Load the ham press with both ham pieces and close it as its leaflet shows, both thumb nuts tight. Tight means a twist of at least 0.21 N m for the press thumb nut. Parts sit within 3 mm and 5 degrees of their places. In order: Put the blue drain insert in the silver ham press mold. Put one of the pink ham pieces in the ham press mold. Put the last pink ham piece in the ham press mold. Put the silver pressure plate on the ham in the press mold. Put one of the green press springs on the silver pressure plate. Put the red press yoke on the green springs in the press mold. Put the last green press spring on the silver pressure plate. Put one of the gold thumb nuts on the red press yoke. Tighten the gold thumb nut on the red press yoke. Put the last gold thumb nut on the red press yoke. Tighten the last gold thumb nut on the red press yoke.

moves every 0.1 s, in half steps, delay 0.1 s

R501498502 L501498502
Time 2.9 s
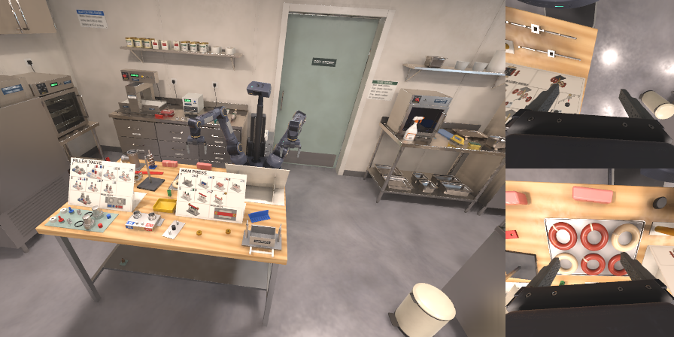C533 R408707616500600500600500502110e442651686 L576699606500600500600500502110e599651680

R501494502 L501496502
R501486502e500486500 L501486502e500486500
R502472504e501472502 L500472504e501472502
R502462504e501462502 L500460504e501462502
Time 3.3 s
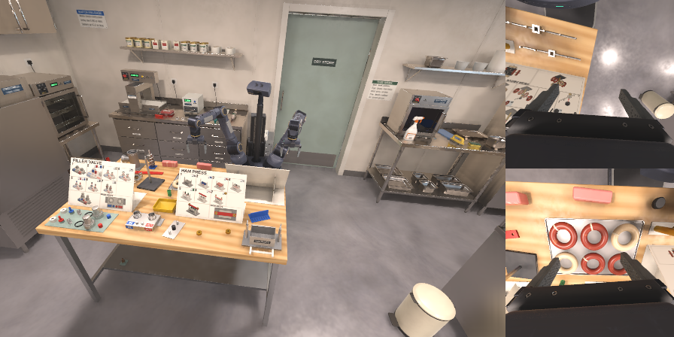C533 R408704616500600500600500502110e442648686 L576696606500600500600500502110e599648680

R501452502e500460500 L501452502e500460500
R501448502e499458498 L501448502e499458498
R501454502e500458500 L501454502e500458500
R501454502e500458500 L501454502e500458500
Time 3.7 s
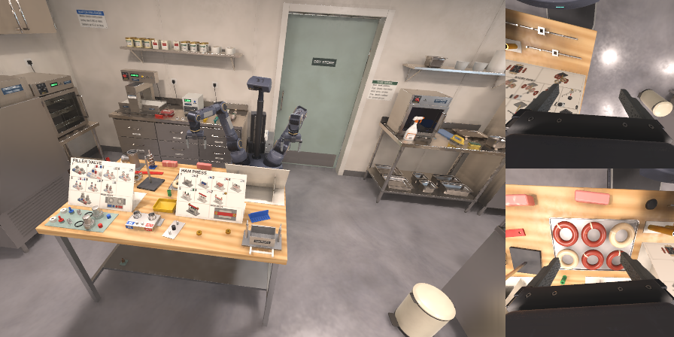C533 R408694616500600500600500502110e442639686 L576685606500600500600500502110e599639680

R501454502e500458500 L502456504e500458500
R502456504e500458500 L502458504e501458502
R502458504e501458502 L501458502e500458500
R501458502e500458500 L501458502e500458500
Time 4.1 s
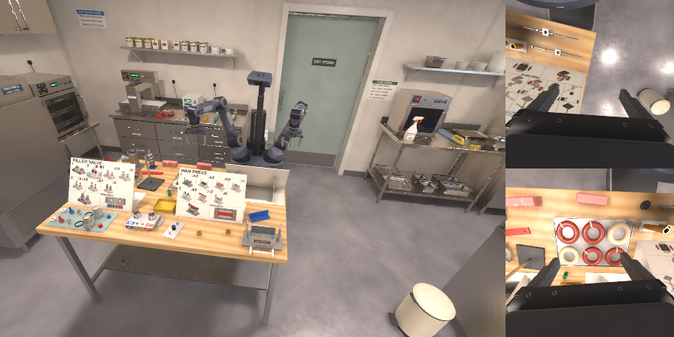C533 R408686616500600500600500502110e442633686 L576677606500600500600500502110e599632680

R501456502e500458500 L502458504e500458500
R501456502e500458500 L502458504e501458502
R502458504e501458502 L502460504e500458500
R502458504e501458502 L501458502e500458500
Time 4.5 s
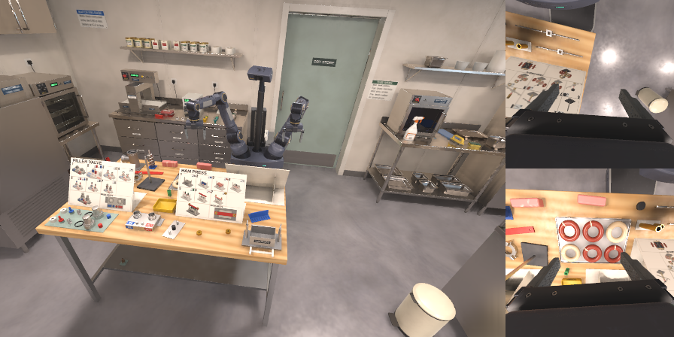C533 R408677616500600500600500502110e442623686 L576668606500600500600500502110e599623680

R501460502e500458500 L501460502e500458500
R499470503e500458500 L501468502e501458502
R501480502e500470500 L502480504e501470502
R502492504
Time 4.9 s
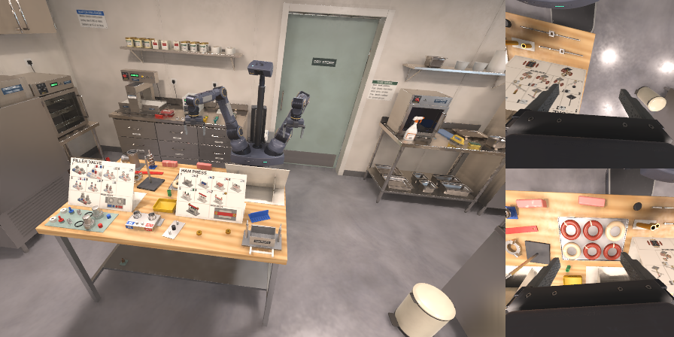C533 R407669616500600500600500502110e442613686 L576661606500600500600500502110e599612680

hold
hold
hold
hold
B500501499
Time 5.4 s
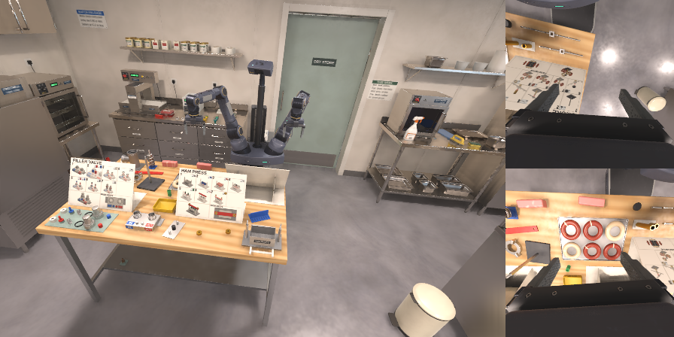C533 R408669616500600500600500502110e442613686 L576661606500600500600500502110e599612680

B498505494
B495511487
B493519479
B491526472
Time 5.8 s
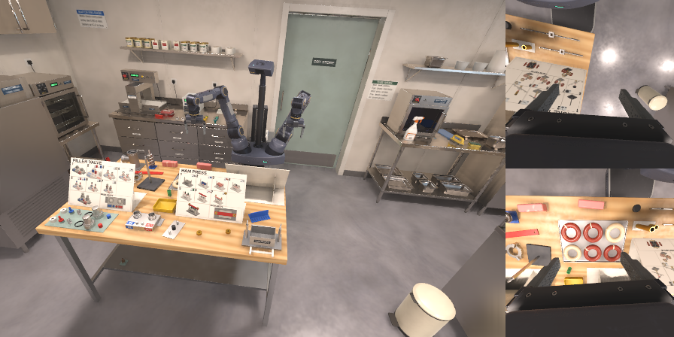C533 R408669620500600500600500499110e444613688 L576661606500600500600500499110e601612680

B489532464
B487537458
B485544451
L503498503 B484548446
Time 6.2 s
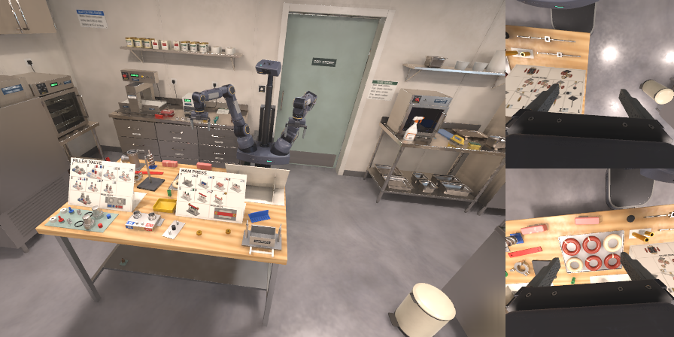C533 R415669642500600500599500486110e461613706 L580660606500600500599500486110e615612675

B482554439
B481559434
B480562430
B479564429
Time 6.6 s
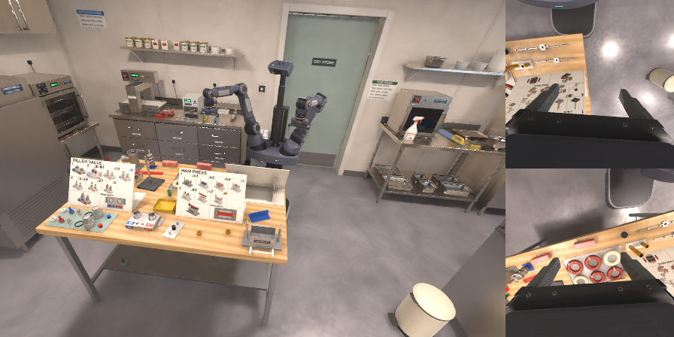C533 R431669672500600500594500467110e488613725 L585660604500600500594500467110e632612665

B478567425
B479567425
B479568424
B478569423
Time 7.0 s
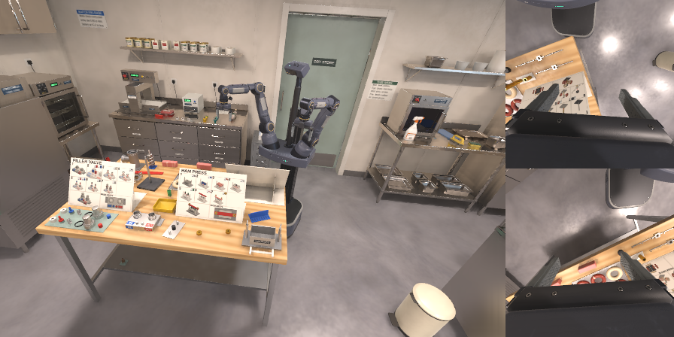C533 R452669698500600500586500449110e514613738 L589660602500600500586500449110e646612654

B478569423
B479567426
B479565427
B481560432
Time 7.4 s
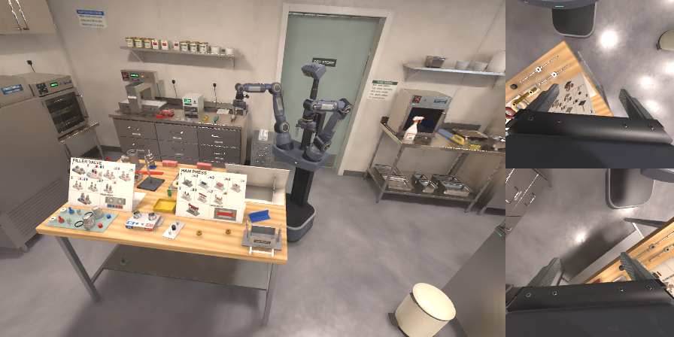C533 R486669725500600500570500429110e561613748 L595660597500600500570500429110e664612631

B481558435
B482554440
B484549445
B485544451
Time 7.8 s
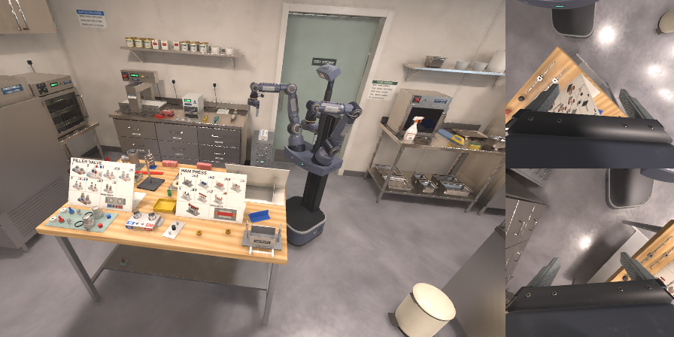C533 R511669738500600500558500418110e585613748 L597660593500600500558500418110e670612617

B487538458
B489531465
B491524472
B493518480
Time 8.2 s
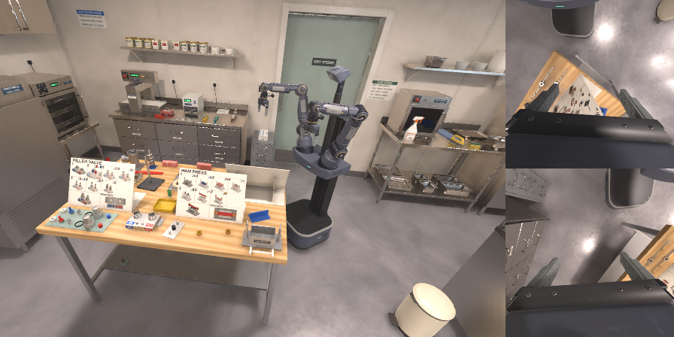C533 R531669744500600500547500412110e607613745 L599660590500600500547500412110e675612604

B496511487
B499505494
B501506494
B504514486
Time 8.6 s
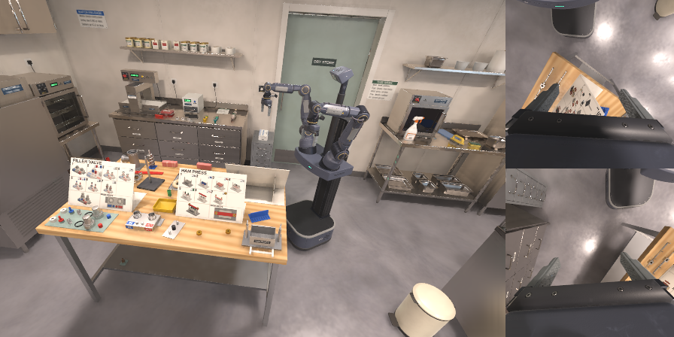C533 R536669745500600500544500410110e614613744 L599660589500600500544500410110e675612600

B507525475
B510536466
B513545458
B516552450
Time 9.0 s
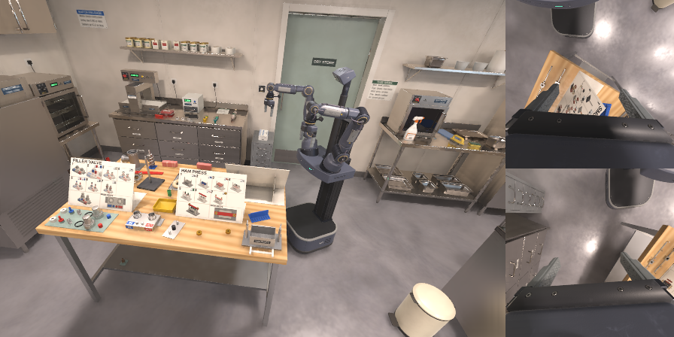C533 R544669743500600500537500407110e621613737 L594660583500600500537500407110e672612589

B517556445
B519561440
B520563438
B520564436
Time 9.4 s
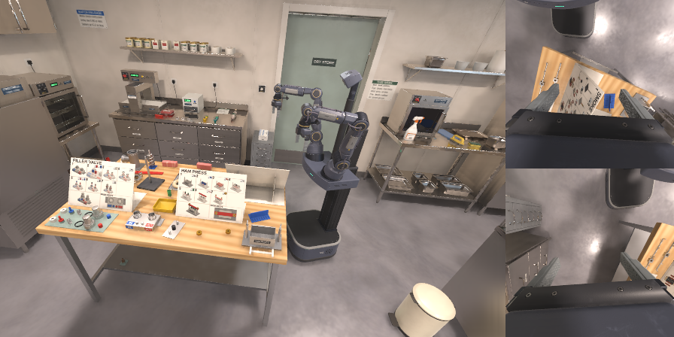C533 R560669737500600500520500402110e634613718 L581660570500600500520500402110e660612564

B518560440
B518559442
B516553448
B514547454
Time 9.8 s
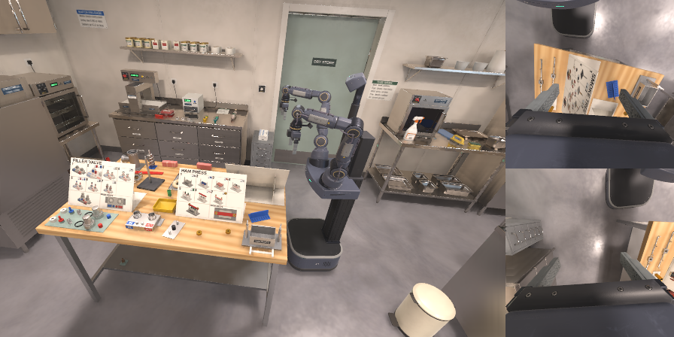C533 R576669727500600500502500400110e645613695 L566660559500600500502500400110e643612538

B511537463
B508529472
B505520481
B502508492
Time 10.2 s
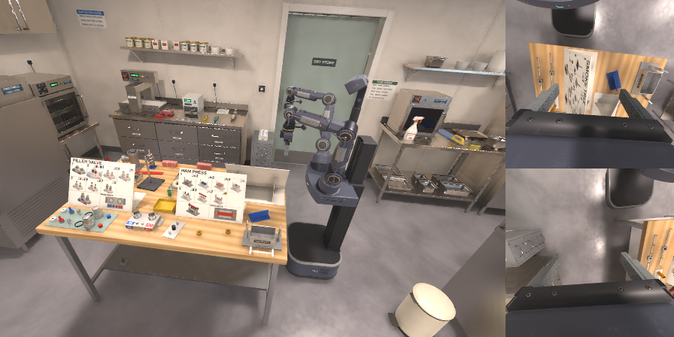C533 R584669720500600500492500400110e650613679 L557661554500600500492500400110e629612524

hold
hold
hold
hold
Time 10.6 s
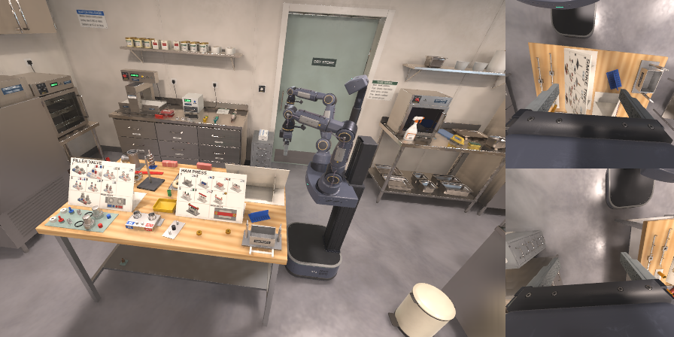C533 R585669720500600500491500400110e650613677 L556660554500600500491500400110e627612523

L496510491500498500494
L491526484500496500478
L482548471500492500500
L473564460500490500460
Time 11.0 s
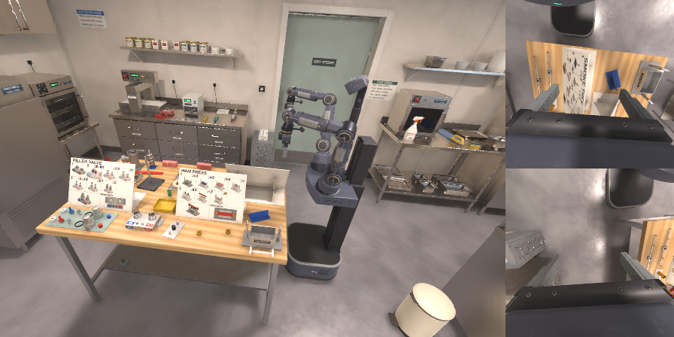C533 R584669720500600500491500400110e650613677 L554666551501600500494500400099e626612523

L466576454501488502500
L465580452501486502467
L465580452500486500500
L465580452500488500478
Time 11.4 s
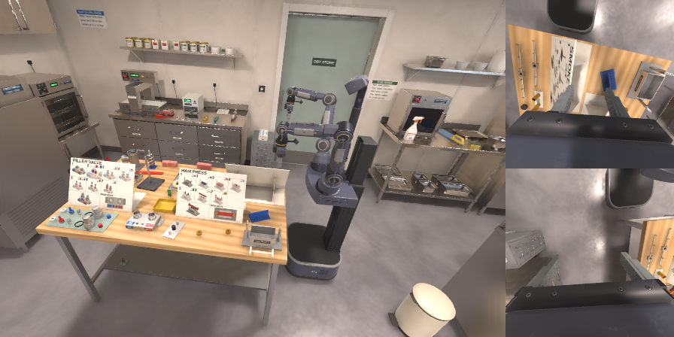C533 R584669720500600500491500400110e650613677 L547681542500600500503500400052e623613523

L466580454501488502500
L465580452499486503500
L465580452498486501500
L465580452500488500500
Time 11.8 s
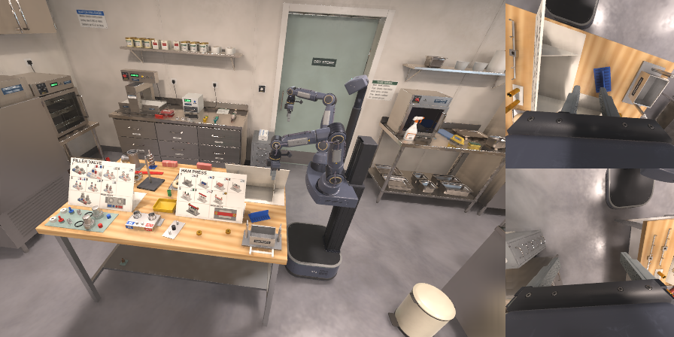C533 R584669720500600500491500400110e650613677 L538701531501600500514500401034e611617523

L465580452501488502500
L466578454499486503500
L466582454498486501500
L467582456501488502500
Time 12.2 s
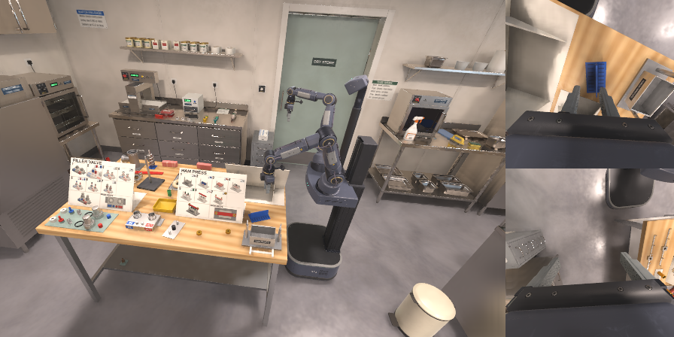C533 R584669720500600500491500400110e650613677 L530719521501600500523500403034e598623522

L473580464501488502500
L481580471498488501500
L489562485498492501500
L498538495501494502500
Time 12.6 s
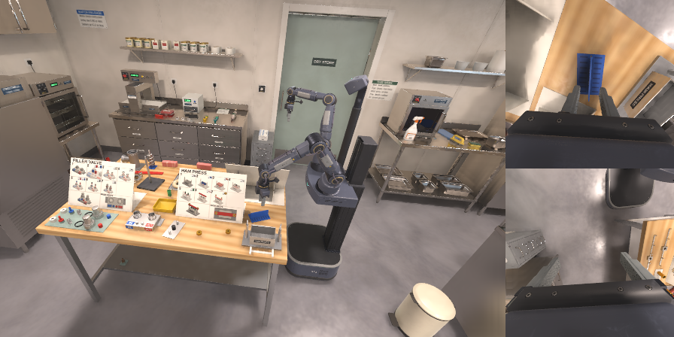C533 R584669720500600500491500400110e650613677 L525736515501600500531500405034e588631520

L501516497
hold
L503500501
hold
L502502499
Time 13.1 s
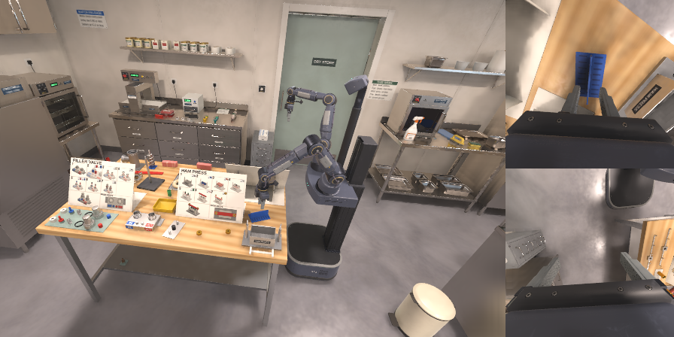C533 R584669720500600500491500400110e650613677 L525739514500600500533500405034e587632520

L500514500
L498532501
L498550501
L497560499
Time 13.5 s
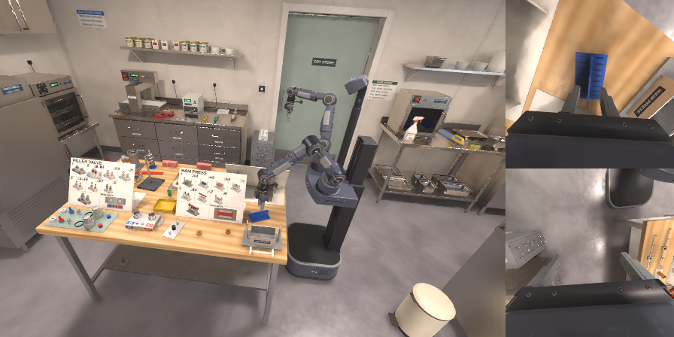C533 R584669720500600500491500400110e650613677 L524743515500600500532500405034e584635520

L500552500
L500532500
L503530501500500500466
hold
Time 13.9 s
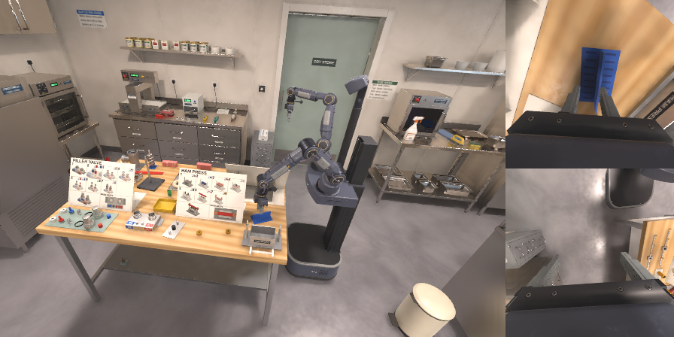C533 R585669720500600500491500400110e650613678 L524750514500600499533499405035e581638520

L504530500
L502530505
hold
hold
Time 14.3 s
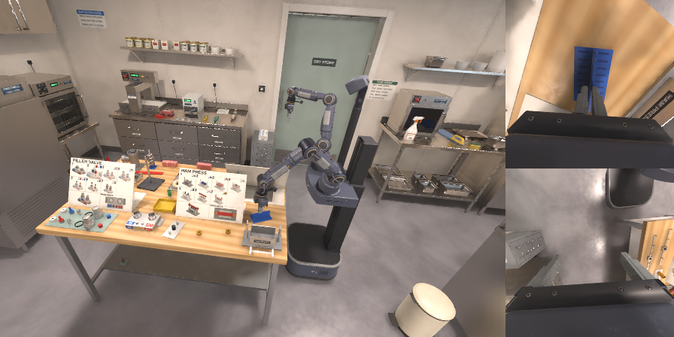C533 R585669720500600500491500400110e650613677 L524749514500600498533498406000e581638520

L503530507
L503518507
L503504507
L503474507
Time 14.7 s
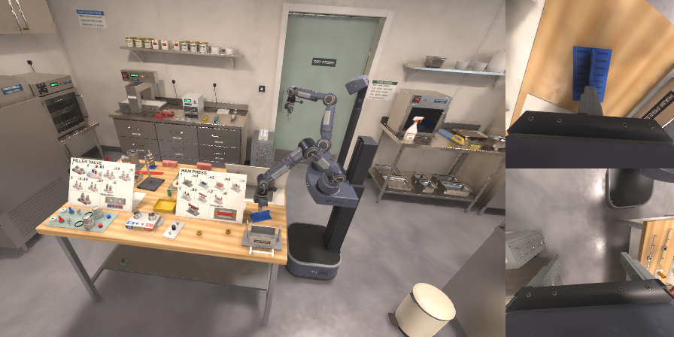C533 R585669720500600500491500400110e650613678 L524749514500600499533499405000e581638520

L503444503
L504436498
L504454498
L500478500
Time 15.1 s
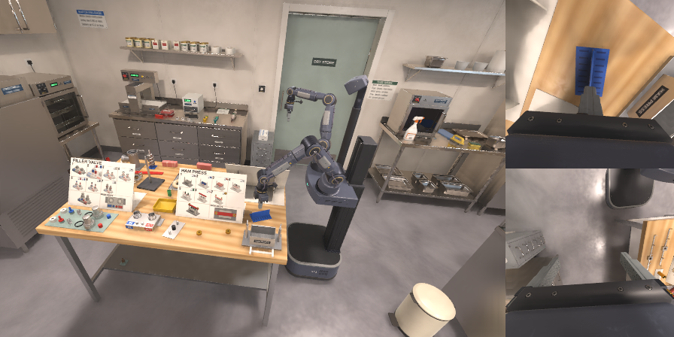C533 R584669720500600500491500400110e650613677 L524740515500600500533500405000e586633520

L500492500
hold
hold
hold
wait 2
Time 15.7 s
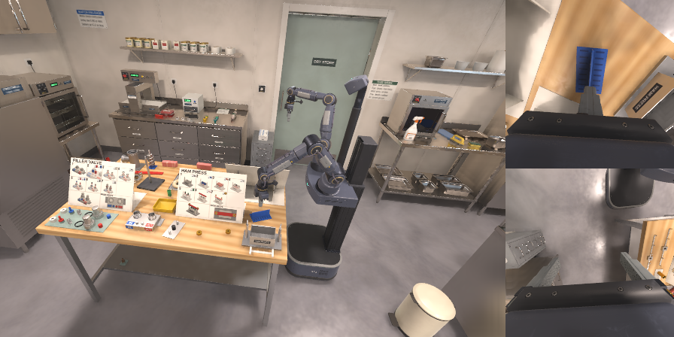C533 R584669720500600500491500400110e650613677 L524738515500600500533500405000e587632520

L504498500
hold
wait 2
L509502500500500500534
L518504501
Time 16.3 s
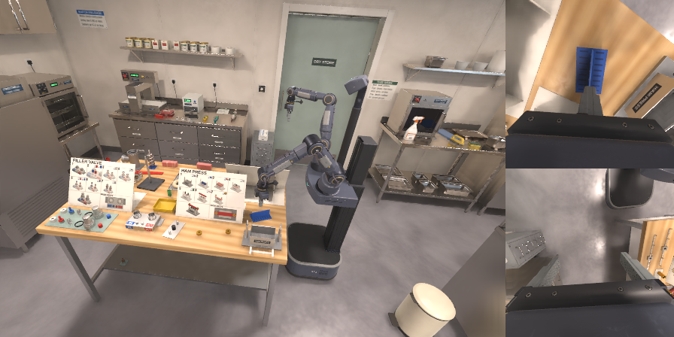C533 R584669720500600500491500400110e650613677 L524738515500600500533500405000e587632520

hold
L506500499
hold
hold
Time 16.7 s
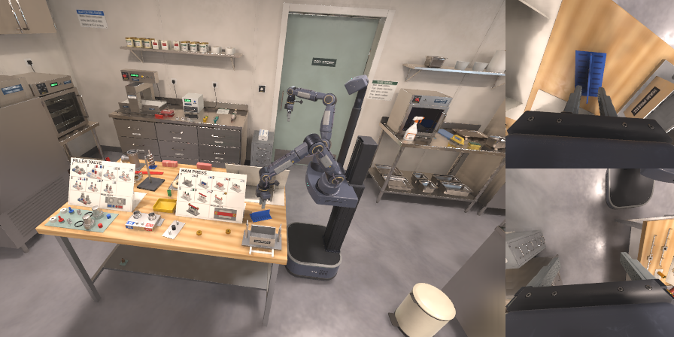C533 R584669720500600500491500400110e650613677 L526739515500600500532500405034e588631520

hold
hold
L500514500
L501532502
L501552502
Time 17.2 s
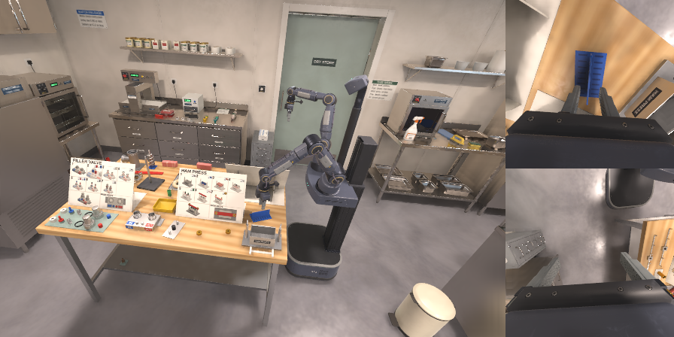C533 R584669720500600500491500400110e650613677 L526741515500600500533500405034e587632520

L501562502
L503550501
L504532498
L502514499
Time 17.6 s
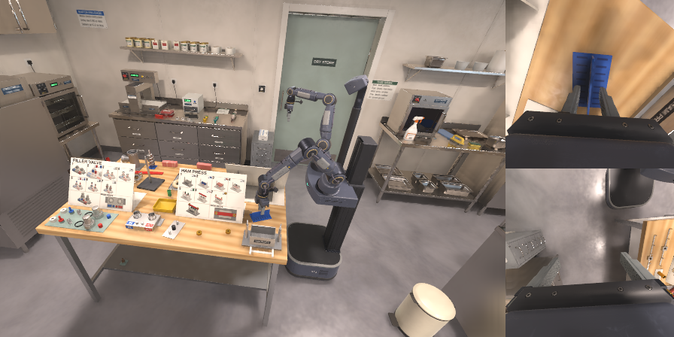C533 R584669720500600500491500400110e650613677 L526753515500600500533500405034e581638520

hold
hold
L502498499502500499466
hold
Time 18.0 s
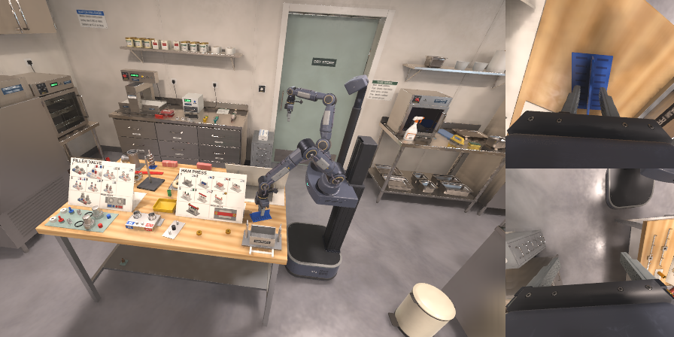C533 R584669720500600500491500400110e650613677 L526753515500600500533500405034e581638519

hold
hold
hold
hold
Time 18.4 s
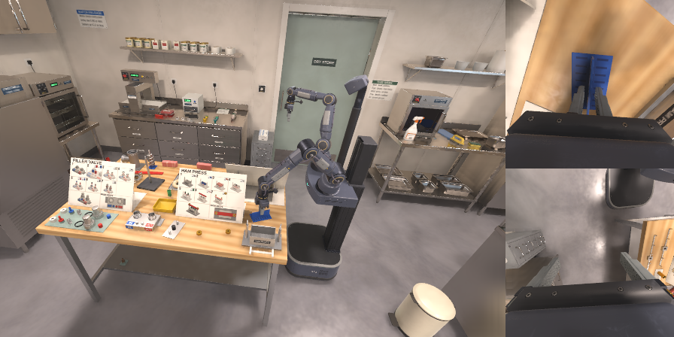C533 R584669720500600500491500400110e650613677 L526753515500600501533500405011e581639519

hold
hold
L503496501
L503486501
L500472500
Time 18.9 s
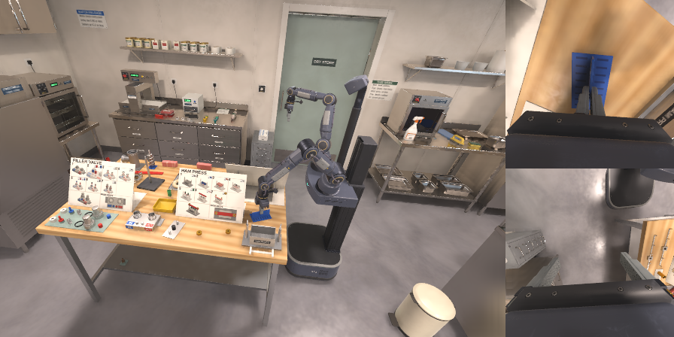C533 R584669720500600500491500400110e650613677 L526752515500600501533500405003e581638519

L502450499
L502432499
L502438499
L502458499
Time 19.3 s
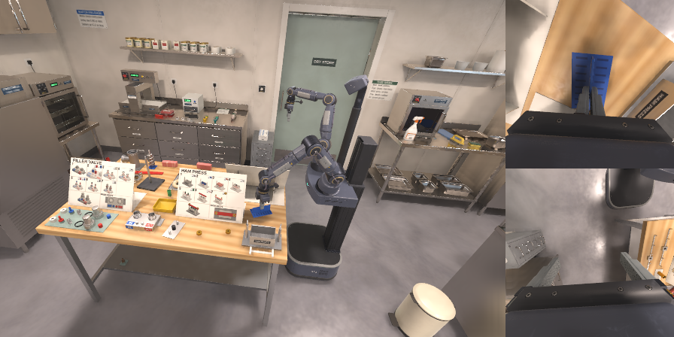C533 R584669720500600500491500400110e650613677 L526740515500600501533500405003e587632520

L500478500
hold
hold
hold
L504484498498504501500
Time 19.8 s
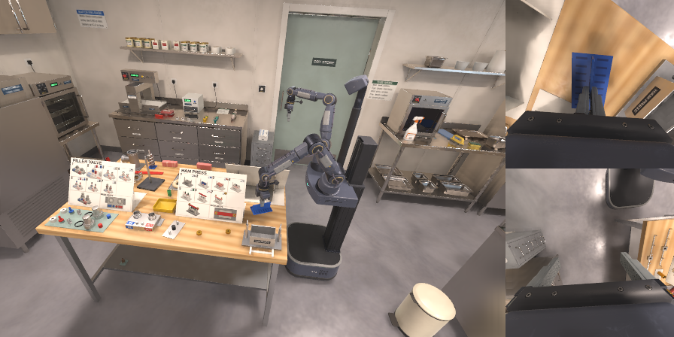C533 R584669720500600500491500400110e650613677 L526738515501600501533500405003e588631520

L504468494498508501500
L506448473501514502500
L508438450502520499500
L513442426500524500500
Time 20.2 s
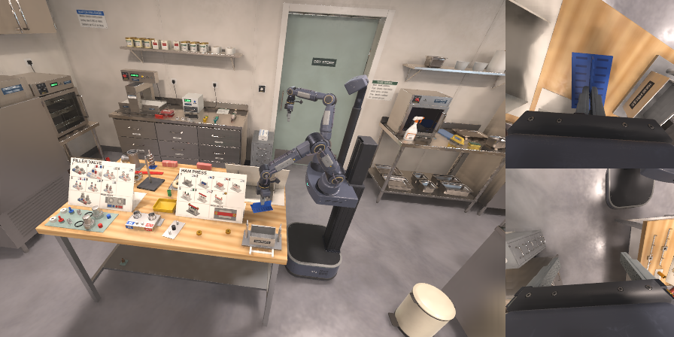C533 R584669720500600500491500400110e650613677 L527730511500600500525500403003e593628518

L514456415500524500500
L516460405500524500500
L515462408500524500500
L515462408498524501500
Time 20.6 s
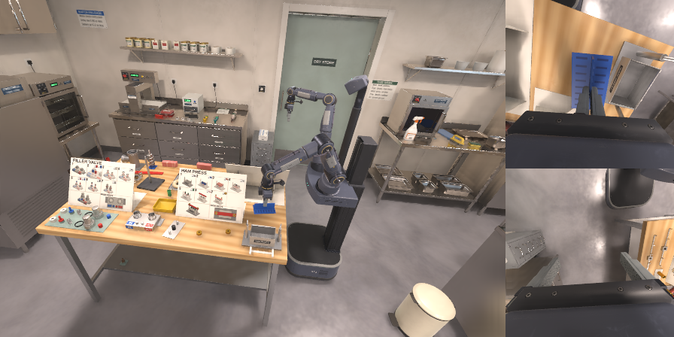C533 R584669720500600500491500400110e650613677 L529721495500600501509501400003e597628513

L515466416498522501500
L512472435498518501500
L508482459500512500500
L505490482
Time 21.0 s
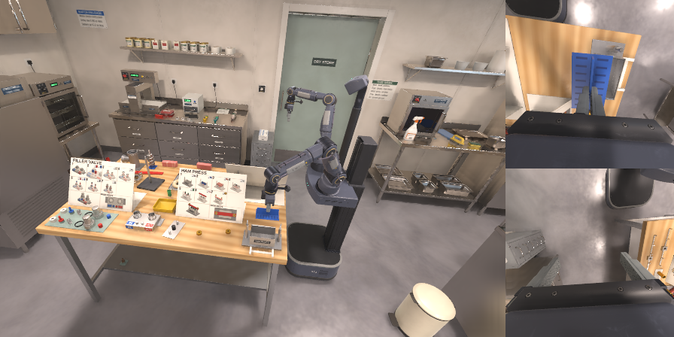C533 R584669720500600500491500400110e650613677 L532713476500600500491500400003e599630508

L503498497
hold
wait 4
L503496501
hold
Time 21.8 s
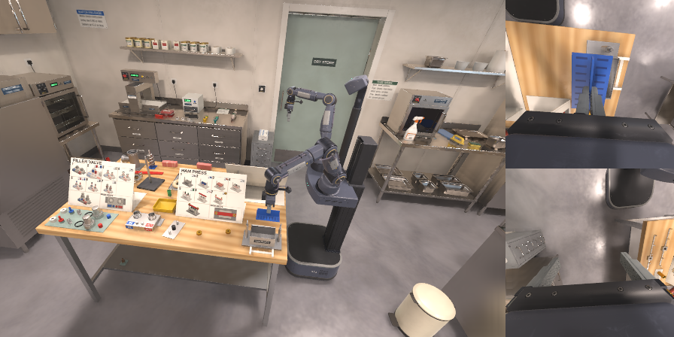C533 R584669720500600500491500400110e650613677 L532713475500600500490500400003e599630507

hold
hold
L496510491
L489524481
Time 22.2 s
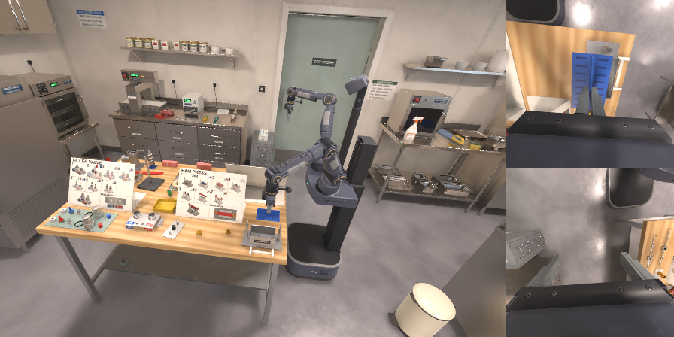C533 R584669720500600500491500400110e650613677 L532714475500600500490500400003e599630507

L483542468498502501500
L479554459
L483564468
L492564482
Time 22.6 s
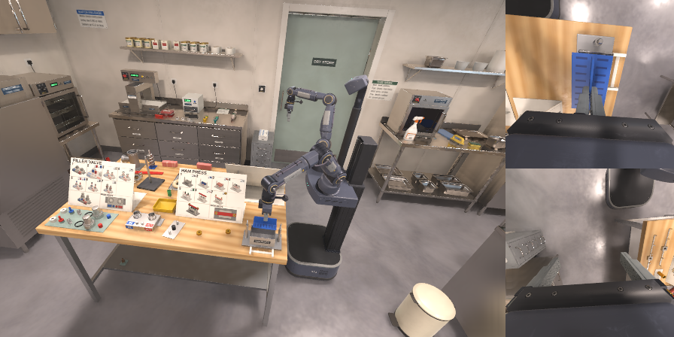C533 R584669720500600500491500400110e650613677 L528723468500600500489500401003e594636504

L499552492
L502534499
L503526501
L503526501
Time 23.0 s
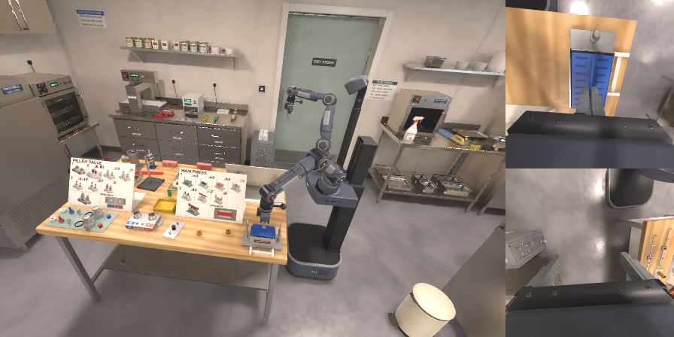C533 R584669720500600500491500400110e650613677 L527734466500600499490499401003e589642501

L503536501
L501546502
L501550502
L503550501
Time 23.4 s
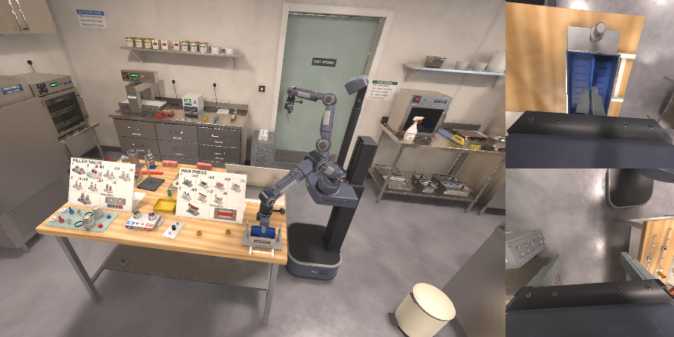C533 R584669720500600500491500400110e650613677 L527743467500600499490499401003e588645500

L502536499
L502522499
L503508501
hold
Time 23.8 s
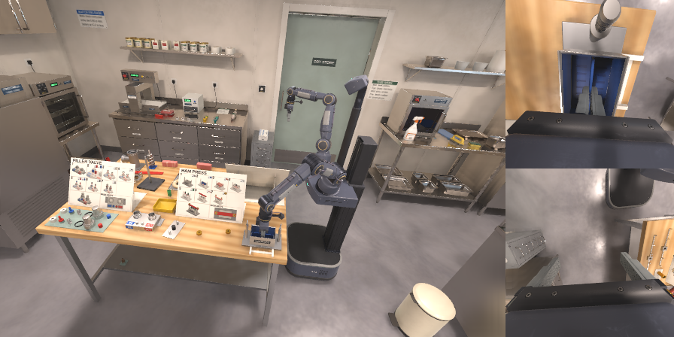C533 R584669720500600500491500400110e650613677 L527750466500600499489500401003e585650499

L503502501
hold
L503502501500500500519
hold
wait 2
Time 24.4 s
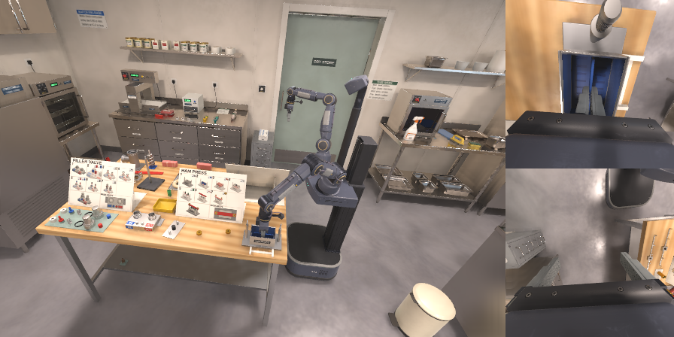C533 R584669720500600500491500400110e650613677 L527750467501600500489500401010e585650499

hold
hold
L502494499
L502482499
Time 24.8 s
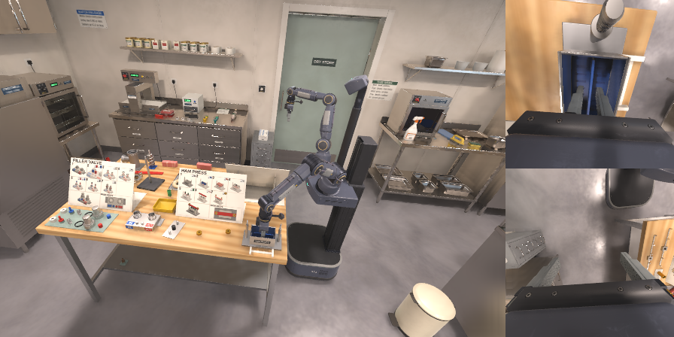C533 R584669720500600500491500400110e650613677 L527750466500600500489500401022e585650499

L501464502
L502438504
L508418507
L521408523
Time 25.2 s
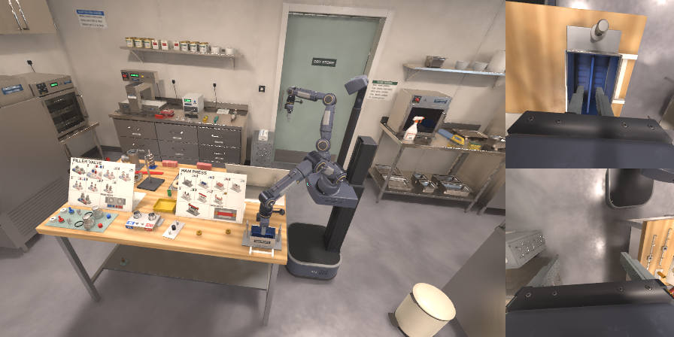C533 R584669720500600500491500400110e650613677 L527741467500600499489499401022e587646500

L539414542
L551422556
L557432564
L561438567
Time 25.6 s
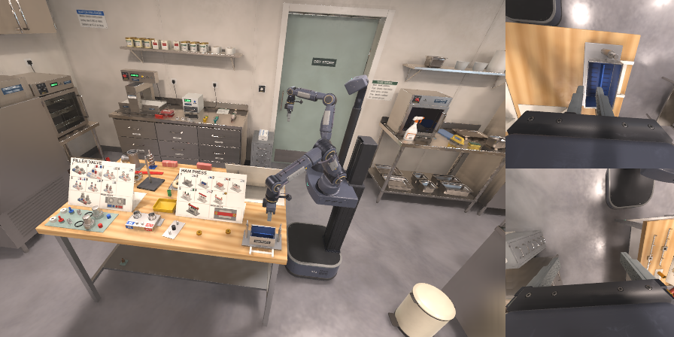C533 R584669720500600500491500400110e650613677 L536723476500600499489499401022e598632506

L562440569
L562440569
L562440569502500499500
L562438569
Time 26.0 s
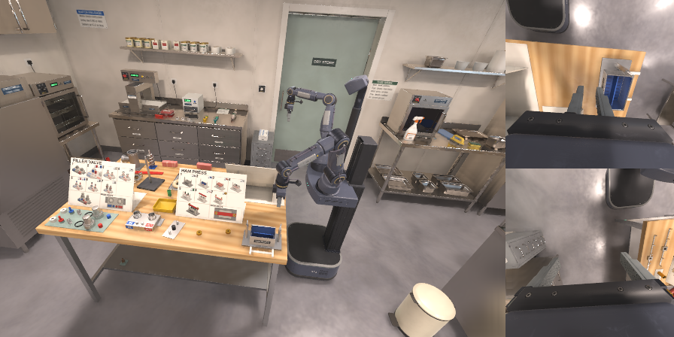C533 R584669720500600500491500400110e650613677 L550708493500600499489499401022e618617515

L562440569
L562440569
L560440570
L559440568
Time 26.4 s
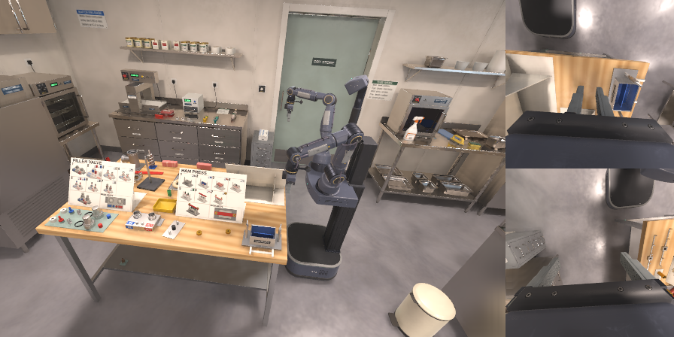C533 R584669720500600500491500400110e650613677 L561697506500600499490499401022e632613518

L556446560
L543458546
L529474531
L513488514
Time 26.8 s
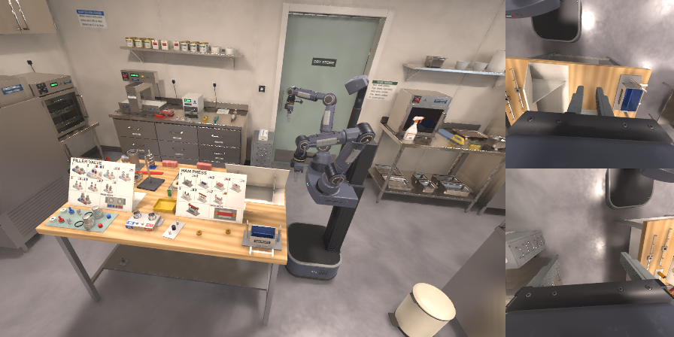C533 R585669720500600500491500400110e650613678 L572687518500600499490499401022e648613520

L504496505
hold
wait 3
L501498497
hold
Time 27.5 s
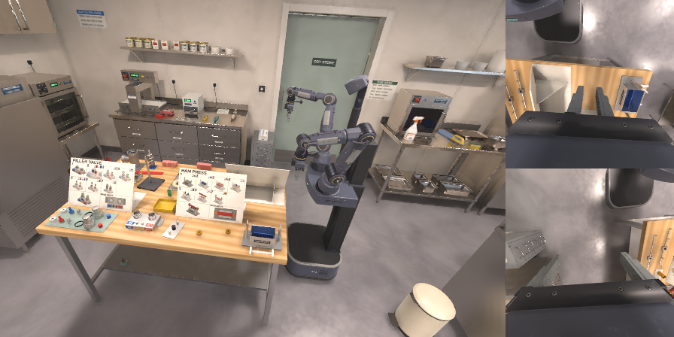C533 R584669720500600500491500400110e650613678 L572686519500600500489500401022e649613520

hold
L502500499
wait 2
B500498500
B500491500
B500482500
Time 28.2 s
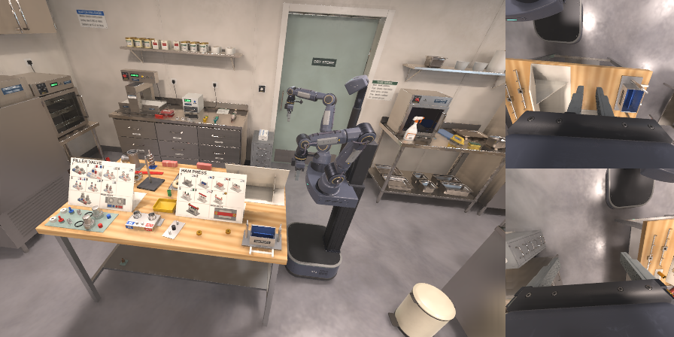C533 R584669720500600500491500400110e650613679 L572686519500600500489500401022e649613522

B500473499
B500464499
B500456500
B500449500
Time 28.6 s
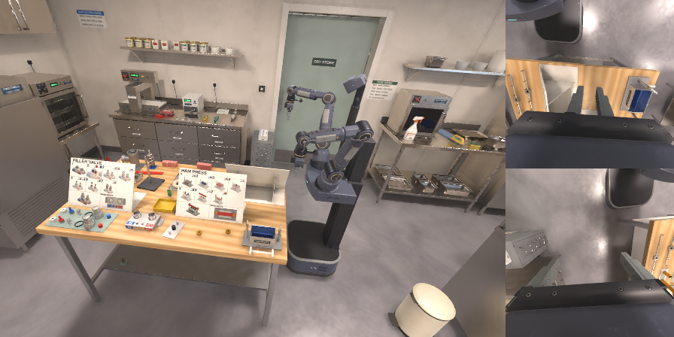C533 R586669734500600500491500400110e652613694 L573686532500600500489500401022e651613537

B500442499
B501438499
B501434500
B500432500
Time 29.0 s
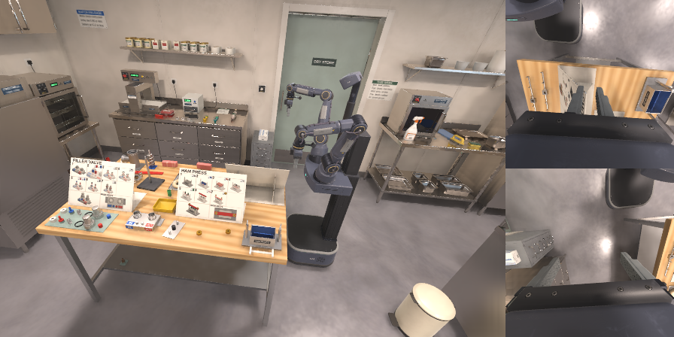C533 R588669759500600500491500400110e654613721 L576686558500600500489500401022e653613564

B500432499
B500432499
B500434499
B500436499
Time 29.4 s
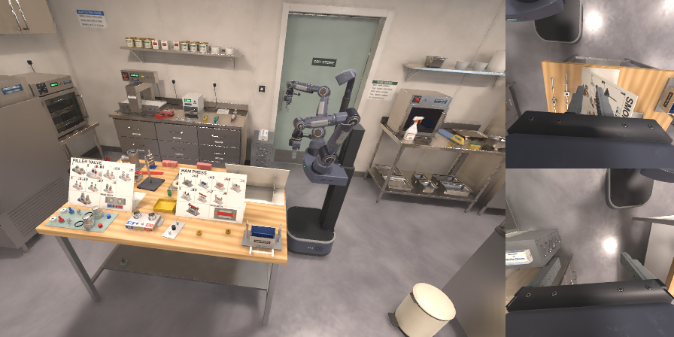C533 R591669786500600500490500400110e656613743 L578686585500600500489500401022e655613586

B500441499
B500447500
B501454500
B501462500
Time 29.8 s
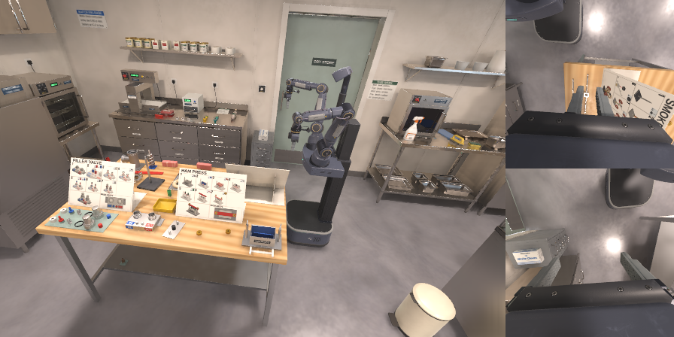C533 R594669812500600500490500400110e659613769 L580686611500600500489500401022e657613611

B500471500
B500480500
B500488499
B501496501
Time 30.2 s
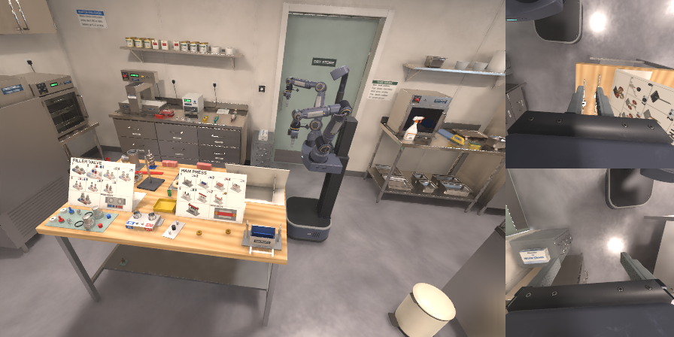C533 R595669825500600500490500400110e660613782 L581686624500600500489500401022e658613625

B504497505
B510494511
B516490516
B521487522
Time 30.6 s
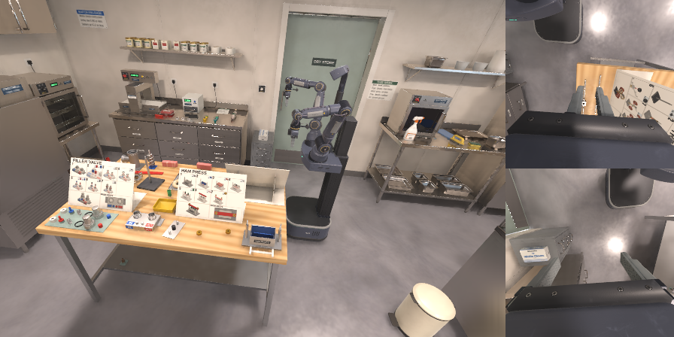C533 R592668826500600500492500400110e657613784 L581686624500600500490500400022e658613627

B526484527
B531481533
B535479537
B540476542
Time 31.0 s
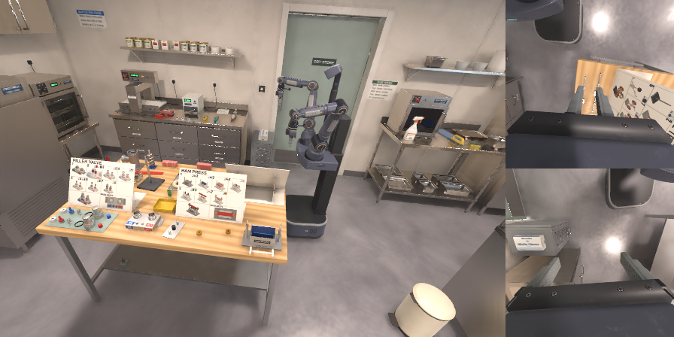C533 R571669827500600500500500400110e640613791 L577686626500600500498500400022e653613634

B544473546
B548471550
B551469554
B553468556
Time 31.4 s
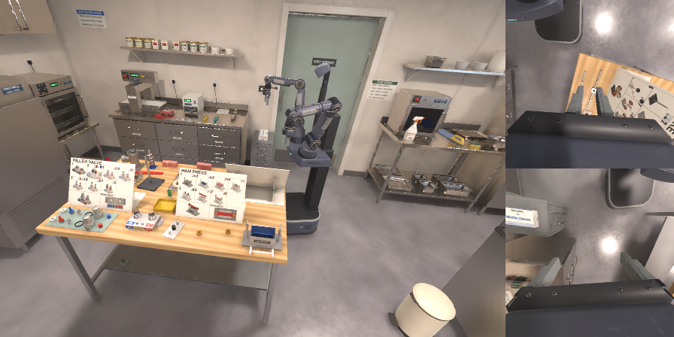C533 R537669825500600500514500401110e610613799 L571686627500600500512500401022e645613646

B558466561
B559466561
B561465562
B561464564
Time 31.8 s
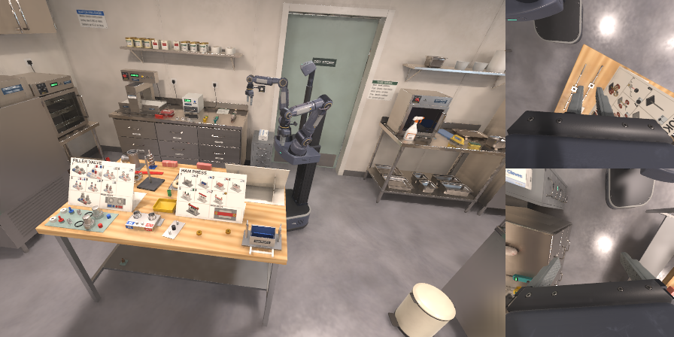C533 R487669814500600500533500406110e560613803 L560686626500600500532500405022e628613661

B564463567
R500500500 B563463566
B563463565
B562463564
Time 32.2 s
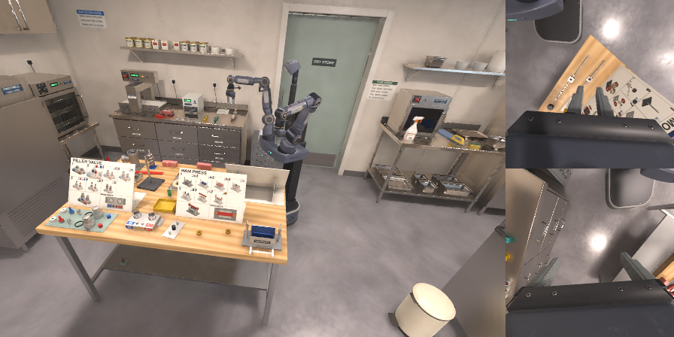C533 R442669794500600500551500414110e515613797 L551686624500600500550500413022e610613671

L504500498 B561464563
B560465562
B556467559
B554468557
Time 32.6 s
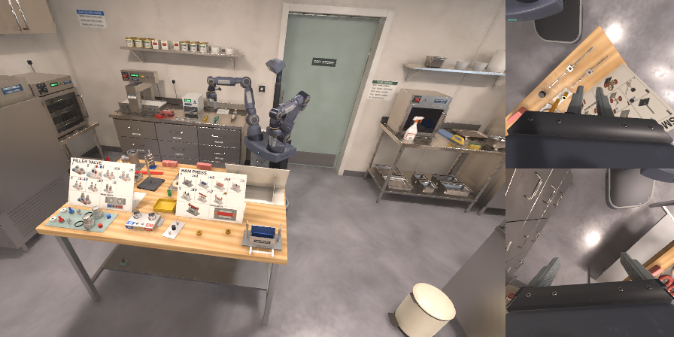C533 R403669766500600500567500426110e474613783 L542686620500600500566500425022e591613678

B551470553
B550471551
B545473546
B541475543
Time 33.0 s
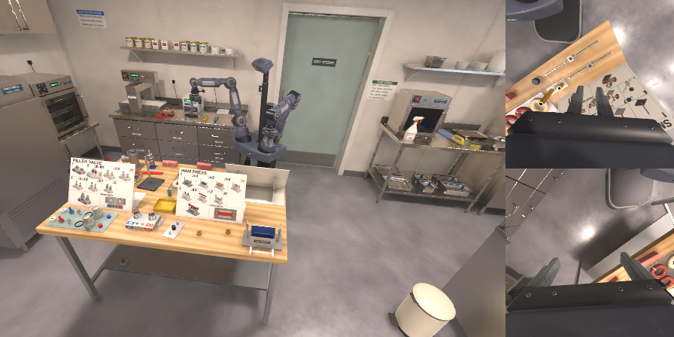C533 R378669741500600500577500436110e451613770 L537686616500600500576500435022e580613680

B536478539
B531481533
B526483528
B521486522
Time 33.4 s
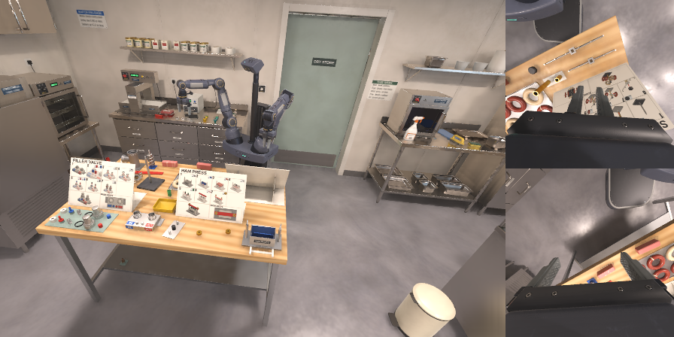C533 R359669715500600500584500446110e426613752 L532686611500600500583500445022e565613681

B516490517
B511493512
B505497506
hold
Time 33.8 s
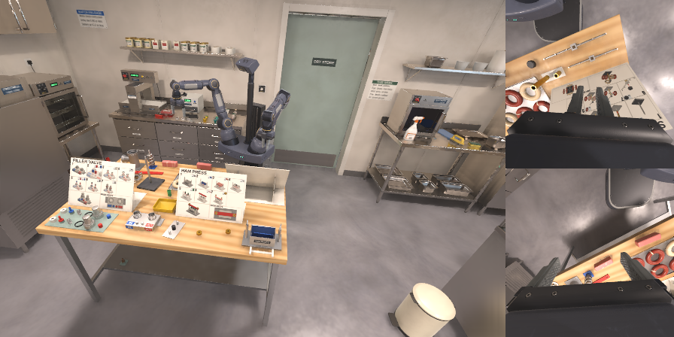C533 R353669705500600500587500450110e419613747 L531686610500600500586500449022e562613681

hold
hold
hold
L487506506500504500505
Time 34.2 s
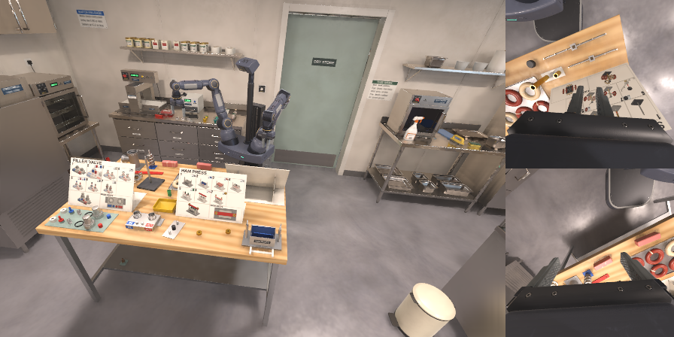C533 R353669705500600500587500450110e419613747 L531686610500600500586500449022e562613680

L471512513500510500506
L445522520500516500500
L422532526500522500511
L409538532500526500500
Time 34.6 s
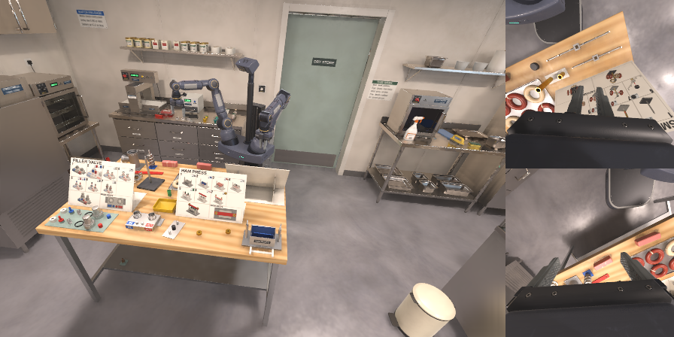C533 R353669705500600500587500450110e419613747 L522690613501600500581500441033e561613677

L405540532501528502505
L408538530501528502500
L407538531499528503505
L409538532499526503500
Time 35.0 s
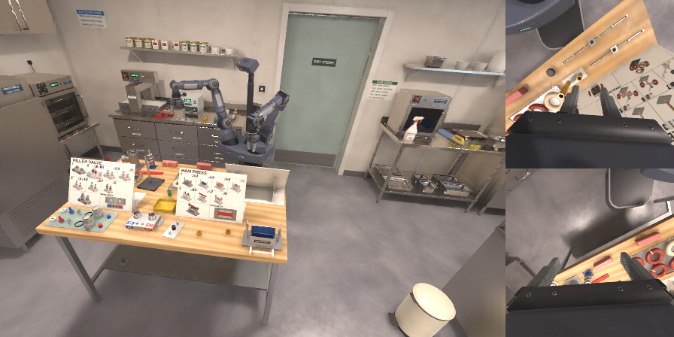C533 R353669705500600500587500450110e419613747 L504697619501600500569500428038e558613669

L407538533500526500505
L406540534500528500500
L405540532501528502500
L408538530499528503500
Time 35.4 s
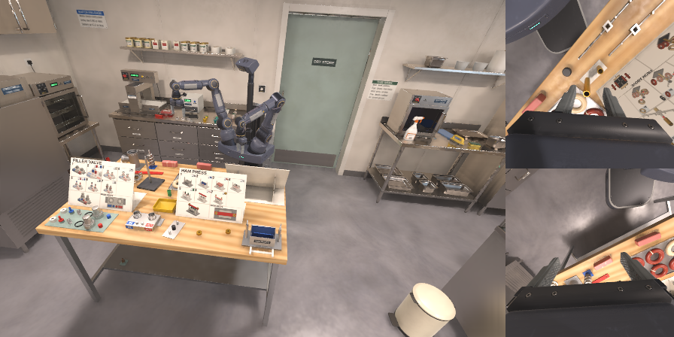C533 R353669705500600500587500450110e419613747 L481707626501600500551500414048e544614651

R503498503 L407538533499528503500
L407536533501526502500
L410538530501526502505
L410538530501526502500
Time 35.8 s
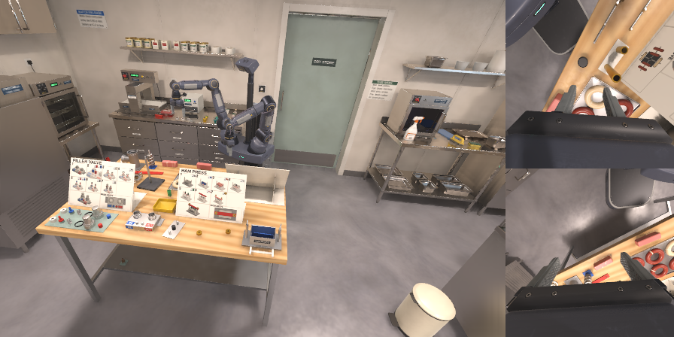C533 R353669705500600500587500450110e419613747 L460716633501600500532500405048e525619641

L407538533499528503500
L407538533498528501500
L407540533500528500505
L408538530501528502497
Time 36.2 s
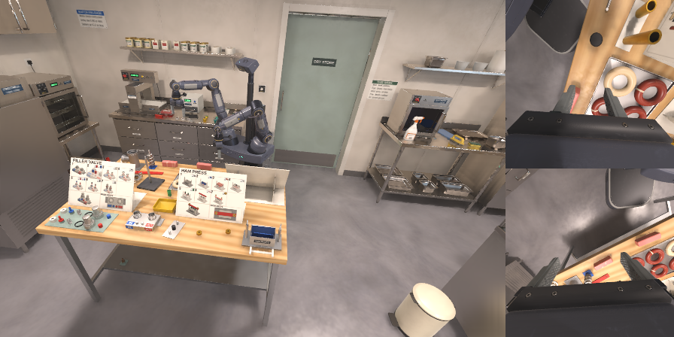C533 R353669705500600500587500450110e419613747 L442724639501600500514500401053e510625637

L410538530499526503500
L412536529499526503500
L416534527499526503500
L438526519500518500500
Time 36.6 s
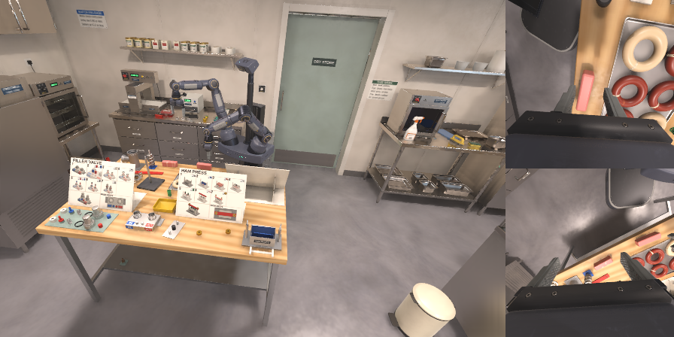C533 R353669705500600500587500450110e420613747 L422732646500600500493500400050e490636637

L460516514500512500500e464532503
L483506506e486516498
L498500501499502503500
hold
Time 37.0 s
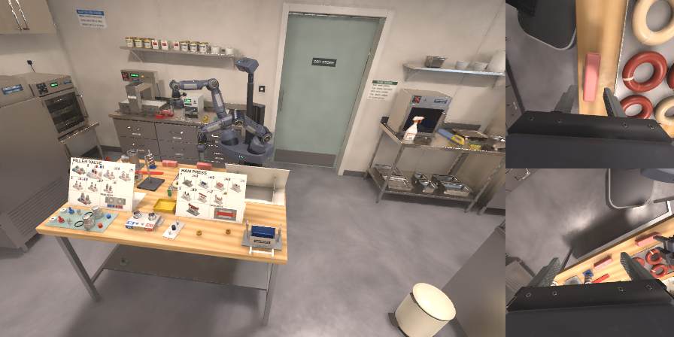C533 R353669705500600500587500450110e420613747 L412737649501600500483500401050e481643638

hold
hold
hold
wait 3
L504512498
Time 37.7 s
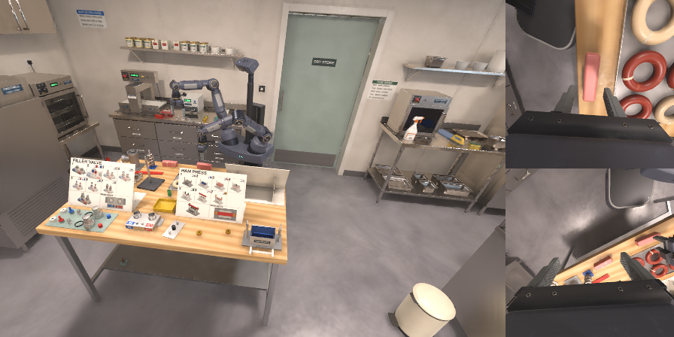C533 R353669705500600500587500450110e420613747 L412737649500600500483500401050e481642638

L504530498
L504550498
L504558498
L504548500
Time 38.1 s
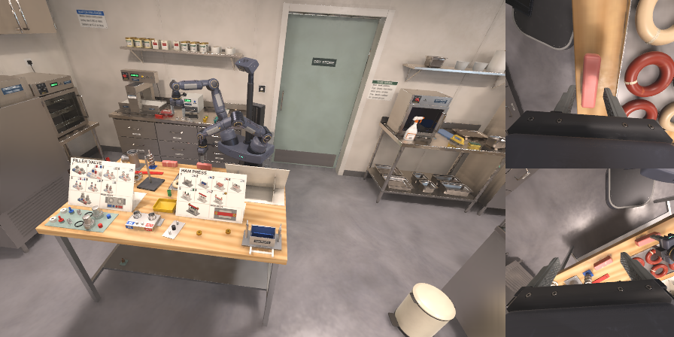C533 R353669705500600500587500450110e420613747 L412745648500600500483500401050e479645637

L503530501
L503514501
hold
hold
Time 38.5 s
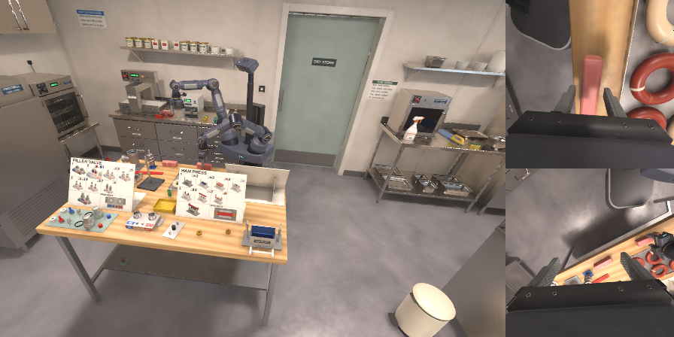C533 R353669705500600500587500450110e420613747 L412751648500600500483500401050e477649637

L503498501500498500460
L503498501500498500460
L503498501501500502460
hold
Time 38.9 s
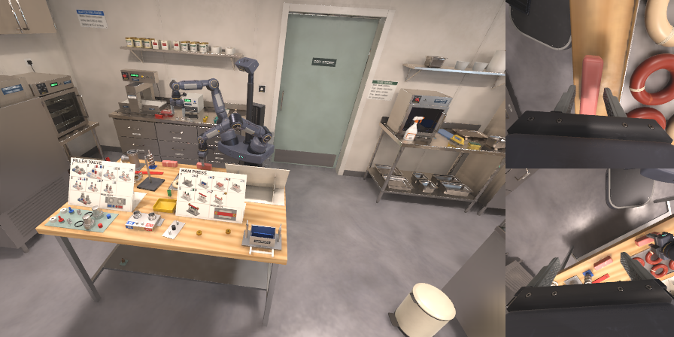C533 R353669705500600500587500450110e420613747 L412751648500600500484500401037e477649637

L502498499500500500463
hold
L503496501
L503486501
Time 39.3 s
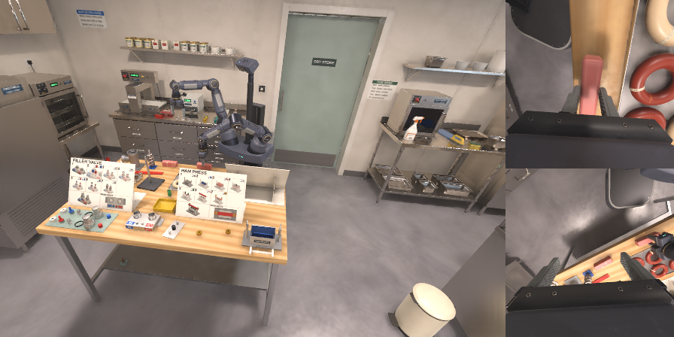C533 R353669705500600500587500450110e420613747 L412751648500600500484500401034e477649637

L503470501
L503448501
L503430501
L503436501
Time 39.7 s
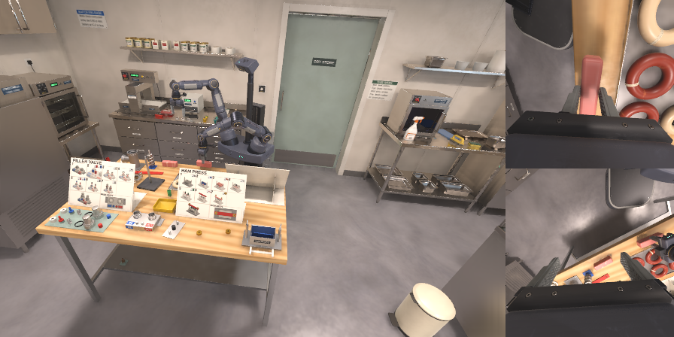C533 R353669705500600500587500450110e420613747 L412741648500600500484500401034e480644637

L503454501
L501476502
hold
hold
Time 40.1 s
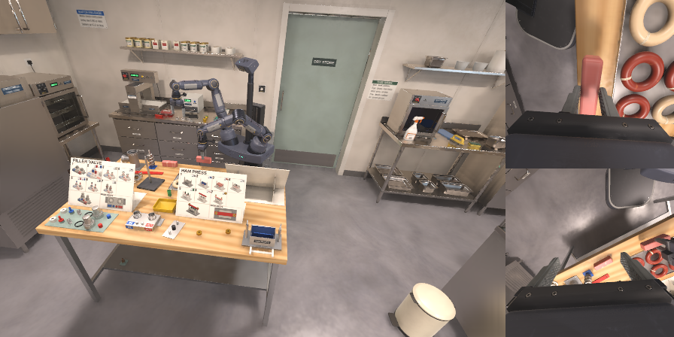C533 R353669705500600500587500450110e420613747 L412735648500600500484500401034e482641638

hold
R500510491500506500494 L517490494500498500500
R499526478500514500479 L534482489500496500500
R495548460500522500500 L561468479500492500500e556468483
R491566445500532500469 L582458474500490500500
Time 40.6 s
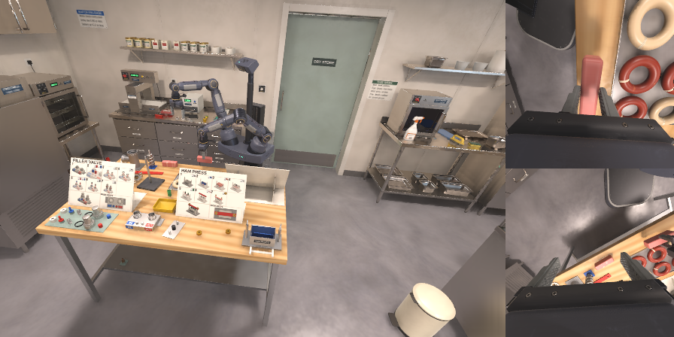C533 R352673702500600500583500444098e417613745 L417733647500600500486500401034e488637636

R489578437500536500500 L594452471500488500500
R487578438499538503482 L597450472500488500500
R487580438499538503500 L599450471500486500500
R487578438498538501491 L598450469500486500500
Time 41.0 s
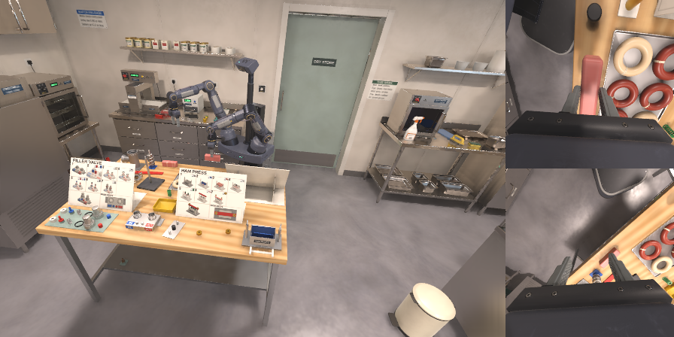C533 R350688690501600500568500426060e410615738 L434724641499600500494500400034e504629635

R486580436498538501500 L598450469501488497500
R487578438501536502500 L594452471501488497500
R487578438501536502500 L594452471500488500500
R487578438498538501500 L596450470500486500500
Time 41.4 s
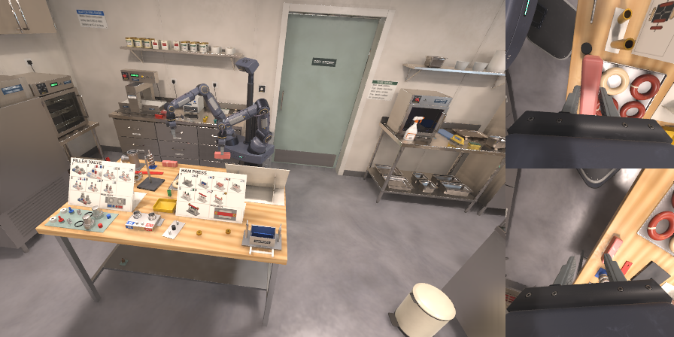C533 R346708674500600501541501409051e399623722 L457713633500600500505500400034e530619642

R487580438498538501500 L599450471500486500500
R485578439498538501500 L597450472499488498500
R485578437498538501500 L598450469499488498500
R487572442499534503500 L598450469502488499500
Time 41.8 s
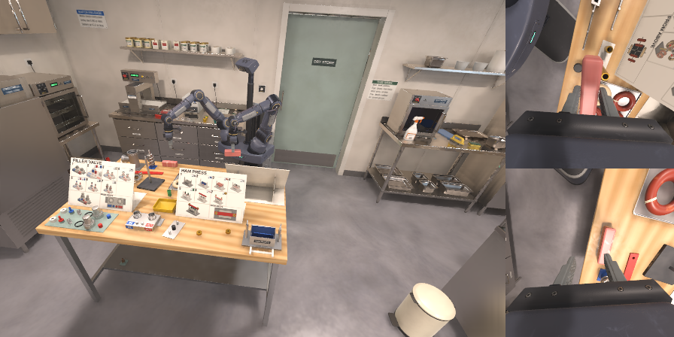C533 R343723662501600500517500401051e393630711 L475704628499600500513500401034e544615651

R491554456499526503500 L596452470502486499500
R494532472498516501500 L594452471499486498500
R497514488498508501500 L594450471499488498500
L596450470500488500500
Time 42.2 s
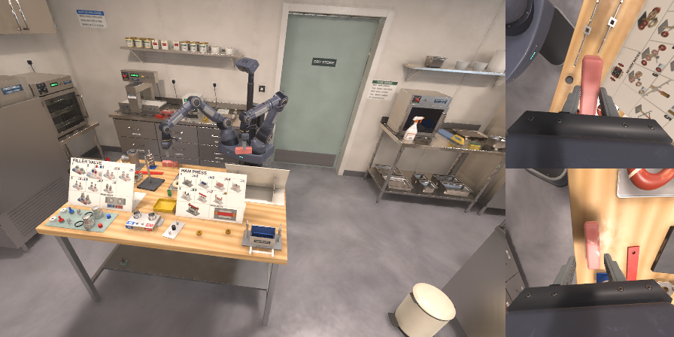C533 R341736652500600500496500400051e389639700 L498692620500600500524500403034e558613669

L596452470500486500500
R501498502500500500500 L595450468500486500500
L592452470499488498500
L586456472499490498500
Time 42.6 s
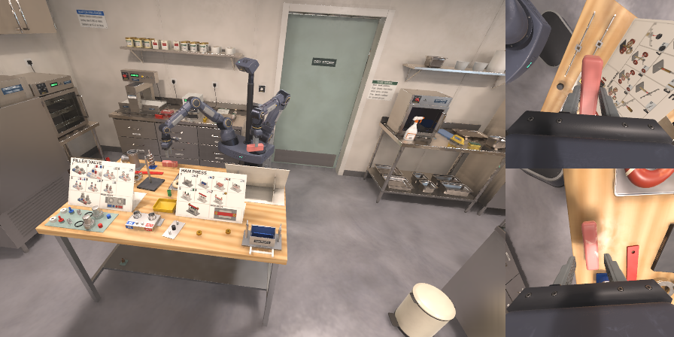C533 R341736652500600500496500400051e389639700 L516683614499600500532501405034e561613677

L567466478499492498500
L546476486499494498500
L522488495
L506496499500498500500
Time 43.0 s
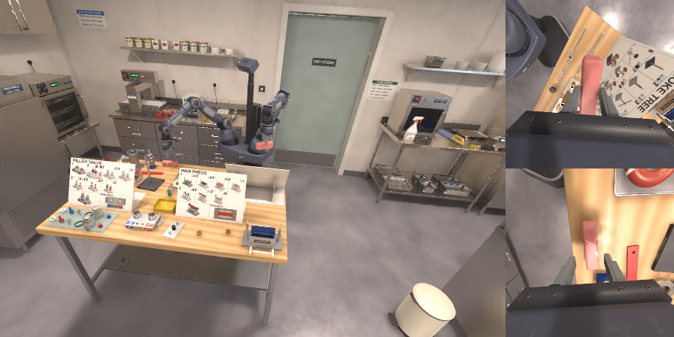C533 R341736652500600500495500400051e389639700 L531676609500600500538500408034e561613681

L501498502
hold
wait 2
R503498501 L499498503
R503496503 L500498504
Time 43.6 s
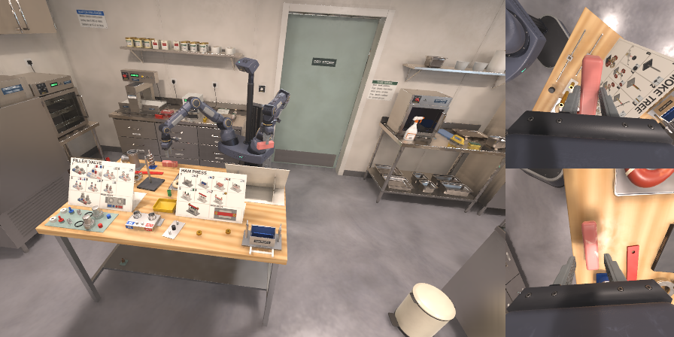C533 R341736652500600500496500400051e389639700 L531676609500600500539500408034e561613681

hold
hold
hold
R500514500
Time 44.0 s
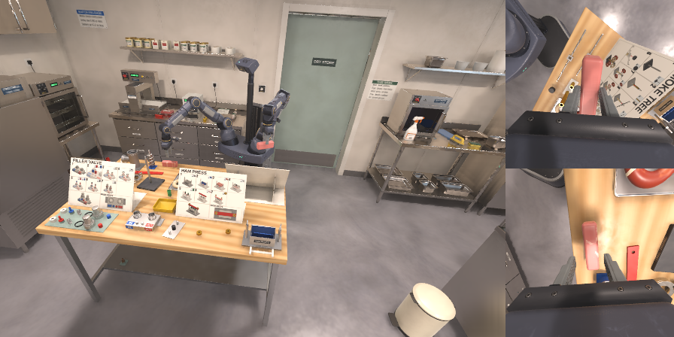C533 R341736652500600500496500400051e389639700 L531676609500600500539500408034e561613681

R499532498 L501498502
R499552498
R501560497
R501550497500498500500
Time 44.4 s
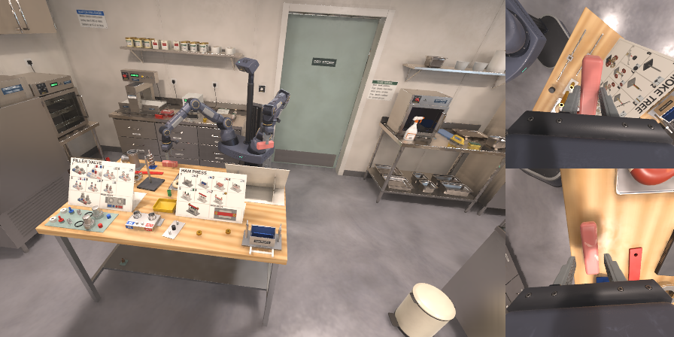C533 R341745651500600500495500400051e386644697 L531676609500600500539500408034e561613681

R500530500
R501514502
hold
hold
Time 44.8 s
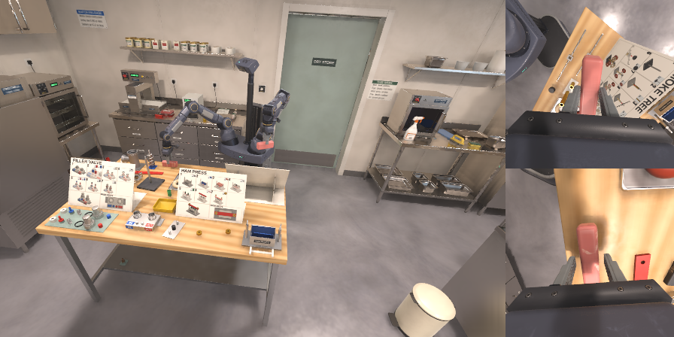C533 R340751651500600500496500400051e385646696 L531676609500600500539500408034e561613681

R501498502500500500460
R501498502500500500460
R501498502500500500460
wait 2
R503498501500500500462
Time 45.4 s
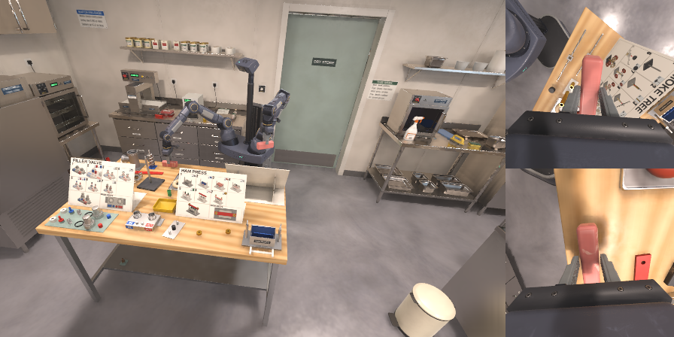C533 R340751651500600500496500400034e385646696 L531676609500600500539500408034e561613681

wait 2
R501496502
R501486502
R501470502
R501446502
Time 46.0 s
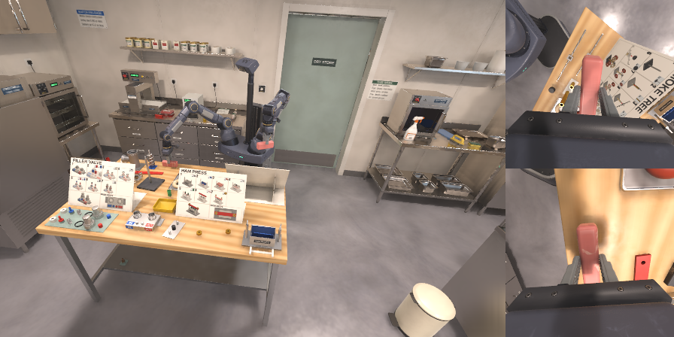C533 R341750651501600500496500400034e385646696 L531676609500600500539500408034e561613681

R501428502
R501436502
R503458501
R500478500
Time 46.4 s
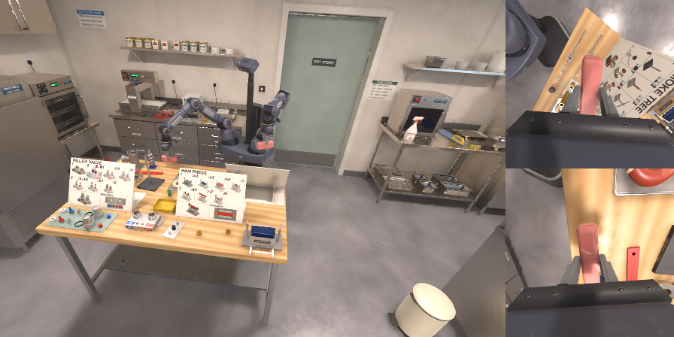C533 R341737651500600500496500400034e389639699 L531676609500600500539500408034e561613681

hold
hold
hold
R509488511498496501500
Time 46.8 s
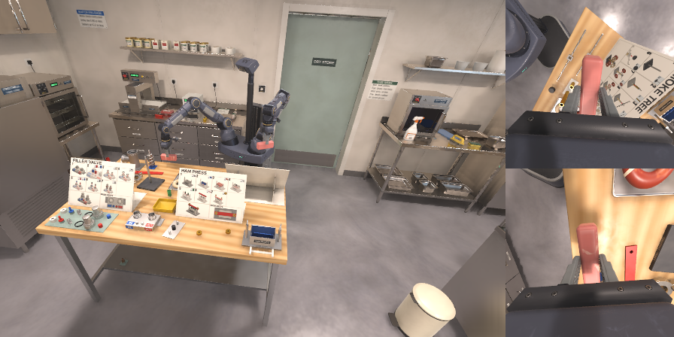C533 R340735651500600500496500400034e389639700 L531676609500600500539500408034e561613681

R518474520498490501500
R531452534500480500500
R545436546500472500500
R550428552500470500500
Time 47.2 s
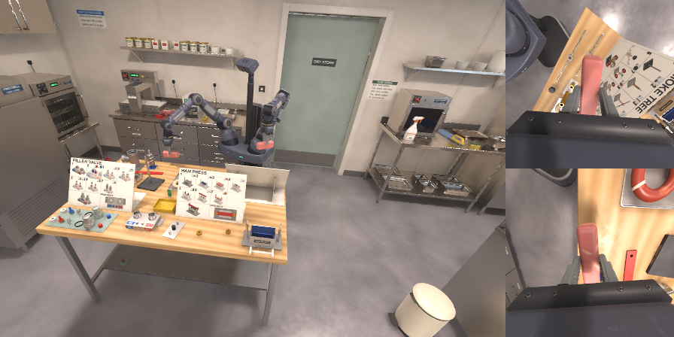C533 R345729656500600500507500400034e392634705 L531676609500600500539500408034e561613681

R551426556502468499500
R551424556502468499500
R551424556500468500500
R551426556500468500500
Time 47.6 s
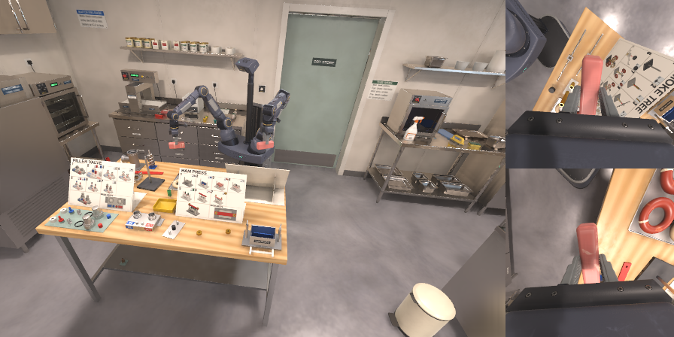C533 R356713668500600500531500405034e401621720 L531676609500600500539500408034e561613681

R550426557502466499500
R551424556502466499500
R551424556502468499500
R551426556499468498500
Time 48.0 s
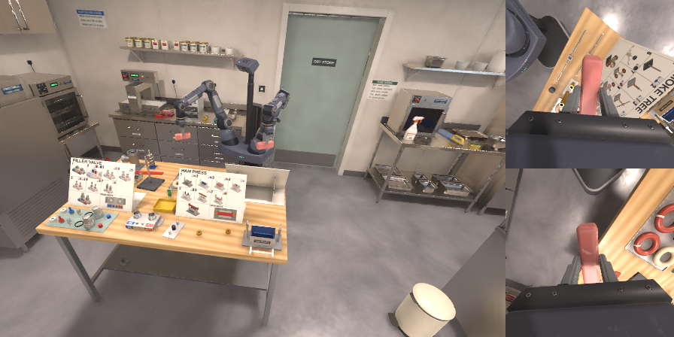C533 R367697679499600500553500415034e412615736 L531676609500600500539500408034e561613681

R551426556499468498500
R551426556502468499500
R547430551502470499500
R535448539500478500500
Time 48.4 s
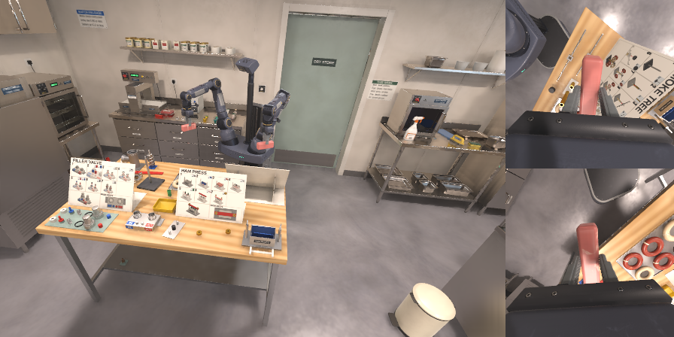C533 R378682691500600500572500430034e423613752 L531676609500600500539500408034e561613681

R522466525500486500500
R510482513
hold
hold
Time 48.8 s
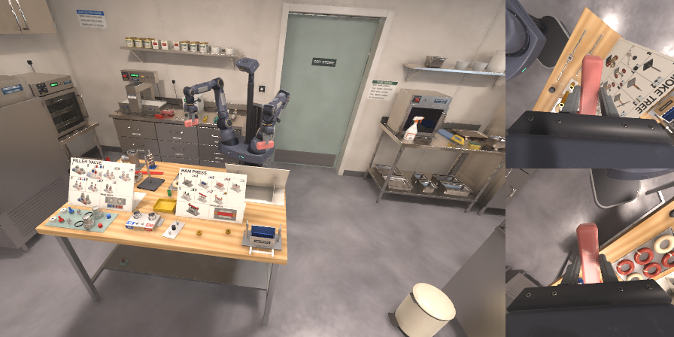C533 R382676696500600500578500437034e428613759 L531676609500600500539500408034e561613681

R501498502500498500500
hold
R501498502500500500500
hold
B498501497
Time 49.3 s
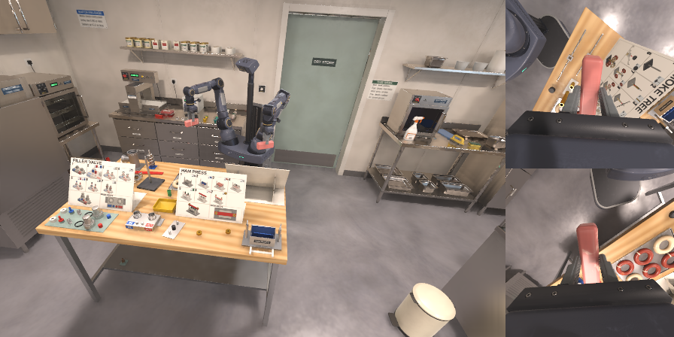C533 R382676696500600500578500438034e428613759 L531676609500600500539500408034e561613681

B494504492
B489507487
B484510481
B480514475
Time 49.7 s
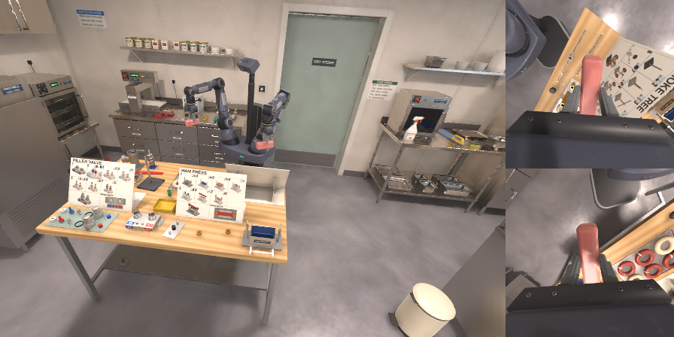C533 R384676701500600500576500435034e434613764 L531676610500600500536500407034e564613681

B476517470
B472519465
B467522459
B464525455
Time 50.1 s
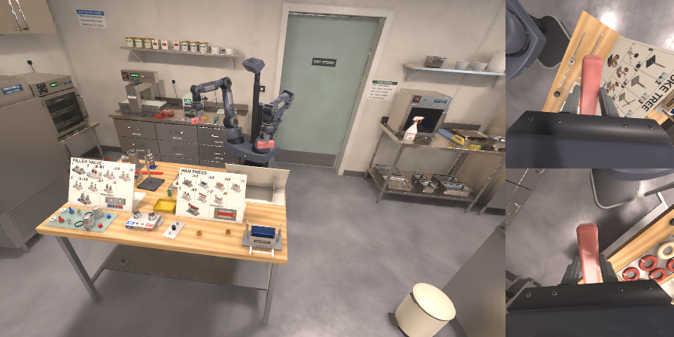C533 R395676717500600500570500428034e452613776 L532676613500600500527500404034e573613680

B461528450
B458530447
B454533441
B452535438
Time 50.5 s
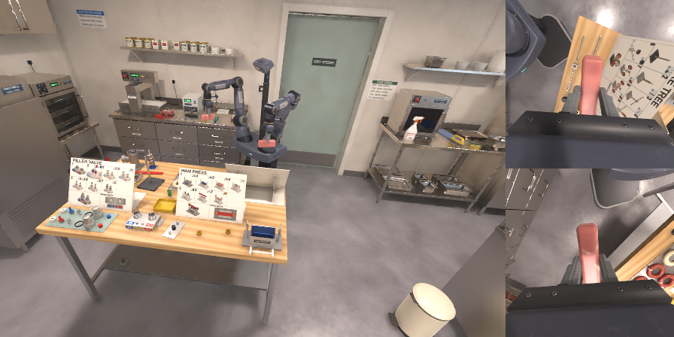C533 R415676742500600500558500418034e482613791 L534676617500600500512500401034e586613677

B450536436
B447539432
B446539431
B444541429
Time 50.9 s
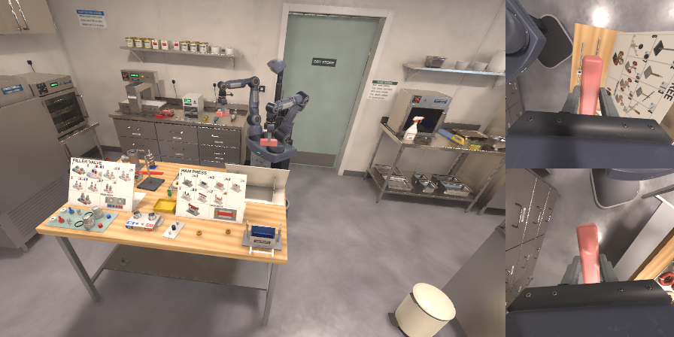C533 R447676768500600500540500408034e523613803 L539675622500600500492500400034e601613670

B443542427
B441544423
B441544423
B439545422
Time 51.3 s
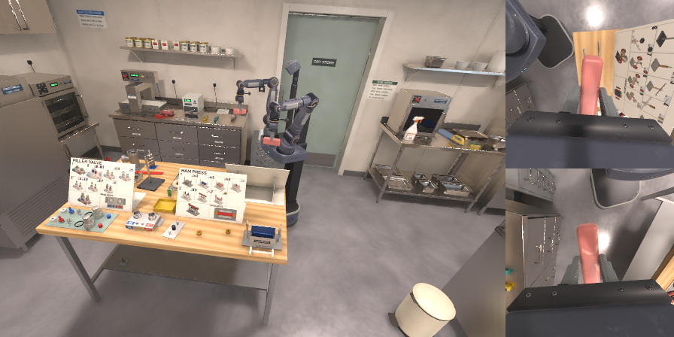C533 R488676789500600500519500402034e570613806 L545675626500600500470500405034e617613659

B441544424
B441544424
B442543425
B442543425
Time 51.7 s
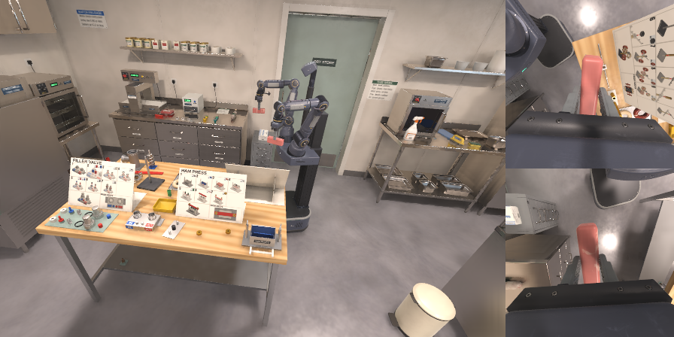C533 R528676800500600500498500400034e606613801 L551675629500600500451500413034e626613648

B443542426
B444541429
B446540431
B448538433
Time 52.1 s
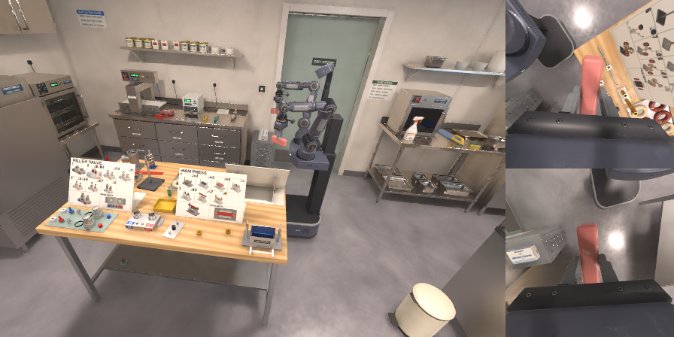C533 R574676802500600500476500403034e650613786 L558675630500600500433500426034e636613632

B452535437
B454533441
B457530446
B460528450
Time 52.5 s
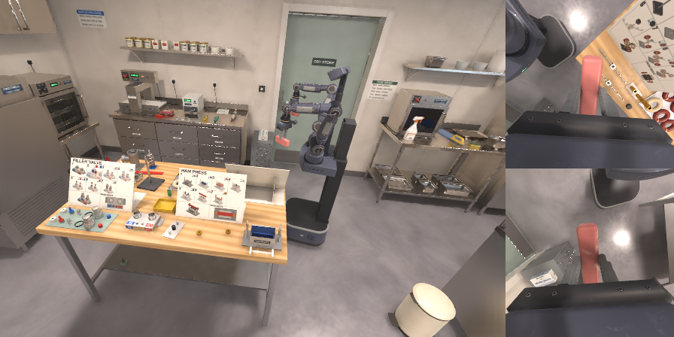C533 R617676794500600500456500410034e691613760 L565676629500600500419500442034e641613614

B463526453
B467523458
B470521463
B475517468
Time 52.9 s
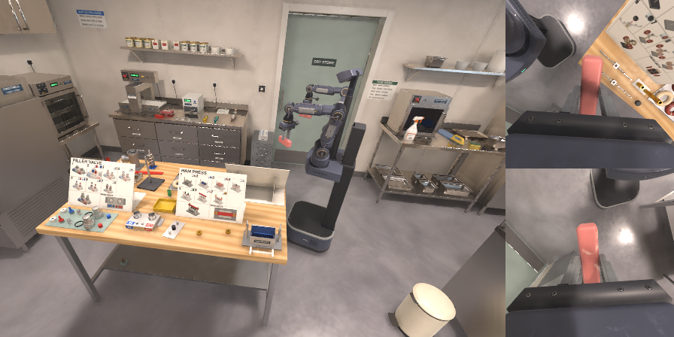C533 R640676786500600500445500416034e707613746 L568676629500600500412500452034e643613605

B479514473
B483511479
B488508485
B492505490
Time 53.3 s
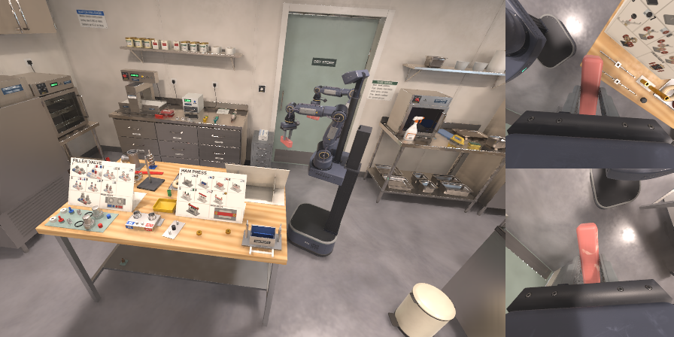C533 R657676778500600500438500421034e720613731 L571676628500600500408500460034e643613598

hold
B498503499
B497505499
B494509498
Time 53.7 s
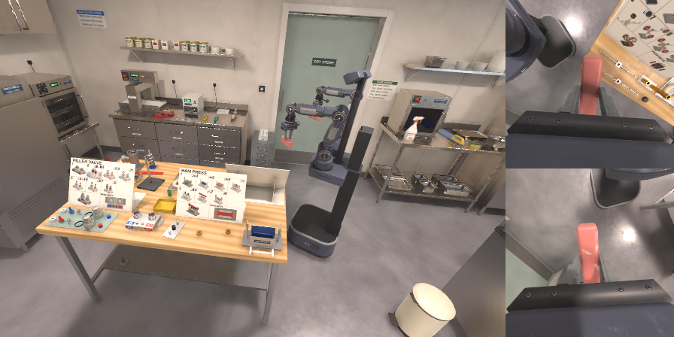C533 R659676777500600500437500422034e721613730 L571676628500600500408500462034e643613597

B492513498
B489517497
B487521496
B484524496
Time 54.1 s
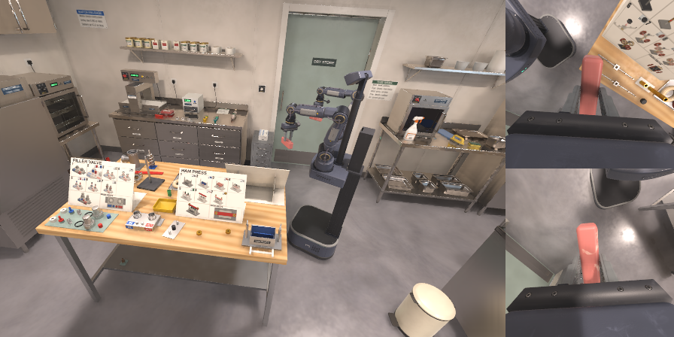C533 R660676769500600500436500423034e723613720 L571676621500600500407500462034e643613588

B482527495
B480531494
B477536493
B475538493
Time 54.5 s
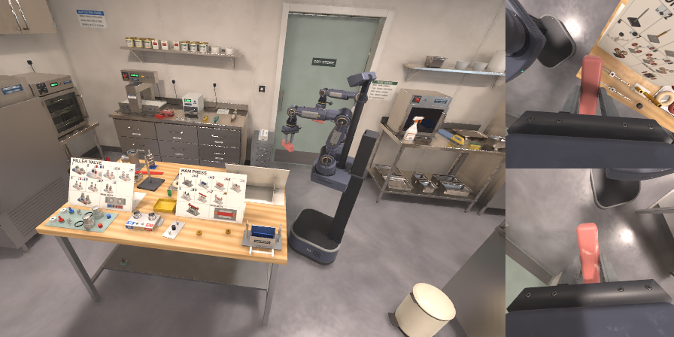C533 R662676755500600500435500424034e724613704 L571676608500600500407500464034e642613573

B473542492
B472544492
B470547491
B468550490
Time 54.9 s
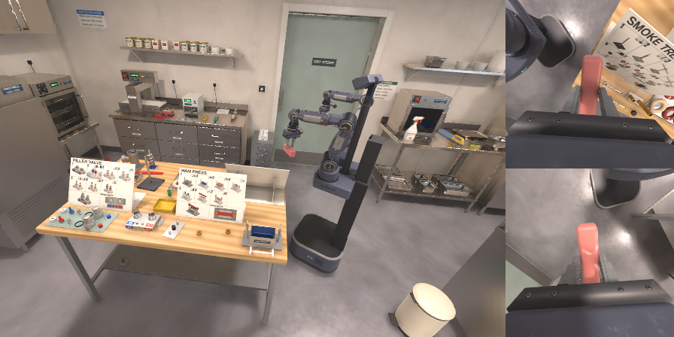C533 R665676733500600500433500425034e726613680 L571676589500600500406500466034e641613551

B467551490
B465554490
B463557489
B463559489
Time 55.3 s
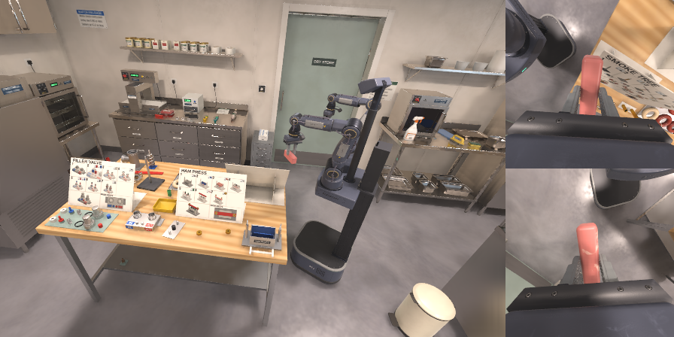C533 R669676706500600500431500428034e728613650 L570676565500600500405500469034e638613525

B463559489
B462559489
B460562488
B460562488
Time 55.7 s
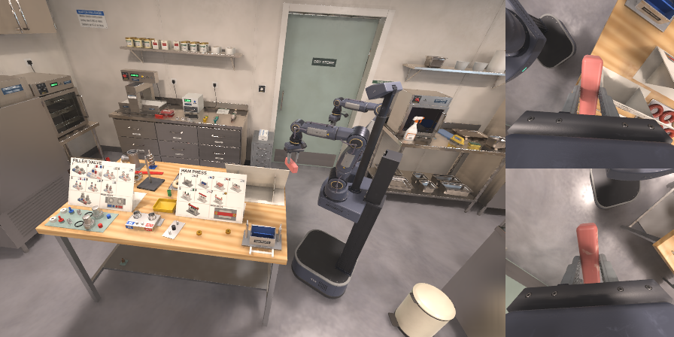C533 R671676680500600500429500430034e728613626 L568676542500600500404500472034e636613503

B460563488
B459564488
B459563488
B460562488
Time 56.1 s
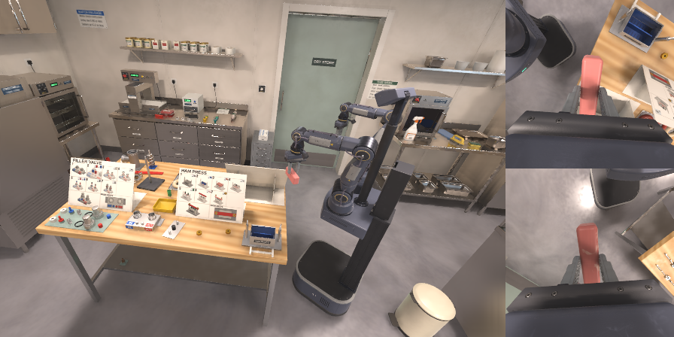C533 R673676643500600500426500433034e728613583 L564676509500600500403500476034e630613464

B461562488
B461561489
B460562489
B461560489
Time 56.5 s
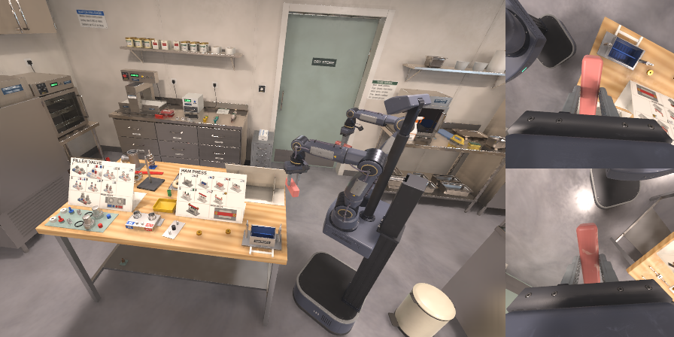C533 R673676612500600500424500435034e726613550 L560676482500600500402500479034e624613434

B463558489
B463558489
B465555489
B465554489
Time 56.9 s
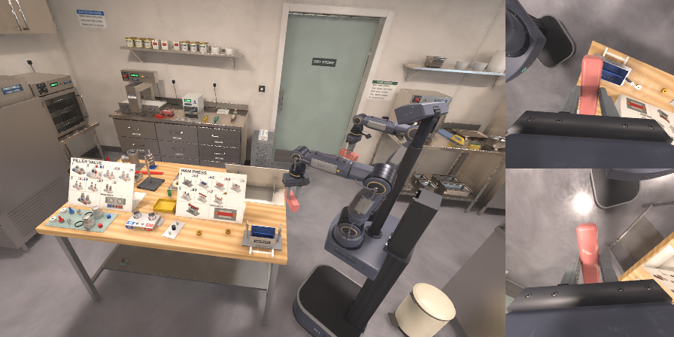C533 R673676585500600500422500438034e724613526 L555676458500600500402500482034e619613413

B467551490
B469548491
B471546492
B473542492
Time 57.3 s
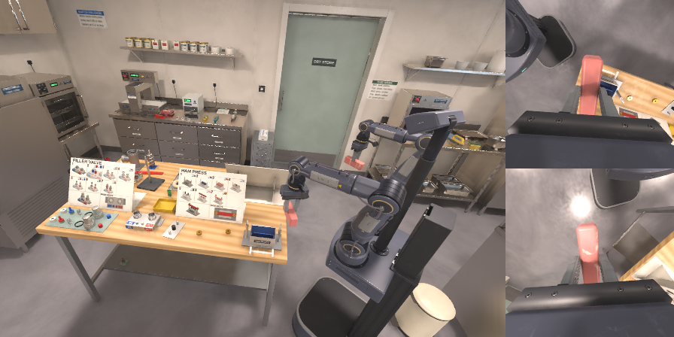C533 R672676559500600500420500440034e721613498 L551676436500600500401500485034e612613389

B474539492
B477535493
B479533494
B481530495
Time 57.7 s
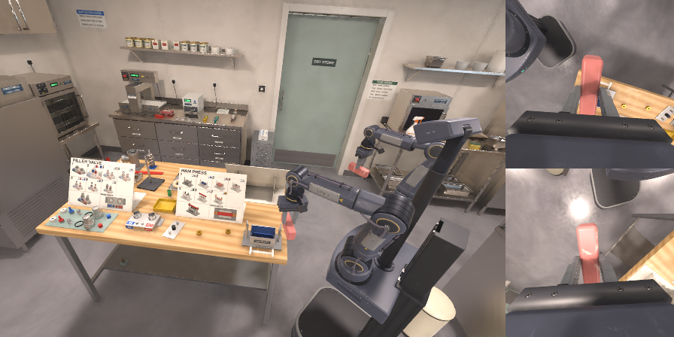C533 R670676538500600500419500442034e718613477 L546676418500600500401500488034e607613370

B483526495
B486522496
B488519496
B490514497
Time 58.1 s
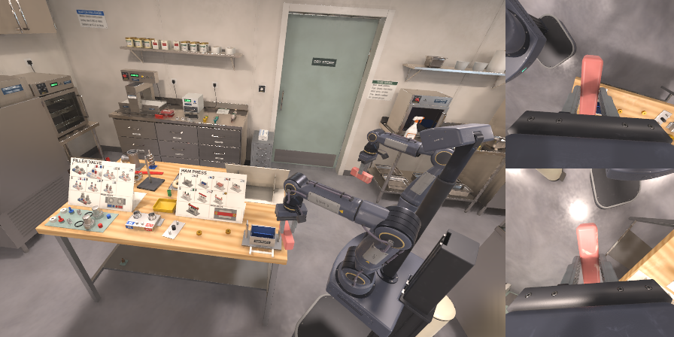C533 R669676525500600500418500443034e716613463 L543676407500600500401500489034e603613357

B493510498
B496507499
hold
hold
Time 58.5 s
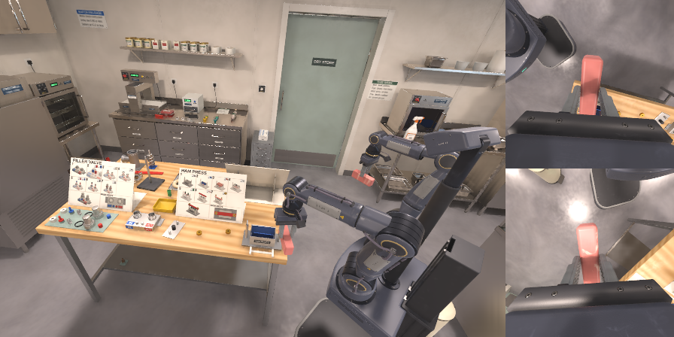C533 R668676519500600500417500444034e715613457 L542676402500600500401500490034e601613352

hold
hold
hold
hold
B500502498
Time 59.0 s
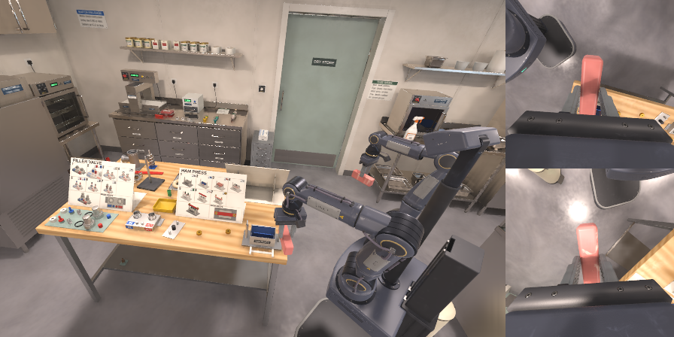C533 R668676519500600500417500444034e715613456 L542676402500600500401500490034e601613352

B499506494
B497511490
B496516486
B496520481
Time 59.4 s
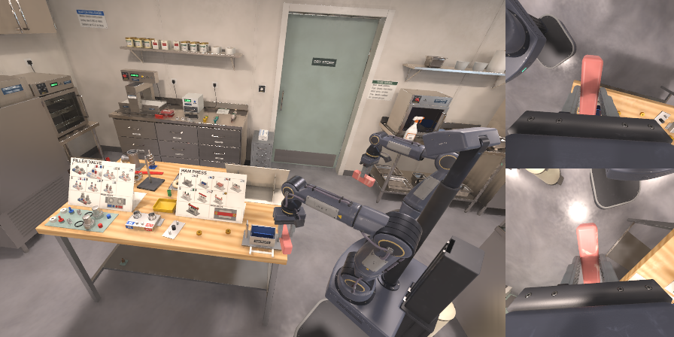C533 R669676517500600500416500445034e714613454 L540676402500600500400500491034e599613351

B495525477
B494530473
B494533469
B493538465
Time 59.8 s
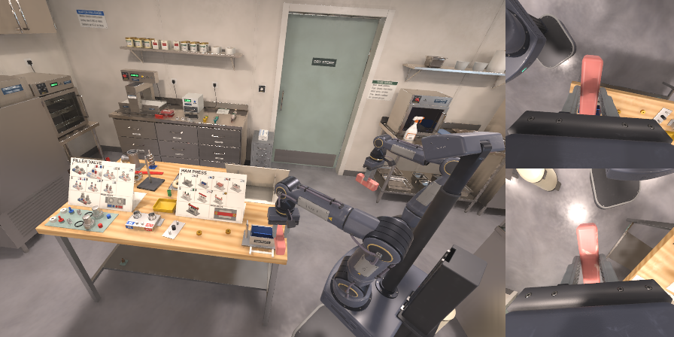C533 R670676508500600500413500451034e711613441 L534676401500600500400500498034e589613346

B492542461
B491547457
B491548455
B491553450
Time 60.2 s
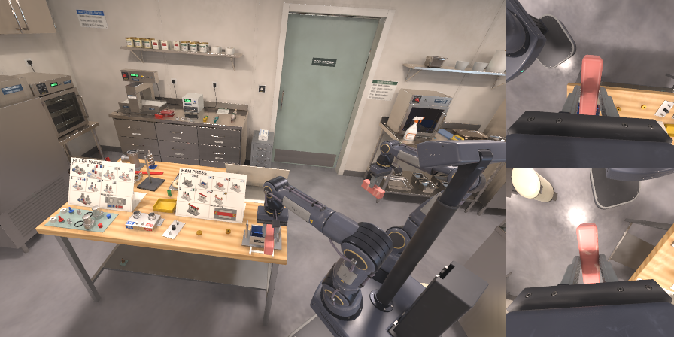C533 R671676488500600500407500463034e702613414 L522676401500600500401500511034e567613339

B491557447
B490559446
B489563442
B489564441
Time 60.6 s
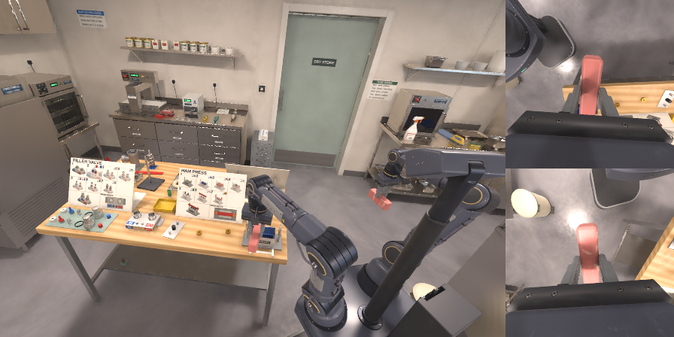C533 R669676469500600500403500476034e691613393 L510675403500600500403500525034e548613335

B489566439
B489568437
B489571434
B489572433
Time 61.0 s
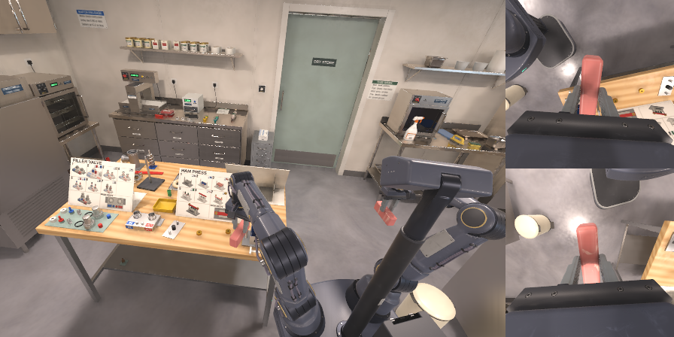C533 R662676440500600500400500497034e664613358 L492675409500600500411500545034e511613335

B488573433
B488574432
B489574432
B489574432
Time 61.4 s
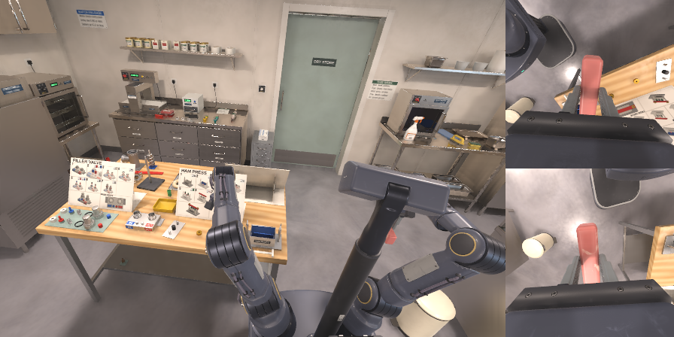C533 R648676413500600500402500518034e634613334 L476676418500600500422500562034e479613342

B488575431
B488572433
B488574431
B489571435
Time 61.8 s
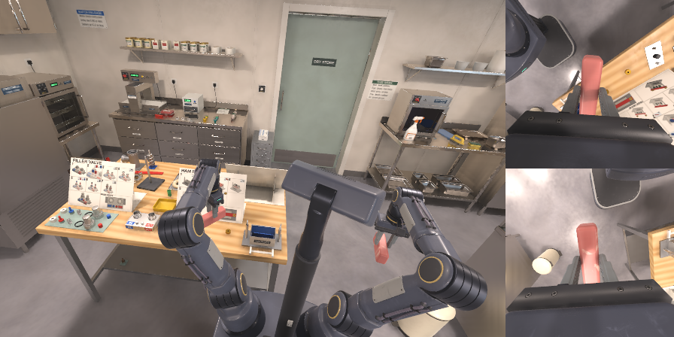C533 R632676393500600500406500535034e608613319 L464675430500600500435500576034e457613352

B489571435
B489567438
B489567438
B489564440
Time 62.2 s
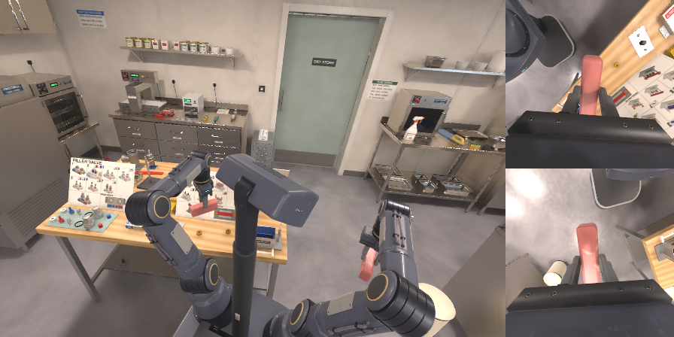C533 R608676373500600500416500555034e564613305 L452676445500600500453500588034e425613374

B490561443
B490558446
B491555449
B491553451
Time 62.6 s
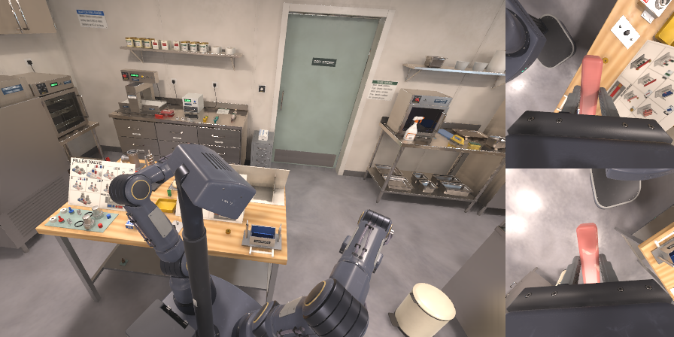C533 R587676361500600500427500568034e533613302 L445676459500600500468500595034e407613393

B491548456
B492545459
B493540463
B493537465
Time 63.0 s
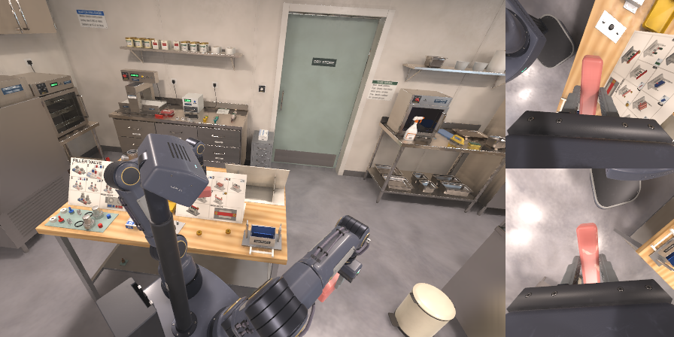C533 R569676355500600500437500577034e509613303 L442676471500600500481500598034e396613409

B493532470
B494528474
B496524478
B497519482
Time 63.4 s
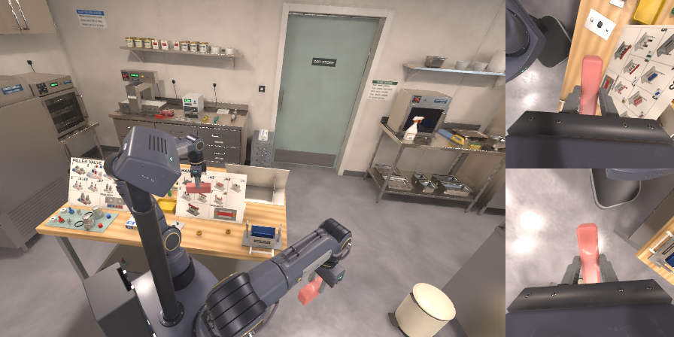C533 R558676352500600500443500582034e496613305 L440676478500600500489500599034e391613418

B497514487
B498510491
hold
hold
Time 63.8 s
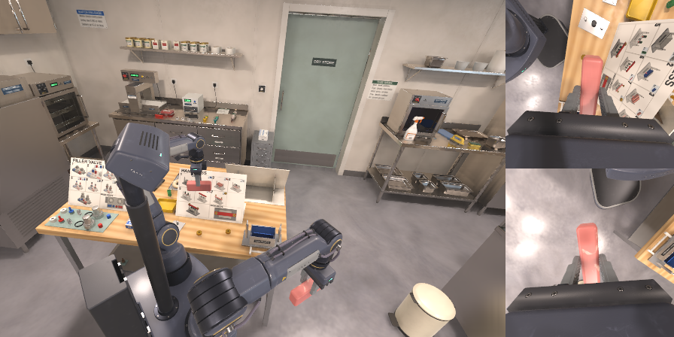C533 R552676351500600500447500585034e488613307 L440676482500600500493500600034e388613424

hold
hold
hold
R496498502
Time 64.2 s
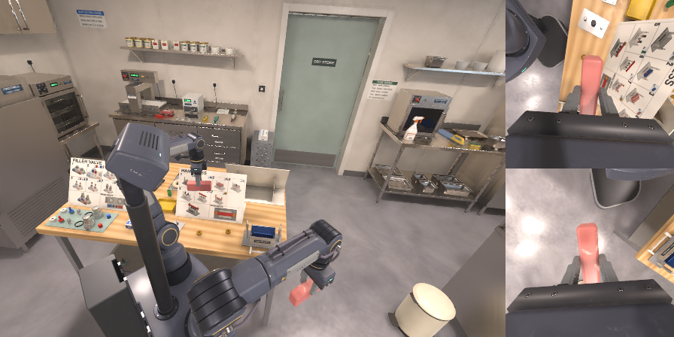C533 R553676351500600500447500585034e488613307 L440676482500600500494500600034e388613424

R495502513500502500500
R491508528500506500500
R483516556500510500500
R478522578500512500500
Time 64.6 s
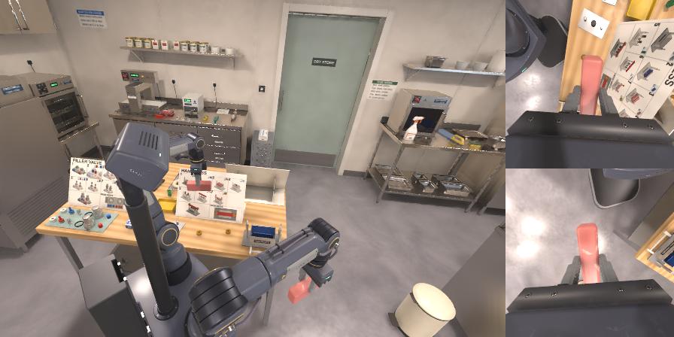C533 R552677354500600500449500586034e489613308 L440676482500600500494500600034e388613424

R474526588500514500500
R473528591502516499500
R472526594502516499500
R470526595502516499500
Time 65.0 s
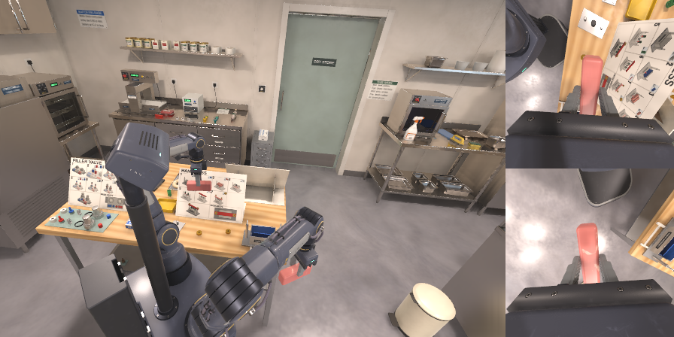C533 R546683375500600499459501591034e500613316 L440676482500600500494500600034e388613424

R472528594500516500500
R474528593501516502500
R474528593503516501500
R472526594502516499500
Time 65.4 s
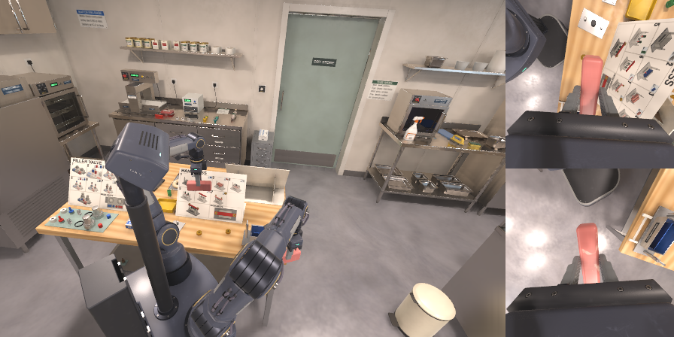C533 R541689394500600499470501595034e508613325 L440676482500600500494500600034e388613424

R470526595502516499500
R472526594502516499500
R472528594502516499500
R474528593502516499500
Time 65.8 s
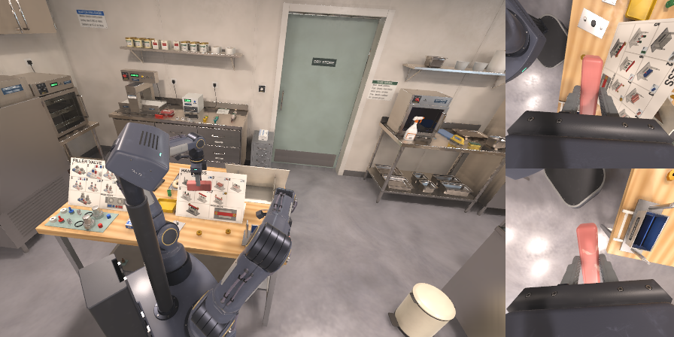C533 R534696417500600499483501599034e516617347 L440676482500600500493500600034e388613424

R474528593500516500500
R474528593500516500500
R475526590502516499500
R473526591502516499500
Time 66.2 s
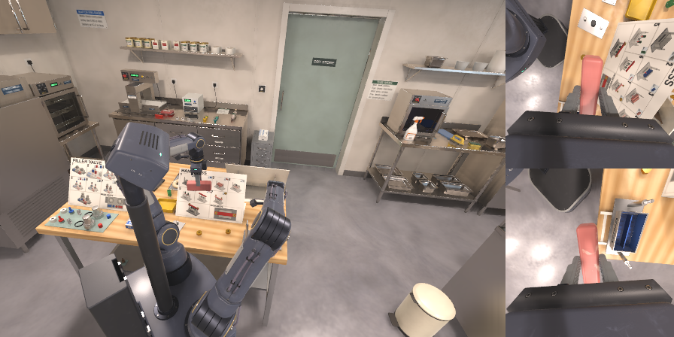C533 R529703438500600499495501600034e518623367 L440676482500600500493500600034e388613424

R474526588502516499500
R478524582502516499500
R483516560503512501500
R490510537503506501500
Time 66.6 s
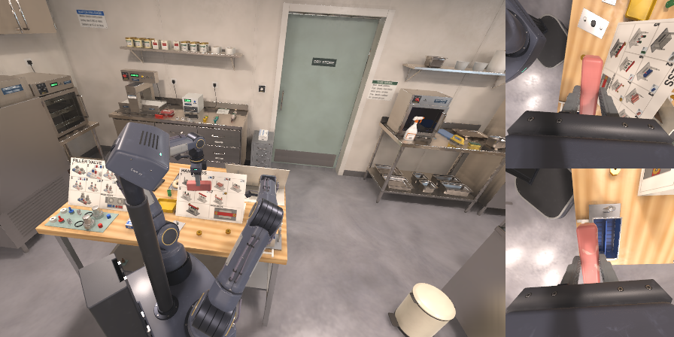C533 R523709457500600499507501600034e515631383 L440676482500600500493500600034e388613424

R496502515
R499498503
R501496497500500500500
hold
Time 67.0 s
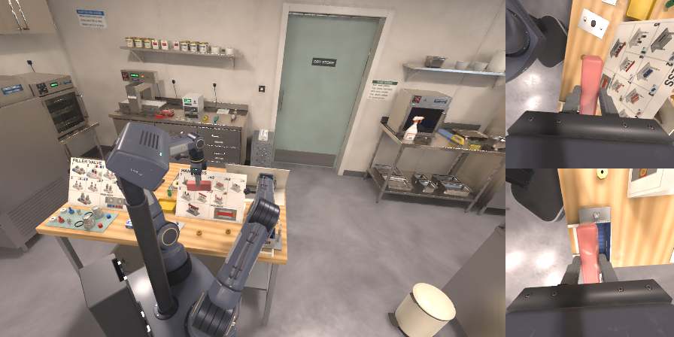C533 R522710461500600500509500600034e515632385 L440676482500600500494500600034e388613424

R500500496
R505512496
R512530497
R518554496500502500500
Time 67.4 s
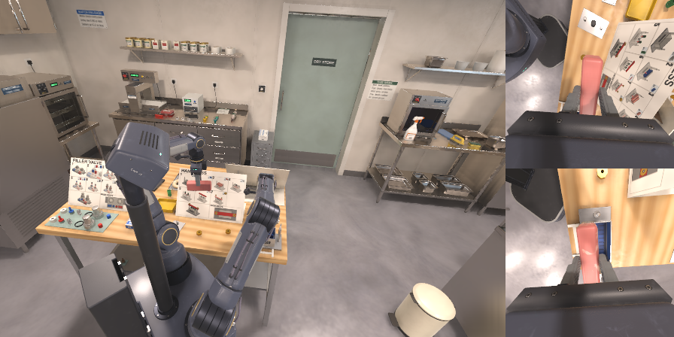C533 R523712461500600500509500600034e515633385 L440676482500600500493500600034e388613424

R521570497
R514570498
R503560497e515526518
R498546496
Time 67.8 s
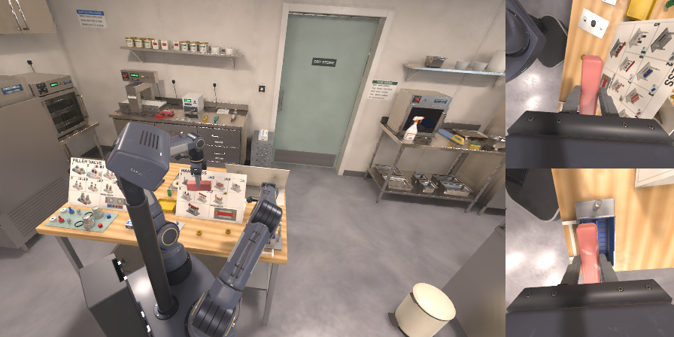C533 R526726461500600499510501600034e518638389 L440676482500600500494500600034e388613424

R498538496
R501538497
R501542497
R501534497
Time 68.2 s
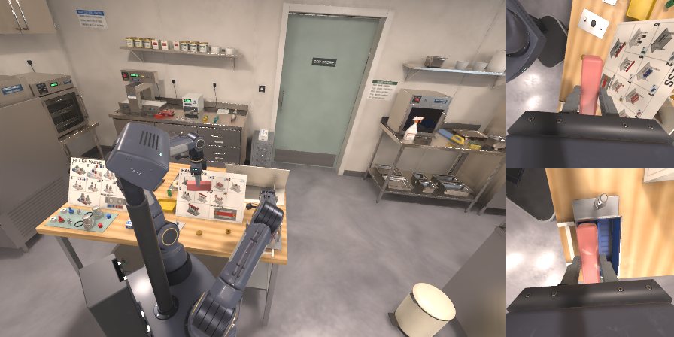C533 R526737461500600500510500600034e520643392 L440676482500600500493500600034e388613424

R498522496
R498510496
hold
hold
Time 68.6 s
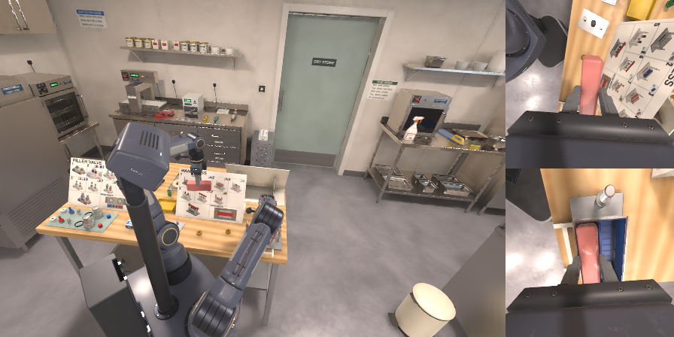C533 R526742461500600500510500600034e520644393 L440676482500600500494500600034e388613424

hold
hold
R501496497
hold
hold
R500498496
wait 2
R501498497500500500514
R499498498500500500507
hold
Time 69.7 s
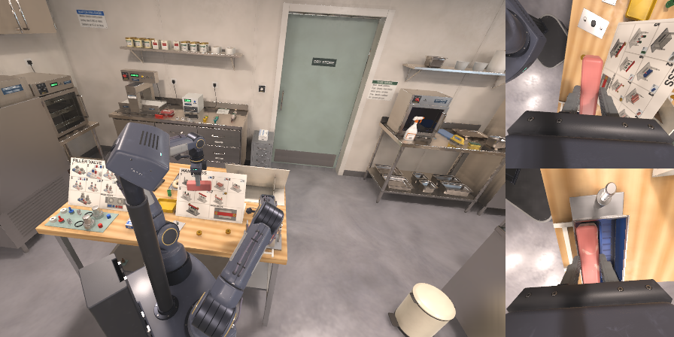C533 R527742461500600500510500600034e520644393 L440676482500600500494500600034e388613424

hold
hold
hold
hold
hold
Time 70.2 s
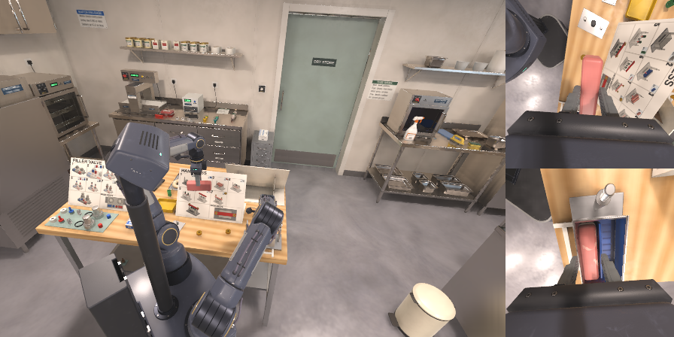C533 R526742461500600500510500600041e520644393 L440676482500600500493500600034e388613424

R500490496 L506500495
R502474495500498500500 L521504493
R504452480500494500500 L542510492500502500500
R510432454500488500500 L568518489500504500500
R516430429500484500500 L586522485500506500500
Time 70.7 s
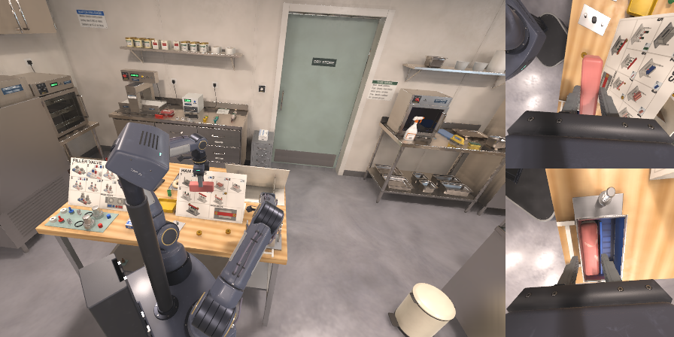C533 R527736459500600499508501600041e520641390 L445677482500600500494500600034e389613427

R520440412500484500500 L594524484
R522450402500484500500 L595526486499504498500
R522456398500484500500e513456407 L595526486501506497500
R522458398498484501500 L592526485502506499500
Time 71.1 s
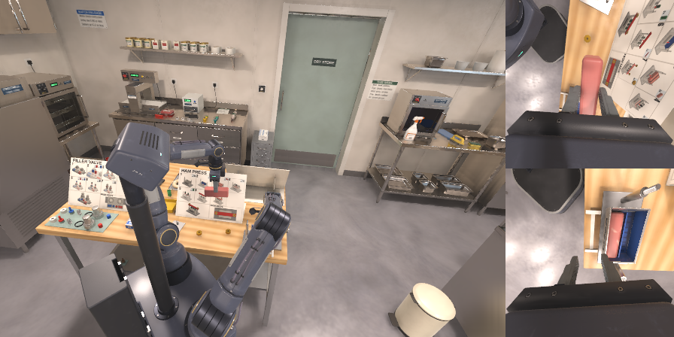C533 R532722439500600500494500600041e522626367 L467684479500600499498501600034e402614442

R524458397498484501500 L594526484500504500500
R524458397498484501500 L595528486499504498500
R523456395500484500500 L597528487499506498500
R522458398500484500500 L595526488502506499500
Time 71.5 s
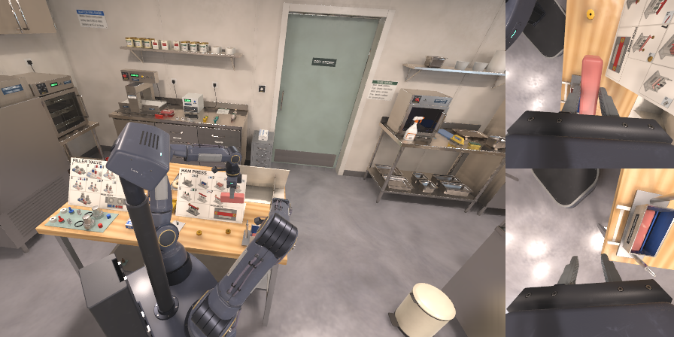C533 R537713417500600500482500598041e520618346 L488691476500600499502501600034e418617452

R522458398498482501500 L595526486502504499500
R522458398498482501500 L593528487501504497500
R522456398498484501500 L593530487499506498500
R524456397500484500500 L586538487500506500500
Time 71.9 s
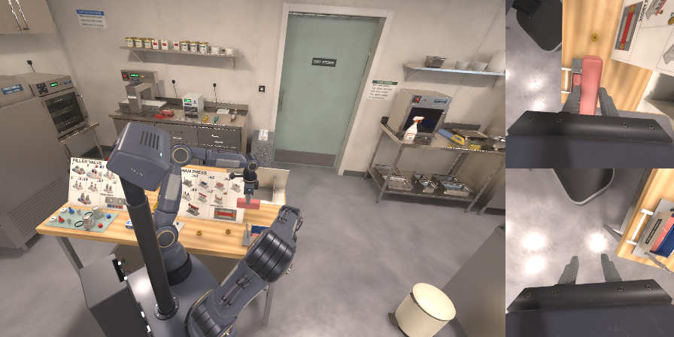C533 R541705398500600500471500596041e514615331 L507696474500600500505500600034e432622457

R523458400500484500500 L573550491502504499500
R520458399497484499500 L550552493501504497500
R521458401498484501500 L523540498
R522456398498484501500 L504526500500502500500
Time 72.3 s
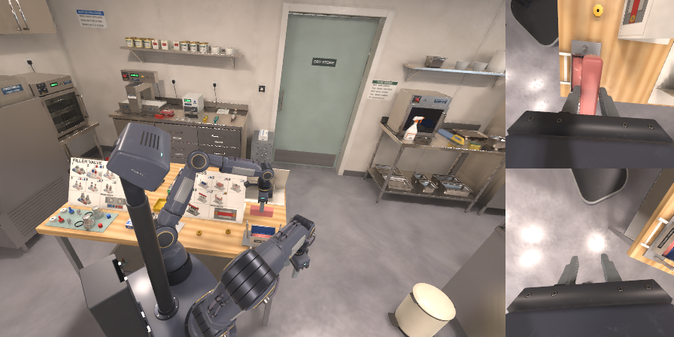C533 R547695374500600500458500591041e498613314 L524708472500600500509500600034e448631460

R521458401500484500500
R516466418499486498500
R513474441497490499500
R507484466
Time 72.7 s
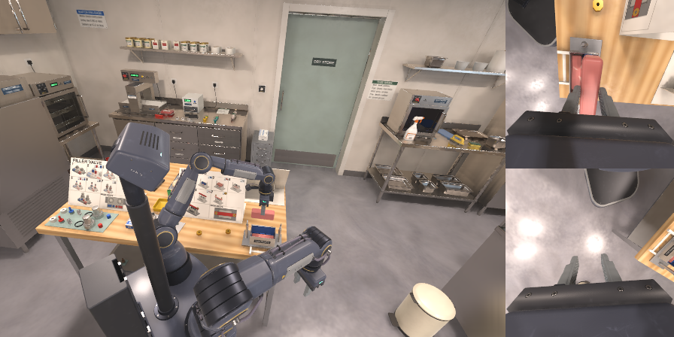C533 R552687354500600501448500585041e489613308 L524710472500600500510500600034e449631460

R501494487 L498498501
R498498496500500500500
hold
hold
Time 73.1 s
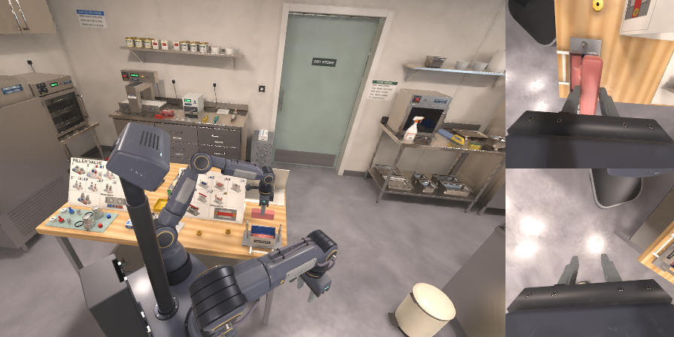C533 R552686351500600500447500585041e488613308 L524710472500600500510500600034e449631460

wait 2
R496500502
hold
R496498502
hold
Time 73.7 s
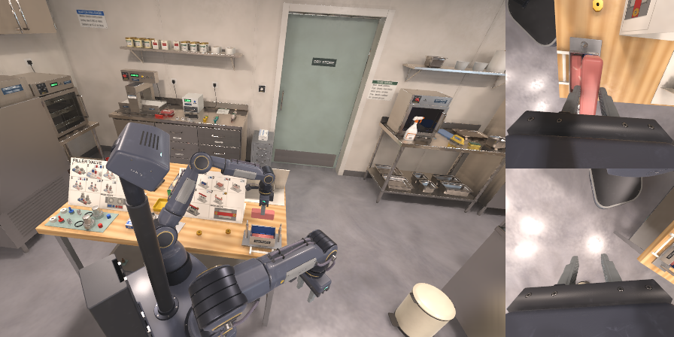C533 R552686352500600500447500585041e488613308 L524710472500600500510500600034e449631460

hold
L502514499
L506532499
L511556500499500498500
L513570499
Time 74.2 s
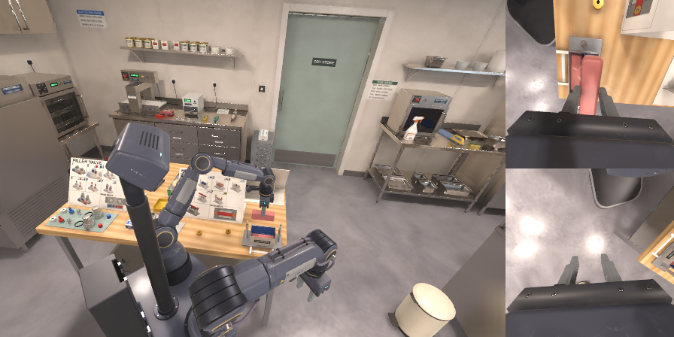C533 R552686352500600500447500585041e488613308 L525714472500600500510500600034e451633461

L508568499
L502558499
L497548499
L497538499
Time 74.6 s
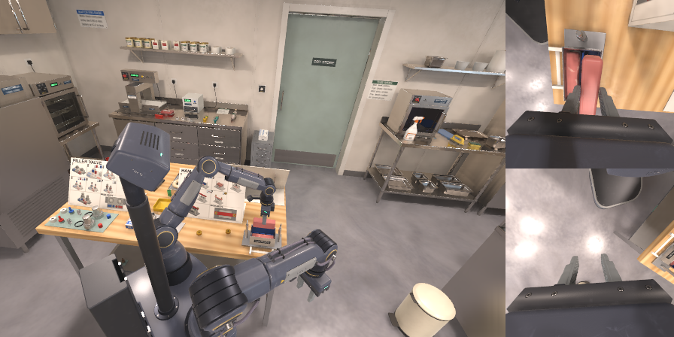C533 R552686352500600500447500585041e488613308 L527730472500600499510501600034e456639463

L497538499
L497540499
L497534499
L497522499
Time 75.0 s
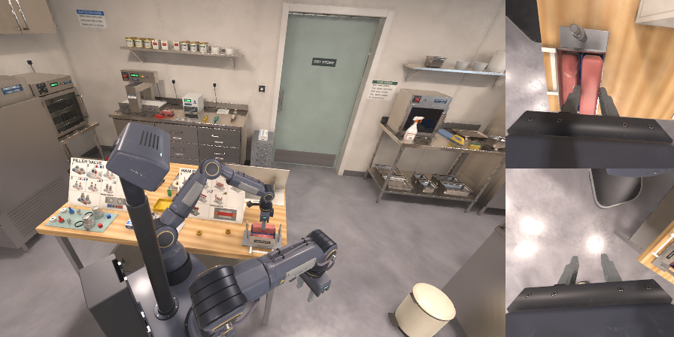C533 R552686352500600500447500585041e488613308 L527738472501600499510501600034e458642464

L497508499
hold
hold
L498498501500500500514
L498498501500500500507
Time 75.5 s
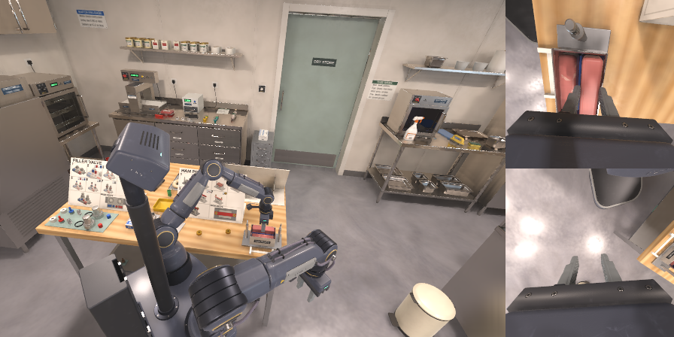C533 R552686352500600500447500585041e488613308 L527742472501600499510501600034e459643465

L497498499
hold
hold
hold
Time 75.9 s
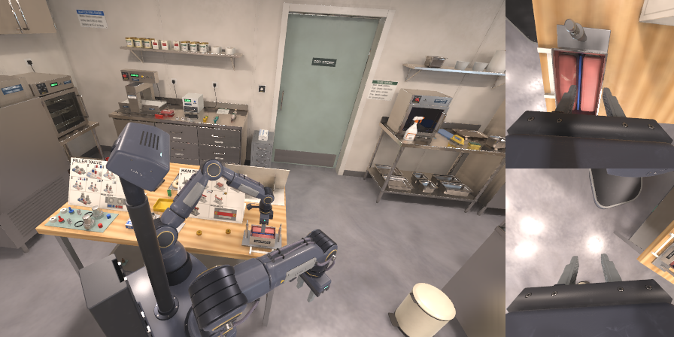C533 R552686352500600500447500585041e488613308 L527741472500600499510501600041e459643465

L498496501
L498484501500498500500
L497464499500494500500
L495436498500486500500
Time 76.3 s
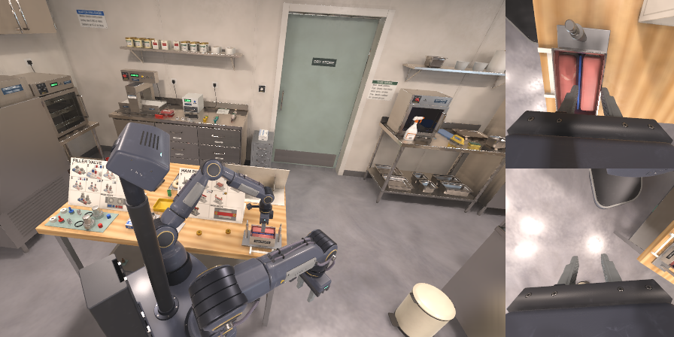C533 R552686352500600500447500585041e488613308 L527739472500600499509501600041e458641464

L488412499500478500500e471466489
L478402501500474500500
L464402503500472500500
L442416502500472500500
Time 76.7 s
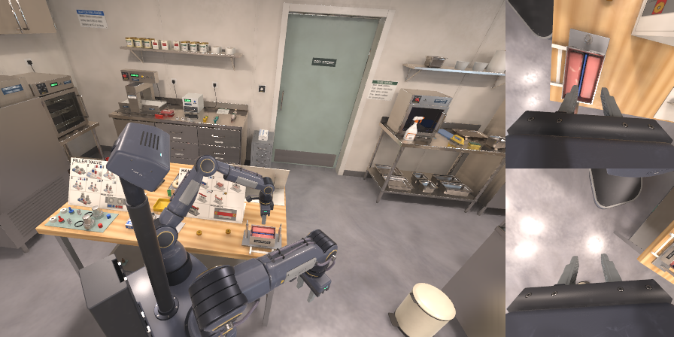C533 R552686352500600500447500585041e488613308 L524721472501600500492500600041e450632461

L422438502500472500500
L406476505499472503500
L396504508499472503500
L396522508500474500500
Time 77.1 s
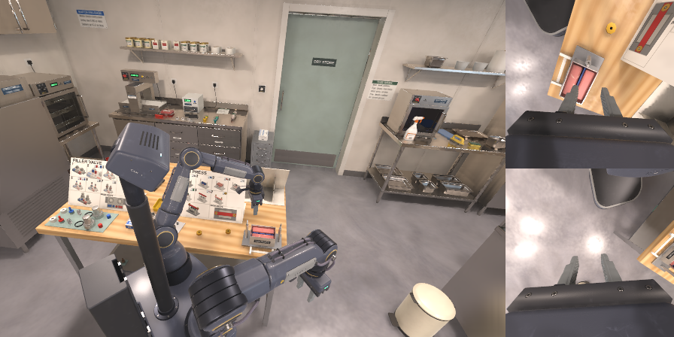C533 R552686352500600500447500585041e488613308 L506711473500600500471500596041e433623457

L397526505500474500504
L399526504498472501500
L397528505500472500500
L395528506501472502497
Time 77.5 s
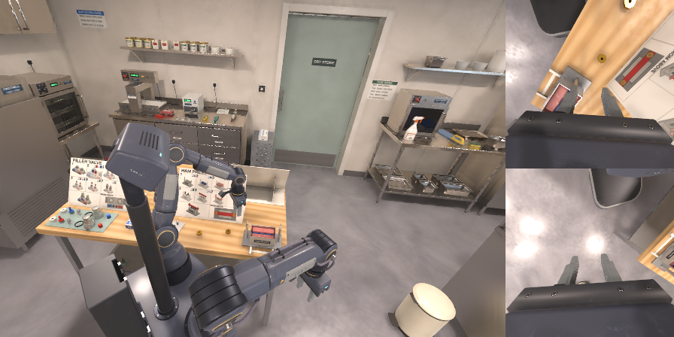C533 R552686352500600500447500585041e488613308 L485717474501600499452501588045e418618452

L395528506501472502500
L395528506500472500500
L399528504500474500500
L399528504498474501500
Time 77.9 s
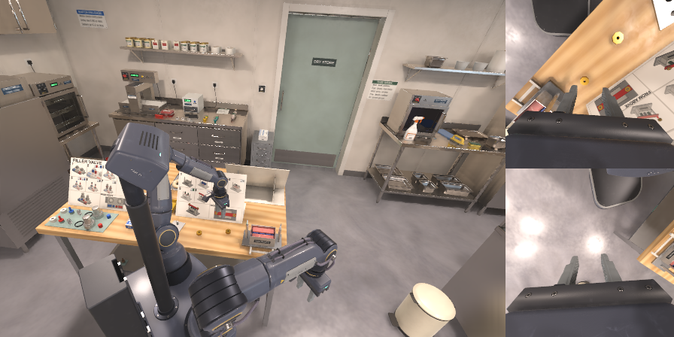C533 R552686352500600500447500585041e489613308 L462723476501600500435500576042e407615446

L397528505499472503500
L395528506501472502500
L397528505500472500500
L396528503500472500500
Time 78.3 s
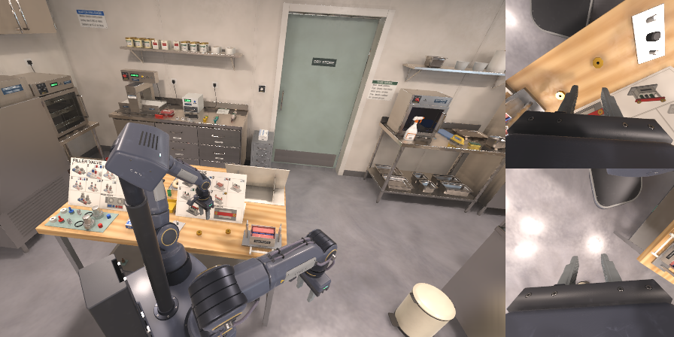C533 R552686352500600500447500585041e489613308 L440730477500600500420500561042e399614441

L399526504501472502500
L400526506501474502500
L397528505501472502500
L400528506501474502500
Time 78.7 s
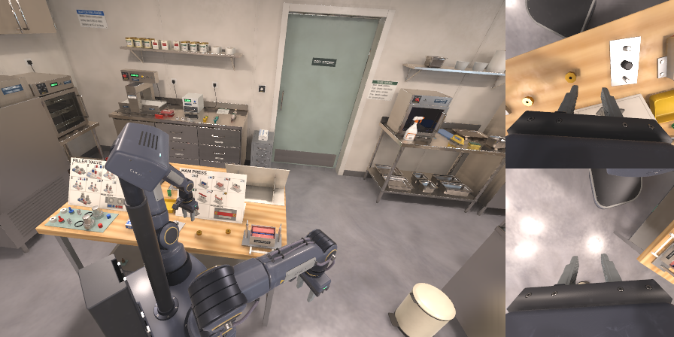C533 R552686352500600500447500585041e488613308 L418736478500600500410500543042e397613438

L408526504500476500500
L429520503500480500500
L455510503501488502500
L478504501
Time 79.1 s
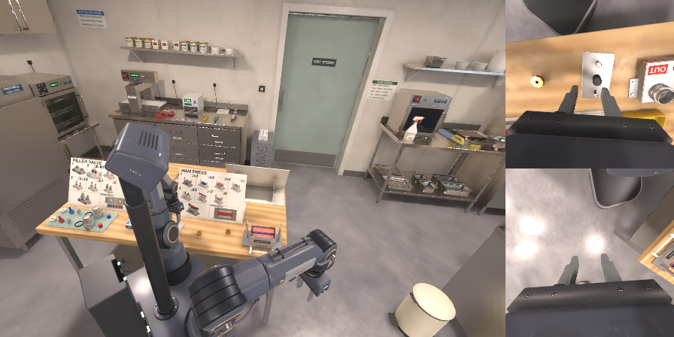C533 R552686352500600500447500585041e488613308 L400741479500600500404500527042e397614441

hold
L497500499
hold
hold
hold
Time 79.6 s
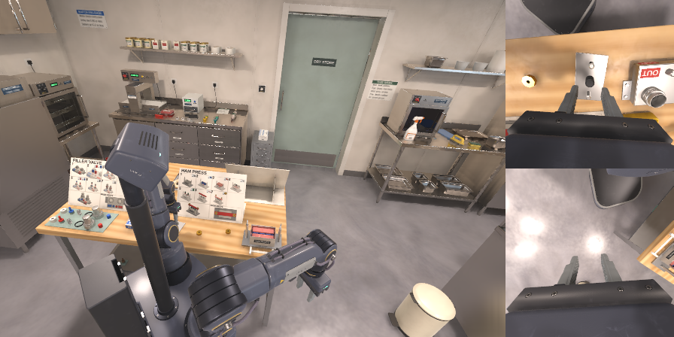C533 R552686352500600500447500585041e488613308 L399741479500600500404500526042e397614441

hold
L502500499
L504500498
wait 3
L498518501
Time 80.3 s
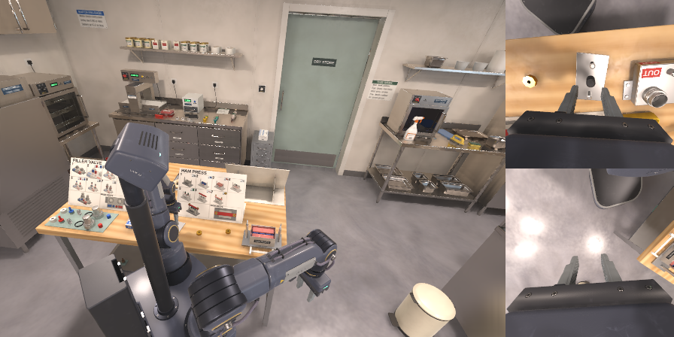C533 R552686352500600500447500585041e488613308 L399742479500600500404500526042e397614441

L497538503
L498556505
L499562503502498499500
L498552501
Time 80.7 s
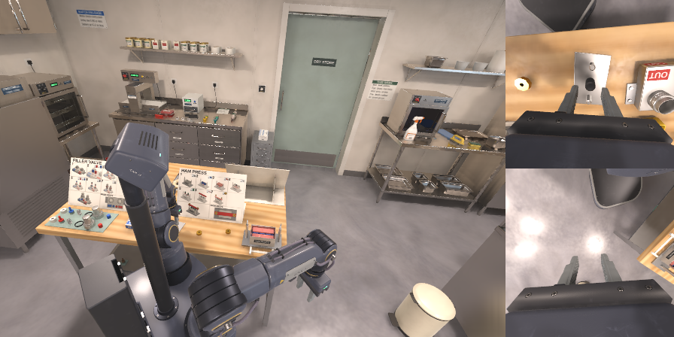C533 R552686352500600500447500585041e488613308 L399751480500600500403500526042e400620455

L499536498
L499518498
hold
hold
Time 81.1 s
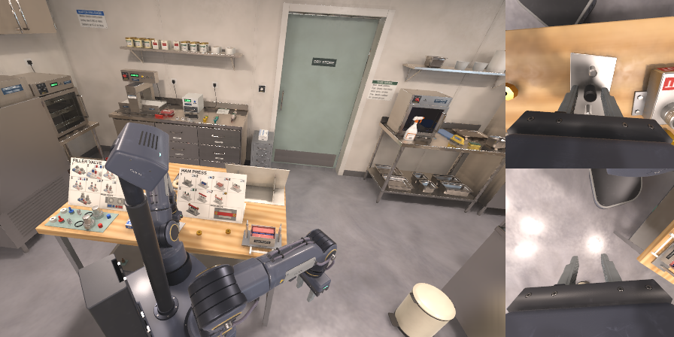C533 R552686352500600500447500585041e488613308 L399758480500600500403500526042e400623460

L499498498500500500460
hold
hold
hold
hold
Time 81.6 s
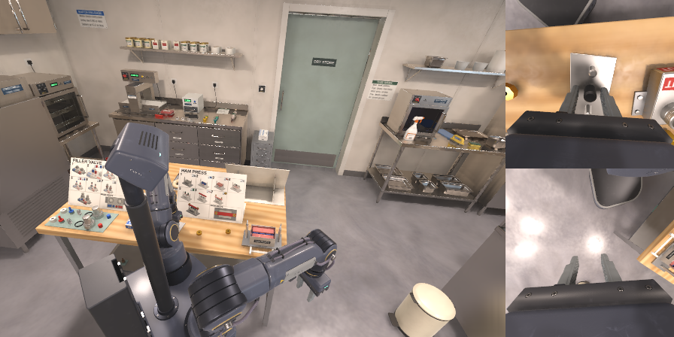C533 R552686352500600500447500585041e488613308 L399758480500600500403500526032e400623460

hold
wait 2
L500498500
L500486500
L500472500
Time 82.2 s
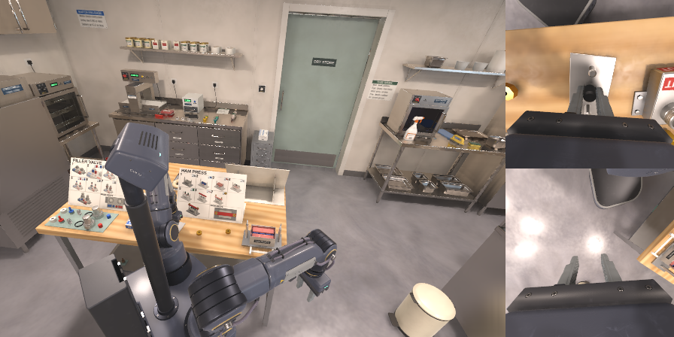C533 R552686352500600500447500585041e488613308 L399758480500600500403500526022e400623460

L499446498
L499426498
L499434498
L499456498
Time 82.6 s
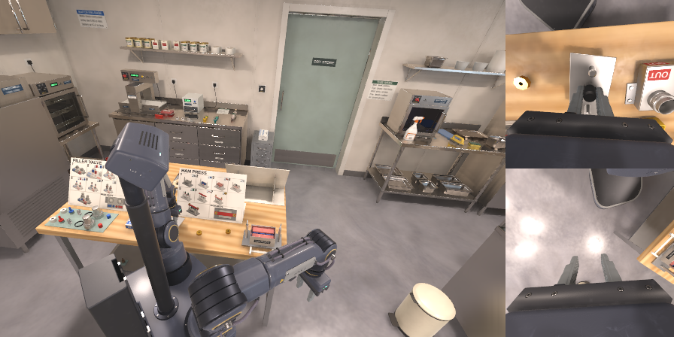C533 R552686352500600500447500585041e488613308 L399746480500600500403500526022e399617448

L500478500
hold
hold
hold
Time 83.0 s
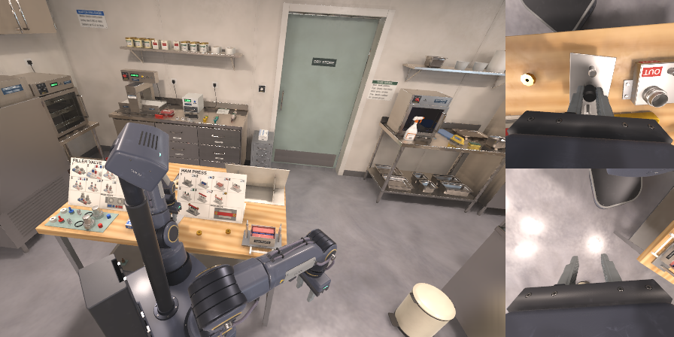C533 R552686352500600500447500585041e488613308 L399742480500600500403500526022e397615442

L514492502500506500500
L534488507500512500500
L559480515500520500500
L582474520502526499500
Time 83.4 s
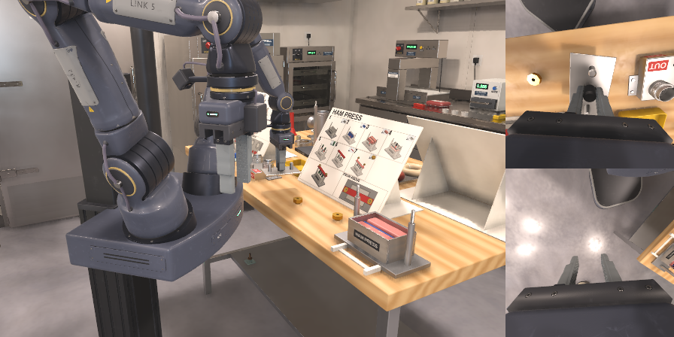C518 R494555391500600500544500590041e424482422 L527609584500600500479500598022e489483569

L572470431500530498500
L575470427498532500500
L573470427498532500500
L571470423500532500500
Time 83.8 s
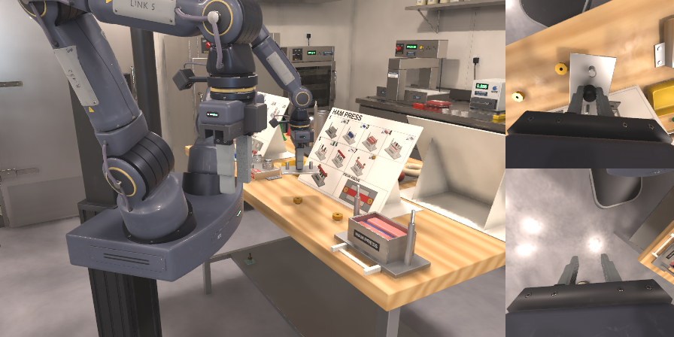C518 R494555391500600500544500590041e424482422 L541604571500600500499500600022e492484568

L567470420500532498500
L563470420500532498500
L559470419500530500500
L558468413498532500500
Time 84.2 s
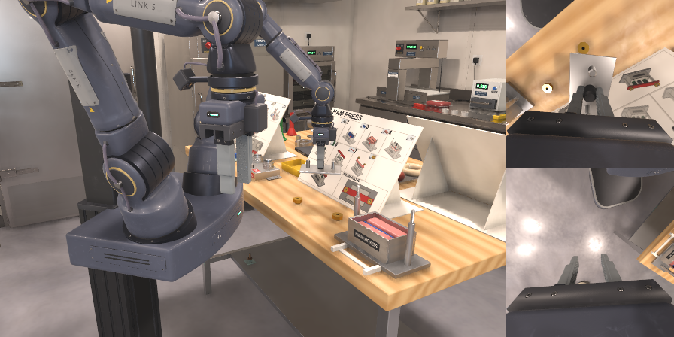C518 R494555391500600500544500590041e424482422 L555598553500600501523499597022e499485566

L555468411498532498500
L551468410500532498500
L545470409500532500500
L543470407500532500500
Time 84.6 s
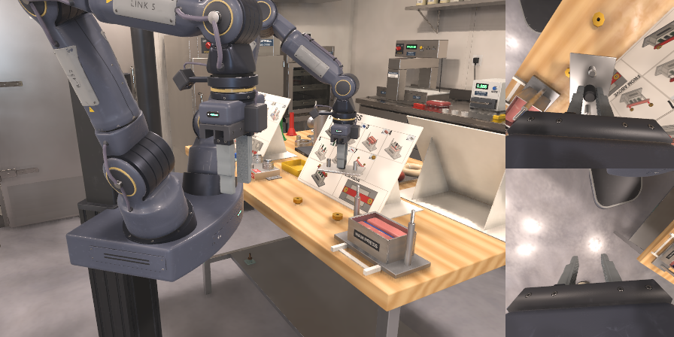C518 R494555391500600500544500590041e424482422 L569592531500600500548500588022e511488559

L539470406500530498500
L535468404498530498500
L531468403498532500500
L527470403500532500500
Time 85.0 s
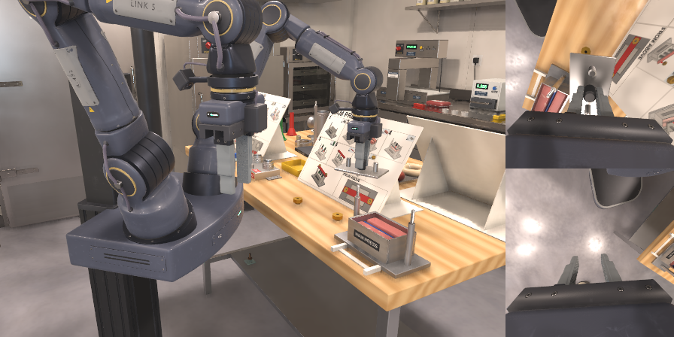C518 R494555391500600500544500590041e423482422 L576586513500600500565500576022e517490553

L526472401500532498500e542526455
L524476398498532498500e541528451
L522488400498530500500
L518504410500528500500
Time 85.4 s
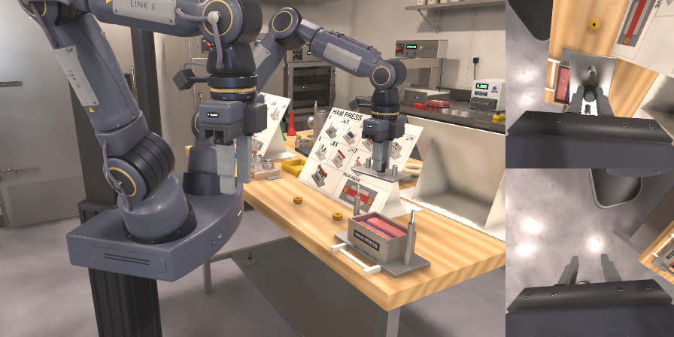C518 R494555391500600500544500590041e423482422 L582582491500600500581500558022e526496543

L512518441500522500500
L506524473498514498500
L501514496498506498500
hold
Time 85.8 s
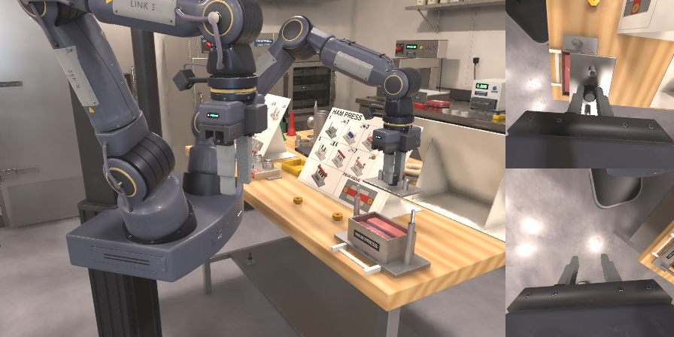C518 R494555391500600500544500590041e423482422 L585586480501600500589499546022e532502533

hold
hold
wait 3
L497496504
hold
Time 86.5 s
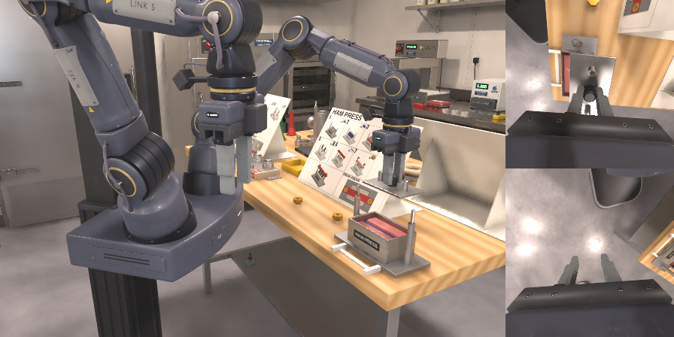C518 R494555391500600500544500590041e423482422 L585587480501600500589499546022e532502533

hold
hold
L493504495
L484516488
L473534476
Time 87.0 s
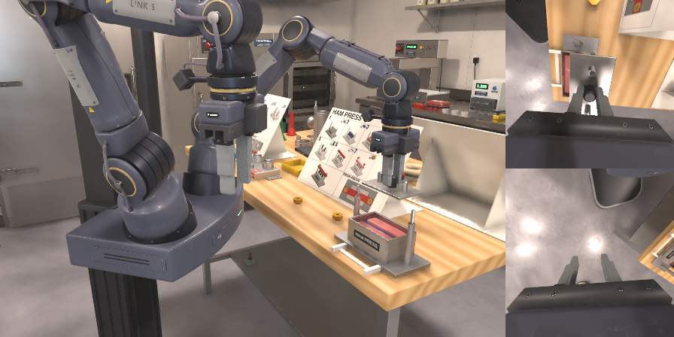C518 R494555391500600500544500590041e423482422 L583589479501600500589499546022e532502533

L468546471500502500500
L471558476
L482560485
L491550495
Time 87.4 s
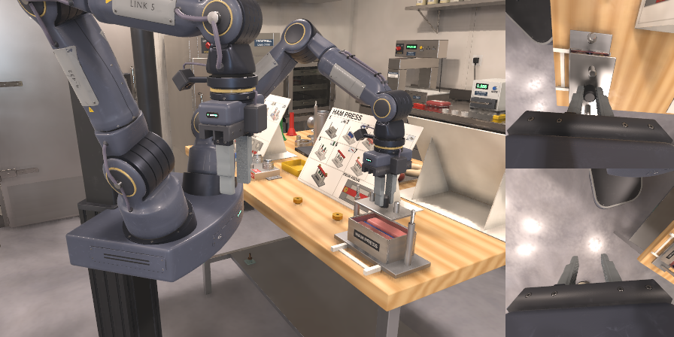C518 R494555391500600500544500590041e423482422 L578600474501600500589499545022e534504529

L496534499
L497524504
L499518504
L500514502
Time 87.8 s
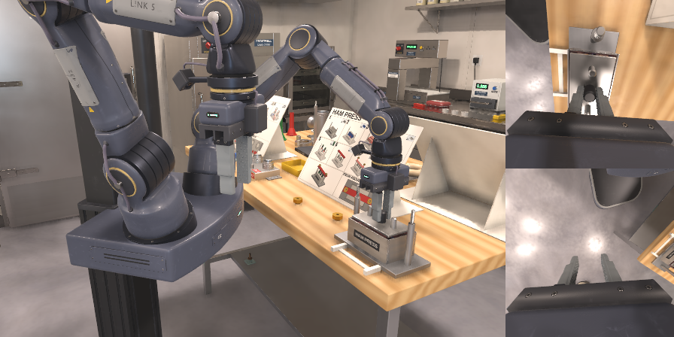C518 R494555391500600500544500590041e423482422 L578608474501600500589500545022e537508526

L498512502
hold
L498498502
hold
hold
L500500500500500500517
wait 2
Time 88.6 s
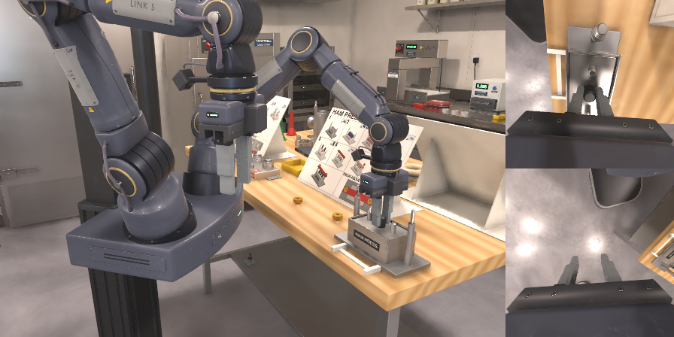C518 R494555391500600500544500590041e423482422 L578610473500600500589500545022e538509526

L498500502
hold
hold
L500490502
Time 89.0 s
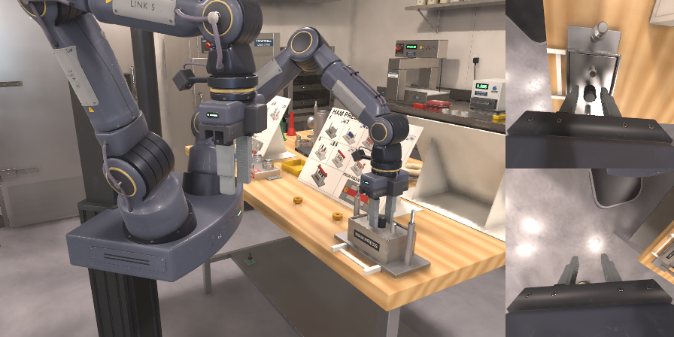C518 R494555391500600500544500590041e423482422 L578611473500600500589500545039e538509526

L500474502
L497450504500498500500
L493424509500496500500
L485412524500492500500
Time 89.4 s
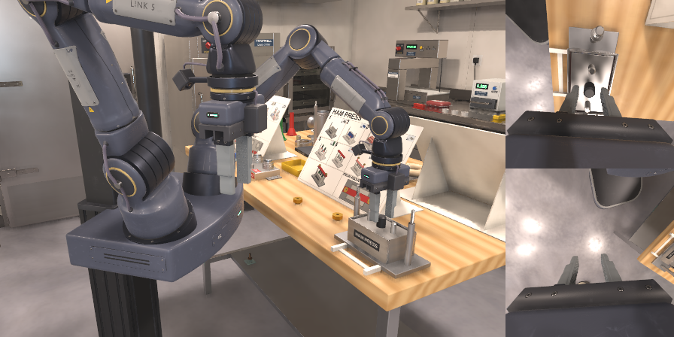C518 R494555391500600500544500590041e423482422 L578605474500600500589500546039e536506527

L475414547500490500500
L464428568500490500504
L457448581500490502500
L453466591500488502500
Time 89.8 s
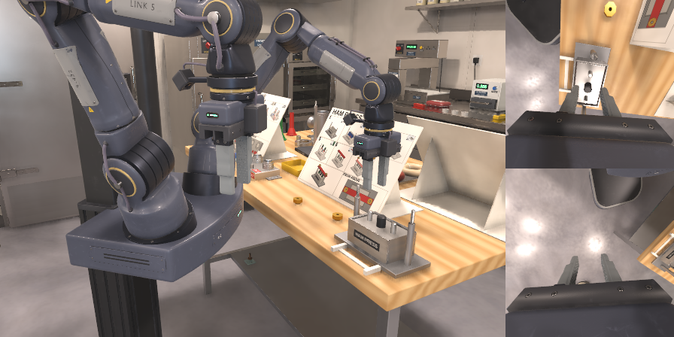C518 R494555391500600500544500590041e424482422 L572586485501600500585499552039e523493541

L451478596500488500500
L450486598500490500500
L450490598502490502500
L454494599502488502500
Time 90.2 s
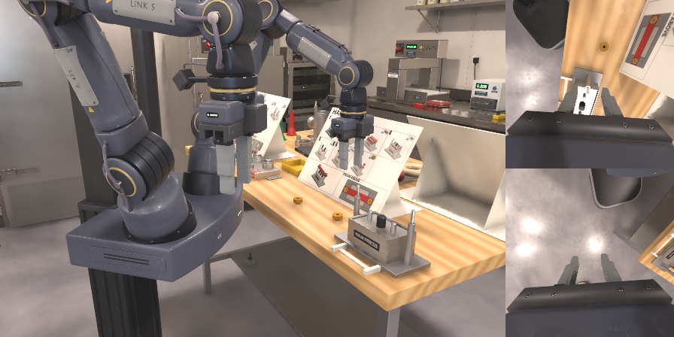C518 R494555391500600500544500590041e424482422 L561582505501600499581500559043e509486555

L456494603502488500500
L460494601500490500500
L464494604500490500500
L469494607500488502500
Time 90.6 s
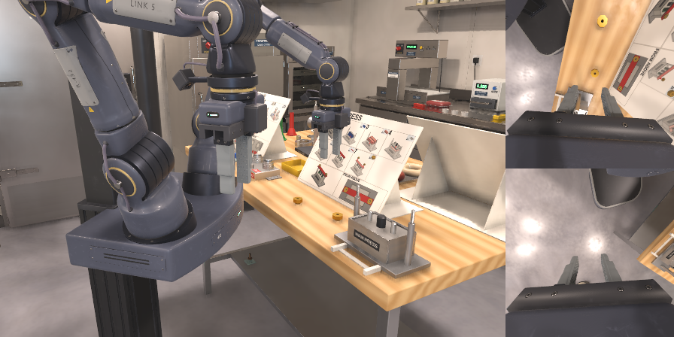C518 R494555391500600500544500590041e424482422 L552581527501600499575500566043e492483565

L474492603502488502500
L477492606502490500504
L482494604502490500500
L488494605500488500500
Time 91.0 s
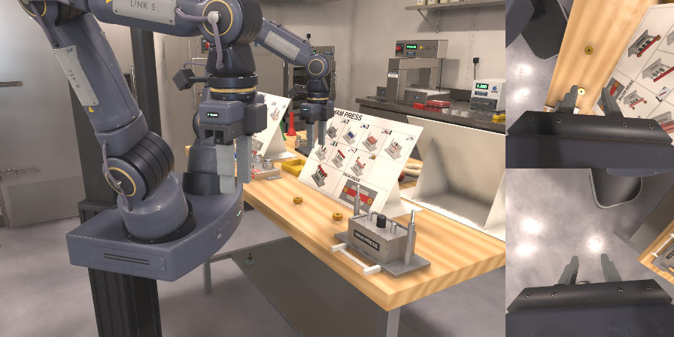C518 R494555391500600500544500590041e424482422 L548579547500600499570500571043e482482568

L493494608500488500500
L497492609502490500500
L501492611502490500500
L505494610502490500500
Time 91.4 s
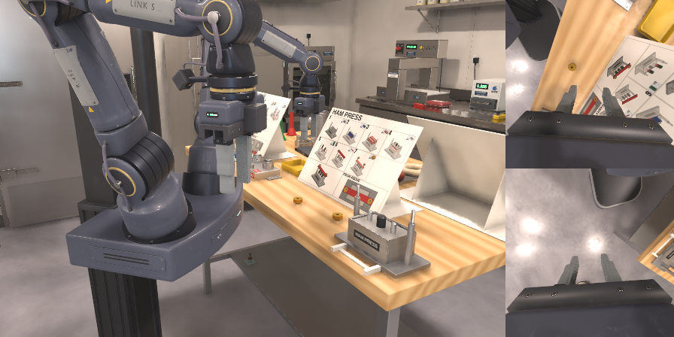C518 R494555391500600500544500590041e424482422 L546578574500600499563500577047e478481568

L509494608502488500500
L514494607502488500503
L520494608500490500500
L524494604500490500500
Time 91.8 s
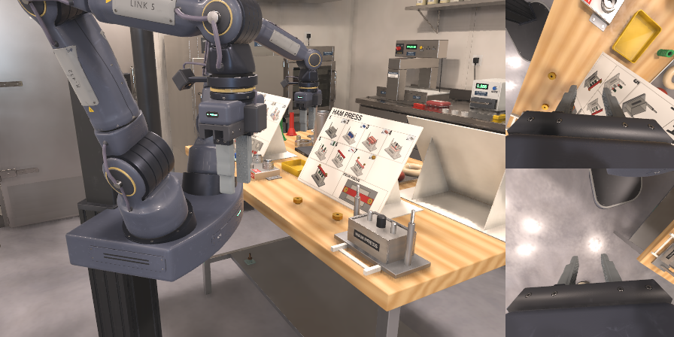C518 R494555391500600500544500590041e424482422 L548577597500600500557500582047e487483569

L526494603502488500500
L531494601502488498495
L535494602500490498500
L537500600500490500500
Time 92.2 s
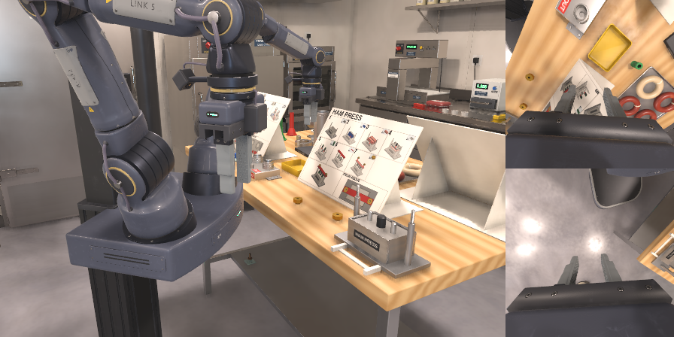C518 R494555391500600500544500590041e424482422 L555576620500600500550500587050e502489574

L537508600502488500500
L537524596502488498500
L534542587502490498500
L530562577500490500500
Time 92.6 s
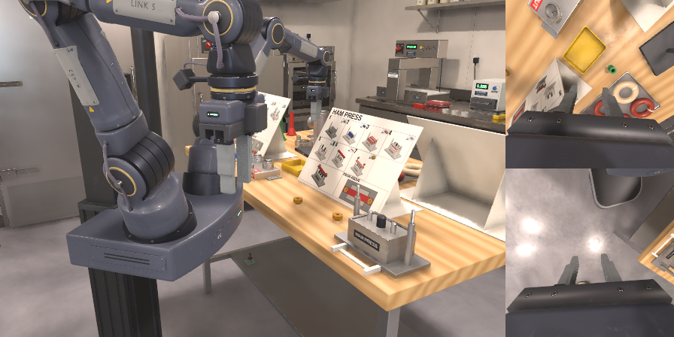C518 R494555391500600500544500590041e424482422 L562578639500600500543501590044e513499581

L524578562500488498500
L516590545502488498500
L510598528502488498500
L506586513502490498500
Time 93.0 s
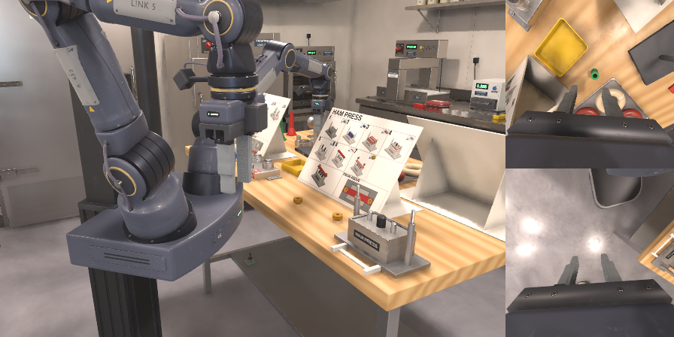C518 R494554391500600500544500590041e424482422 L568594653500600499536501593044e523517592

L501560504
L498530500500498500500
L496512497500498500500
hold
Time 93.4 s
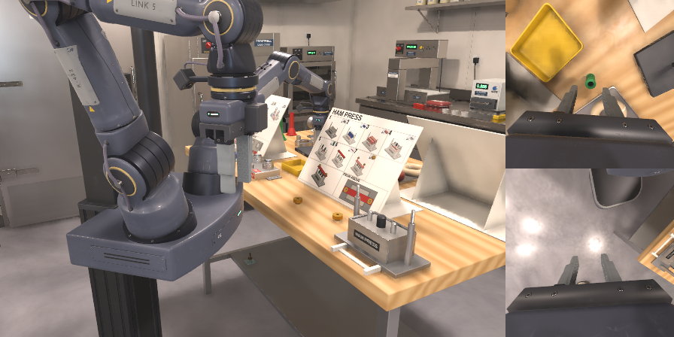C518 R494555391500600500544500590041e424482422 L569609655499600499531501595044e526525595

hold
hold
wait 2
L497496495
hold
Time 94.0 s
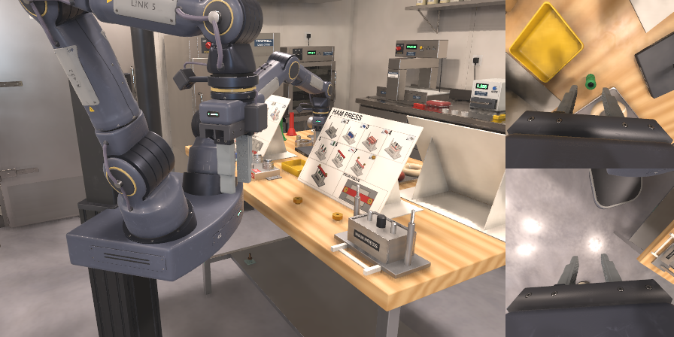C518 R494555391500600500544500590041e424482422 L569609655500600500531500595044e526524595

hold
hold
L500514500
L504530503
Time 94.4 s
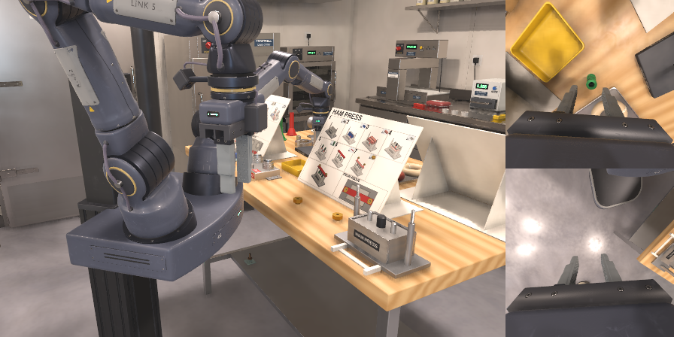C518 R494555391500600500544500590041e424482422 L569609654500600500531500595044e526524595

L504548503
L504556503
L502548500
L500530498
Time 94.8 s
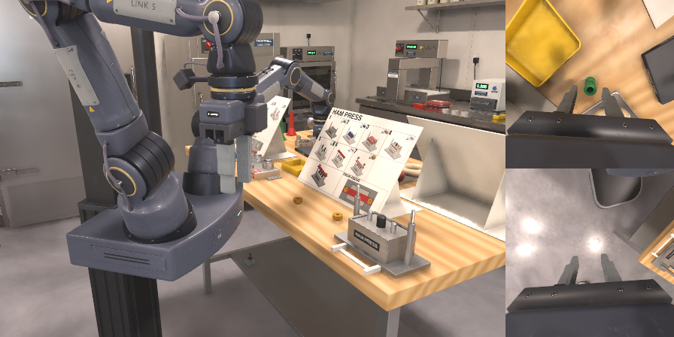C518 R494555391500600500544500590041e424482422 L570619655500600500531500595044e528530596

L498512500
L496502499
hold
L498496498500500498460
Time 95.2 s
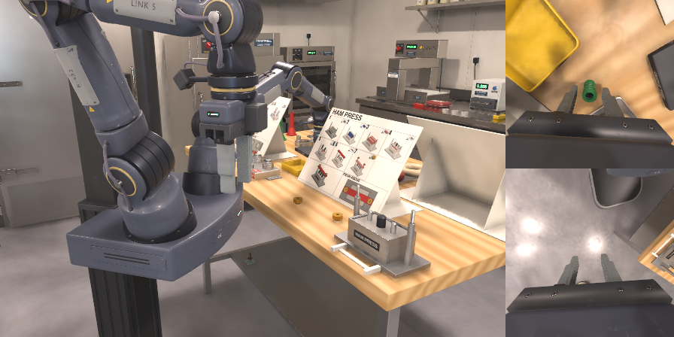C518 R494555391500600500544500590041e424482422 L570623655500600500531500595044e528532597

L498496498500500498460
L498498500500500500460
hold
L496498499500500500461
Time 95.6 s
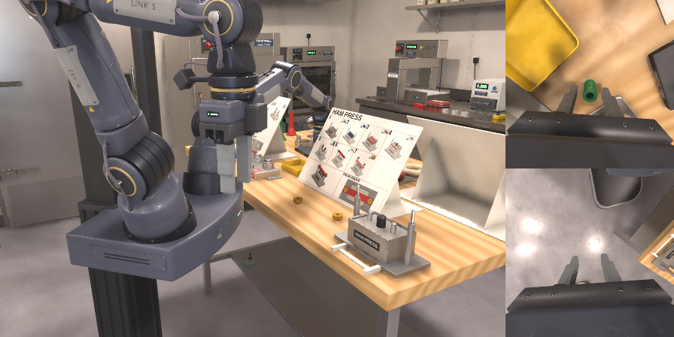C518 R494555391500600500544500590041e424482422 L570623655500600500531500595032e528532597

hold
L498494500
L498484500
L498470498
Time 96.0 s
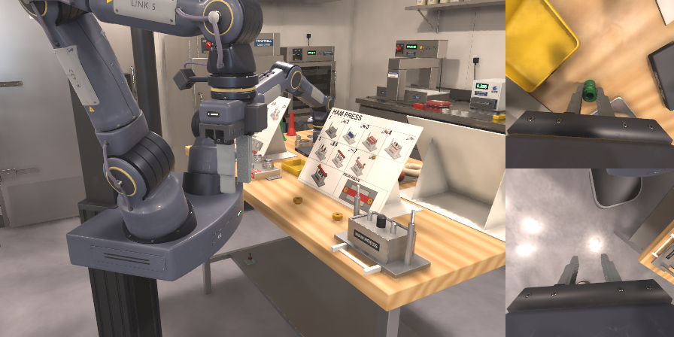C518 R494555391500600500544500590041e424482422 L570623655500600500531500595024e528532597

L498448498
L496432497
L498438500
L498454498
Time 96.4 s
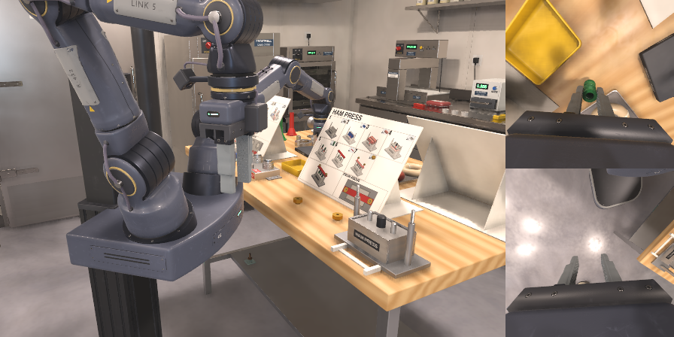C518 R495555391500600500544500590041e424482422 L570613655500600500531500595024e526527596

L498476498
hold
hold
hold
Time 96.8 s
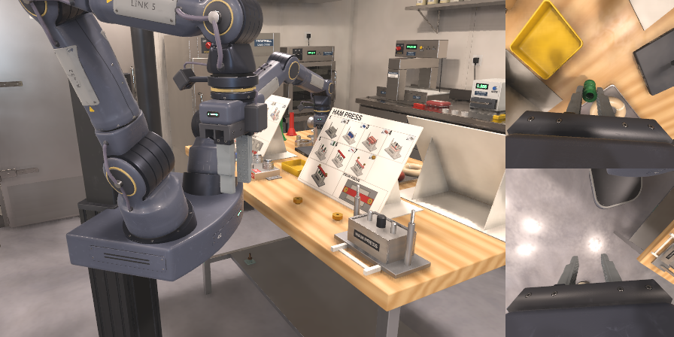C518 R494555391500600500544500590041e424482422 L570607655500600500531500595024e526525595

L492482497500502500500
L485464490500504500500
L462452471500508500500
L436452449500512500500
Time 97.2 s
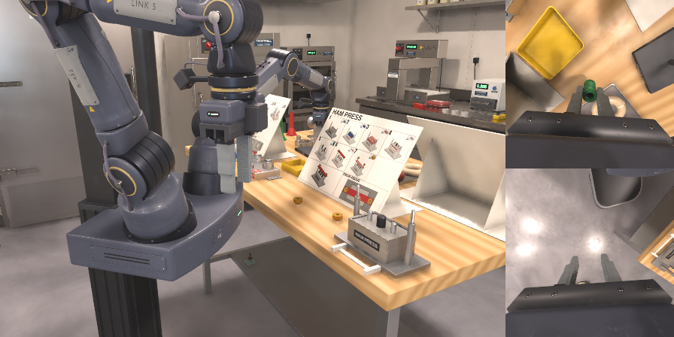C518 R495554391500600500544500590041e424482422 L568603653500600500533500594024e524522594

L424464435500512500500
L421476425500512500500
L434484410500512500500
L451484400498512502500
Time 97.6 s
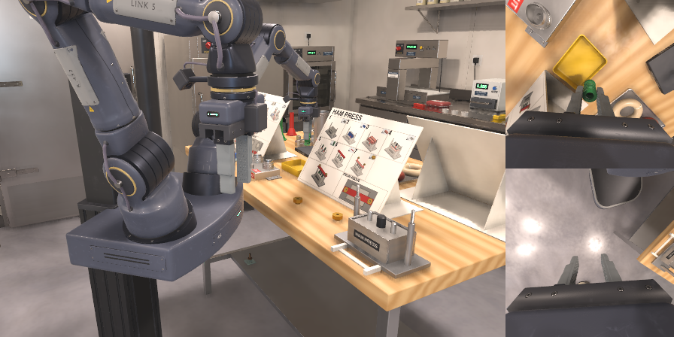C518 R494555391500600500544500590041e424482422 L551596636501600500542499591024e510498582

L466482392498512502500
L477482390498512500500
L481482388500514500500
L485482389500514502500
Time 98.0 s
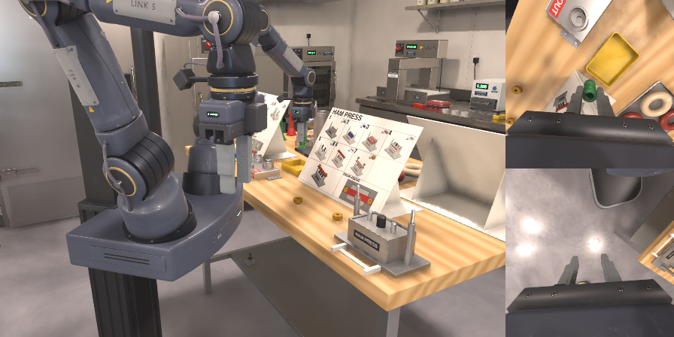C518 R494555391500600500544500590041e424482422 L546593613501600500551499586024e497487573

L489482389498512502500
L493484390498512500500
L495484390498512500500
L497482391500512500500
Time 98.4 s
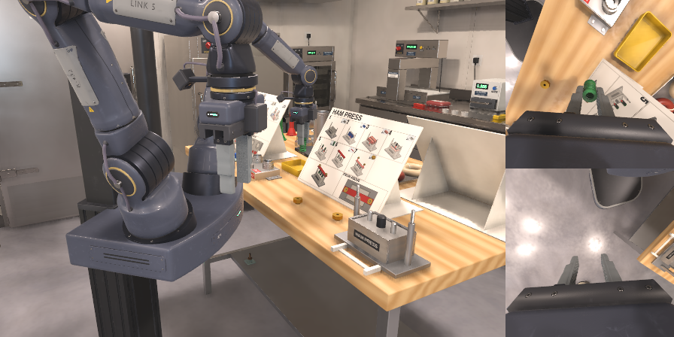C518 R494555391500600500544500590041e424482422 L544590591501600500558500581024e488483569

L497482391500512500500
L499484391498512500500
L501484389498514502500
L501484391498512502500
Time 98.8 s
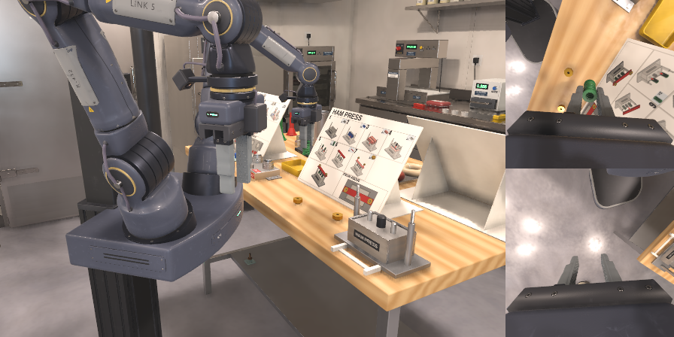C518 R494555391500600500544500590041e424482422 L544586565500600500566500575024e480482568

L503482389498512500500
L505482390498512500500
L505484388498514500500
L509484390498514500500
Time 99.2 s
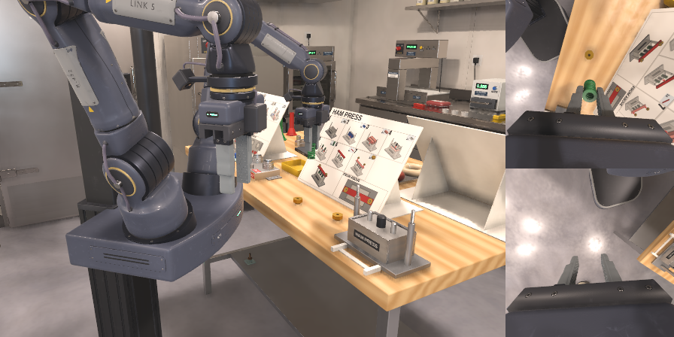C518 R494555391500600500544500590041e424482422 L545583543500600500572500569024e482482568

L511484392498512500500
L513484393498512500500
L517482391500512500500
L523482392500512500500
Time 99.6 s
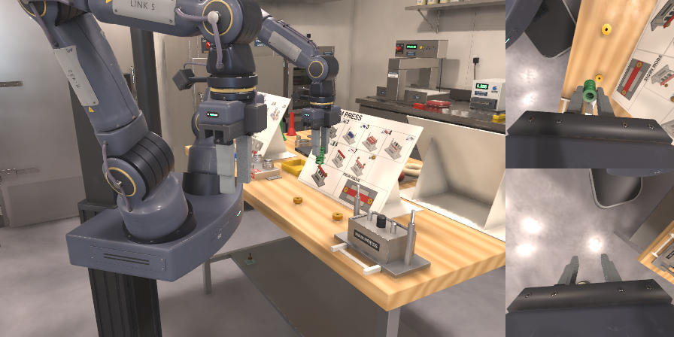C518 R494555391500600500544500590041e424482422 L548579520500600499579500562024e493482564

L528484397498512500500
L538486400498514500500
L555486411498514498500
L569492421498512498500
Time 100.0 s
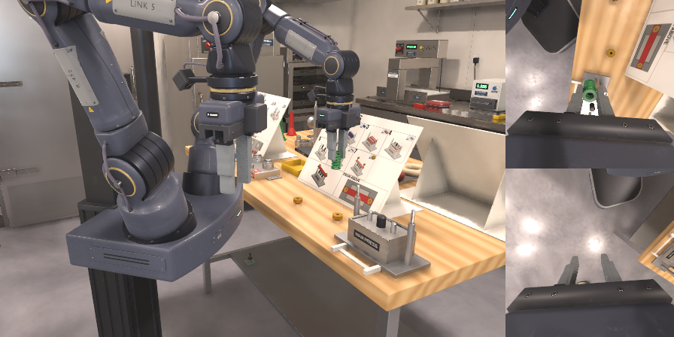C518 R494555391500600500544500590041e424482422 L558576495500600499585500553024e511486550

L578506432498512500500
L574522446500512500500
L549532466500508498500
L522534487498506498500
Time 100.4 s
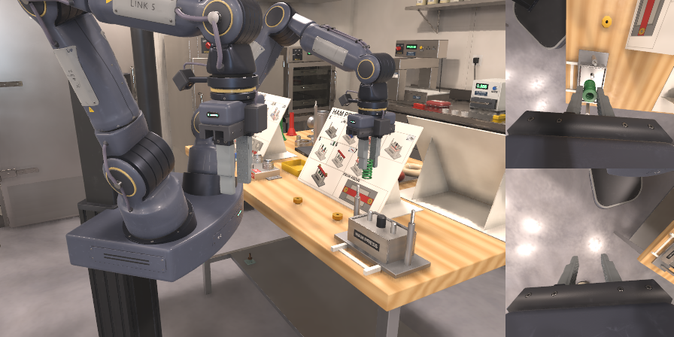C518 R495555391500600500544500590041e424482422 L572580482500600499589501546024e524494539

L506520499
hold
hold
hold
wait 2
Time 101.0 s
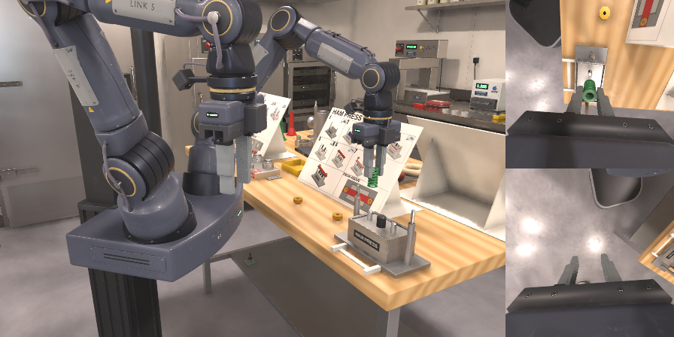C518 R494555391500600500544500590041e423482422 L573582482500600498590500545024e525495538

L497500504
hold
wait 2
L498512502
L498530502502500498500
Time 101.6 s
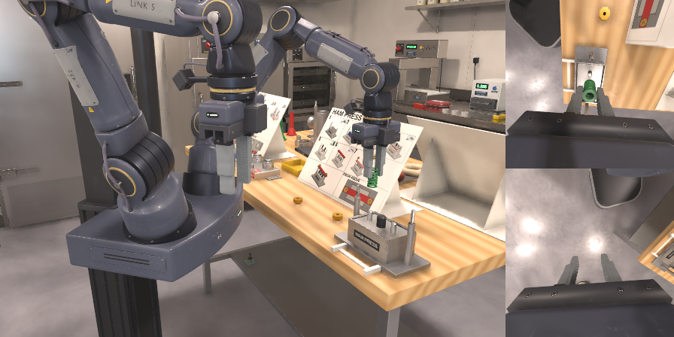C518 R494555391500600500544500590041e424482422 L573583482500600498590500545024e526495538

L497552504
L498564502
L498554502
L498536502
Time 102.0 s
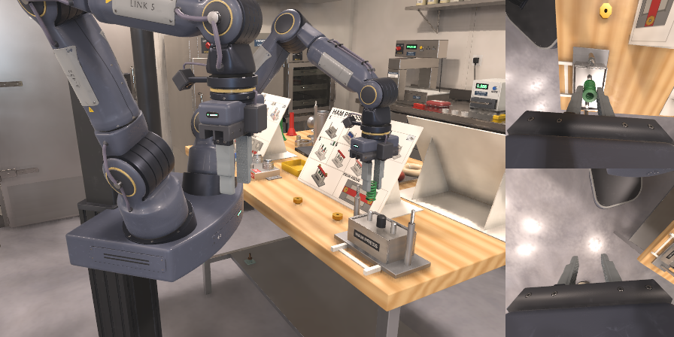C518 R494555391500600500544500590041e424482422 L573595482501600500590499545024e529499536

L500522502
L498520502
L498522502
L498526502
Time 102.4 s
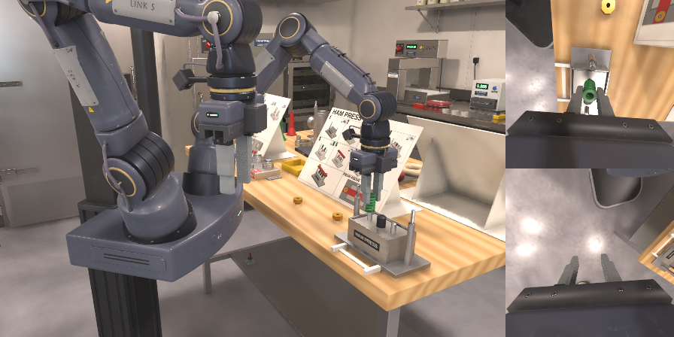C518 R494555391500600500544500590041e423482422 L573601482501600499590499545024e531500534

L498524502
L498516502
L497506504
hold
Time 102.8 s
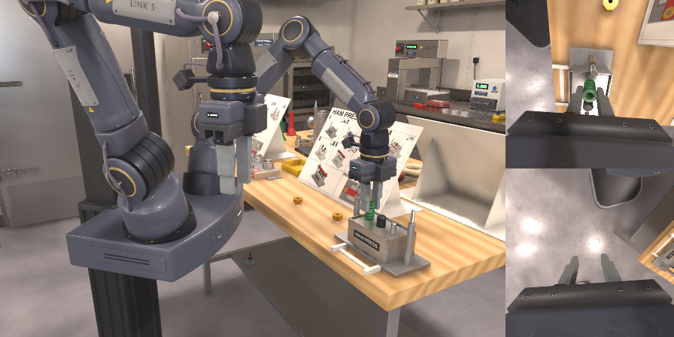C518 R494555391500600500544500590041e423482422 L573605482501600499590499545024e532502533

hold
L500498502
L500498502500500500515
hold
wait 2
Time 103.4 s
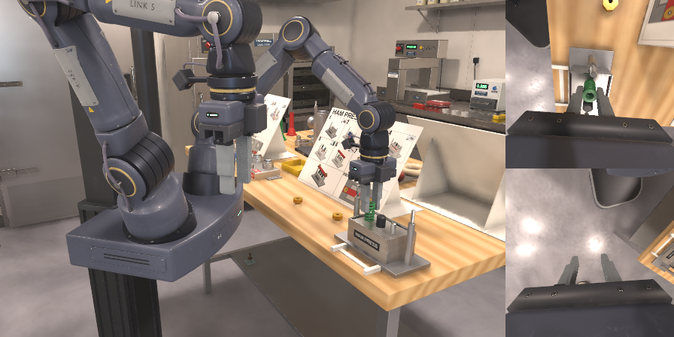C518 R494555391500600500544500590041e423482422 L573605482501600499590499545024e533502534

hold
hold
L498496500
L498484502
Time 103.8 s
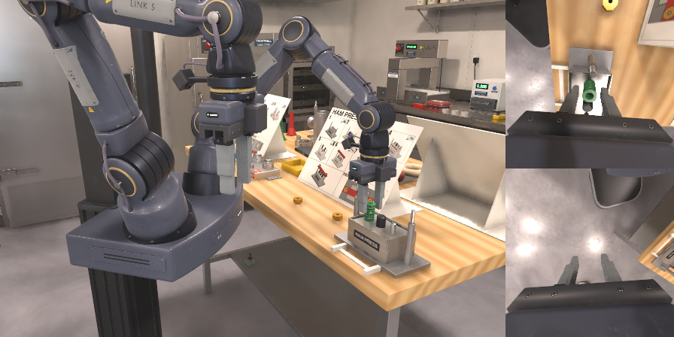C518 R494555391500600500544500590041e423482422 L573605482501600499590499545039e533502534

L497466504
L492442513500498500500
L484424528
L473426553500498500500
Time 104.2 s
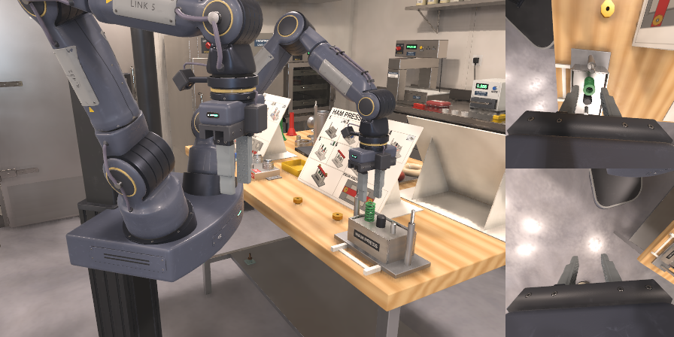C518 R494555391500600500544500590041e423482422 L572594485501600499589499545039e527496538

L464438574500496502500
L456448585500496502500
L456454589502496500500
L456460589502496500500
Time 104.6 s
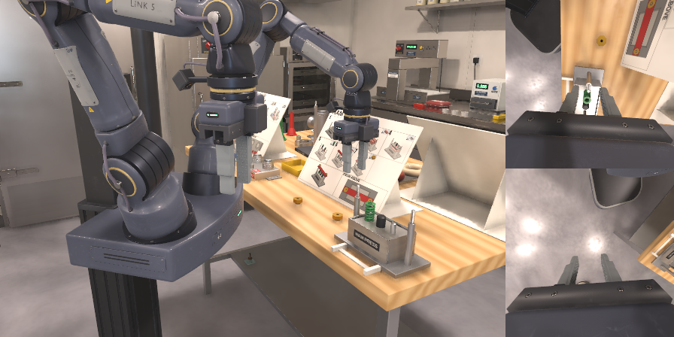C518 R494555391500600500544500590041e424482422 L564583500501600499588499547039e517489549

L453460591500496502500
L453460592500496502500
L453460592
L453460591502496500500
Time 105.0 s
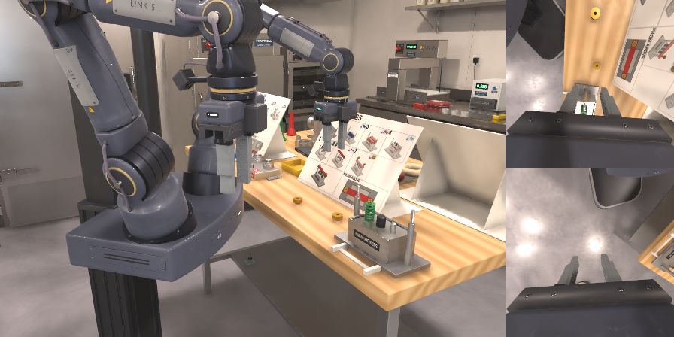C518 R494555391500600500544500590041e424482422 L554573522501600499587500550039e494483563

L453460591
L453460592502496502500
L455460591500496502500
L455460591500496500500
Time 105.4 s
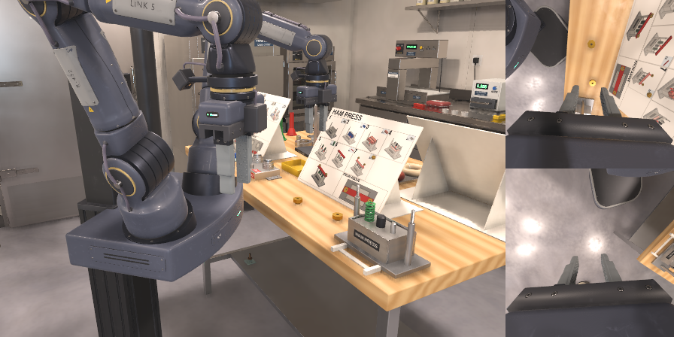C518 R494555391500600500544500590041e424482422 L544564542500600499585500553039e474482569

L456460589502496500500
L455460591502496500500
L455460593502496500500
L455460593502496502500
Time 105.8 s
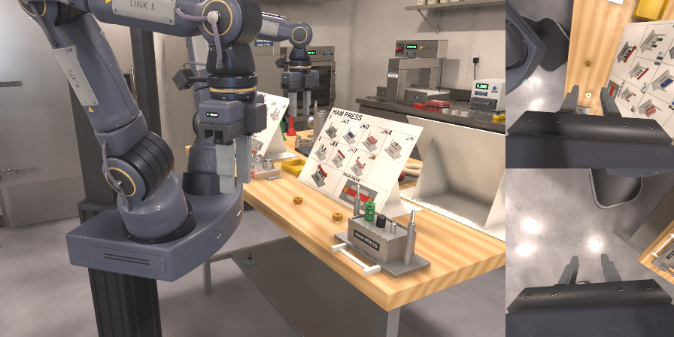C518 R494555391500600500544500590041e424482422 L535557558501600499584500555039e461483570

L455464593502496502500
L455478591
L459494581502496500500
L472512559
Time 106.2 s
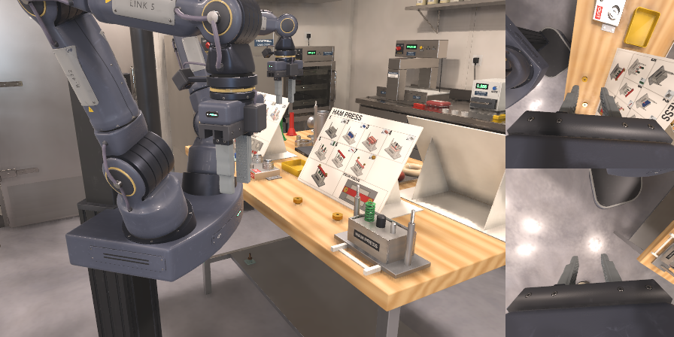C518 R494555391500600500544500590041e424482422 L524551580500600500582500557039e447486568

L488524527
L497518510
L500506502
hold
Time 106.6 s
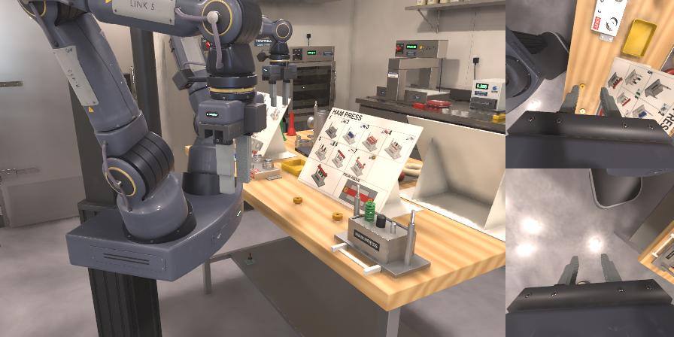C518 R494555391500600500544500590041e424482422 L523555584500600500582500558039e447486568

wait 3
L500500500
hold
L500500498
hold
L500500500
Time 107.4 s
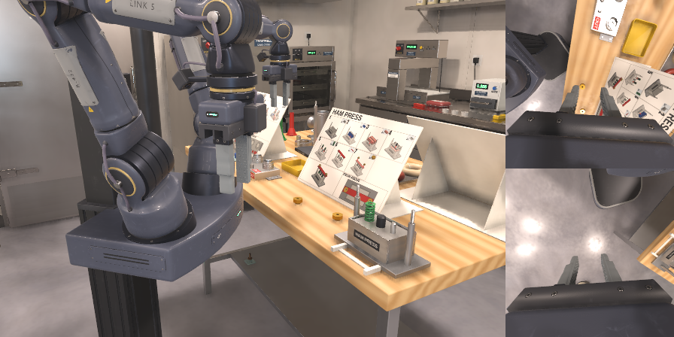C518 R494555391500600500544500590041e424482422 L523555583500600500582500558039e447485568

hold
B499501500
B497502499
B494503498
B490505497
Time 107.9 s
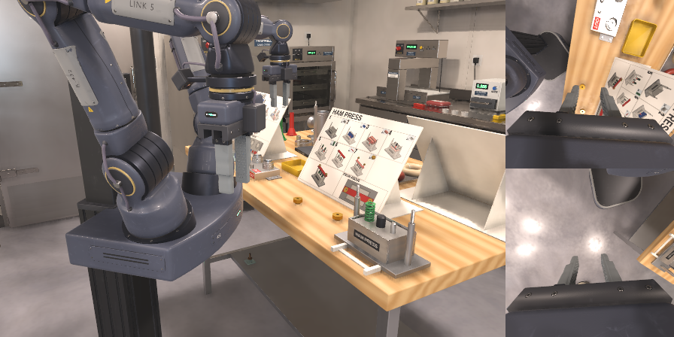C518 R493555392500600500544500590041e422482423 L523555584500600501582500558039e446485569

B486508496
B483510495
B480512494
B476513492
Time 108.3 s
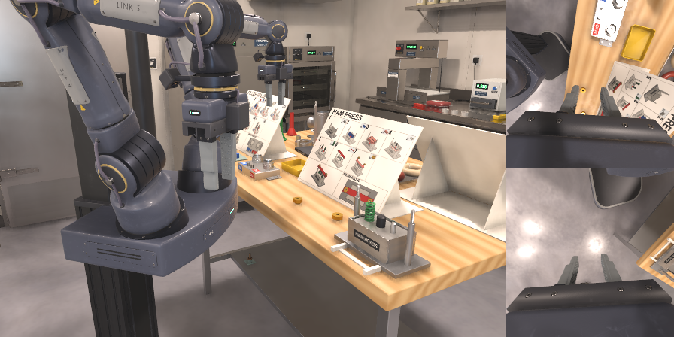C518 R486555397500600500545500589041e416482429 L518555589500600501583500556039e442485575

B473515491
B470517491
B467519490
B464521489
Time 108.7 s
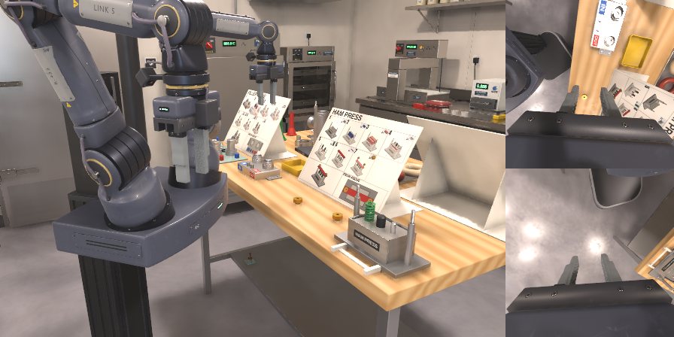C518 R475555405500600500548500588041e407482437 L512555596500600501584500554039e436485583

B461522488
B459523488
B456525487
B453527485
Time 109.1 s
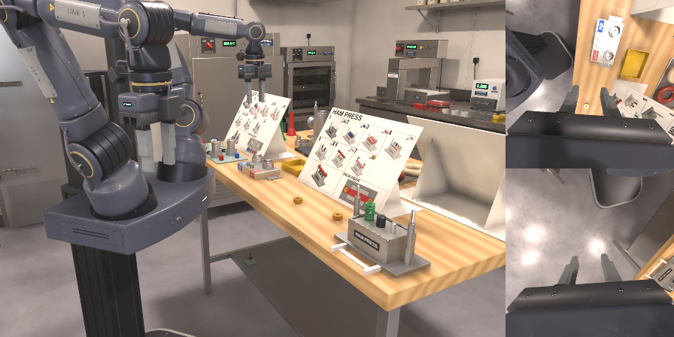C518 R455555421500600500551500586041e388482457 L500555610500600501586500551039e423485601

B450529484
B449530484
B447530484
B445532483
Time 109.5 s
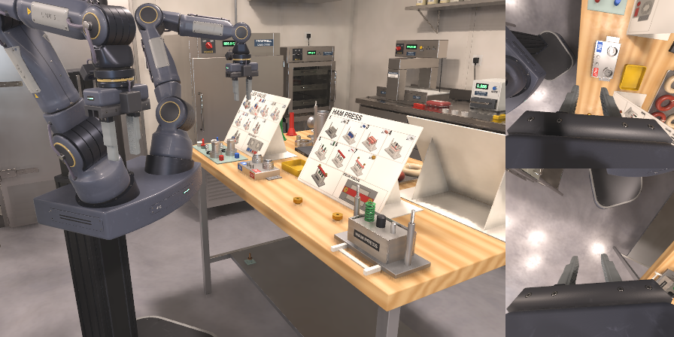C518 R437555437500600500555500584041e373482474 L490555624500600501588500547039e414485616

B443533483
B442533482
B440535481
B438536481
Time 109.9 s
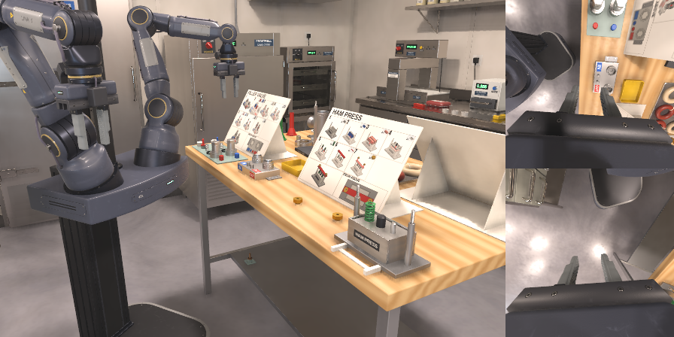C518 R411555461500600500560500580041e348482505 L476555645500600501591500542039e398485645

B436537481
B435537480
B437537480
B434539480
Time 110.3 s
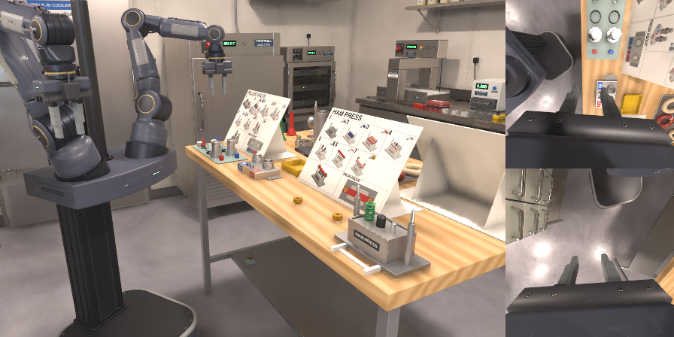C518 R388555487500600500565500576041e327482535 L463555667500600501593500536039e385485671

B434539480
B434538480
B435538480
B435538480
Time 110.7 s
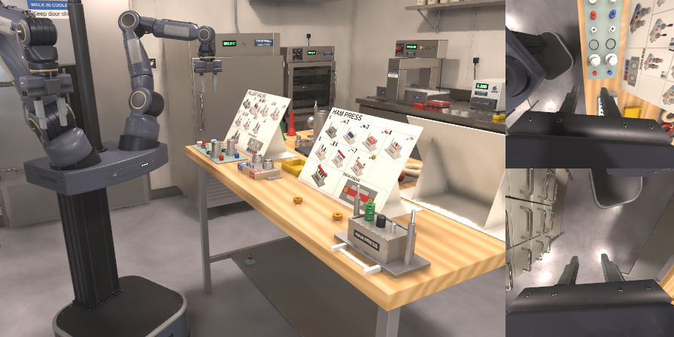C518 R368554513500600500568500573041e312482559 L452555688500600500595500531039e377485692

B434538479
B434538479
B437537481
B436537481
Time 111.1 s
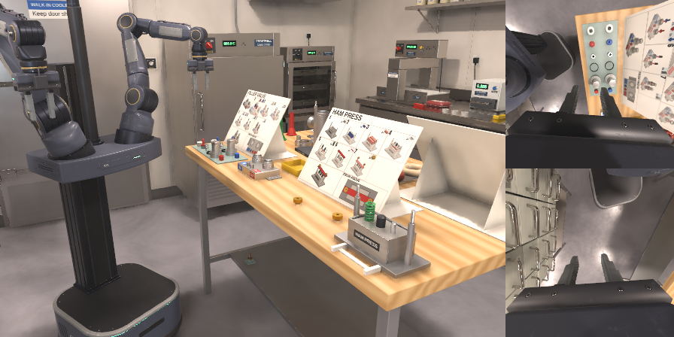C518 R344555545500600500573500568041e290482599 L441555714500600500597500525039e365485727

B437536481
B439536481
B442534482
B441534481
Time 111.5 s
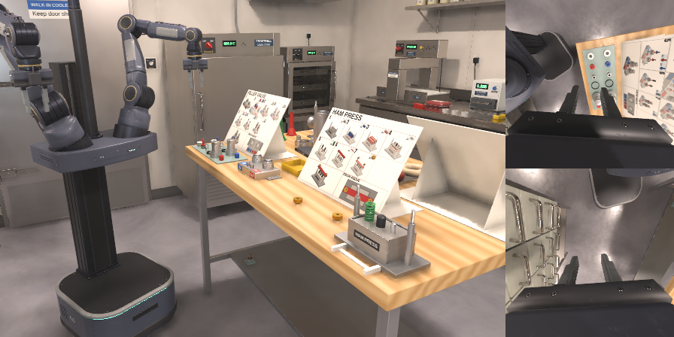C518 R329554570500600500577500564041e279482623 L433555734500600500598500520039e359485748

B444532482
B446532483
B447530484
B448529485
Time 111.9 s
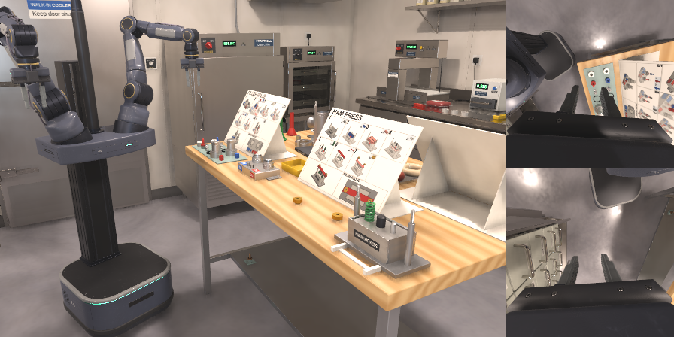C518 R312555600500600500580500560041e264482659 L427555757500600500599500514039e352485779

B451528485
B455527486
B458524487
B460523488
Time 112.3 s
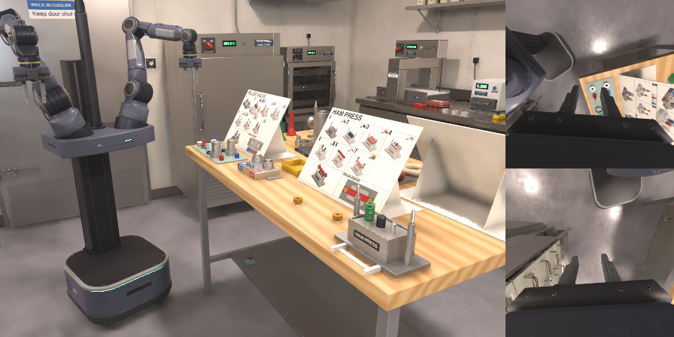C518 R302554620500600500583500556041e257482679 L423555774500600500600500510039e349485795

B462522488
B466519489
B468518490
B472516492
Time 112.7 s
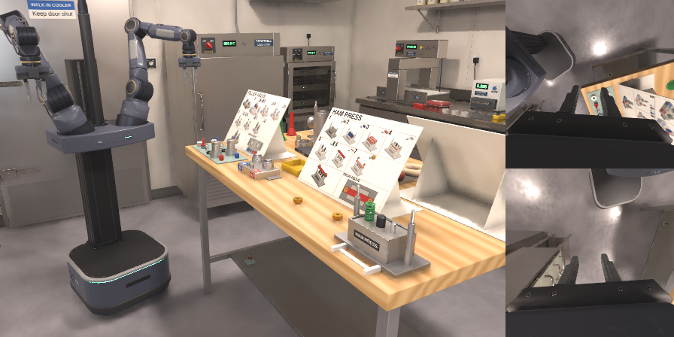C518 R294554639500600500584500554041e251482699 L420555787500600500600500506039e347485812

B475514493
B478512493
B481511494
B485509495
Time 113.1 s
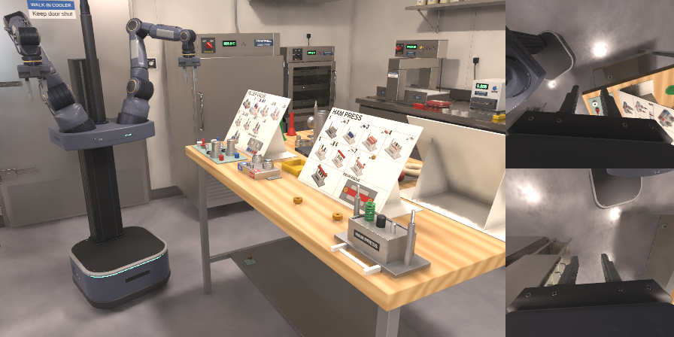C518 R288555652500600500586500551041e246482716 L418555797500600500600500504039e346485826

B488507496
B491505497
B495502499
hold
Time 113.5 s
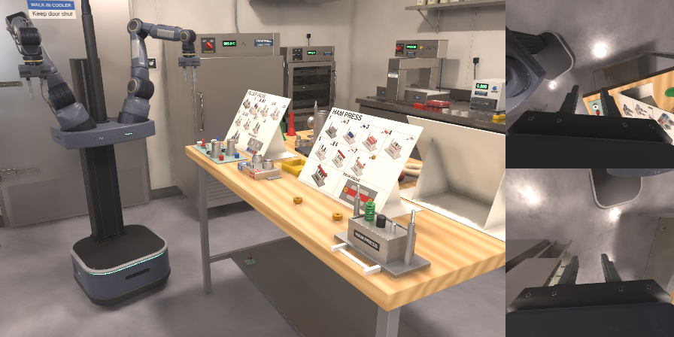C518 R287554657500600500586500551041e245482721 L417555801500600500600500503039e345485830

hold
hold
hold
hold
hold
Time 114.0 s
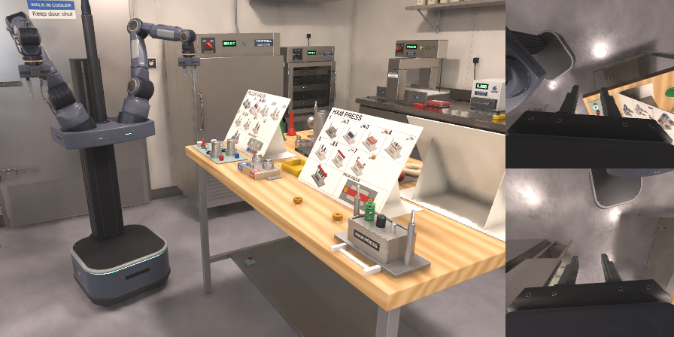C518 R287555656500600500586500551041e245482721 L417555801500600500600500503039e345485830

B499504499
B499509496
B498515494
B497521492
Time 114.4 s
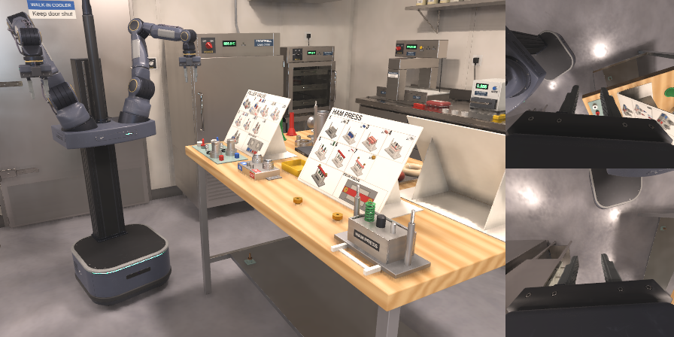C518 R287555658500600500587500550041e246482722 L419555802500600500600500502039e347485831

B496527490
B495532488
B495536486
B495541484
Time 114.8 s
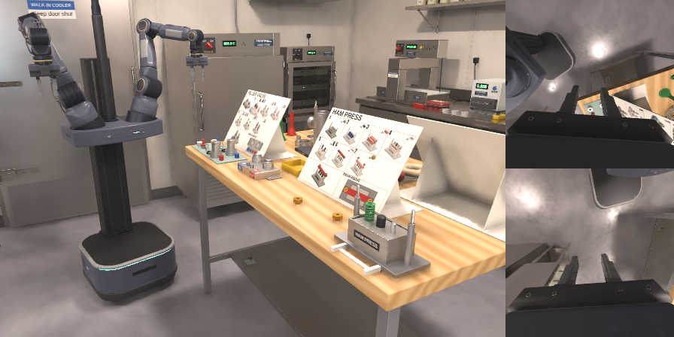C518 R293555670500600500588500547041e254482736 L430555808500600500600500499039e360485841

B494546483
B493552481
B492555479
B492558477
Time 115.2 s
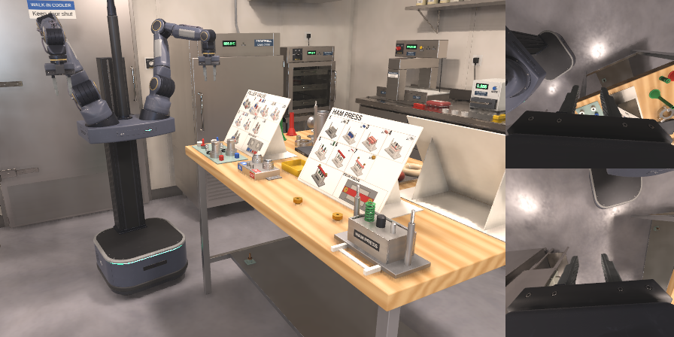C518 R303555686500600500591500542041e268482755 L447555817500600500600500493039e379485853

B492561476
B492564476
B492567475
B491570473
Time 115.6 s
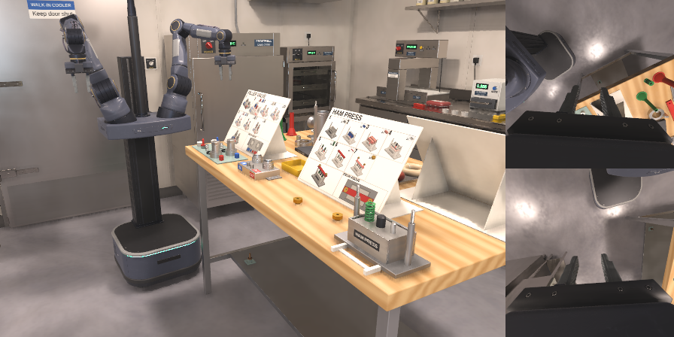C518 R315555707500600500594500535041e286482778 L469555826501600500599499485039e404485867

B491571473
B491574472
B491573472
B491572472
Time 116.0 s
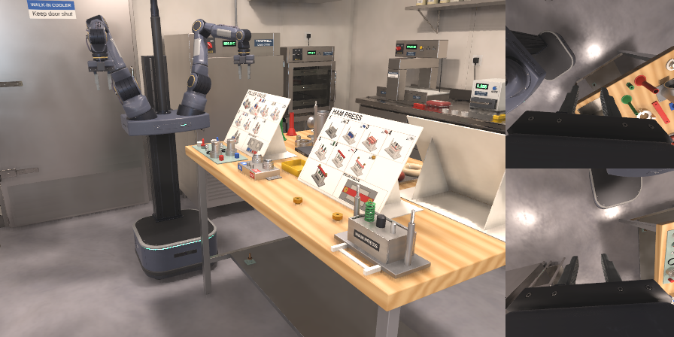C518 R331554726500600500596500528041e303482796 L493555834500600500598500478039e427485878

B490574472
B491571473
B491572473
B491570474
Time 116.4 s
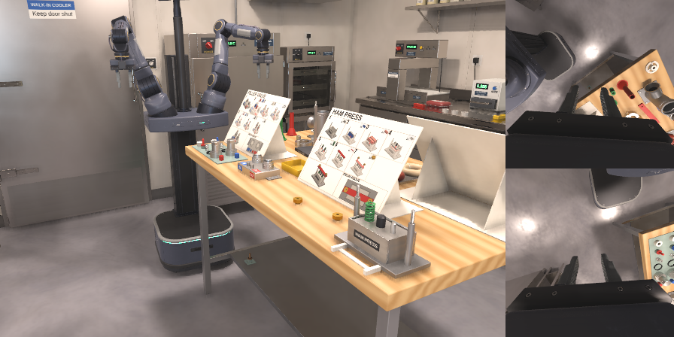C518 R349554747500600500598500519041e327482819 L519555840500600500595500470039e457485890

B491568474
B492566474
B492563476
B492559478
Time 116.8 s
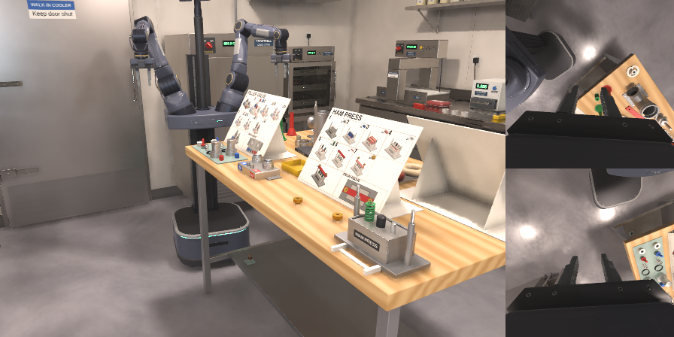C518 R367554765500600500599500512041e352482838 L545555844500600500593500463039e487485899

B493555479
B493551480
B494546482
B494542484
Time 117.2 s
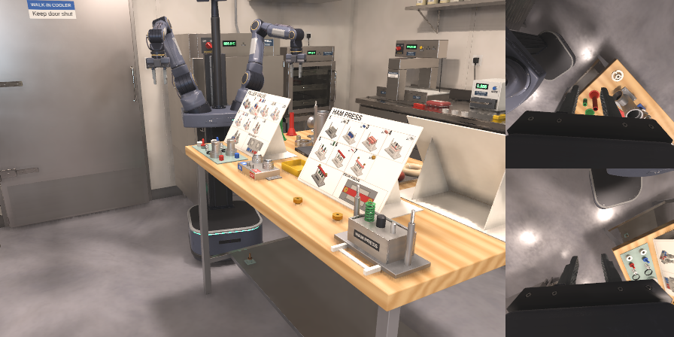C518 R385554779500600500600500505041e377482855 L567555846500600500590500456039e517485905

B495538485
B495533488
B496527490
B497521492
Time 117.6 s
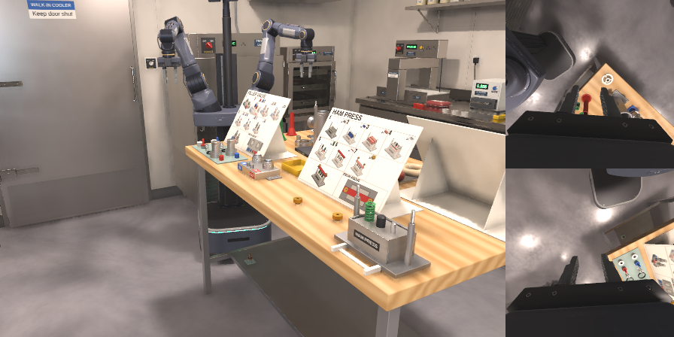C518 R394554786500600500600500501041e388482862 L579555847500600500588500453039e529485907

B498515494
B499510496
hold
hold
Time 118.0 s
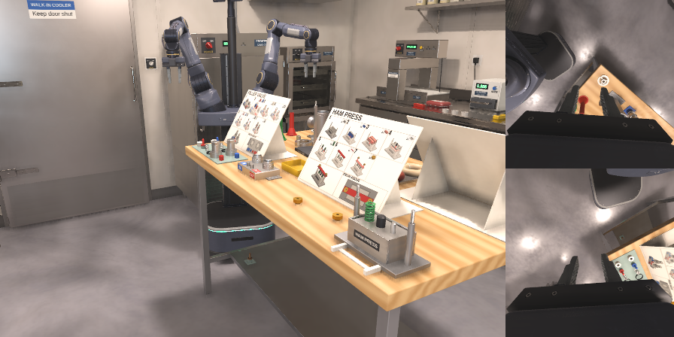C518 R398554789500600500600500500041e395482866 L584555847500600500588500452039e537485908

hold
hold
hold
L500506486500496500500
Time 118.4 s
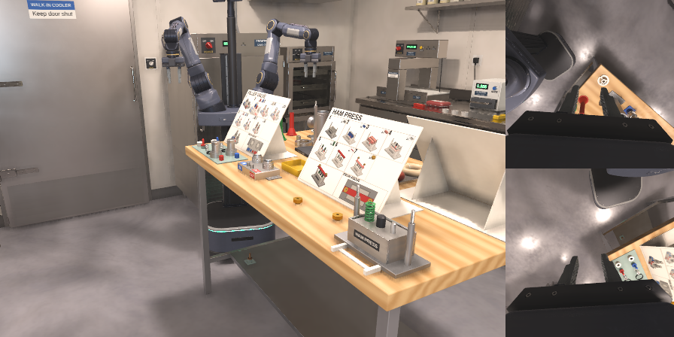C518 R398555789500600500600500500041e395482866 L584555847500600500588500452039e537485908

L501514466500490500505
L501524436500482500500
L500530413500476500504
L499536401500472500500
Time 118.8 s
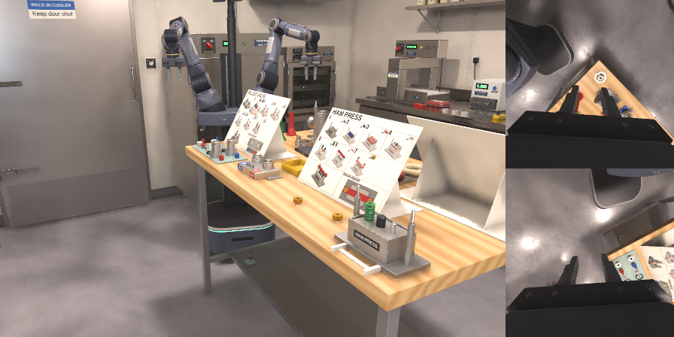C518 R398555789500600500600500500041e395482866 L584560834500600501593500463039e543482897

L502538399498470500506
L500538397498470500500
L500538395498470500504
L500538395498470500500
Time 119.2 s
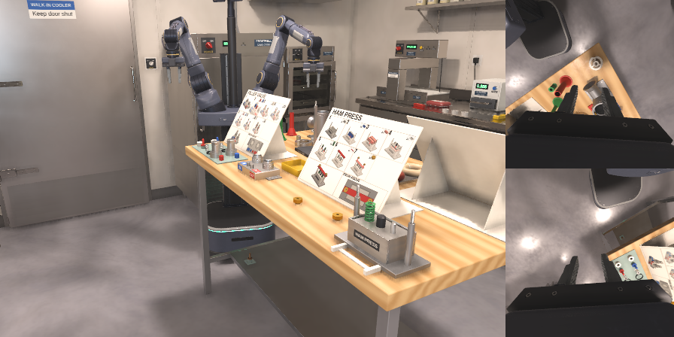C518 R398555789500600500600500500041e395482866 L584567814500600501598500482043e550481882

L500538395498470500500
L500536397498470500500
L500538397498470500500
L500538399498472500500
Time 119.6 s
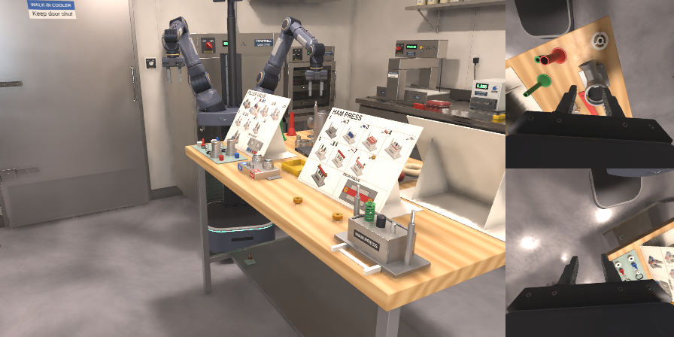C518 R398555788500600500600500500041e395482866 L585576791500600501600500505047e557485860

L500538399498472500500
L502538399498470500500
L501540401498470500500
L500554411498470500500
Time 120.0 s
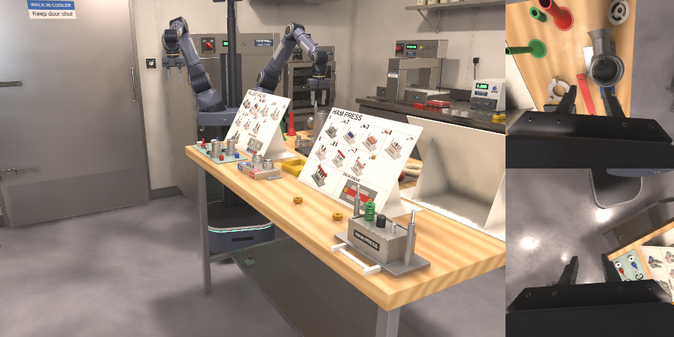C518 R398555788500600500600500500041e395482866 L585585769500600500596500527047e560493839

L500570425498472500500
L501584448498472500500
L502588468498472498500
L502572486498480498500
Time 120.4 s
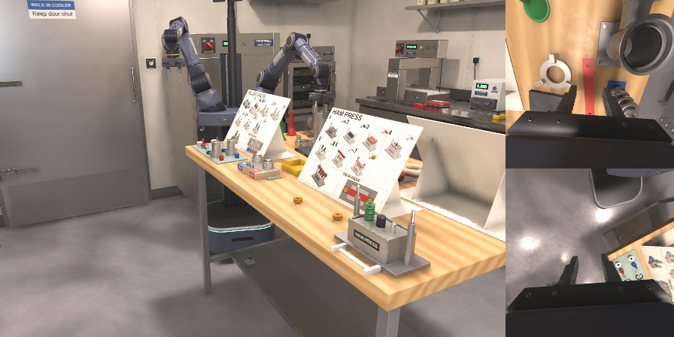C518 R398555788500600500600500500041e395482866 L585604753500600500587500549047e560508819

L503548496500488500500
L502522502500492500500
hold
hold
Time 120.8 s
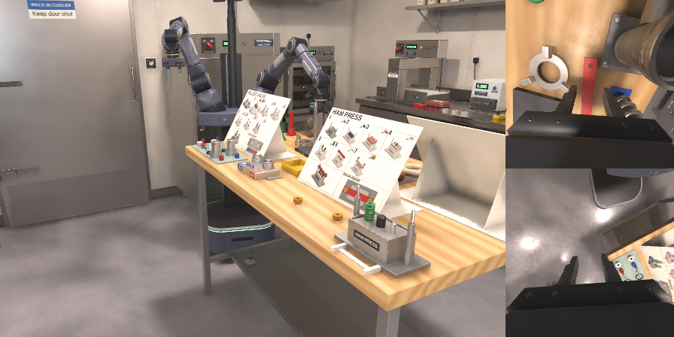C518 R398555788500600500600500500041e395482866 L585611753500600500584500555047e561512816

hold
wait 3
L499498504
hold
hold
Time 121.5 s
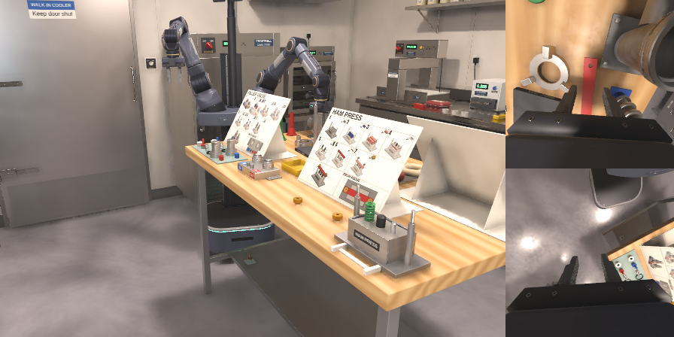C518 R398555788500600500600500500041e395482866 L585610753500600500584500554047e561511816

hold
L500510500
L500526500
L500544498
L501556496
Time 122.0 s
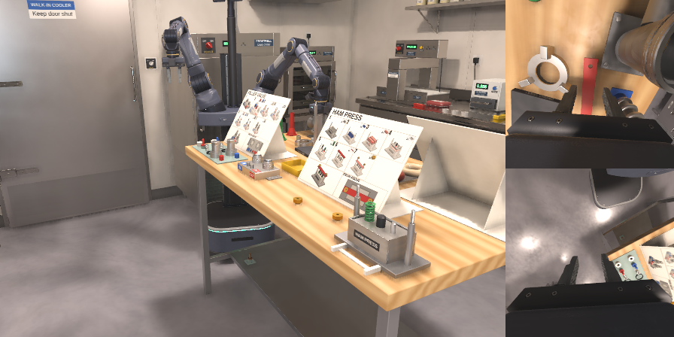C518 R398555788500600500600500500041e395482866 L585613753500600500584500554047e561513815

L500562498
L500556498
L500542500
L500526502
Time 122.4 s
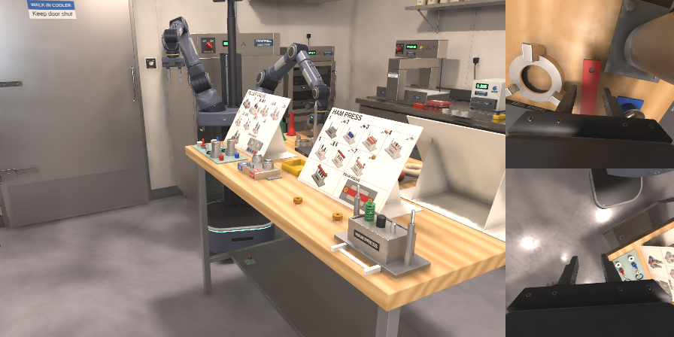C518 R398555788500600500600500500041e395482866 L585626752500600500584500554047e562520810

L500508502
hold
L500498502498500502460
L500498502500500502460
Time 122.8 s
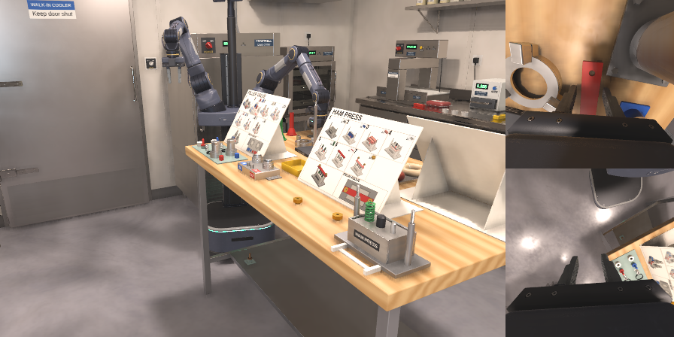C518 R398555788500600500600500500041e395482866 L585629752500600500584500554047e563522809

L500498502500500500460
hold
hold
L500498502500500500465
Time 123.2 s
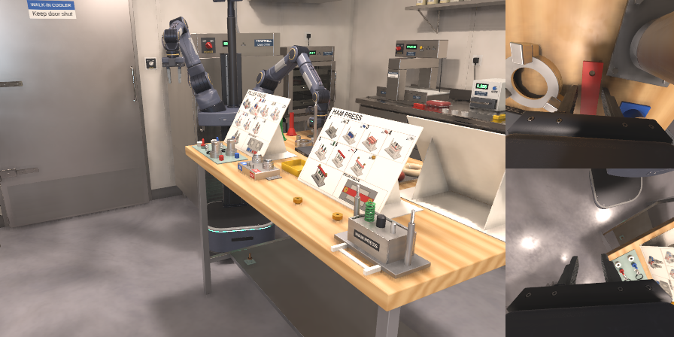C518 R398555788500600500600500500041e395482866 L585629752500600500584500554035e563522810

hold
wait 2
L500486500
L500470500
L500446500
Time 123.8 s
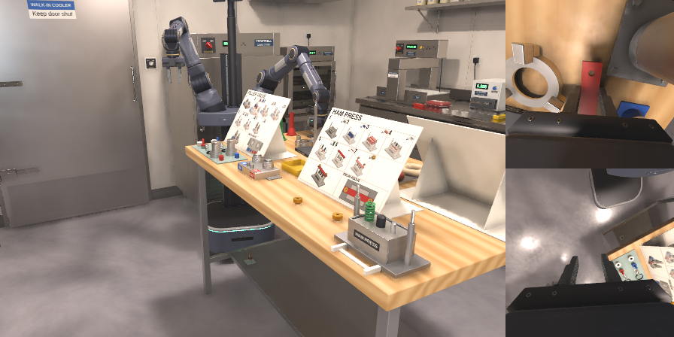C518 R398555788500600500600500500041e395482866 L585627752499600501584500554032e563521810

L500426502
L500432502
L500452500
L500476500
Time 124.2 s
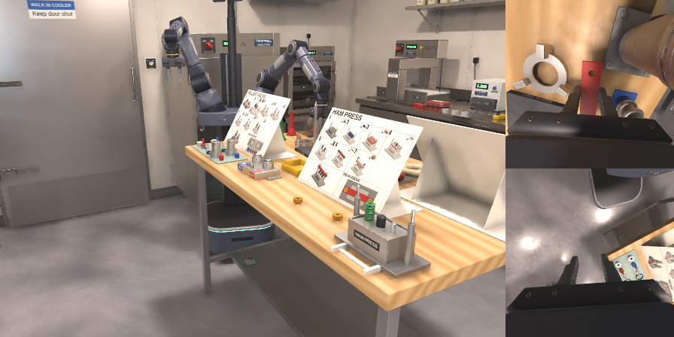C518 R398555789500600500600500500041e395482866 L585615752499600500584500554032e561515814

hold
hold
hold
R508484503 L495480503498502498500
R520472505 L487462506
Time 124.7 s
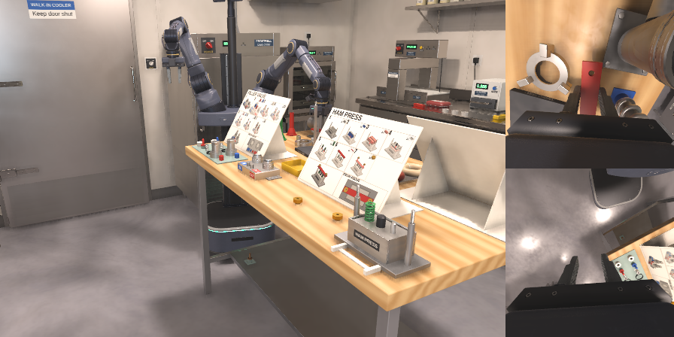C518 R398554788500600500600500500041e395482866 L585614752499600501584500554032e561513815

R554478507 L461448517498506498500
R588492508500500500504 L435444530498508500500
R604508508 L418448541498510500500
R606522508 L416460551498512500500
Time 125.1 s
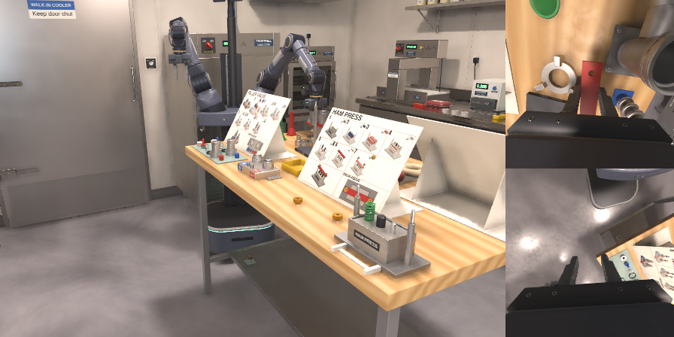C518 R410551789500600500600500500041e394482866 L577605755500600500586500551032e557505820

R610530509 L424458568500514500500
R608532509 L444452583500514500500
R606532508 L463448592500514500500
R606532508 L475448595500514500500
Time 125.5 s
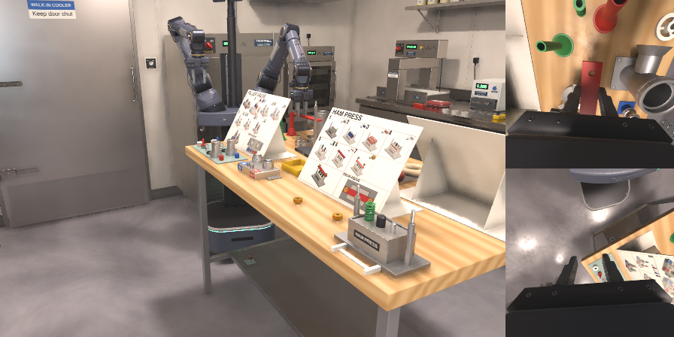C518 R435557791499600500600501500045e395482853 L561594771500600499591500541032e552490838

R610532509 L482446599500512500500
R606530508 L491446598500510500500
R606532508498502498500 L494446600500510500500
R608532509500508498500 L496444600500510500500
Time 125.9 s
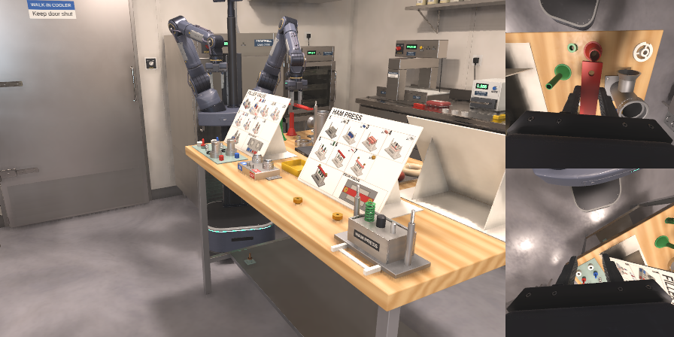C518 R456563792499600500600501500045e399482841 L557585789500600500594500534032e552484855

R606532506500518498500 L501444599
R604532506498528498500 L505446598
R600530508498534498500 L509446598
R594528507500536500500 L513446597
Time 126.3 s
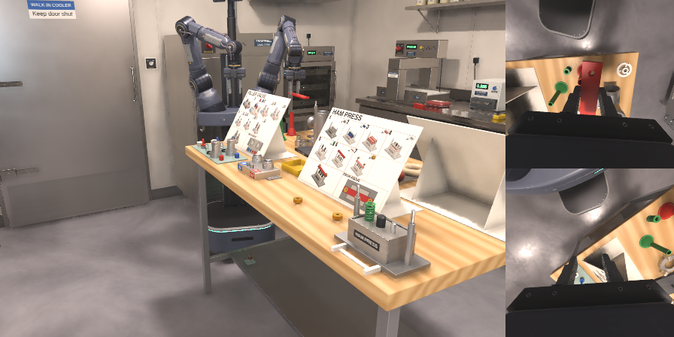C518 R482572794500600500599500484045e418485822 L558572813500600500596500530032e551483889

R590526506500538500500 L519446595
R582524505498538498500 L530448593
R578522505498538498500 L547452587
R576524504500540498500 L562456577
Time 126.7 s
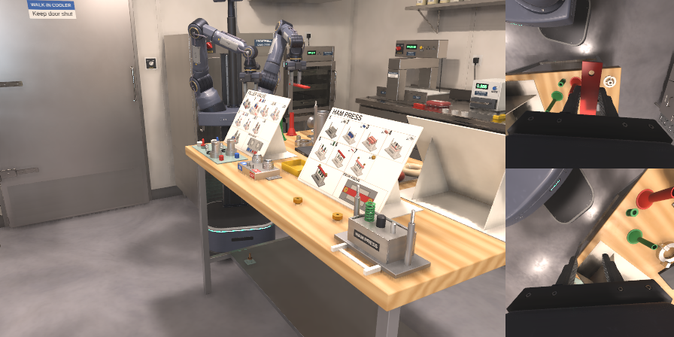C518 R500577795499600500592501460045e431487817 L562563831500600500596500530032e549488907

R576524504500538498500 L579464559
R576524504498538500500 L585472546
R576528504498538500500e574530494 L570480534
R574534506498538498500 L545486522
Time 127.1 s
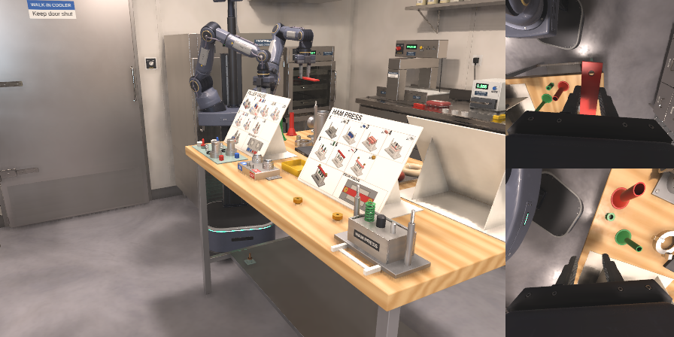C518 R519583796499600500573501432045e452494815 L580556846499600500596501530032e545491916

R570546506500538498500 L523488511
R566560505500536498500 L506492503498500498500
R556578506500536500500
R542588506498532500500
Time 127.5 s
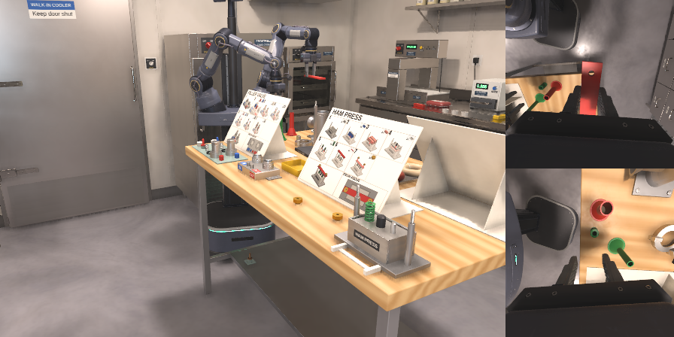C518 R535595797500600501551501414045e468504815 L584554847500600500596500530032e545491915

R522572503498522498500 L498496502
R506544501500512498500
R498522502
hold
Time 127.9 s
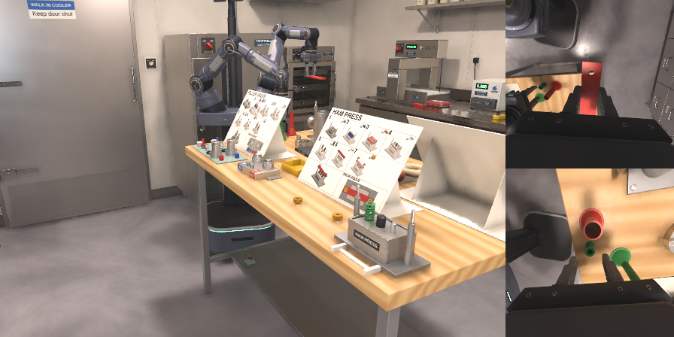C518 R539609797499600501538501408045e475510814 L584554847500600500596500530032e545491915

hold
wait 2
R496498499
R494498501 L496496501
R494498501
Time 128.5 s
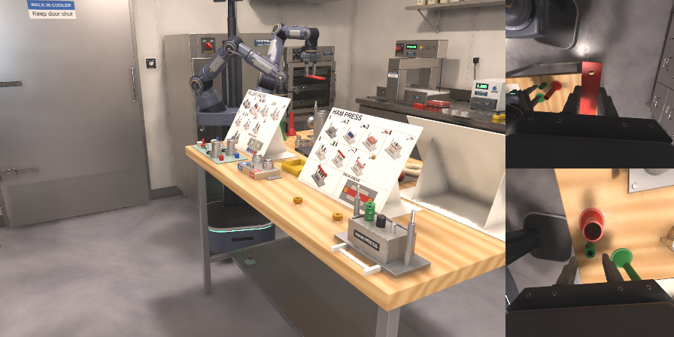C518 R539609797500600501538501408045e474510814 L584554847500600500596500530032e545491915

L496496501
hold
hold
R496514501
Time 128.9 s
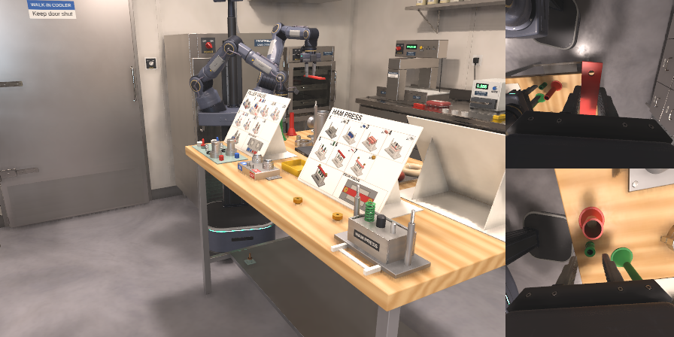C518 R539609797500600501538501408045e474509814 L584555847500600500596500530032e545491915

R496530501498502500500
R496548499e512524489
R496558501
R496548501
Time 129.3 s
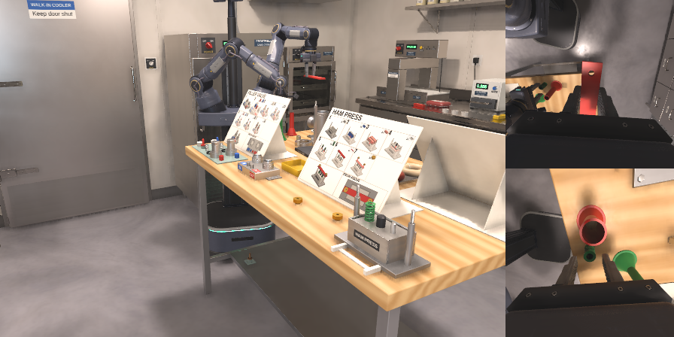C518 R538619797499600500537500407045e477514812 L584555847500600500596500530032e545491915

R498530502
R498514502
hold
R498498502
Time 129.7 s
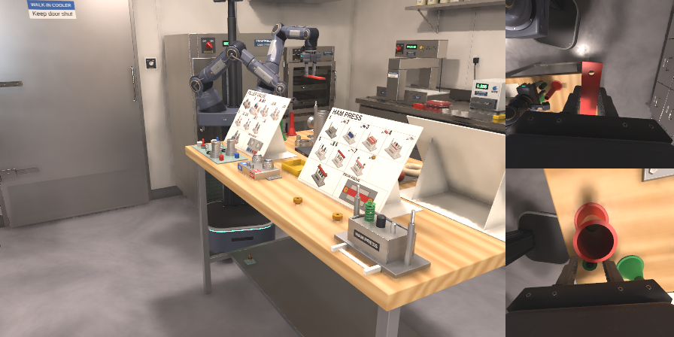C518 R538623797500600500537500407045e478516812 L584555847500600500596500530032e545491915

R498498502500500498460
R498498502500500498460
R498498502500500500460
hold
R498498502500500500468
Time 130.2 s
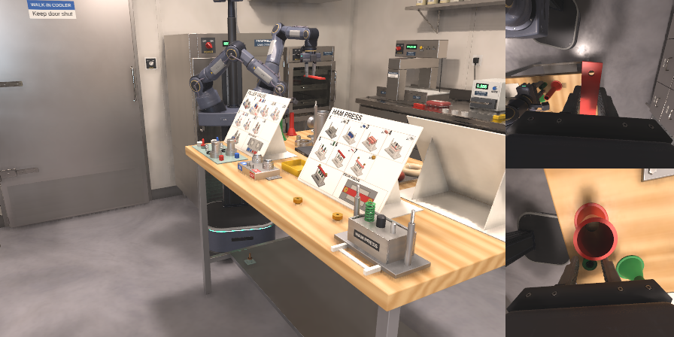C518 R538623797500600500537500407032e478516812 L584555847500600500596500530032e545491915

hold
R498492502
R498480502
R498460502
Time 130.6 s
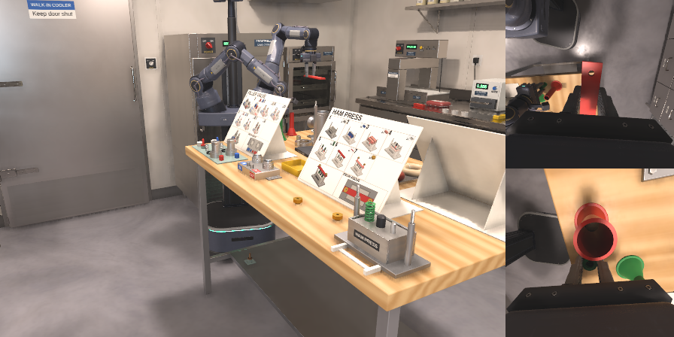C518 R538622797500600500537500407024e478516812 L584555847500600500596500530032e545491915

R498438502
R498432502
R500448502
R500468502
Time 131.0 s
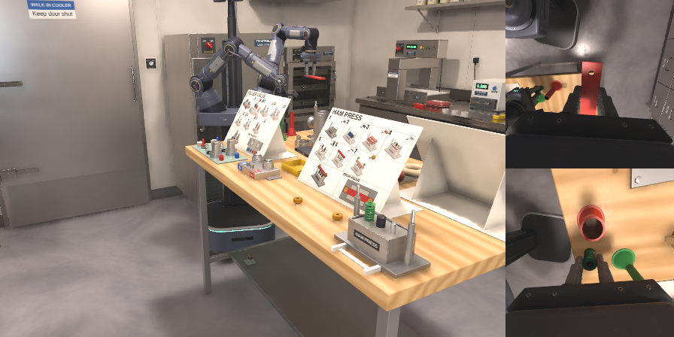C518 R538611797500600500538500407024e474510814 L584555847500600500596500530032e545491915

R498486502
hold
hold
hold
R496482501500496500500
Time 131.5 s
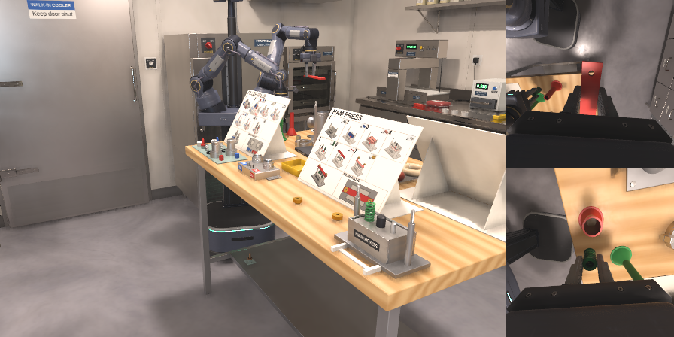C518 R538607797500600500538500407024e473508814 L584555847500600500596500530032e545491915

R492460501500490500500
R480432499498480500500
R464416499500472500500e448458499
R448418499500468500500e434456495
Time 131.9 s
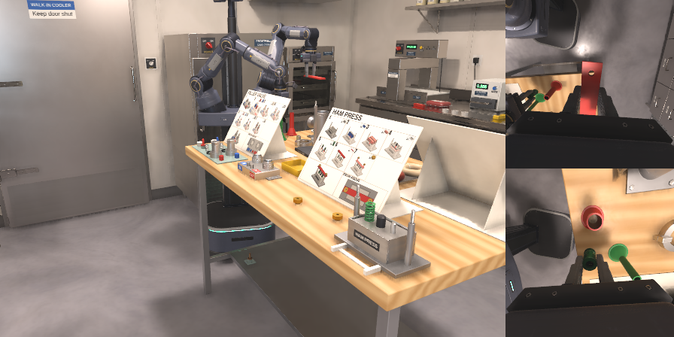C518 R537599797500600499545500411024e469504815 L584555847500600500596500530032e545491915

R434432497500464500500
R426446498500462500500
R423460500500462502500
R421468499500462502500
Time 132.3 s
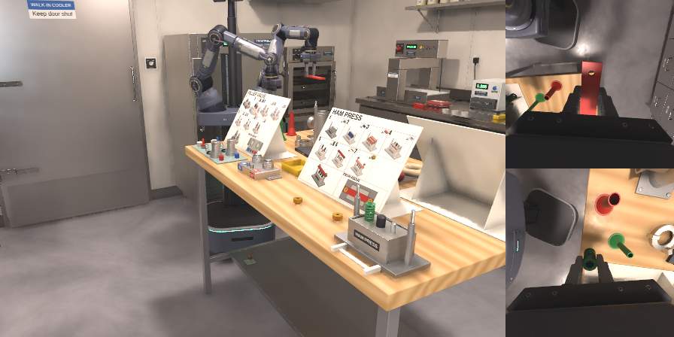C518 R524584796501600499567499425024e453495815 L584555847500600500596500530032e545491915

R424476498502462502500
R420476497502462500500
R420476497500462500500
R422476497500462500500
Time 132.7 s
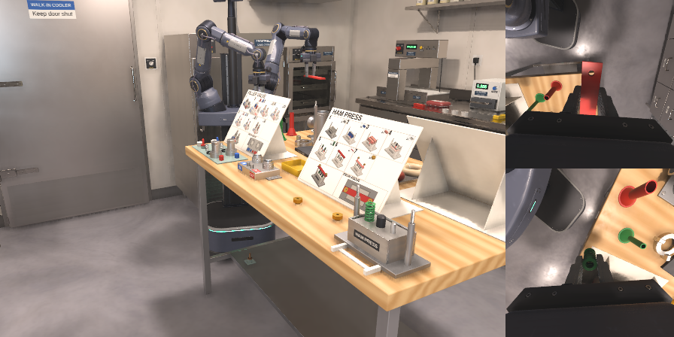C518 R505578795501600500587499451024e434488817 L584555847500600500595500530032e545491915

R418476497500462502500
R414476496500462502500
R408474495500462500500
R400472496502464500500
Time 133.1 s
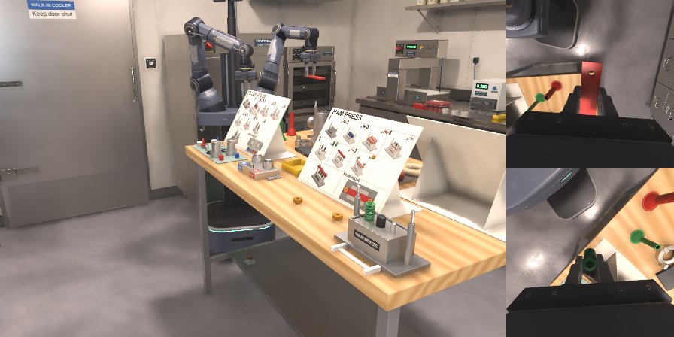C518 R487573794500600499598500478024e417484823 L584555847500600500595500530032e545491915

R395470498502468502500
R392470495500478502500
R392468495500488500500
R392468495500494500500
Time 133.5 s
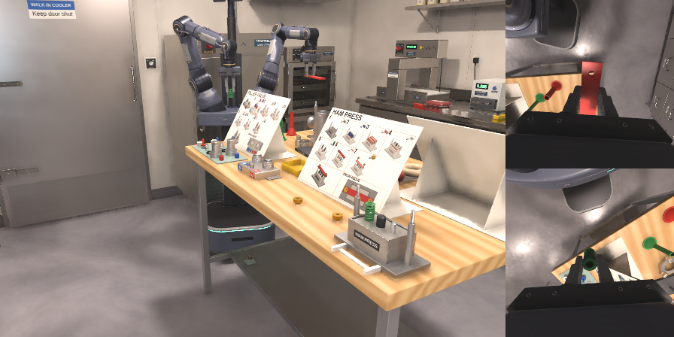C518 R467568793500600500600500497024e405482833 L584555847500600500595500530032e545491915

R392470495
R390470495
R390468495
R392468495
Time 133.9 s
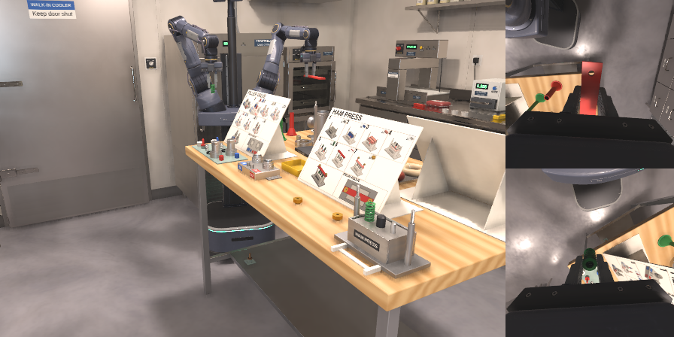C518 R444561792501600500600499500024e396482850 L584554848500600500595500530032e545491915

R394470496
R394470494
R394470492
R394470494
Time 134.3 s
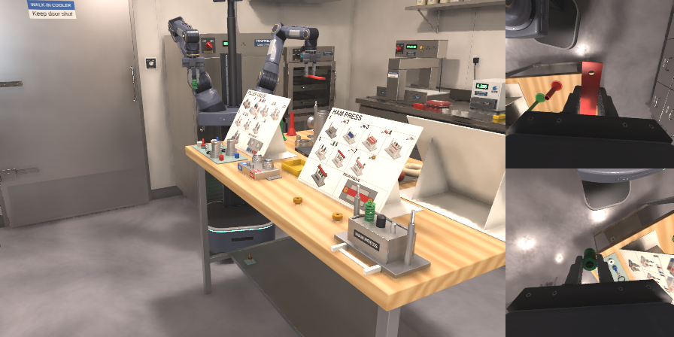C518 R421554791501600500600499500024e394482863 L584554848500600500595500530032e545491915

R400472494
R424478496
R450484497
R476492499
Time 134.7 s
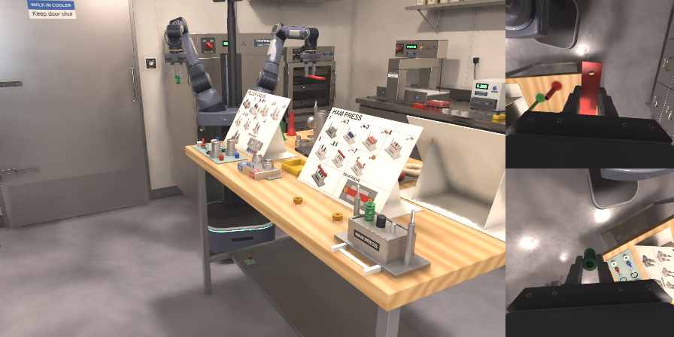C518 R401549789501600500600499500024e395482867 L584554848500600500596500530032e545491915

hold
hold
hold
hold
hold
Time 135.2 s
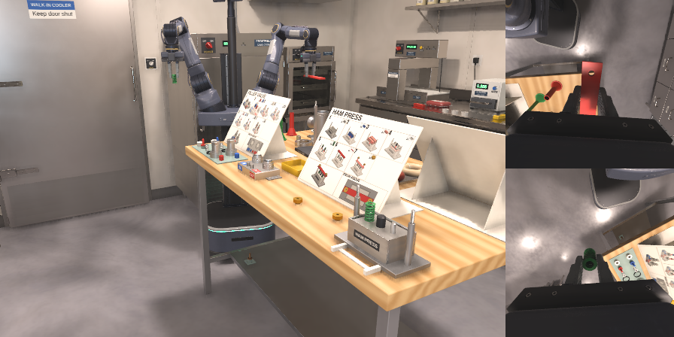C518 R398548789500600500600500500024e395482867 L584554848500600500596500530032e545491915

R502500500
hold
R500500500
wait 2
B500499500
B501495502
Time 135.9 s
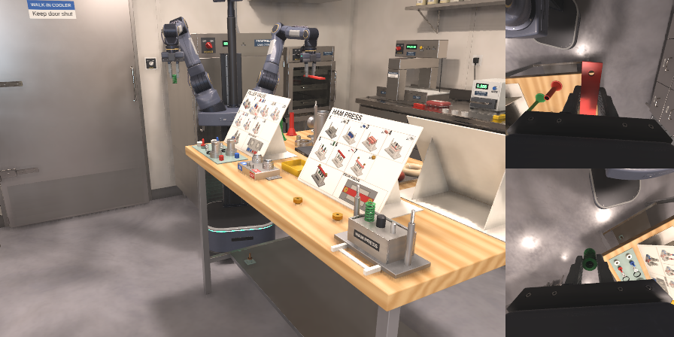C518 R398548789500600500600500500024e395482867 L584554848500600500596500530032e545491915

L498496500 B502489505
B503483507
B504477509
B505471512
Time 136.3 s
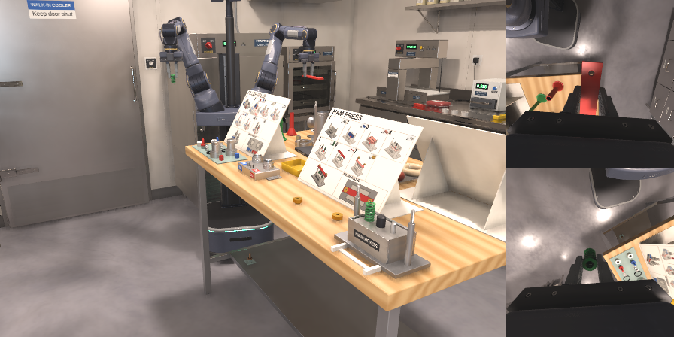C518 R395548787500600500600500501024e391482864 L580555848500600500595500531032e540491915

B506465514
B507461516
B508456518
B509452520
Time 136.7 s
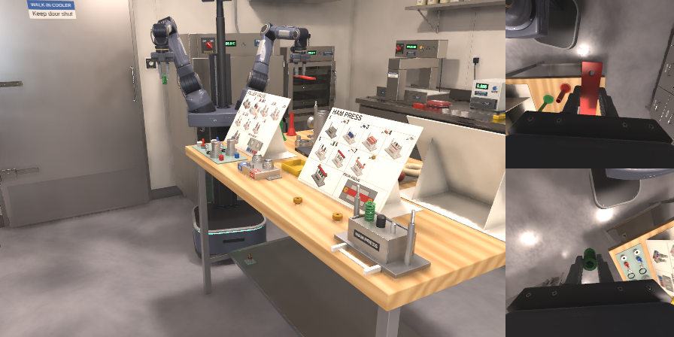C518 R385548779500600500600500505024e377482856 L567554847500600500594500535032e525491913

B511446522
B511442524
B512439525
B512436526
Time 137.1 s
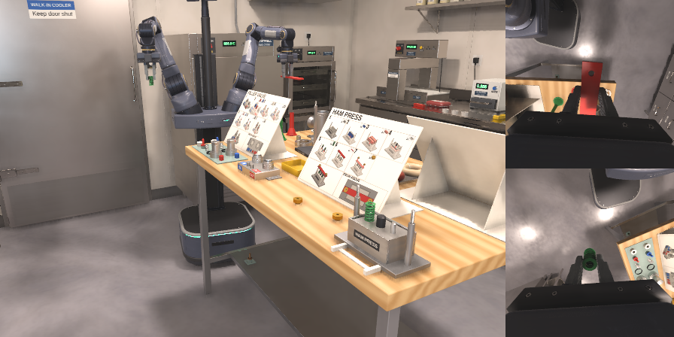C518 R368548763500600500599500513024e352482838 L545554845500600500591500542032e494491906

B513434527
B513433528
B514430529
B514428529
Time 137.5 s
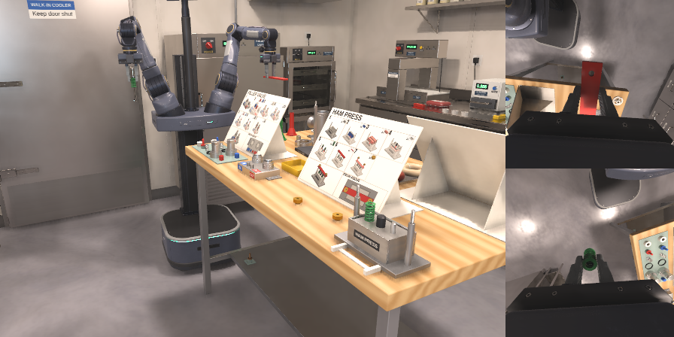C518 R351548745500600500598500521024e328482817 L520555841500600500587500549032e463491897

B514428529
R500500500 B514428530
B514429530
B514428530
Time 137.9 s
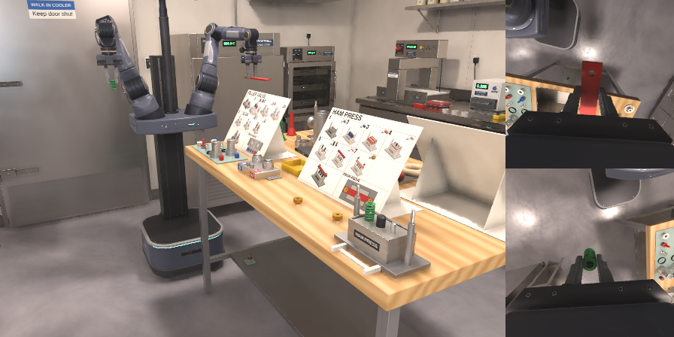C518 R333548723500600500595500530024e304482793 L493554834500600500582500557032e432491885

B514429529
B513433527
B513434527
B512436526
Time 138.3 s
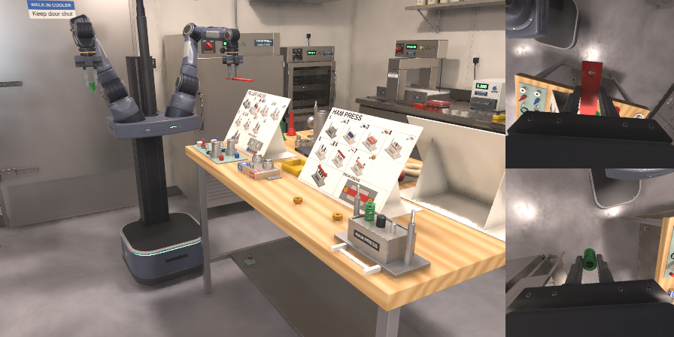C518 R320548703500600500593500537024e288482774 L471554826500600500578500563032e410491875

B511440524
R502498502 B511442524
B510448522
B509451520
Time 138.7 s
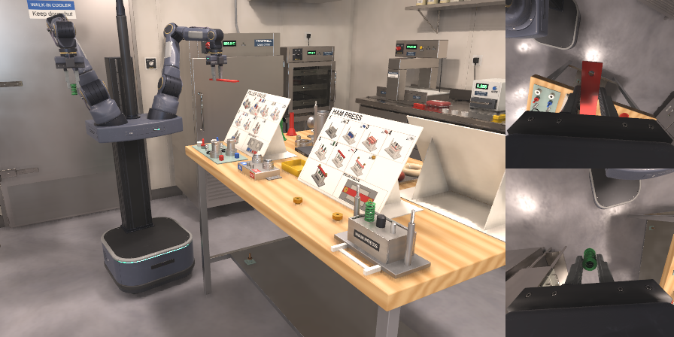C518 R307548680500600500589500545024e268482746 L447554816500600500572500569032e380491857

B508457517
B508461516
B506467514
B505471512
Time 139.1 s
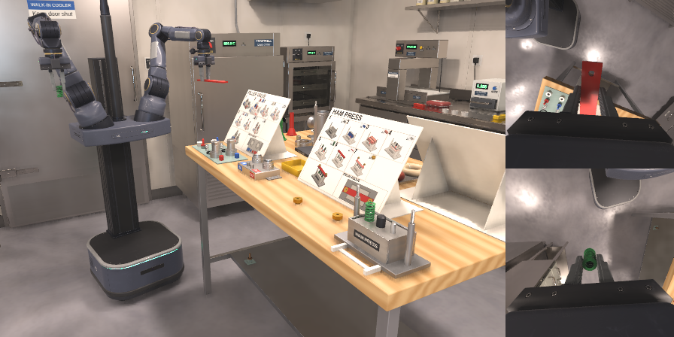C518 R301548667500600500587500549024e261482734 L434554809500600500569500572032e368491849

B504478509
B503483507
B502489504
hold
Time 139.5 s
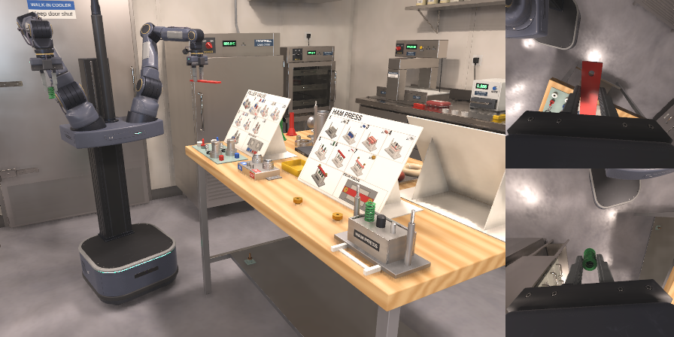C518 R298548659500600500586500551024e255482724 L427554804500600500567500575032e359491843

hold
hold
hold
hold
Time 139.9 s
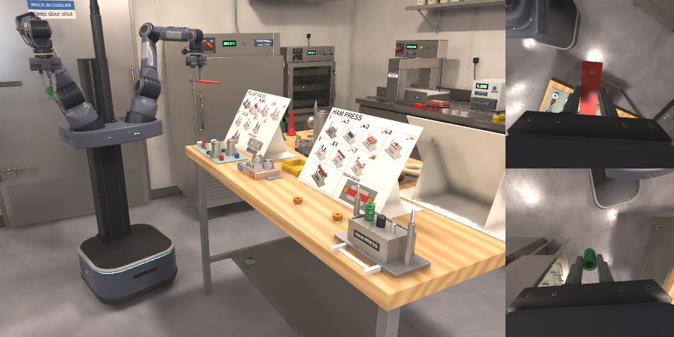C518 R298548658500600500586500552024e254482723 L426554804500600500566500575032e358491842

L510494487498498498500
L524492471498494498500
L545490450500490500500
L564488432500486500500
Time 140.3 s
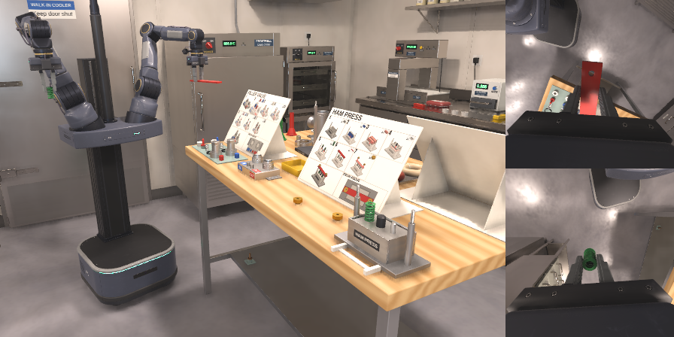C518 R297548658500600500586500552024e254482723 L430554800500600500564500577032e364488836

L573488421498484498500
L574488419498484498500
L574486419498484498500
L574486419498484498500
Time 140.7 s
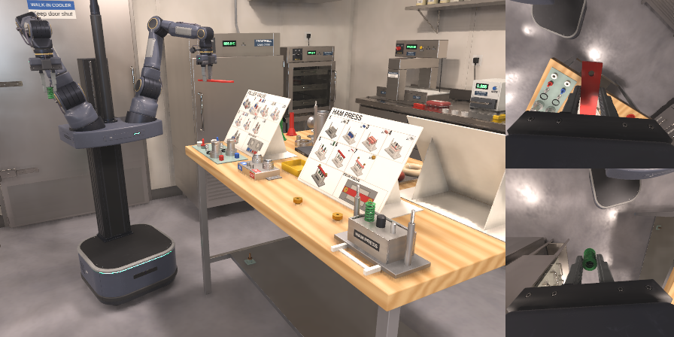C518 R297548658500600500586500552024e254482723 L446552783499600500555500584032e380482818

L571486421498484498500
L571486423498484498500
L573486423498484498500
L566486428498484498500
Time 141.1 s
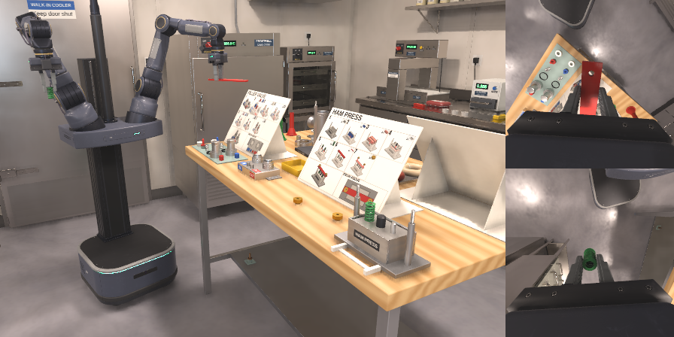C518 R298548658500600500586500552024e254482723 L462550765499600500544500590032e394483798

L550488444498488498500
L531492466498492498500
L514494486
L503494496
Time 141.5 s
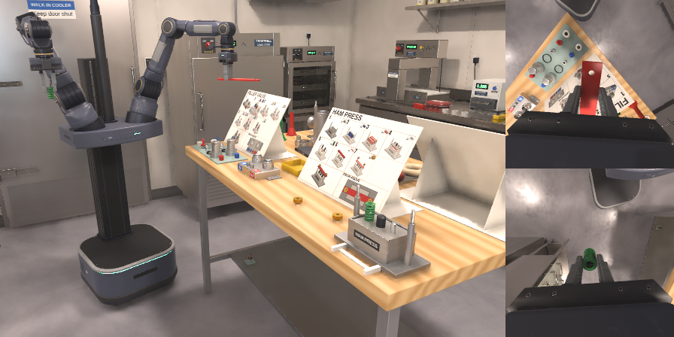C518 R298548658500600500586500552024e254482723 L471548755499600500537500593032e401487789

L500494502
L500496502500500498500
hold
L498496502 B502499501
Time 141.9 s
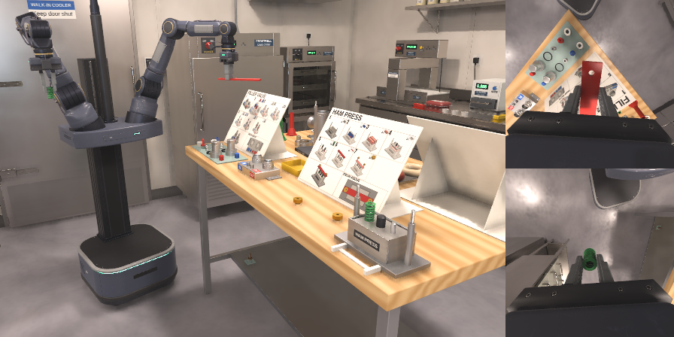C518 R297548658500600500586500552024e254482723 L472548754500600500537500593032e401487788

B505497502
B508495502
B511493503
B515491505
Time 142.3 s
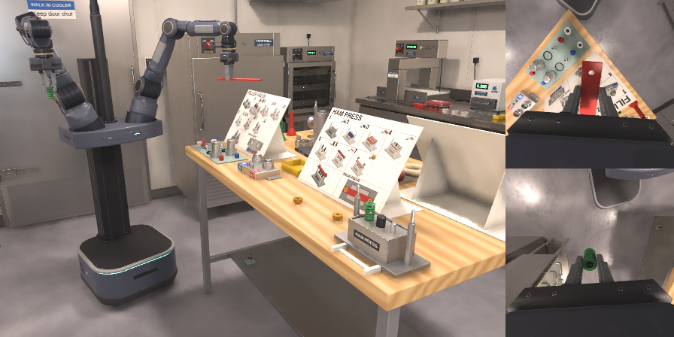C518 R298548656500600500585500552024e255482720 L472548753500600500536500593032e402487786

B518489506
B521487507
B525485508
B528484508
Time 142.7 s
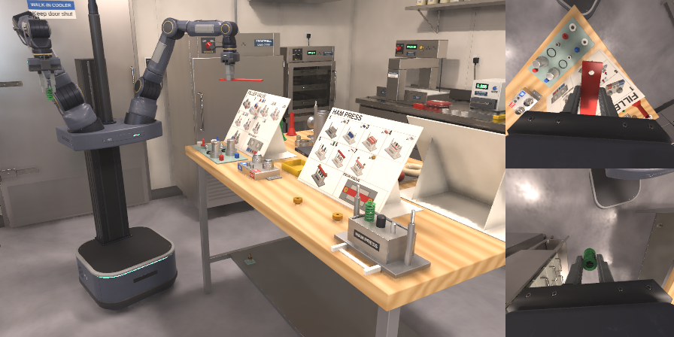C518 R302548645500600500584500554024e258482707 L474548746500600500534500594032e403487776

B531481509
B534479511
B537478512
B539477512
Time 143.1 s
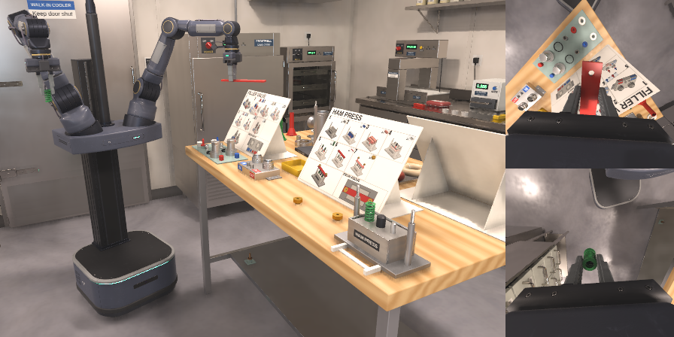C518 R309548629500600500583500556024e263482689 L478548734500600500531500595032e406487762

B542475513
B546473515
B548472515
B550470516
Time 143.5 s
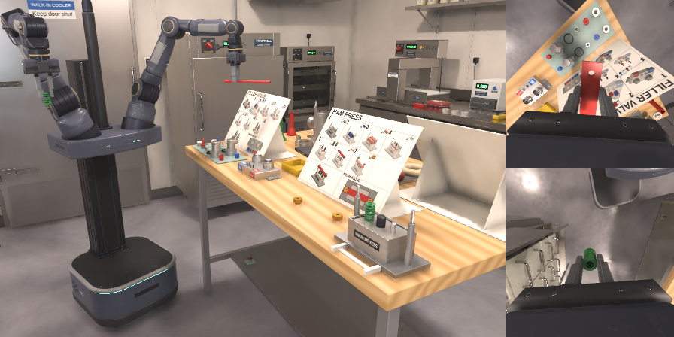C518 R317548610500600500581500559024e268482671 L482548722500600500528500596032e409487749

B551470516
B555468517
B557467518
B558466518
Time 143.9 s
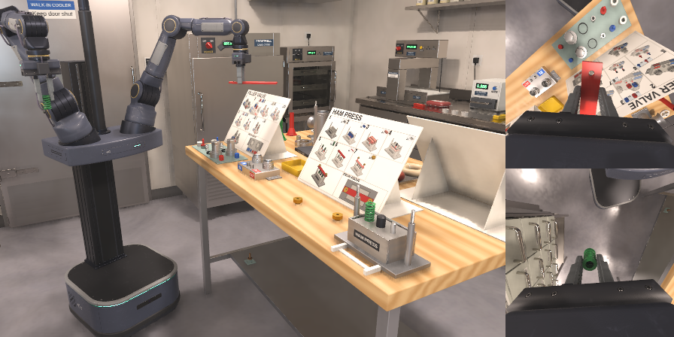C518 R329548585500600500578500563024e278482643 L489548705500600500523500597032e414487728

B558465518
B560464519
B562463520
B564463520
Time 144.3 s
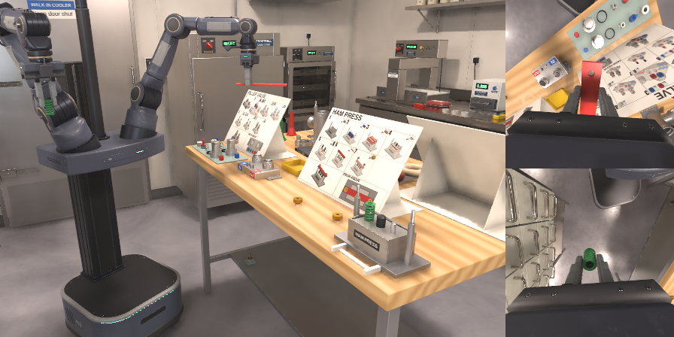C518 R345548557500600500574500567024e290482612 L497548685500600500518500598032e422487705

B564463520
B564462520
B564462520
B564462520
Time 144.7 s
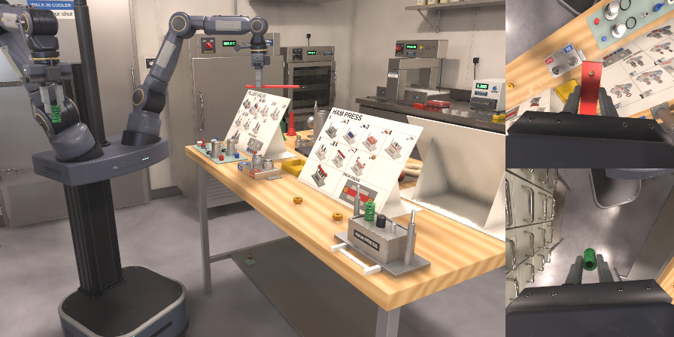C518 R365548527500600500570500572024e306482579 L509548665500600500512500599032e432487679

B567461521
B565462520
B566462520
B565462520
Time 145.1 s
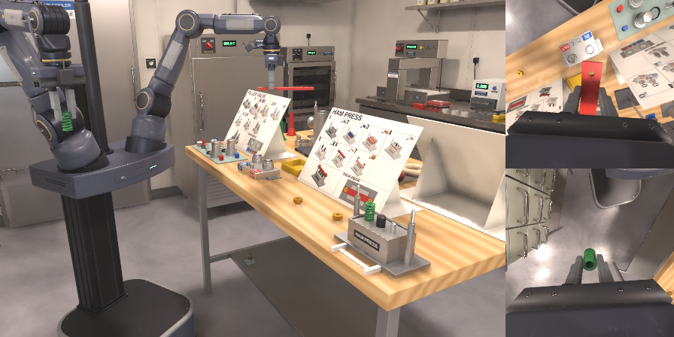C518 R386548498500600500565500576024e324482546 L521548644500600500506500600032e443487654

B564463520
B565462521
B561464520
B562463519
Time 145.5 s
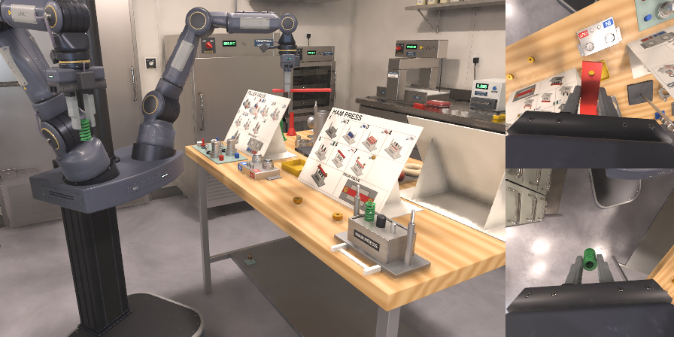C518 R408548471500600500560500580024e344482516 L534548625500600500499500600032e456487631

B562464519
B558466518
B558466519
B556467518
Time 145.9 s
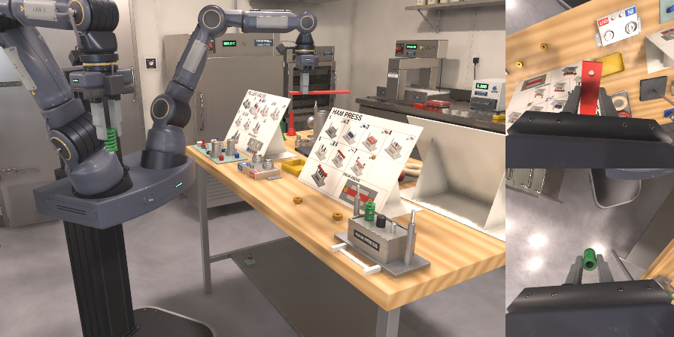C518 R431548447500600500556500583024e364482488 L548548608500600500494500600032e469487609

B553468516
B553468516
B550471516
B547472515
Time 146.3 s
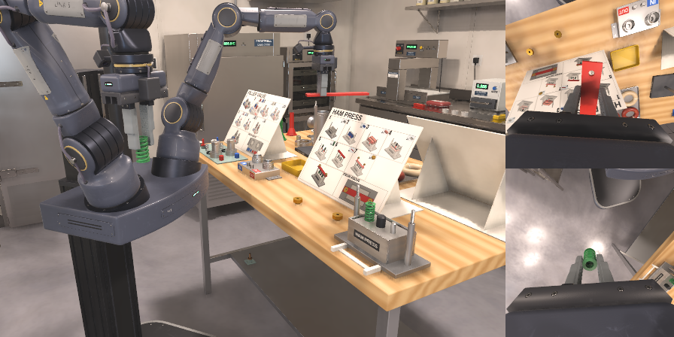C518 R453548426500600500551500586024e384482463 L561548593500600500488500599032e483487590

B545473514
B543475514
B540477513
B537478511
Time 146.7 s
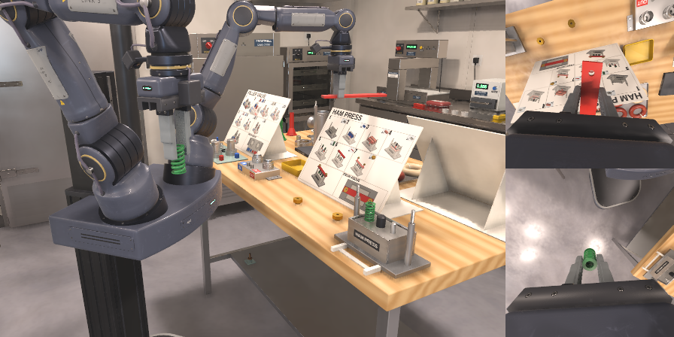C518 R474548408500600500547500588024e405482440 L574548580500600500483500599032e497487572

B535479511
B532481510
B529483509
B525485508
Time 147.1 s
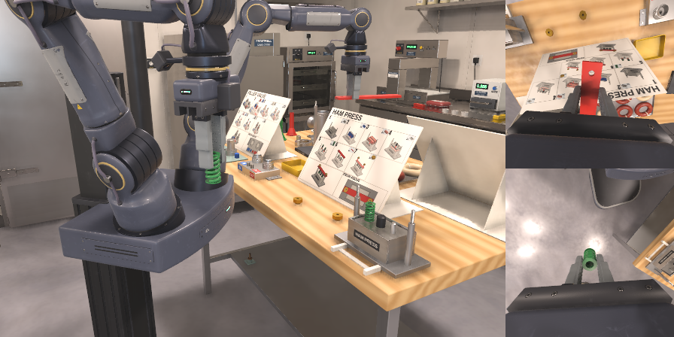C518 R488548396500600500544500590024e418482427 L583548572500600500480500598032e506487561

B521487507
B519488506
B515490505
B513492504
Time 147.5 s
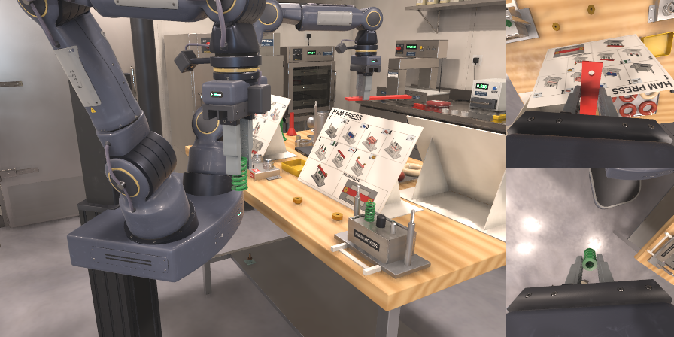C518 R497548390500600500542500591024e426482419 L588548567500600500478500598032e511487555

B509495503
B505497501
hold
hold
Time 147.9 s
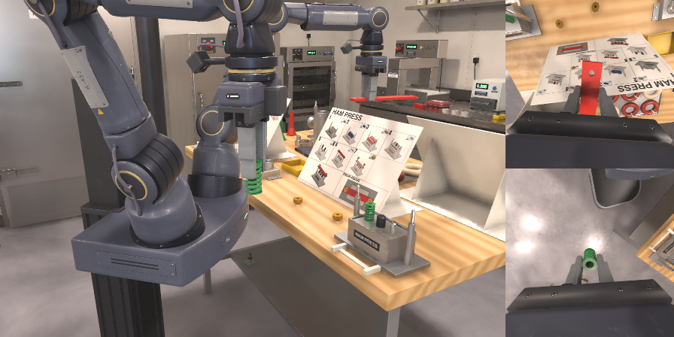C518 R501548387500600500542500591024e428482417 L590548565500600500478500597032e513487553

hold
hold
hold
hold
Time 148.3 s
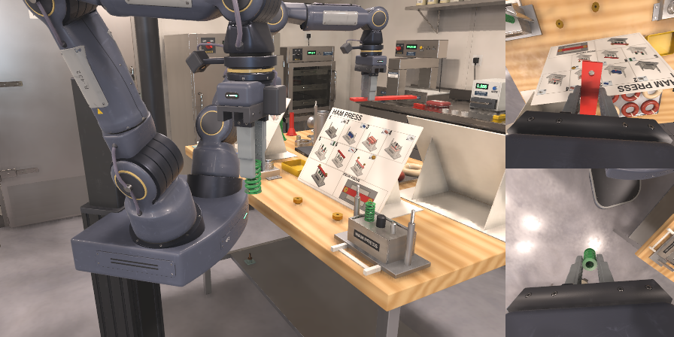C518 R501548387500600500542500591024e428482416 L590548565500600500478500597032e513487553

hold
R509504511500502500500
R525510526500506500500
R546520545500512500500
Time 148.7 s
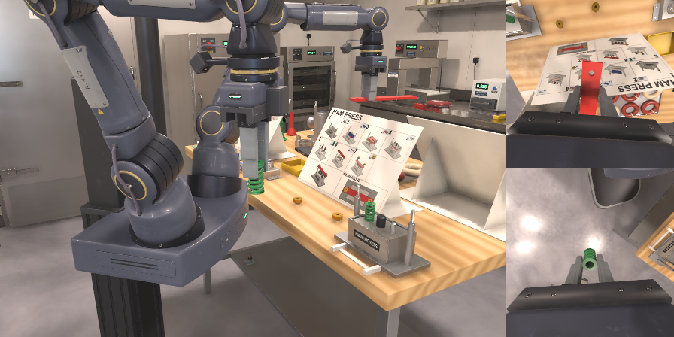C518 R503549390500600500543500590024e430482416 L590548565500600500478500597032e513487553

R562526563500516500500
R571530570500518500500
R575532573500518498500
R573530573502518498500
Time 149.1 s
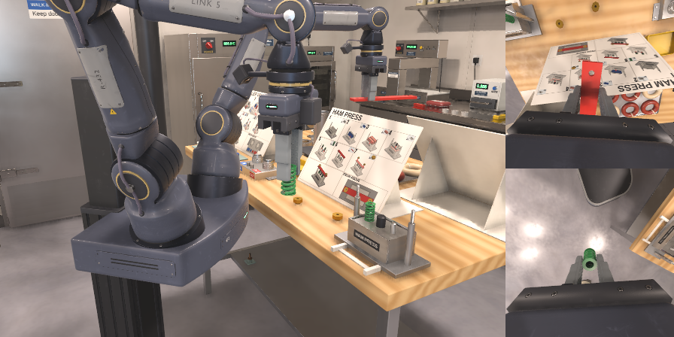C518 R519556404499600500555501584024e442482411 L590548565500600500478500597032e513487553

R573530573502520498500
R573530573500520498500
R573530573500518498500
R575530573500518498500
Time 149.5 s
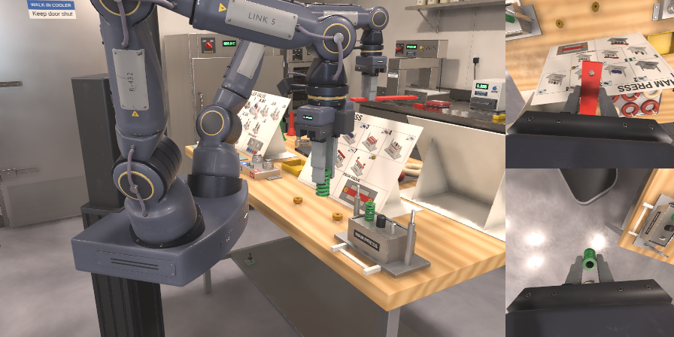C518 R533562418500600500565500576024e456483408 L590548565500600500478500598032e513487553

R575530571500518498500
R575532573502518498500
R575532573502518500500
R575530571500518500500
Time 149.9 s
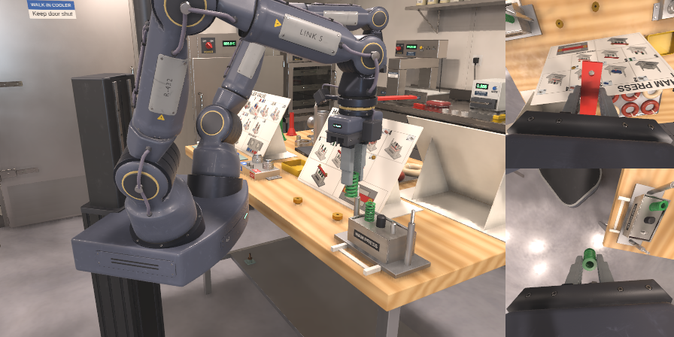C518 R552570436499600501576500565024e481488412 L590548565500600500478500597032e513487553

R573530571500518498500
R573532573500520498500
R575532571500520498500
R574528567500518498500
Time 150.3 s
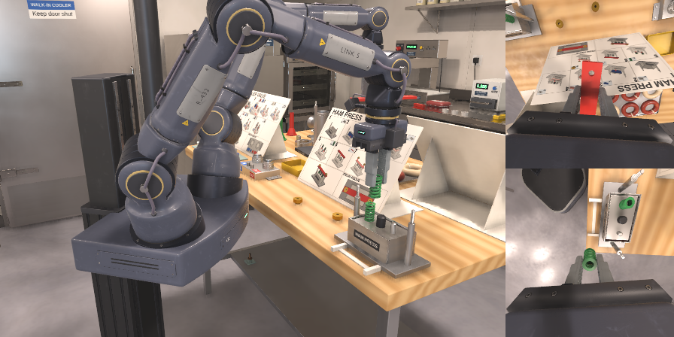C518 R569577452499600500585500553024e500496423 L590548565500600500478500597032e513487553

R566526564500516498500
R550520547500512498500
R532514531500508498500
R514504512
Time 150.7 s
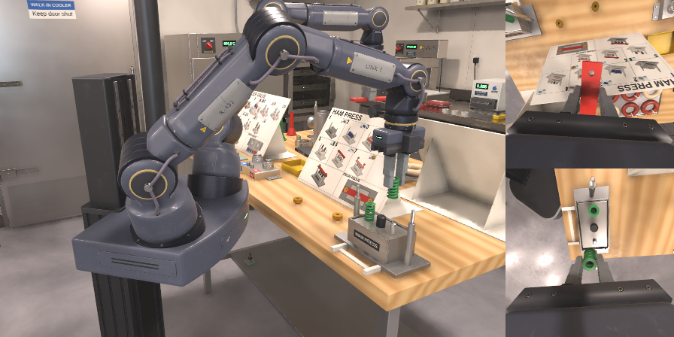C518 R580582463499600500589500545024e509503432 L591548565500600500478500597032e513487553

hold
hold
hold
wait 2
R496498497
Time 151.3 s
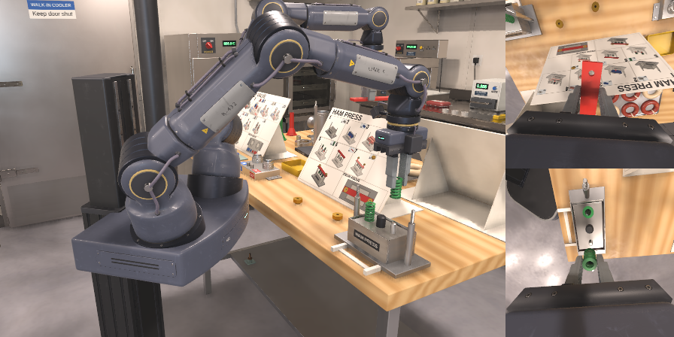C518 R581582464500600501590500544024e511505433 L590548565500600500478500597032e513487553

R495496495
hold
hold
hold
R498514500500502500500
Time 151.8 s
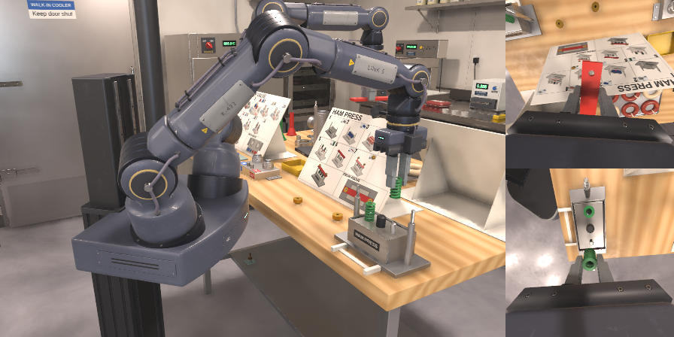C518 R581582464500600501590500544024e511504433 L590548565500600500478500597032e513487553

R500532502
R502552502
R502564502498500500500
R500554500e520524501
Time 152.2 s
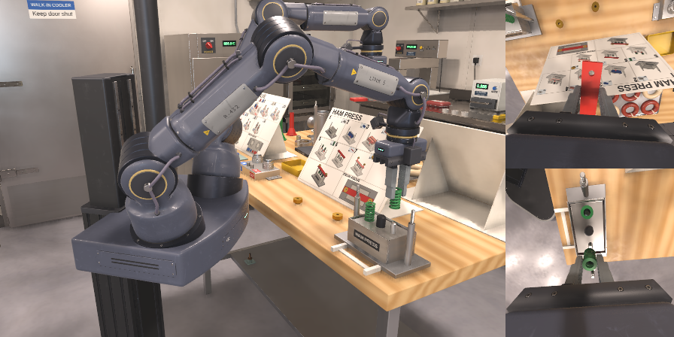C518 R582591464500600500590500544024e513507434 L590548565500600500478500597032e513487553

R498536500
R496526497
R496520497
R498522498
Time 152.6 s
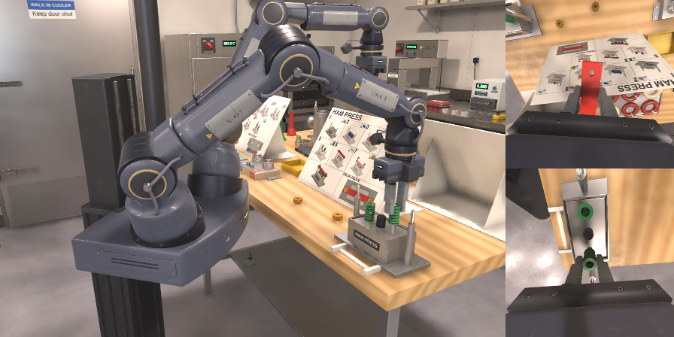C518 R582599464500600500590500544024e516510434 L590548565500600500478500597032e513487553

R498528500
R496524499
R496514497
R498504498
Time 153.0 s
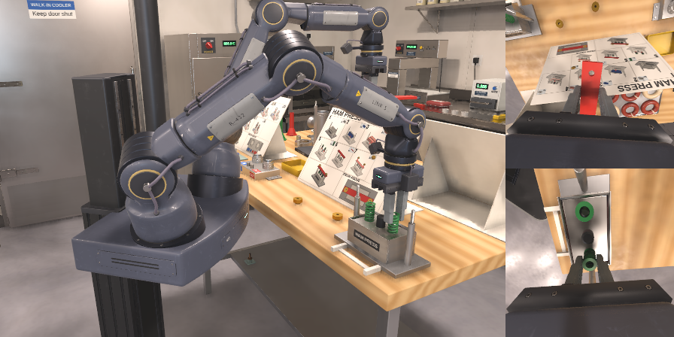C518 R582605465500600499590500544024e517512434 L591548565500600500478500597032e513487553

hold
hold
R496500499500500500515
R496500499500500500514
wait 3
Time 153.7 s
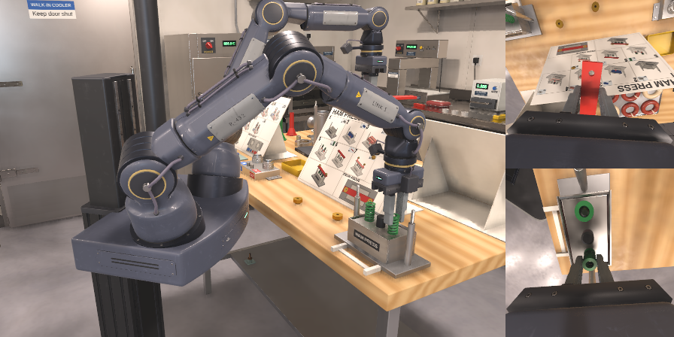C518 R582605465500600499590501544035e518513434 L590548565500600500478500597032e513487553

hold
R498494498 L496492497
R498482498 L495482495500506498500
R496466497 L489472488500512498500
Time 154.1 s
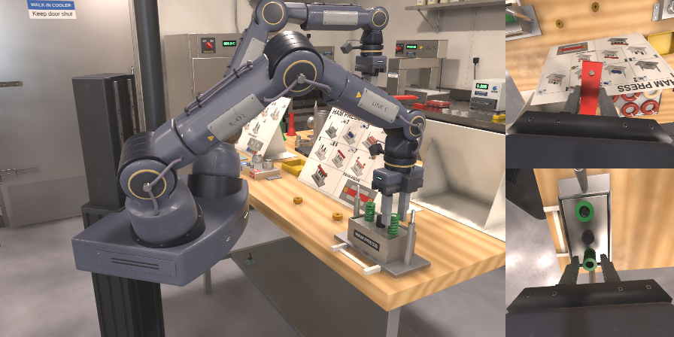C518 R582605464499600499590501544038e518513434 L590548565500600500478500598032e513487553

R487442490500496498500 L474476466500522498500
R477426479500490500500 L458488442500530498500
R457428460500486500500 L447508428500536498500
R441442445500484500500 L450526426500536498500
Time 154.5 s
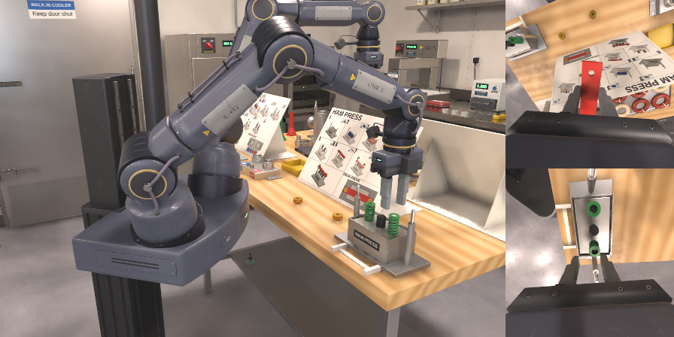C518 R579592461500600499588500548038e513507432 L584545556500600500496500600032e507484554

R432454436500484500500 L454538423500536500500
R429462432500484500500 L458538424500536498500
R427466429500484502500e429464442 L466538423500536498500
R425466429500482502500 L471538419500536498500
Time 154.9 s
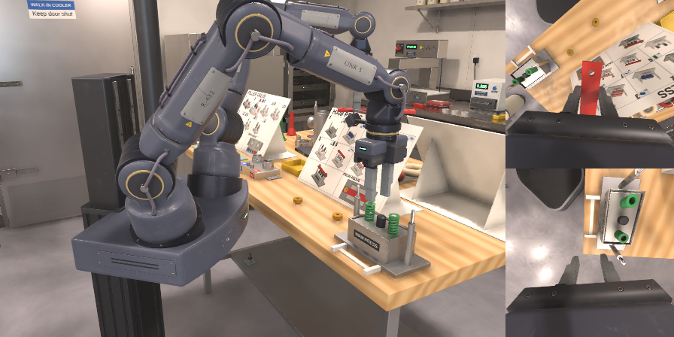C518 R563582446501600499580500560038e495494418 L574555538500600500527500596032e499482555

R425468429500482502500 L479540414500538500500
R425468431500484500500 L485540415498536498500
R429468432500484500500 L493540418498534498500
R427466431500484502500 L499540417498536498500
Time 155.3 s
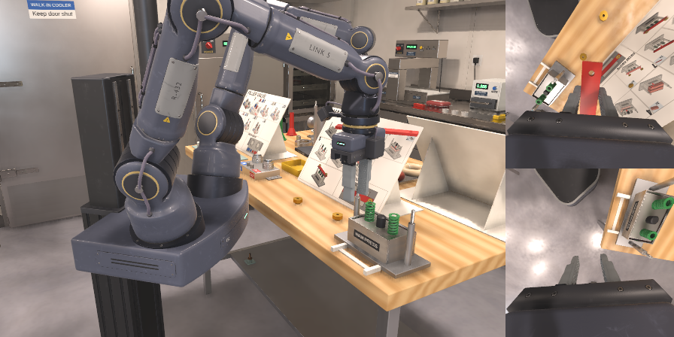C518 R549576432501600500573500568038e481488411 L571564522500600500550500587032e501482552

R427466431500484502500 L509538417498536498500
R427468431500482502500 L513538417498536498500
R425468431500482500500 L517540418500538498500
R427466431500484500500 L521544422498536498500
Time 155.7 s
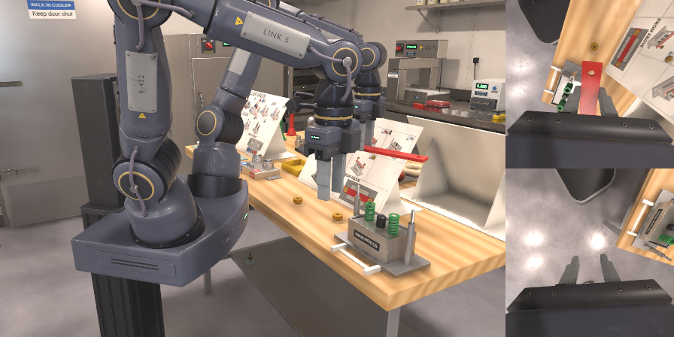C518 R533569417500600500563500577038e462484408 L574573504500600500572500570032e510484544

R427466431500484502500 L519552434498534500500
R427468431500484502500 L517556448498532500500
R428468434500484502500 L510548469498524498500
R428468434500484502500 L504532488498516498500
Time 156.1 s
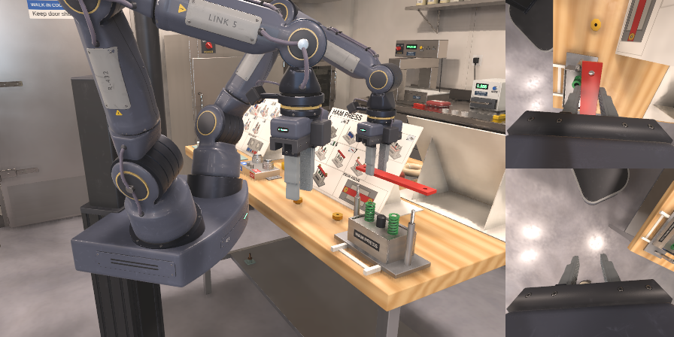C518 R516561400500600500552500585038e440482411 L578587490500600501588500548032e523491532

R428468436498484500500 L500514498
R433470440498484500500
R449478457500488502500
R470486472500494502500
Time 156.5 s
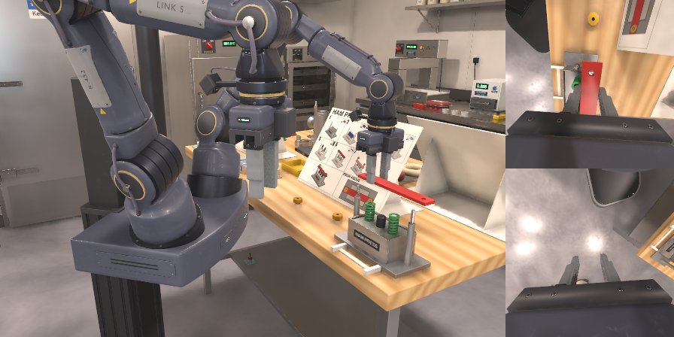C518 R503556388501600500543500590038e431482415 L578589489500600501589500545032e524492532

R486492486 L500496502498500500500
R494496497500498500500
L498496502
hold
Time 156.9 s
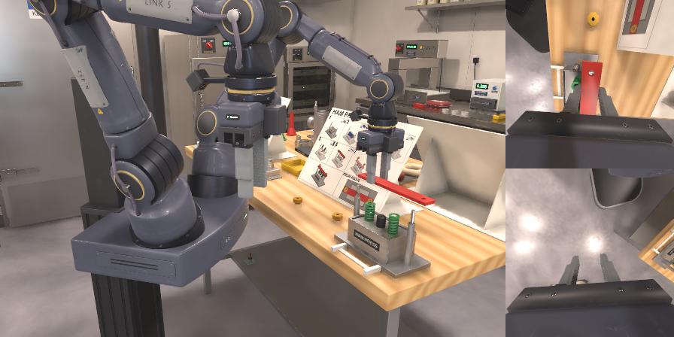C518 R501554386500600500541500591038e430482417 L578589490500600500589500545032e525492532

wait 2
R499500504 L497496504
R499500506
L499496504
hold
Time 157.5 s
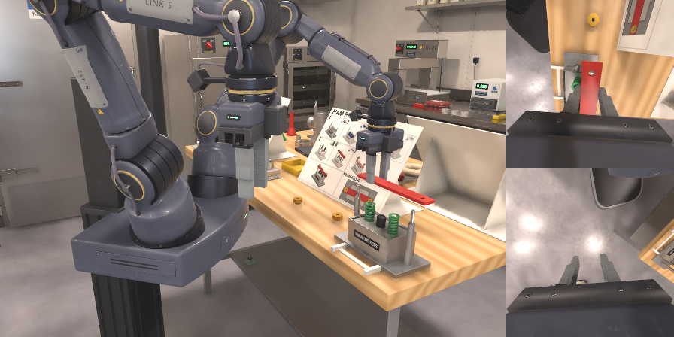C518 R501555386500600500541500591038e430482417 L578589490500600500589500545032e524492532

L500496502496500499500
hold
L492498497
L482500487
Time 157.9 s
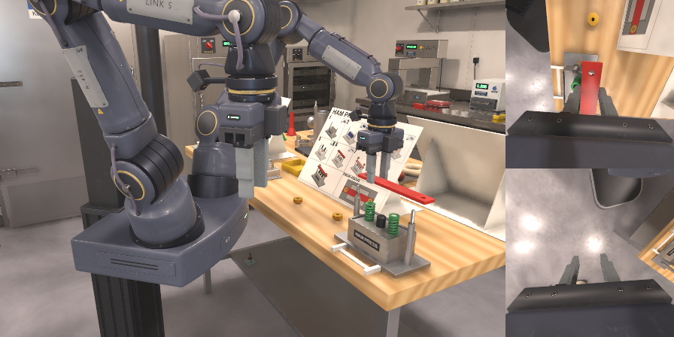C518 R501555386500600500541500591038e430482417 L578589490500600499589501545032e524492533

L472502482498502498500
L467506479
L472510482
L487510492
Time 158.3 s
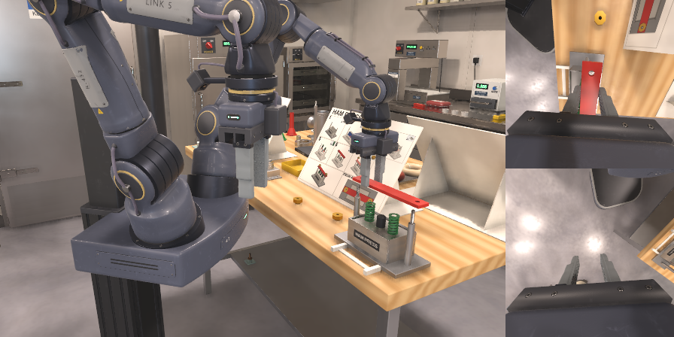C518 R501555386500600500541500591038e430482417 L572591486500600499590500544032e523491531

L496512499
L498514502
L498516502
L498524502
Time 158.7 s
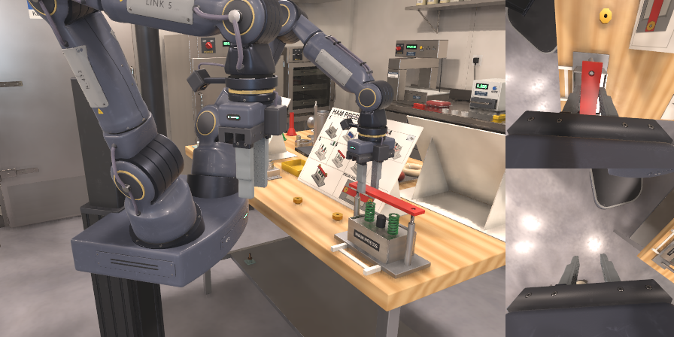C518 R501555386500600500541500591038e430482417 L572594485500600499590500544032e524492530

L498528500
L500520500
L500510502
hold
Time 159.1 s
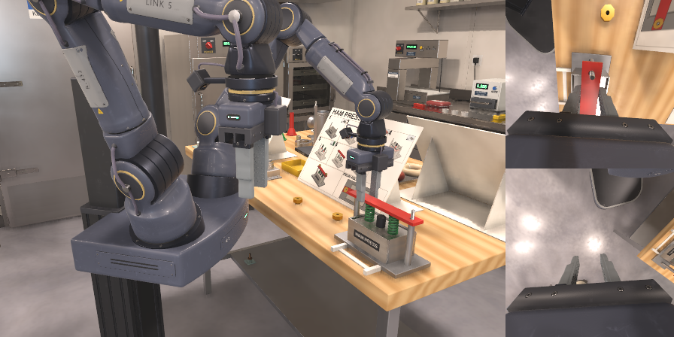C518 R501555386500600500541500591038e430482417 L572600485500600499590500544032e526493528

hold
hold
L498500500500500500514
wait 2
L498500502
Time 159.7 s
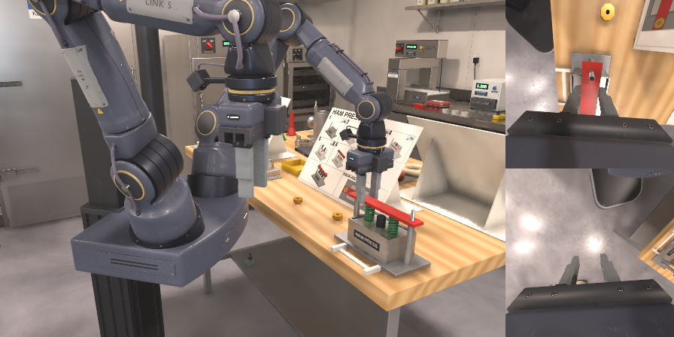C518 R501555386500600500541500591038e430482417 L572600485500600499590500544032e526494528

hold
hold
L498496502
L500484502
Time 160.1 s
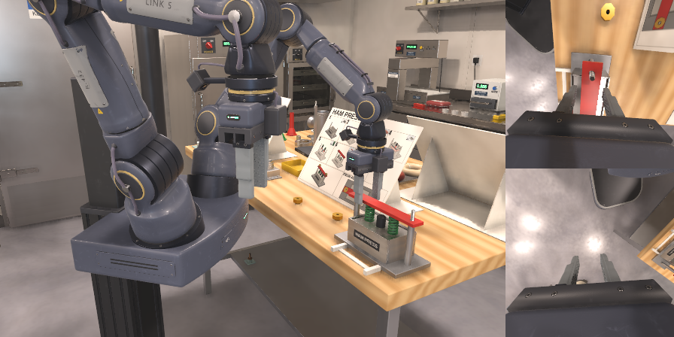C518 R501555386500600500541500591038e430482417 L572600485500600499590500544046e526494528

L500466502500496500500
L497438504500486500500
L495416509500472500500
L490420529500464500500
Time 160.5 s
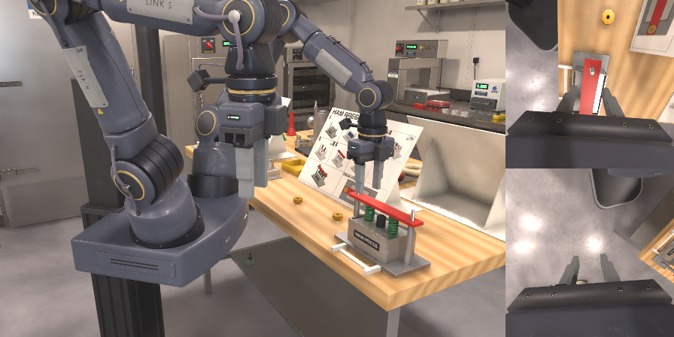C518 R501555386500600500541500591038e430482417 L572590486500600499586500551046e523491530

L483444552500464500500
L478484576500464500500
L472520587500462502500
L471538595502462502500
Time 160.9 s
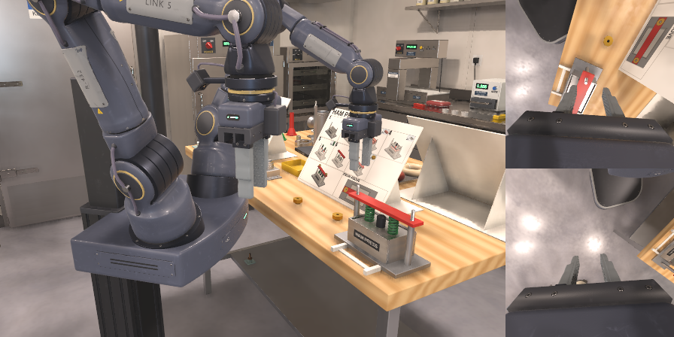C518 R501555386500600500541500591038e430482417 L567583500500600499566501575046e512485541

L471542593502462500500
L475552579500464500500
L479568564500464500500
L486584543502464500500
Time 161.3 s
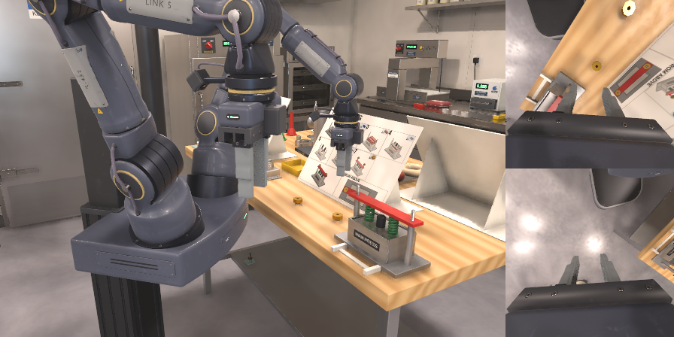C518 R501555386500600500541500591038e430482416 L562593516500600499545501589046e509484546

L491588521502466500500
L495574509500472500500
L497548504500482498500
L498522502500492498500
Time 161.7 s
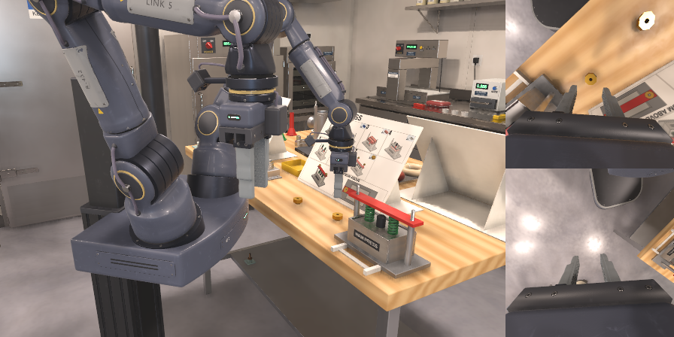C518 R501555386500600500541500591038e430482416 L561611521500600500523500597046e520489540

hold
hold
L500516502500500500500
L500536502500498500500
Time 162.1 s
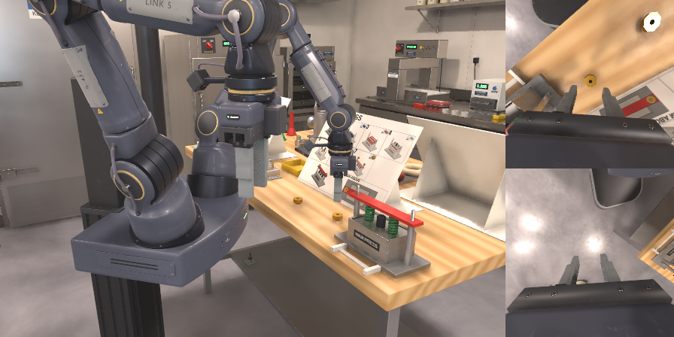C518 R501555386500600500541500591038e430482417 L561614521500600500522500598046e521490539

L502556502
L502564502500498500500
L500554502
L500534500
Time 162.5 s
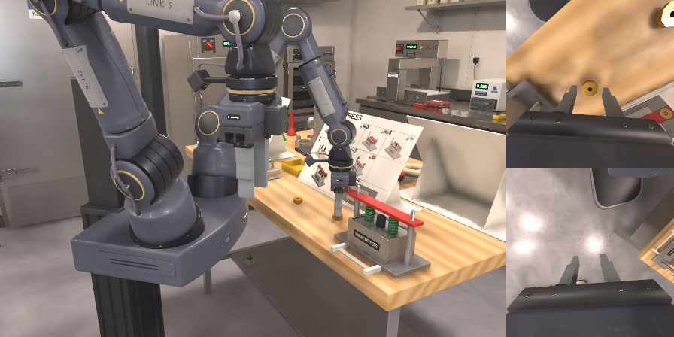C518 R501555386500600500541500591038e430482416 L562625521500600501520500598046e529495536

L498516500498500500500
hold
hold
L500498502500500500460
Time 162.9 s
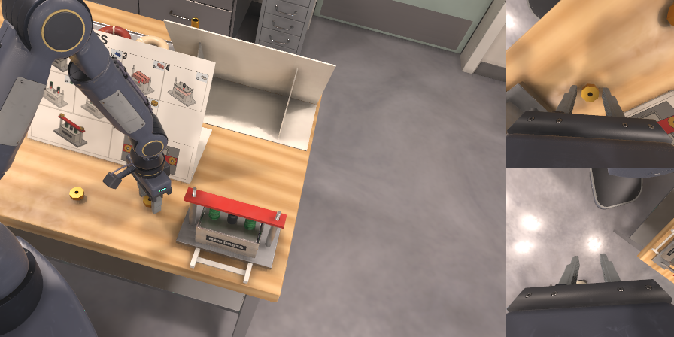C551 R535660269500600500456500590038e466588234 L471734403500600500438500578046e442604389

L498498501500500500460
L499500498500500500460
L499500498
hold
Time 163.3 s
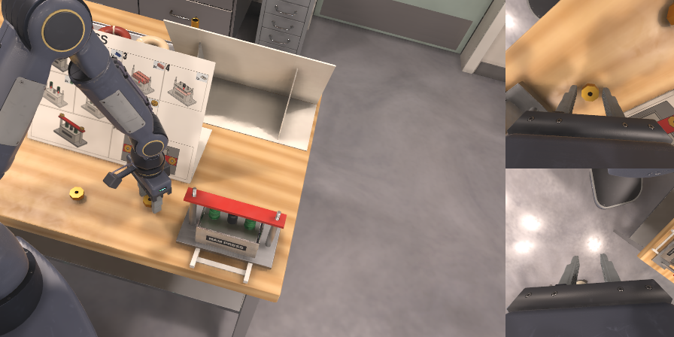C551 R535660269500600500456500590038e466588234 L471734403500600499438500579046e442604389

hold
hold
hold
L497498499500500500466
hold
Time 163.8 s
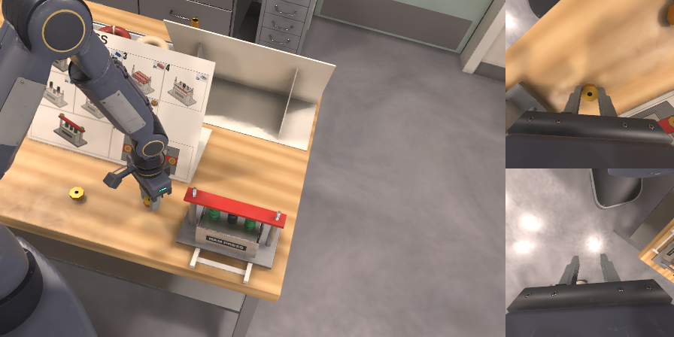C551 R535660269500600500456500590038e466588234 L471734403500600499438500578029e442604389

L497496499
L500486500
L500472500
L497450499
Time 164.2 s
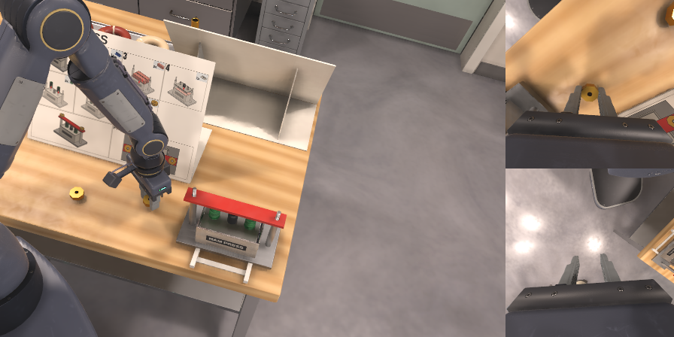C551 R535660270500600500456500590038e466588234 L471732403500600499438500579029e440602388

L497432499e458462470
L497440499
L499460498
L500480500
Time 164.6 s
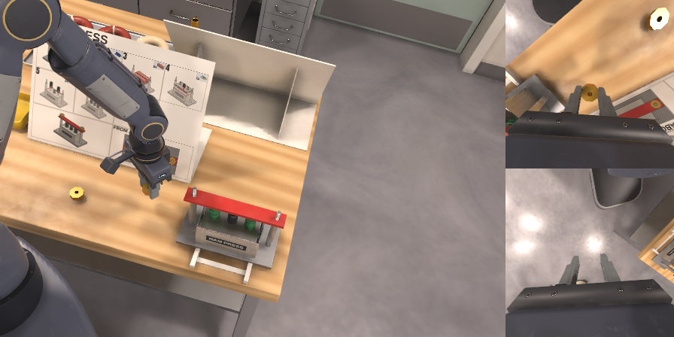C551 R535660269500600500456500590038e466588234 L471720403500600500438500579029e432596383

hold
L497498499
hold
L497496499
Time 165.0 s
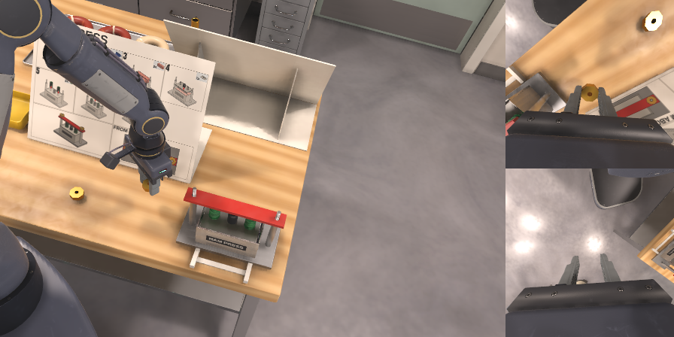C551 R535660270500600500456500590038e466588234 L471719403500600499438500578029e431595383

L499490498502494499500
L499482498502486499500
L502470499500476500500
L505458497500468500500
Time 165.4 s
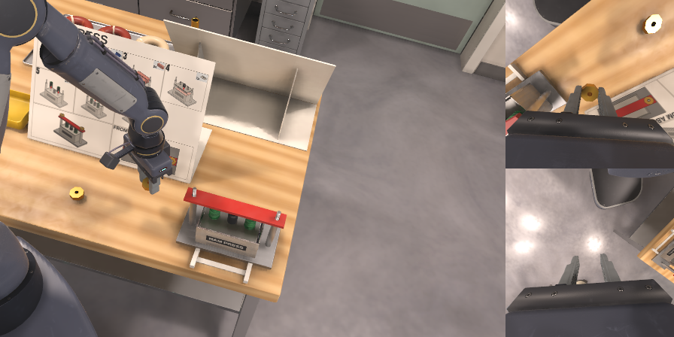C551 R535660269500600500456500590038e466588234 L471716403500600500432500574029e429594380

L513454494500464500500
L516454492500462500500
L522460491500462500500
L529462489500462500500
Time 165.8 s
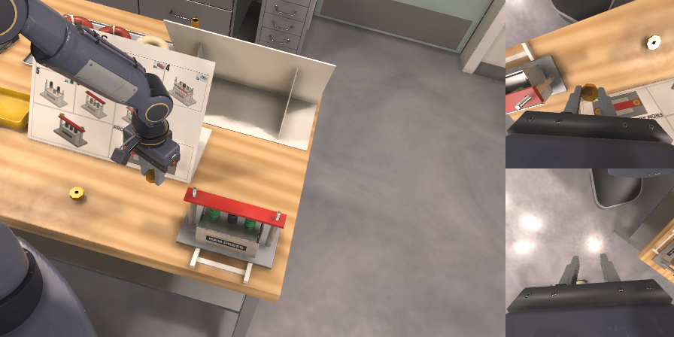C551 R535660269500600500456500590038e466588234 L474706401500600500415500553029e426591375

L531464485500462500500
L531464485499462498500
L532464487499462498500
L530466488500464500500
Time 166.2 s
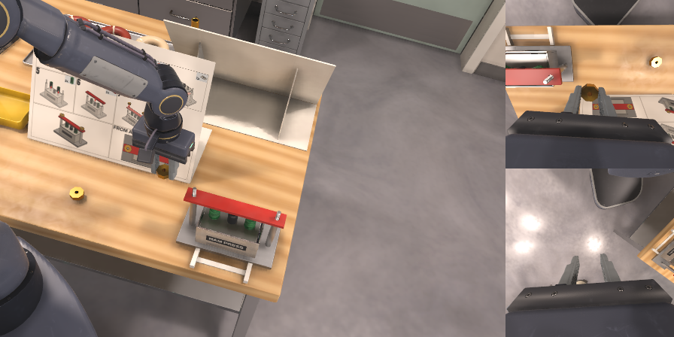C551 R535660269500600500456500590038e466588234 L481698399500600500403500526029e428589371

L531464485500462500500
L531464485500462500500
L530466488500462500500
L530472488500462500500
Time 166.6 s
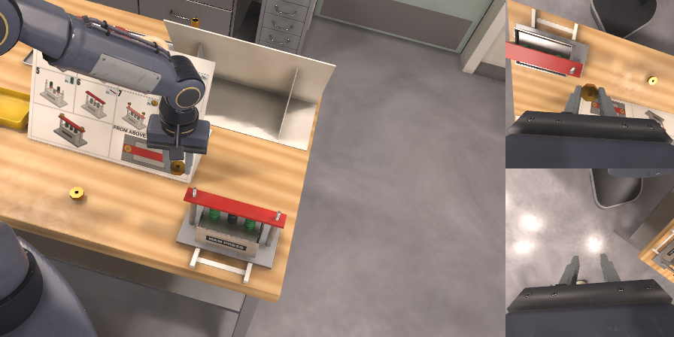C551 R535660269500600500456500590038e466588234 L489691396500600500400500497029e430589367

L526496488499464498500
L520520490499466498500
L510526496500472500500
L502518499500482500500
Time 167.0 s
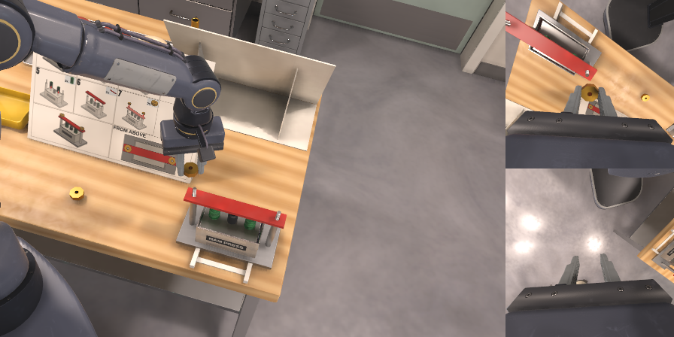C551 R535660269500600500456500590038e466588234 L494692394500600500404500471029e436590364

L497508499
hold
hold
hold
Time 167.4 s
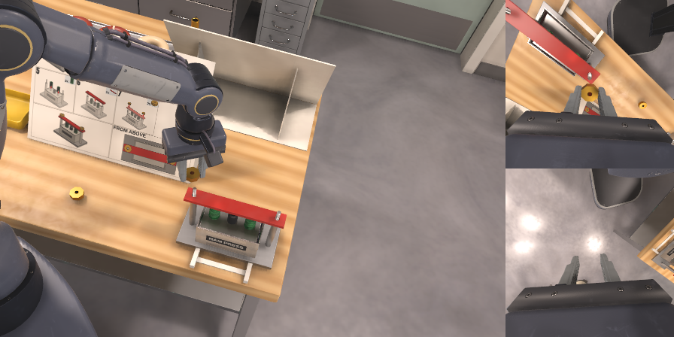C551 R535660269500600500456500590038e466588234 L494694394500600500406500465029e436591364

L504502488
L509508478
L508512479
L503514486
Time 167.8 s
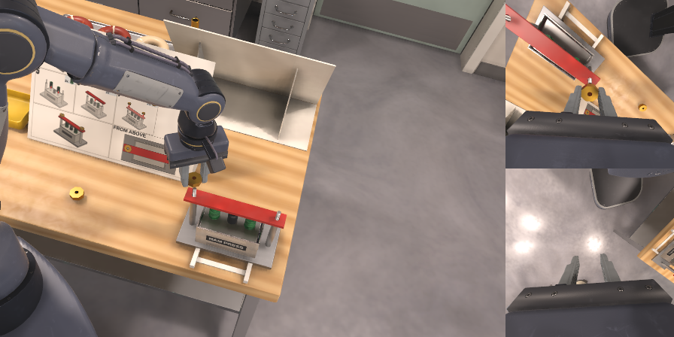C551 R535660269500600500456500590038e466588234 L496695390500600500406500466029e438591363

L500514493
L499512498500498500500
L497516499
L497522499
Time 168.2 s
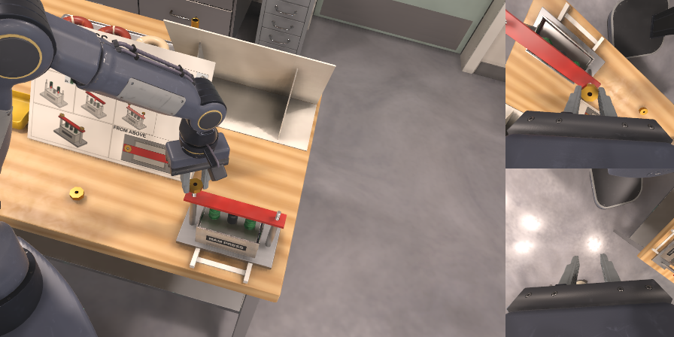C551 R535660269500600500456500590038e466588234 L496699390500600500406500465029e440592363

L499518498
L499510498
L499504498
L499500498
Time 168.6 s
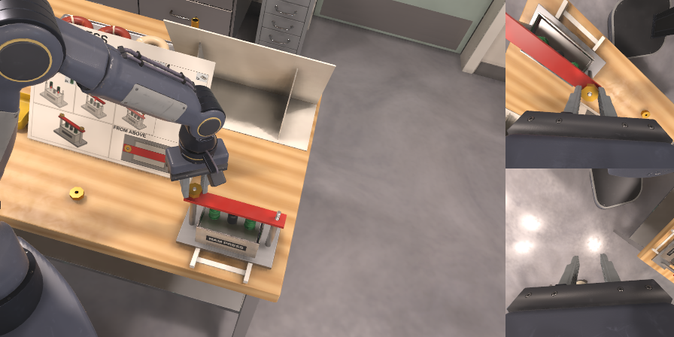C551 R535660270500600500456500590038e466588234 L496702390500600500406500465029e442593363

hold
hold
L499500498499538498500
L499500498501578497500
L499500498501596497500
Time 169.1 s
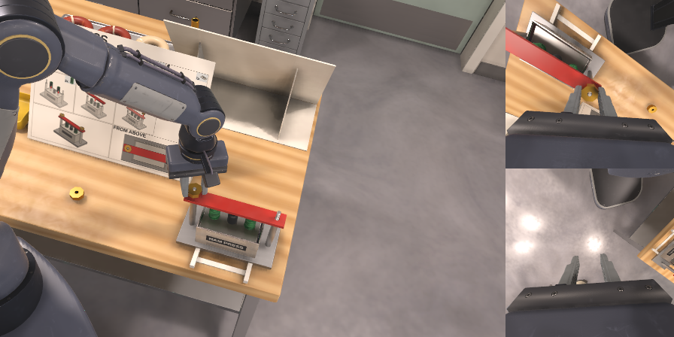C551 R535660269500600500456500590038e466588234 L496702390500600500401500483029e441593364

L499500498499606498500
L499500498501610497500
L501500497501608497500
L501500497499610498500
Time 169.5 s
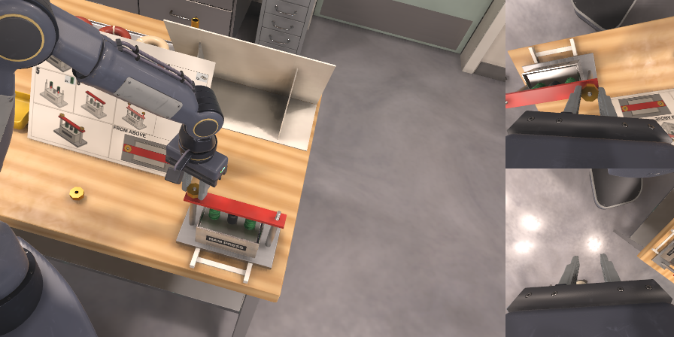C551 R535660269500600500456500590038e466588234 L496702390500600500418500558029e438593371

L501500497499606498500
L501500497501608497500
L501498497501610497500
L501498497499610498500
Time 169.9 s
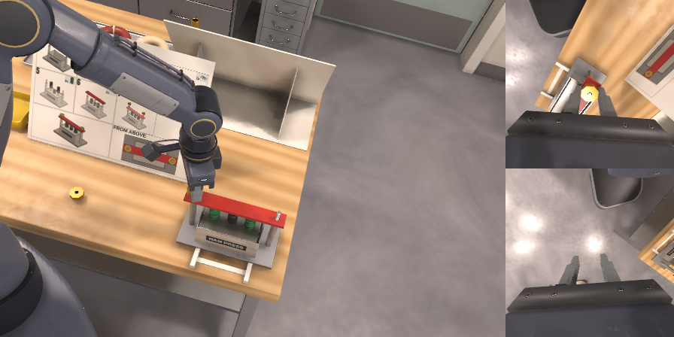C551 R535660270500600500456500590038e466588234 L496702390500600500484500599029e435595378

L501498497499610498500
L501498497501610497500
L501498497501610497500
L502498499499606498500
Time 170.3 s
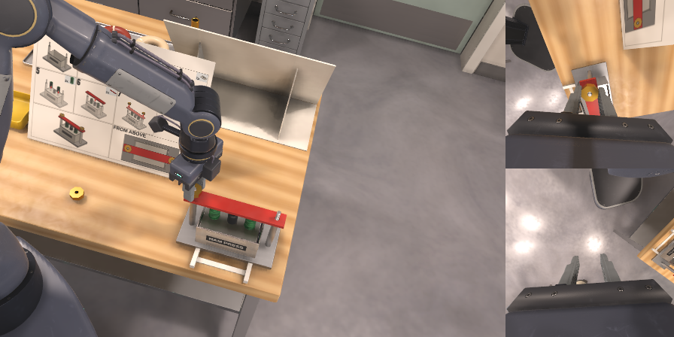C551 R535660270500600500456500590038e466588234 L496702390500600500568500573029e433597385

L502498499501610497500
L502498499501610497500
L502498499499610498500
L502498499501610497500
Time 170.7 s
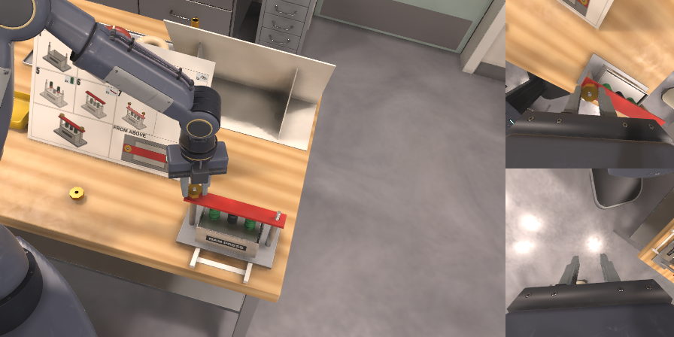C551 R535660270500600500456500590038e466588234 L496702390500600500599500511029e431599389

L502498499501608497500
L502498499499600498500
L502498499501588497500
L502498499501554497500
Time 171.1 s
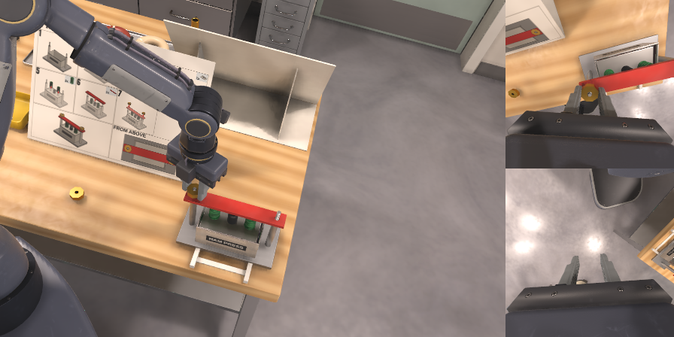C551 R535660270500600500456500590038e466588234 L496702390500600500575500433029e429602395

L502498499499522498500
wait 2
L502498499499500498514
L502498499499500498508
hold
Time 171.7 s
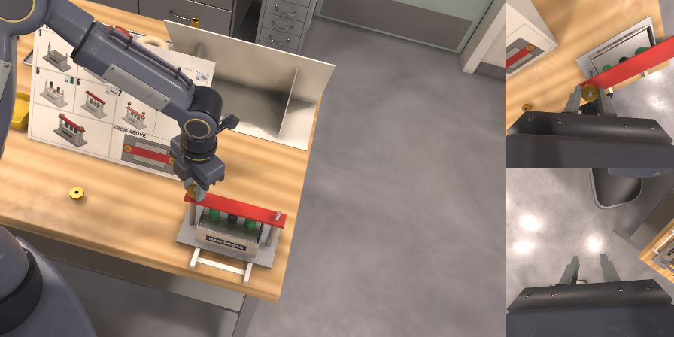C551 R535660270500600500456500590038e466588234 L496702390500600500568500426029e429603396

hold
hold
hold
L497498499500492500500
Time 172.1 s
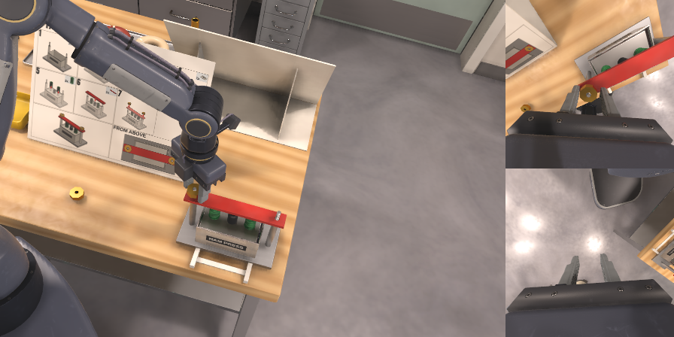C551 R535660269500600500456500590038e466588234 L497702389500600500568499426037e429603396

L497498499500458500500
L497498499500422500500
L497498499500398500500
L499498498500388500500
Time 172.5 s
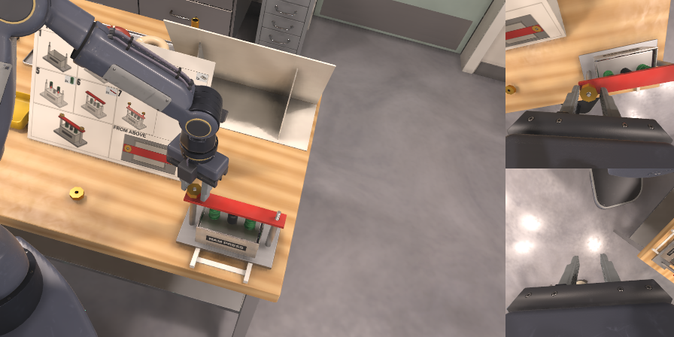C551 R535660269500600500456500590038e466588234 L497702389500600499595500469037e430601392

L497500499500386500500
L498500501500384500500
L497498499500384500500
L499498498500384500500
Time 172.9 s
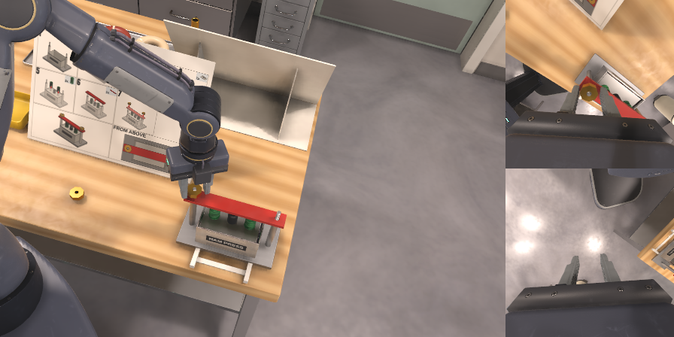C551 R535660269500600500456500590038e466588234 L497702389500600500591500542037e432599388

L497498499498386501500
L497500499498384501500
L498500501500386500500
L499498498500386500500e514488465
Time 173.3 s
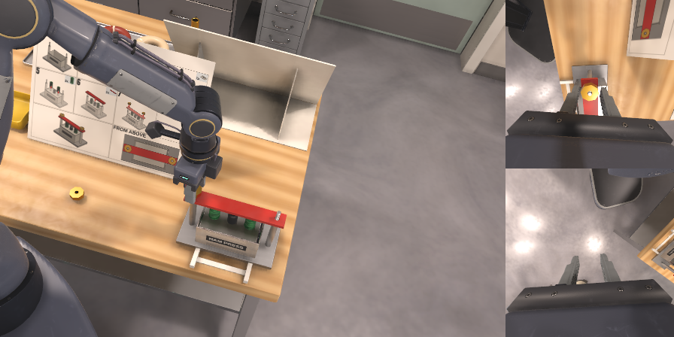C551 R535660269500600500456500590038e466588234 L497702389500600500515500599037e434596381

L499498498500388500500
L497498499500384500500
L497500499500386500500
L497500499500386500500
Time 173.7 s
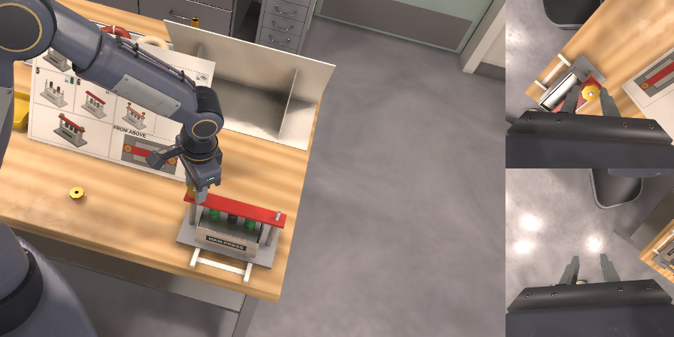C551 R535660269500600500456500590038e466588234 L497702389500600500435500576037e437594374

L498500501499386498500
L498498501499386498500
L497498499498386501500
L497498499498384501500
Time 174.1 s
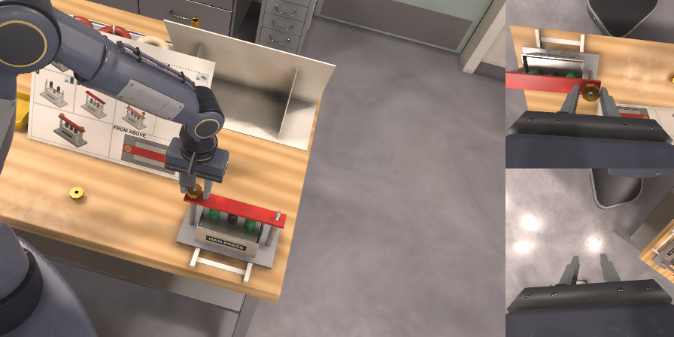C551 R535660269500600500456500590038e466588234 L497702389501600500401501511037e439593369

L497498499500384500500
L497500499500386500500
L497500499500384500500
L497498499500388500500
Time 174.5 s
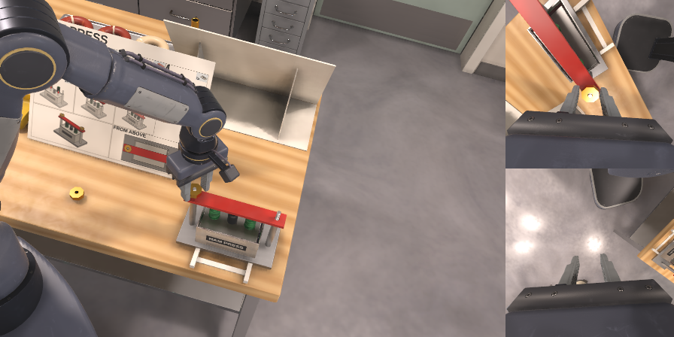C551 R535660269500600500456500590038e466588234 L497702389500600500436500423037e444593358

L497498499500394500500
L497500499500406500488
L498500501500444500500
hold
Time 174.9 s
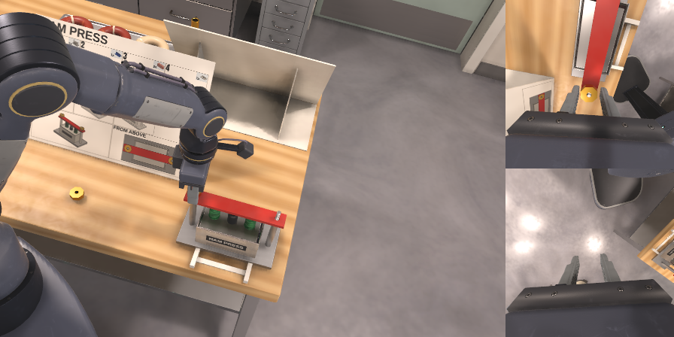C551 R535660269500600500456500590038e466588234 L497702389500600500495500400032e448595351

hold
L497498499499508498500
L497498499499542498500
L497498499500578500494
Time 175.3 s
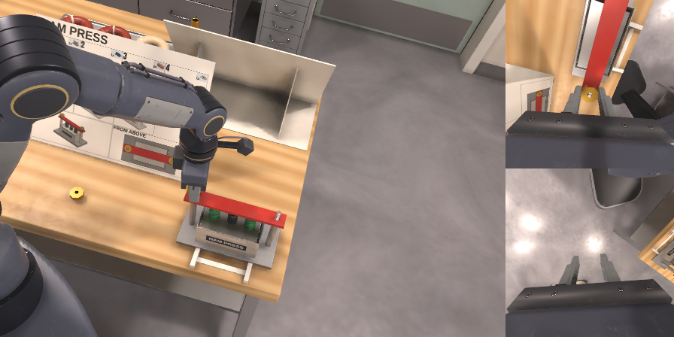C551 R535660269500600500456500590038e466588234 L497702389501600500484500401029e447594353

L497500499500602500500
L497500499500610500500
L498500501502616499500
L498500501502616499500
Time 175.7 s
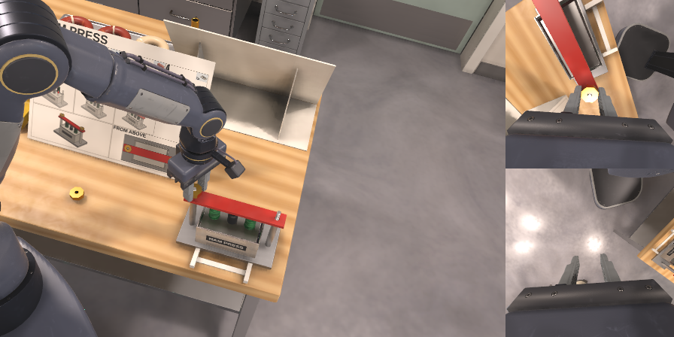C551 R535660269500600500456500590038e466587234 L496702389500600500424500435029e444593359

L498500501502614499500
L501500502501616497500
L501500502499614498500
L501500502501616497500
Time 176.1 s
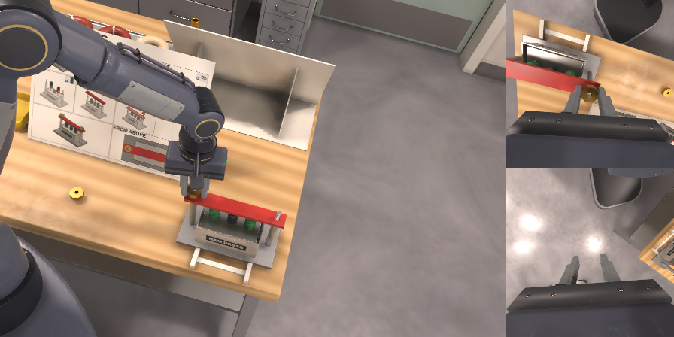C551 R535660269500600500456500590038e466588234 L496702389500600499404500526029e439593370

L503500501501616497500
L504500502501612497500
L503500501501614497500
L504500500501616497500
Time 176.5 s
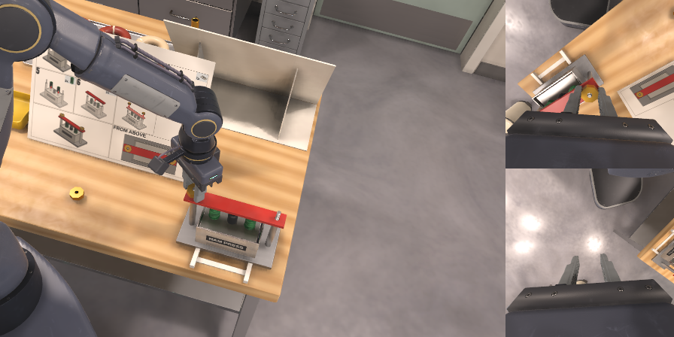C551 R535660269500600500456500590038e466588234 L496702389500600500448500585029e437594375

L504500500501616497500
L504500500501612497500
L506500499499614498500
L505500497499614498500
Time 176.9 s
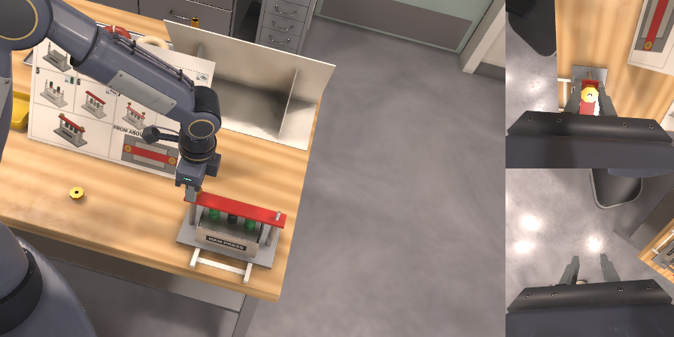C551 R535660270500600500456500590038e466588234 L496702390499600500531500595029e434596382

L505500497500614496500
L504500495499614498500
L504500495499614498500
L504500495499614498500
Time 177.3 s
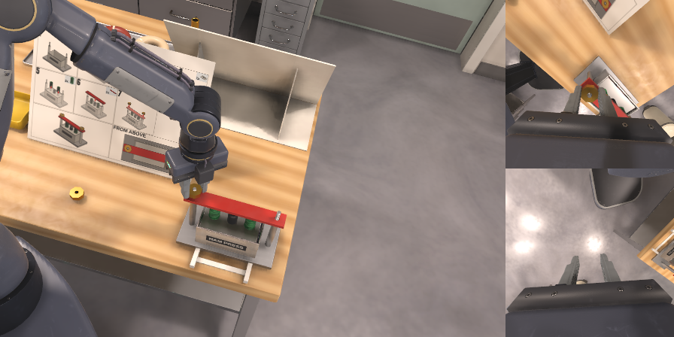C551 R535660270500600500456500590038e466588234 L496702390500600500596500528029e432599389

L503500493499618498500
L501500494499616498500
L501500494499608498500
L501500494499594498500
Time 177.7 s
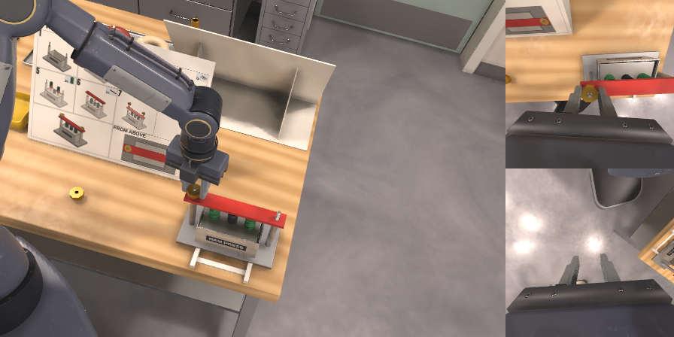C551 R535660270500600500456500590038e466588234 L496702390500600500589500455029e430601393

L500500496499558498500
hold
hold
hold
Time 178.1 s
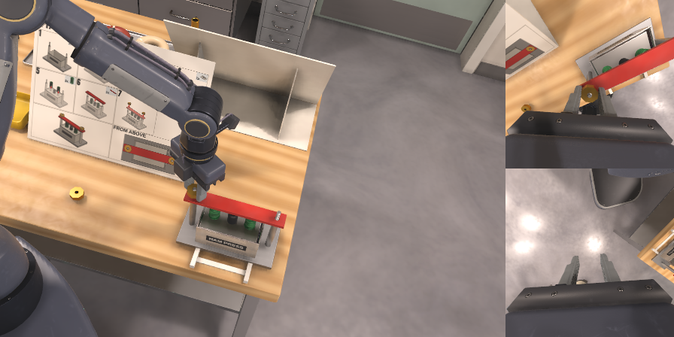C551 R535660270500600500456500590038e466588234 L496702390500600500568500427029e429603396

L500500496497500499515
L500500496497500499508
hold
hold
L497500499500478500500
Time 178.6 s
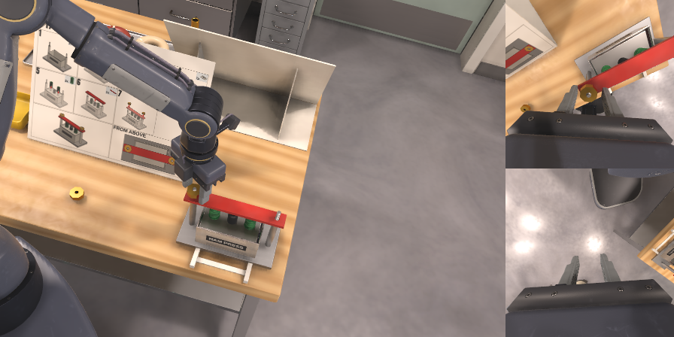C551 R535660269500600500456500590038e466588234 L497702389500600499568499427037e429603396

L497498499500438500500
L497498499500408500500
L497498499500392500500
L497498499500386500500
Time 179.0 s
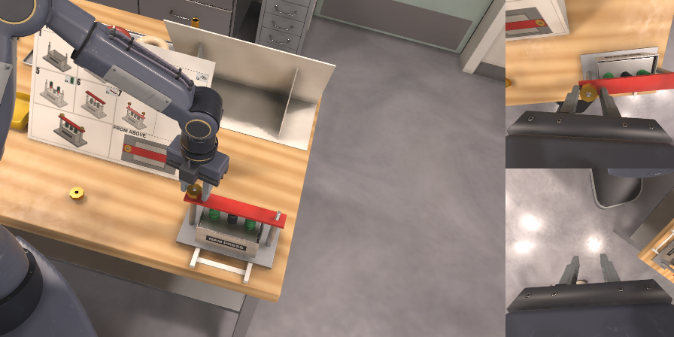C551 R535660269500600500456500590038e466588234 L497702389500600500598500478037e431601392

L499498498500384500500
L497500499498388501500
L497500499500388500500
L498498501500384500500
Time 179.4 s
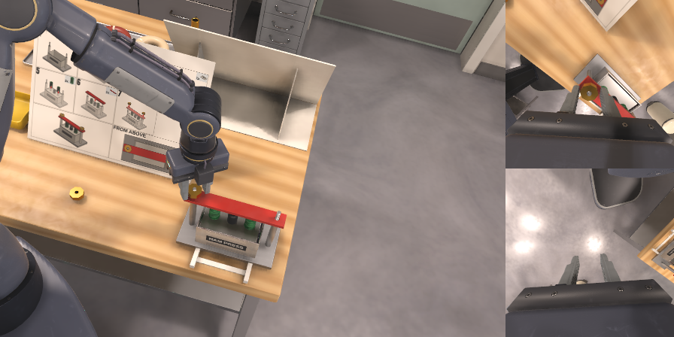C551 R535660269500600500456500590038e466588234 L497702389500600500579500561037e432598387

L497498499500386500500e513488468
L497498499500384500500
L499498498499386498500
L497500499497386499500
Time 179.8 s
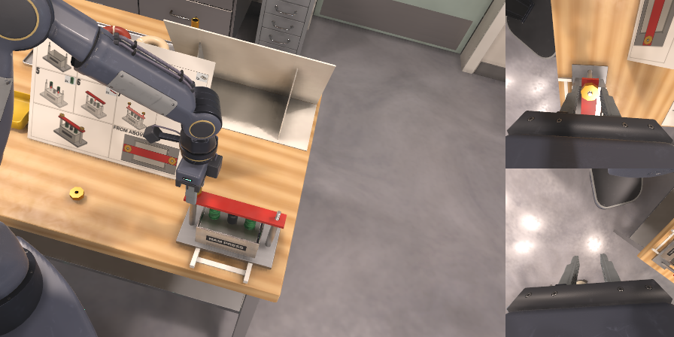C551 R535660269500600500456500590038e466587234 L497702389501600500515500599037e434596382

L497500499498386501500
L500498500500384500500
L500498500500386500500
L497500499498386501500
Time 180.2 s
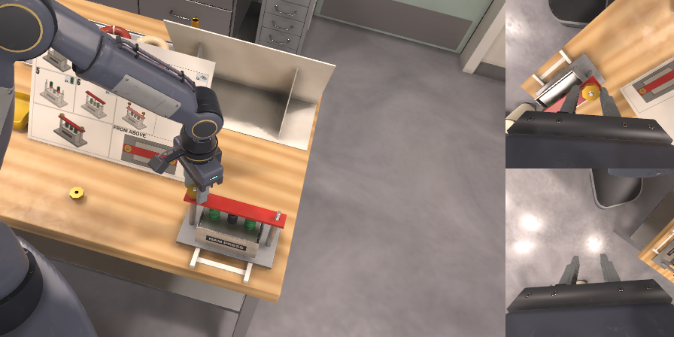C551 R535660269500600500456500590038e466587234 L497702389501600500435501576037e437594375

L497500499498384501500
L497498499500386500500
L497498499500384500500
L497498499500386500500
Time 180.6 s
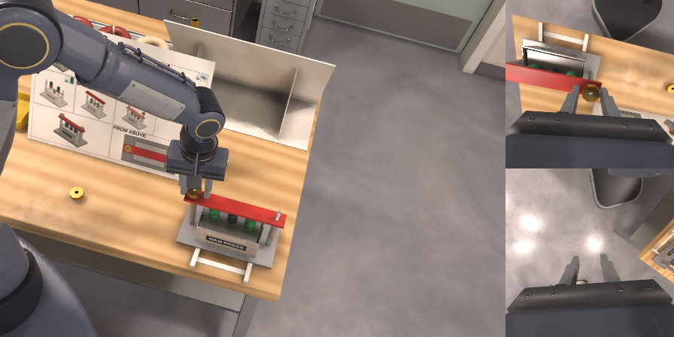C551 R535660269500600500456500590038e466587234 L497702389500600500401500489037e441593366

L498500501500386500500
L497500499500388500500
L497498499500386500500
L497498499500388500500
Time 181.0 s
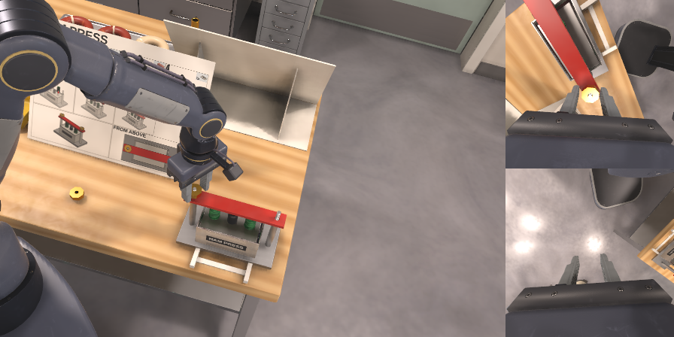C551 R535660269500600500456500590038e466587234 L497702389500600500444500417037e445593358

L498498501500396500500
L497500499499424498488
L497500499499462498500
hold
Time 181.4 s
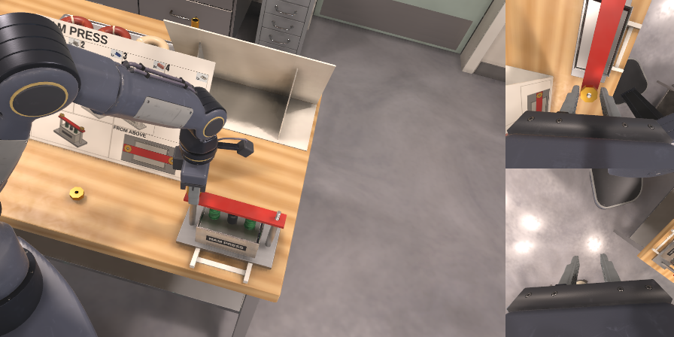C551 R535660269500600500456500590038e466587234 L497702389501600500496500400035e448594352

hold
hold
hold
L497498499500524500494
L497498499500562500500
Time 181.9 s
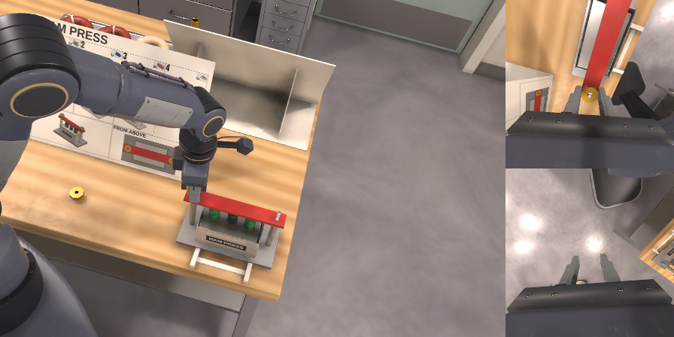C551 R535660269500600500456500590038e466587234 L497702390501600500495500400029e447594353

L497500499500592500500
L497500499500606500500
L497500499502612499500
L498500501502614499500
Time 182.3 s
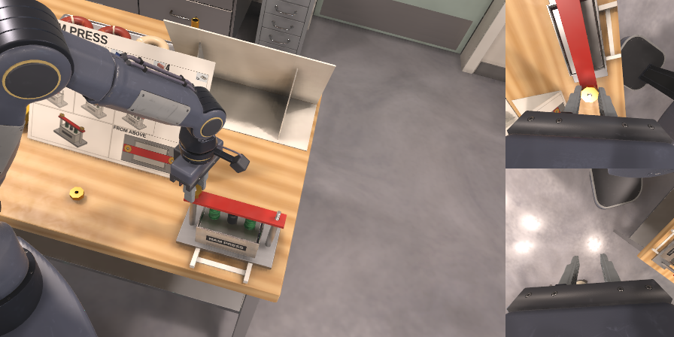C551 R535660269500600500456500590038e466587234 L496702389501600499439500420029e444593359

L498500501502614499500
L501500502502614499500
L501500502502616499500
L501500502501614497500
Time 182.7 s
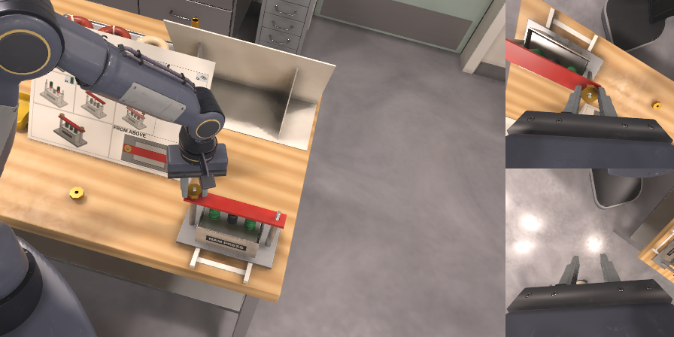C551 R535660269500600500456500590038e466587234 L496702389500600499400500495029e441593367

L501500502501612497500
L503500501501614497500
L503500501501616497500
L504500500501614497500
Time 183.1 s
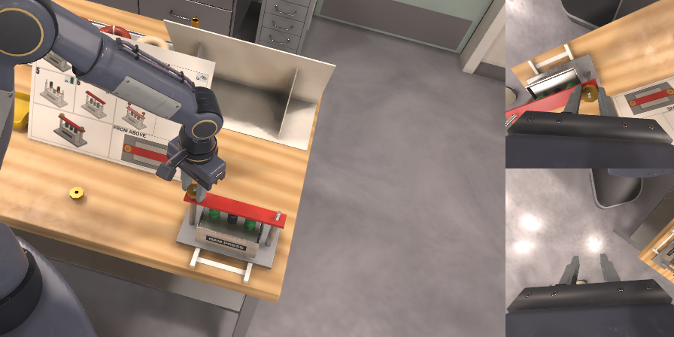C551 R535660269500600500456500590038e466587234 L496702389500600500439500579029e436594376

L504500500501616497500
L504500500501614497500
L504500500501612497500
L505500497499614498500
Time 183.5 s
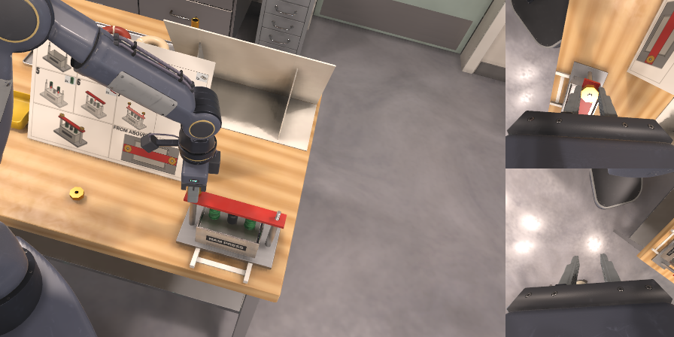C551 R535660270500600500456500590038e466587234 L496702390499600500520500598029e434596383

L505500497499616498500
L505500497498614497500
L504500495498616497500
L504500495499616498500
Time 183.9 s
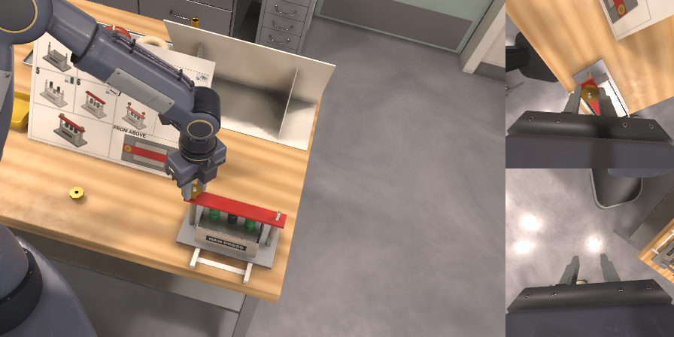C551 R535660270500600500456500590038e466587234 L496702390500600500588500547029e432599389

L504500495499614498500
L501500494499614498500
L501500494499612498500
L501500494499604498500
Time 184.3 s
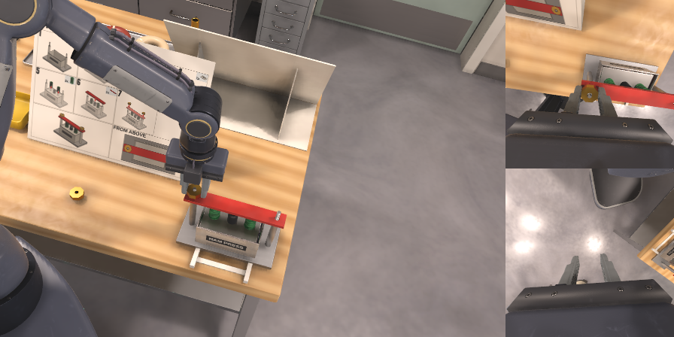C551 R535660270500600500456500590038e466587234 L496702390500600500593500464029e430602394

L500500496499580498500
L500500496499538498500
hold
hold
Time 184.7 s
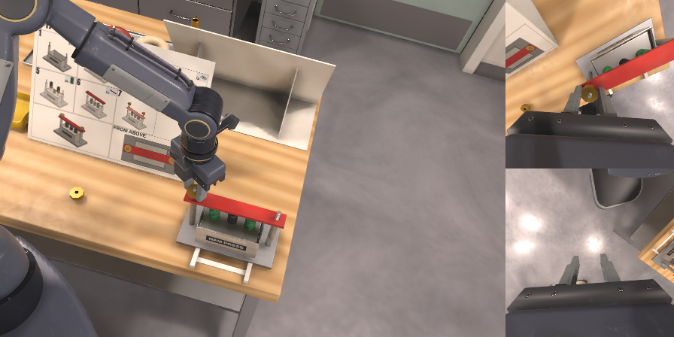C551 R535660270500600500456500590038e466587234 L496702390500600500568500426029e429603396

L500500496499498498515
L500500496499498498508
hold
hold
hold
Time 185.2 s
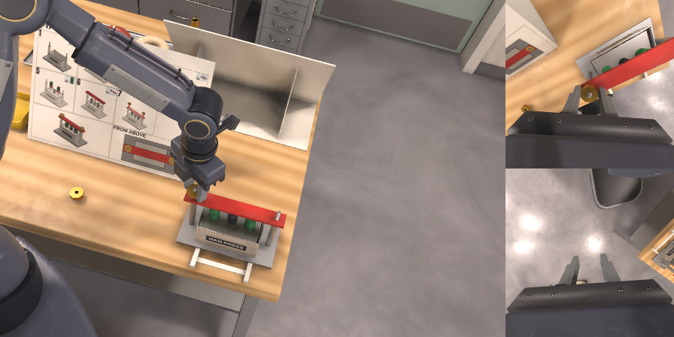C551 R535660269500600500456500590038e466588234 L497702389500600500568500427043e429603396

hold
L497498499500494500500
L497498499500460500500
L497498499500422500500
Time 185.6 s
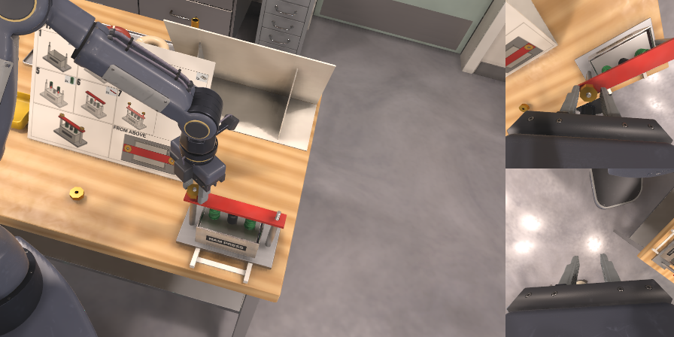C551 R535660269500600500456500590038e466587234 L497702389500600500576500436037e430603396

L497498499500398500500
L497498499498388501500e511484469
L499500498497384499500
L500498500500386500500
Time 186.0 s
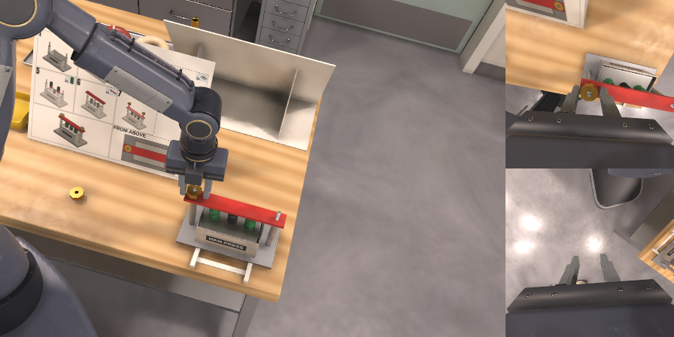C551 R535660269500600500456500590038e466588234 L497702389500600499600500500037e431600391

L498498501500384500500
L497498499500386500500
L497500499500386500500
L497500499500386500500
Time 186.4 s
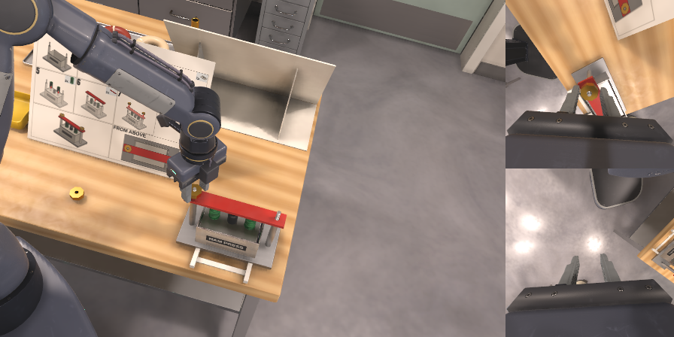C551 R535660269500600500456500590038e466588234 L497702389501600500556500583037e433597384

L497500499498386501500
L497498499498384501500
L499498498500386500500
L499498498500384500500
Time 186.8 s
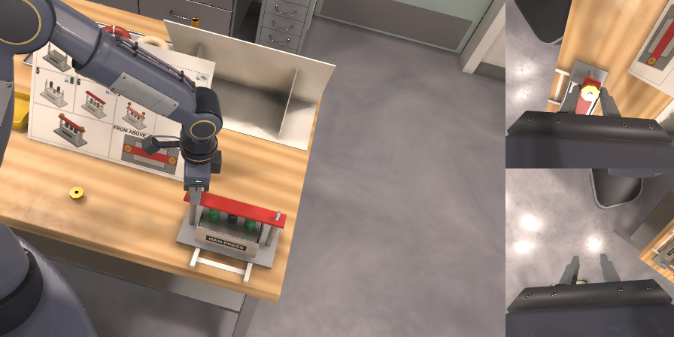C551 R535660269500600500456500590038e466588234 L497702389500600500474500597037e436595378

L497500499498384501500
L498500501500386500500
L498498501500386500500
L497498499499384498500
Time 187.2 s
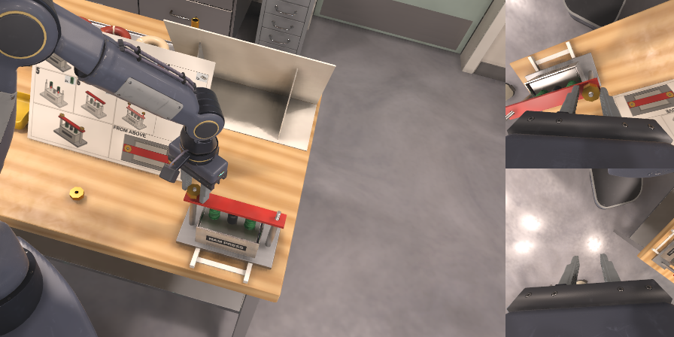C551 R535660269500600500456500590038e466588234 L497703389500600500409500542037e439594371

L497498499500384500500
L497500499500384500500
L497498499500386500500
L497498499500386500500
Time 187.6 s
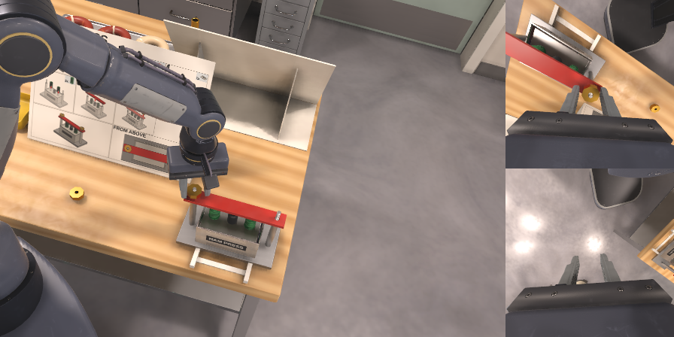C551 R535660269500600500456500590038e466588234 L496702389500600500409500459037e442593363

L497500499500384500500
L498500501499386498500
L498498501499392498500
L497498499498408501488
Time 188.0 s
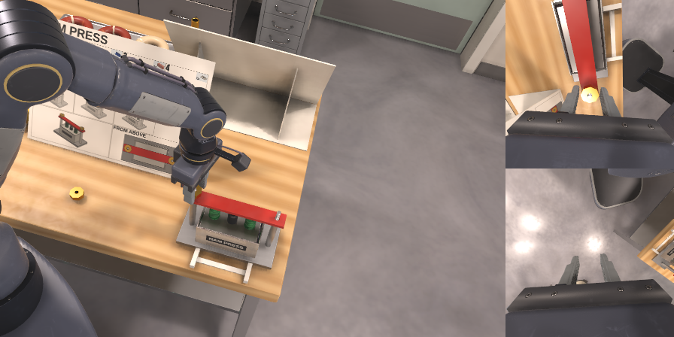C551 R535660269500600500456500590038e466588234 L497702390501600500462500407037e445594357

L497500499500442500500
hold
L497498499500498500500
L497498499500508500500
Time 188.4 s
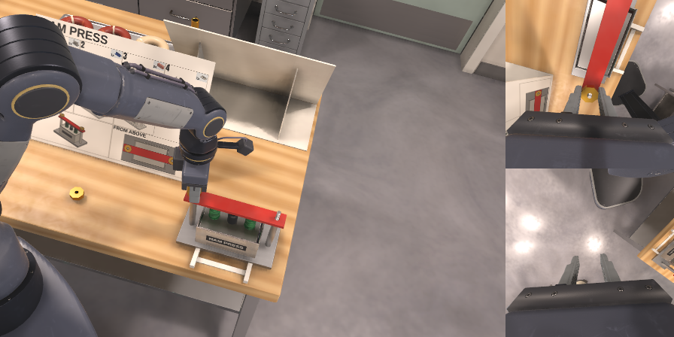C551 R535660269500600500456500590038e466588234 L497702390501600500497500400029e448595352

L497500499500542500494
L497500499500580500500
L497500499500602500500
L497500499500612500500
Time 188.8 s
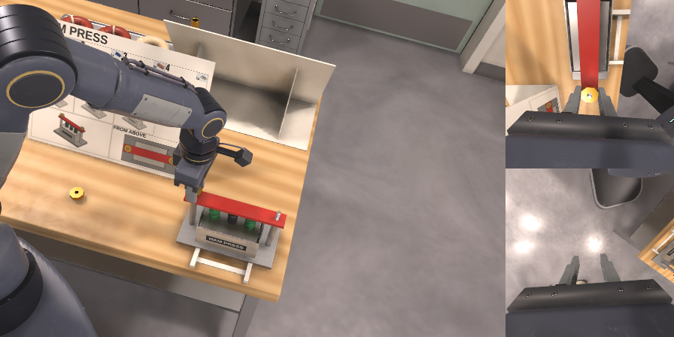C551 R535660269500600500456500590038e466588234 L497703389500600500448500415029e445594357

L498500501500612500500
L498500501500616500500
L498500501500616500500
L499500503501616497500
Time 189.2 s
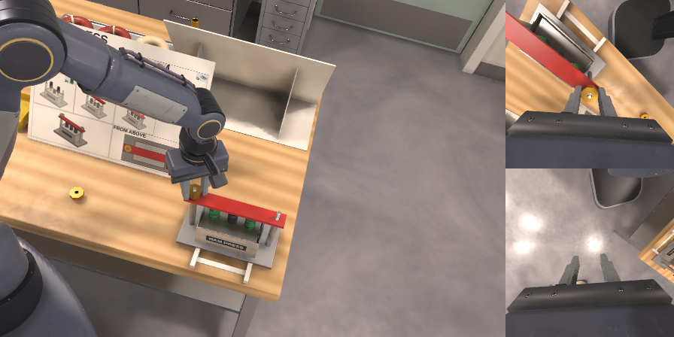C551 R535660269500600500456500590038e466588234 L496703389500600500404500473029e442593364

L501500502501614497500
L501500502501614497500
L502500503501616497500
L504500502501616497500
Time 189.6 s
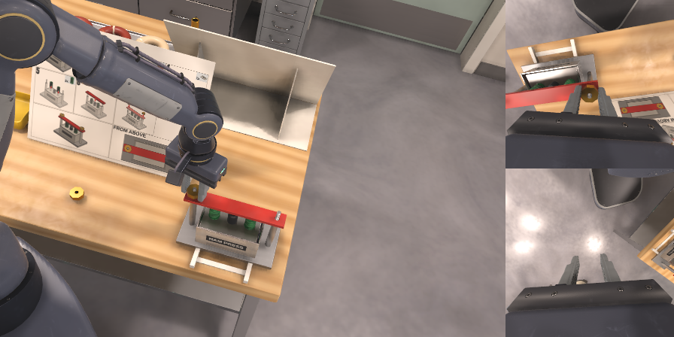C551 R535660269500600500456500590038e466588234 L496703389500600500418500557029e438594372

L504500502501612497500
L506500501501614497500
L504500500501612497500
L506500499501612497500
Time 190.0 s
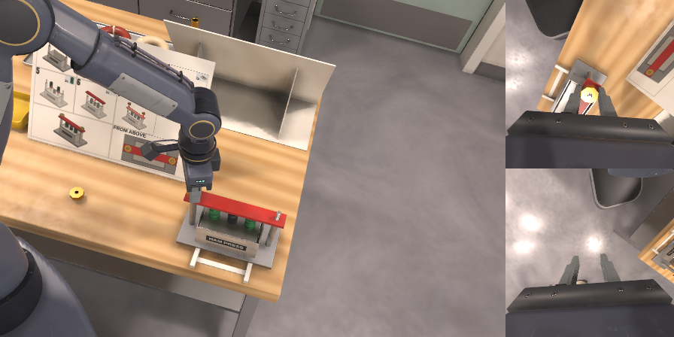C551 R535660270500600500456500590038e466588234 L496703390500600500500500600029e435596381

L506500499501614497500
L505500497499614498500
L505500497499614498500
L505500497499616498500
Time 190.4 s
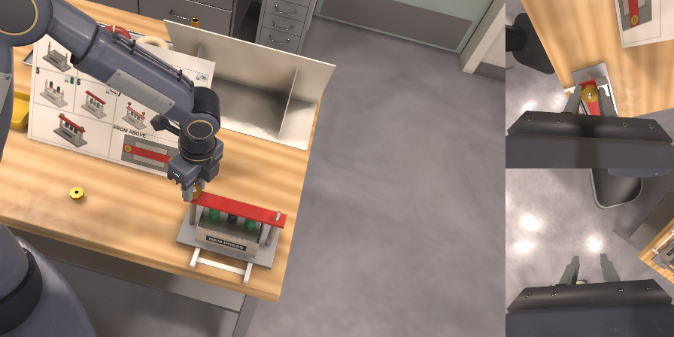C551 R535660270500600500456500590038e466588234 L496703390500600500568500573029e433597385

L504500495499616498500
L504500495499614498500
L503500493499614498500
L501500494499614498500
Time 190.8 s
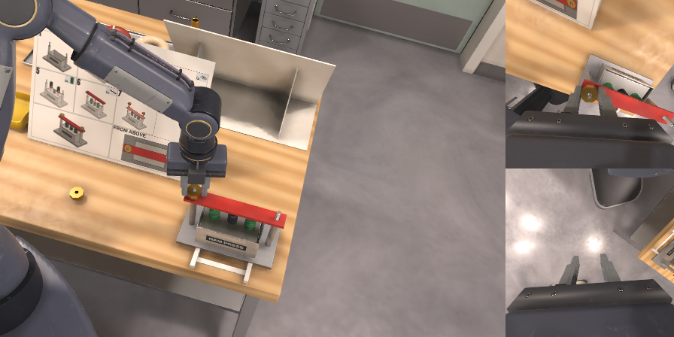C551 R535660270500600500456500590038e466588234 L496703390500600500600500496029e431600391

L501500494499610498500
L501500494499594498500
L500500496499556498500
L500500496499520498500
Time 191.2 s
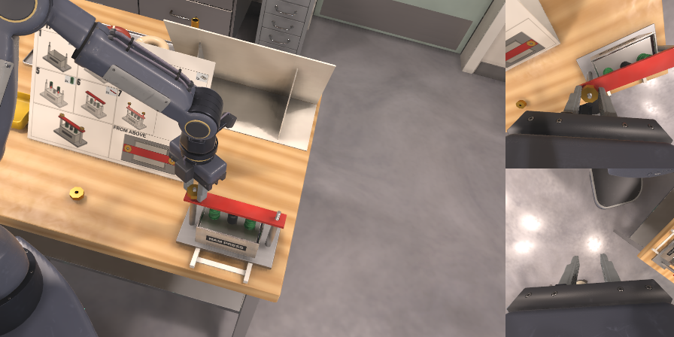C551 R535660270500600500456500590038e466588234 L496703390500600500571500429029e430603396

hold
hold
L500500496499498498514
L500500496499498498508
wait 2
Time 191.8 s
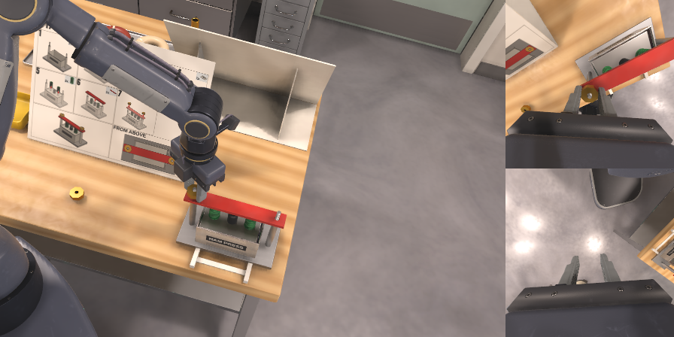C551 R535660270500600500456500590038e466588234 L497703390500600500568500427033e429604397

L498500497500492500500
L497498499498460501500
L497498499498422501500
L497498499500398500500
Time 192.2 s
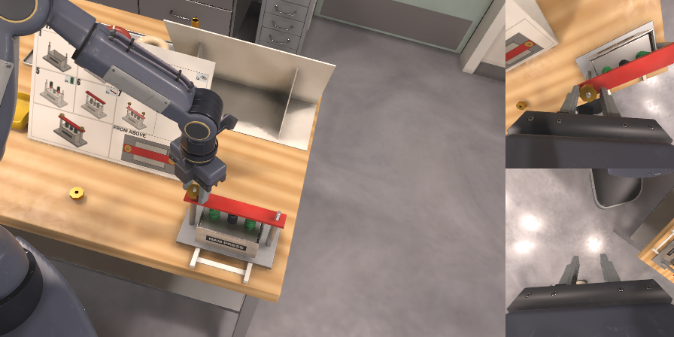C551 R535660269500600500456500590038e466588234 L497703389500600499582500442037e430603395

L497500499500388500500
L497498499500386500500
L498498501500386500500
L497498499500384500500
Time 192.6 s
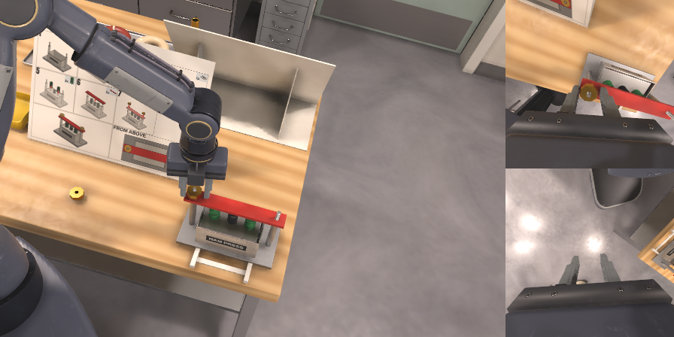C551 R535660269500600500456500590038e466588234 L497703389500600500599500510037e431600391

L499500498500384500500
L497500499500384500500
L498498501500388500500
L497498499498384501500e515488467
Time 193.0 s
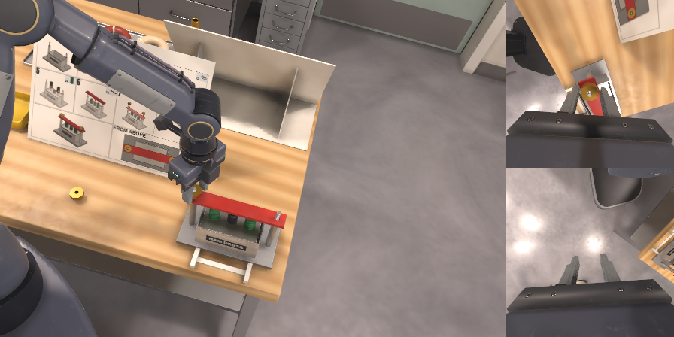C551 R535660269500600500456500590038e466588234 L497703389500600500556500583037e433597385

L499498498498384501500
L499498498500386500500
L497500499500384500500
L497500499500386500500
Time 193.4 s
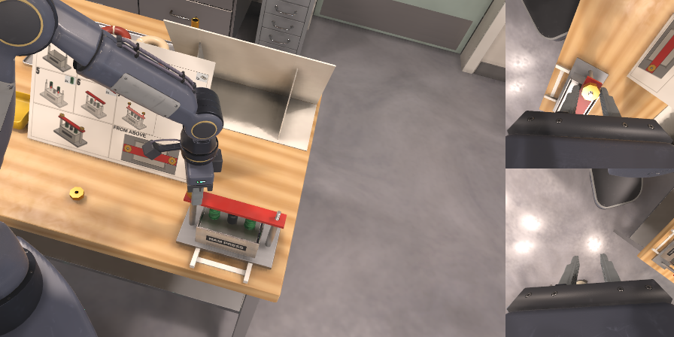C551 R535660269500600500456500590038e466587234 L497703389500600500462500593037e437595376

L498498501500388500500
L498498501500384500500
L497500499499386498500
L497500499499384498500
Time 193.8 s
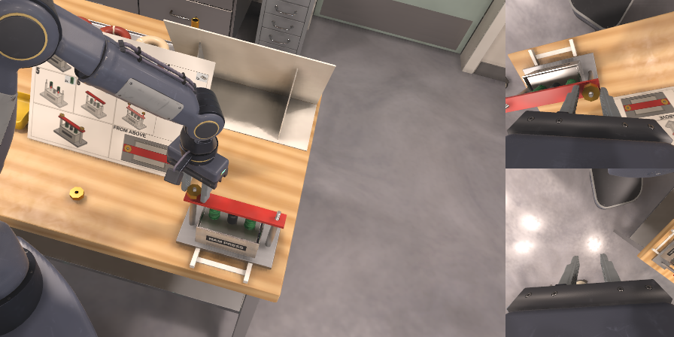C551 R535660269500600500456500590038e466587234 L497703389500600500405500531037e440593369

L497498499498386501500
L497498499498384501500
L497500499500384500500
L497500499500384500500
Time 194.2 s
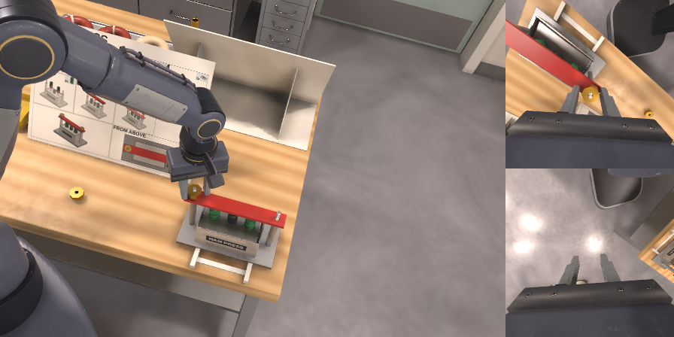C551 R535660269500600500456500590038e466587234 L497703389500600499409500458037e442593364

L497498499500386500500
L498498501500392500500
L498500501500408500488
L498500501500444500500
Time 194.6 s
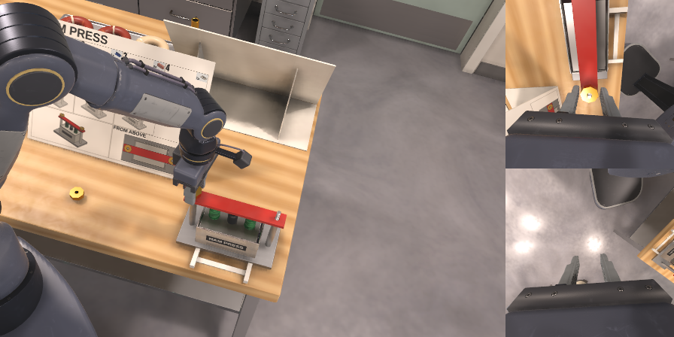C551 R535660269500600500456500590038e466587234 L497703389501600500480500402037e448595353

L497498499
L497498499500498500500
hold
hold
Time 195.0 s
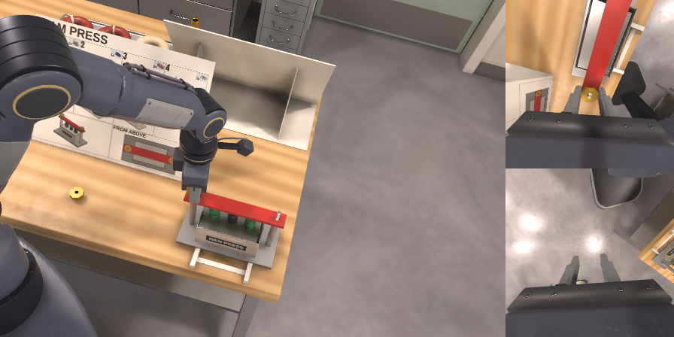C551 R535660269500600500456500590038e466587234 L497703390501600500496500400029e448595352

L497498499500506500500
L497500499500540500494
L497500499500576500500
L497500499500600500500
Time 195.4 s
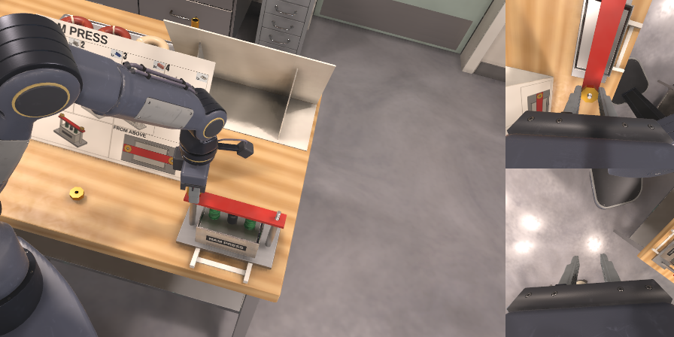C551 R535660269500600500456500590038e466587234 L497703389501600500476500403029e447594355

L497500499500608500500
L498500501500614500500
L498500501500612500500
L498500501500612500500
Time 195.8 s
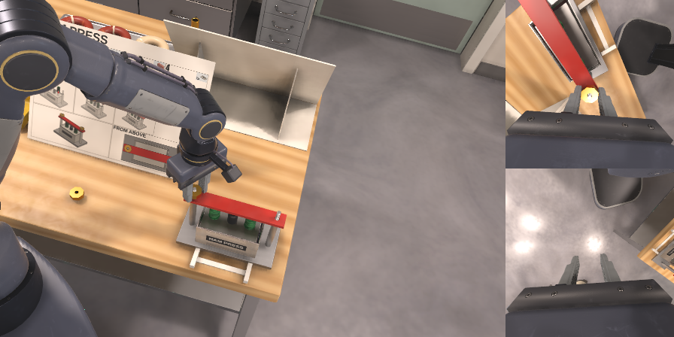C551 R535660269500600500456500590038e466587234 L496703389500600500419500442029e444593361

L499500503499612498500
L501500502499610498500
L502500503501610497500
L502500503501614497500
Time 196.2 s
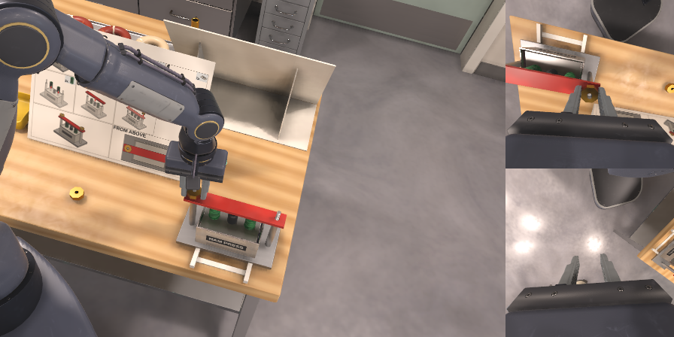C551 R535660269500600500456500590038e466587234 L496703389500600499402500521029e440594370

L504500502501610497500
L504500502501610497500
L506500501501614497500
L506500501501612497500
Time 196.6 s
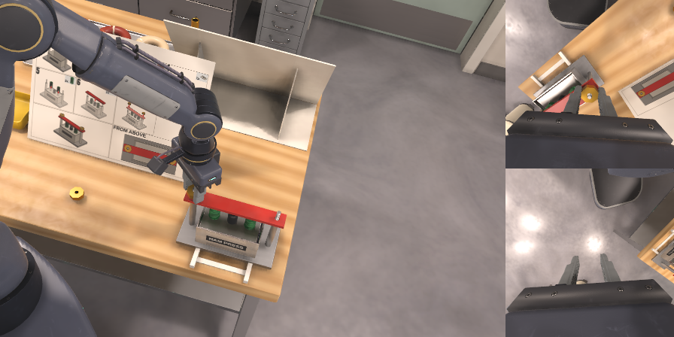C551 R535660269500600500456500590038e466587234 L496703389500600500451500587029e437595377

L506500499501612497500
L506500499501612497500
L506500499500610496500
L505500497498614497500
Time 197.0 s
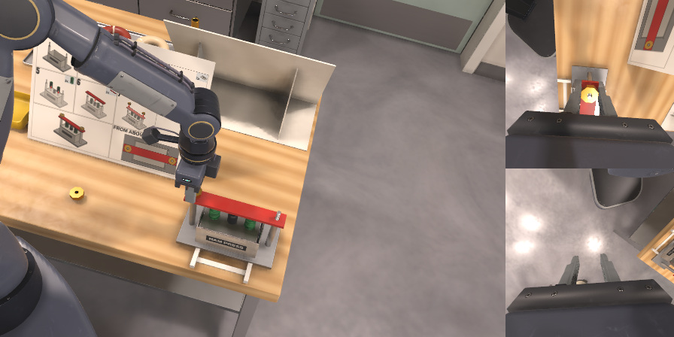C551 R535660270500600500456500590038e466587234 L496703390499600500543500590029e434597385

L505500497499612498500
L504500495499612498500
L504500495499610498500
L503500493499604498500
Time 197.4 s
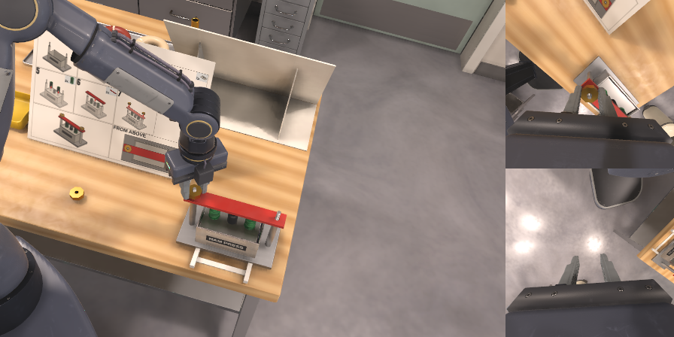C551 R535660270500600500456500590038e466587234 L496703390500600500596500529029e432600390

L503500493499594498500
L501500494499560498500
hold
hold
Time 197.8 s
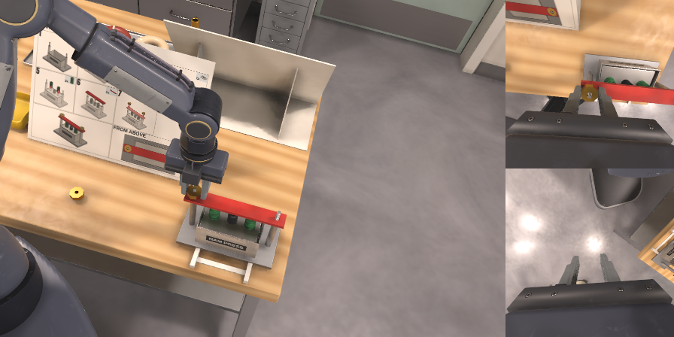C551 R535660269500600500456500590038e466587234 L496703390500600500597500475031e431601393

hold
L501500497499502498515
L501500497499502498512
hold
hold
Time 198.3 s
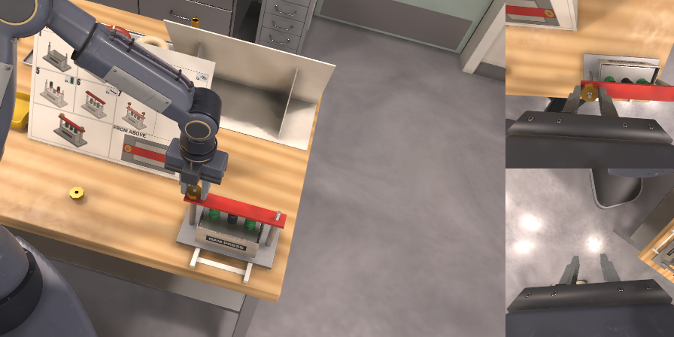C551 R535660270500600500456500590038e466587234 L496703389500600500597500474045e431601393

L497490499
L497474499
L493458504500490500500
L481444514500472500500
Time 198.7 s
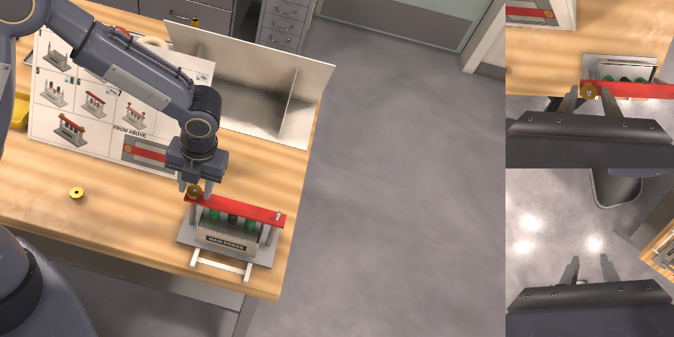C551 R535660269500600500456500590038e466587234 L496701389501600499597499474042e429601393

L463452531500454500504
L442484546500442500500
L430516554500440500500
L427530553498438501500
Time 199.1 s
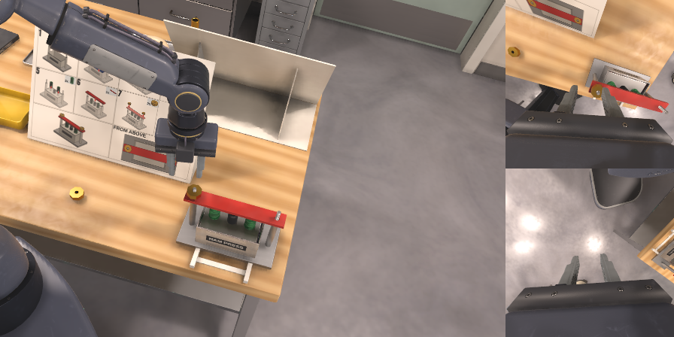C551 R535660269500600500456500590038e466587234 L487693397501600500599499511046e418595389

L424534545498438501500
L422534537501440502500
L417536529501438502500
L414536521500438500503
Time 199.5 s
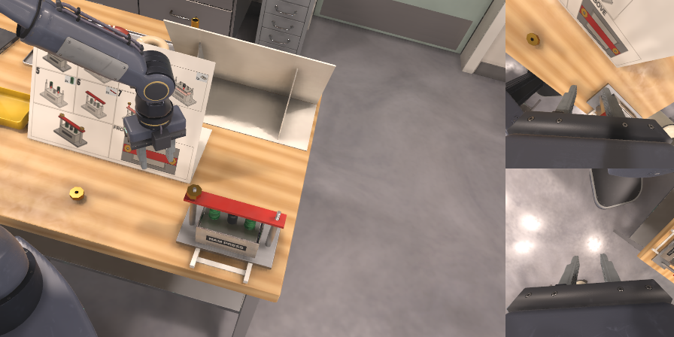C551 R535660270500600500456500590038e466587234 L471701407500600500584500555046e411594388

L413536512500440500500
L412536503500440500500
L410536493501438502500
L411534483501438502503
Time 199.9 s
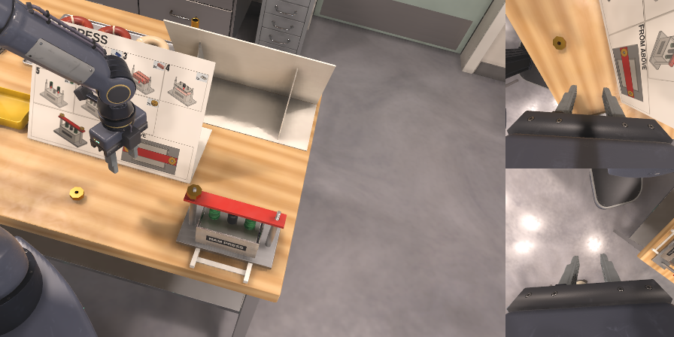C551 R535660270500600500456500590038e466587234 L454708409501600500555500583047e406592386

L415532478500440500495
L419530476500442500500
L432524479500450500500
L453516485500466500505
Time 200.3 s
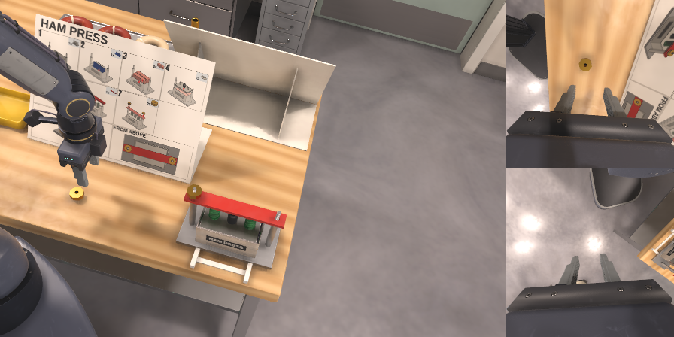C551 R535660270500600500456500590038e467587234 L436716405501600500513500599050e400591383

L474508493498482501500
hold
L497500499501500502500
hold
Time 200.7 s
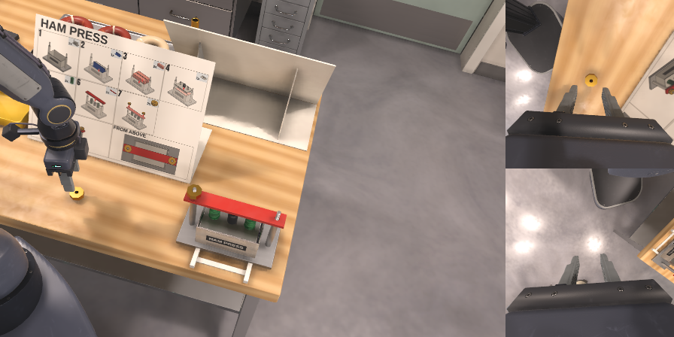C551 R535660270500600500456500590038e466587234 L429718403500600500495500600045e399590382

hold
hold
hold
L500516500
L500536500
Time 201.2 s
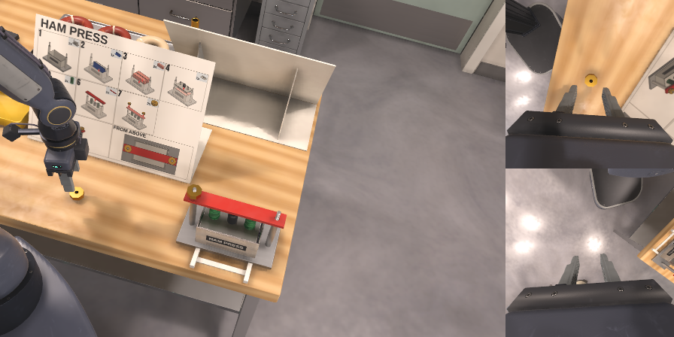C551 R535660270500600500456500590038e466587234 L429718403500600500496500600045e399590382

L499556503500498500500
L499566503
L498554501
L500532500
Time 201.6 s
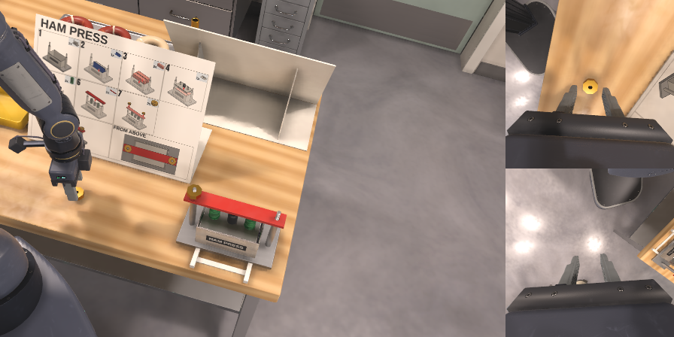C551 R535660270500600500456500590038e466587234 L430731404500600500495500600045e412597394

L500516500
hold
hold
L497498499499500498460
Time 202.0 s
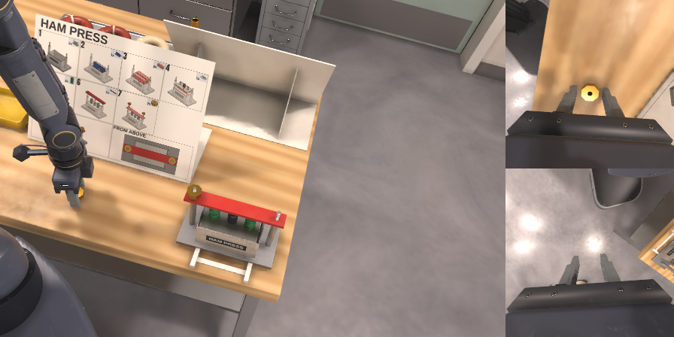C551 R535660270500600500456500590038e466587234 L430734404500600500495500600045e415599396

L497498499499500498460
L497500499500500500460
hold
L499498498500500500470
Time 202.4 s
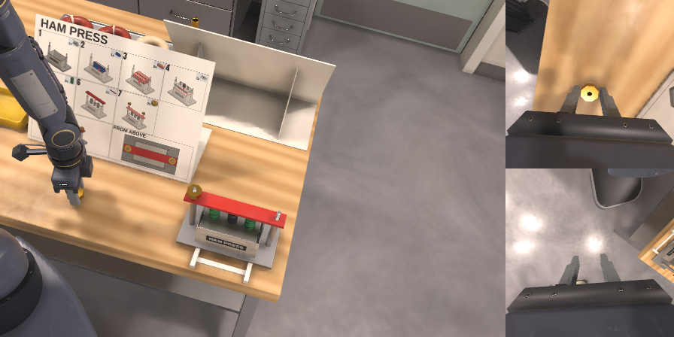C551 R535660270500600500456500590038e466587234 L430734404500600500495500600030e414599396

L499498498
L499496498
L499486498
L499472498
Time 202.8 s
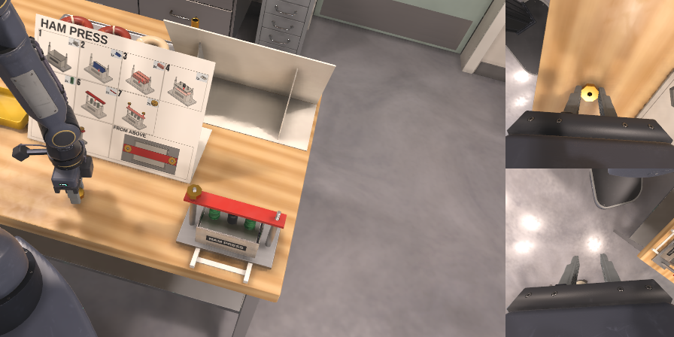C551 R535660270500600500456500590038e466587234 L430734404500600500495500600029e413598395

L499450498
L497434499
L497438499
L499458498
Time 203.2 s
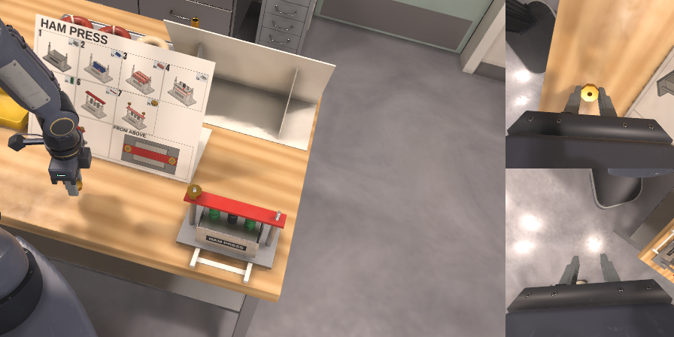C551 R535660270500600500456500590038e466587234 L430722404500600500495500600029e401592385

L499478498
hold
L500500500
hold
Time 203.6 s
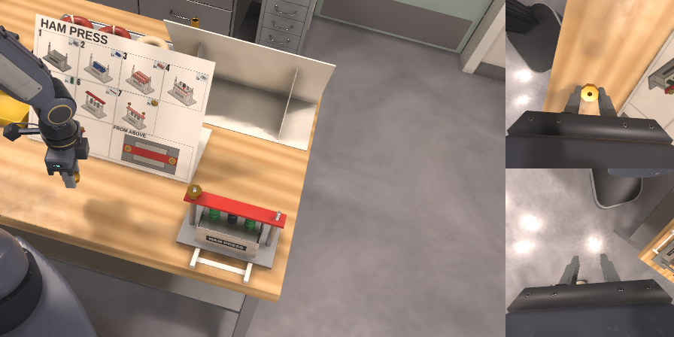C551 R535660270500600500456500590038e466587234 L429718404500600500495500600029e399591383

hold
hold
L503482501500490500500
L513464501500478500500
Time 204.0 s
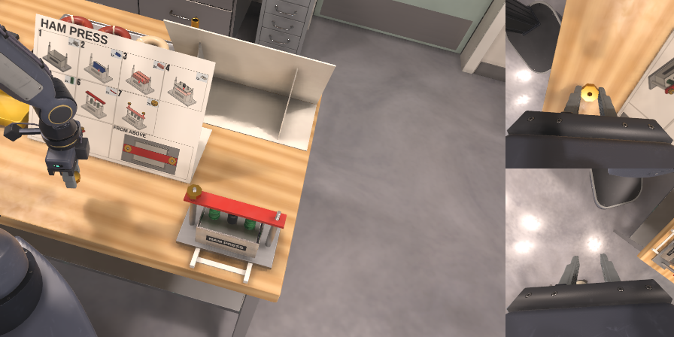C551 R535660270500600500456500590038e466587234 L430717404500600500492500600029e398590382

L543452504500460500500
L575448507500446500500
L599452511500438500500
L609464512500434500500
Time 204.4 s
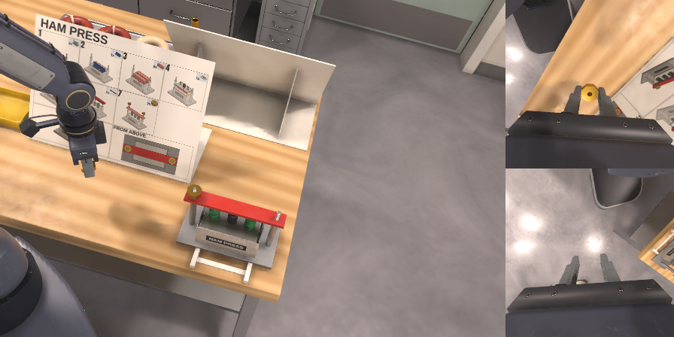C551 R535660269500600500456500590038e466587234 L442708405500600500462500592029e398589379

L612472510500434500500
L614474504502434499500
L615474499502432499500
L612474491501432497500e578510496
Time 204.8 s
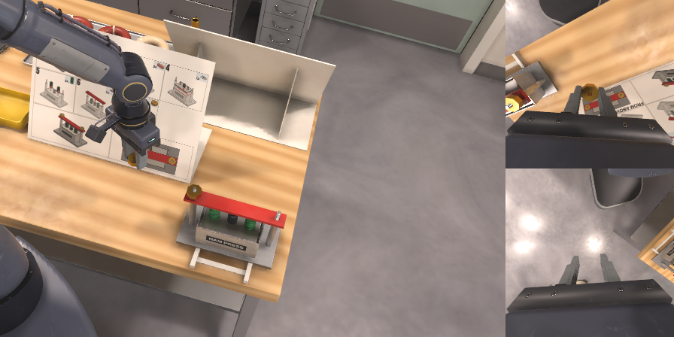C551 R535660270500600500456500590038e466587234 L470701407499600501418499558029e415592384

L613472484501432497500
L614470478501432497500
L608472472500434500500
L606474466500434500500
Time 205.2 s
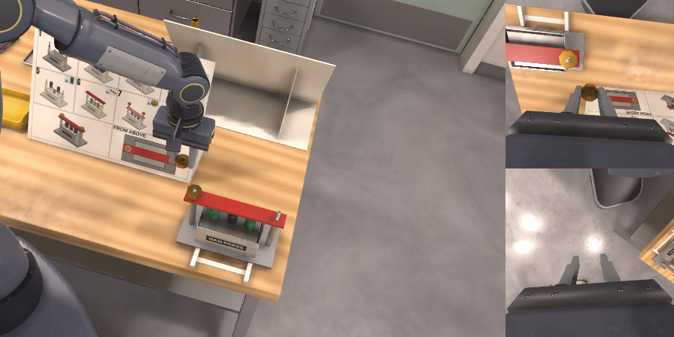C551 R535660269500600500456500590038e466587234 L495695403499600500401499510029e432594380

L607474459501434497500
L605472453501432497500
L600474449502432499500
L599478443502432499500
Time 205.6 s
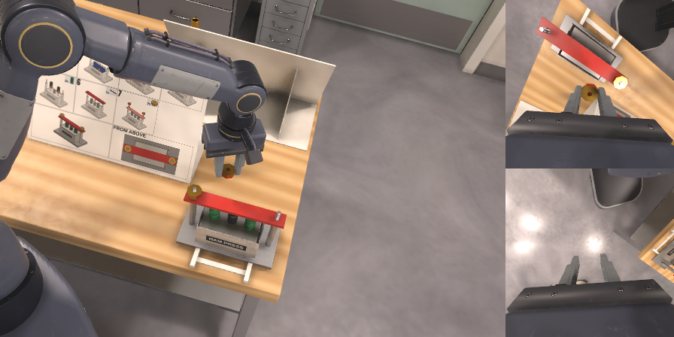C551 R535660269500600500456500590038e466587234 L518690393499600501408500460029e449600372

L594494443499436498500
L586508448499440498500
L554524466502454499500
L524528482502470499500
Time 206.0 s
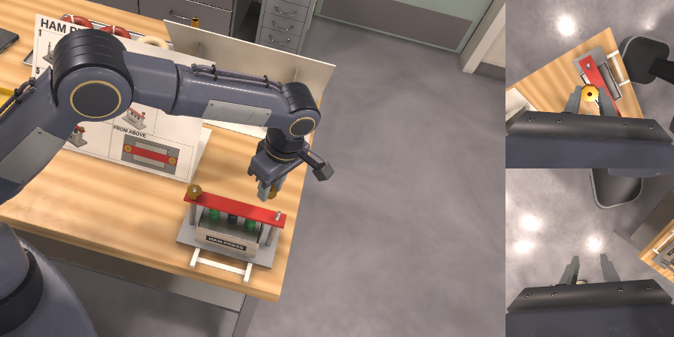C551 R535661269500600500456500590038e466587234 L536691382499600501433500426029e463609363

L505518497501486497500
L498504501499496498500
hold
hold
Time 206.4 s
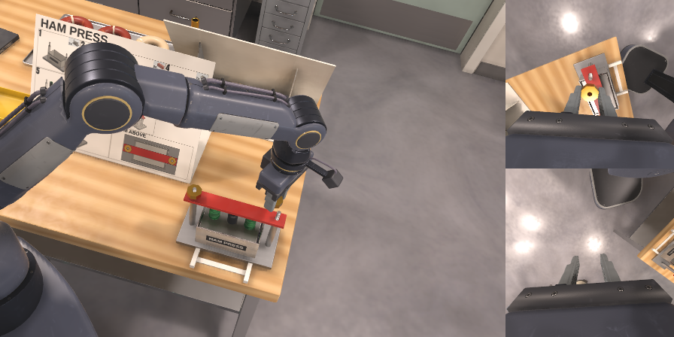C551 R535660269500600500456500590038e466587234 L537694382499600501437500422029e465610363

L507502493
L516508488499500498500
L513514487
L507514493
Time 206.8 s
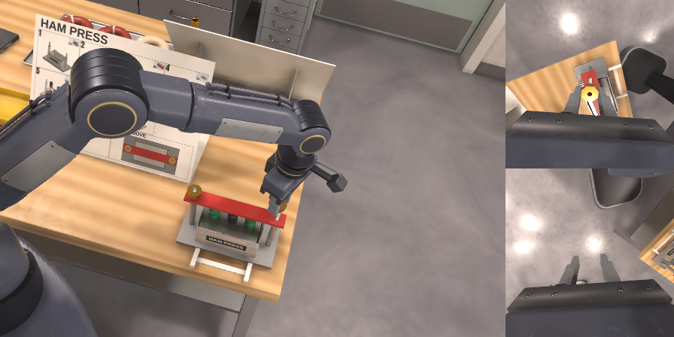C551 R535660269500600500456500590038e466587234 L539696380500600500437500422029e467612362

L502512496
L499510498
L497514502
L498522501
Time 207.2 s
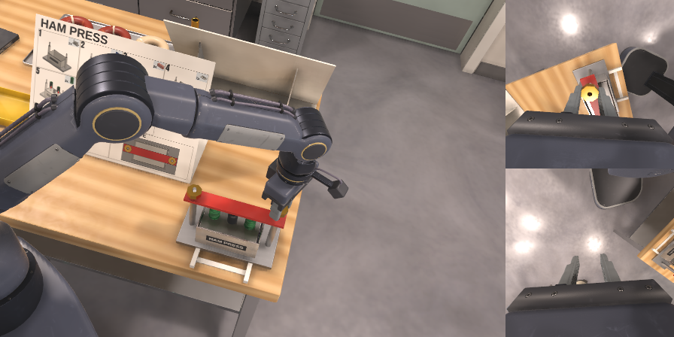C551 R535660269500600500456500590038e466587234 L540699379500600500437500422029e468613362

L497518499
L497510499
L498504501
L498500501
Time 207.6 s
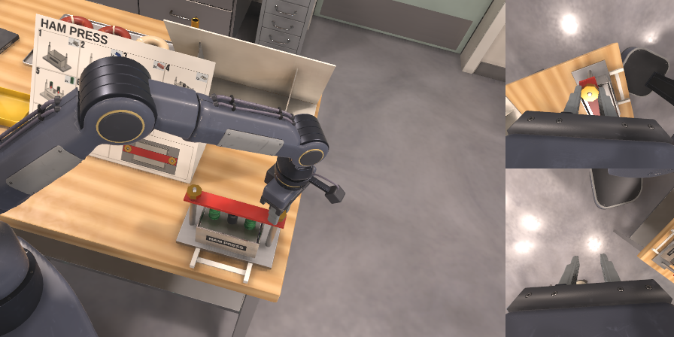C551 R535660269500600500456500590038e466587234 L540702379500600500437500422029e469614362

hold
hold
L498500501499540498500
L498500501500582500500
L498500501500606500500
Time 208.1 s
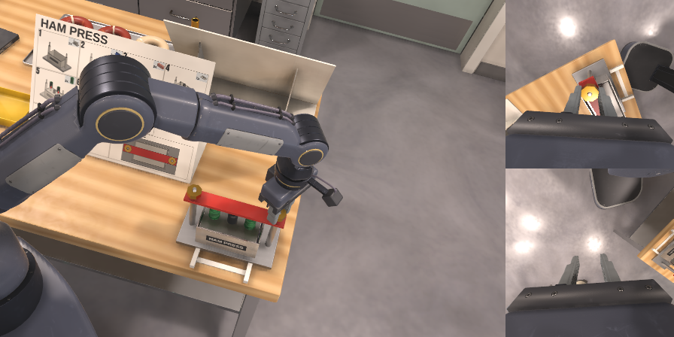C551 R535660269500600500456500590038e466587234 L540702379500600500423500436029e469614363

L498500501499612498500
L498500501500616500500
L498500501500618500500
L498500501500618500500
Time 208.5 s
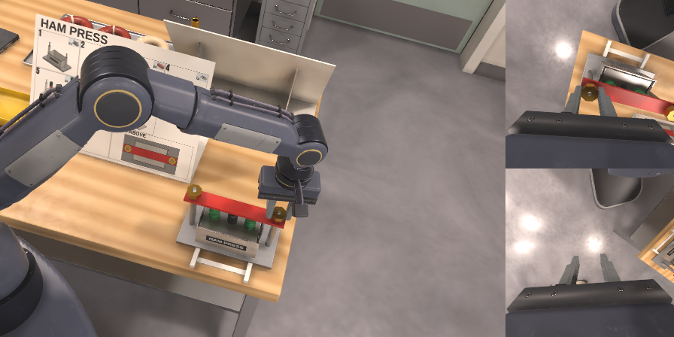C551 R535660269500600500456500590038e466587234 L540702379500600500401500515029e467615368

L498500501500616500500
L498500501500614500500
L498500501500616500500
L498500501500616500500
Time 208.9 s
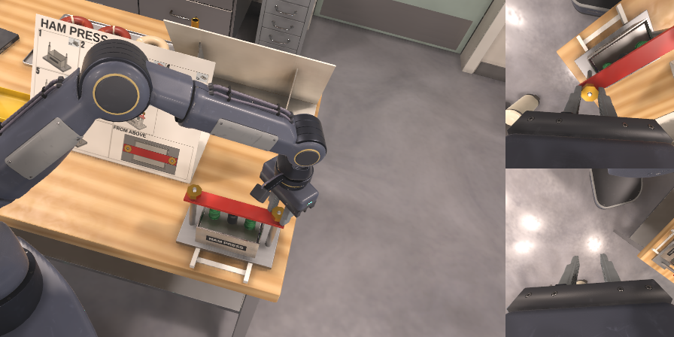C551 R535660269500600500456500590038e466587234 L540702379500600500448500585029e466616374

L498500501500614500500
L498500501500614500500e496516531
L498500501500614500500
L498500501500616500500
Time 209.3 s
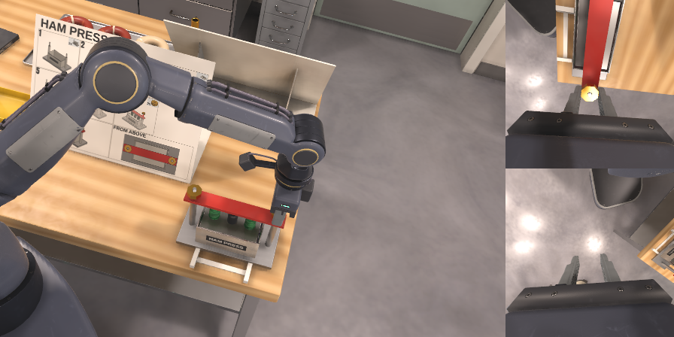C551 R535660269500600500456500590038e466587234 L540702379500600500530500595029e465618380

L498500501500616500500
L498500501502618499500
L498500501502616499500
L498500501500614500500
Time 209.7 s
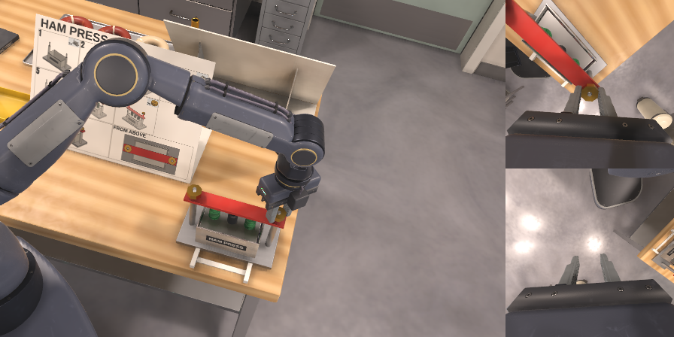C551 R535660269500600500456500590038e466587234 L540702379500600500593500538029e465621385

L498500501500616500500
L498500501502614499500
L498500501500614500500
L498498501500608500500
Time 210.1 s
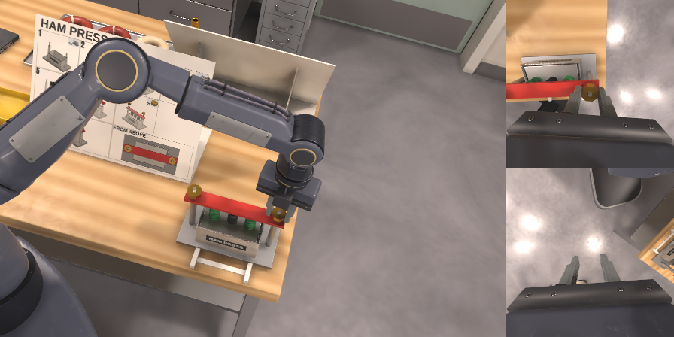C551 R535660269500600500456500590038e466587234 L540702379500600500589500454029e464624389

L498498501499598498500e499518517
L498498501499558498500
hold
hold
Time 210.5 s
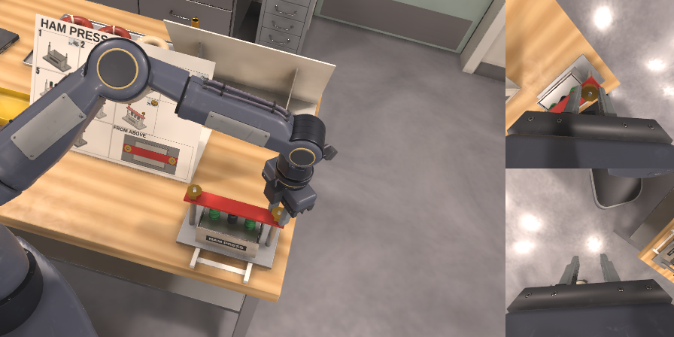C551 R535660269500600500456500590038e466588234 L540702379500600500550500414029e464627392

hold
L498500501500500500514
L498500501500500500508
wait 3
L497498499
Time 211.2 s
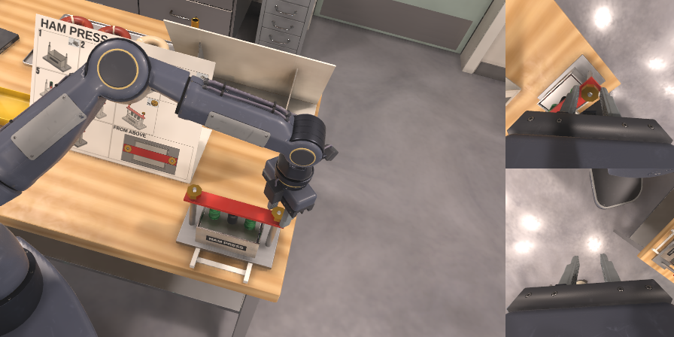C551 R535660269500600500456500590038e466588234 L540702379500600500550500413037e464628392

L497496499500478500500
L497498499500440500500
L497498499502408499500
L497498499499390498500
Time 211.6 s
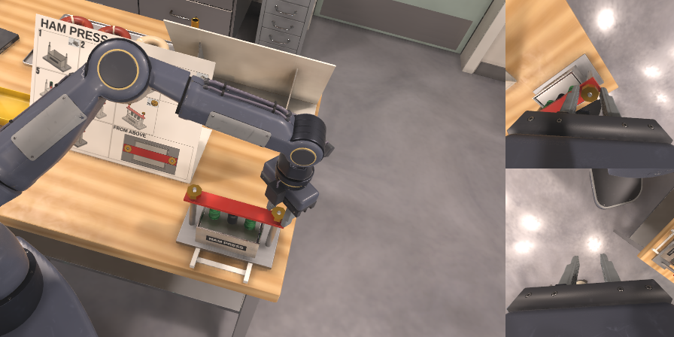C551 R535660269500600500456500590038e466588234 L540702379500600500573500432037e464626390

L497498499499386498500
L497498499500386500500
L497498499500388500500e505490485
L497498499500386500500
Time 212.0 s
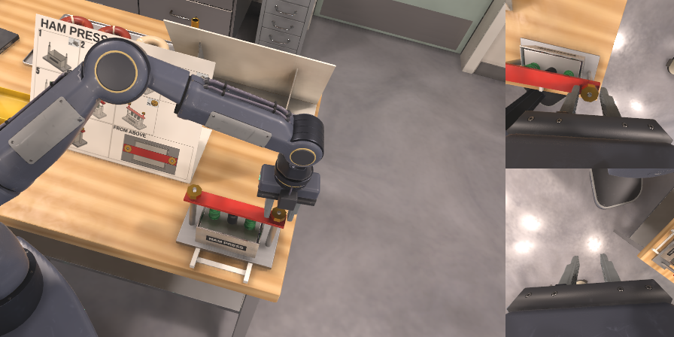C551 R535660269500600500456500590038e466588234 L540702379500600500599500510037e464622386

L497500499500384500500
L497498499500382500500
L498498501500386500500
L498498501500384500500
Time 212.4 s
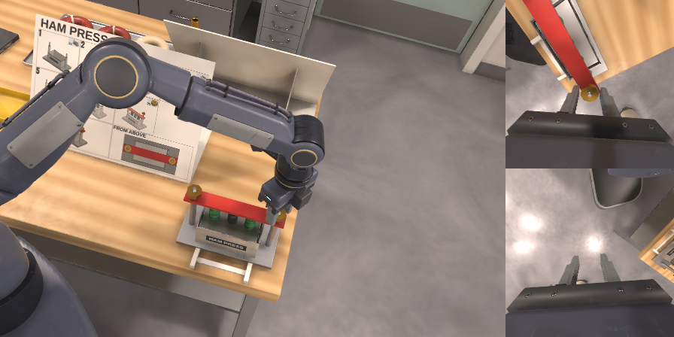C551 R535660269500600500456500590038e466587234 L540702379500600500557500582037e465619382

L497498499500384500500
L497498499499384498500
L496498500499384498500
L496498500500384500500
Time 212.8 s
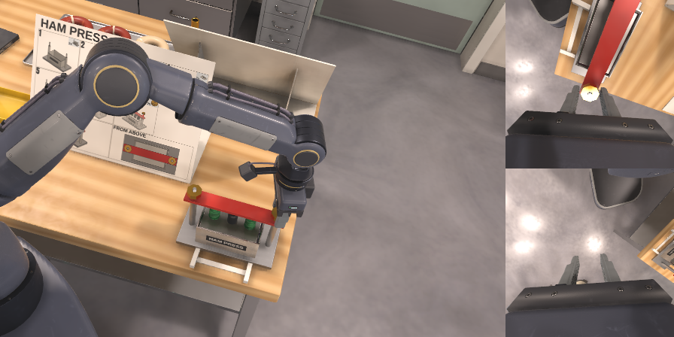C551 R535660269500600500456500590038e466587234 L540702379501600500474500597037e466617376

L498498501500384500500
L498500501500384500500e505498482
L497500499499384498500
L497498499499386498500
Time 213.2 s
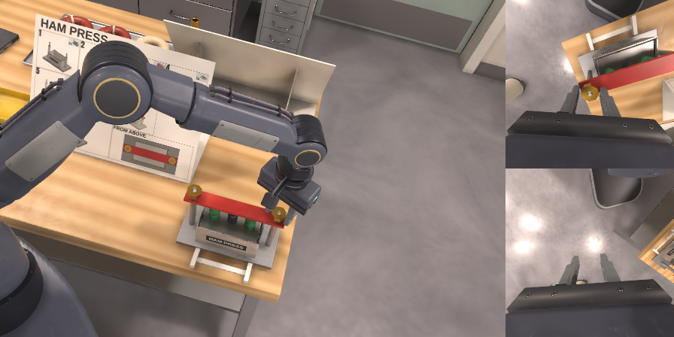C551 R535660269500600500456500590038e466587234 L540702379500600500409500542037e467615371

L497496499500388500500
L498498501500384500500
L497500502500386500500
L496498500500384500500
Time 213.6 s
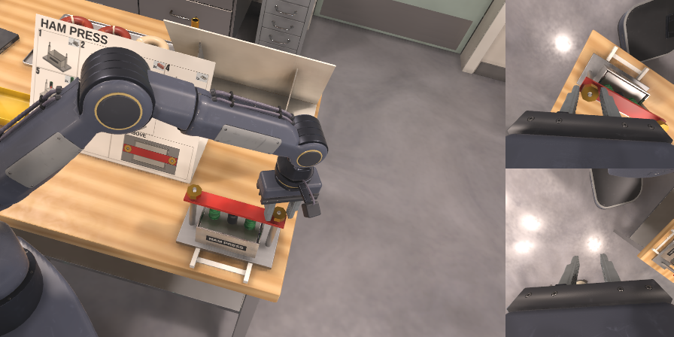C551 R535660269500600500456500590038e466587234 L540702379500600500405500469037e468614367

L497498499499390498500
L497498499499396498500
L497500499500420500488
L498500501500466500500
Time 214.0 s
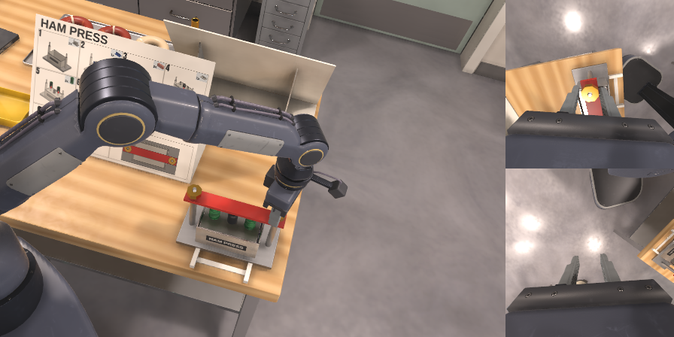C551 R535660269500600500456500590038e466587234 L540702379500600500460500408037e469614360

L497498502500492500500
hold
hold
hold
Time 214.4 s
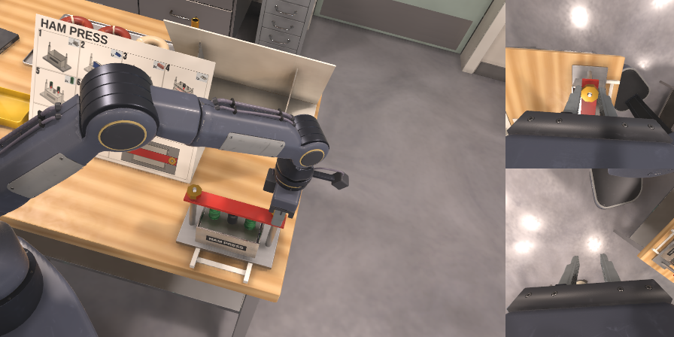C551 R535660269500600500456500590038e466587234 L540702379500600500475500403029e470614359

L498498501500522500500
L498498501500562500494
L498498501500592500500
L497498502500608500500
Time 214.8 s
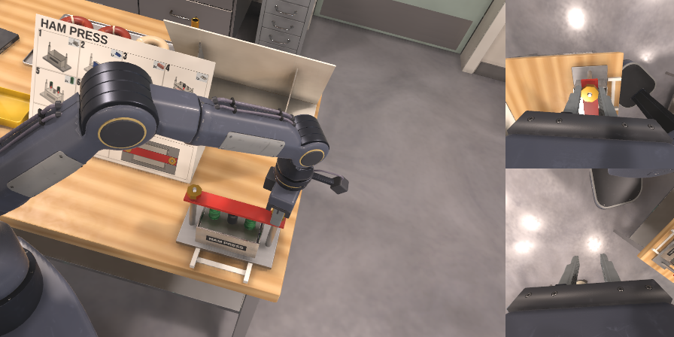C551 R535660269500600500456500590038e466587234 L540702379500600500455500411029e469614361

L497498502500612500500
L497498502500614500500
L498498501500616500500
L498498501500616500500
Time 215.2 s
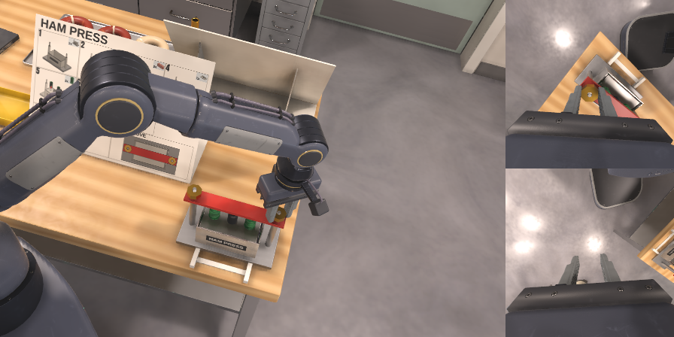C551 R535660269500600500456500590038e466587234 L540702379500600500404500473029e468614367

L498498501500614500500
L498498501500614500500
L498498501500614500500
L498498501500614500500
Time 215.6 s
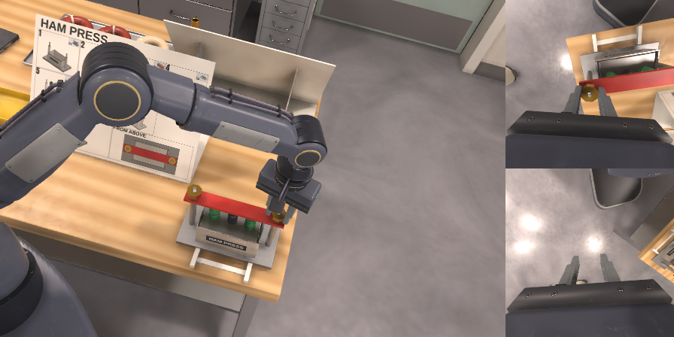C551 R535660269500600500456500590038e466587234 L540702379500600500423500564029e466616374

L498498501500616500500
L498498501500614500500e496514531
L498498501500618500500
L498498501500614500500
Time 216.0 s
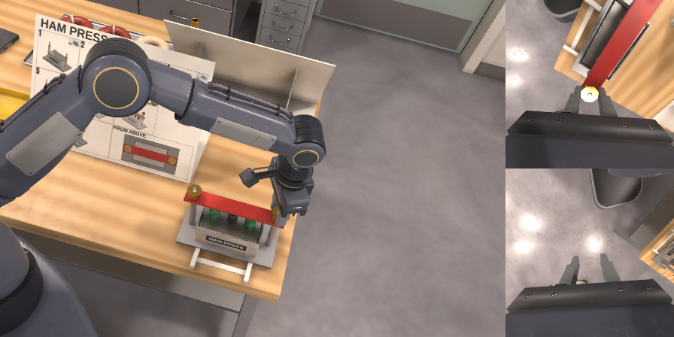C551 R535660269500600500456500590038e466587234 L540702379500600500489500599029e465618378

L500498500500614500500
L500498500500614500500
L500498500499618498500
L500498500499614498500
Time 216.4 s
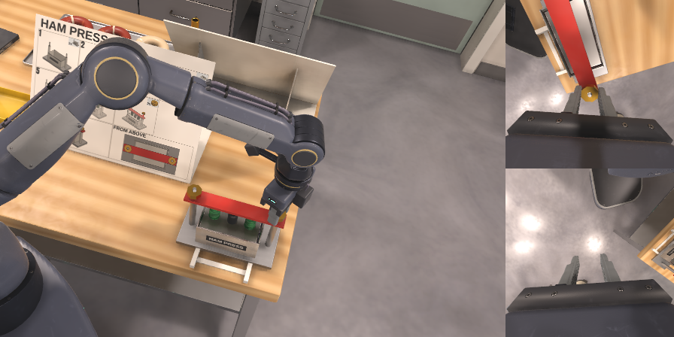C551 R535660269500600500456500590038e466587234 L540702379500600500577500564029e465621385

L498498501500612500500
L497498499500614500500
L497498499500614500500
L497498499500616500500
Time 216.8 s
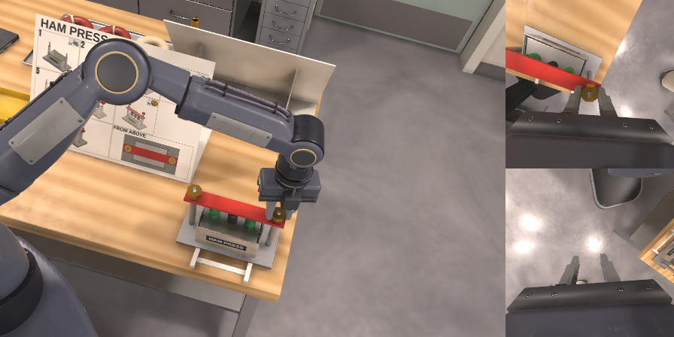C551 R535660269500600500456500590038e466587234 L540702379500600500599500485029e464624388

L497498499500612500500
L497498499500604500500e500522519
L497498499500580500500
L497498499500538500500
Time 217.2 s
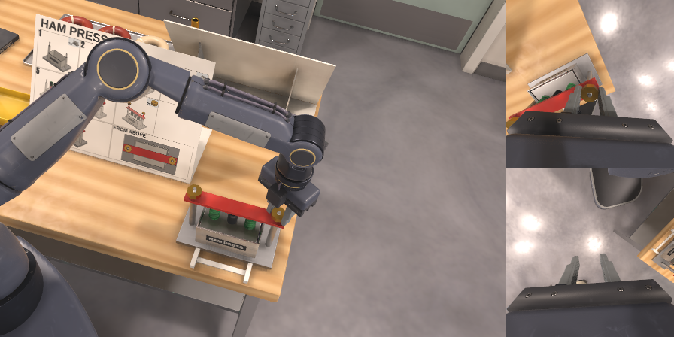C551 R535661269500600500456500590038e466588234 L540702379500600500564500423029e464627391

hold
hold
L497498499500500500515
L497498499500500500508
hold
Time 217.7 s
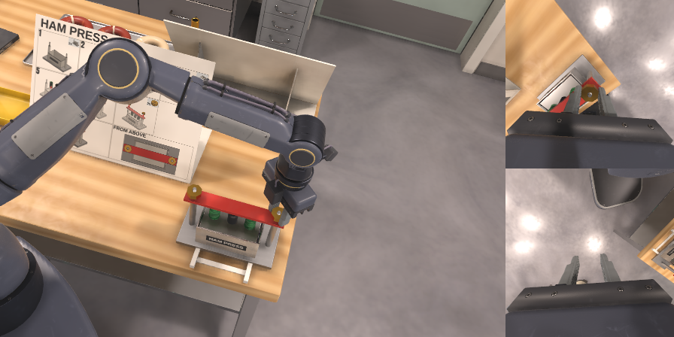C551 R535660269500600500456500590038e466588234 L540702379500600500550500414029e464628392

hold
L498500501500494500500
L498500501500460500500
L497498499500422500500
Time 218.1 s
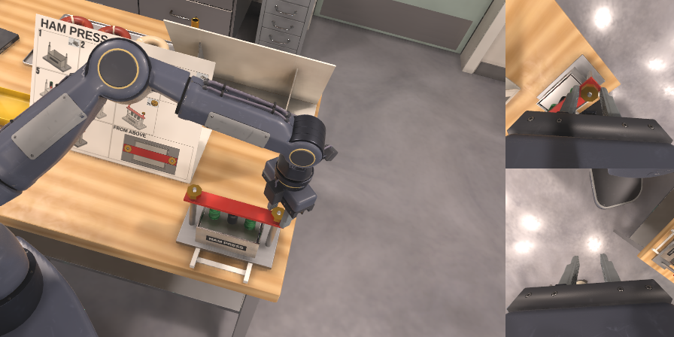C551 R535660269500600500456500590038e466588234 L540702379500600500552500414037e464628392

L497496499499398498500
L497498499499388498500
L497500499500388500500
L497498499500386500500
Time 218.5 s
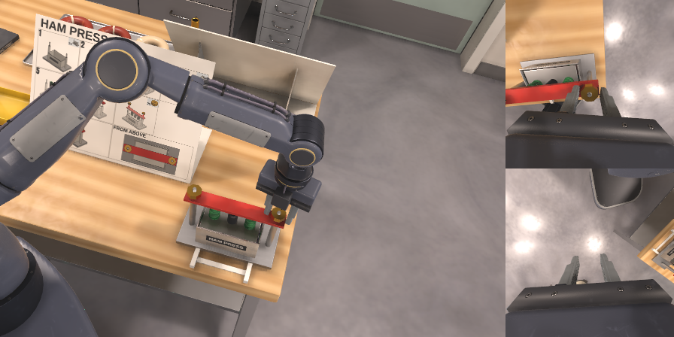C551 R535660269500600500456500590038e466588234 L540702379500600500595500468037e464625389

L497498499500384500500
L497498502500386500500
L498498501500384500500
L497498499500384500500e504492483
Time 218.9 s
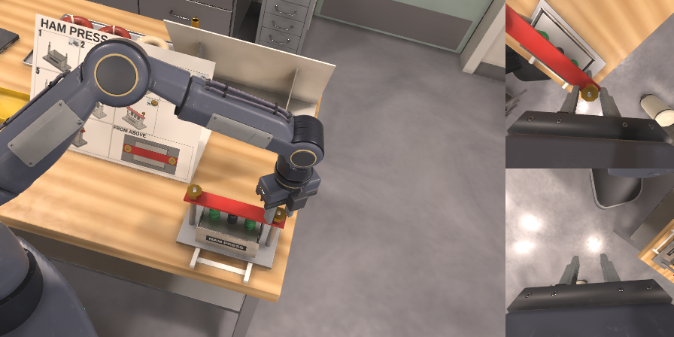C551 R535660269500600500456500590038e466588234 L540702379500600500580500561037e465620383

L497498499500386500500
L497498499500386500500
L498498501499386498500
L497498499499384498500
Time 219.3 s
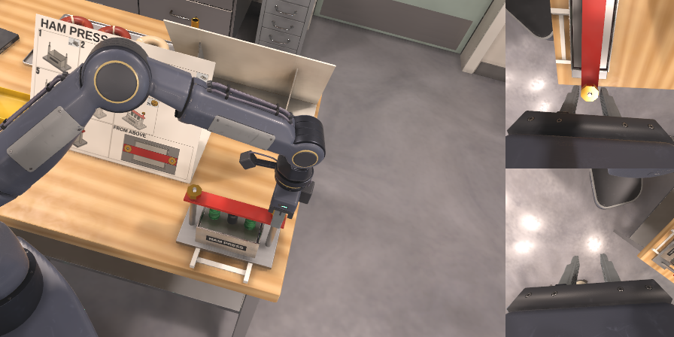C551 R535660269500600500456500590038e466588234 L540702379500600500506500600037e465618379

L496498500500384500500
L497498499498388501500
L498498501500386500500
L497500502500386500500
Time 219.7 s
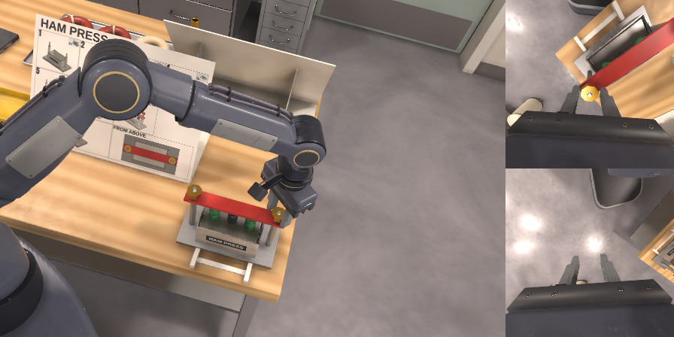C551 R535660269500600500456500590038e466588234 L540702379500600500436500576037e466616375

L497500499499384498500
L497498499499386498500
L497498499500384500500
L497498499500386500500
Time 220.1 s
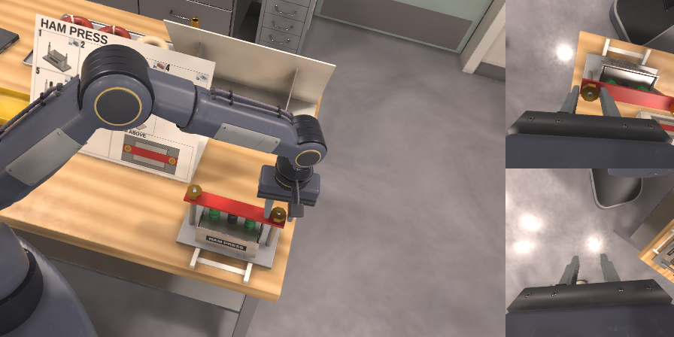C551 R535660269500600500456500590038e466588234 L540702379500600500401500490037e468615367

L497498499500384500500
L497498502500386500500
L497500502500394500500
L497500499500406500488e505502485
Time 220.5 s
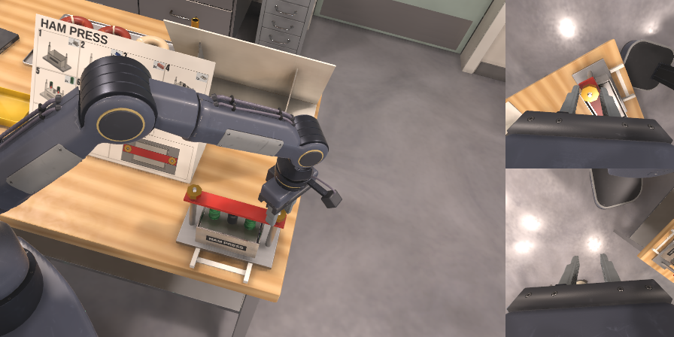C551 R535660269500600500456500590038e466588234 L540702379500600500435500424037e469614362

L497498499500444500500
hold
hold
hold
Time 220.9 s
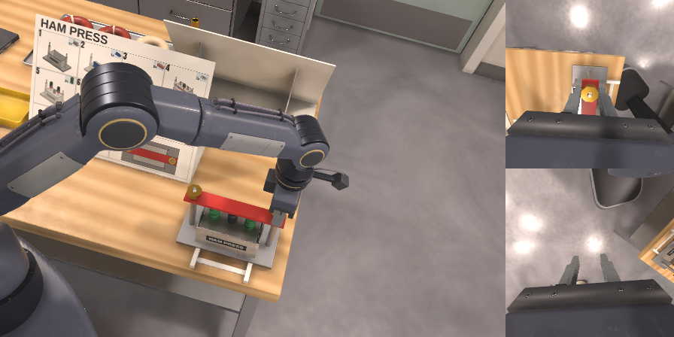C551 R535660269500600500456500590038e466588234 L540702379500600500474500403029e470615360

hold
L497498502500506500494
L497498502500540500500
L497498502500578500500
L497498502500602500500
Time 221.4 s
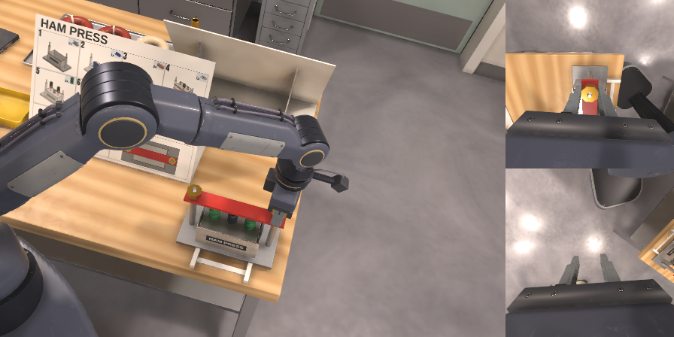C551 R535660269500600500456500590038e466588234 L540702379500600500454500411029e469614362

L497498502500610500500
L497498502500614500500
L498498501500616500500
L498498501500614500500
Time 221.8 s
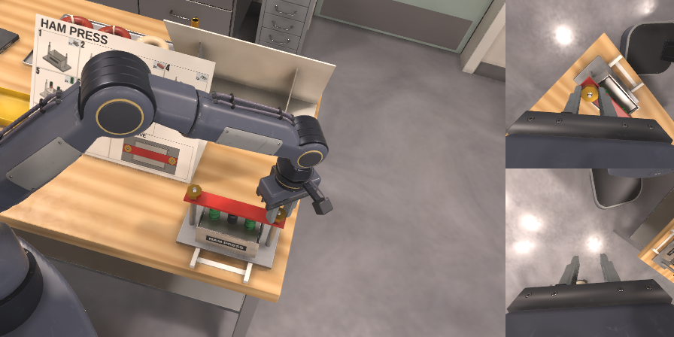C551 R535660269500600500456500590038e466588234 L540702379500600500407500464029e468615366

L498498501499616498500
L498498501500614500500
L498500501500614500500
L498500501500614500500
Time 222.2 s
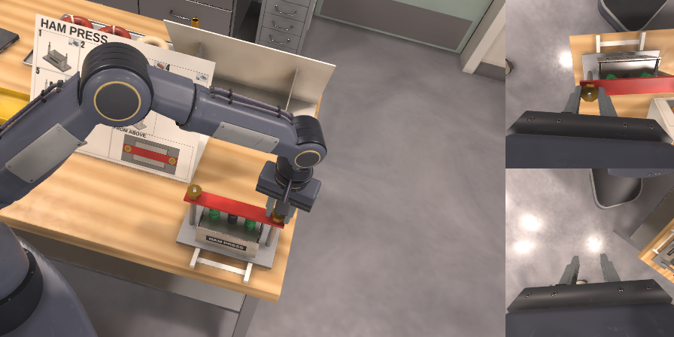C551 R535660269500600500456500590038e466588234 L540702379500600500417500556029e466616374

L498500501500616500500
L498500501500618500500
L498500501500614500500
L498500501500616500500
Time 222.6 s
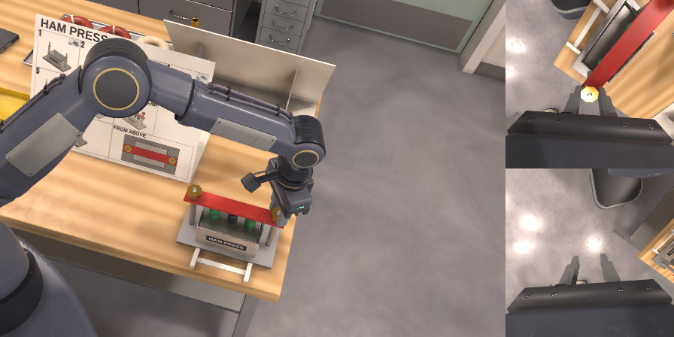C551 R535660269500600500456500590038e466588234 L540702379500600500489500599029e465618379

L500500500500616500500
L500500500500616500500
L500500500500618500500
L500500500499616498500e496518528
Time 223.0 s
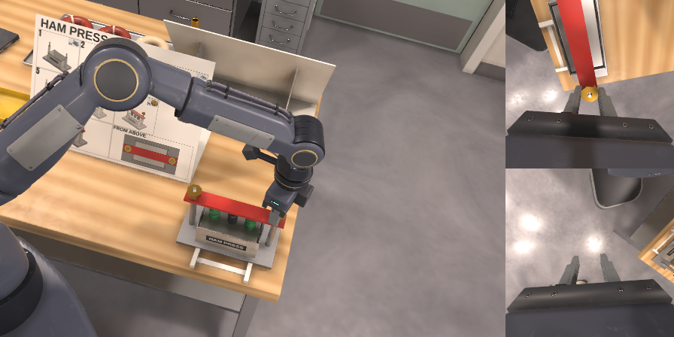C551 R535660269500600500456500590038e466588234 L540703379500600500560500580029e465620382

L500500500499614498500
L499500498500616500500
L499500498500614500500
L497500499500616500500
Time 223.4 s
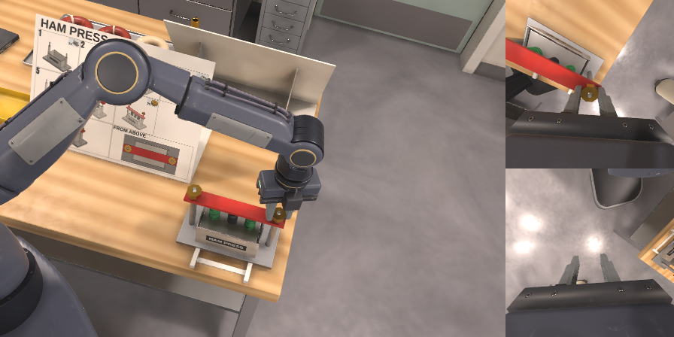C551 R535660269500600500456500590038e466587234 L540703379500600500600500506029e464623387

L497500499500614500500
L497500499500610500500
L497500499500596500500
L497500499500558500500
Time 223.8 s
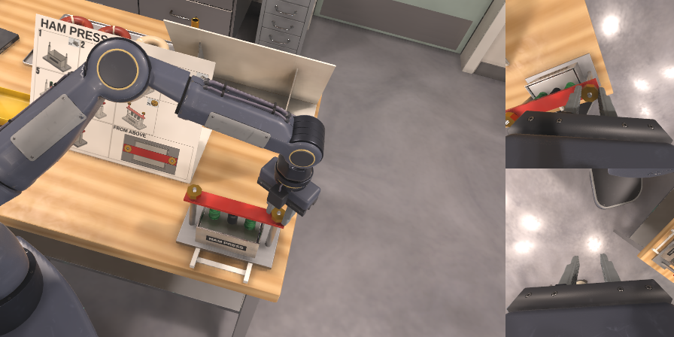C551 R535660269500600500456500590038e466587234 L540703379500600500564500423029e464627391

hold
hold
L497500499500500500500
L497500499500500500514
L497500499500500500508
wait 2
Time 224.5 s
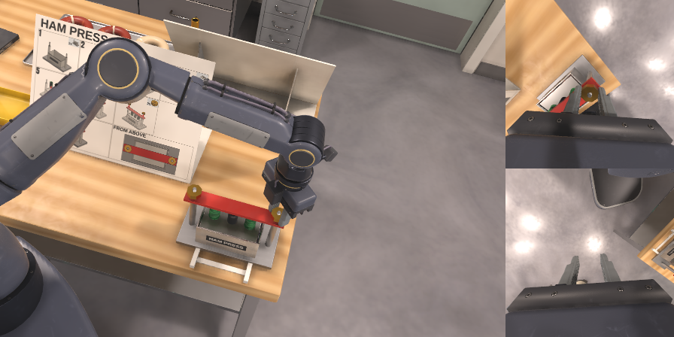C551 R535660269500600500456500590038e466587234 L540703379500600500550500414029e464627392

hold
hold
L498496501500494500500
L498496501500460500500e499500498
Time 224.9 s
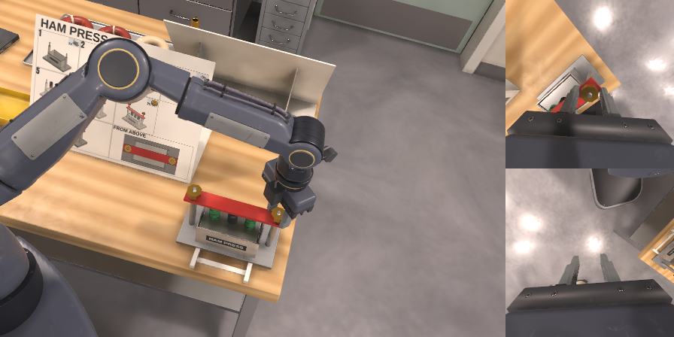C551 R535660269500600500456500590038e466587234 L540703379500600500551500414037e464627391

L497498499500422500500
L497500499500398500500
L497498499500388500500
L497498499500386500500
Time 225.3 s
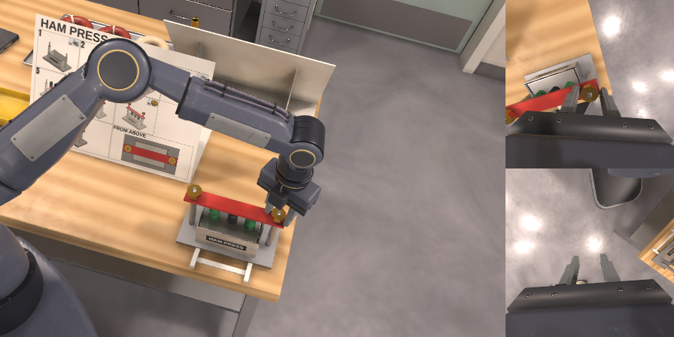C551 R535660269500600500456500590038e466588234 L540703379500600500586500448037e464626390

L498498501499384498500
L497498499500384500500
L496498500500386500500
L497498499500386500500e502490485
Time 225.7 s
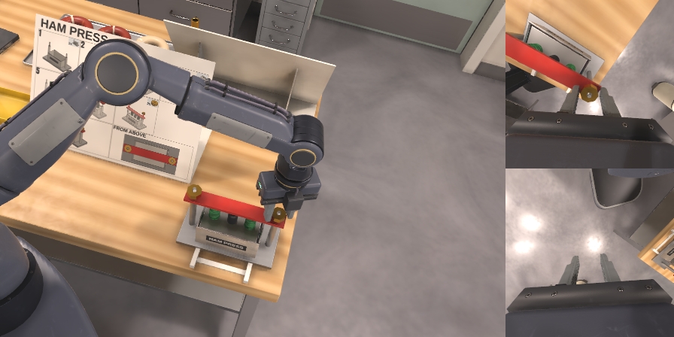C551 R535660269500600500456500590038e466588234 L540703379500600500591500542037e465621385

L497498499500386500500
L498498501500388500500
L498498501500386500500
L497498499500384500500
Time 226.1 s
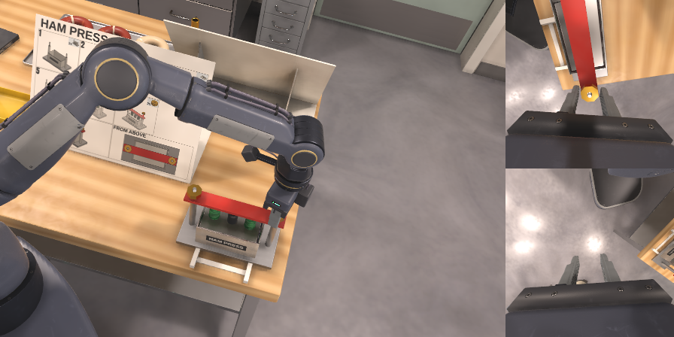C551 R535660269500600500456500590038e466587234 L540703379500600500538500593037e465620382

L497498499500384500500
L498498501500386500500
L498498501499386498500
L497498499499386498500
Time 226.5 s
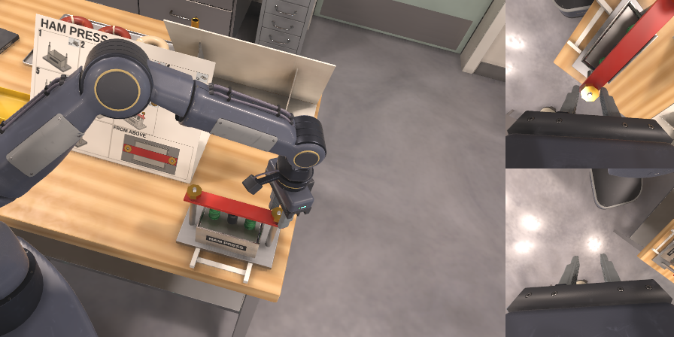C551 R535660269500600500456500590038e466587234 L540703379500600500453500588037e466617376

L496498500500388500500
L497500499500388500500
L497500499500386500500
L496498500500384500500
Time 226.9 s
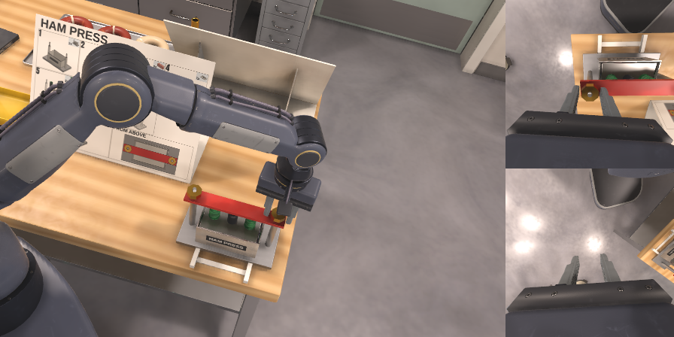C551 R535660269500600500456500590038e466588234 L540703379500600500401500511037e468615368

L498498501500386500500e504500481
L498498501500384500500
L497498502500388500500
L497498499500392500500
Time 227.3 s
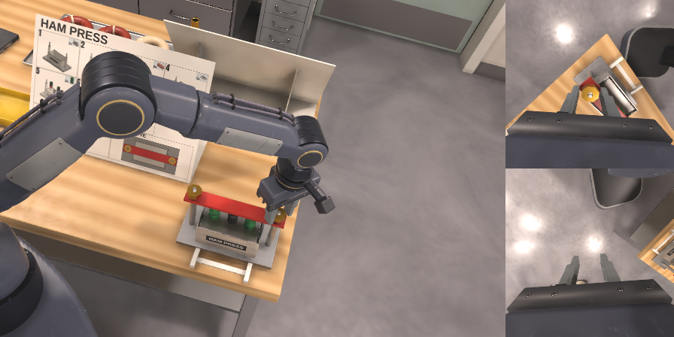C551 R535660269500600500456500590038e466588234 L540703379500600500427500431037e469615363

L497500499500408500488
L497500499499444498500
L496498500499480498500
hold
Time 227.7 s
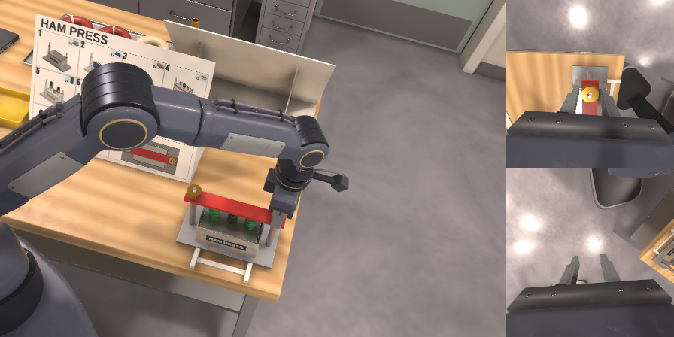C551 R535660269500600500456500590038e466588234 L540703379500600500473500404037e470615360

hold
L498498501
L498498501502506499500
L498498501502540499494
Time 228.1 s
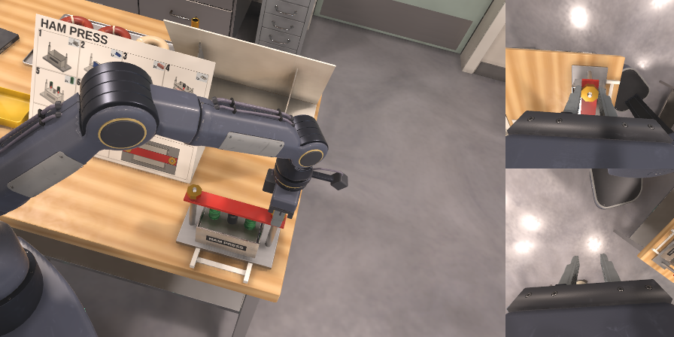C551 R535660269500600500456500590038e466588234 L540703379500600499474500403029e469614360

L498498501500580500500
L498498501500602500500
L498498501500612500500
L498498501500616500500
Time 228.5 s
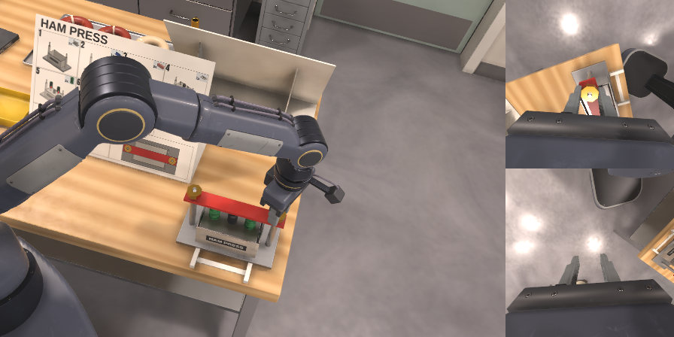C551 R535660269500600500456500590038e466588234 L540703379500600500431500427029e469614363

L498498501500614500500
L498498501500616500500
L498498501500614500500
L498498501500614500500
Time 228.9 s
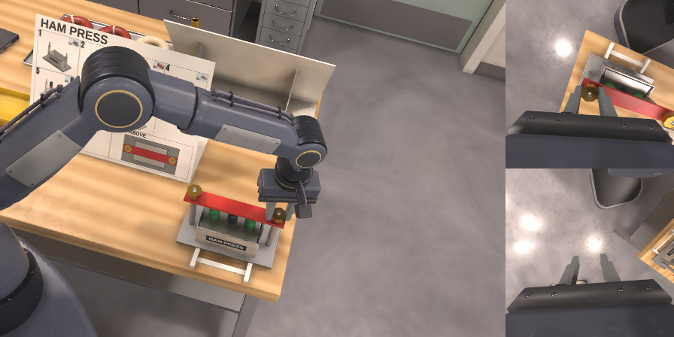C551 R535660269500600500456500590038e466588234 L540703379500600500400500506029e467615369

L498498501500616500500
L498498501500616500500
L498498501500614500500
L498498501500616500500
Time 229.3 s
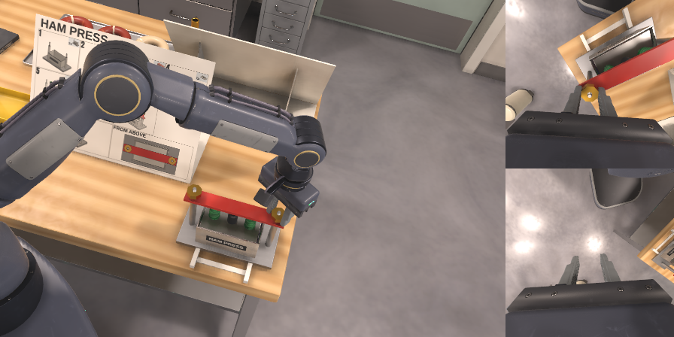C551 R535660269500600500456500590038e466588234 L540703379500600500448500585029e466617376

L498498501500618500500
L498498501500616500500
L498498501500616500500e496516531
L498498501500616500500
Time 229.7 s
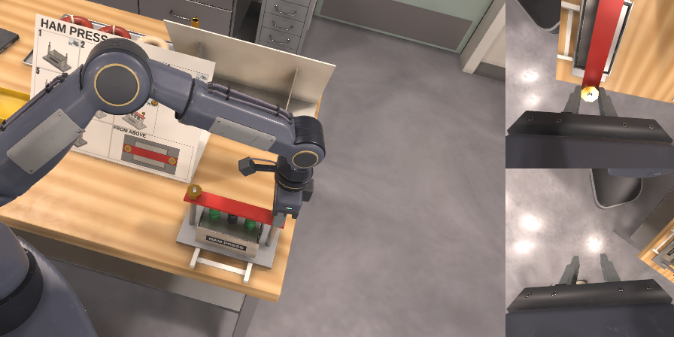C551 R535660269500600500456500590038e466587234 L540703379500600500532500595029e465620382

L498498501499614498500
L498498501500614500500
L498498501500612500500
L498498501500614500500
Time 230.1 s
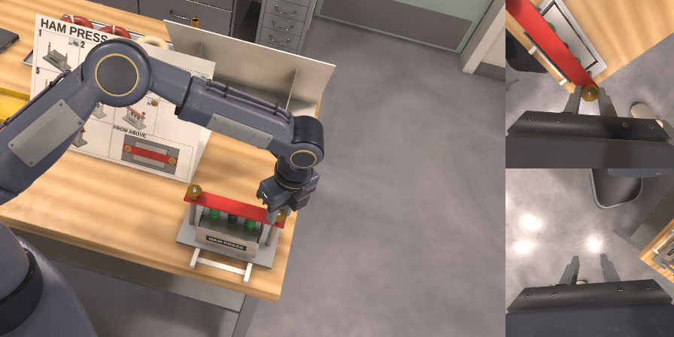C551 R535660269500600500456500590038e466587234 L540703379500600500593500537029e465623387

L498498501500616500500
L498500501500616500500
L498500501500616500500
L498500501500606500500
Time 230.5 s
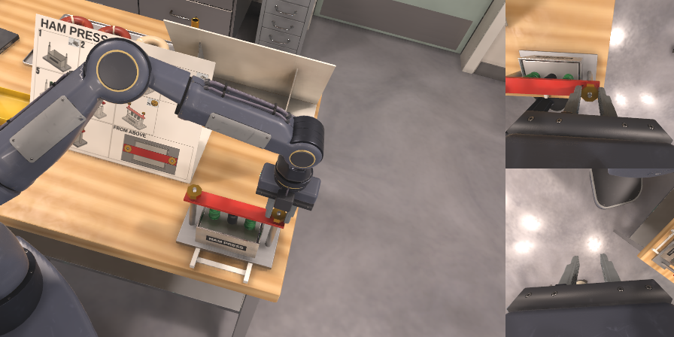C551 R535660269500600500456500590038e466587234 L540703379500600500588500453029e464626390

L498498501500592500500
L498498501500558500500
hold
L498498501500502500500
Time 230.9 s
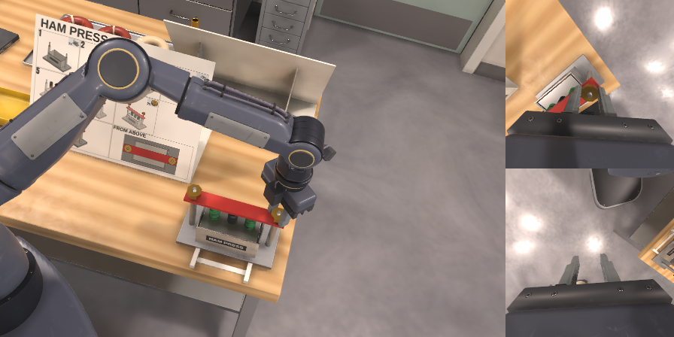C551 R535660269500600500456500590038e466587234 L540703379500600500551500414029e464628392

hold
L498498501500500500515
L498498501500500500508
hold
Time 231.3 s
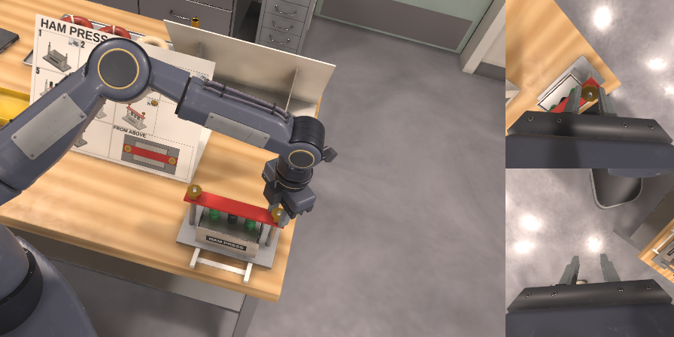C551 R535660269500600500456500590038e466587234 L540703379500600500550500413038e464628392

hold
L496500498
hold
L497500499500492500500
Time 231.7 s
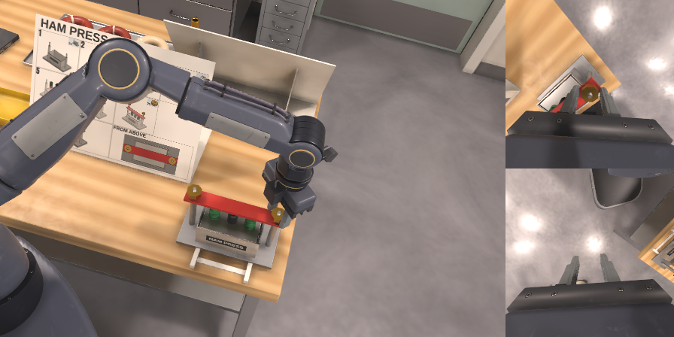C551 R535660269500600500456500590038e466587234 L540703379500600500550500413037e464628392

L497498499500458500500e500502500
L497498499500420500500
L497498502500396500500
L498498501500386500500
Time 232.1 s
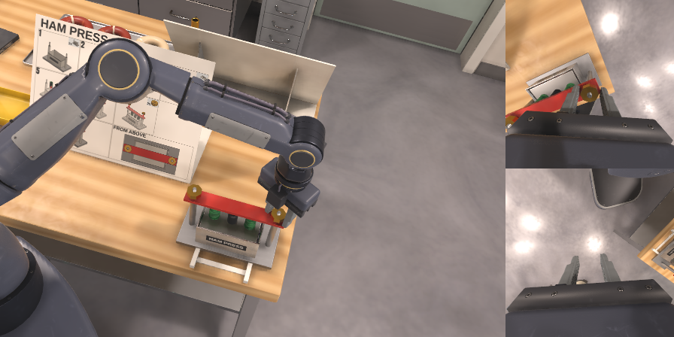C551 R535660269500600500456500590038e466587234 L540703379500600500586500449037e464626390

L497498499500382500500
L497498499500384500500
L497498499500382500500
L498498501500384500500
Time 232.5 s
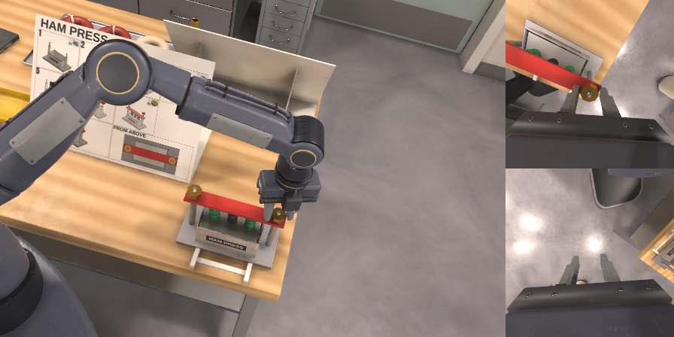C551 R535660269500600500456500590038e466587234 L540703379500600500597500523037e465623387

L497498499500382500500
L497498499500382500500
L497500499500384500500
L498498501500382500500
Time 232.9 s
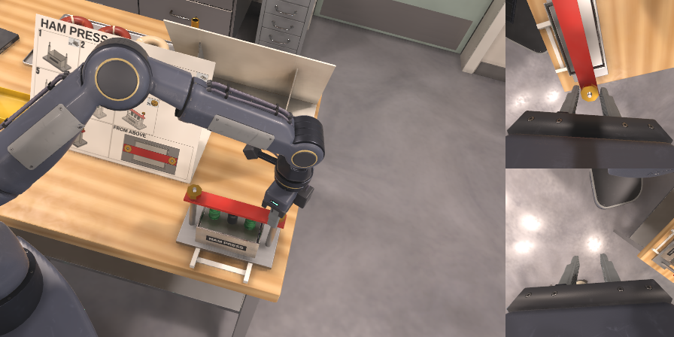C551 R535660269500600500456500590038e466587234 L540703379500600500544500590037e465620382

L497498502500382500500e503492482
L497498499500380500500
L497498499500384500500
L497498499500384500500
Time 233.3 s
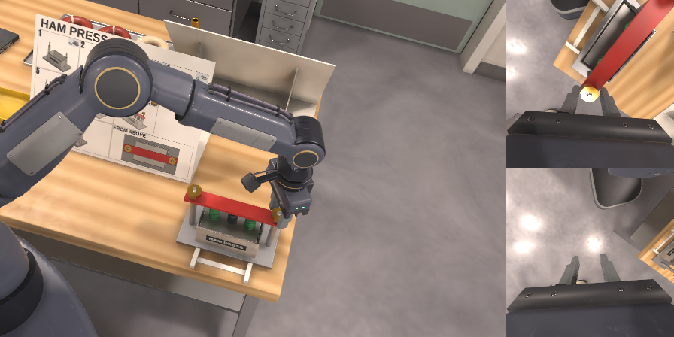C551 R535660269500600500456500590038e466588234 L540703379500600500459500591037e466618378

L497498502500382500500
L498498501500384500500
L497498499500382500500
L497500499500384500500
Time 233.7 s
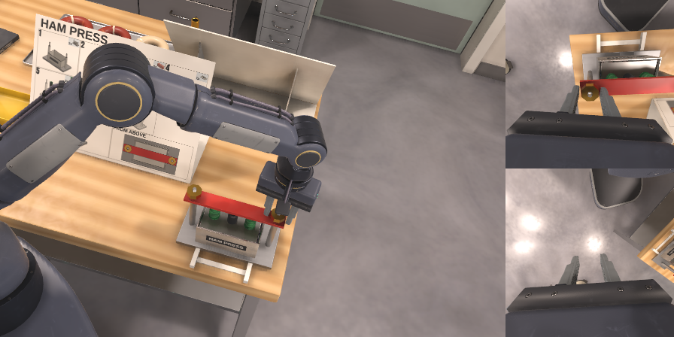C551 R535660269500600500456500590038e466588234 L540703379500600500401500515037e467615370

L497500499500390500500
L497498499500404500488
L496498500502442499500
L497498502502478499500
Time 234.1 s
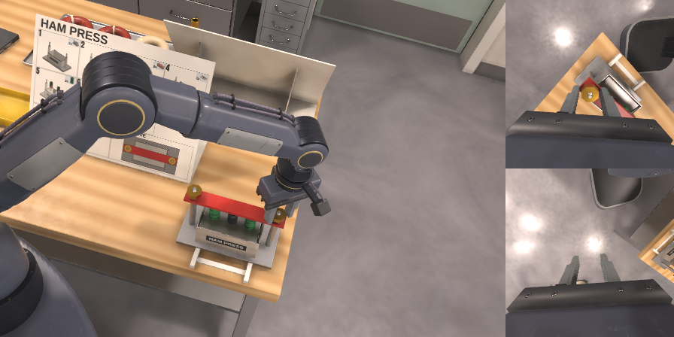C551 R535660269500600500456500590038e466588234 L540703379500600500413500451037e468615365

hold
hold
hold
L498500501499508498500
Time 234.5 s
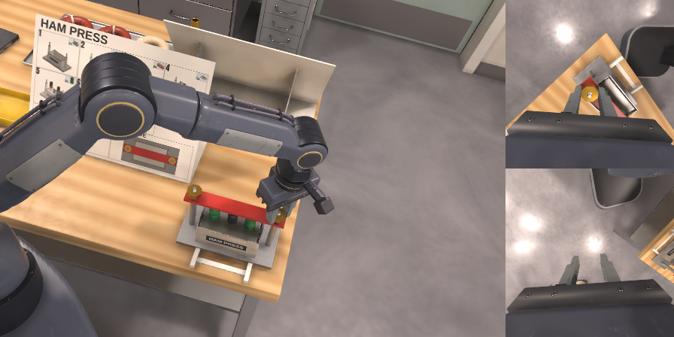C551 R535660269500600500456500590038e466588234 L540703379500600500414500450029e468615365

L498500501499540498494
L498500501500578500500
L498500501500602500500
L498500501500612500500
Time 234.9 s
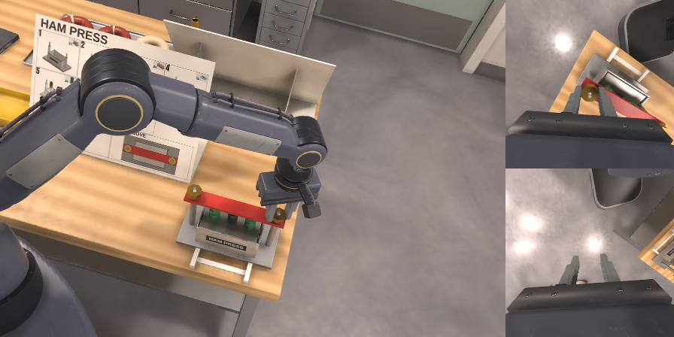C551 R535660269500600500456500590038e466587234 L540703379500600500401500487029e468615367

L498500501500616500500e494510535
L498500501500614500500
L498500501500614500500
L498500501500614500500
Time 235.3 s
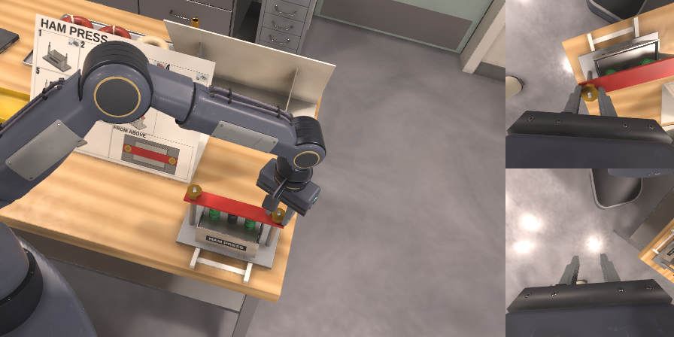C551 R535660269500600500456500590038e466588234 L540703379500600500433500574029e466617375

L498500501500614500500
L498500501500614500500
L498500501500614500500
L498500501500616500500
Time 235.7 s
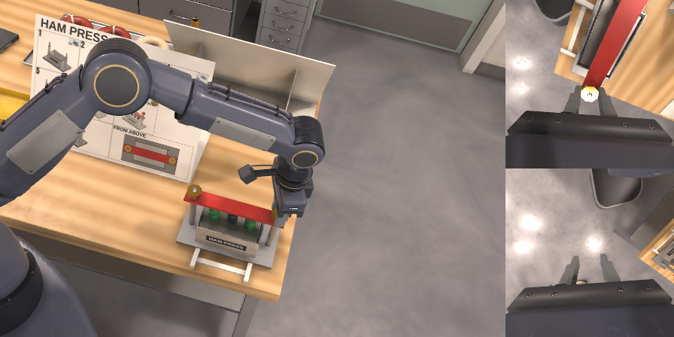C551 R535660269500600500456500590038e466588234 L540703379500600500501500600029e466618379

L498500501500614500500
L498500501500614500500
L498500501500616500500
L498500501500616500500
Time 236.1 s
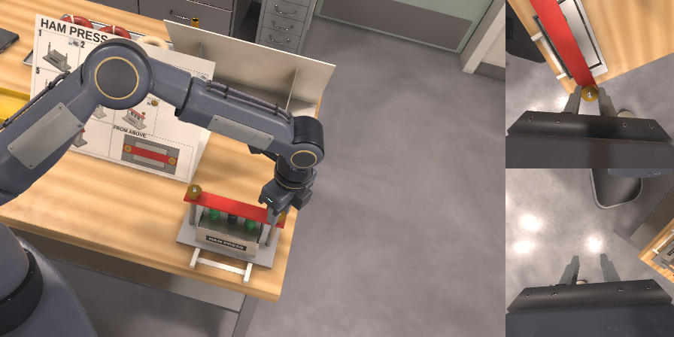C551 R535660269500600500456500590038e466588234 L540703379500600500583500555029e465622385

L498500501500614500500
L498500501500612500500e499520524
L498500501500608500500
L498500501500596500500
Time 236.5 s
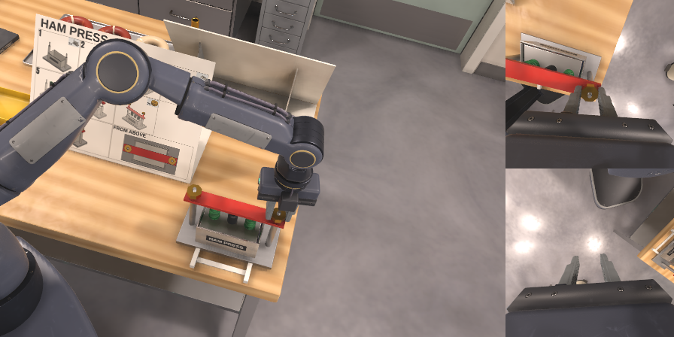C551 R535660269500600500456500590038e466587234 L540703379500600500597500476029e464625389

L498500501500558500500
L497500499499524498500
hold
L496500498500504500500
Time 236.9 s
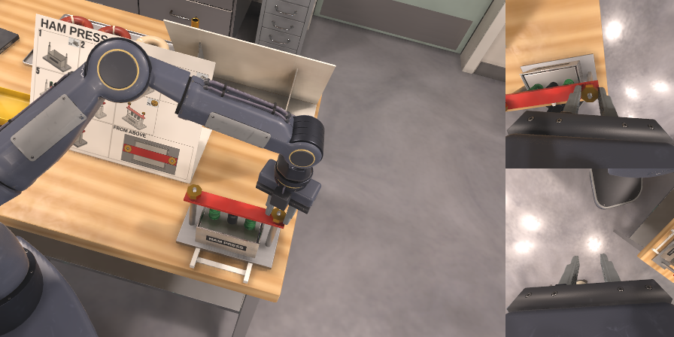C551 R535660269500600500456500590038e466587234 L540703379500600500588500452030e464626390

hold
L496500498500502500514
L496500498500502500512
hold
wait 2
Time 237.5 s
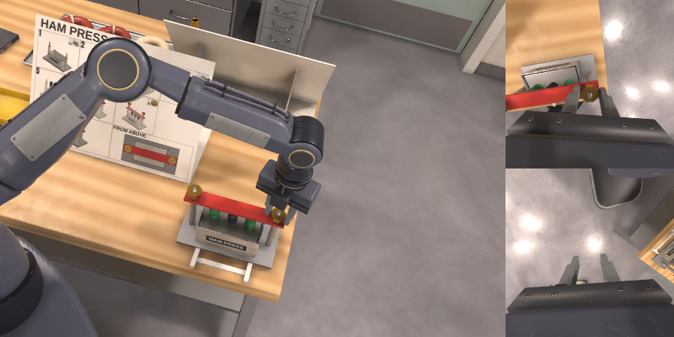C551 R535660269500600500456500590038e466587234 L540703379500600500588500452041e464626390

L498498501
L498496501
L498486501
L497470499
L496446500500496500500
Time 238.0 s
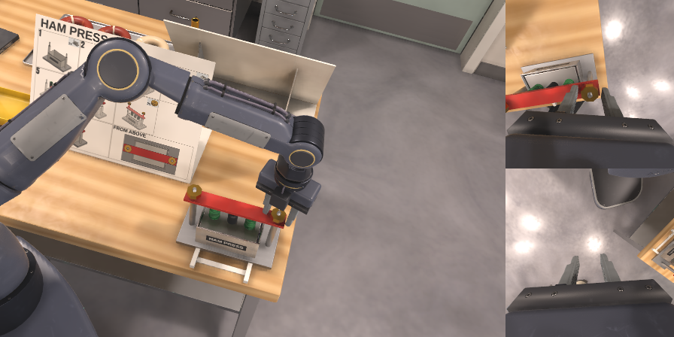C551 R535660269500600500456500590038e466587234 L540702379500600500587500452042e464626390

L488428503500494500500
L468422509500490500500
L447428517500486500500
L429436523500486500500
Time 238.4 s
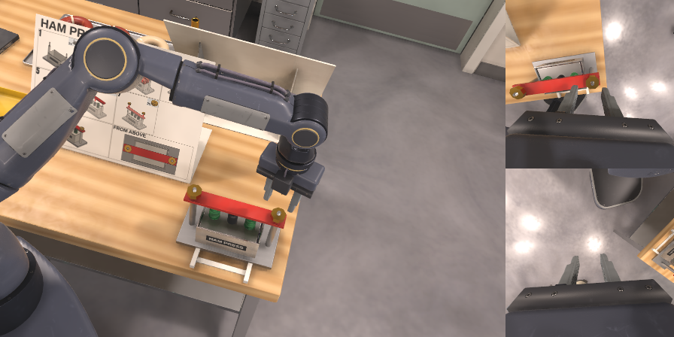C551 R535660269500600500456500590038e466587234 L536687380500600500590500457042e456616390

L422446526500486500500
L422448526500486500500
L431454522498488501500
L446464515498492501500
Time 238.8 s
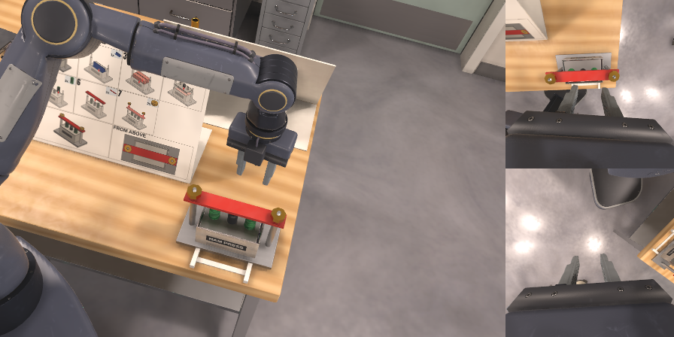C551 R535660269500600500456500590038e466587234 L520675386501600500594499467042e440606393

L466478510501496502500
L483490503501498502500
L494496501
hold
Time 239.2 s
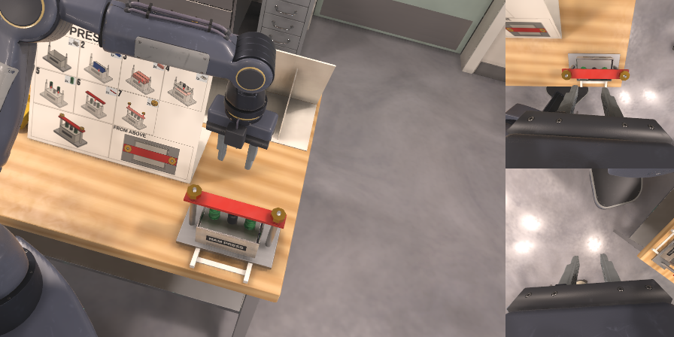C551 R535660269500600500456500590038e466587234 L514671387500600500595500470042e436603393

hold
hold
hold
hold
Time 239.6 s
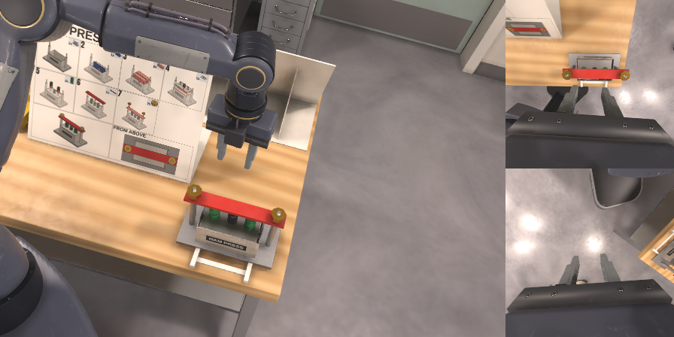C551 R535660269500600500456500590038e466587234 L514671388500600500595500470042e436603393

hold
hold
hold
hold
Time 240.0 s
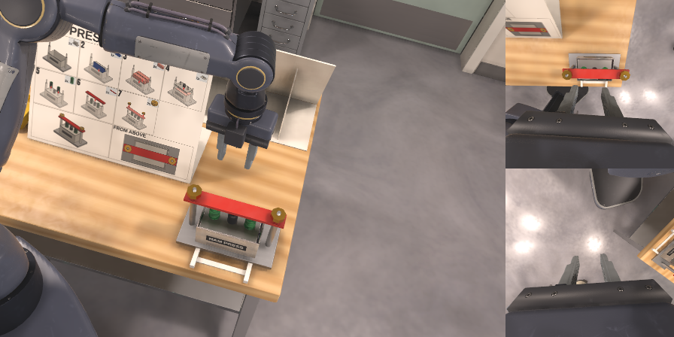C551 R535660269500600500456500590038e466587234 L514671388500600500595500470042e436603393

done
